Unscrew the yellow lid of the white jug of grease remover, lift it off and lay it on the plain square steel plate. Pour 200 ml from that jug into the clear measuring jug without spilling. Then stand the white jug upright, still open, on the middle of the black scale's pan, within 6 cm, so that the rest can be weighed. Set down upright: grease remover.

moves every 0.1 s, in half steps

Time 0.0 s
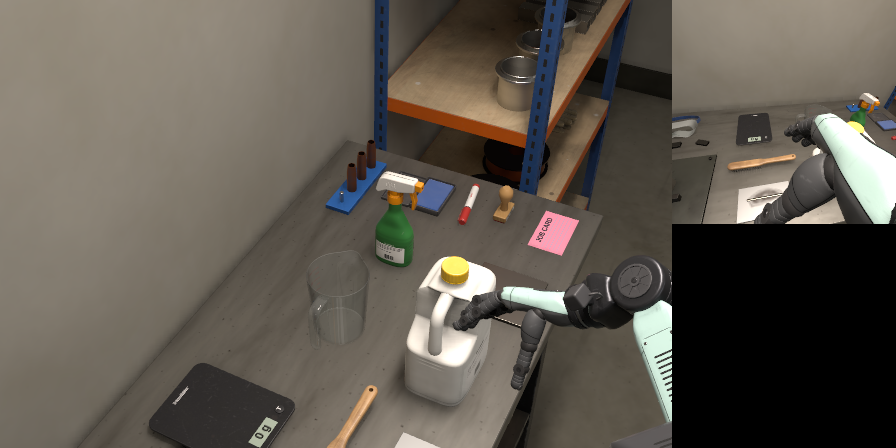C541 R550737458448581474444490582096t515488623i521606624m504606625r487607622l472604602e606721358

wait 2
Ri501500500r500489501l500498501
Ri502500500m501500500r500458494l502476507
Ri502500500m502500500r502437467l506446496
Rm502500500r503450448l507439468
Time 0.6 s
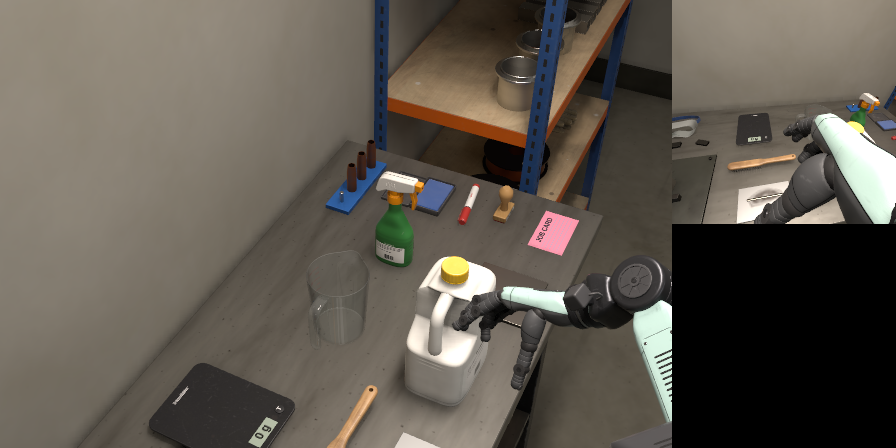C541 R550737458448581474444490582096t515488623i523605624m505606625r488562613l474576609e606721358

Rl505462455
Rl501489465
Rl500500486
Rt500501500i501499500m500499500r500500495l500501494
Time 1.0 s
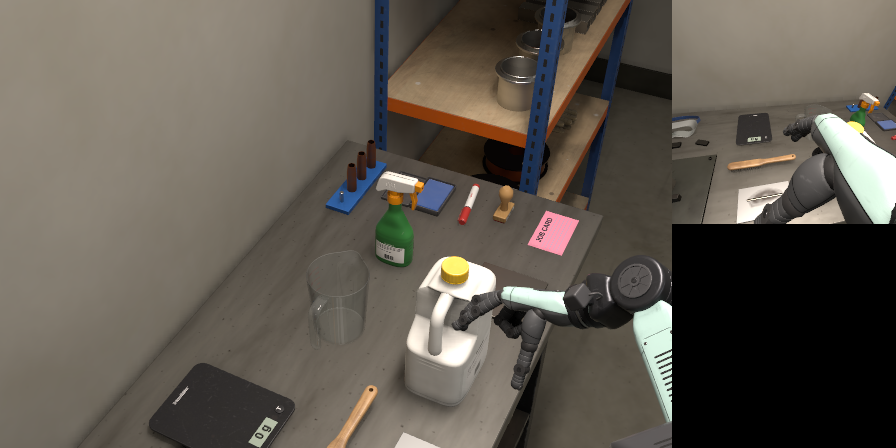C541 R550737458448581474444490582096t515488623i523606624m506606625r490540571l478538563e606721358

R499500504499500499500t500512501i500485501m500488500
R493498510497502497500i500485501
R485496524494504492500t500513501i500489500m500488500
R477494539491506486500t500505500m500495500
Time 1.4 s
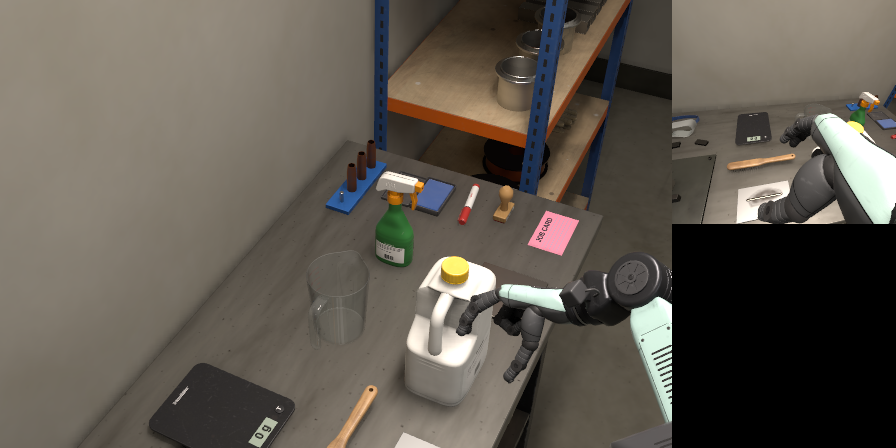C541 R549737459449582474445492583077t515500624i523591625m506594625r490540566l478539560e606720359

R465490558487508479500m500499500
R455488576482510472500t500506500i500497500m500498500r500501499l500500499
R443484592479512467500t500501500i500500501
R436484605476514464500i500501500
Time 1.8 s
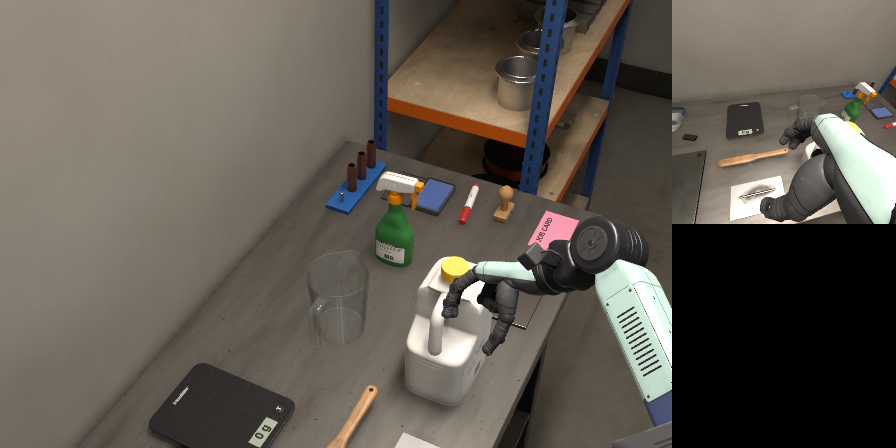C541 R543735470459586468449507586069t515505624i524588625m506591625r490540566l478539559e603716374

R436484608475516462500
R442486608476520464500r500500501l501500500
R453490599481524465500
R466496589486530468500
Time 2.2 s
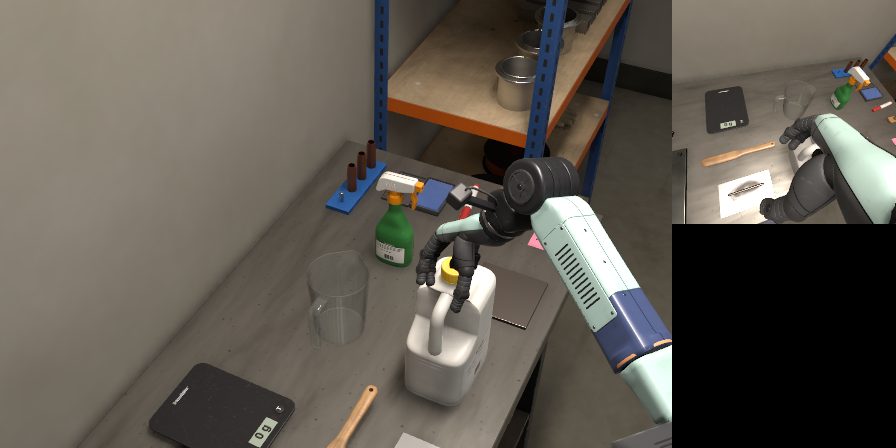C541 R534733486473588460461528588071t515504624i524590625m506590625r490541566l479539559e599714402

R481502575492534473500
R495506564498538476500
R506510555502542480500
R515514548507546481500
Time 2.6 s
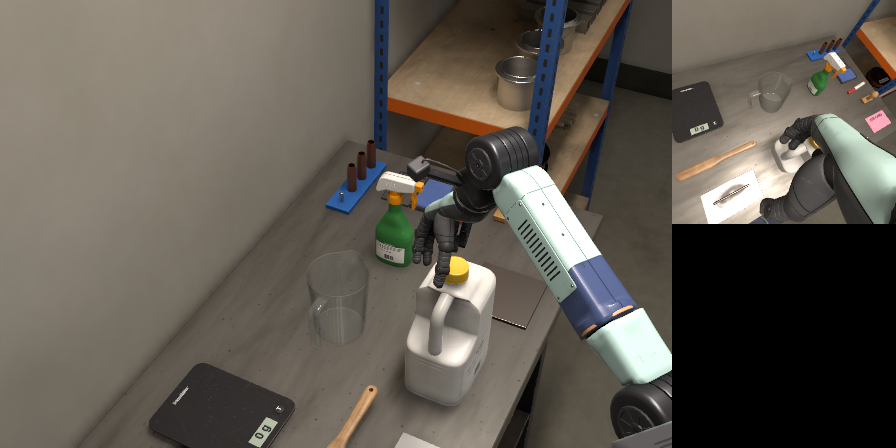C541 R532734498478590462484535592071t515504624i524590625m506590625r490541566l479539559e594716415

R521516545508548483500
R524518542509548481500
R522518540509546481500
R524518542509546481500
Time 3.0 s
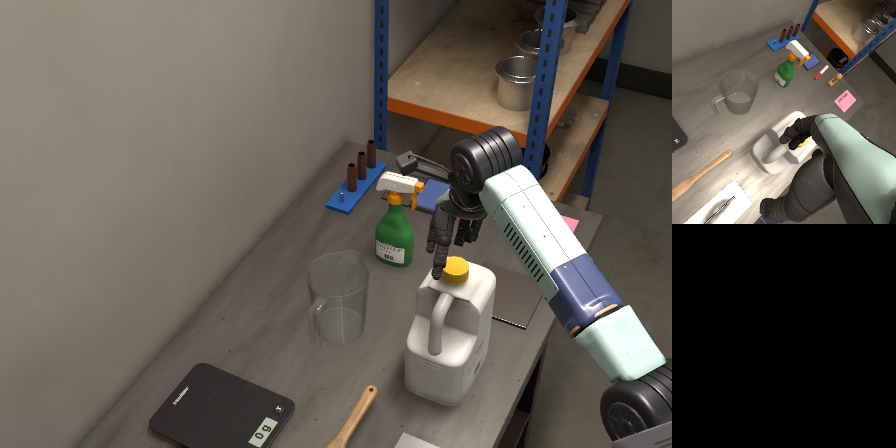C541 R536737505479594472512531594072t515504624i524590625m506590625r490541566l479539559e592717417

R521518542509548481500
R522518543508548483500
R521518542508548483500
R524516542509548481500
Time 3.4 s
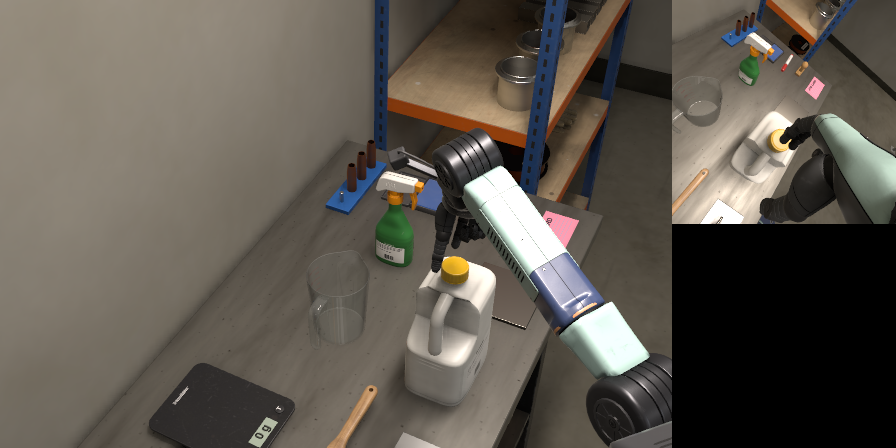C541 R539739512482597482539524589072t515504624i524590625m506590625r490541566l479539559e588718420

R522518543509548481500
R521518542509548481500
R520518543509546481500
R521518542509548481500
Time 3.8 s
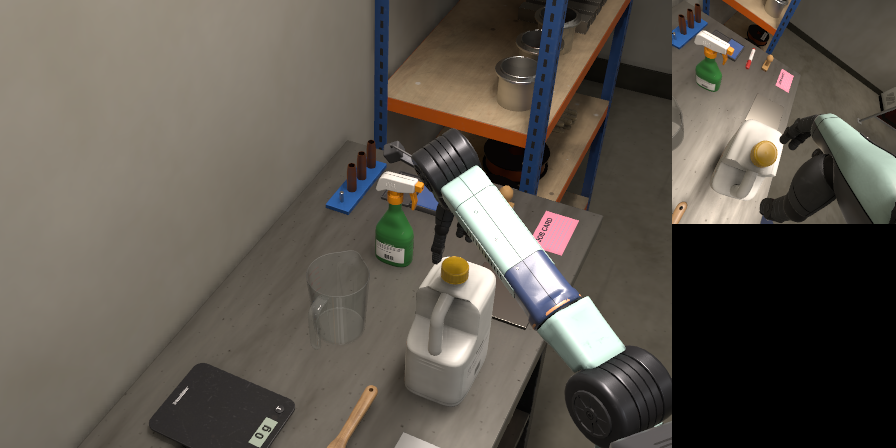C541 R543742519488599491563515576072t515504624i524590625m506590625r490541566l479539559e583721425

R521516542508546483500
R519516541509544484500
R516516535508538486500
R515514531507532487500
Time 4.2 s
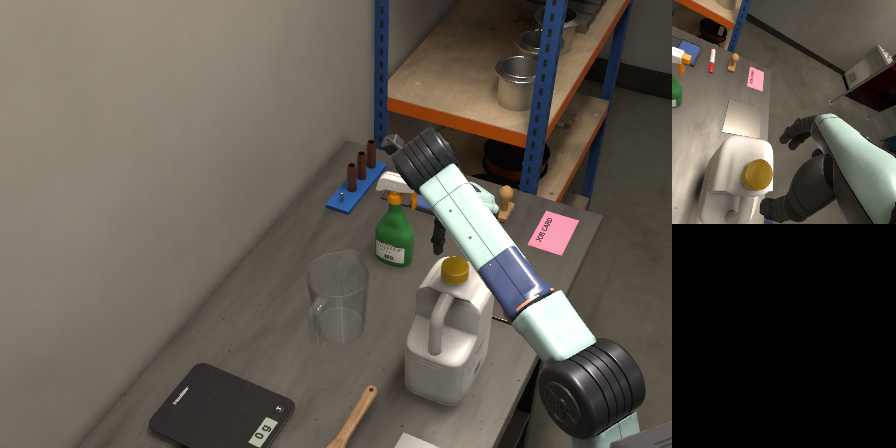C541 R546745526495600498580505559072t515504624i524590625m506590625r490541566l479539559e576725432

R512510522504526490500
R507506515503518494500
R505504510501512496500
hold
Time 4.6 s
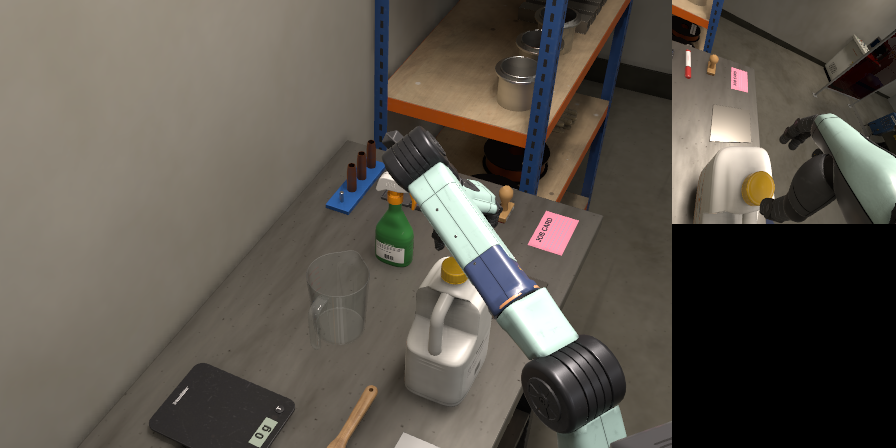C541 R548746529499600500587501549072t515504624i524590625m506590625r490541566l479539559e572728437

hold
hold
R499502499
R496510496500504500500
R493520490500512500500
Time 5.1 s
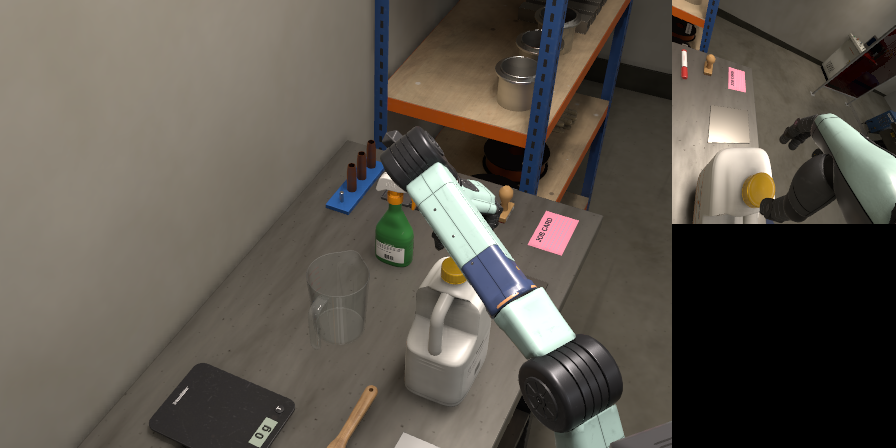C541 R548747529500600500588500548072t515504624i524590625m506590625r490541566l479539559e572729437

R488536483500522500500
R487550479500528500500
R487558479500526500500
R491558483500520500500
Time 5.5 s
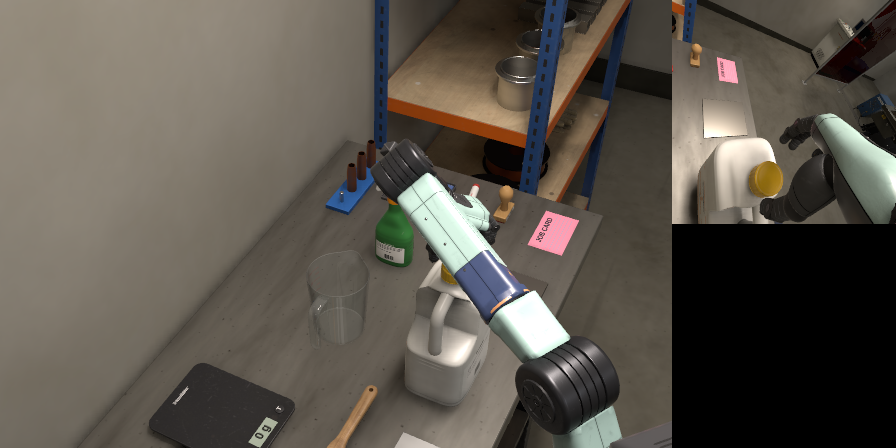C541 R546753526500600500593500536072t515504624i524590625m506590625r490541566l479539559e571729436

R495546490
R498532496
R500518500
hold
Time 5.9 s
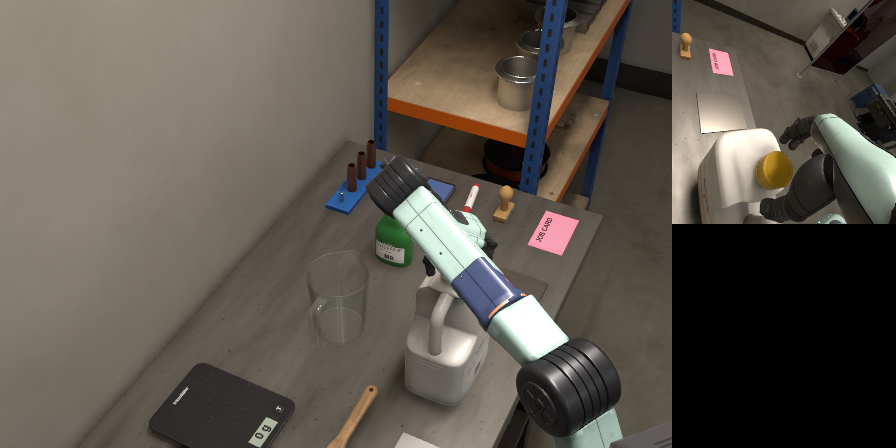C541 R546760525500600500595500532072t515504624i524590625m506590625r490541566l479539559e571728435

hold
R500500500
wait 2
Rt500505500i500494500m500495500
hold
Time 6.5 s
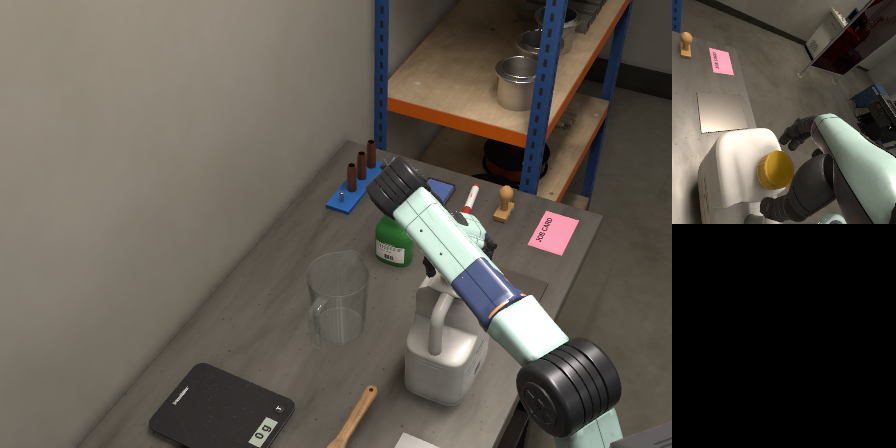C541 R546760525500600500595500532066t515506624i524587625m506588625r490541566l479539559e571728435

Rt500505500i500495500m500495500
Rt500505500i500495500m500495500
Ri500495500m500495500
Rt500504500i500495500m500495500
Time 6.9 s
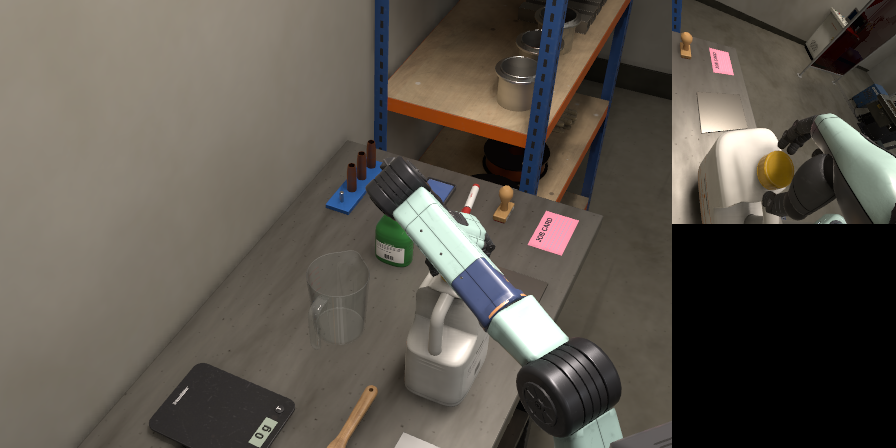C541 R546760525500600500595500532055t515511624i524580625m506581625r490541566l479539559e571728435

Rt500504500i500495500m500495500
Rt500504500i500495500m500495500
Rt500504500i500495500m500495500
Rt500504500i500501500m500495500
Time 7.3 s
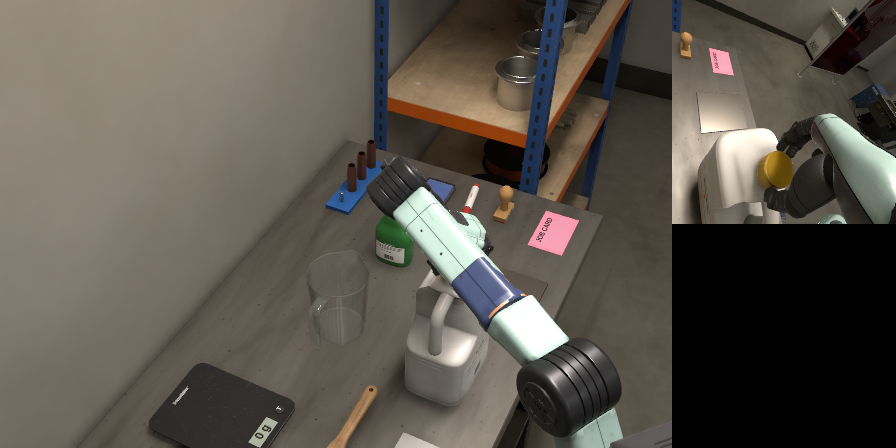C541 R546760525500600500595500532045t515516624i524576625m506576626r490541566l479539559e571728435

Rt500504500i500501500m500499500
Rt500504500
Rt500505500i500496500m500496499r500500499
Rt501516497i499491499m500490497r500500497l500501498
Rt502526493i499485497m500484495l500500497
Rt502529492i499485497m500484495r500500497
Rt502529492i498484497m500482495r500500497l501500498
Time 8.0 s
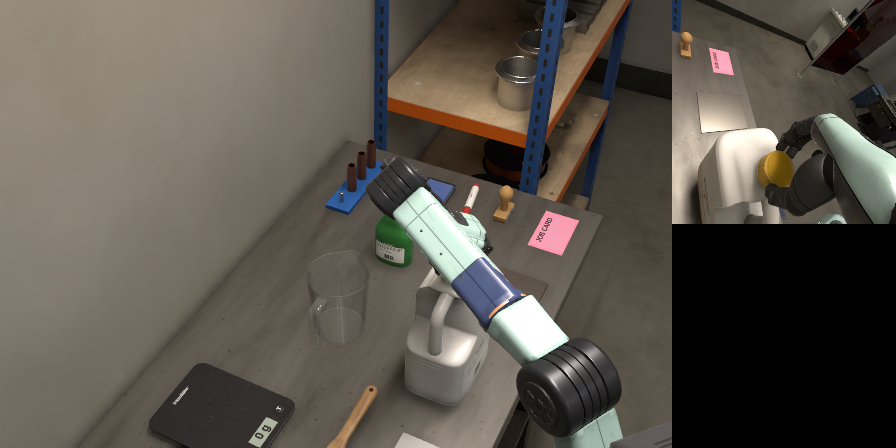C541 R546760525500600500595500532040t515520624i524575625m506575625r490540563l479539557e571728435

Rl501501498
R500500500500498500500t501522495i498489498m500486496r500500497l501501498
R500500500500488500500t501521495m500487496l500500498
R499500499500476500500r500500497l500500498
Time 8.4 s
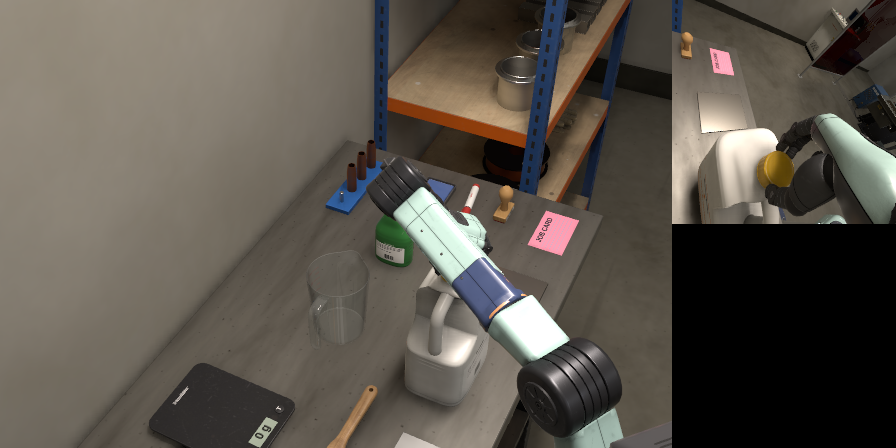C541 R546760525500600500594500533040t515519625i524575625m506574626r491540560l479540554e571728434

R499500499500458500500l500500498
R497500500500444500500t501524494i499488498m500486496r499501498l500501498
R500500500500434500500t499527492i499486497m500485495r499501498
R500500500500430500500t497530491i499484497m500485495
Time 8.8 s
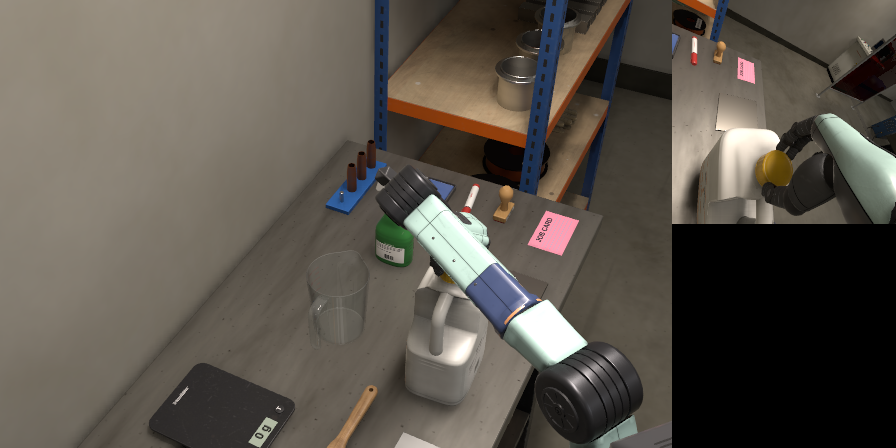C541 R546760525500600500583500556040t520519625i524575625m505573625r490541557l479541552e576723429

R500500500500428500500r500501499l500501499
R500500500500430500500t495530491
R500498500500438500500r500502499
R501498499503450500500
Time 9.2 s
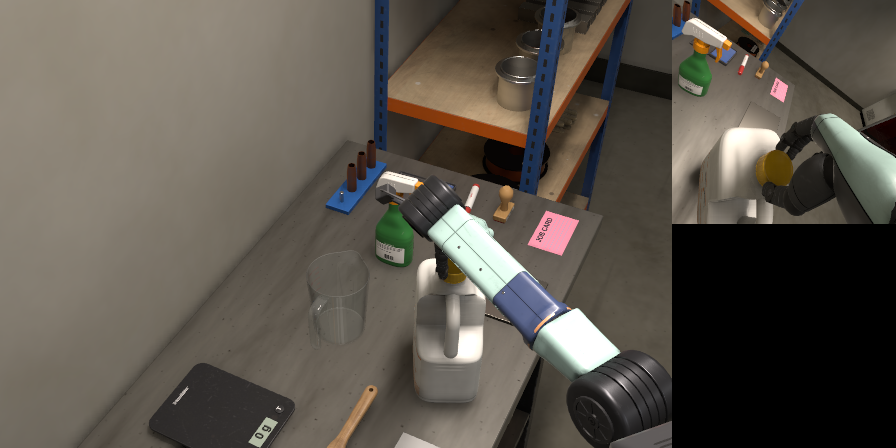C541 R546760525500600499557501582039t519520625i524575626m505573625r490542556l478542551e584719421

R501498499503468500500t494530491m501485495
hold
R500500500
hold
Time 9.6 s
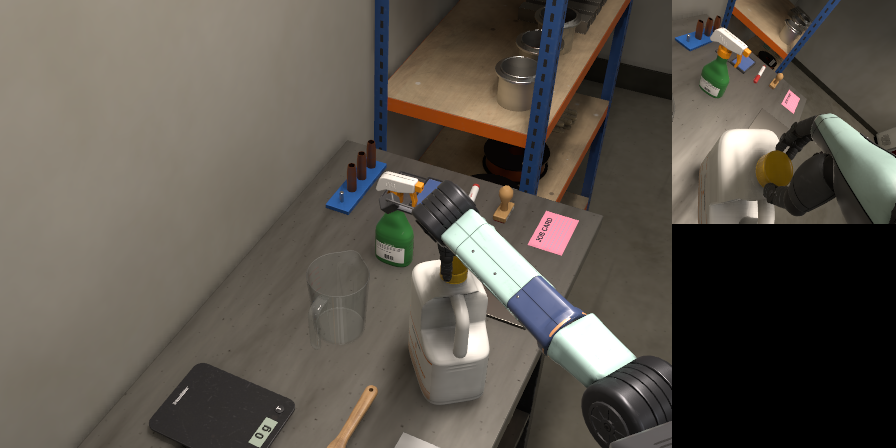C541 R546760525500600500545500589040t518519625i524574626m506573626r490543556l478542551e587718418

hold
R500506500
R500516500
R500526500
R500534500t495530491
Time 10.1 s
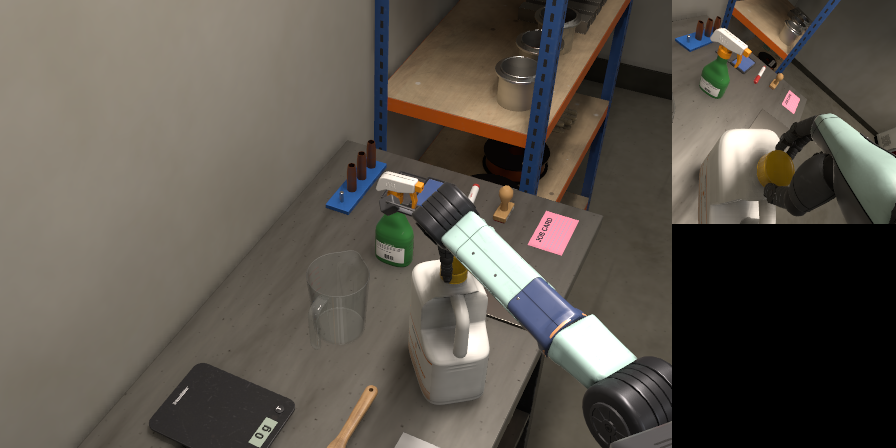C541 R546761525500600501545499589039t517520624i525574625m506573625r490543556l478542551e587718418

R500538500
R500538500t501530491
R500538500496490499500
R501538499496474499500
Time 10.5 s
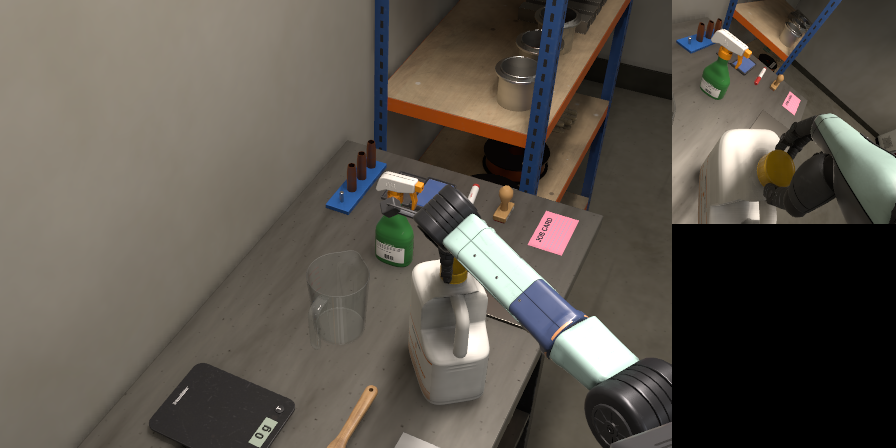C541 R546761525500600502543498590039t518519624i525573625m506572624r490543556l478542551e587718417

R504538498496460499500
R506538497496450499500
R506538497496446499500
R504540498496444499500
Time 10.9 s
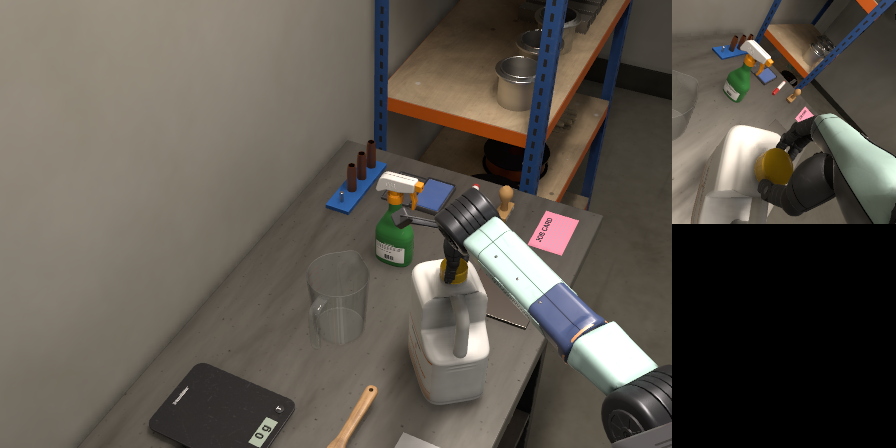C541 R547761525499600502519498598037t527520623i524575625m505570624r490543556l478542551e591716414

R503540500496444499500
R503540500494444497500
R500540500496444496500t488528493
R500540500496442496500
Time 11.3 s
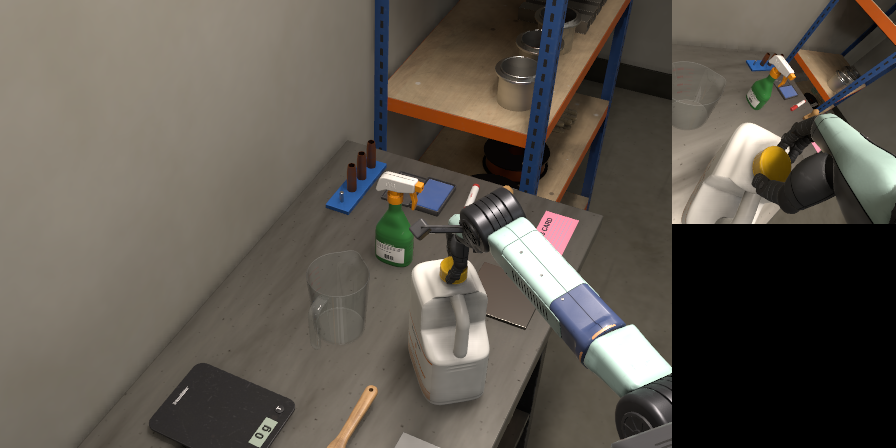C541 R548762526499600502492498600034t536522622i523575625m504568623r490543556l478542551e595715411

R500540500496442499500
R500540500494442497500
R500542500494442497500
R500542500496440496500
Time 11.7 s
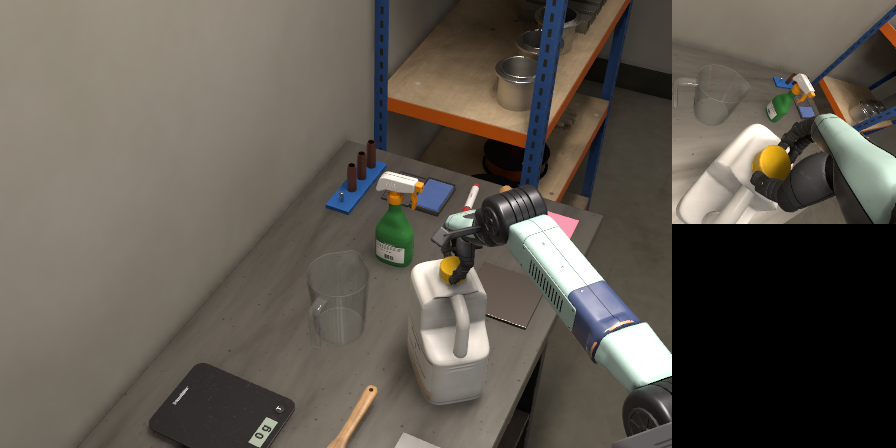C541 R548762526499600502463497593033t538523622i523575625m505568623r490543556l478542551e597715412

R500542500494440497500
R501540501494442497500
R503542503494442497500
R504542504496444496500
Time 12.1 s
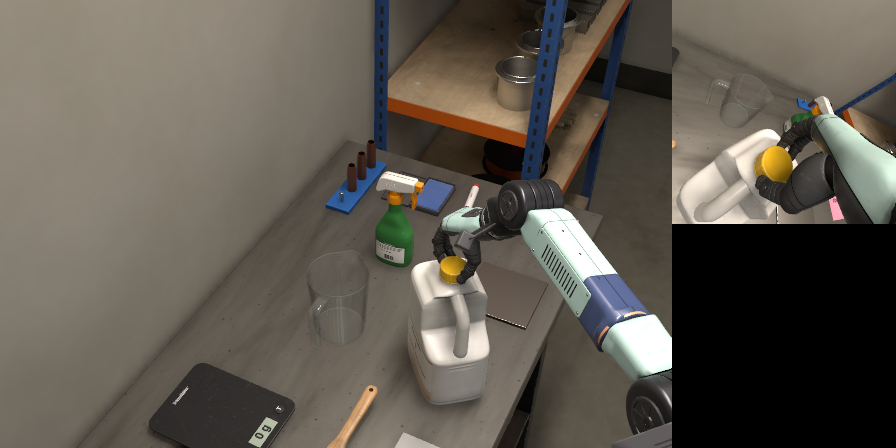C541 R547762526498600502437497577037t530522623i524576625m505571624r490543556l478542551e599716415

R504542504496444496500
R504542504496444496500
R506542506496454496500
R506542506496470496500
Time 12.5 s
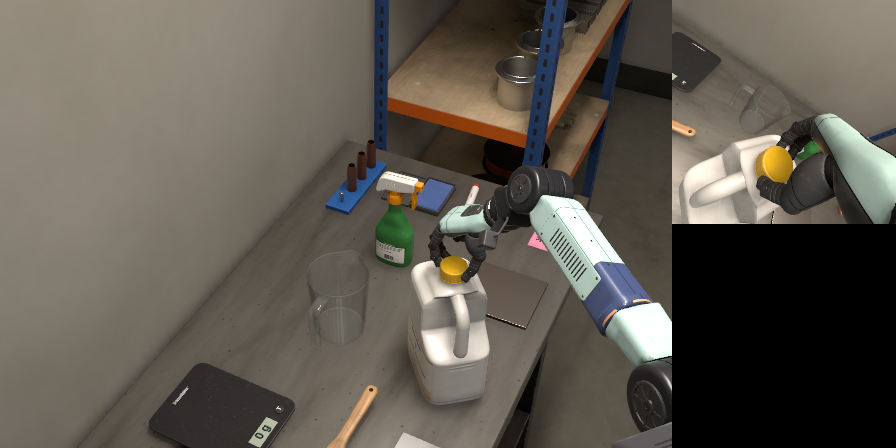C541 R547762527498600502418497557037t529522623i524576625m505572624r490543556l478542551e601718422

hold
R507542504496494496500
hold
hold
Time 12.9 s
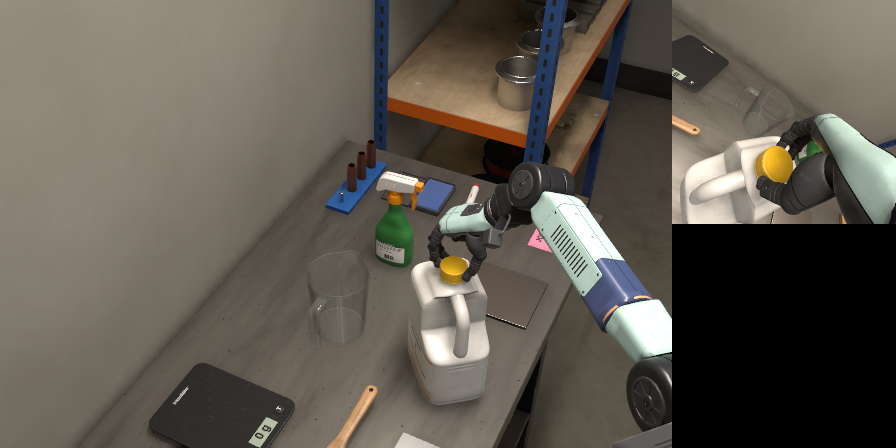C541 R547762527498600501416498554037t529522623i524576625m506572624r490543556l478542551e602718424

R501512501497486497500
R503522503498474496500
R503520503498462496500
R503514503498458496500
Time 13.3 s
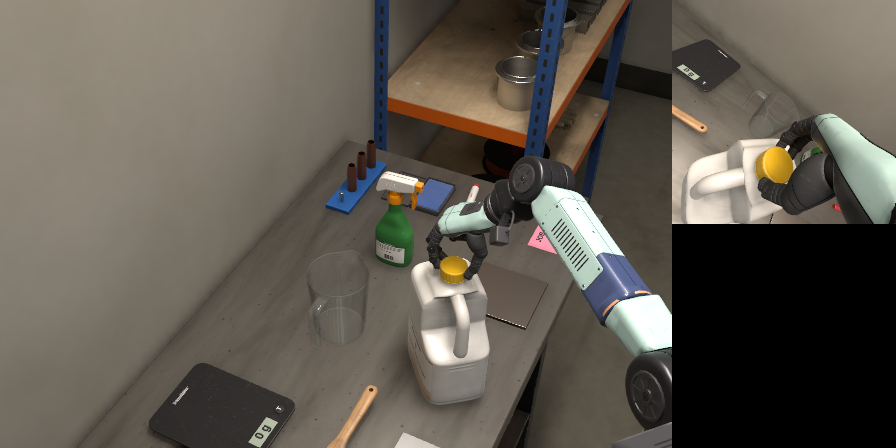C541 R546761527499600501409498542038t526522624i525576625m506572624r490543556l478542551e602719427

R503506503497456497500
R501502501497456497500
R500500503499456499500
R500502503499458499500
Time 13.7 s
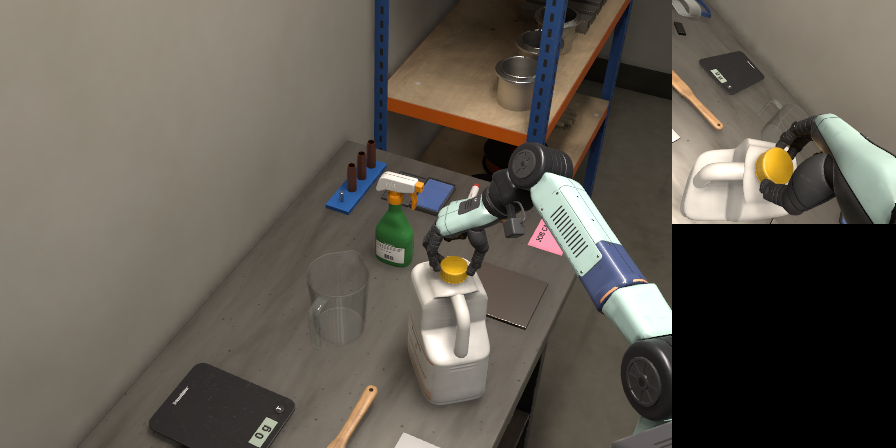C541 R546761527500600500402500520038t524521624i525576626m506573625r490543556l478542551e603723434

R502502504500470500500
hold
hold
Rt497529491
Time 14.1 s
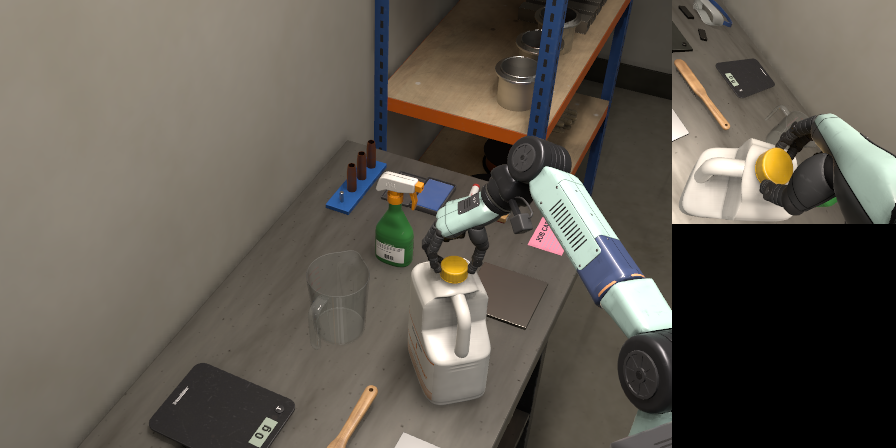C541 R546761527499600500400499510038t523521624i525575626m506572625r490543556l478542551e604725438

hold
hold
R500500500
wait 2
Rt498529491
Rt499518496i498490498m500491497
Rt500503500i500498500m500498500
Rt500498500i500502500m500502500
Rt500497500i500504500m500504500
Rt498492500i500507500m500508500r500499501l500499501
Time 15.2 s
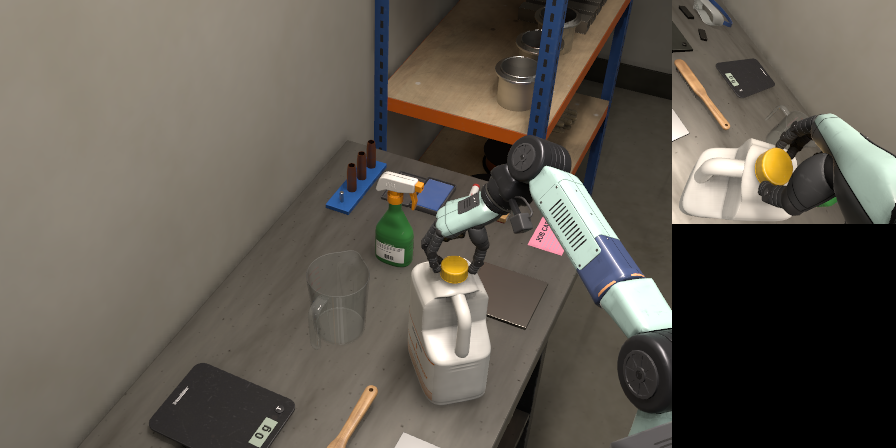C541 R546761527499600500400499510043t524518624i525578626m506575625r490543556l478542551e604725439

Rt494483500i499515500m500518500r500500503
Rt493486500i499510500m501514500r500499504l500498505
Rt494493500m501507500r500497504l500499504
Rr500498506l501498504
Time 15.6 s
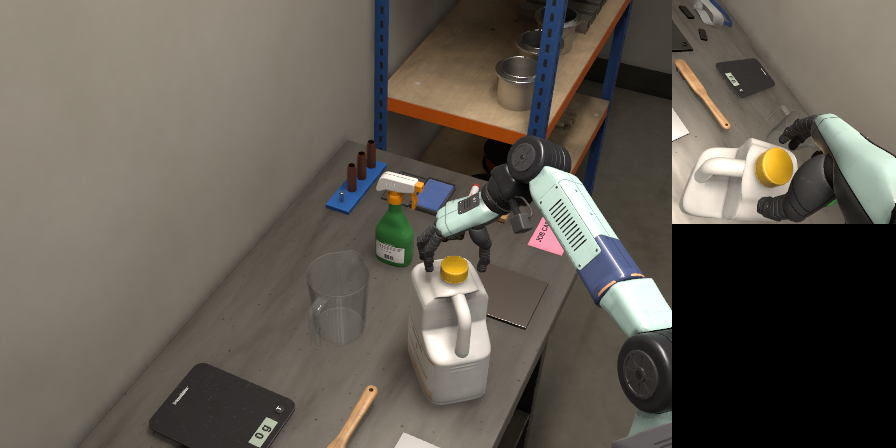C541 R546761527500600500400500510072t517503625i524590626m506590625r490541560l478540555e604725439

Rt498501500l501499504
R500500500500502500500l501500504
R500502497500506500500r500500502l500500502
R498502493500514500500l500500501
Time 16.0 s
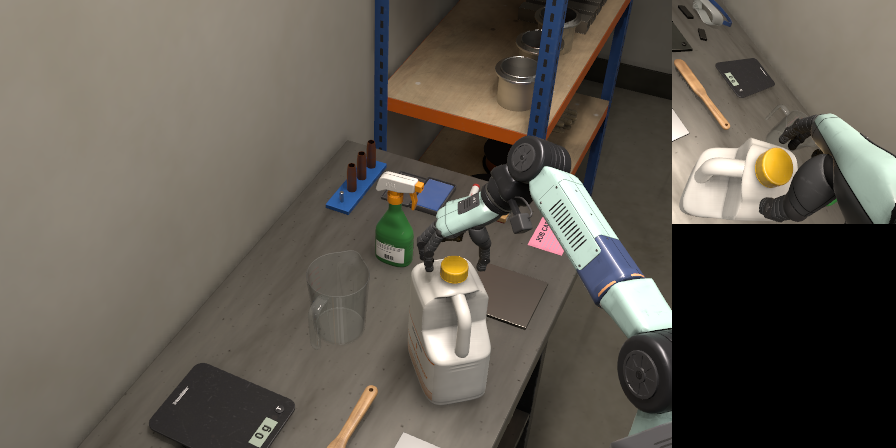C541 R546761527500600500401500511071t516504624i524590626m507590625r490540565l479539559e604725438

R497502492500526500500r500500501
R497500492500538500500
R498498493500550500500
R498500496501566499500
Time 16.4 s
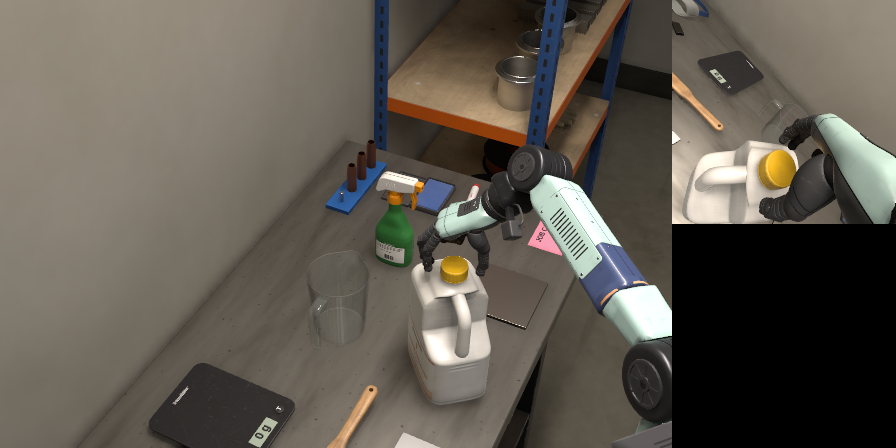C541 R546761526500600500404500528071t516504624i524590626m507590625r490540566l478539559e603722432

R500500497500590497500
R500500500501612499500
R500498500500626500500
R500498500501630501500
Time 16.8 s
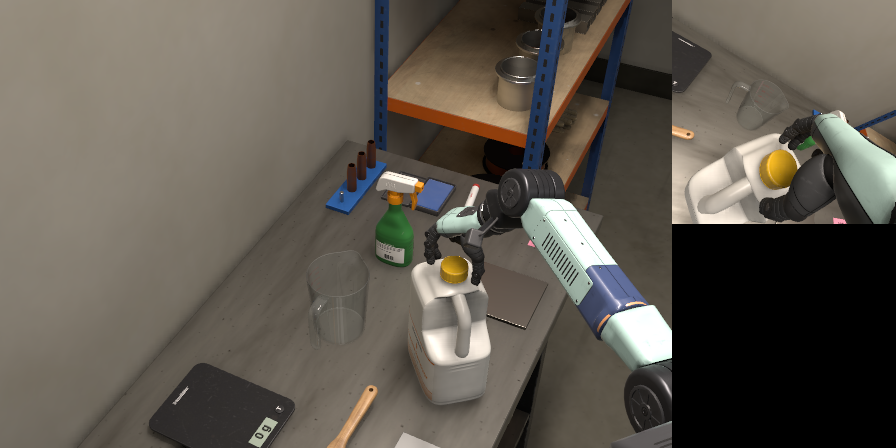C541 R546761525501600499432501574071t516504624i524590626m507590625r490540566l478539559e599717418

R500498500503628500500
R499498499503628500500
R499498501503630497500
R499498501501632499500
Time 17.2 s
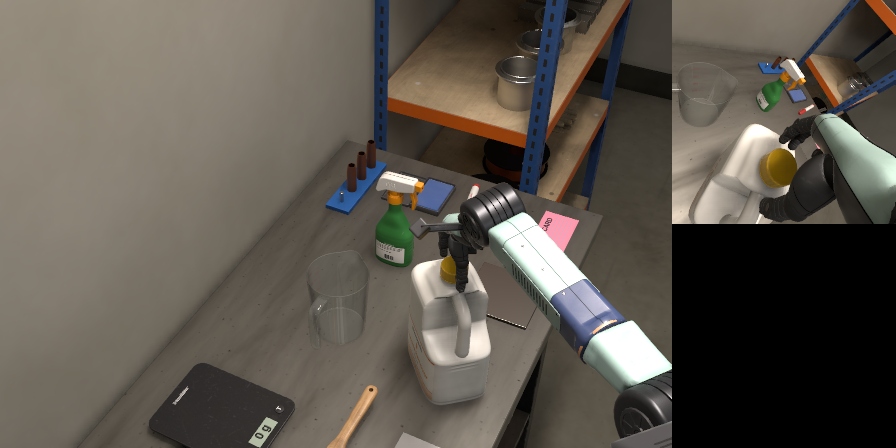C541 R546761525499600499496501600071t516504624i524590626m507590625r490540566l478539559e594716413

R500498503503634497500
R499498501503634497500
R499498501501634496500
R499500501500628497500
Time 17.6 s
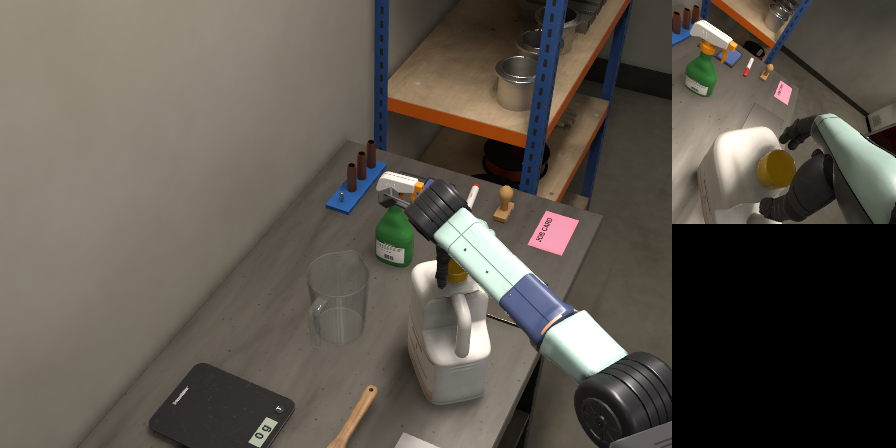C541 R546761525499600500563501577071t516504624i524590626m507590625r490540566l479539559e583720422

R499500499500610497500
R499502499500584497500
R499502499499550499500
R499502499
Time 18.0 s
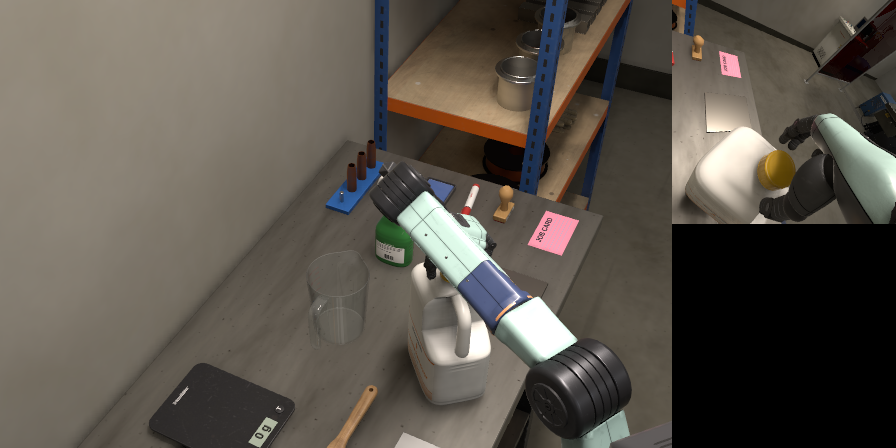C541 R546761525500600501594500535071t516504624i524590626m507590625r490540566l479539559e572727434

hold
R500500500499502499500
R500500500
hold
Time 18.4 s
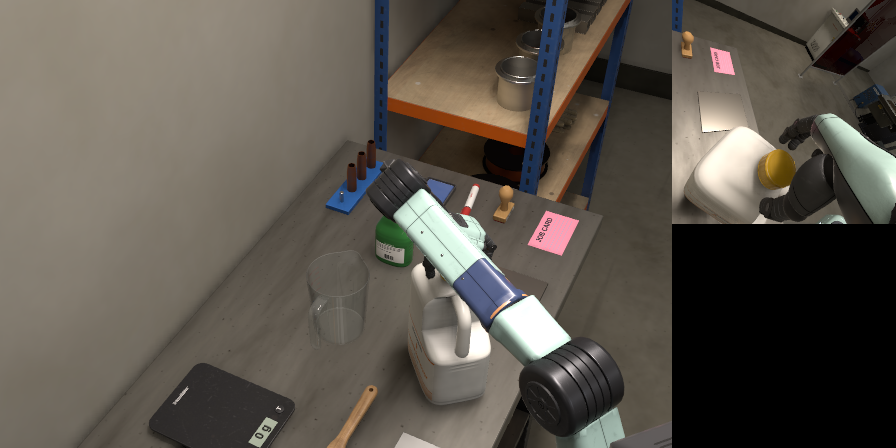C541 R546761525500600500595500532071t516504624i524590626m507590625r490540566l479539559e572728435

Rt499502500i499499500m500498500
Rt499505500i499497500m500495500
R499500501
Rt500504500i500497500m500495500
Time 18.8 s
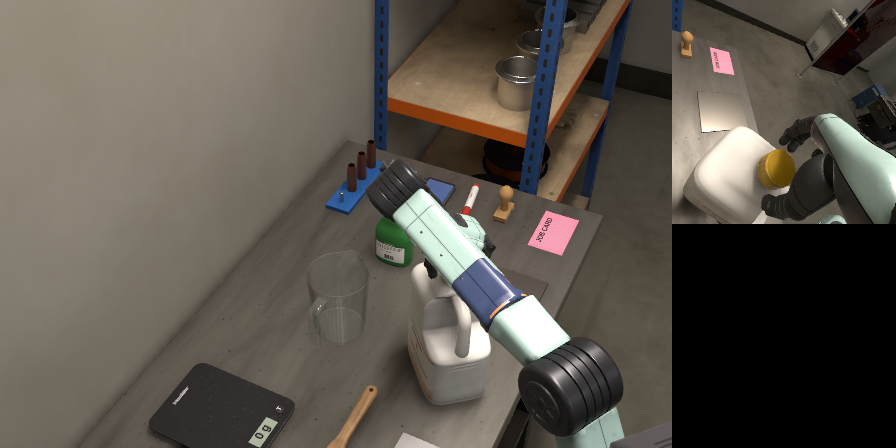C541 R546761525500600500595500532063t515508625i523587626m507585625r490540566l478539559e571728435

R497500503t500504500i500497500m500495500
Rt500504500i500497500m500495500
Rt500504500i500496500m500495500
Rt500504500i500496500m500495500
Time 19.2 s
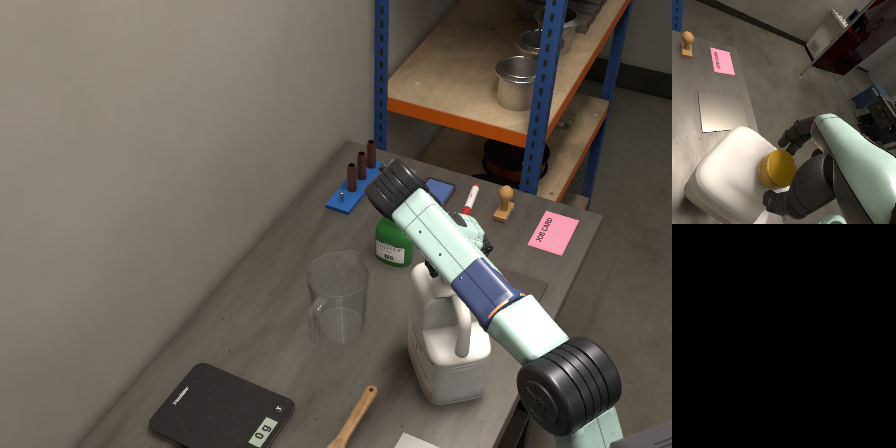C541 R545761526500600500595500532053t515513625i523583626m507579625r490540566l479539559e571728435

Rt500504500i500496500m500495500
Rt500504500i500496500m500495500
Rt500504500i500495500m499500500
Rt500504500i500495500
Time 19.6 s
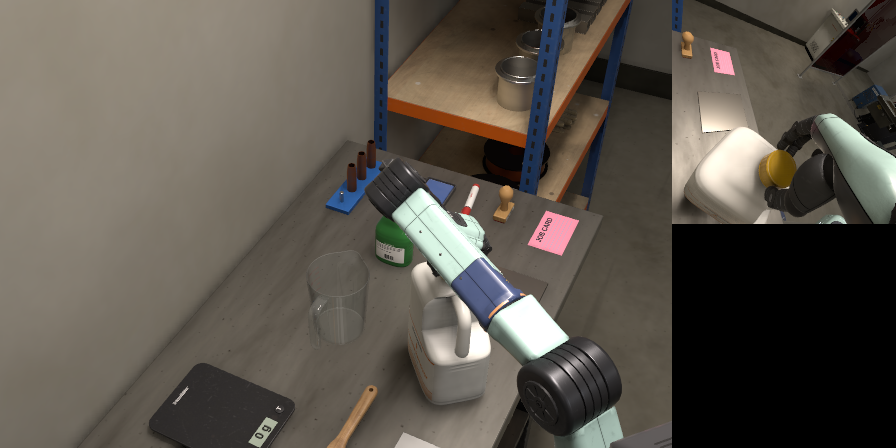C541 R545761526500600500595500532045t515517625i523578626m506577626r490540566l478539559e571728435

Rt500504500i500494500m500501500
Rt500499500i500494500
Rt501507499i500496499m500496499
Rt502519496i499491498m500490497r500500497l501501498
Rt503530492i499486497m500486496
Rt502529492i499485497m500486496r500500497l501500497
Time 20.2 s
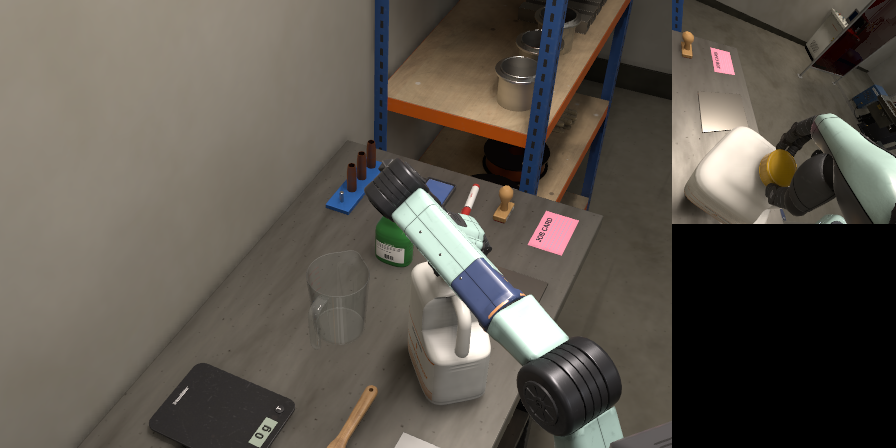C541 R545761526500600500595500532040t515521624i524575626m506576625r490540563l479539557e571728435

Rt502530491i498483496m499485496r500500497l501500498
Rl500500498
Rr500500497l500500498
Rr500500497l500500498
hold
Rr500501497l500501498
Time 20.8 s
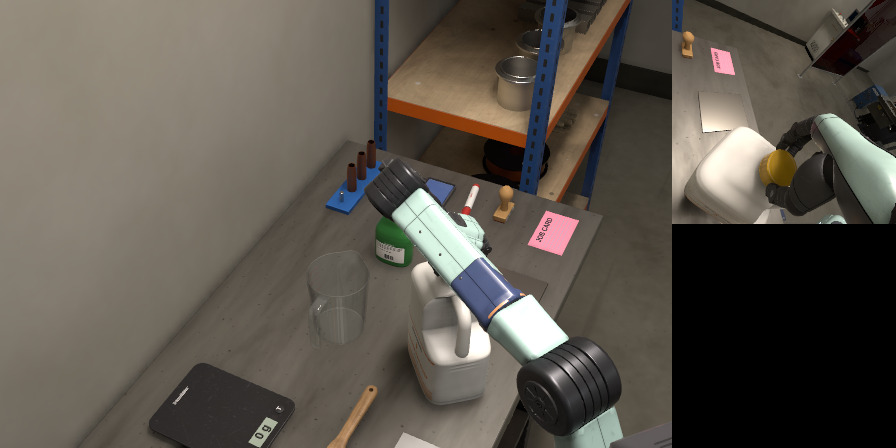C541 R545761526500600500595500532040t515521624i523575625m506575625r490540559l479539554e571728435

R500500500500490500500
R500500500500474500500
R501500499500450500500r499501499l500501499
R500500500500428500500
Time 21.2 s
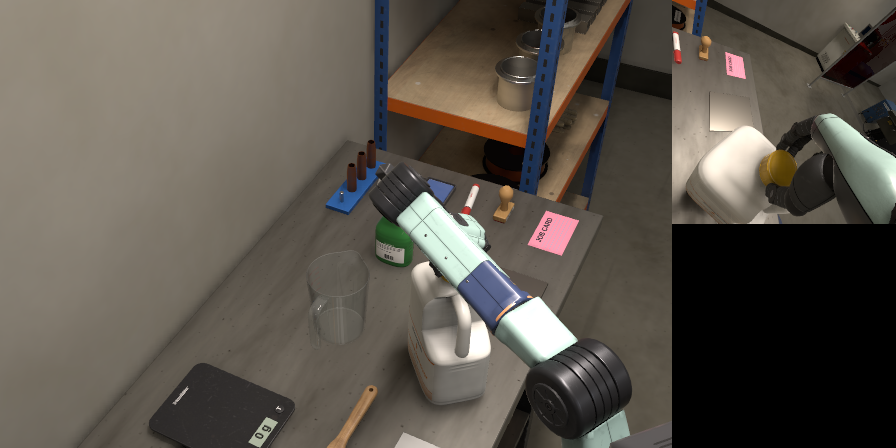C541 R545761526500600500588500547039t515520624i523574625m505575625r490541557l478541552e573726433

R501500499500412500500
R500500500500404500500r500502499l500501499
R500500500500402500500
R500500500501402501500
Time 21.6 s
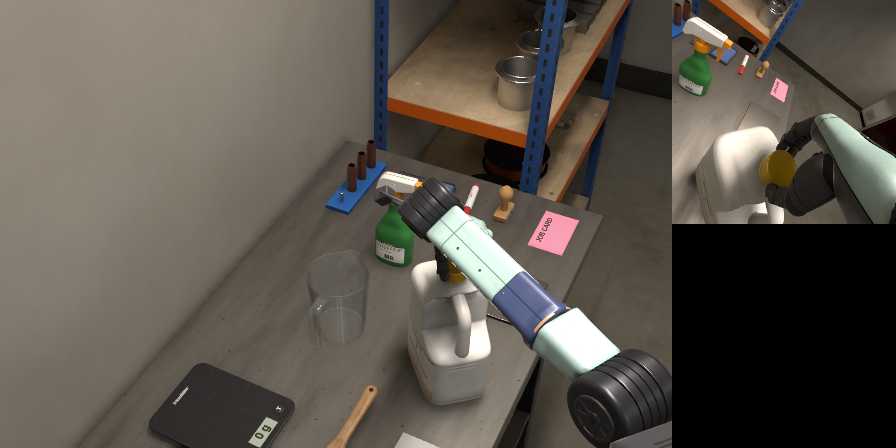C541 R545761526500600499554500584039t515520624i523574625m505575625r490543556l478542551e584720422

R500500500501400501500
R500500500501400501500
R500500500501400501500
R500500500501400501500
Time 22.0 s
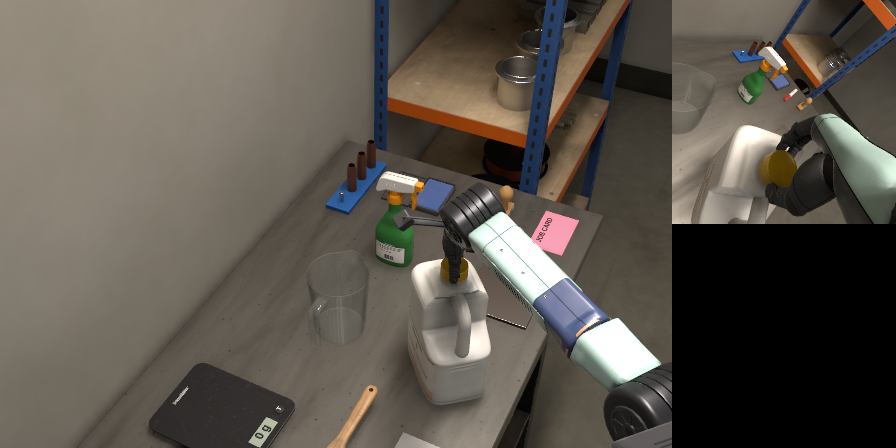C541 R545761525500600499503501600039t515520624i523574625m505575625r490543556l478542551e592716415

R499502501501400501500t501530491m501486496
R499502501501402501500
R499502501501402501500
R499502501501402501500
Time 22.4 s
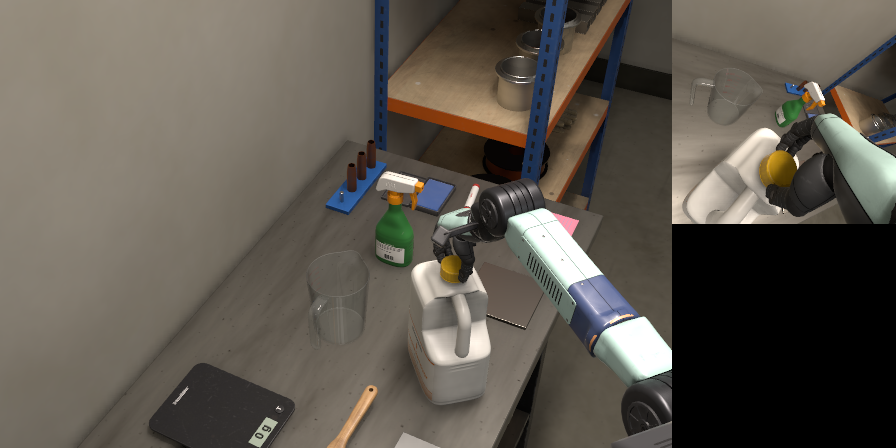C541 R545761525501600500451500587039t515520624i523574625m506575625r490543556l478542551e597716414

R499502501499400501500
R499502501499400501500
R499502501499400501500
R499502501499400501500
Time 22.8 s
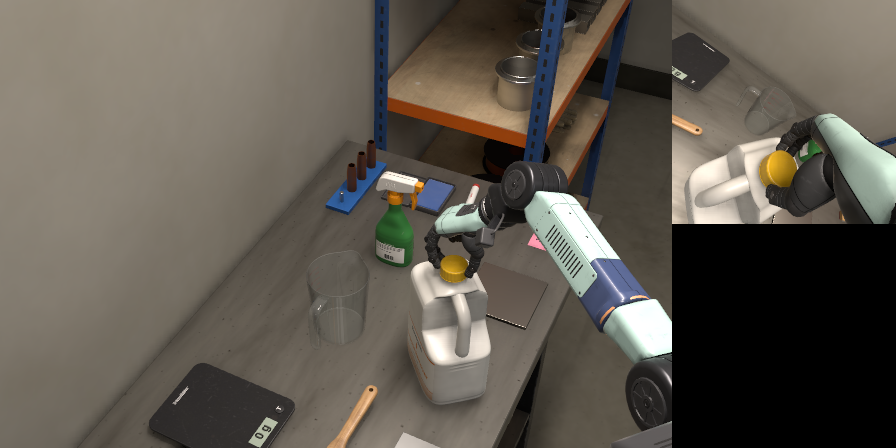C541 R545761525501600500413501549040t515520624i523573625m507575625r490543556l478542551e601718423

R499502501499410501500
R499502501499424501500
R500502500499450501500
R500504500499472501500
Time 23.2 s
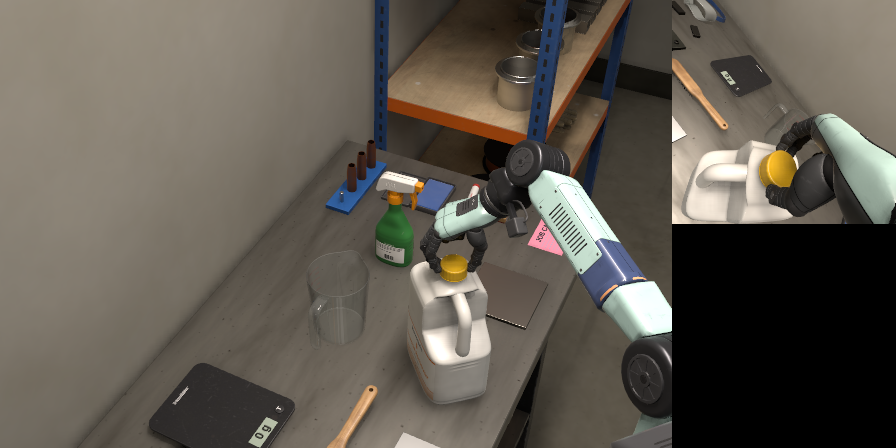C541 R546761526500600501401500513039t515520624i523573625m507575625r490543556l478542551e604724436

hold
hold
R497502500
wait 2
Rt501520495i499490498m500491498
Rt500505500i500498500m500498500
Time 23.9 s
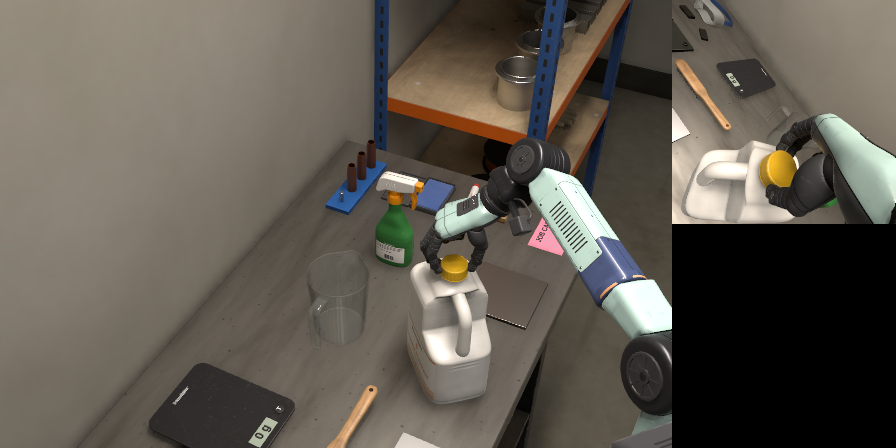C541 R546761526500600501400500510040t515519624i524573625m507575625r490543556l478542551e604724438

Rt500499500i500502500m500502500
Rt500497500i500504500m500504500
Rt500494500i500507500m500507500r500499501l500500501
Rt500484499i500515500m500514500r500498504l501498503
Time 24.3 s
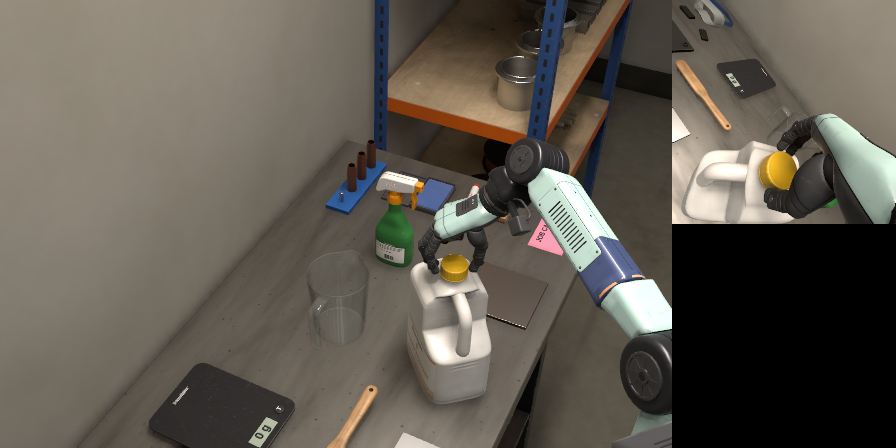C541 R545761526500600500400500510052t515513625i524579625m507580625r490543556l478542551e604724438

Ri500512500m500511500r500499503l501497504
Rt500492500r500498506l500499503
Rt500499500r500499504l500500502
Rt500502500r500500504l500500502
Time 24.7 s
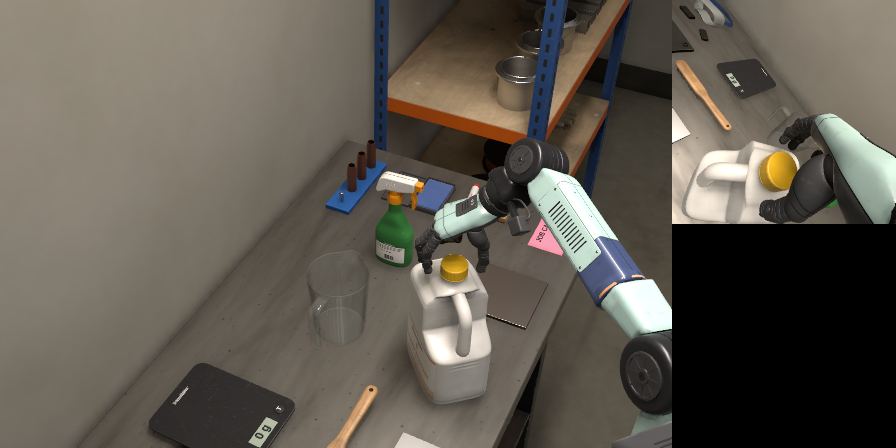C541 R545761526500600500400500510072t515502624i524589625m507589625r490540562l478540555e604724438

Rr500500503
R500500500500504500500l500500502
R500500500500512500500r500500502
R500500500500526500500r500500501l501500502
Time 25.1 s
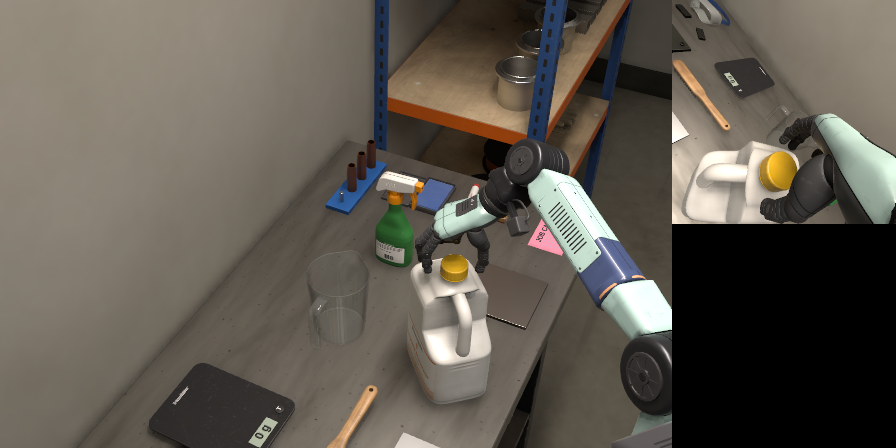C541 R545761526500600500401500513071t515504624i524589625m507589625r490541565l478540558e604724437

R500498500500538500500
R500498500500550500500
R500500500500564500500l500499501
R499500499500588500500
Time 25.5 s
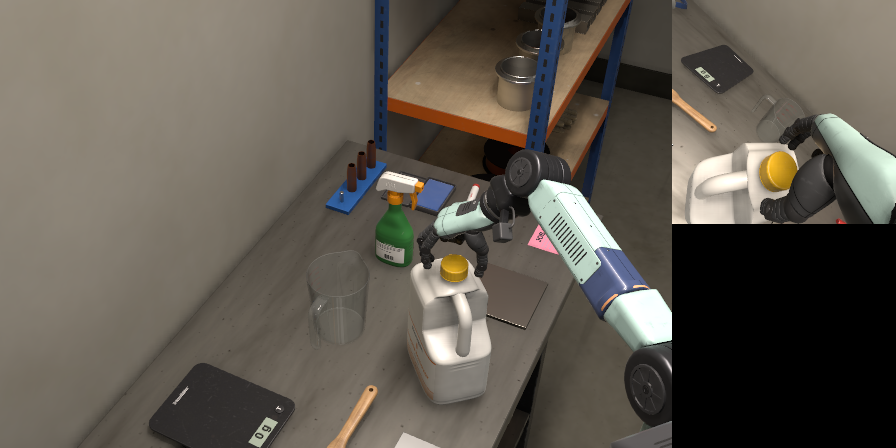C541 R545761526500600500408500540071t515504624i524589625m507589625r490540566l479539559e603721430

R500500500500608500500
R501498499501624499500
R501498499501630499500
R500498500503632500500
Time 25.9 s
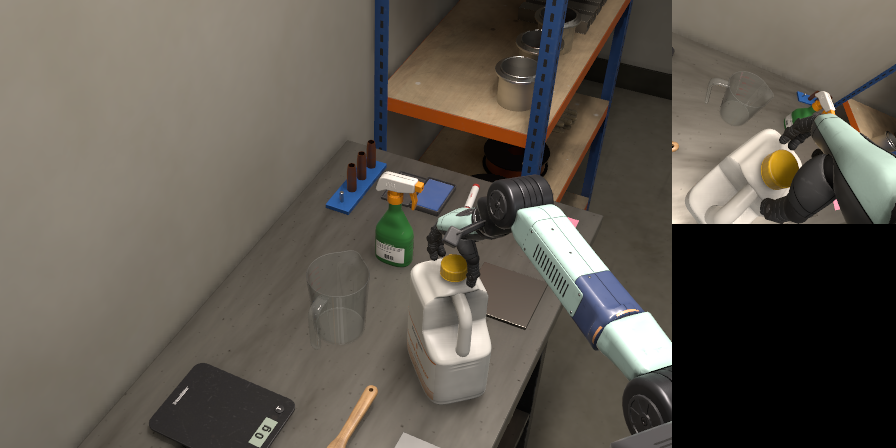C541 R545761525500600498452502588071t515504624i524589625m507589625r490540566l478539559e598716416

R499498501503626500500
R499496501504608498500
R499496501504582498500
R500498500503550497500
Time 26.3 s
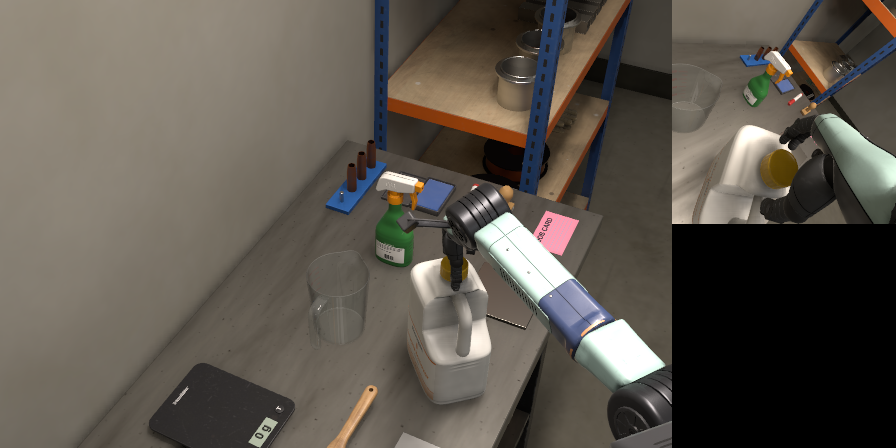C541 R545761526500600500508500600071t515504624i524589625m507589625r490540566l478539559e593716414

R501498501501526499500
hold
hold
hold
Rt500504500i500497500m500498500
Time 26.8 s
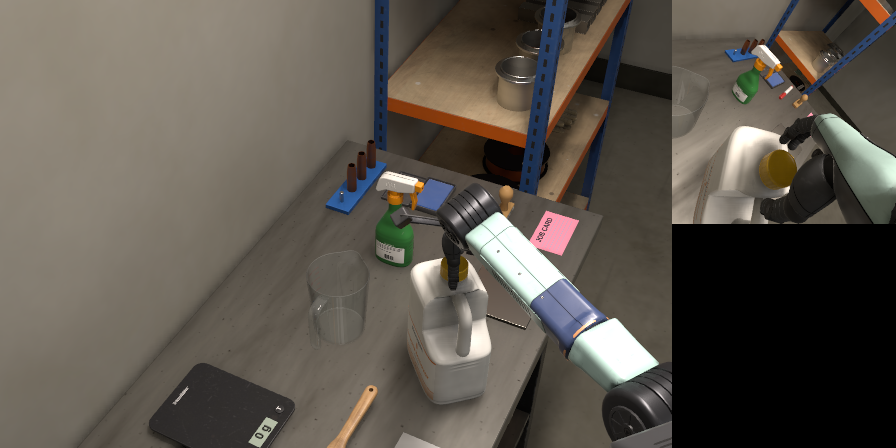C541 R545761526500600500515500599071t515504624i524589625m507589625r490540566l478539559e592716415

Rt500507500i500495500m500495500
Ri500495500
Rt500506500i500495500m500495500
Rt500505500i500495500m500495500
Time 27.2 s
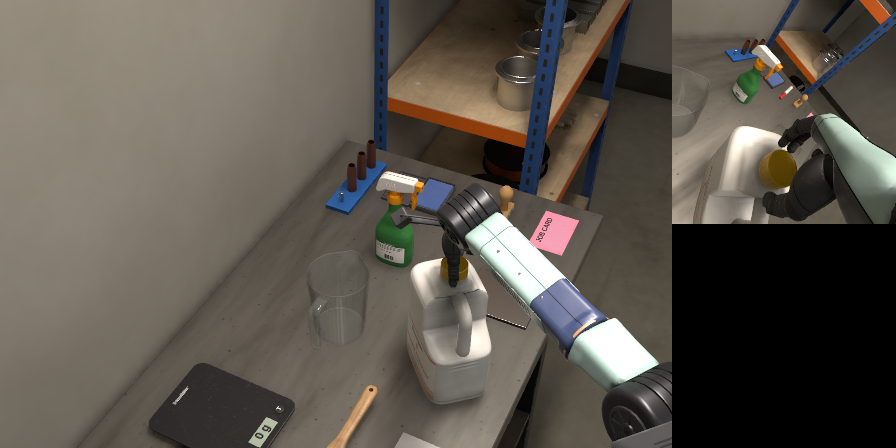C541 R545761526500600500515500599057t515511624i524583625m507584625r490540566l478539559e592716415

Rt500505500i500495500m500495500
Rt500504500i500495500m500495500
Rt500504500i500495500m500495500
Rt500503500i500495500m500495500
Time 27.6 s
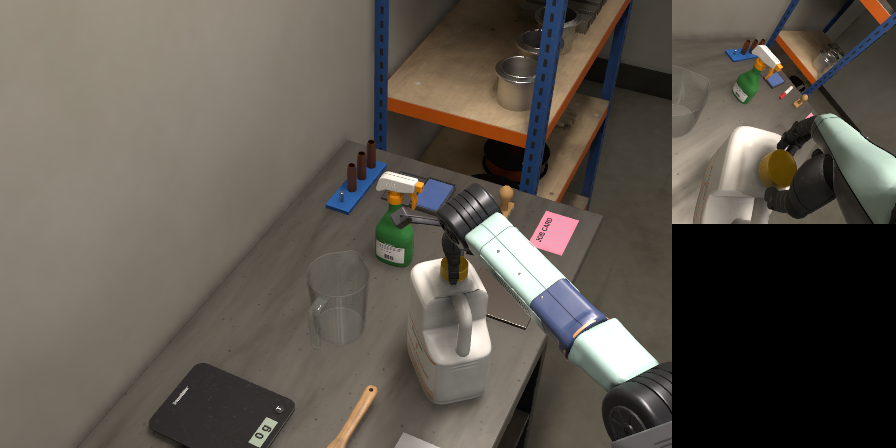C541 R545761526500600500515500599046t515517624i524577625m507577625r490540566l478539559e592716415

Rt500504500i500495500m500495500
Ri500501500m499500500
R500502500t500501500i500499500m500499500
Rt501512498i499493499m500493498r500500499l501501499
Rt502523495i499486497m500487496r500500497l501500497
Rt503529492i498484496m499485495l501500497
R500500500i498485497r500500497l501500497
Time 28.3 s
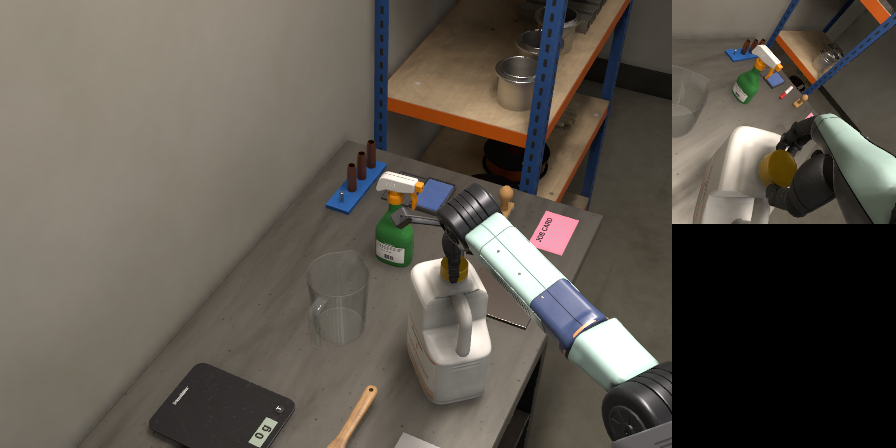C541 R545761526500600500515500599040t514520624i524575625m506575625r490540563l479539557e592716415

Rt503529492i498484497m500485496r500500497l501500498
Rl500500498
Rr500500497l500500498
hold
Rr500501497l500501498
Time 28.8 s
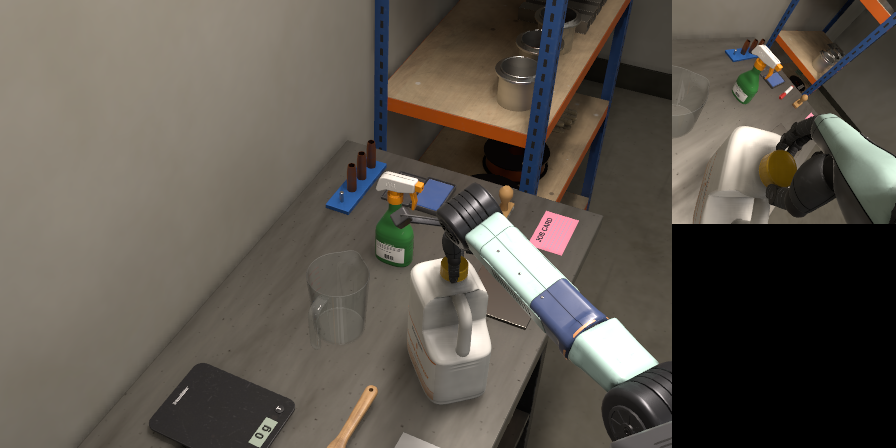C541 R545761526500600500515500599040t515520624i524574625m506574625r490540559l479539554e592716415

hold
hold
R500500500500488500500r499501498l500501499
R500500500500474500500
R500500500500452500500
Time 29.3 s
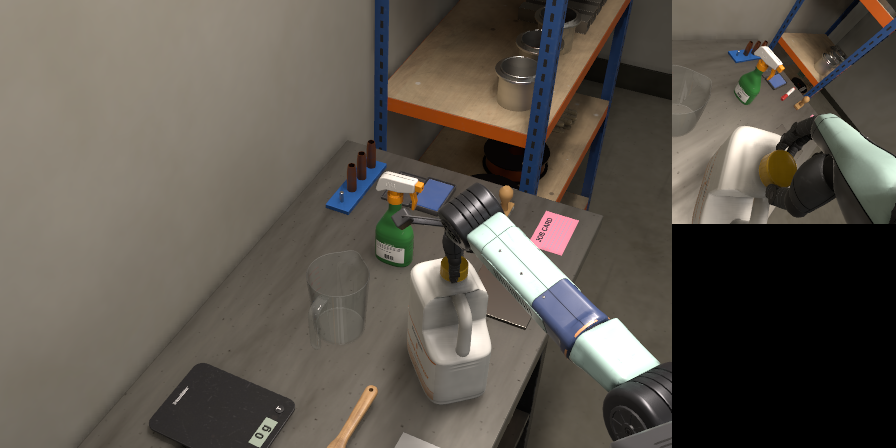C541 R545761526500600500510500599040t515520624i524574625m506574625r490542556l478541552e593716415

R500500500500436500500r500502499l500501499
R500500500500426500500
R500500500500422500500
R500500500500422500500
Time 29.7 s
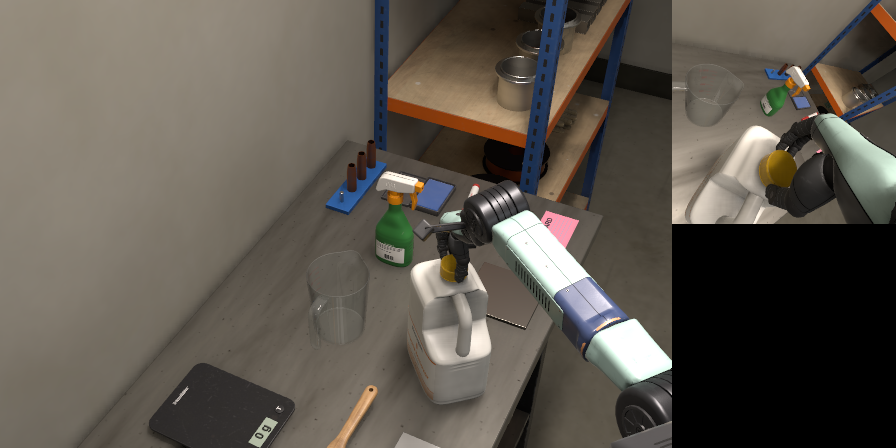C541 R546761526501600500474500596040t515520624i524574625m506574625r490543556l478542551e596716414

R500500500501422501500
R501500501501432501500
R501498501501446501500
R500492500500466500500
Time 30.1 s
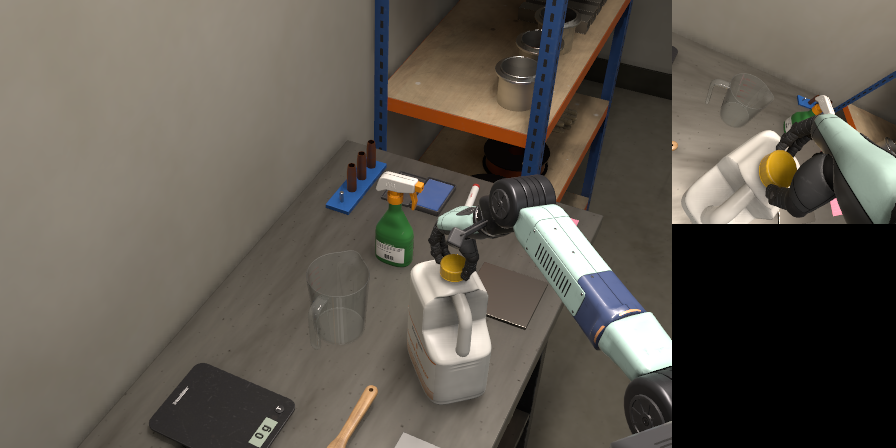C541 R546761526500600501439500579040t515519624i524574625m506574625r490543556l478542551e599717417

R500486500
R500484500
hold
hold
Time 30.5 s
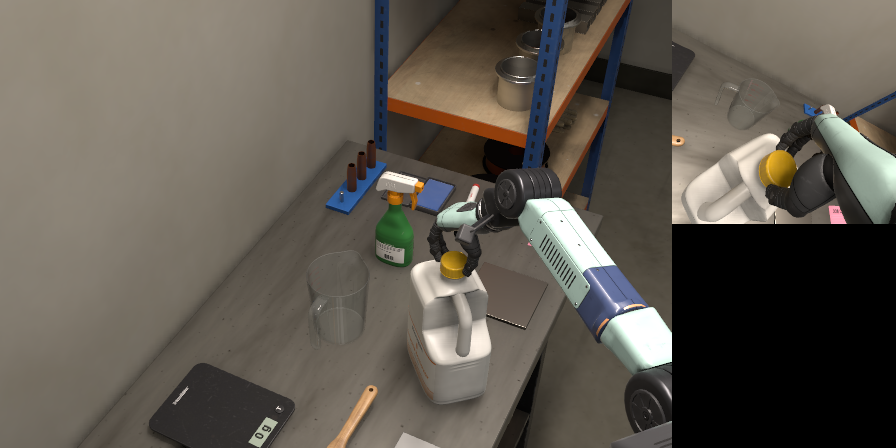C541 R546759526500600500433500574040t515519624i524574625m506574625r490543556l478542551e599717418

hold
hold
R500494500
R501488501
R504478507
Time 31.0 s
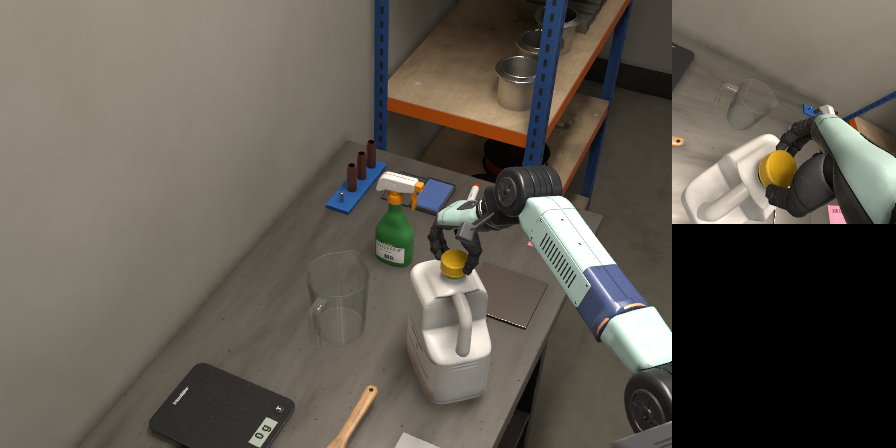C541 R546757526500600500433500575040t515519624i524574625m506574625r490543556l478542551e599717418

R510474515499502501500
R524474533
R540480554500504500500
R557492576500504500500
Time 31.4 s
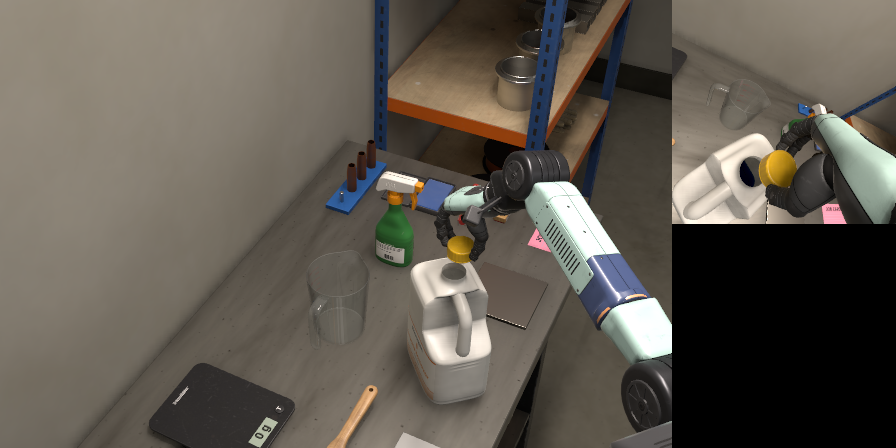C541 R550754532500600500434500575040t515519624i524574625m506574625r490543556l478542551e600718422

R569506593500506500500
R572520599500506500500
R569536599500506500500
R563558587
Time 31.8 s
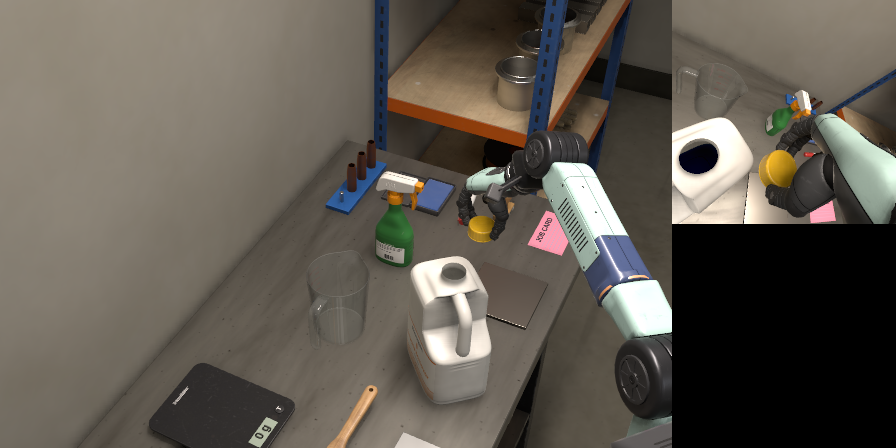C541 R561757547500600500437500577040t515519624i524574625m506574625r490543556l478542551e601723435

R554580576500504500500
R546600562
R540616554501504501500
R535626547e511520532
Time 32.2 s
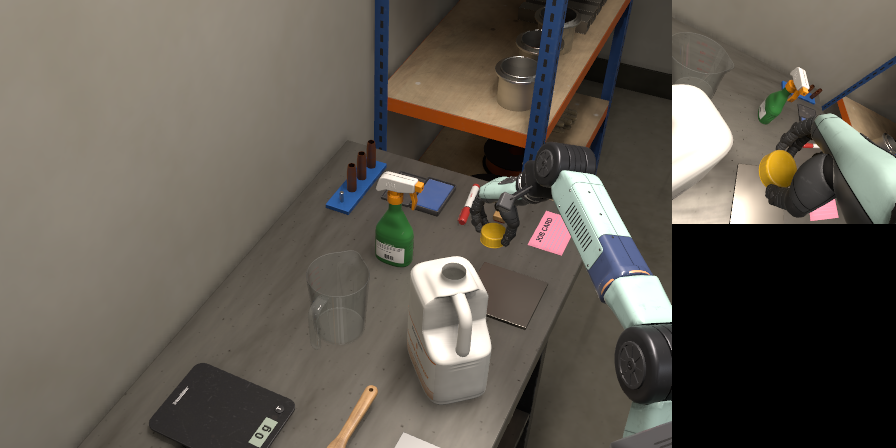C541 R568772557500600500438500578040t515519624i524574625m506574625r490543556l478542551e604728443

R534628546
R534630546501502499500
R532630544
R532630544500504500500
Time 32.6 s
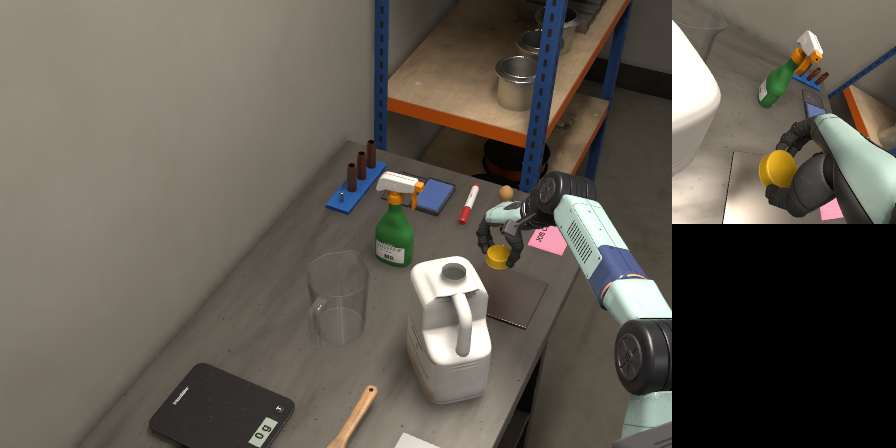C541 R573793564500600500439500579040t515519624i524574625m506574625r490543556l478542551e606732450

R532628544
R531622540
R526612536
R521594528
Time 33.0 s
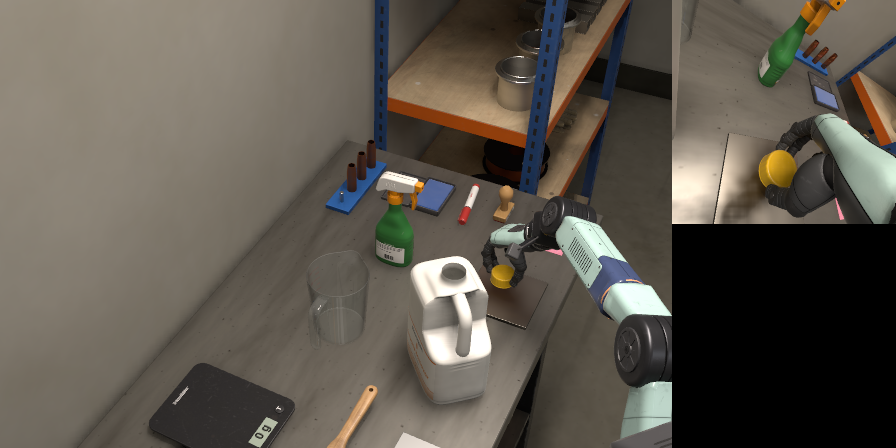C541 R578812571500600499440500580040t515519624i524574625m506574625r490543556l478542551e609739458

R515576519501502499500
R509554511
R503538506
R501524501
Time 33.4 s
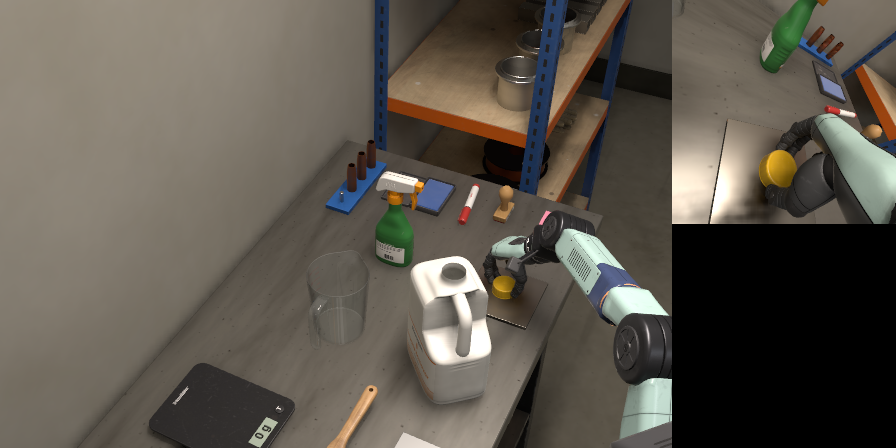C541 R579821573500600500440500580040t515519624i524574625m506574625r490543556l478542551e610743462

R500516500
hold
hold
hold
R500500500
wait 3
R500502500t501518496i499491498m500492498
R500504500t500503500i500498500m500498500
R500506500t500498500i500502500m500502500
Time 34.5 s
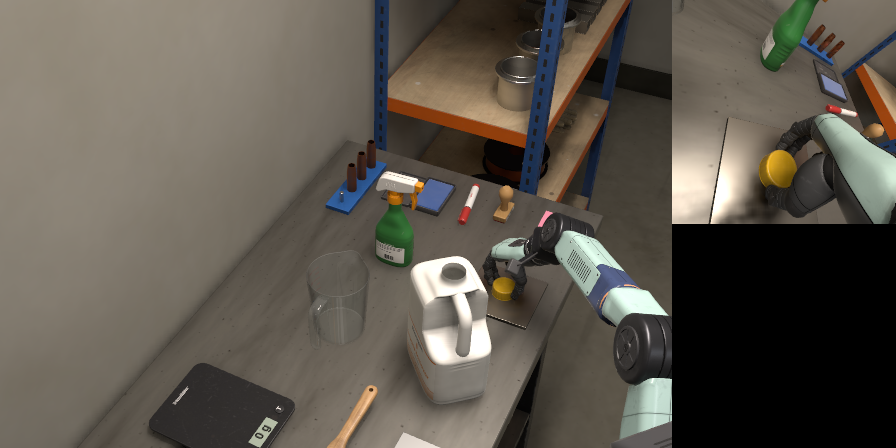C541 R579822573500600500441500580042t515518624i524575625m506575625r490543556l478542551e610743462

Rt500497500i500504500m500504500
Rt500492500i500508500m500508500r500499501l500499501
Rt500484500i500515500m500516500r500499502
Rt500488500i500511500m500511500r500498506l501498505
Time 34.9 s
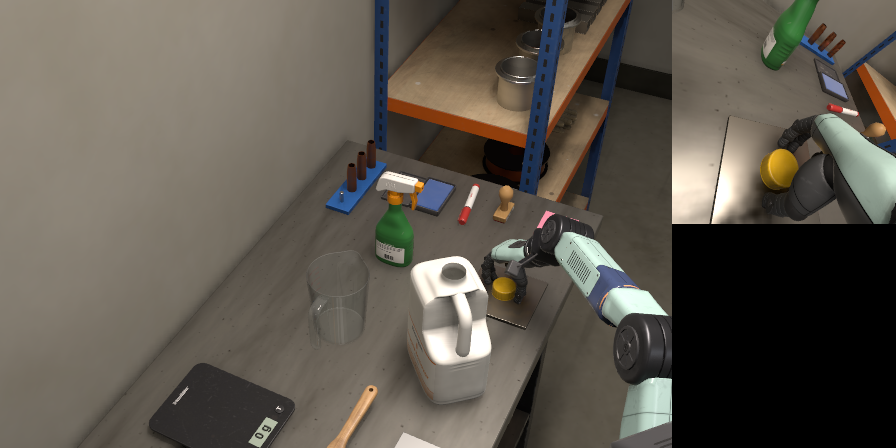C541 R579823573500600500440500580066t515506625i524587626m506587626r490542557l478541552e610743462

Rt500494500r500499504l501499504
Rr500499506l501499506
Rr500499505
Rr500498503l500499503
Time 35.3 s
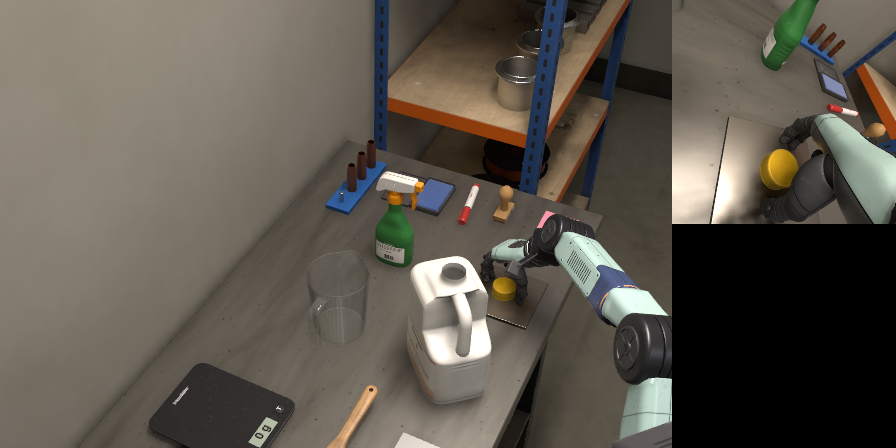C541 R579823573500600500440500580071t515504624i524590625m506590625r490540564l479539558e610743462

R500498500r500500502
R500492500r500500501l500500501
R500478500
R499458501501500501500
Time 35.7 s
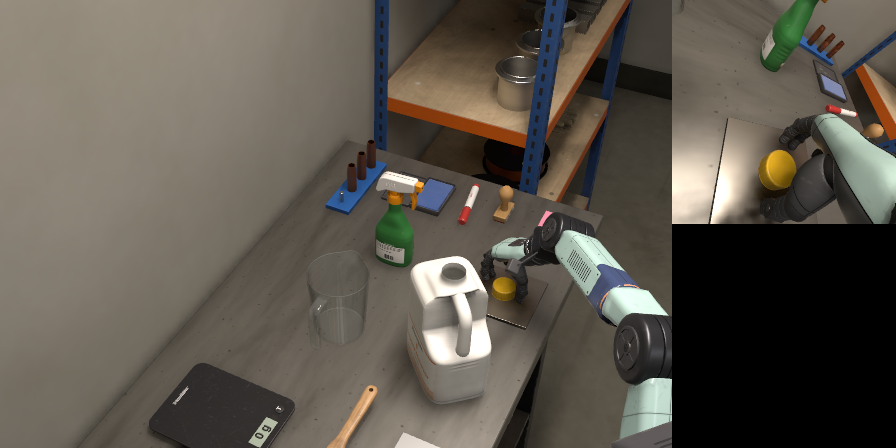C541 R579821573500600500440500580071t515504624i524590625m506590625r490540566l478539559e610743462

R496432504507502501500
R492412509514504502500
R488396516524508504500
R484390523531512505500
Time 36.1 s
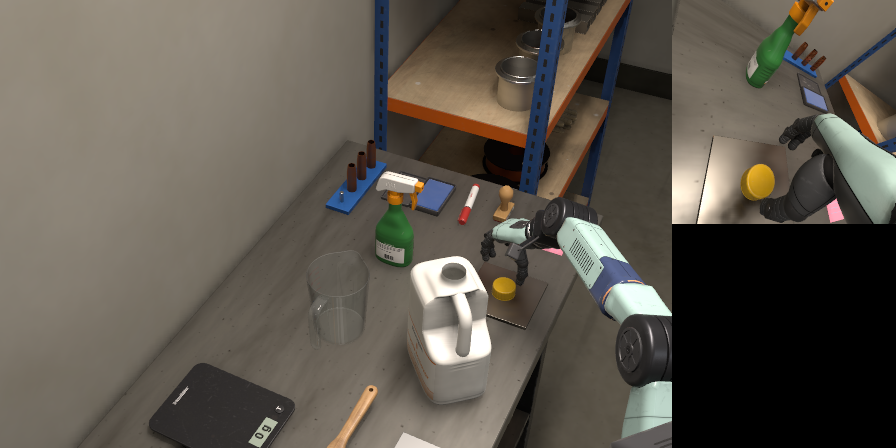C541 R578807575499600508443492582071t515504624i524590625m506590625r490540566l478539559e610739458

R480388530538516506500
R477390533543518507500
R475390535545518507500
R475390532547518509500
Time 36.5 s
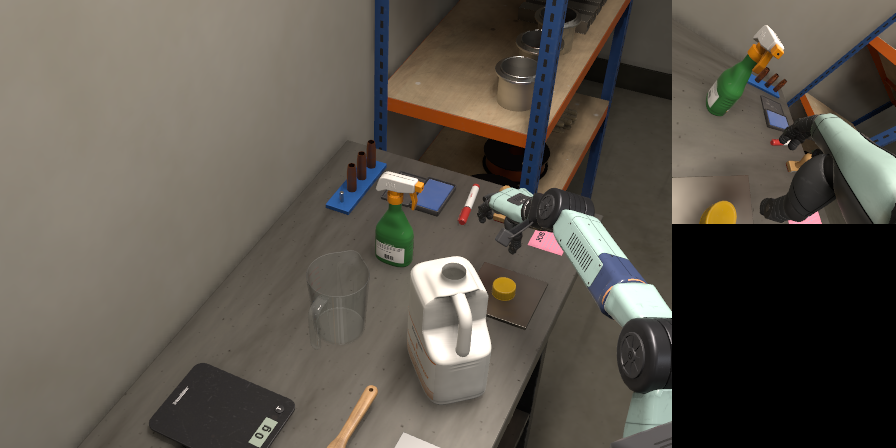C541 R574789581497595531451472582071t515504624i524590625m506590625r490540566l478539559e607733451

R475388526547518509500
R478384518547518511500
R480380506548518513500
R482378499547518514500
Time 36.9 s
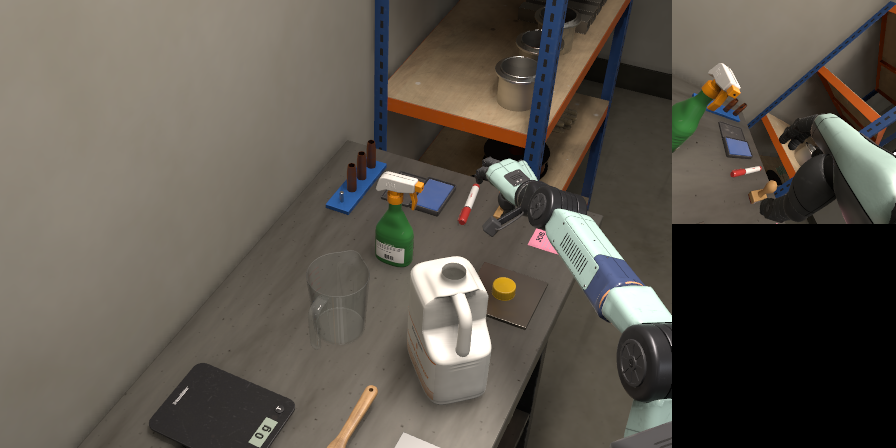C541 R571771585496584555462448576071t515504624i524590625m506590625r490540566l478539559e605728445

R483376492546518516500
R483374489544518517500
R487376485546516519500
R485378481544516520500
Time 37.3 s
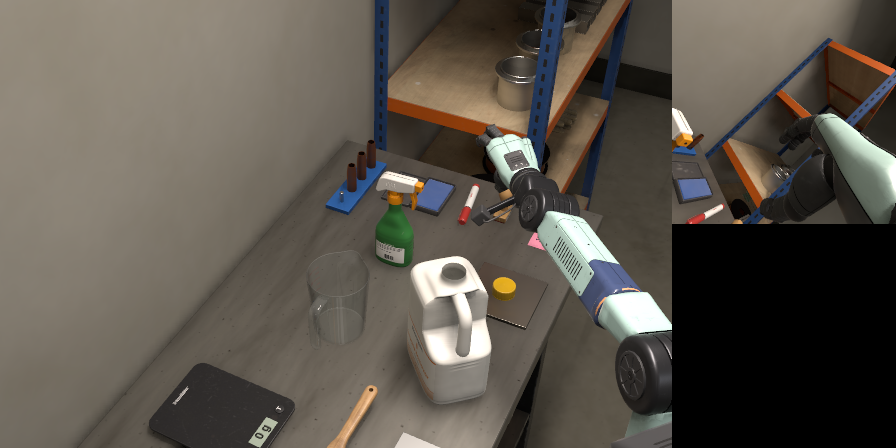C541 R568750584495567574474427564071t515504624i524590625m506590625r490540566l478539559e602724437

R489384473543516521500
R486388465542516523500
R492392456542516526500e492482456
R492396451540514527500
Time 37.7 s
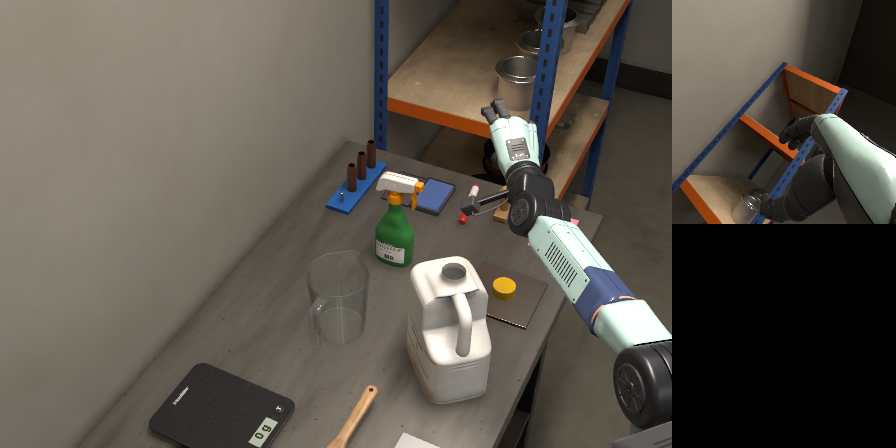C541 R566731579494547588490412547071t515504624i524590625m506590625r490540566l478539559e599721430

R496402446540514530500
R493406444539512532500
R494416442538512533500
R494424439533512534500
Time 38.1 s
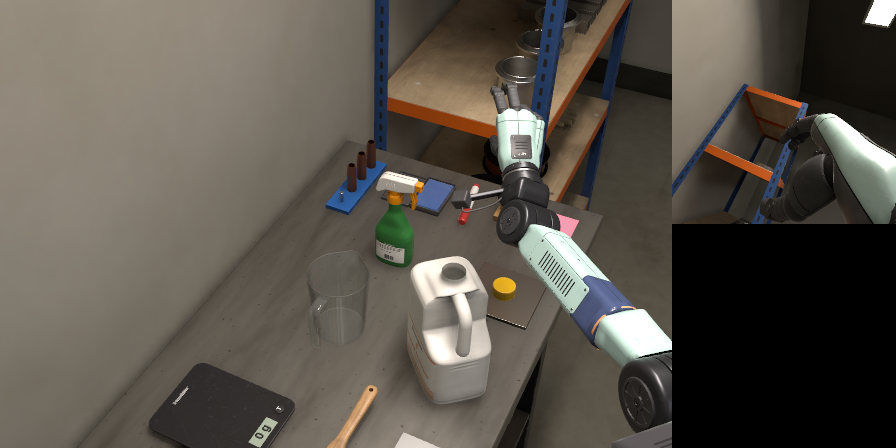C541 R565716570494527596509404527071t515504624i524590625m506590625r490540566l478539559e599718424

R497438436531510537500
R500448434529510539500
R500458434528508540500
R498466432527508542500
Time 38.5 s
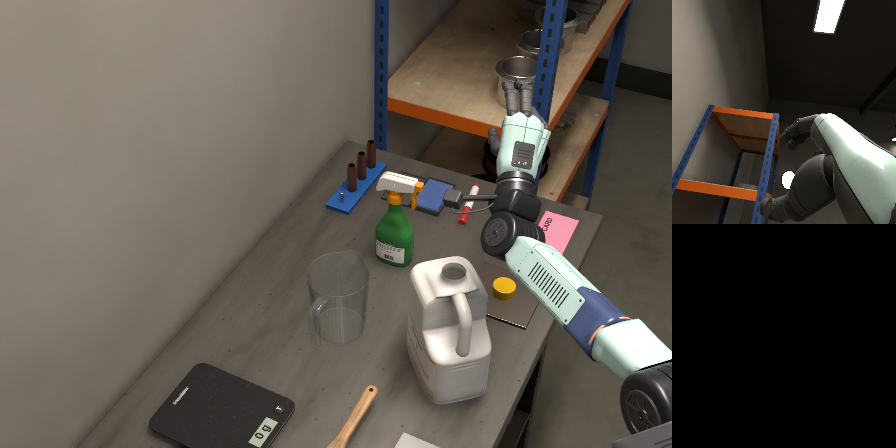C541 R565706560495510599530405511071t515504624i524590625m506590625r490540566l478539559e598717418

R498478435525506543500
R495490435522506546500
R496508438520506546500
R494520439515504548500
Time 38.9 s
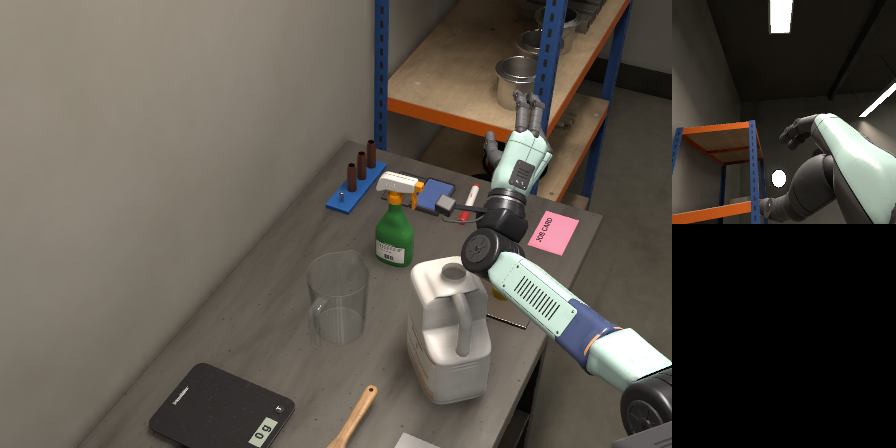C541 R565704549498496600553415498071t515504624i524590625m506590625r490540566l478539559e597716415

R493532441514504546500
R491542439513504548500
R487554441511504549500
R483568440507502551500
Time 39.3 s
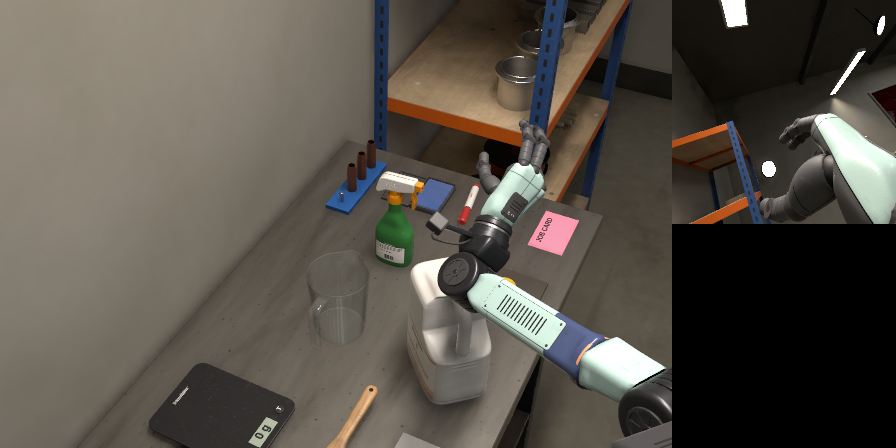C541 R564711539501489599573432491071t515504624i524590625m506590625r490540566l478539559e597716414

R480582443504502551500
R476594441503502549500
R472602440501504548500
R470608436500506547500
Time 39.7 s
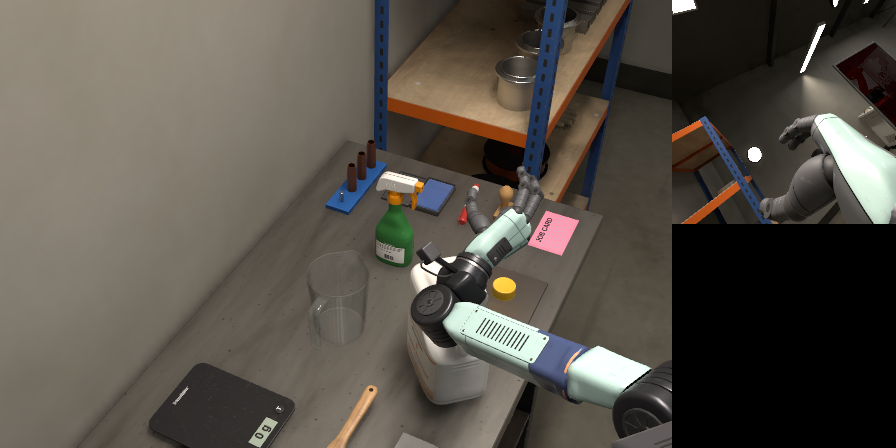C541 R560725530506488599589455489071t515504624i524590625m506590625r490540566l478539559e595716415

R467614433498506545500
R467620430495508543500
R465622426495508540500
R467622422494510536500
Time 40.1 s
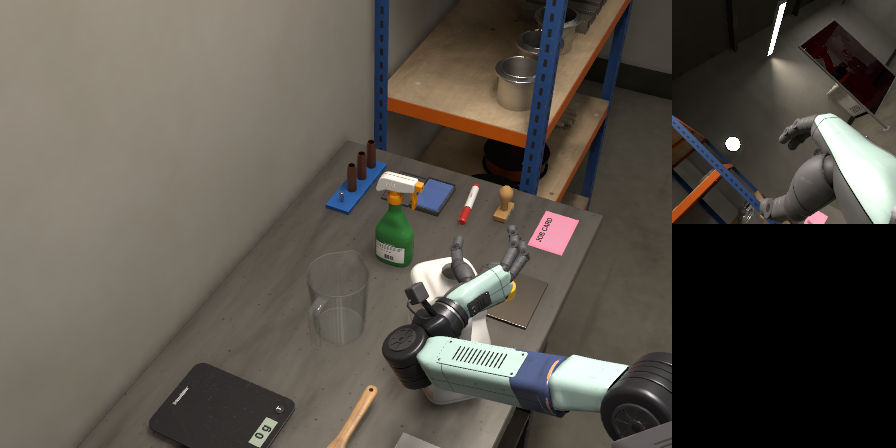C541 R556744518512491599596476486071t515504624i524590625m506590625r490540566l478539559e592717419

R470618419494510533500
R474614414495512528500
R475610410495512526500e456510511
R479604411496514521500e445508500
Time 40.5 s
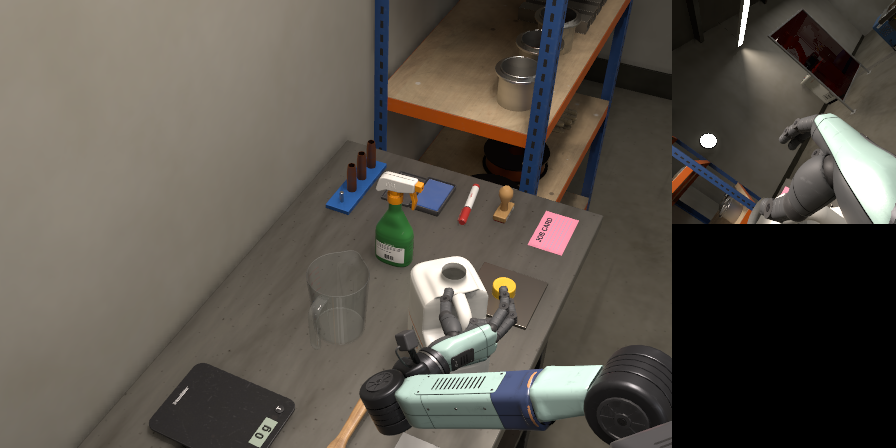C541 R552762504519496598598491481071t515504624i524590625m506590625r490540566l478539559e588719423

R482598420496514518500e439508489
R488588439496514516500e440510493
R494576469496510513500e448512497
R498558496e458512501
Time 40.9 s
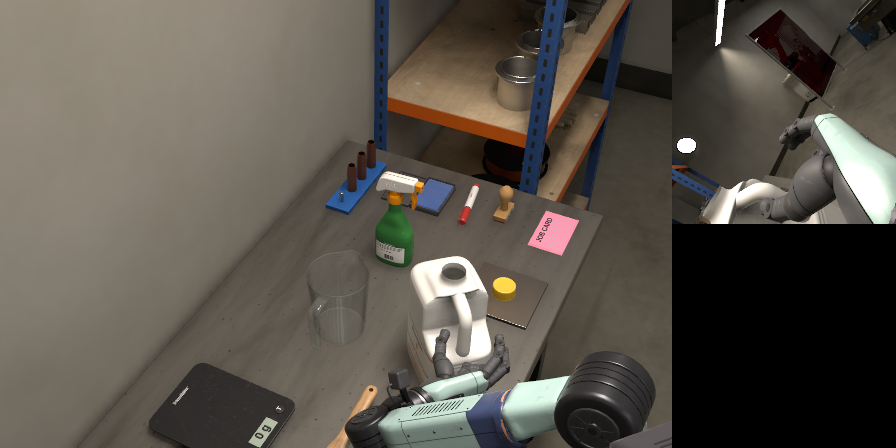C541 R550775495526499597597499474071t515504624i524590625m506590625r490540566l478539559e578721422

R505540515499504504500e470508502
R505524521e480506503
hold
hold
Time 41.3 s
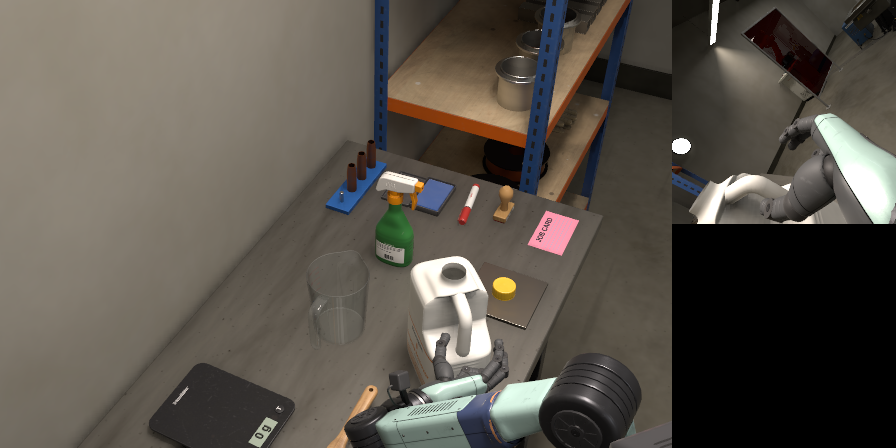C541 R551779498527500596596500473071t515504624i524590625m506590625r490540566l478539559e574722422

hold
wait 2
Rt510506501i500506499m500502500r500500501
Rt540527497i501519496m500515500r500498510l500500502
Rt555553481i502541482m499539495r497519544l498504525
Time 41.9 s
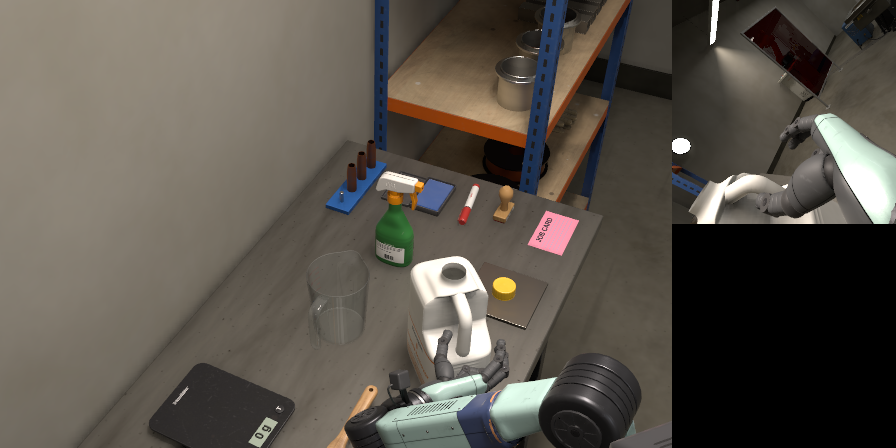C541 R551779498527500596596500473070t530511626i524597624m507594626r490539569l478539560e574722422

Rt543572463i502543476m498548486r493568551l489534544
Rt504574454i501529479m498544478r493600520l485572530
Rt486550466i501514487m499521486l484575503
Rt486523484i500506494m499510491r499537482l489545486
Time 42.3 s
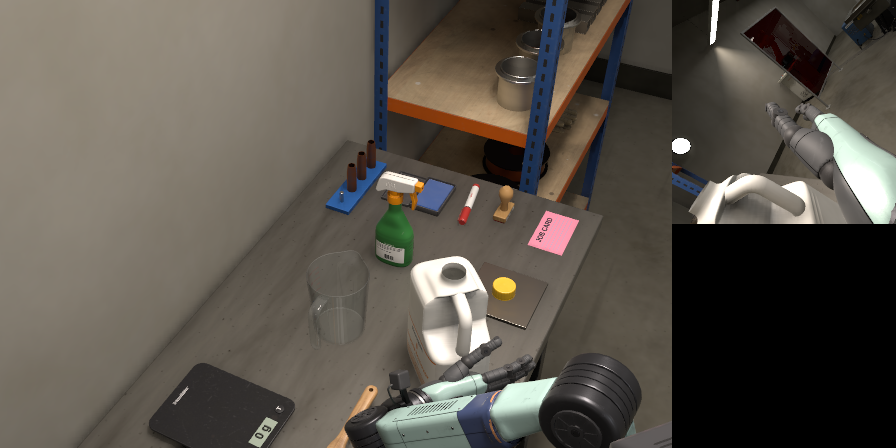C541 R551779498527500596596500473034t566595580i527640600m505649607r483631610l464604600e574722422

Rt493507496i500497502m500501499r500511491
Rt498501500i498476514m500486509r500499501l499503496
Rt502497502i497454513m500459515r502475511l501490505
Rt504495504i497451503m500449508r503451510l504468509
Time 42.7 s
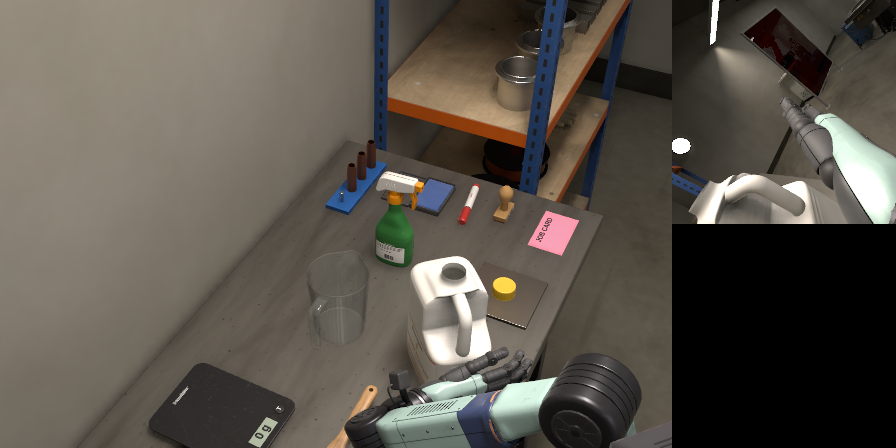C541 R551779498527500596596500473008t560601576i525617612m504632617r483632608l462616591e574722422

Ri498465494m500454495r503447499l506459503
Rt503497502m500474492r502468494l505467496
Rt502498501i500494497l502481492
Rm500496498r500496497l501492496
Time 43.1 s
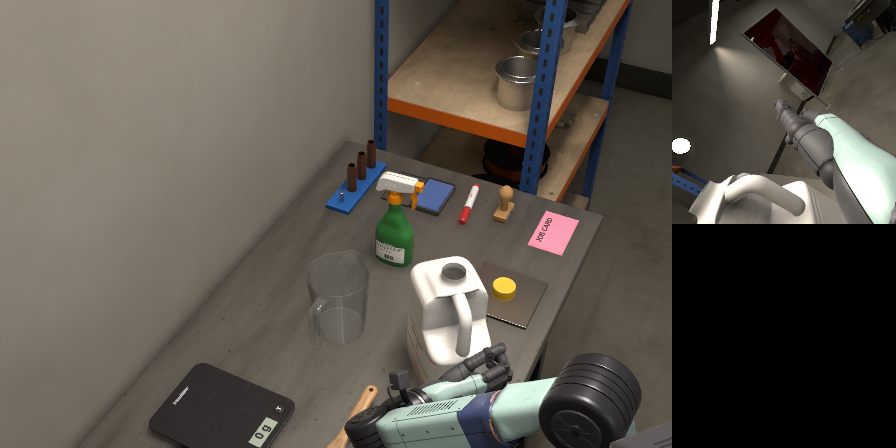C541 R551779498527500596596500473000t564596579i523582606m504585612r487581608l468572593e574722422

R500500503
R503500511
R505502524
R508504546
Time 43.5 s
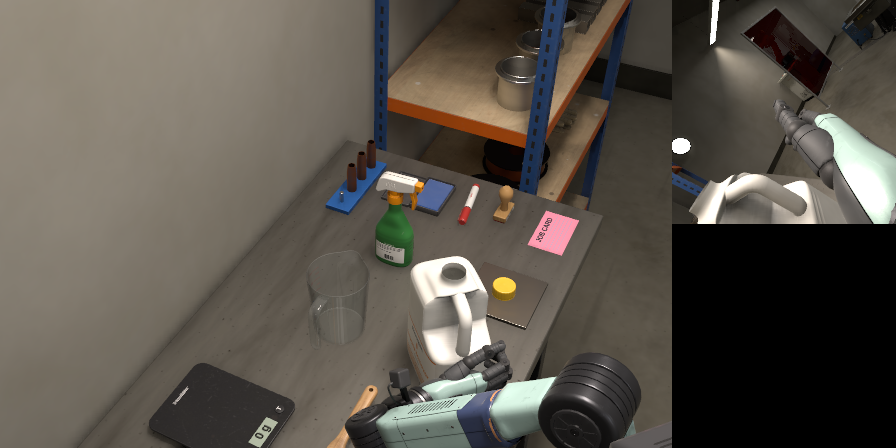C541 R551779499527500596596500473000t564596580i523581605m504584611r486578605l469569591e574722423

R512508566
R515508580
R515506583
R512504577
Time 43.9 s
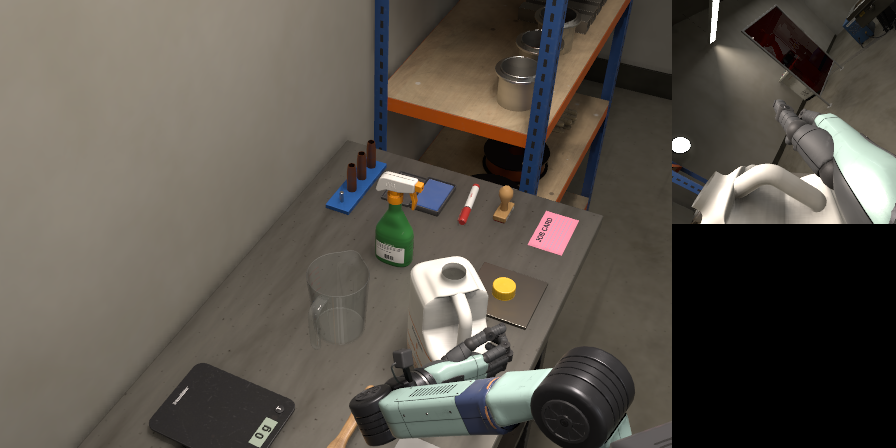C541 R553781510527500596596500473000t564596580i523581605m504584611r486578605l469569591e573724427

R506502569
R499502554
R488500541
R480500527
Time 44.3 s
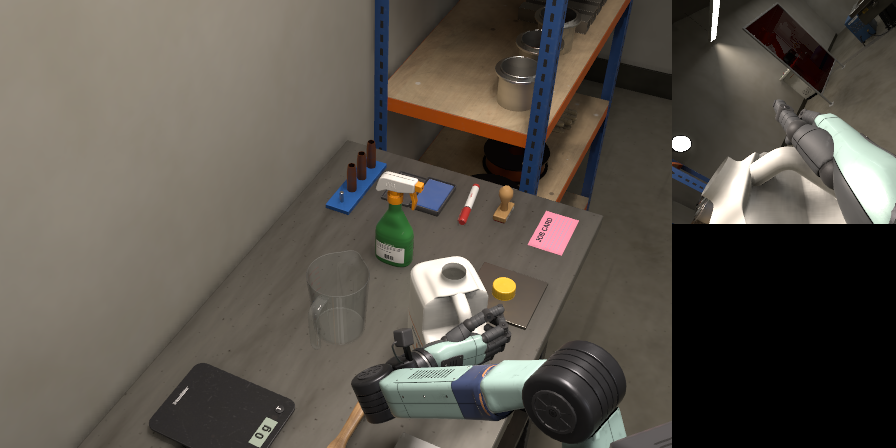C541 R553781520527500596596500473000t564596580i523581605m504584611r486578605l469569591e571726432

R474500516
R472500506
R472500501
R476500496
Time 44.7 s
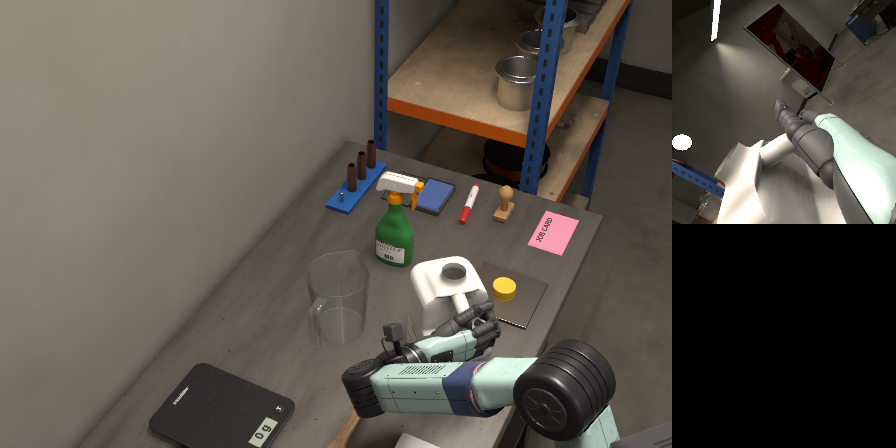C541 R549781522527500596596500473000t564596580i523581605m504584611r486578605l469569591e569728434

R482500496
R489500497
hold
hold
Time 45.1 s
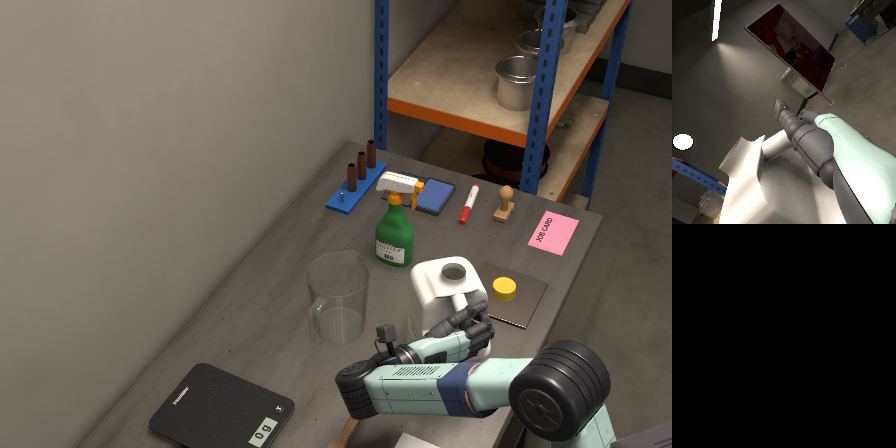C541 R547781522527500596596500473000t564596580i523581605m504584611r486578605l469569592e568729434

Rl500499499
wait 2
Ri499487493m500486492r501486492
hold
Ri500488492m500486492r501487492
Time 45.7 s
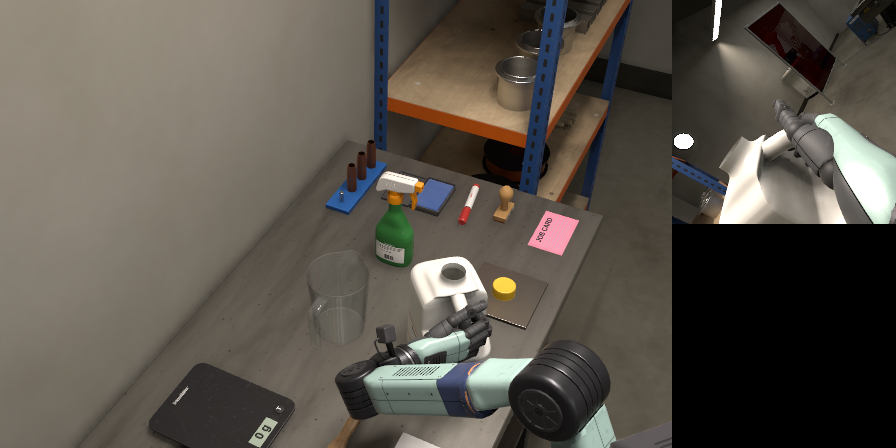C541 R547781522527500596596499473000t564596580i522569599m505571604r487566598l469569591e568729434

Ri500490491m500488490r501489490
Ri500491491m500490490r501491490
Ri500492490m501492489r500492489
Ri500501501m501494489r500501502
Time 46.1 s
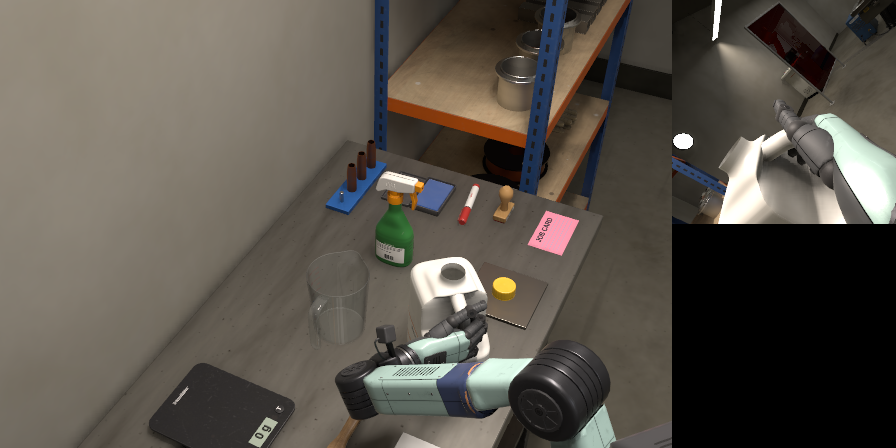C541 R547781522527500596596500473000t564596580i522559589m505559591r488555586l469569591e568729434

Rm500493489r500503505
Rm500493488
R503500503i500499499m500495493r500499499l500496497
R504500504m500500499r500499498l500495496
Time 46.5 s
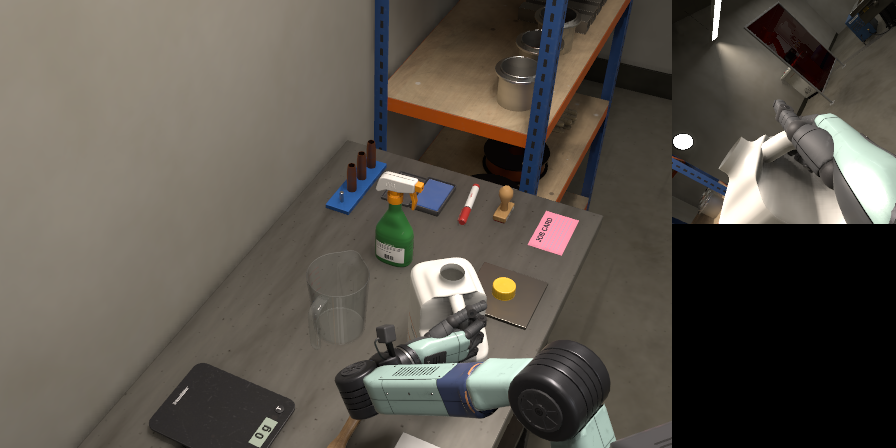C541 R547781522527500596596500473000t564596580i522561592m505551580r488557591l469566589e568729434

R507500504t498501500i500498498m500500499r500498498
R509500505t496502499i500498498r500498498l501497498
R510500507i500498497r500498497l501497498
R509500505t496502499i500497497m500500498r500498497l501497498
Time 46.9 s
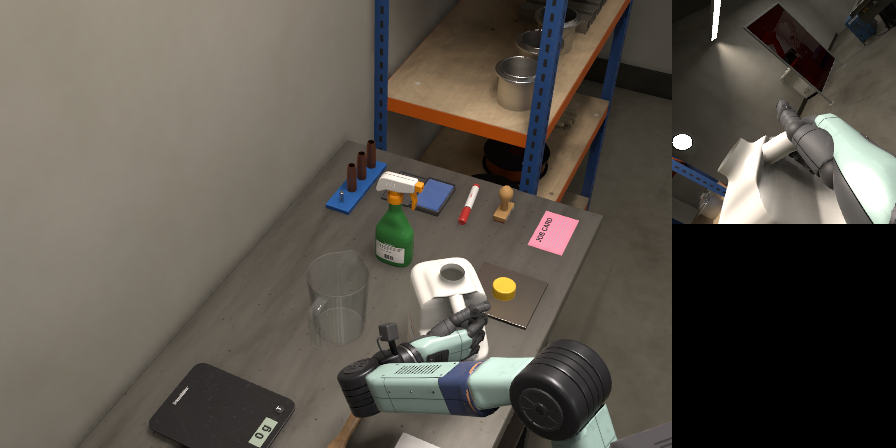C541 R548781523527500596596500473000t561598579i522559588m505551579r488555588l470562585e568729434

R507500504t495502499i500498497r500498497l500497498
R506500503i500498498m500499497
Rt496501499i500498498r500499498
Ri500498498r500499498l500499499
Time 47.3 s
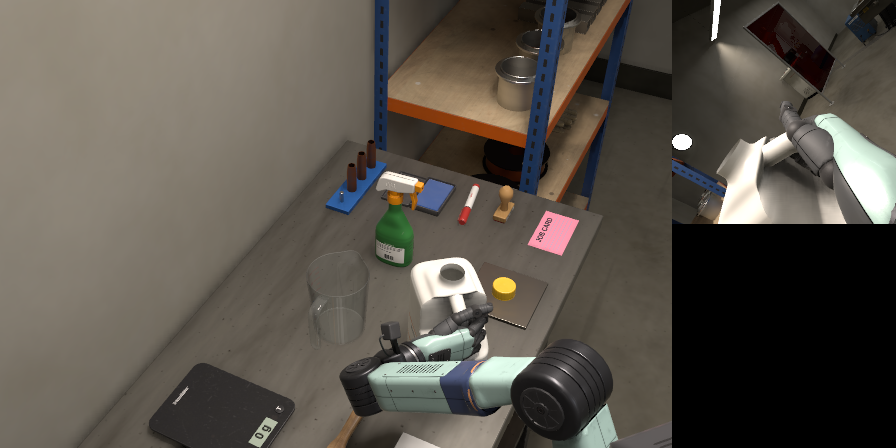C541 R549781523527500596596500473000t556599578i522556586m505550577r488553585l469559584e569729434

Rt499500500i500498497m500500498r500499497l500497498
R501500501t503499501m500500499r500499498
Rm500500498l500499499
Rt505498501i500499498m500500499r500499498l501498498
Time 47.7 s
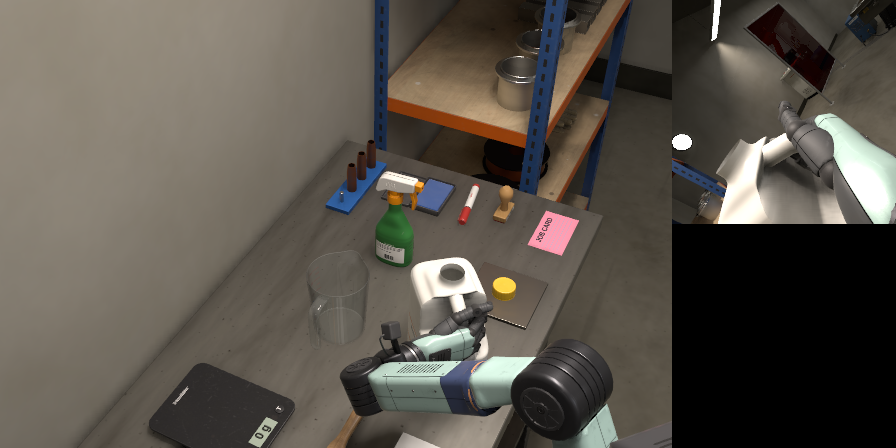C541 R549781523527500596596500473000t558598579i522554583m505549576r488552582l470557582e569729434

Rt505498501i500499498
Rt505498501i500499497m500500498r500499498l500498498
Rr500499498l500498498
Ri500499498r500499498l500499499
Ri500499498m500500497r500499498l500499499
Rr500499498
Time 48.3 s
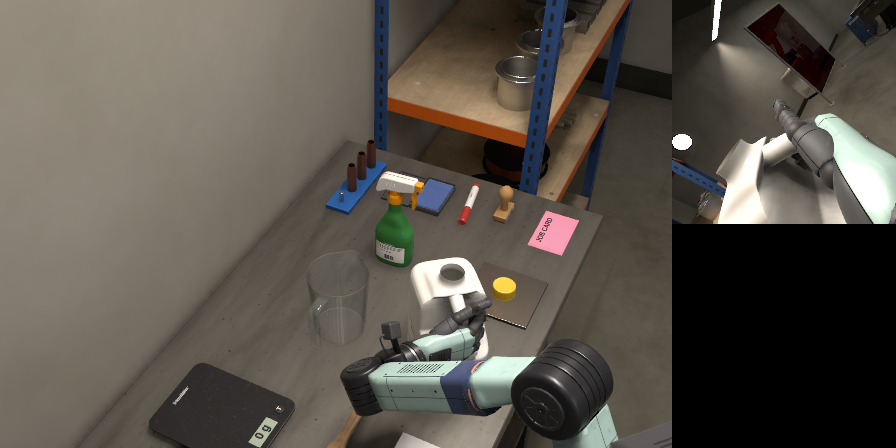C541 R549781523527500596596499473000t565596580i522553580m505548575r488550578l470555579e569729434

Ri500499498r500499498
Ri500499498m500500497r500499498l500499499
Rr500499498
Ri500499498r500499498
Rm500500497r500499498
Ri500499498r500499498l500499499
hold
Ri500499498m500500497r500499498
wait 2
Ri500499498m500500497r500499498
hold
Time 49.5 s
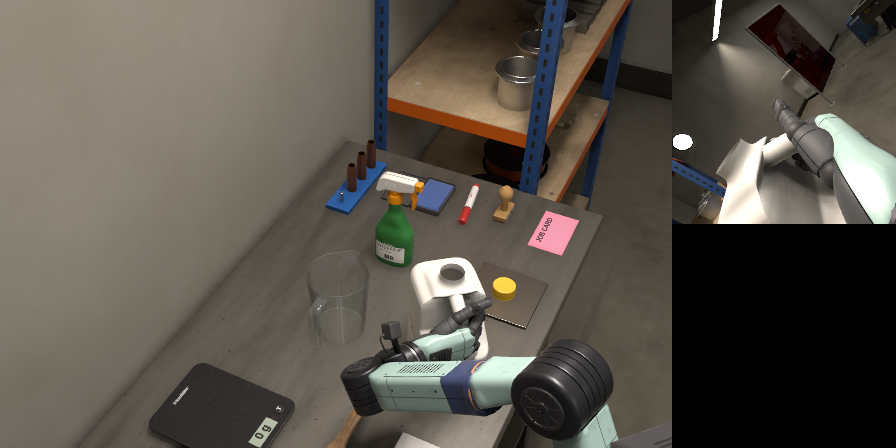C541 R549781523527500596596499473000t565596580i522551579m505547573r488547574l470554578e569729434

hold
Ri500499498r500499498
Rm500500497
hold
Ri500499498r500500498
hold
Rm500500497
Ri500499498
hold
hold
Ri500499497m500500497
hold
hold
Rm500500497r500500498
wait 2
R499494499m500500497
R499486499
R499472499
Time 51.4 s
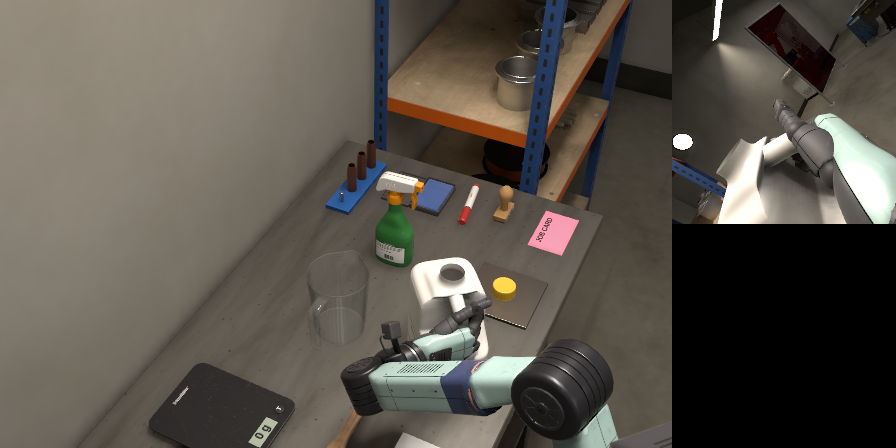C541 R549781523527500596596499473000t565596580i522550578m505546572r488546572l470554578e569729434

R499456499m500500497
R501444499i500499497r500500498l501499499
R501440499m500500497r500500498
R503446500r500500498
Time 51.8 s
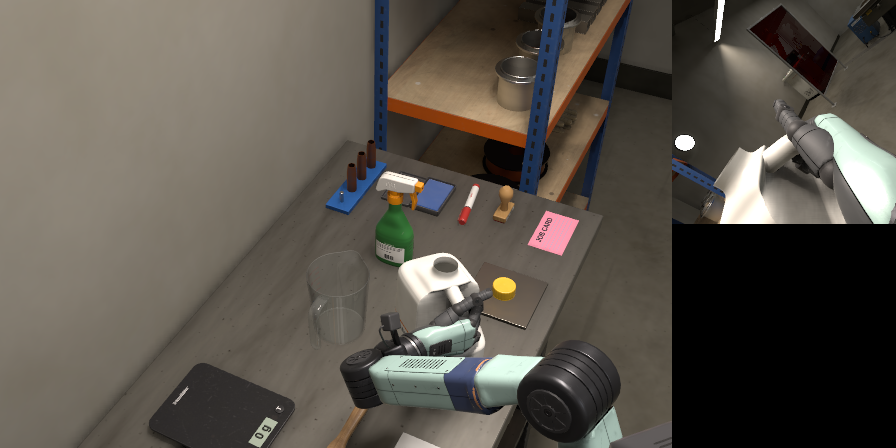C541 R549775523527500596596498473000t564596580i522547577m505544570r488545571l470554577e571727432

R500458500i501500496m500500497r500500498l500499499
R500472500r500500498
hold
Ri500500496m500500497r500500498l500499499
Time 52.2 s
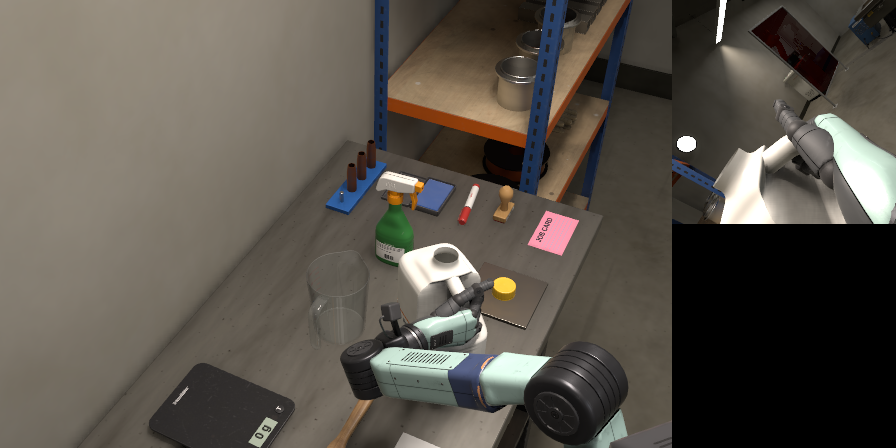C541 R549770523527499596596498473000t565596580i522546577m505544569r488544570l470553576e572726430

hold
R500494500500500506500r500500498
Ri500500496m500500497r500500498l500499499
hold
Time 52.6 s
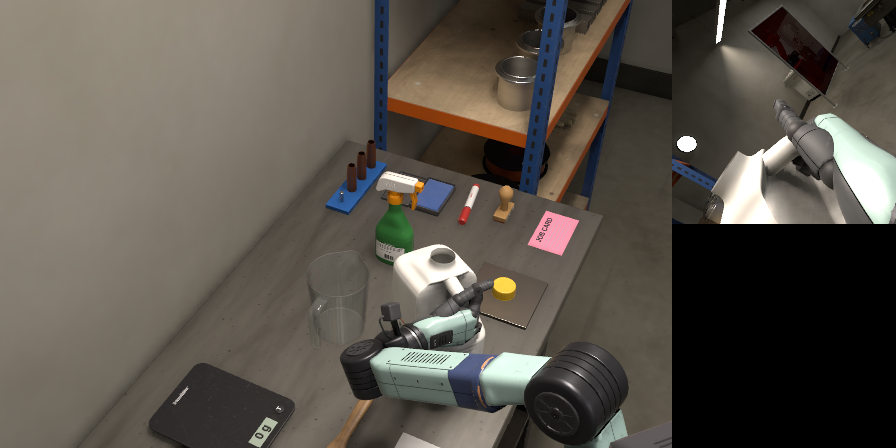C541 R549770523527499596596499473000t565596580i522545576m505542568r488543569l470553576e572726430

R497492503496498504500r500500498
R492490506493496502500i501500496m500501497
R483484512489492497500r500500498l500499499
R476480516486490495500m500501497
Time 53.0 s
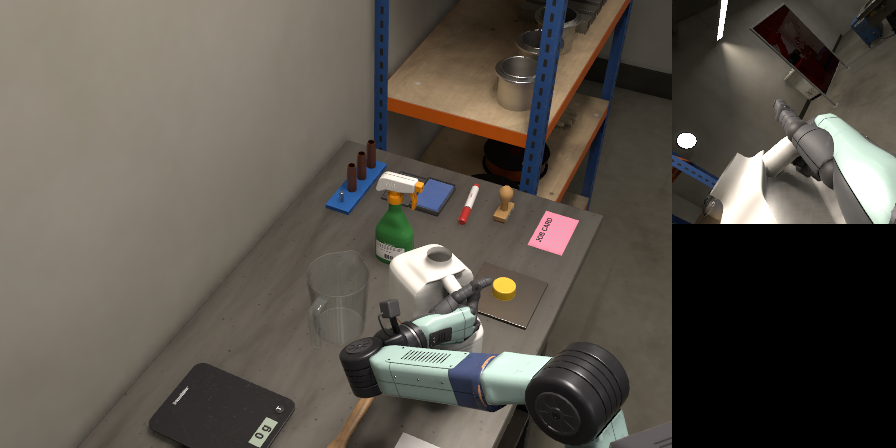C541 R548769524525502597597497475000t565596580i522544575m505542568r488543568l470553575e572725430

R468476522481486491500i501501496r500500498
R458470527477484486500
R454466531474482481500m500501497r500500498l500499499
R450464532471480478500i500501496
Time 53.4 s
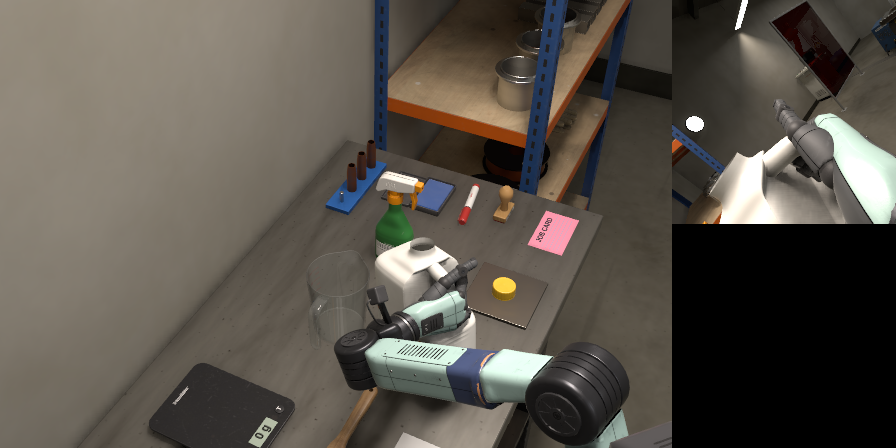C541 R542766528518510598598486483000t565596579i522543575m505541567r488542568l470552574e572725430

R449464534470478480500r500500498
R447464535470478480500i500501496m500501497
R447464535470478480500r500500498
R447462535468478478500i501501496
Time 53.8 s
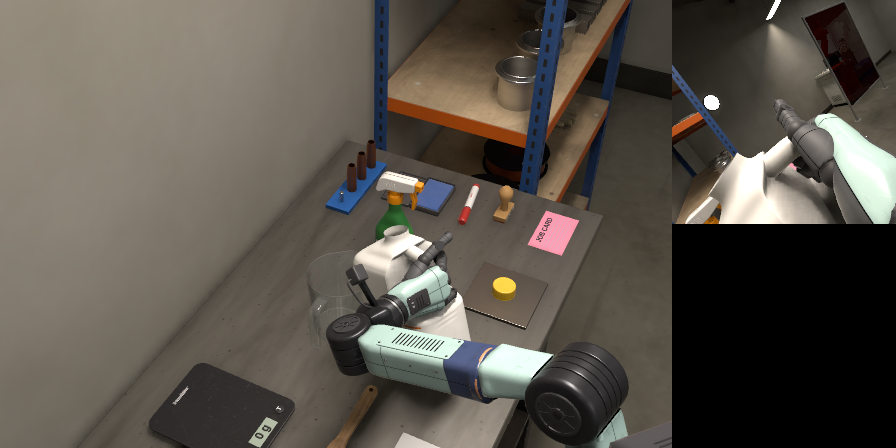C541 R533762534509523597596472497000t564596579i521543574m505541566r488541567l470552574e572726430

R449462534468478478500m500501497r500500498
R450462535467478477500
R450464535467478477500r500500497l500499499
R453470532465480475500
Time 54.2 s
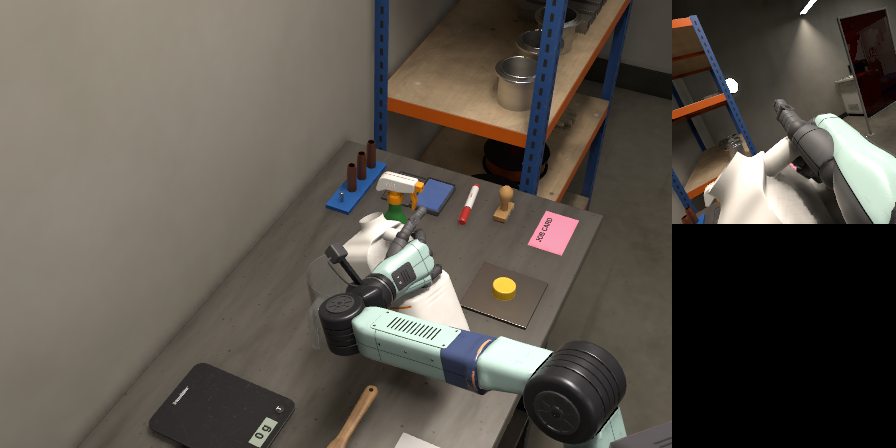C541 R525757540502537593591460513000t564596579i522543574m505541566r488541566l470552574e572726431

R457476528465482475500
R465484522465486473500l501500499
R475490515465488473500m500501497
R483498509465492470500
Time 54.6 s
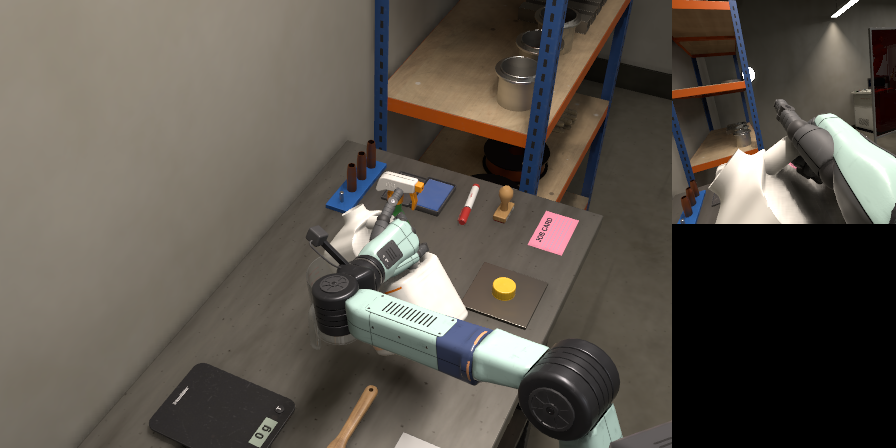C541 R518755544501551586583451527000t564597579i522543574m505540566r488540566l471551573e571728434

R490508505465494470500r500501497
R493512502465498467500
R497512500465498467500
R499508499462500464500i500500496r500501497
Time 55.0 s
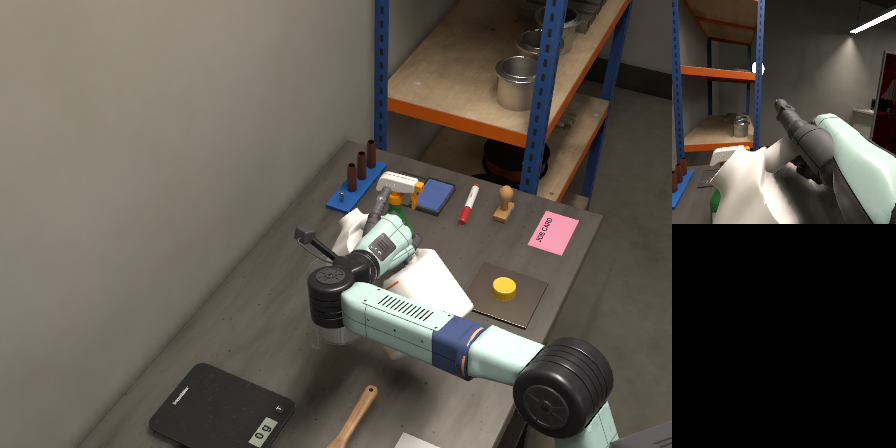C541 R517758545509562578574443537000t564597579i522543574m505540566r488539566l471551573e569729436

R499506499461500466500
R499504499462500467500m500501496
R499500499468500473500
R499498499474500478500
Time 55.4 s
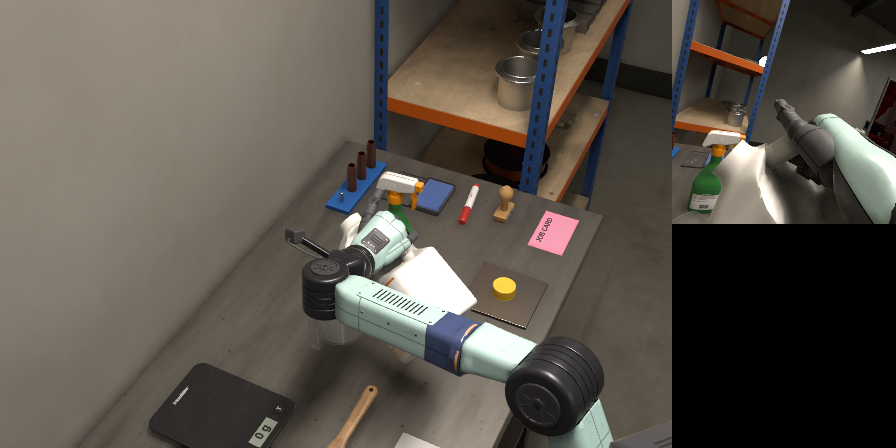C541 R517760545520572567564439547000t564597579i522543572m505540566r489538567l471551573e567731438

R499498499480500484500
R500496497484500488500
R500494497
hold
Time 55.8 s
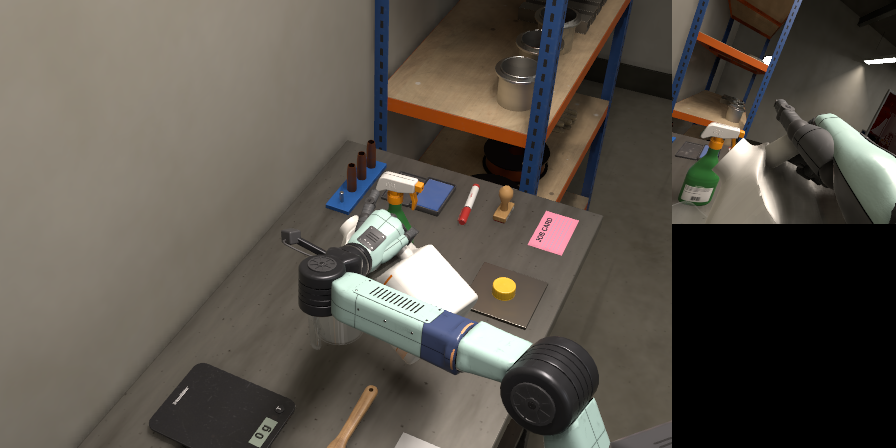C541 R517761545525574563560437550000t564597579i522543572m505540566r489538567l471551573e566732439

hold
R500492497490500496500
hold
hold
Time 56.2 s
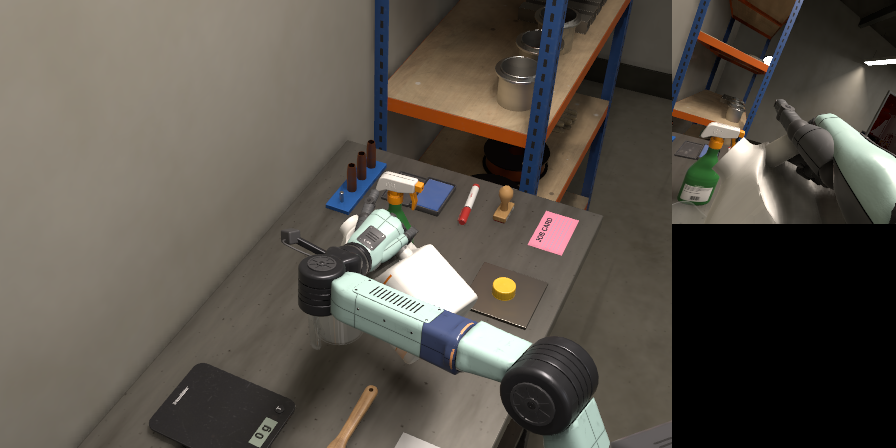C541 R517761545525574562559437550000t564597579i522543572m505540566r489538567l471551573e566732439

R500494497
hold
hold
R500494497488498492500
R500496497484494485500
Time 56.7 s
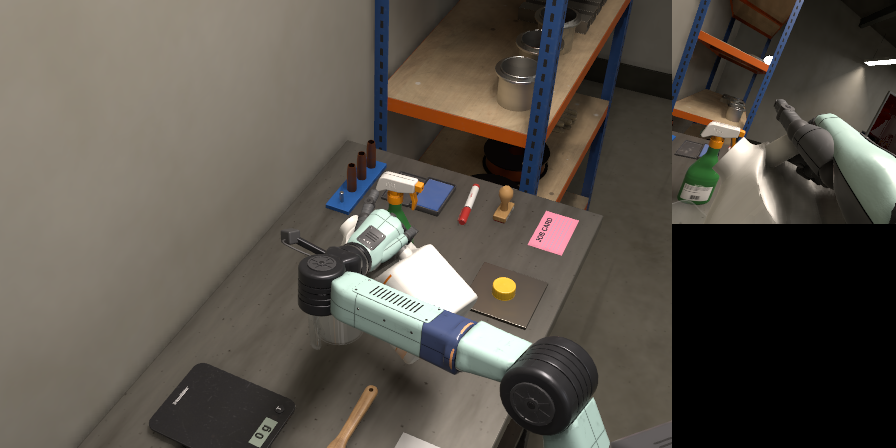C541 R517761545525574562559437551000t564597579i522543572m505540566r489538567l471551573e566732439

R499500499478488477500
R497502500474484470500r499503495
R497502500471484467500
R496500502469486465500
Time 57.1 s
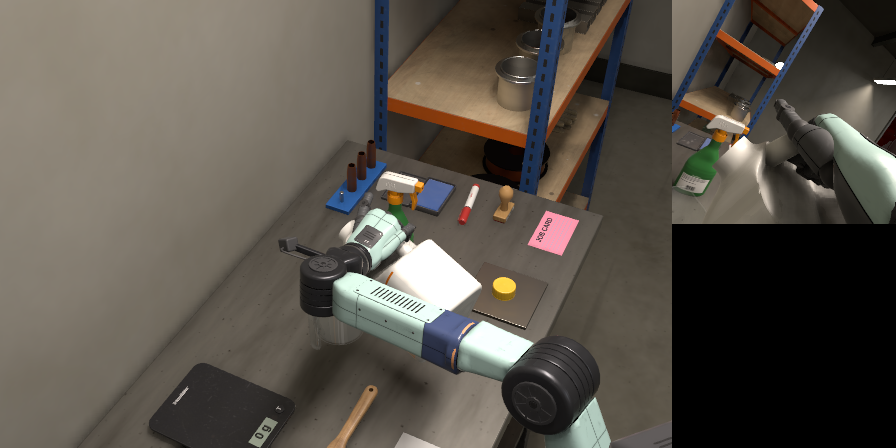C541 R517762545531576558547435560000t564597579i522543572m505539566r488537568l471551574e567732439

R493496502467490466500r500503495l500499499
R490494505467494466500
R490490505468498470500
R490492505474498475500e475518509
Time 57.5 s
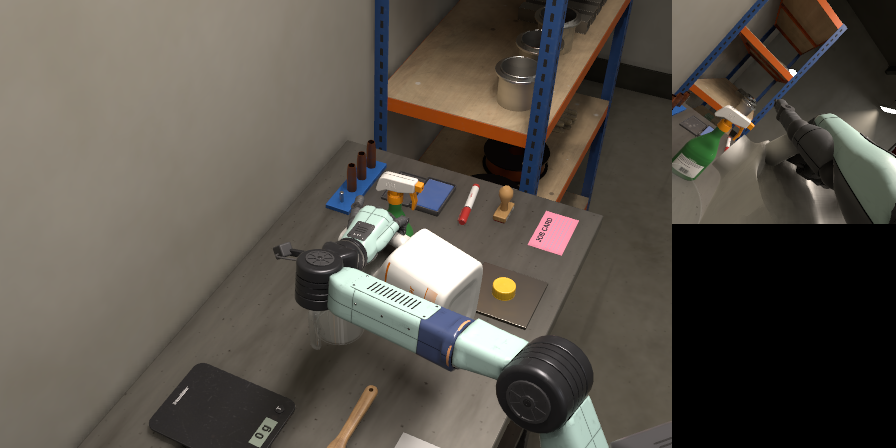C541 R516763545541577549533437570000t564597579i522543572m505539566r489537568l471550574e565734441

R494490503480500484500l500500498e482512505
R497492500e489506500
R499492499490500493500e496502502
Ri500500497
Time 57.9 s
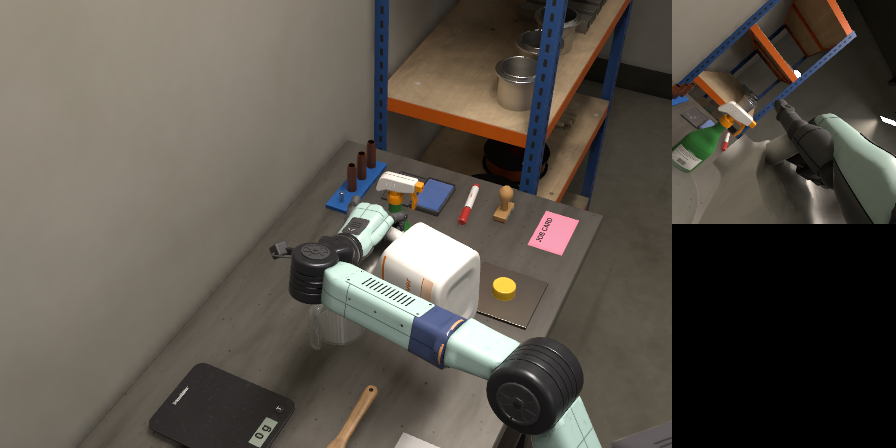C541 R516763546545577545530440574000t564596579i522543571m505539566r489537568l471550573e562736442

Rt500499501
hold
R499492499491500495500
R499490499487500490500
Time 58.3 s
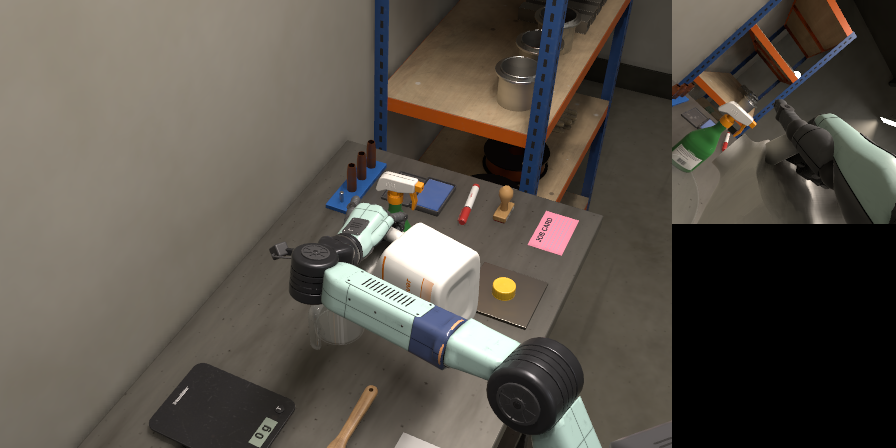C541 R516763546545577545529439574000t564596579i522543571m505539566r489537568l471550573e562736441

R496488502483500486500
R494486503477500481500
R493486504475498479500
R493488504477498481500
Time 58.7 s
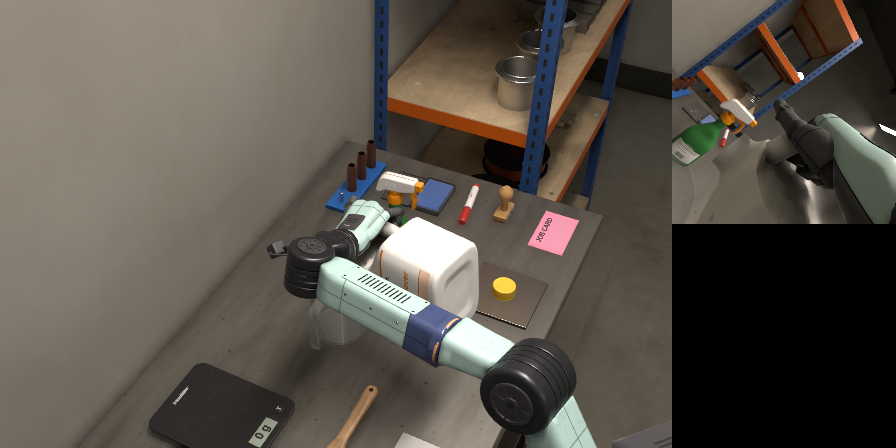C541 R515762547550577540525443578000t564596579i522544571m505539566r489536568l471550573e560738443

R496488502483498483500
hold
hold
hold
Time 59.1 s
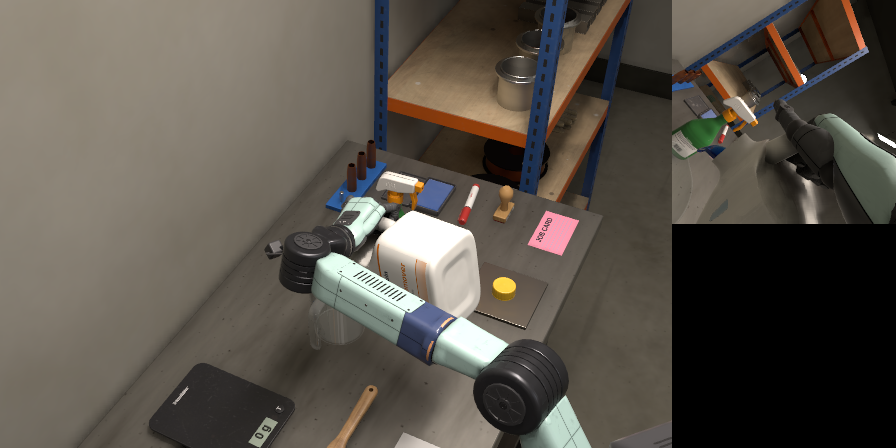C541 R515761547554575537522445581000t564596579i522544571m505539566r489536568l471550573e559740444

hold
hold
hold
hold
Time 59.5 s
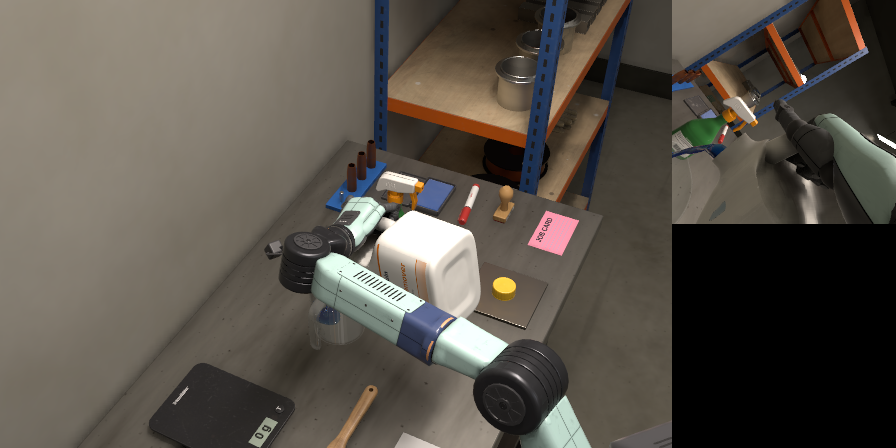C541 R515761547554575537521445581000t564596579i522544571m505539566r489536568l471550573e559740444

hold
hold
hold
hold
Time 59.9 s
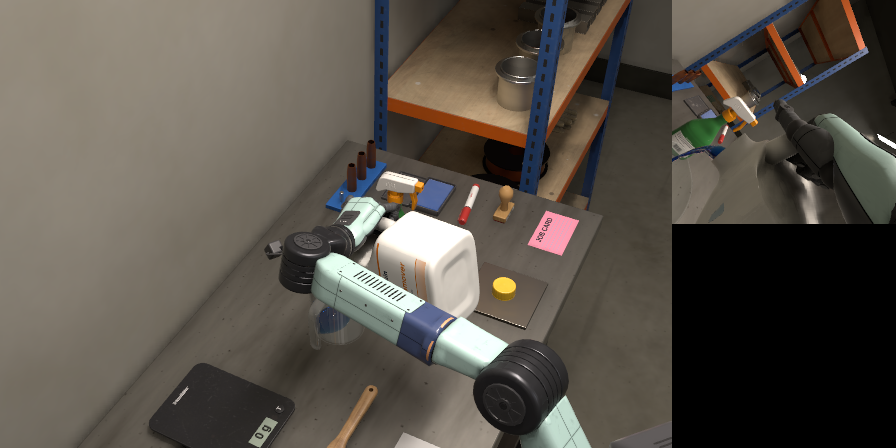C541 R515761547554575537522445581000t565596579i522544571m505539566r489536568l471550573e559740444

R500492497490500496500
R500492497489500495500r499503494
R500490497490500493500m500502496
R499492499490500493500
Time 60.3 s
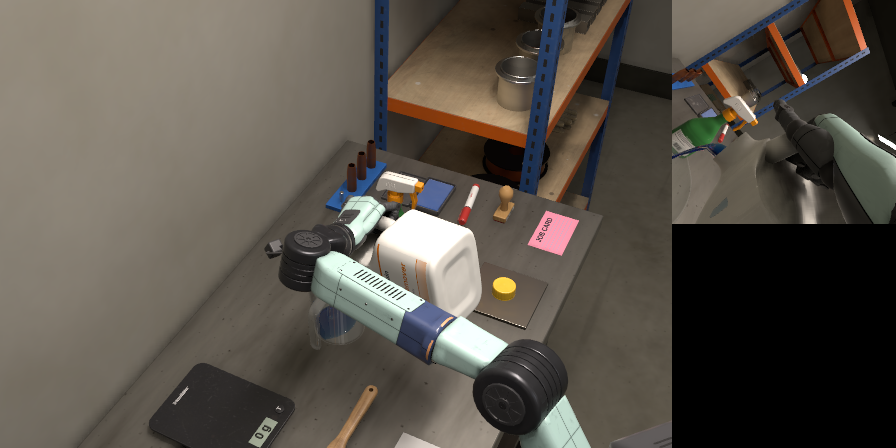C541 R515761547555575536521446581000t565596579i522544571m505539566r489536568l471550573e558740445

R497492497490500493500
Rm500502496r499504494
hold
hold
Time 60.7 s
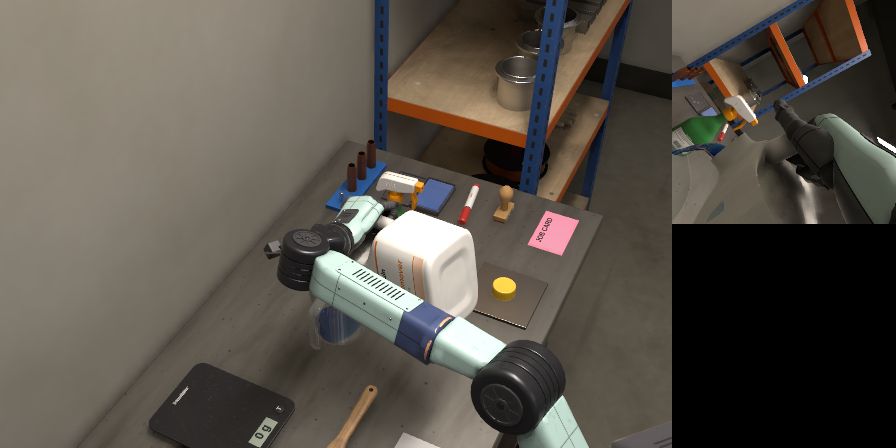C541 R515761547556575535520447582000t565596579i522543570m505538565r489535567l471550573e558741445

Ri501500498m500502496r499504494
Rr499504493
Rl500499499
Ri500500498m499502496
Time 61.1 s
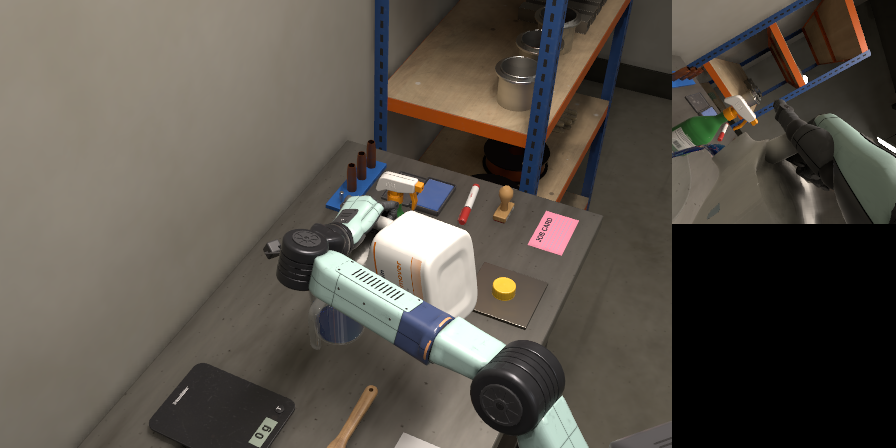C541 R515761547556575535520447582000t565596579i522543570m506538566r489535568l471550573e558741445

hold
hold
hold
Rm500502495r499504493
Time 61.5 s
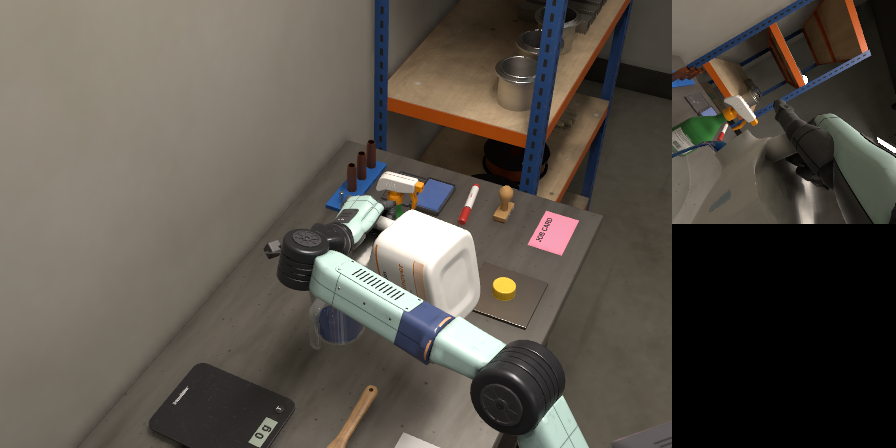C541 R515761547556575535520447582000t565596579i522543570m505538566r489535568l471550573e558741445

hold
Ri500500498
hold
Rr499504492
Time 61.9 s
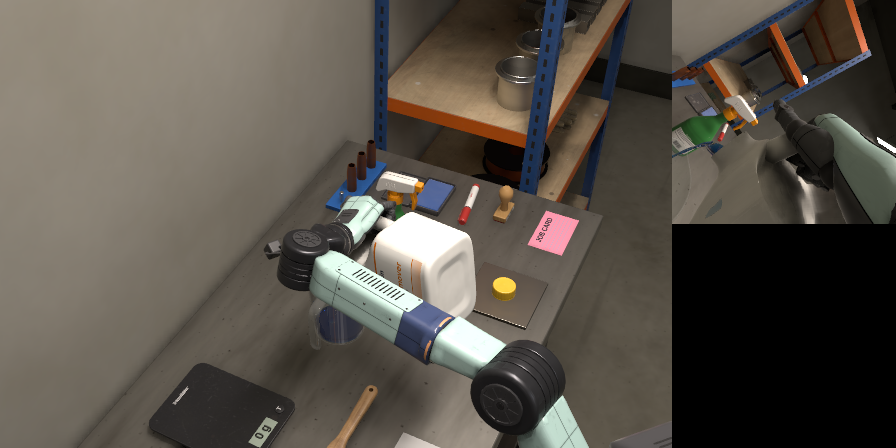C541 R515761547556575535520447582000t565595579i522543570m506537564r489534567l471550573e558741445

hold
hold
Rm500502495
Ri500500498
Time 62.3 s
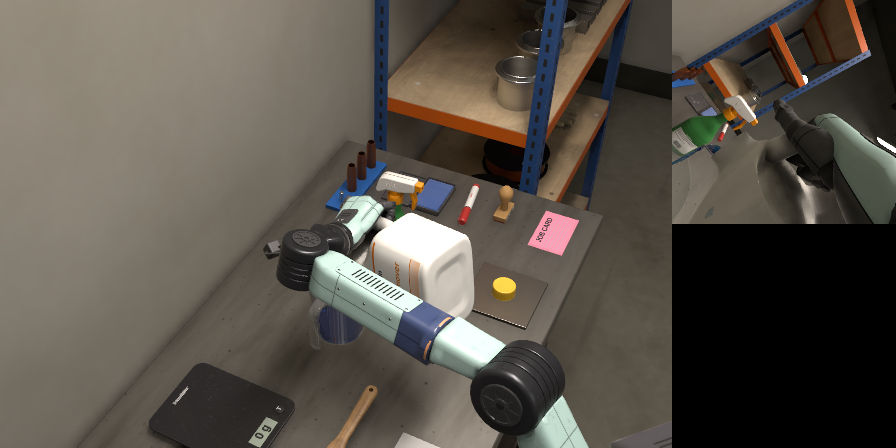C541 R515761547556575535520447582000t565595579i522543570m506537564r489534567l471550572e558741445

hold
hold
Rr499505493
Rm499503495
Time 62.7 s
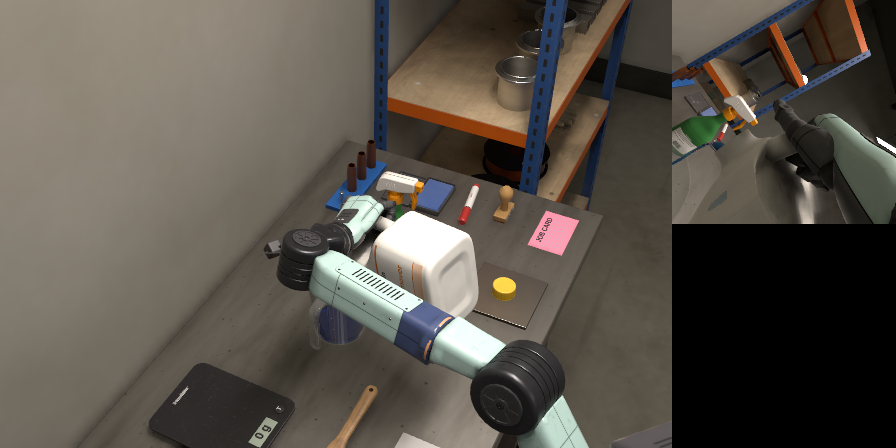C541 R515761547556575535520446582000t565595579i522543570m506537564r489534568l471550573e558741445

hold
Rl500499499
hold
hold
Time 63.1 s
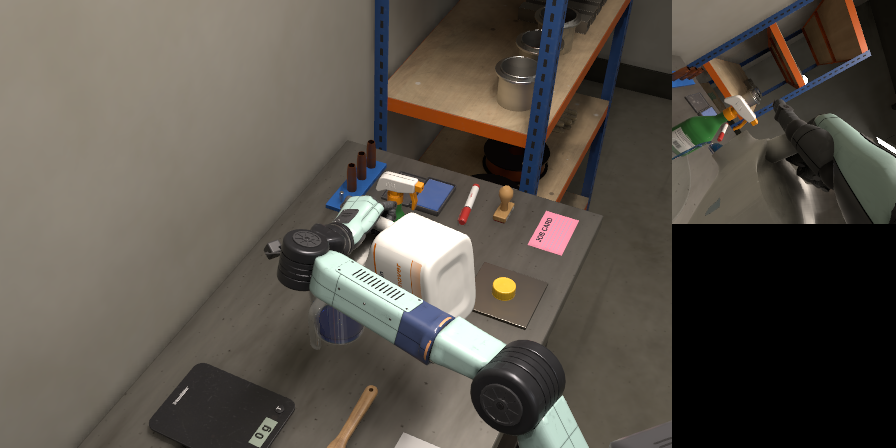C541 R515761547556575535520447582000t565595579i522543569m505537563r490533566l471549572e558741445

hold
Rm500503495
Rl500499498
hold
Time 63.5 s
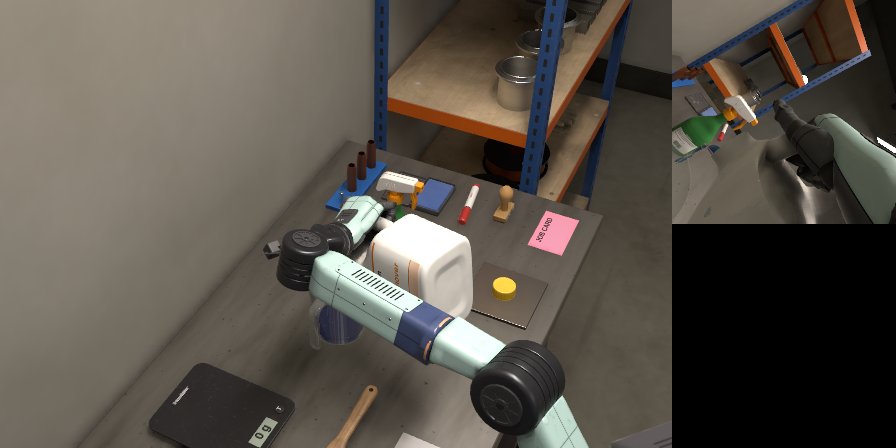C541 R515761547556575535520446582000t566595579i522543569m506537563r490533566l471549572e558741445

hold
Rr499505492
hold
hold
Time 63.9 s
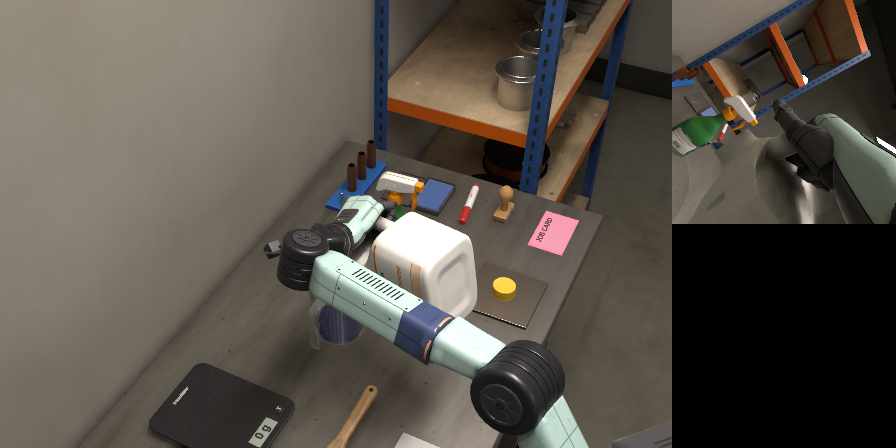C541 R515761547556575535520446582000t566595579i522543569m506537563r490533567l471549572e558741445

R497492497
R499490499491500495500i500500498
R499492499490500493500
hold
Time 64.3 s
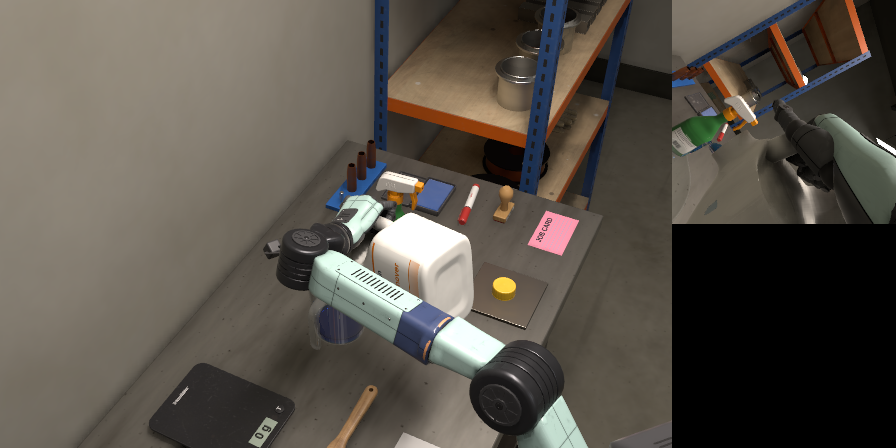C541 R515760547557575535520447582000t566595579i522543569m506536563r490533566l471549572e557741445

hold
hold
R500492497
hold
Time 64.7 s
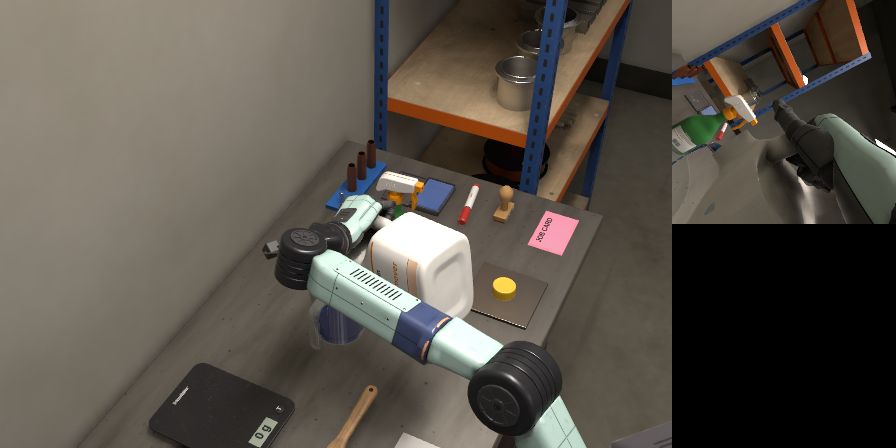C541 R515760547558574534519447583000t566595580i522543569m506537563r490533566l471549572e557741445

hold
hold
Rm499503496
hold
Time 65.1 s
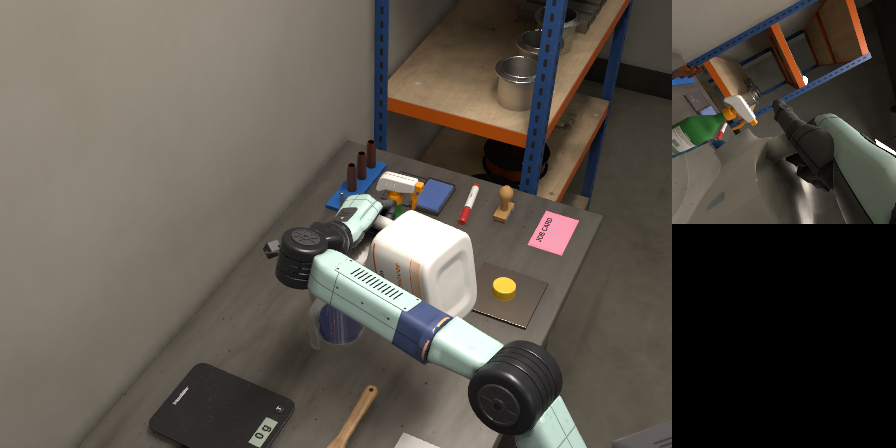C541 R515760547558574534519447583000t566595580i522543569m506537563r490533567l471549572e557741445

hold
hold
hold
hold
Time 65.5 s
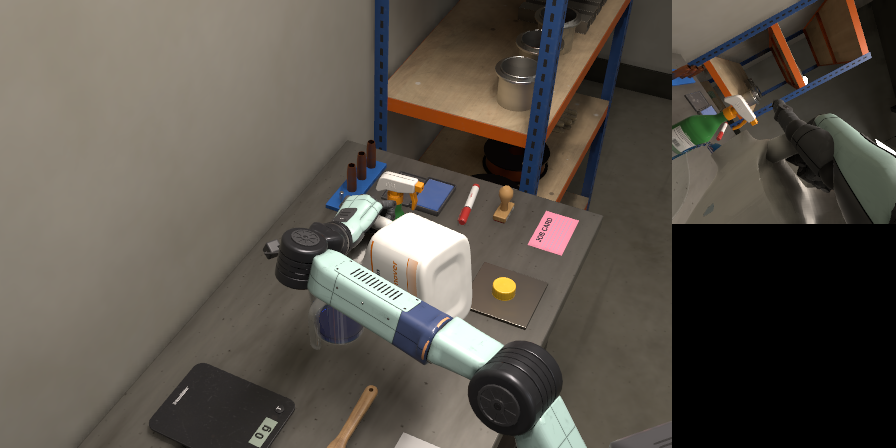C541 R515760547557574534519447583000t566595579i522543569m505536562r490533566l471549572e557741445

hold
hold
hold
hold
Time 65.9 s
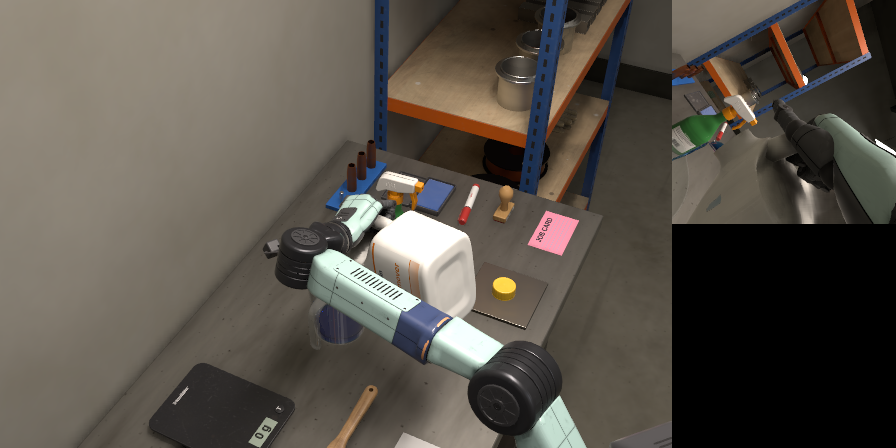C541 R515760547558574534519447583000t566595580i522543569m505537563r490533567l471549572e557741445

hold
hold
hold
hold
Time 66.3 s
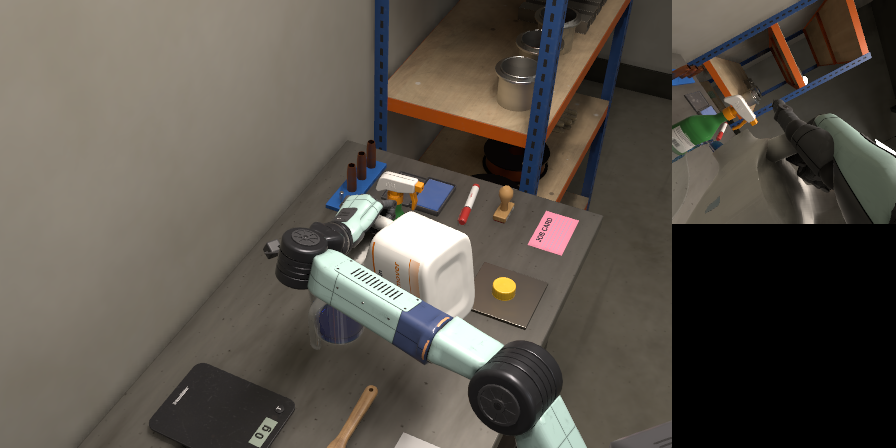C541 R515760547557574534519447583000t566595580i522543569m505536562r490533566l471549572e557741445

hold
hold
hold
Rm500503496
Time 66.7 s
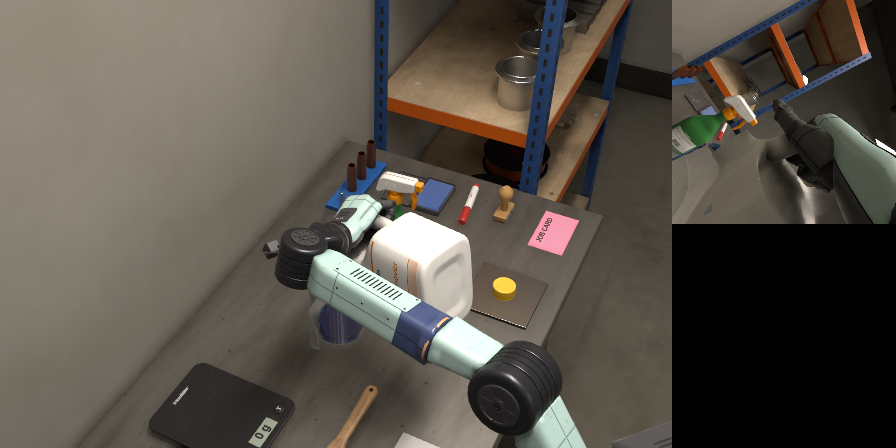C541 R515760547558574534519447583000t566595580i522543569m505536562r490533566l471549572e557741445

hold
hold
R499492499491500497500
R499494499490500496500r498505492
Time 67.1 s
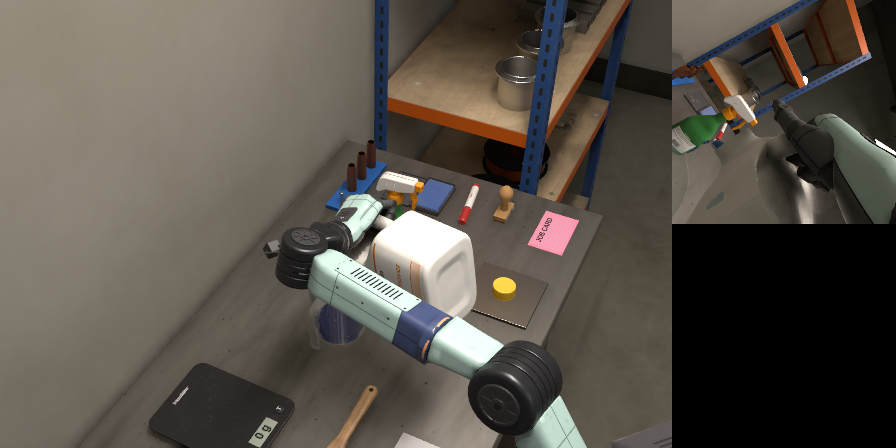C541 R515760547558574534519447583000t566595580i522543569m506536562r490533567l471549572e557741445

R497492497
R500492500490500493500
Rr499505492
hold
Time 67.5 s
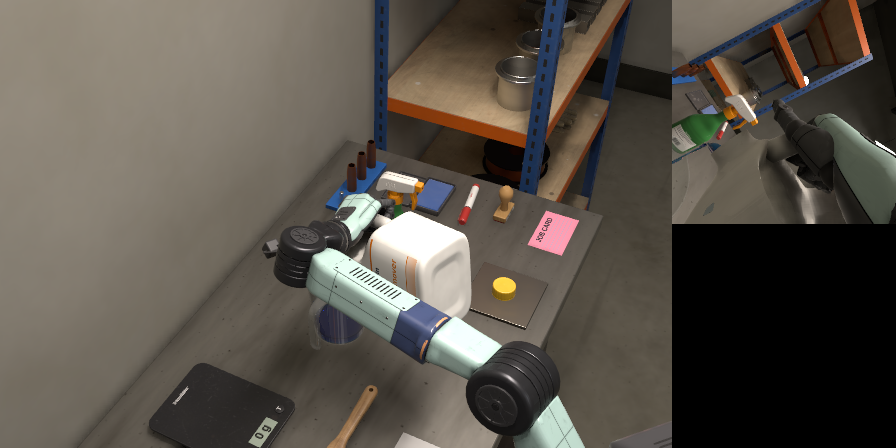C541 R514760547558574533519448583000t566595580i522543569m506536562r489532565l471549572e556742446

Rm499503496
hold
hold
hold
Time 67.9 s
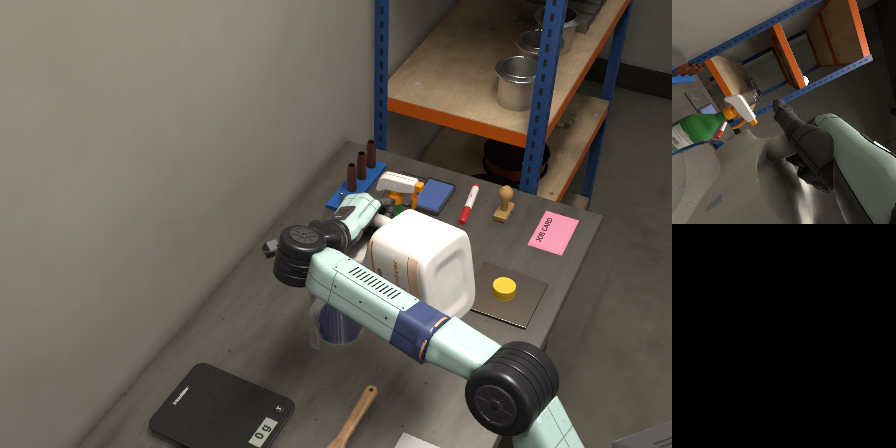C541 R515760547559574533518448584000t566595580i522543569m505536562r490533566l471549572e556742446

hold
hold
hold
hold
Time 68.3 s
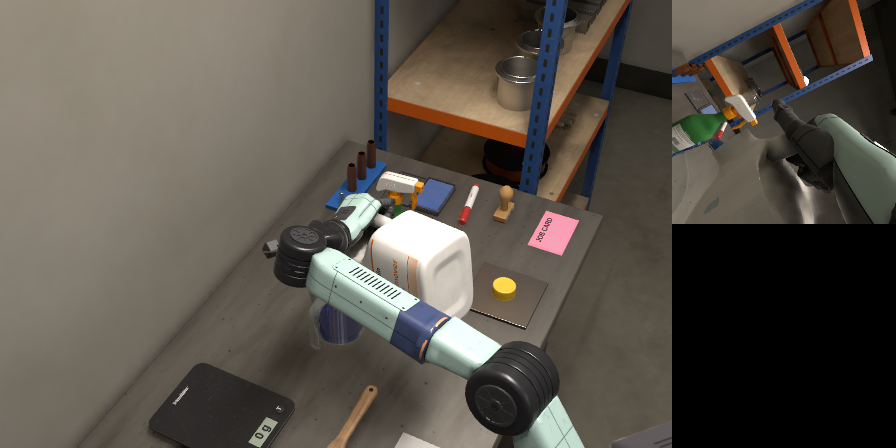C541 R515760547559574533518448584000t566595580i522543569m505536561r490532565l471549572e556742446

Rm500503496
hold
hold
hold
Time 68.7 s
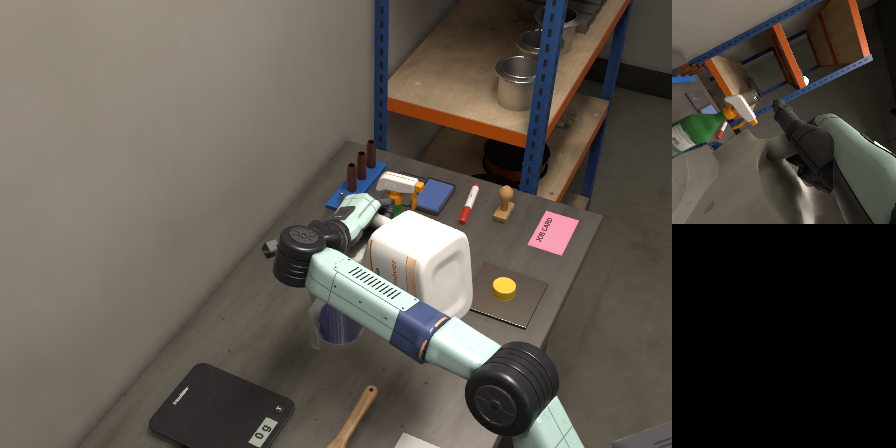C541 R515760547559574533518448584000t566595580i522543569m506536562r490532566l471549572e556742446

hold
hold
hold
hold
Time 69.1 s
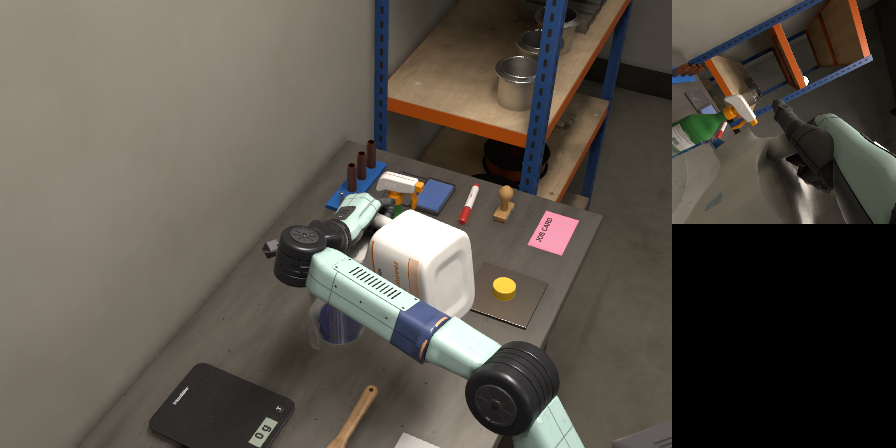C541 R515760547559574533518448584000t566595580i522543569m506536561r490532565l471549572e556742446

hold
hold
hold
hold
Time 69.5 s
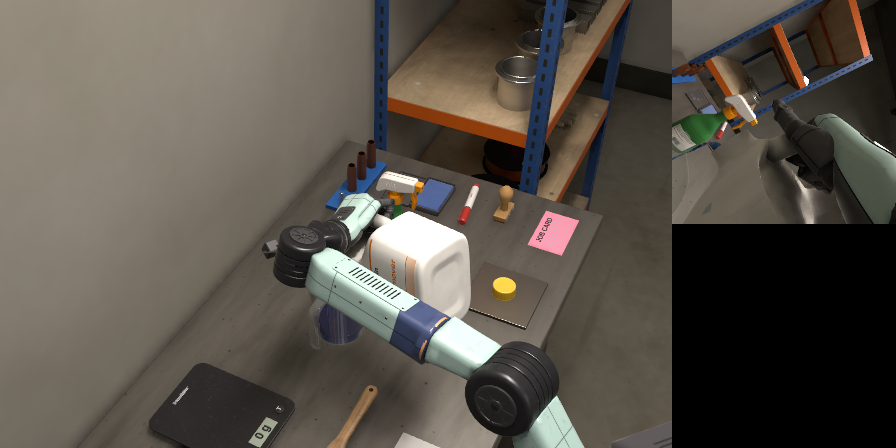C541 R515760547559574533518448584000t566595580i522543569m506536561r490532565l471549572e556742446

hold
hold
hold
Rr499506492
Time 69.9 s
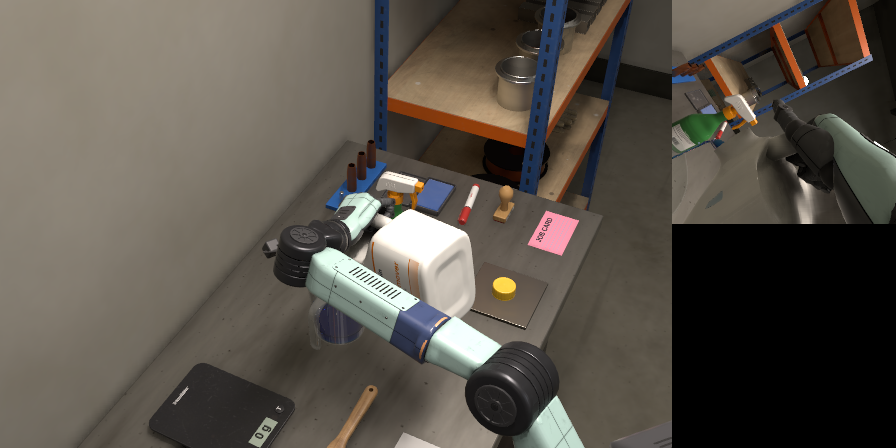C541 R515760548559574533518448584000t566595580i522543569m506536561r490532566l471549572e556742446

hold
hold
hold
R497492497491500497500
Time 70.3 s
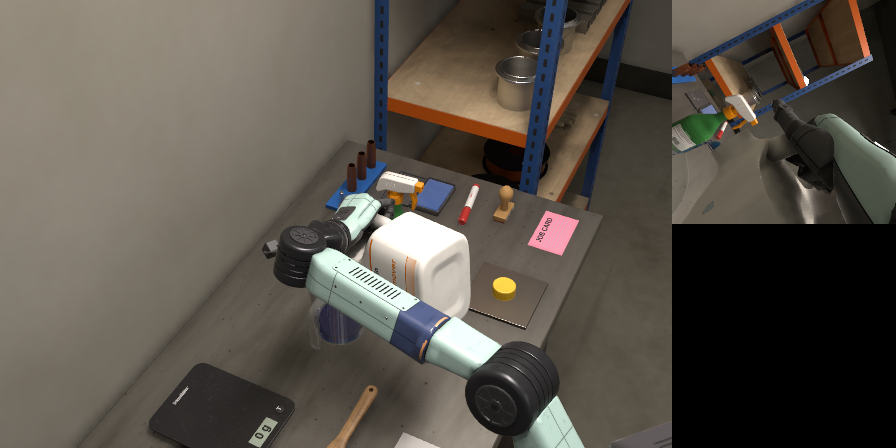C541 R515760547559574533518448584000t566595580i522543569m506536561r490531564l471549572e556742446

R500492500490500496500m499503496r498506493
hold
R497492497491500495500
R500494500491500495500
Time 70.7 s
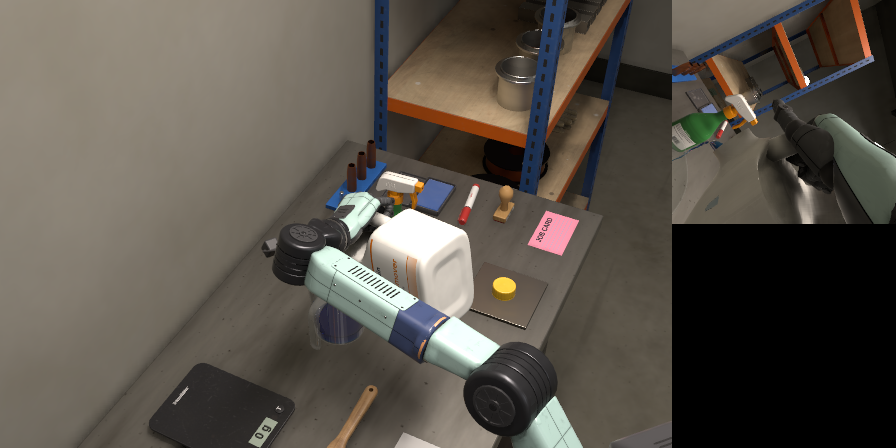C541 R515760548559574532518449584000t566594580i522543569m505536561r489532565l471549572e556743446

hold
hold
hold
hold
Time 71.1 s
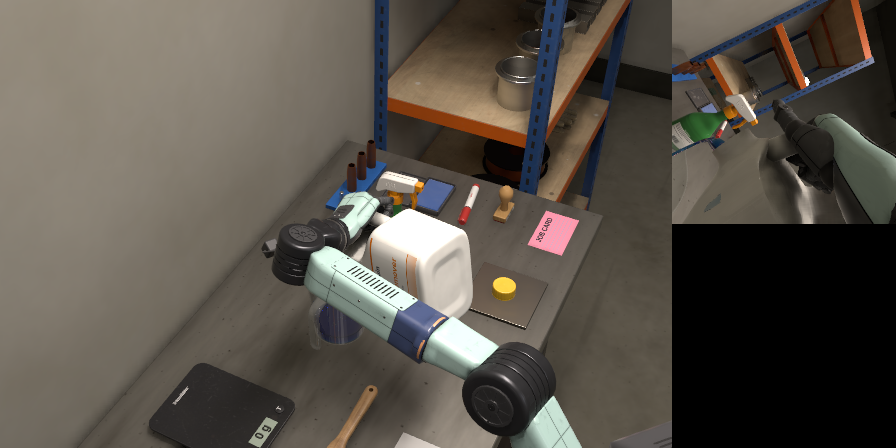C541 R514760548560573532517449584000t566595580i522543569m505536561r489531564l471549572e555743446

hold
hold
hold
Rr499506493
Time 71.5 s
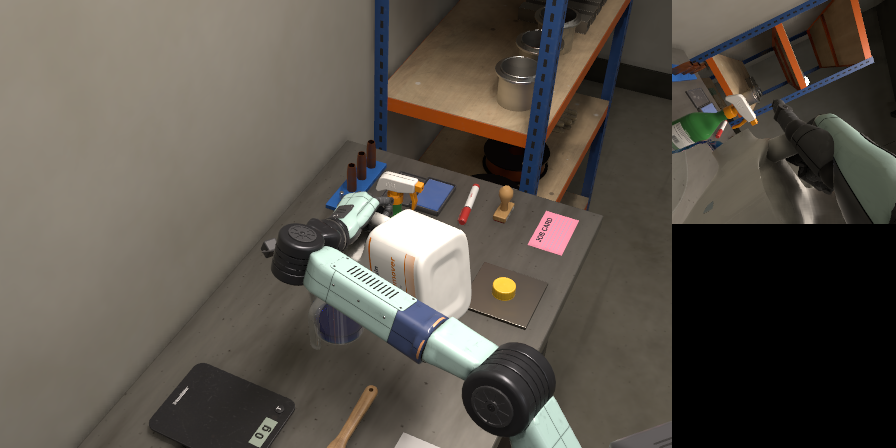C541 R514760548560573532517449584000t566594580i522543569m505536561r489532565l471549572e555743446

hold
hold
hold
hold
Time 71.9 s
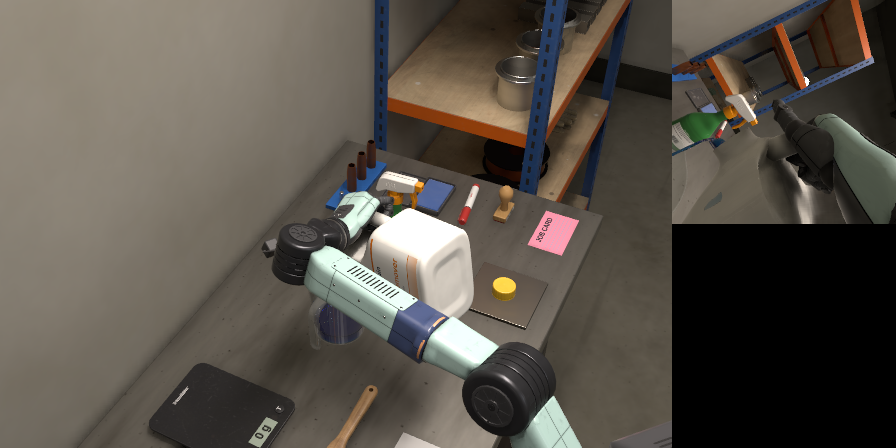C541 R514760548560573532517449584000t566594580i522543569m505536561r490531564l471549572e555743446

hold
Rm500503496
R498494496
hold
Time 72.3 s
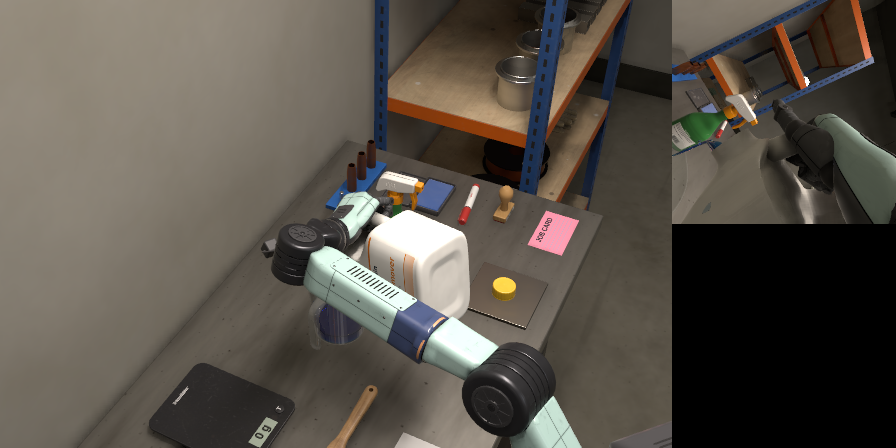C541 R514759548560573532517449584000t566594580i522543569m506536560r490531564l471549572e555743446

hold
hold
Rr498506493
hold
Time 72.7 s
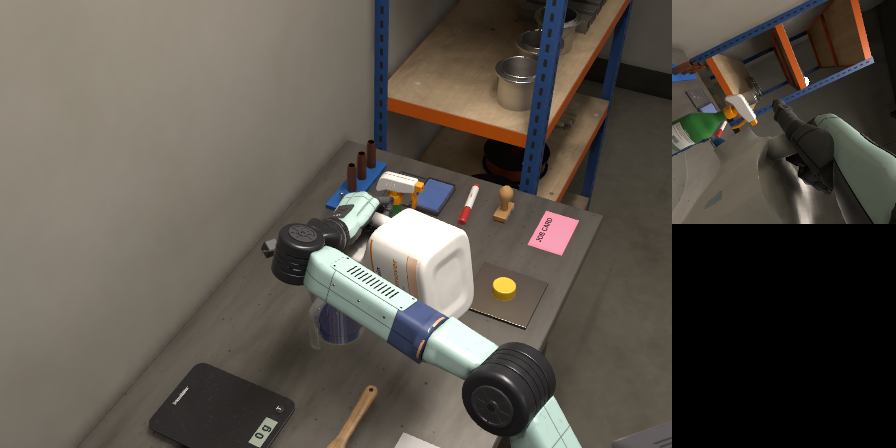C541 R514760548560573532517449584000t566594580i522543569m506536561r490531565l471549572e555743446

hold
hold
Rr499506492
hold
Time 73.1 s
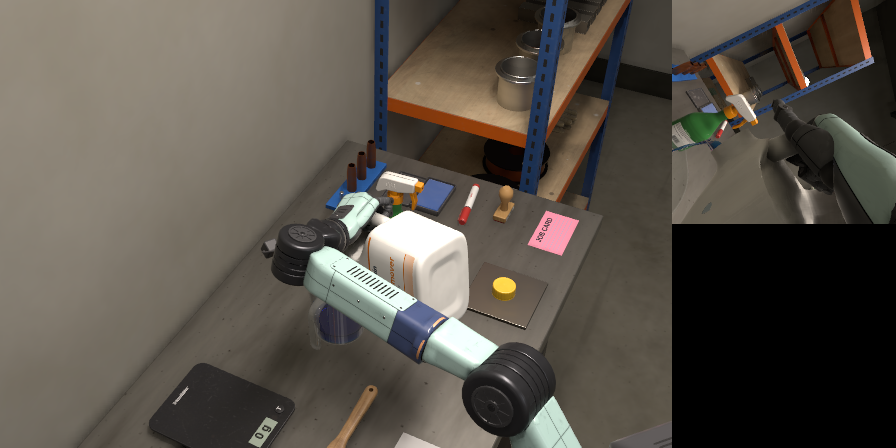C541 R514760547560573532517449584000t566594580i522543569m506536560r490531564l471549572e555743446

hold
hold
hold
hold
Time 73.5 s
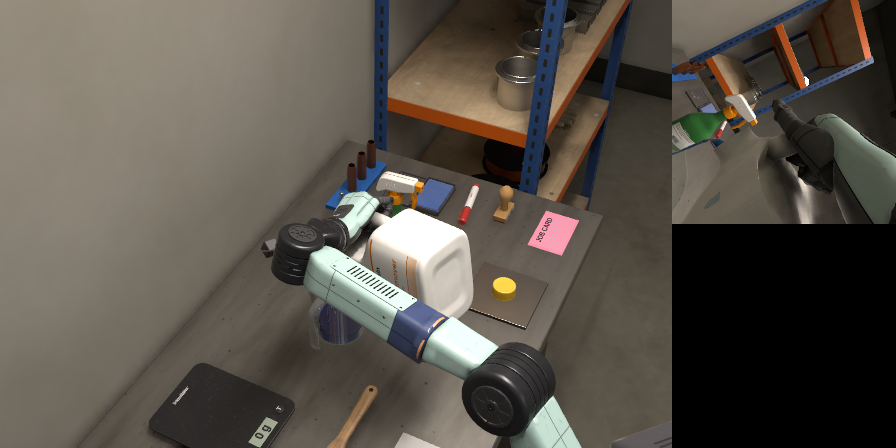C541 R514760548560573532517449584000t566594580i522543569m506536561r490531564l471549572e555743446

R498492496491500497500
R499492499490500496500
hold
R497492497491500495500
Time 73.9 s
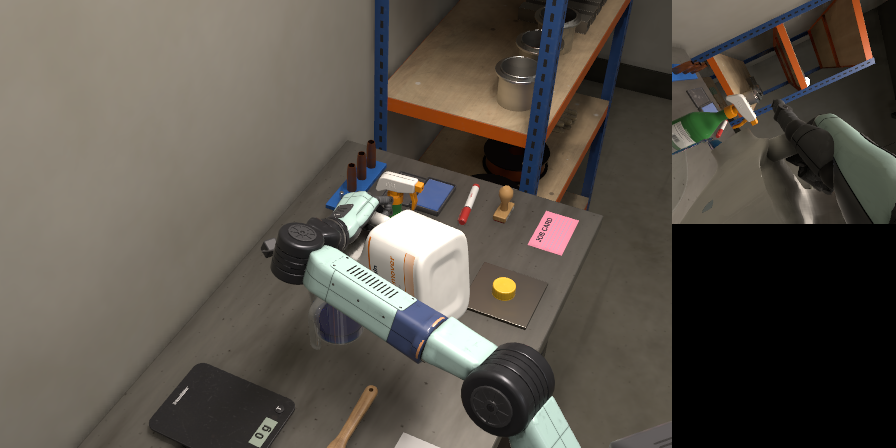C541 R514759548560573531517450585000t566594580i522543569m506536560r490531563l471549572e555744447

hold
Rr498506492
R500494497
hold
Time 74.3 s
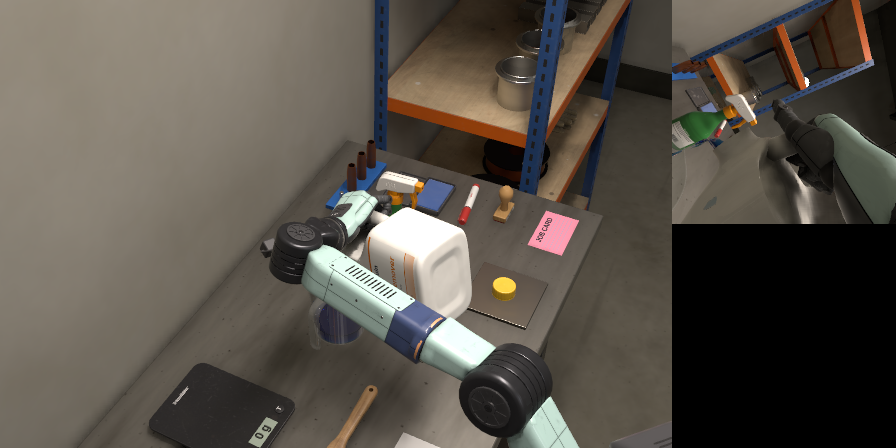C541 R514759548561573531516450585000t566594580i522543569m506536561r490531564l471549572e554744447

hold
hold
hold
hold
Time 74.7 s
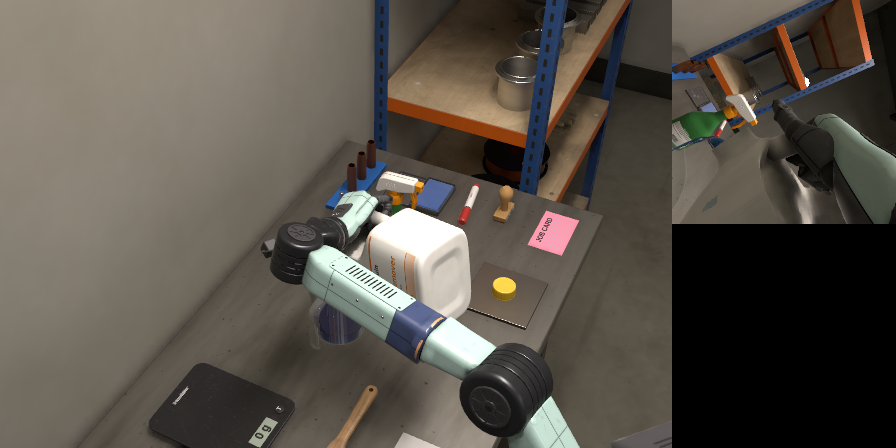C541 R514759548561573531516450585000t566594580i522543569m506536560r490530563l471549572e555744447

hold
hold
hold
hold
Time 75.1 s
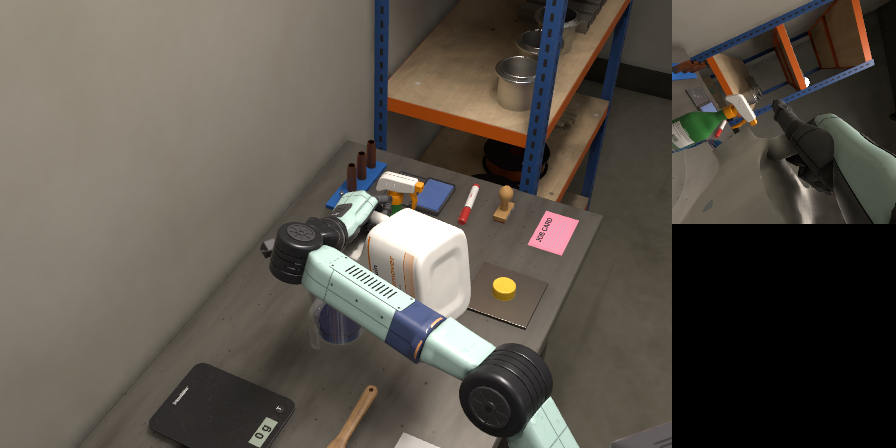C541 R514759548561573531516450585000t566594580i522543569m506536560r490531564l471549572e554744447

hold
hold
hold
Rr499506492
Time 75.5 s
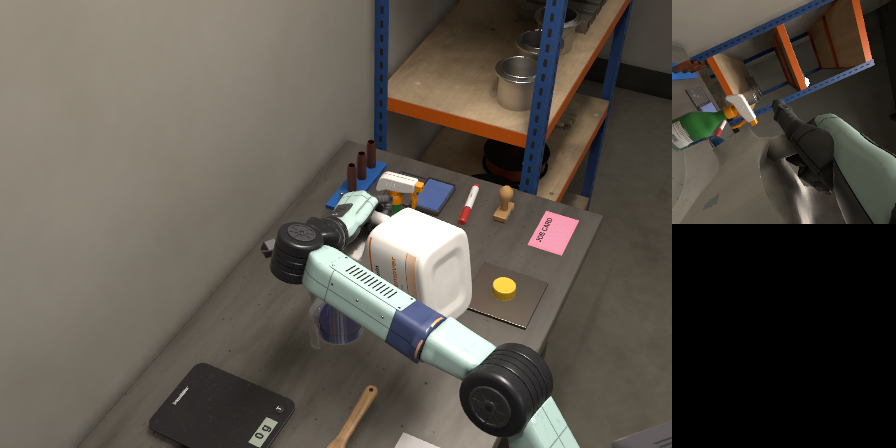C541 R514759548561573531516450585000t566594580i522543569m506536560r490530563l471549572e555744447

hold
hold
hold
hold
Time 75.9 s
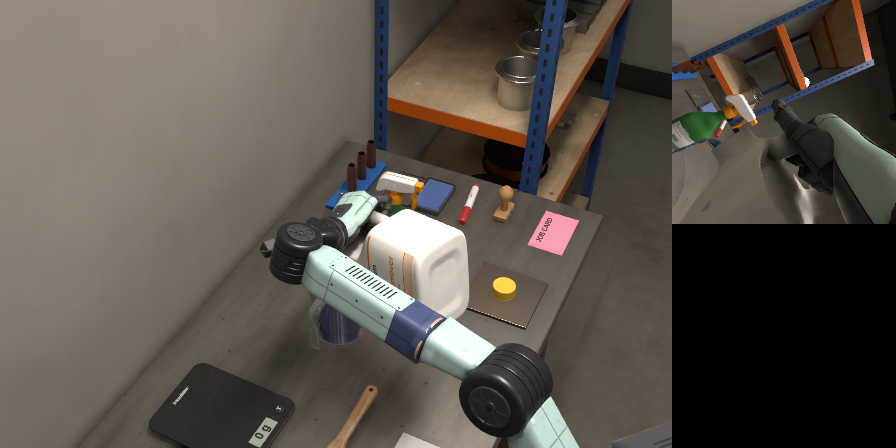C541 R514759548561573531517450585000t566594580i522543569m506536560r490530563l471549572e554744447

Rr498506492
hold
R501496499494500500500
R503500494499500504500
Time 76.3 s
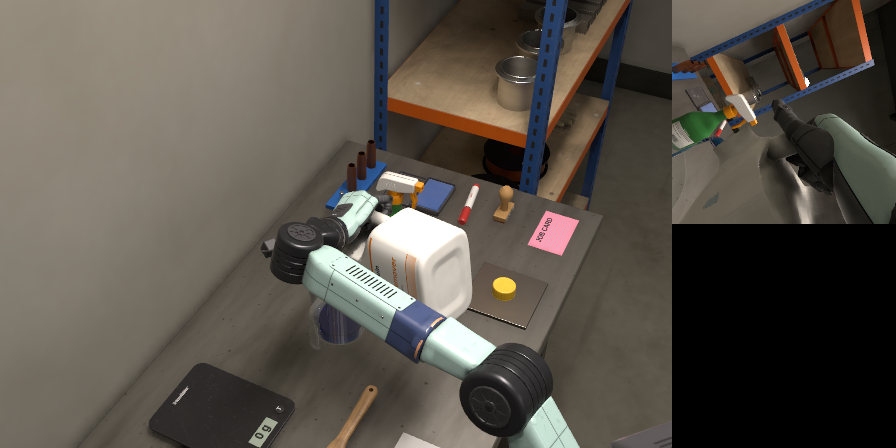C541 R514759548561573531516450585000t566594580i522543569m506536560r490530563l471549572e555744447

R507502490505502513500
R512506487513500521500
R515508481518500528500
R518506481522500532500
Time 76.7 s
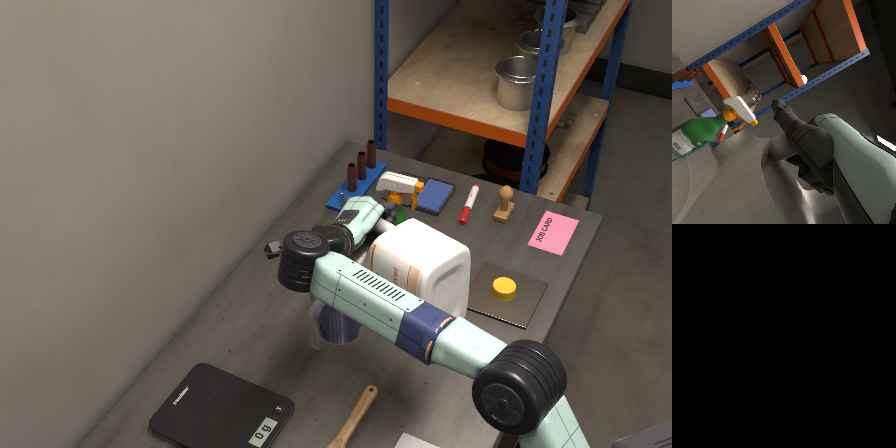C541 R515761547554576538522444580000t566594580i522543569m506536560r490530562l471549572e559739444

R517506483521500531500i501500498
R512500484516502526500
R510498490510502518500
R506496494503500511500
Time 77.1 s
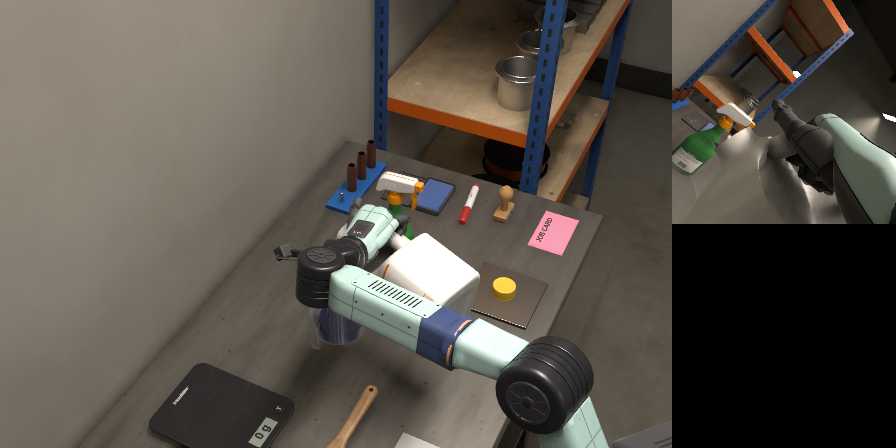C541 R517763545541577549532438572000t566594580i522543569m506536560r490530563l471550572e565733440

hold
hold
Rr499506492
R498494496
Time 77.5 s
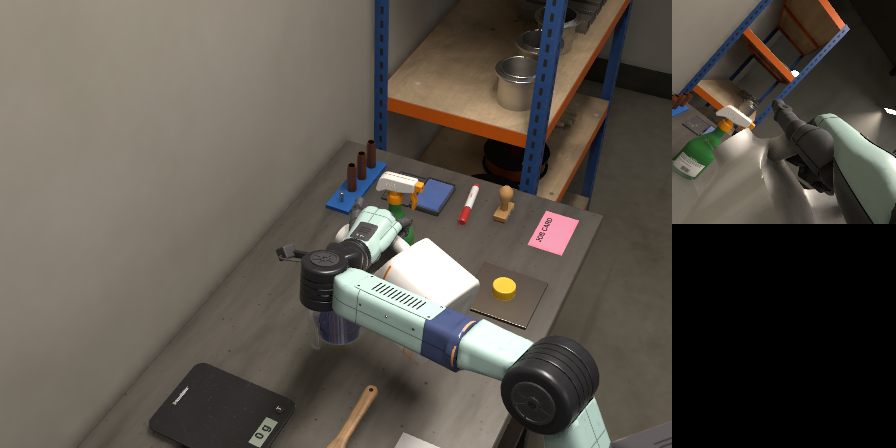C541 R517763545538577550533437570000t566594580i522543569m506536560r490530561l471549572e566732439

hold
hold
hold
hold
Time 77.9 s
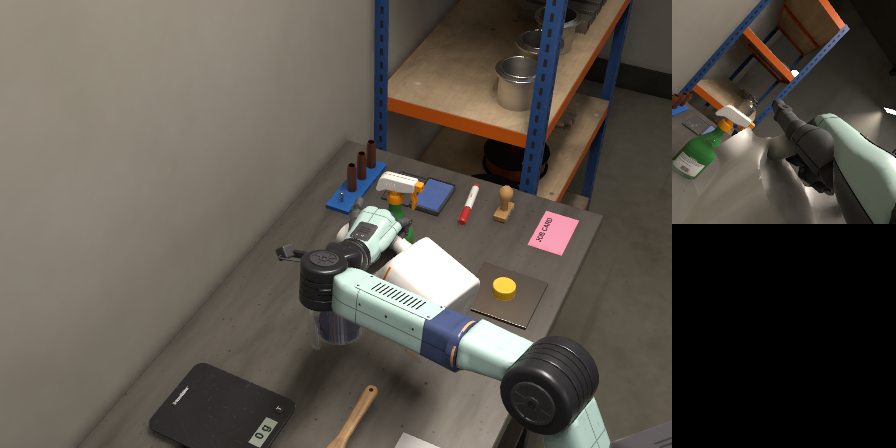C541 R517763545539577550533437570000t566594580i522543569m506536560r490530562l471550572e566732439

Ri500500497
hold
hold
hold
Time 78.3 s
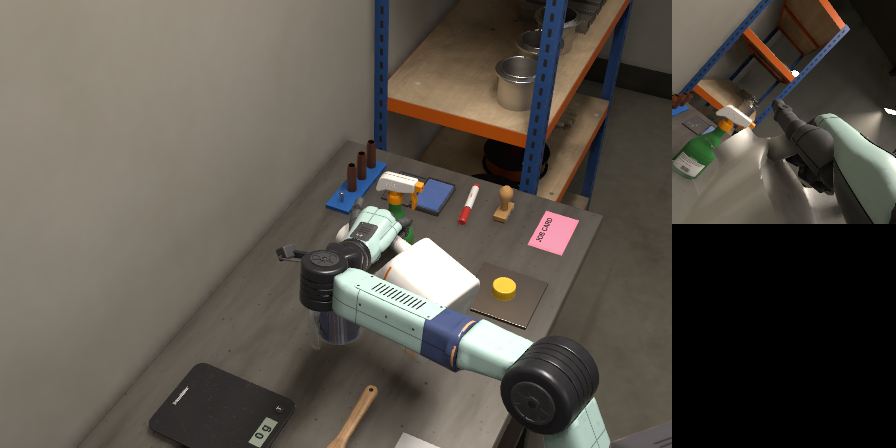C541 R517763545538577550533437571000t566594580i522543569m506536560r490530561l471549572e566732439

hold
hold
hold
hold
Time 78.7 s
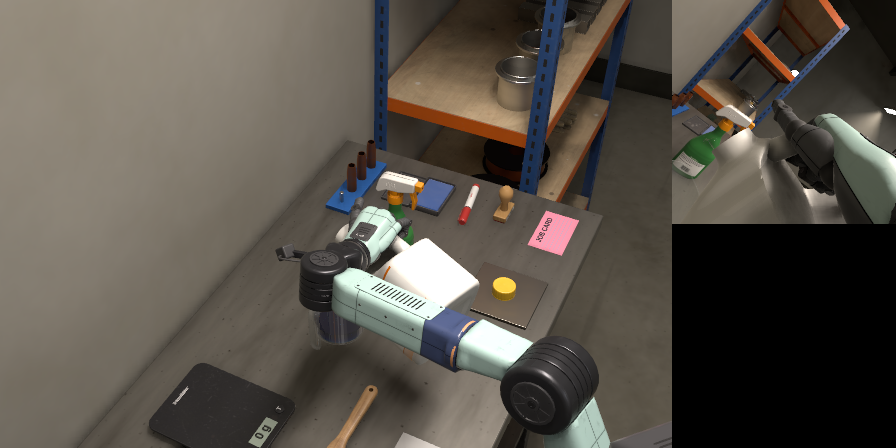C541 R517763545539577550533437571000t566594580i522543569m506536560r490530561l471549572e566732439

hold
Rm500503496
hold
hold
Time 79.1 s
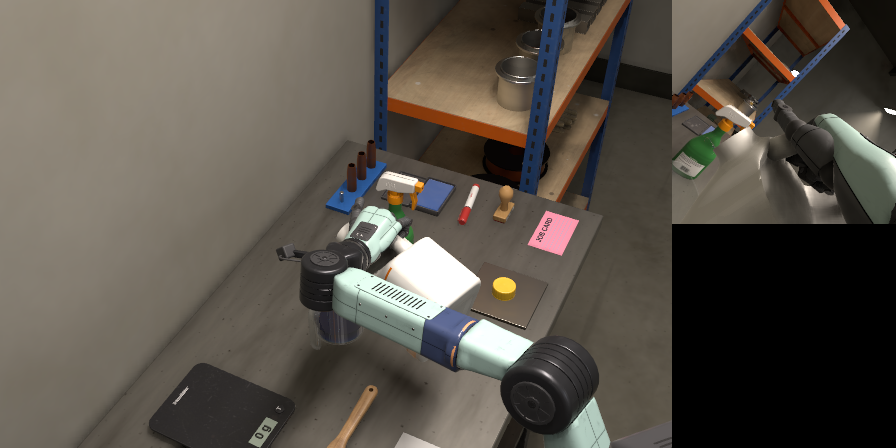C541 R517763545539577550533437571000t566594580i522543569m506536560r490530561l471549572e566732439

hold
hold
Rr498506492
hold
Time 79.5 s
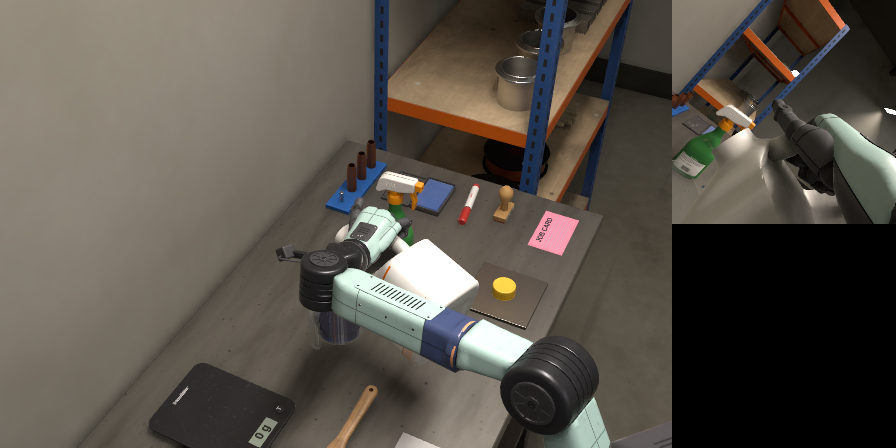C541 R517763545539577550533438571000t566594580i522543568m506536560r490530561l471549572e566732439

hold
hold
hold
hold
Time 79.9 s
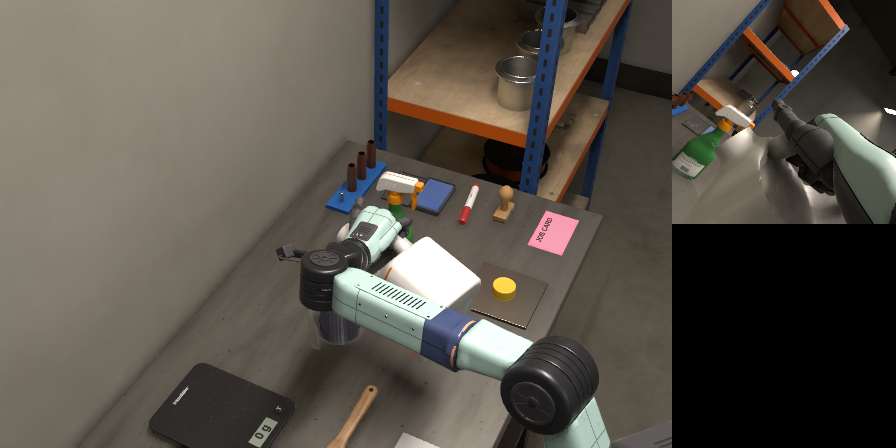C541 R517763545539577550533437571000t566594580i522543568m506536560r489530561l471550572e566732439

hold
hold
hold
hold
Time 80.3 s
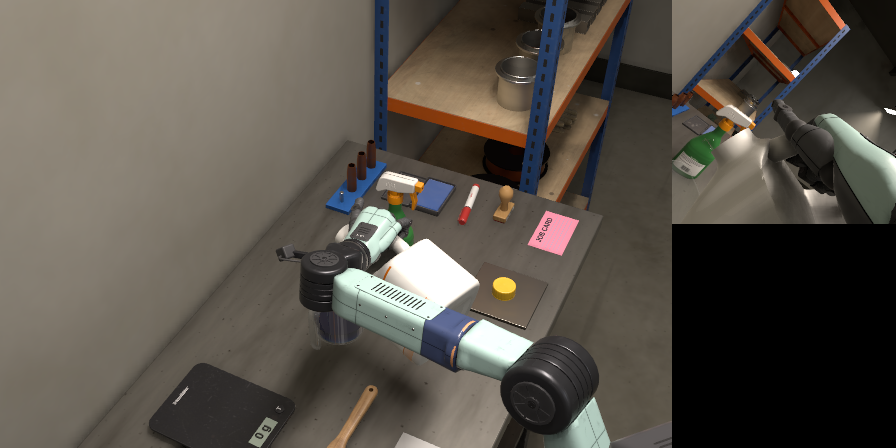C541 R517763545538577550533438571000t566594580i522543568m506536559r489529560l471549572e566732439

hold
hold
hold
hold
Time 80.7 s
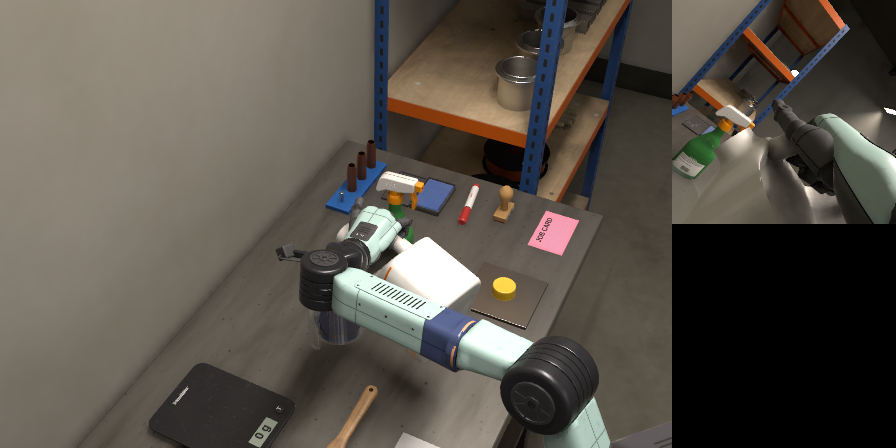C541 R517763545539577550533437570000t566594580i522543568m506536560r489530561l471550572e566732439

Rr499506492
hold
hold
hold
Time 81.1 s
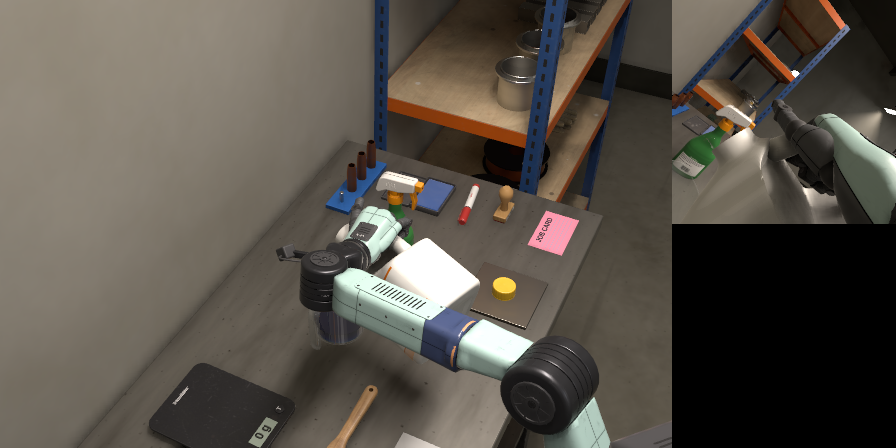C541 R517763545538577550533438571000t566594580i522543568m506536559r490529559l471549572e566732439

hold
hold
hold
hold
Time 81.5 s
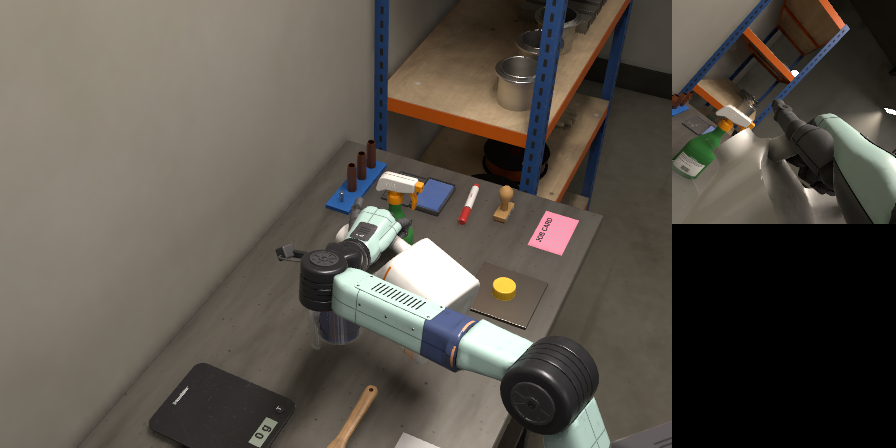C541 R517763545539577550533437571000t566594580i522543568m506536560r490530560l471549572e566732439

hold
hold
hold
hold
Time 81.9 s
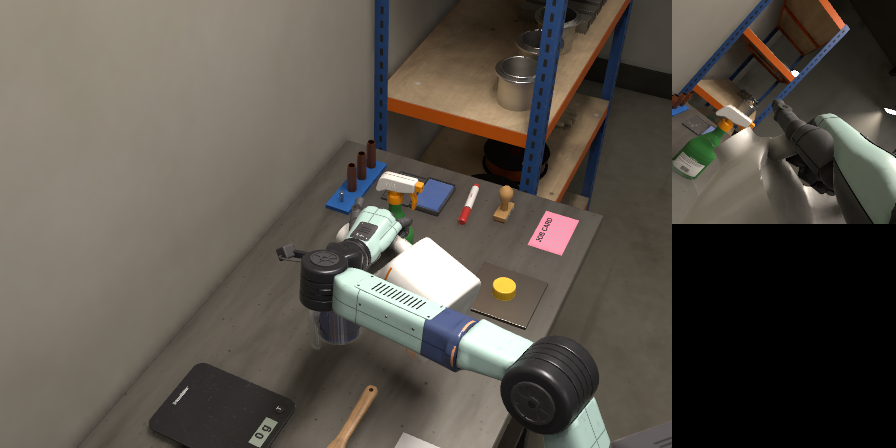C541 R517763545538577550533437571000t566594580i522543568m506536560r490529560l471549572e566732439

R500492497
hold
hold
hold
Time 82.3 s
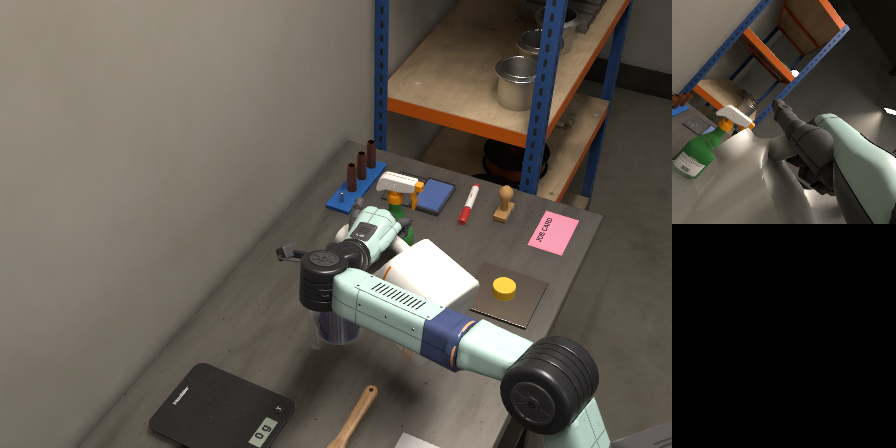C541 R517763545539577550533438571000t566594580i522543568m506536559r490529559l471549572e566732439

hold
hold
hold
hold
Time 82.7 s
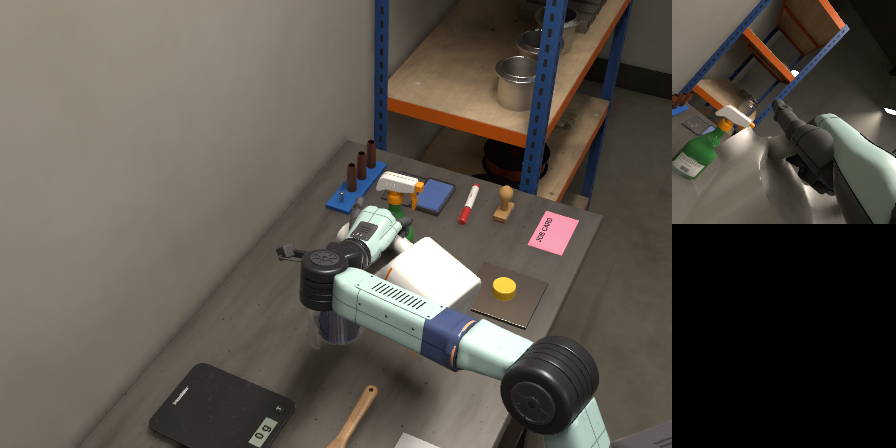C541 R517763545539577550533437571000t566594580i522543568m506536560r490530560l471550572e566732439

hold
hold
hold
Rr498506493
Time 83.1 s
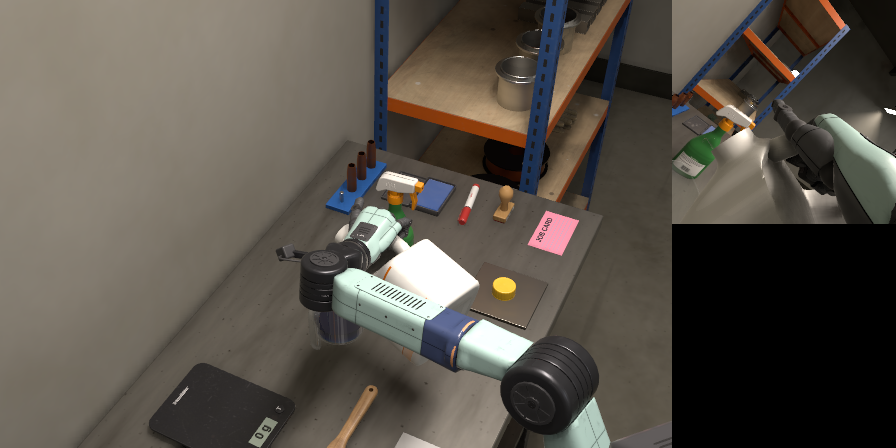C541 R517763545538577550533438571000t566594580i522543568m506536559r490529559l471549572e566732439

hold
hold
hold
hold
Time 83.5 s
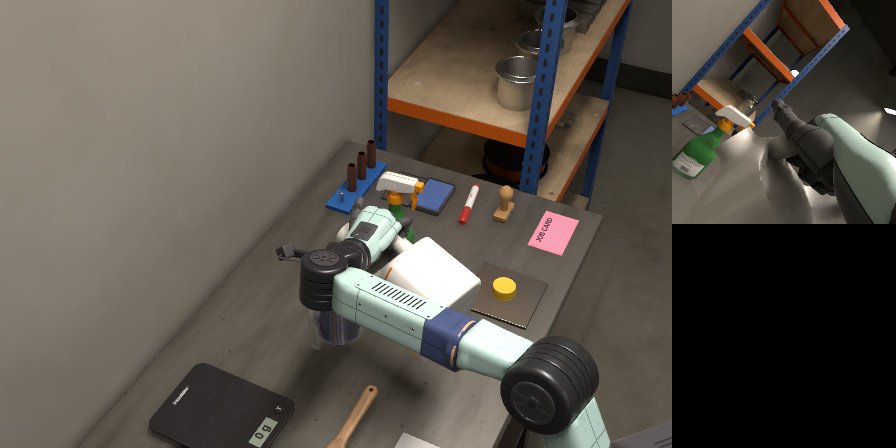C541 R517763545539577550533437571000t566594580i522543568m506536560r489529559l471550572e566732439

Ri500500497
hold
hold
Rr499506493
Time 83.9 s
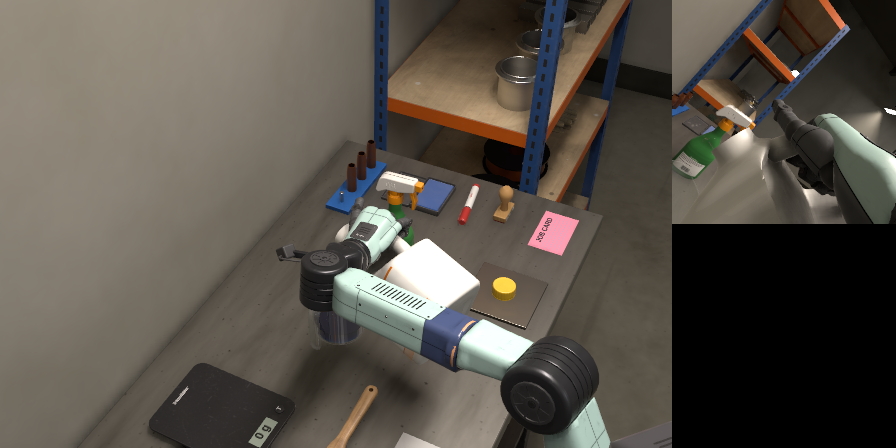C541 R517763545538577550533438571000t566594580i522542568m506535559r489529558l471549572e566732439

hold
hold
hold
hold
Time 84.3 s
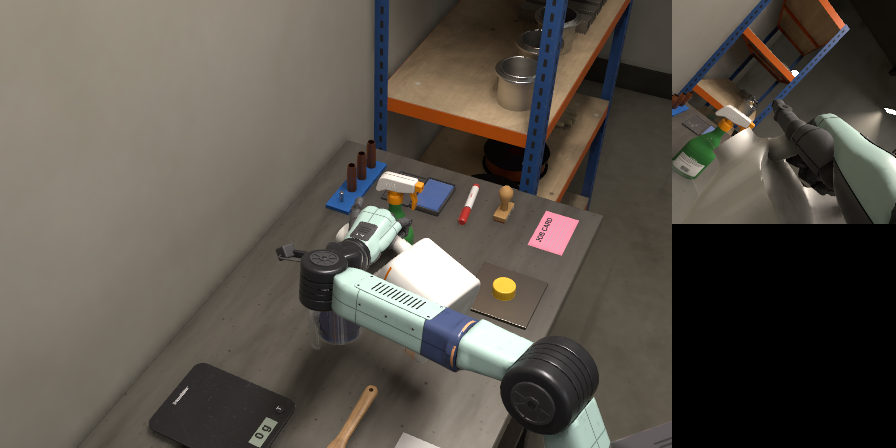C541 R517763545539577550533437570000t566594580i522542568m506536560r490529559l471550572e566732439

hold
hold
Rr498506494
hold
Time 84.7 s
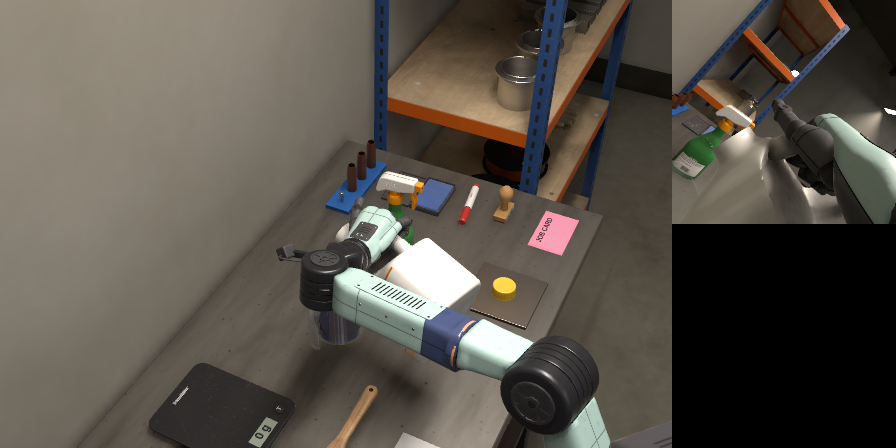C541 R517763545538577550533437571000t566594580i522542568m506535559r490529558l471549572e566732439

hold
hold
Rr499506493
hold
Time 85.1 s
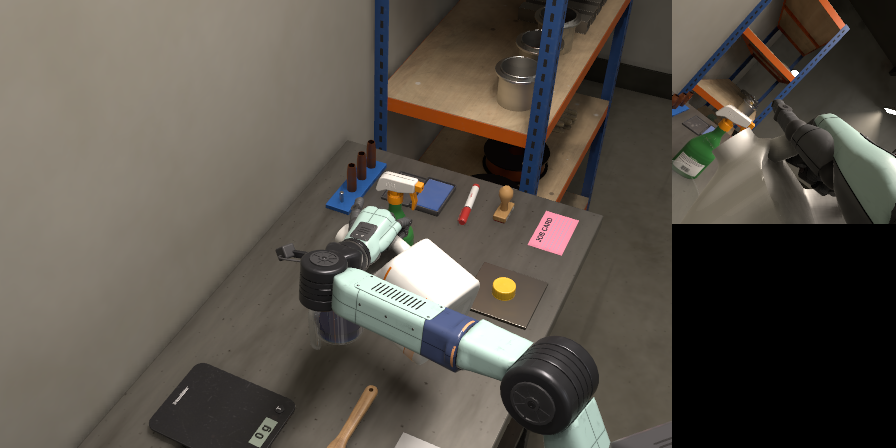C541 R517763545539577550533437571000t566594580i522542568m506536559r489529558l471549572e566732439

hold
hold
hold
hold
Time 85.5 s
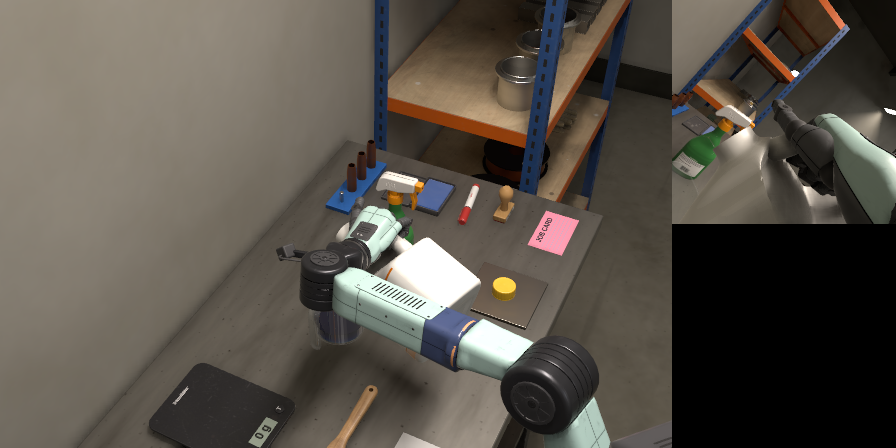C541 R517763545539577550533437571000t566594580i522542568m506536559r490529558l471550572e566732439

hold
hold
R500492497496500499500
R503490497497500500500
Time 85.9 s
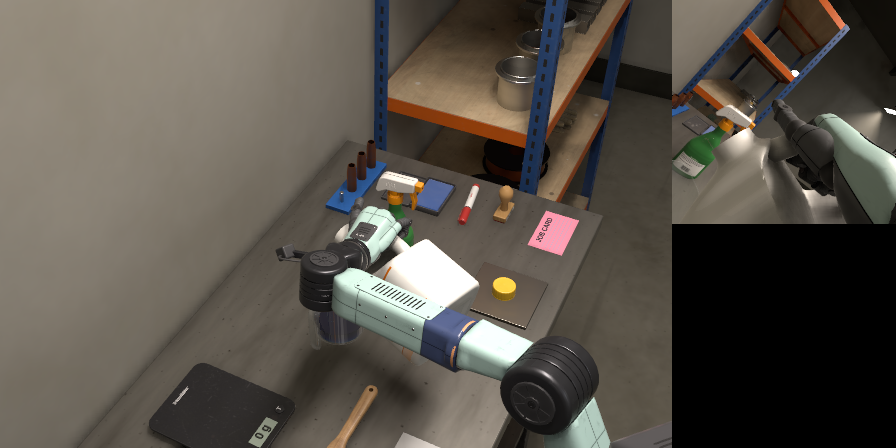C541 R517763545538577550533437570000t566594580i522542568m506535559r490529557l471549572e566732439

R506488497504498504500r498506494
R506484494510498507500
R508478494516498512500
R508478494520496516500m499503496
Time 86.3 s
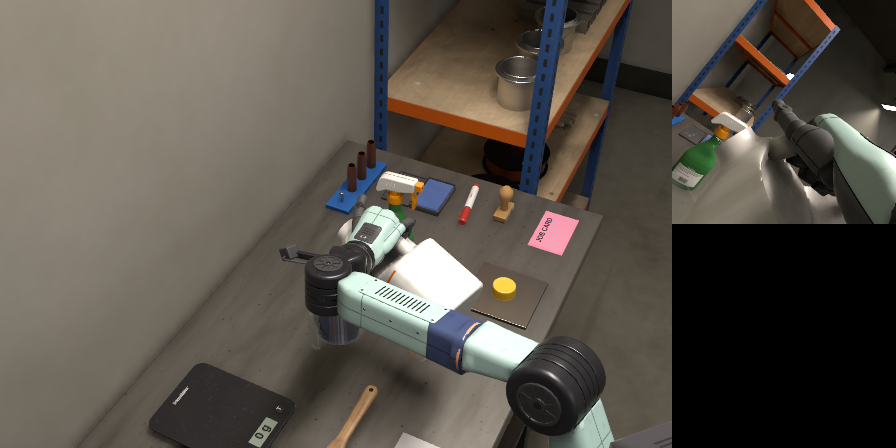C541 R518761545535574557536433565000t566594580i522542568m506536559r489529557l471550572e568730437

R507472493526496522500r499506493
R510468495529498525500
R503468494530498529500m500503496
R498464490528498532500
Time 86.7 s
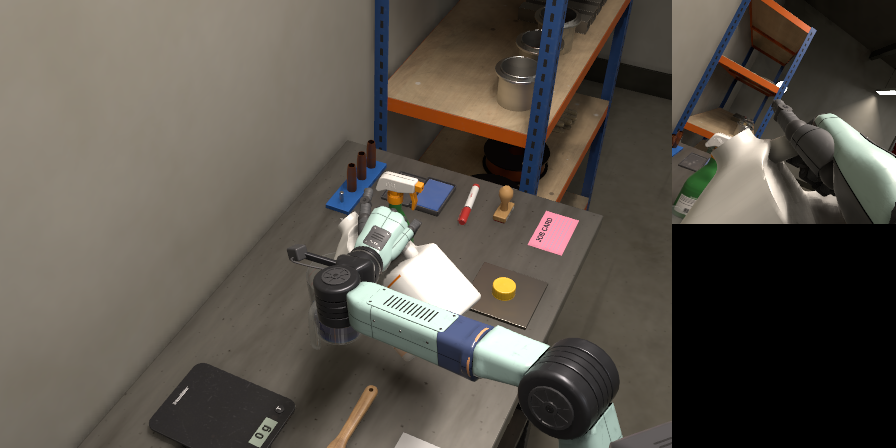C541 R519757545523567571545428553000t566594580i522542567m505535558r490529555l471549571e571727434

R490468485525496535500i500500498
R478472474521494536500r499506494
R465478458518490536500
R452488446515486536500i501501497
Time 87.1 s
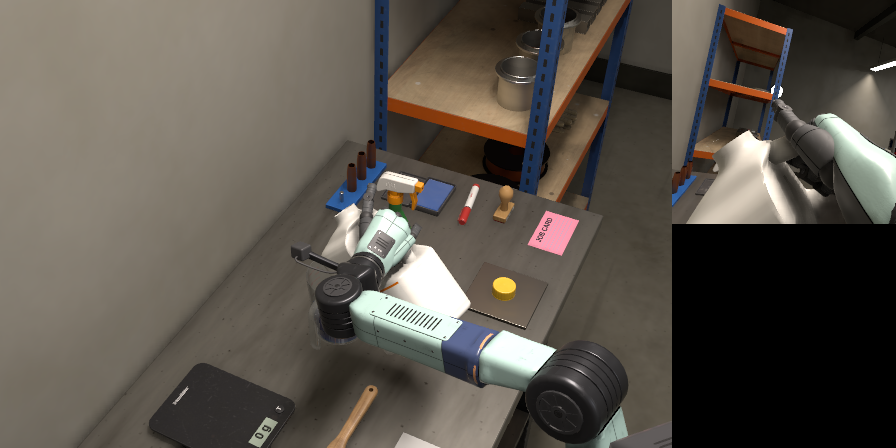C541 R516753542508557582558430543000t566594580i522541567m505535558r489530555l471549572e573726431

R436496428512482536500
R424502417511478538500
R416508412508476538500
R413510409508474538500i500501497r499505495
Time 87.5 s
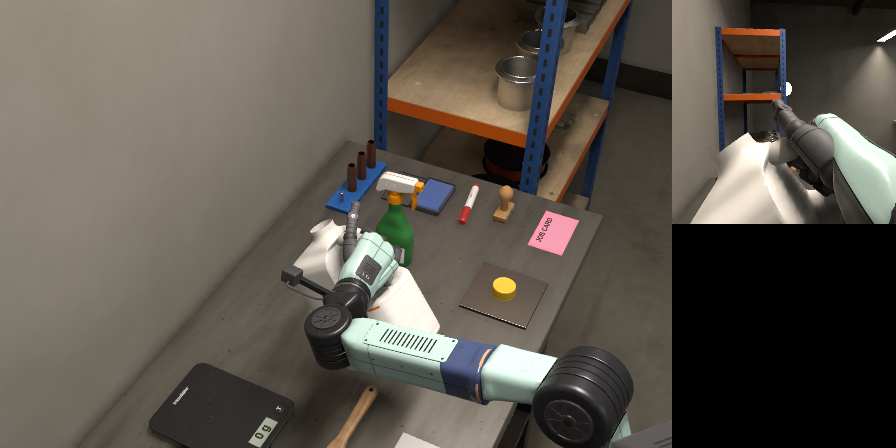C541 R504753531487548587567439543000t566594580i522540567m505535558r489530554l471549571e573723426

R410510415508472538500
R409514422508472538500
R403514433508470538500i501501497l500499499
R401516447508472538500
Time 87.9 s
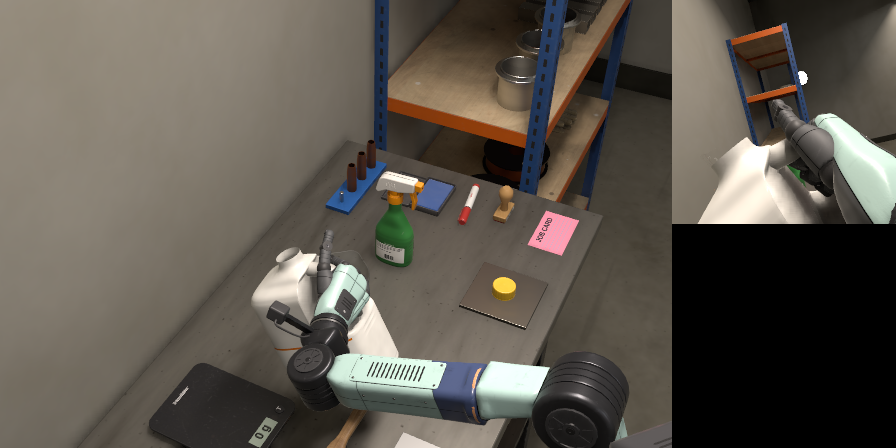C541 R488755518465536586571450550000t566594580i521539566m505536557r488531553l471549571e571723424

R396518459508470538500i501501496r500504496
R393520470507470537500
R391520479508470538500
R389522486509470537500i501502496
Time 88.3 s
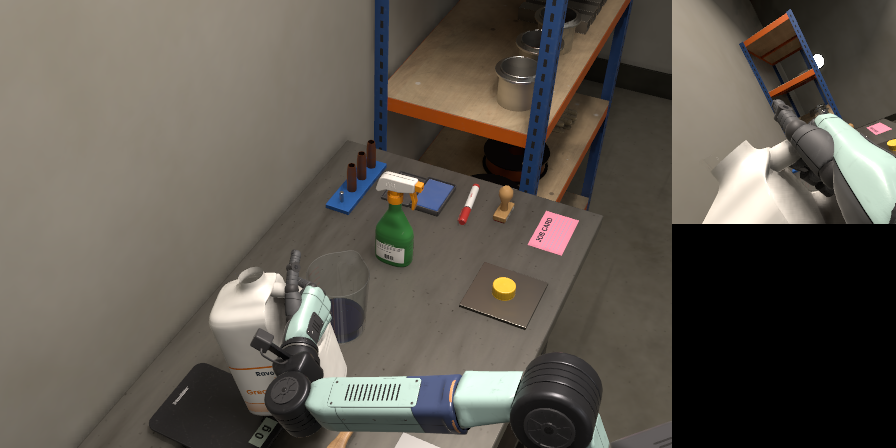C541 R470758513445521581571461558000t566595580i521538566m505535557r488531552l471549571e564727427

R394522487508472535500l500500499
R401520491507472534500r500503497
R415516491505476530500i501502496
R430512492504480525500l500500499
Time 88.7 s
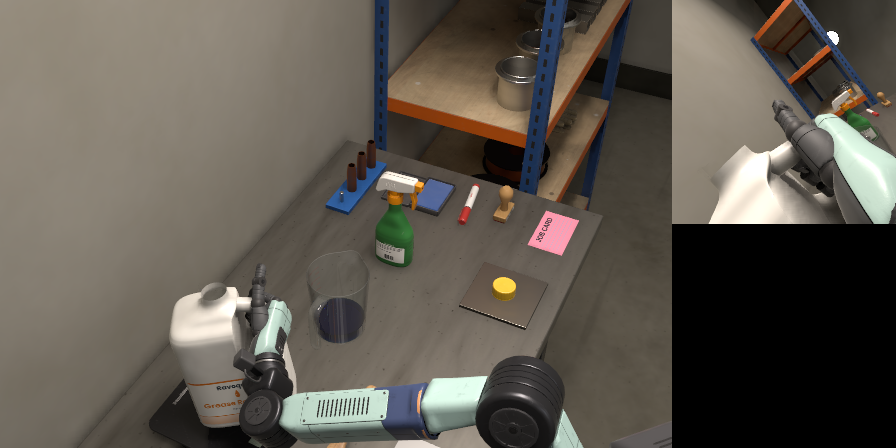C541 R453762510431504572568470567000t565595580i521537565m505535556r488532550l471549570e555734432

R450506494502486518500i502503496r500503497
R466504495500490511500i502503495
R480500498499494507500l500500499
Ri502503495
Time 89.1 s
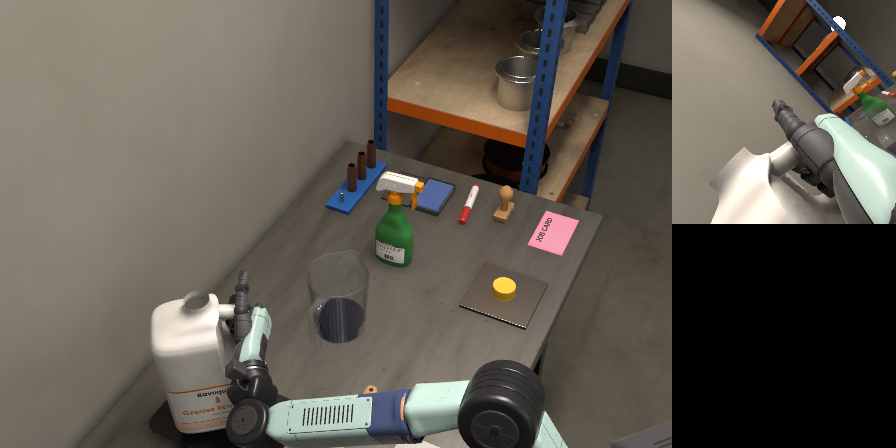C541 R446763509426496567566474570000t565595580i521536564m505535556r488532549l471549569e550738434

hold
R501496501496500502500l500500499
hold
R503496500497500503500
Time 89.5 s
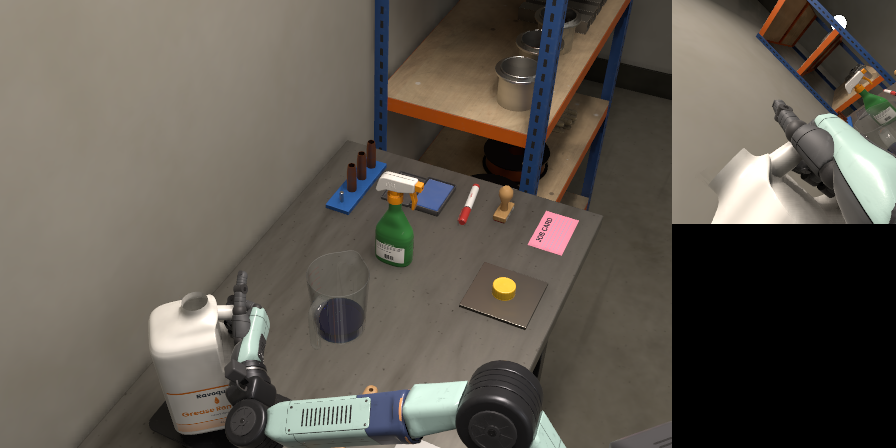C541 R445763509426495567566474571000t565595580i521536563m505535555r488532549l471549568e550739434

hold
Rl500500499
R500494500
hold
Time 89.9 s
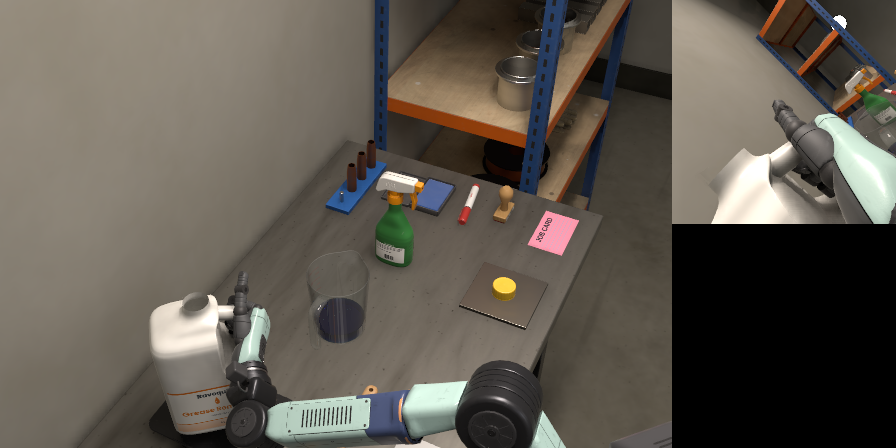C541 R446763509426494567566474570000t565595580i521536563m505535555r488532549l471549568e550739434

hold
R499500501496504502500
R500504503497508503500
R499514507496514504500
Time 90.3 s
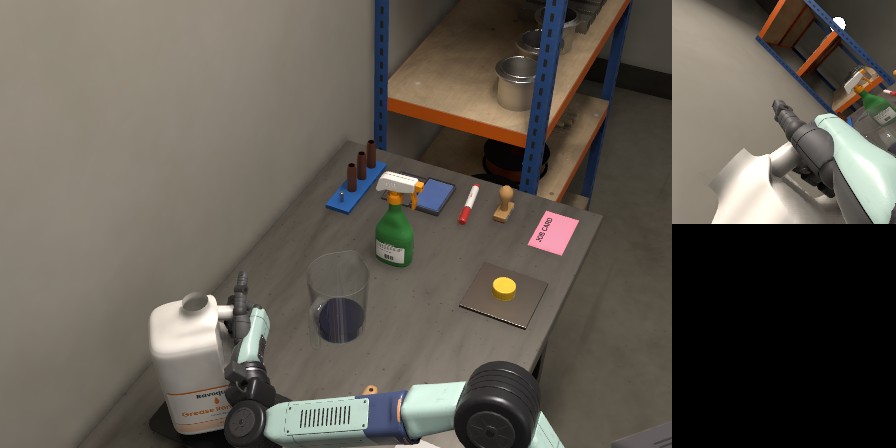C541 R445764510427494568567474570000t565595580i521536563m505535555r488532549l471549568e549739434

R499518510496520507500
R497524511496522507500
R497526509496520507500
R499526507
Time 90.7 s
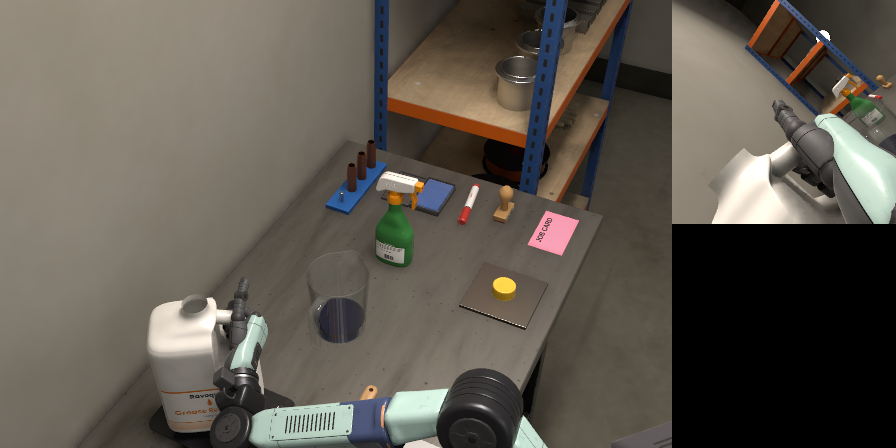C541 R445768512435492575575476562000t565595580i520535563m505535555r488532549l471549568e543745435

R500524503
R499522501
R500518500
R500514500
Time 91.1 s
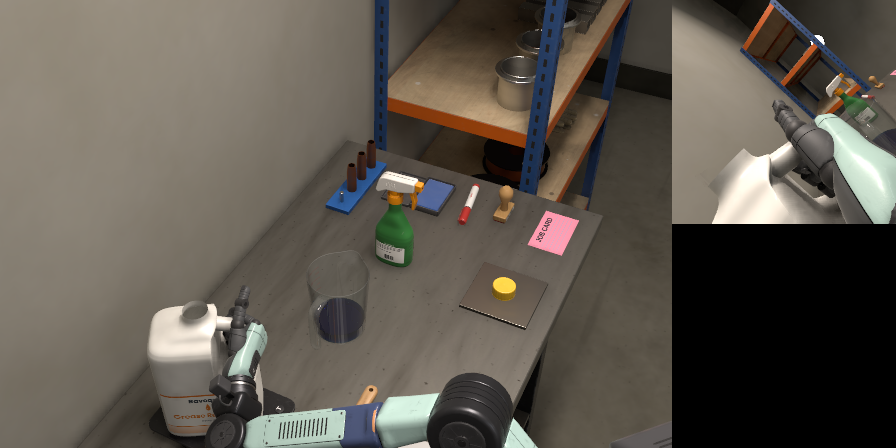C541 R445772512437491577576476560000t565595580i520535563m505535555r488532549l471549568e541747436

R501510501
hold
hold
R500500500
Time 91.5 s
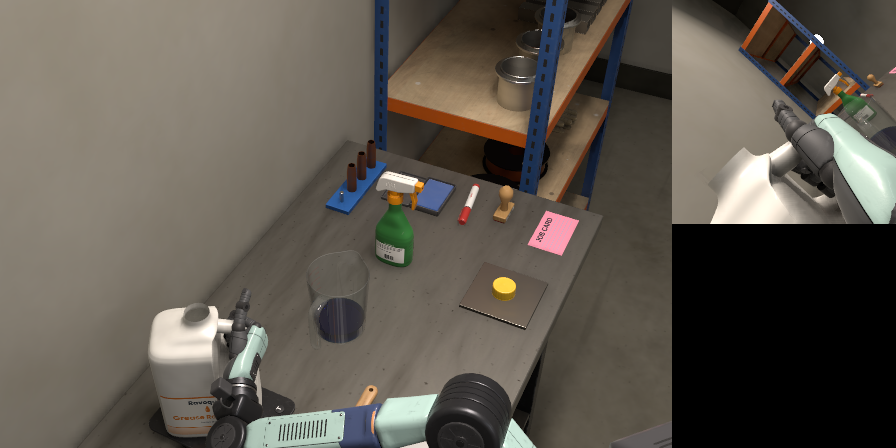C541 R446773512437491577577476560000t565595580i521535563m505535555r488532549l471549568e541748436

hold
hold
R500500500
R500504500
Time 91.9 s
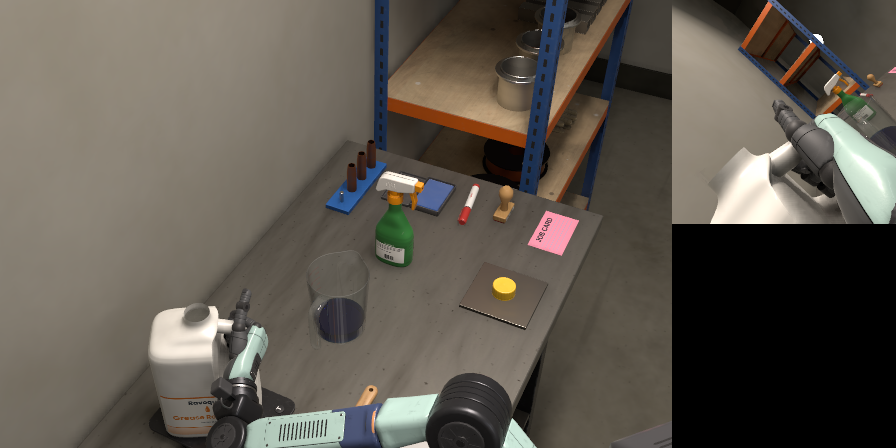C541 R446773512437491577576477560000t565595580i521535563m505535555r488532549l471549568e541748436

R500506500
R500508500
hold
hold
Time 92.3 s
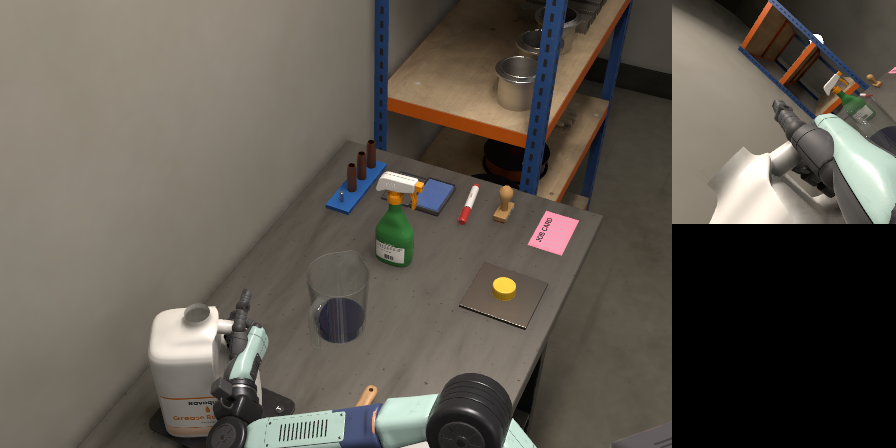C541 R446773512437492577576476560000t565595580i521536563m505535555r488532549l471549568e541748436

R499510501503500500500i501501497m500502498r500502498
Ri501505509m500502513r501502513l500501504
Ri501519531m500515538r501512537l499508515
R499510501i502538539m500544553r499537552l498517521
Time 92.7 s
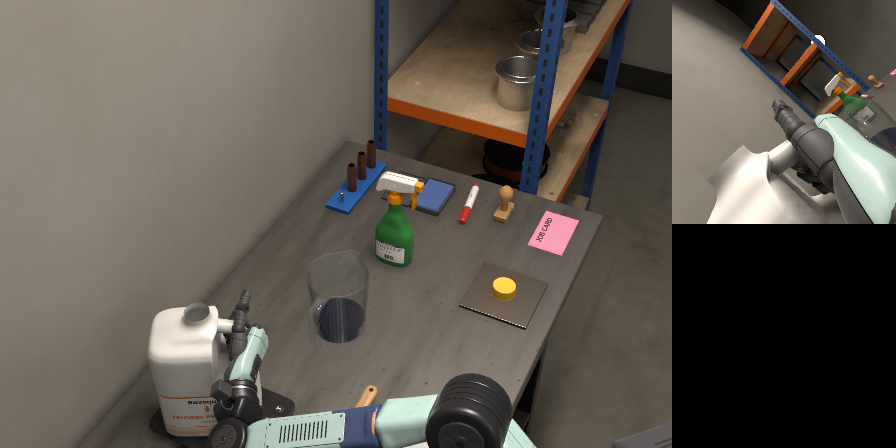C541 R446774512437491577576475560000t565595580i521539575m506537571r489532564l471550574e541748436

Ri502539530m499545539r498542539l498514514
Rt499501500i501527512m500531516
Rm500511503r499515505l499506503
Ri500505500m500506501r499508503
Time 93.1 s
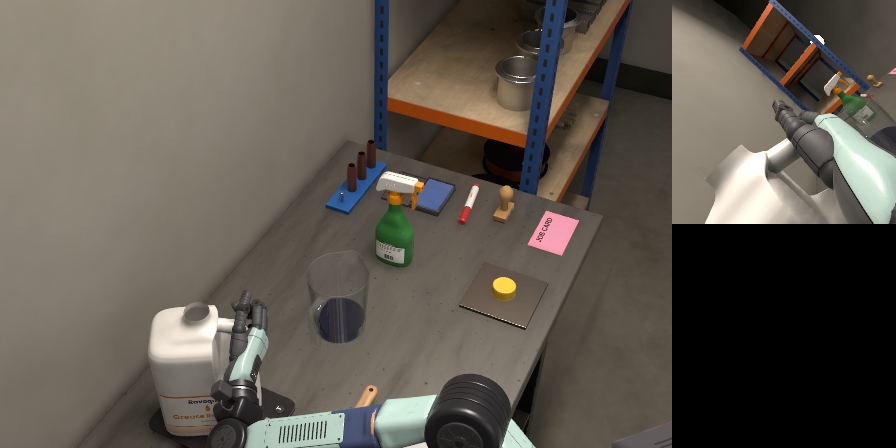C541 R446774512437491577576476560000t565595580i523578605m505580610r487574604l469565589e541748436

Ri500502500
Rt498501500
R504502501
R513498501
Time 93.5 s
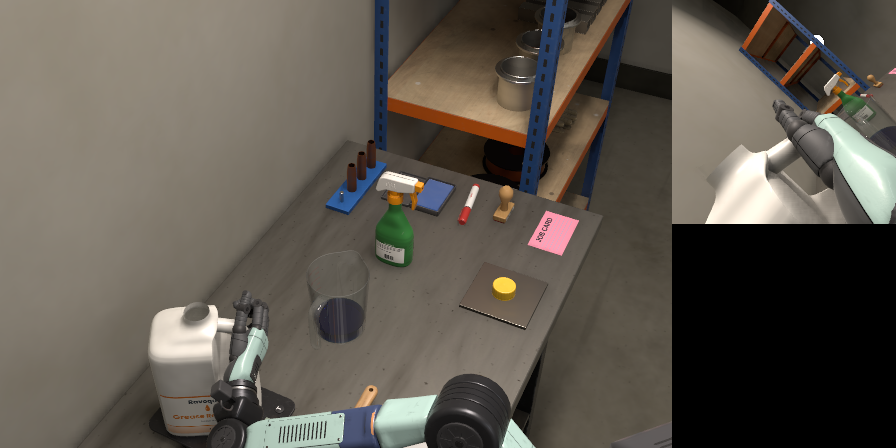C541 R446774512437491577576476560000t565596580i523580605m505584611r486579606l468568591e541748436

R531492499
R549482497
R572472494
R588464495t501500500
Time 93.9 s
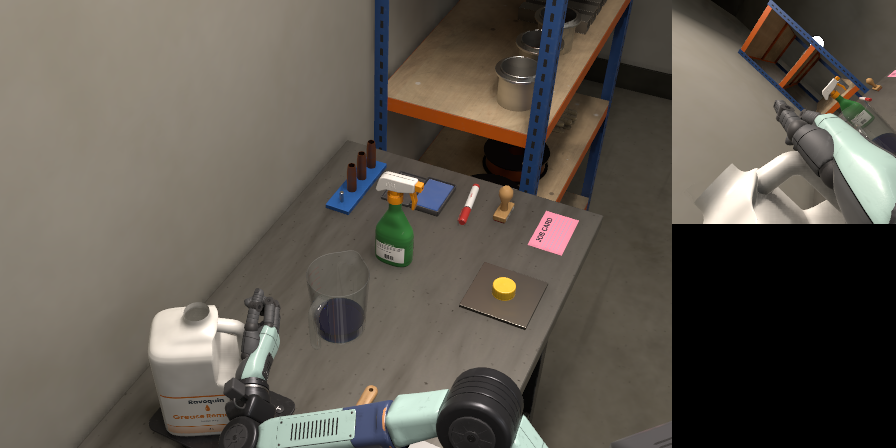C541 R452772512437491577576476560000t564596580i523580605m505584611r486579606l468568591e545743436

R599448495e578426470
R599434495
R596420495
R590418495
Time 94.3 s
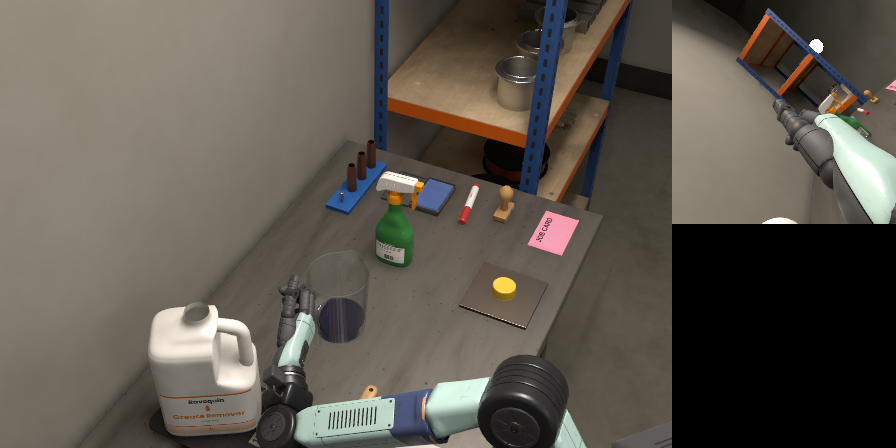C541 R468763511437490577576476560000t565596580i523580605m505584611r486579606l468568591e558732431

R572428494
R554446496
R530470498
R514486500
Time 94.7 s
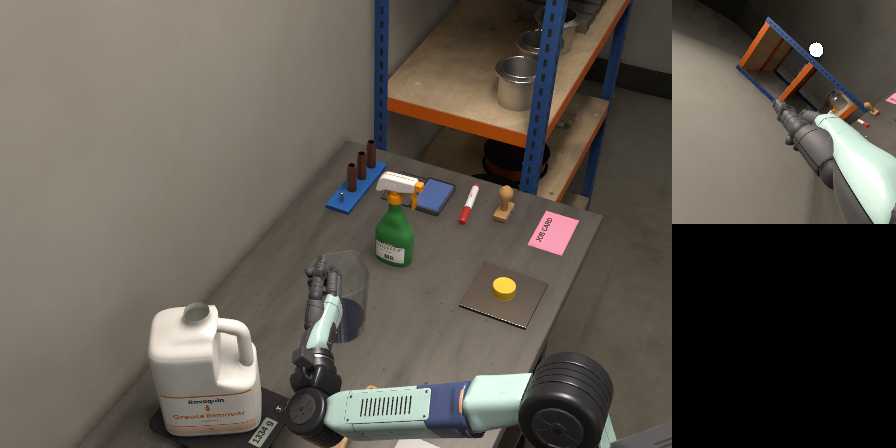C541 R478753510437491577576476560000t565596580i523580605m505584611r486579606l468568591e569725425

hold
hold
hold
hold
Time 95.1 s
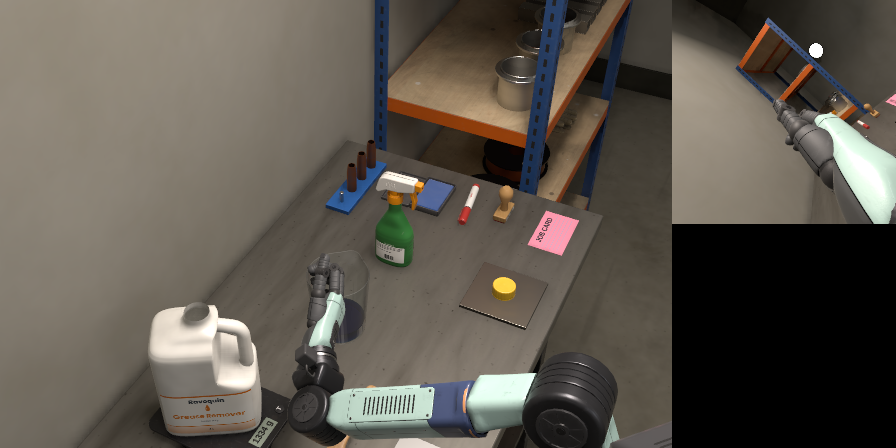C541 R478752510437491577576476560000t565596580i523580605m505584611r486579606l468568591e569724425

R499500501
hold
hold
hold
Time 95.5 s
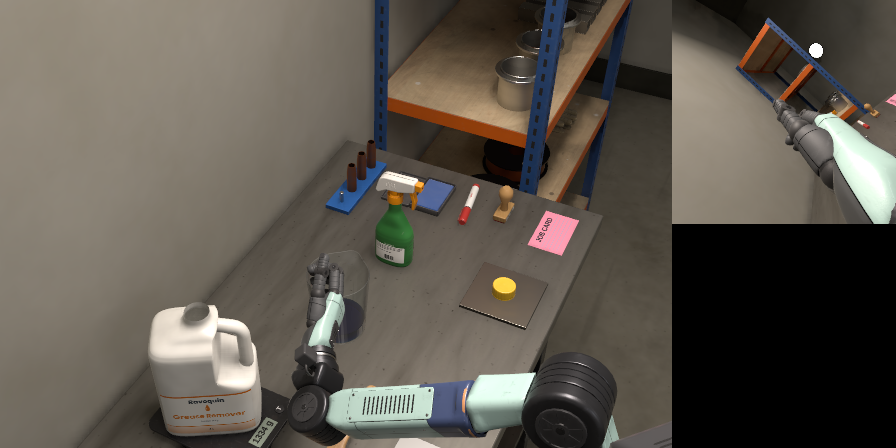C541 R478752510437491577576476560000t565596580i523580605m505584611r486579606l468568591e569725425

hold
hold
hold
hold
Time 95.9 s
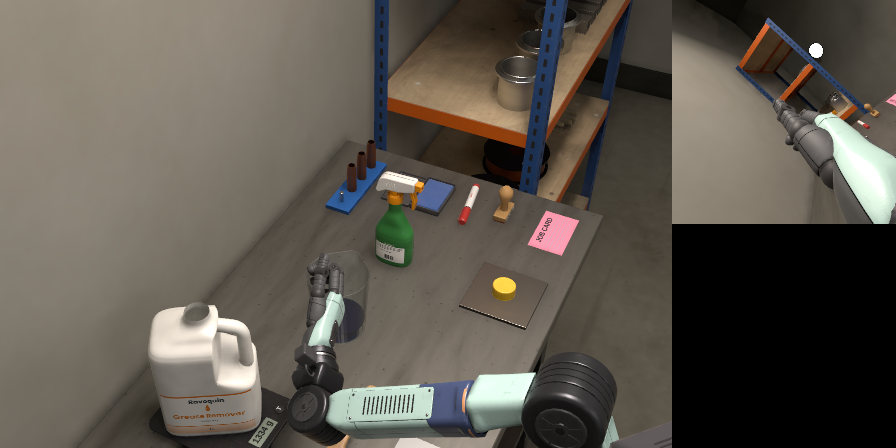C541 R478752510437491577576476560000t565596580i523580605m505584611r486579606l468568591e569725425

hold
hold
hold
hold
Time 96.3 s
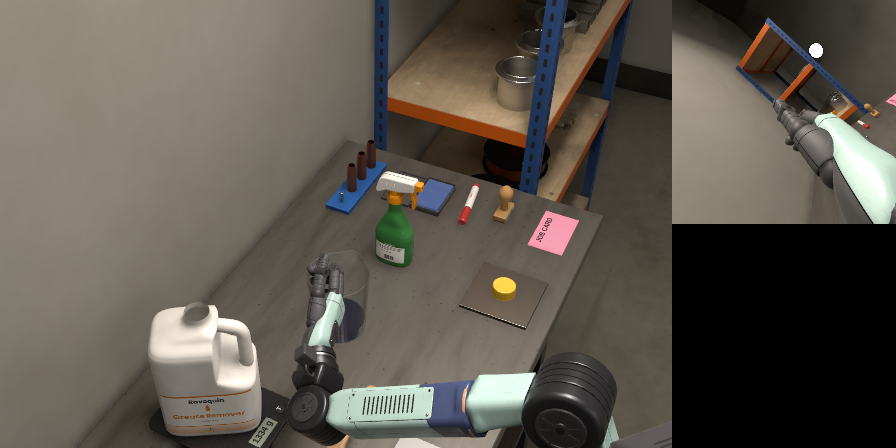C541 R478752510437491577576476560000t565596580i523580605m505584611r486579606l468568591e569725425

hold
hold
hold
hold
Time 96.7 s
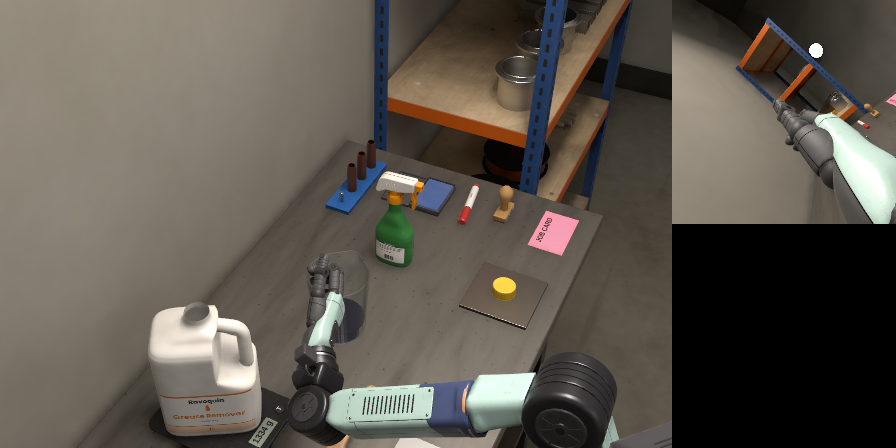C541 R478752510437491577576476560000t565596580i523580605m505584611r486579606l468568591e569725425

done
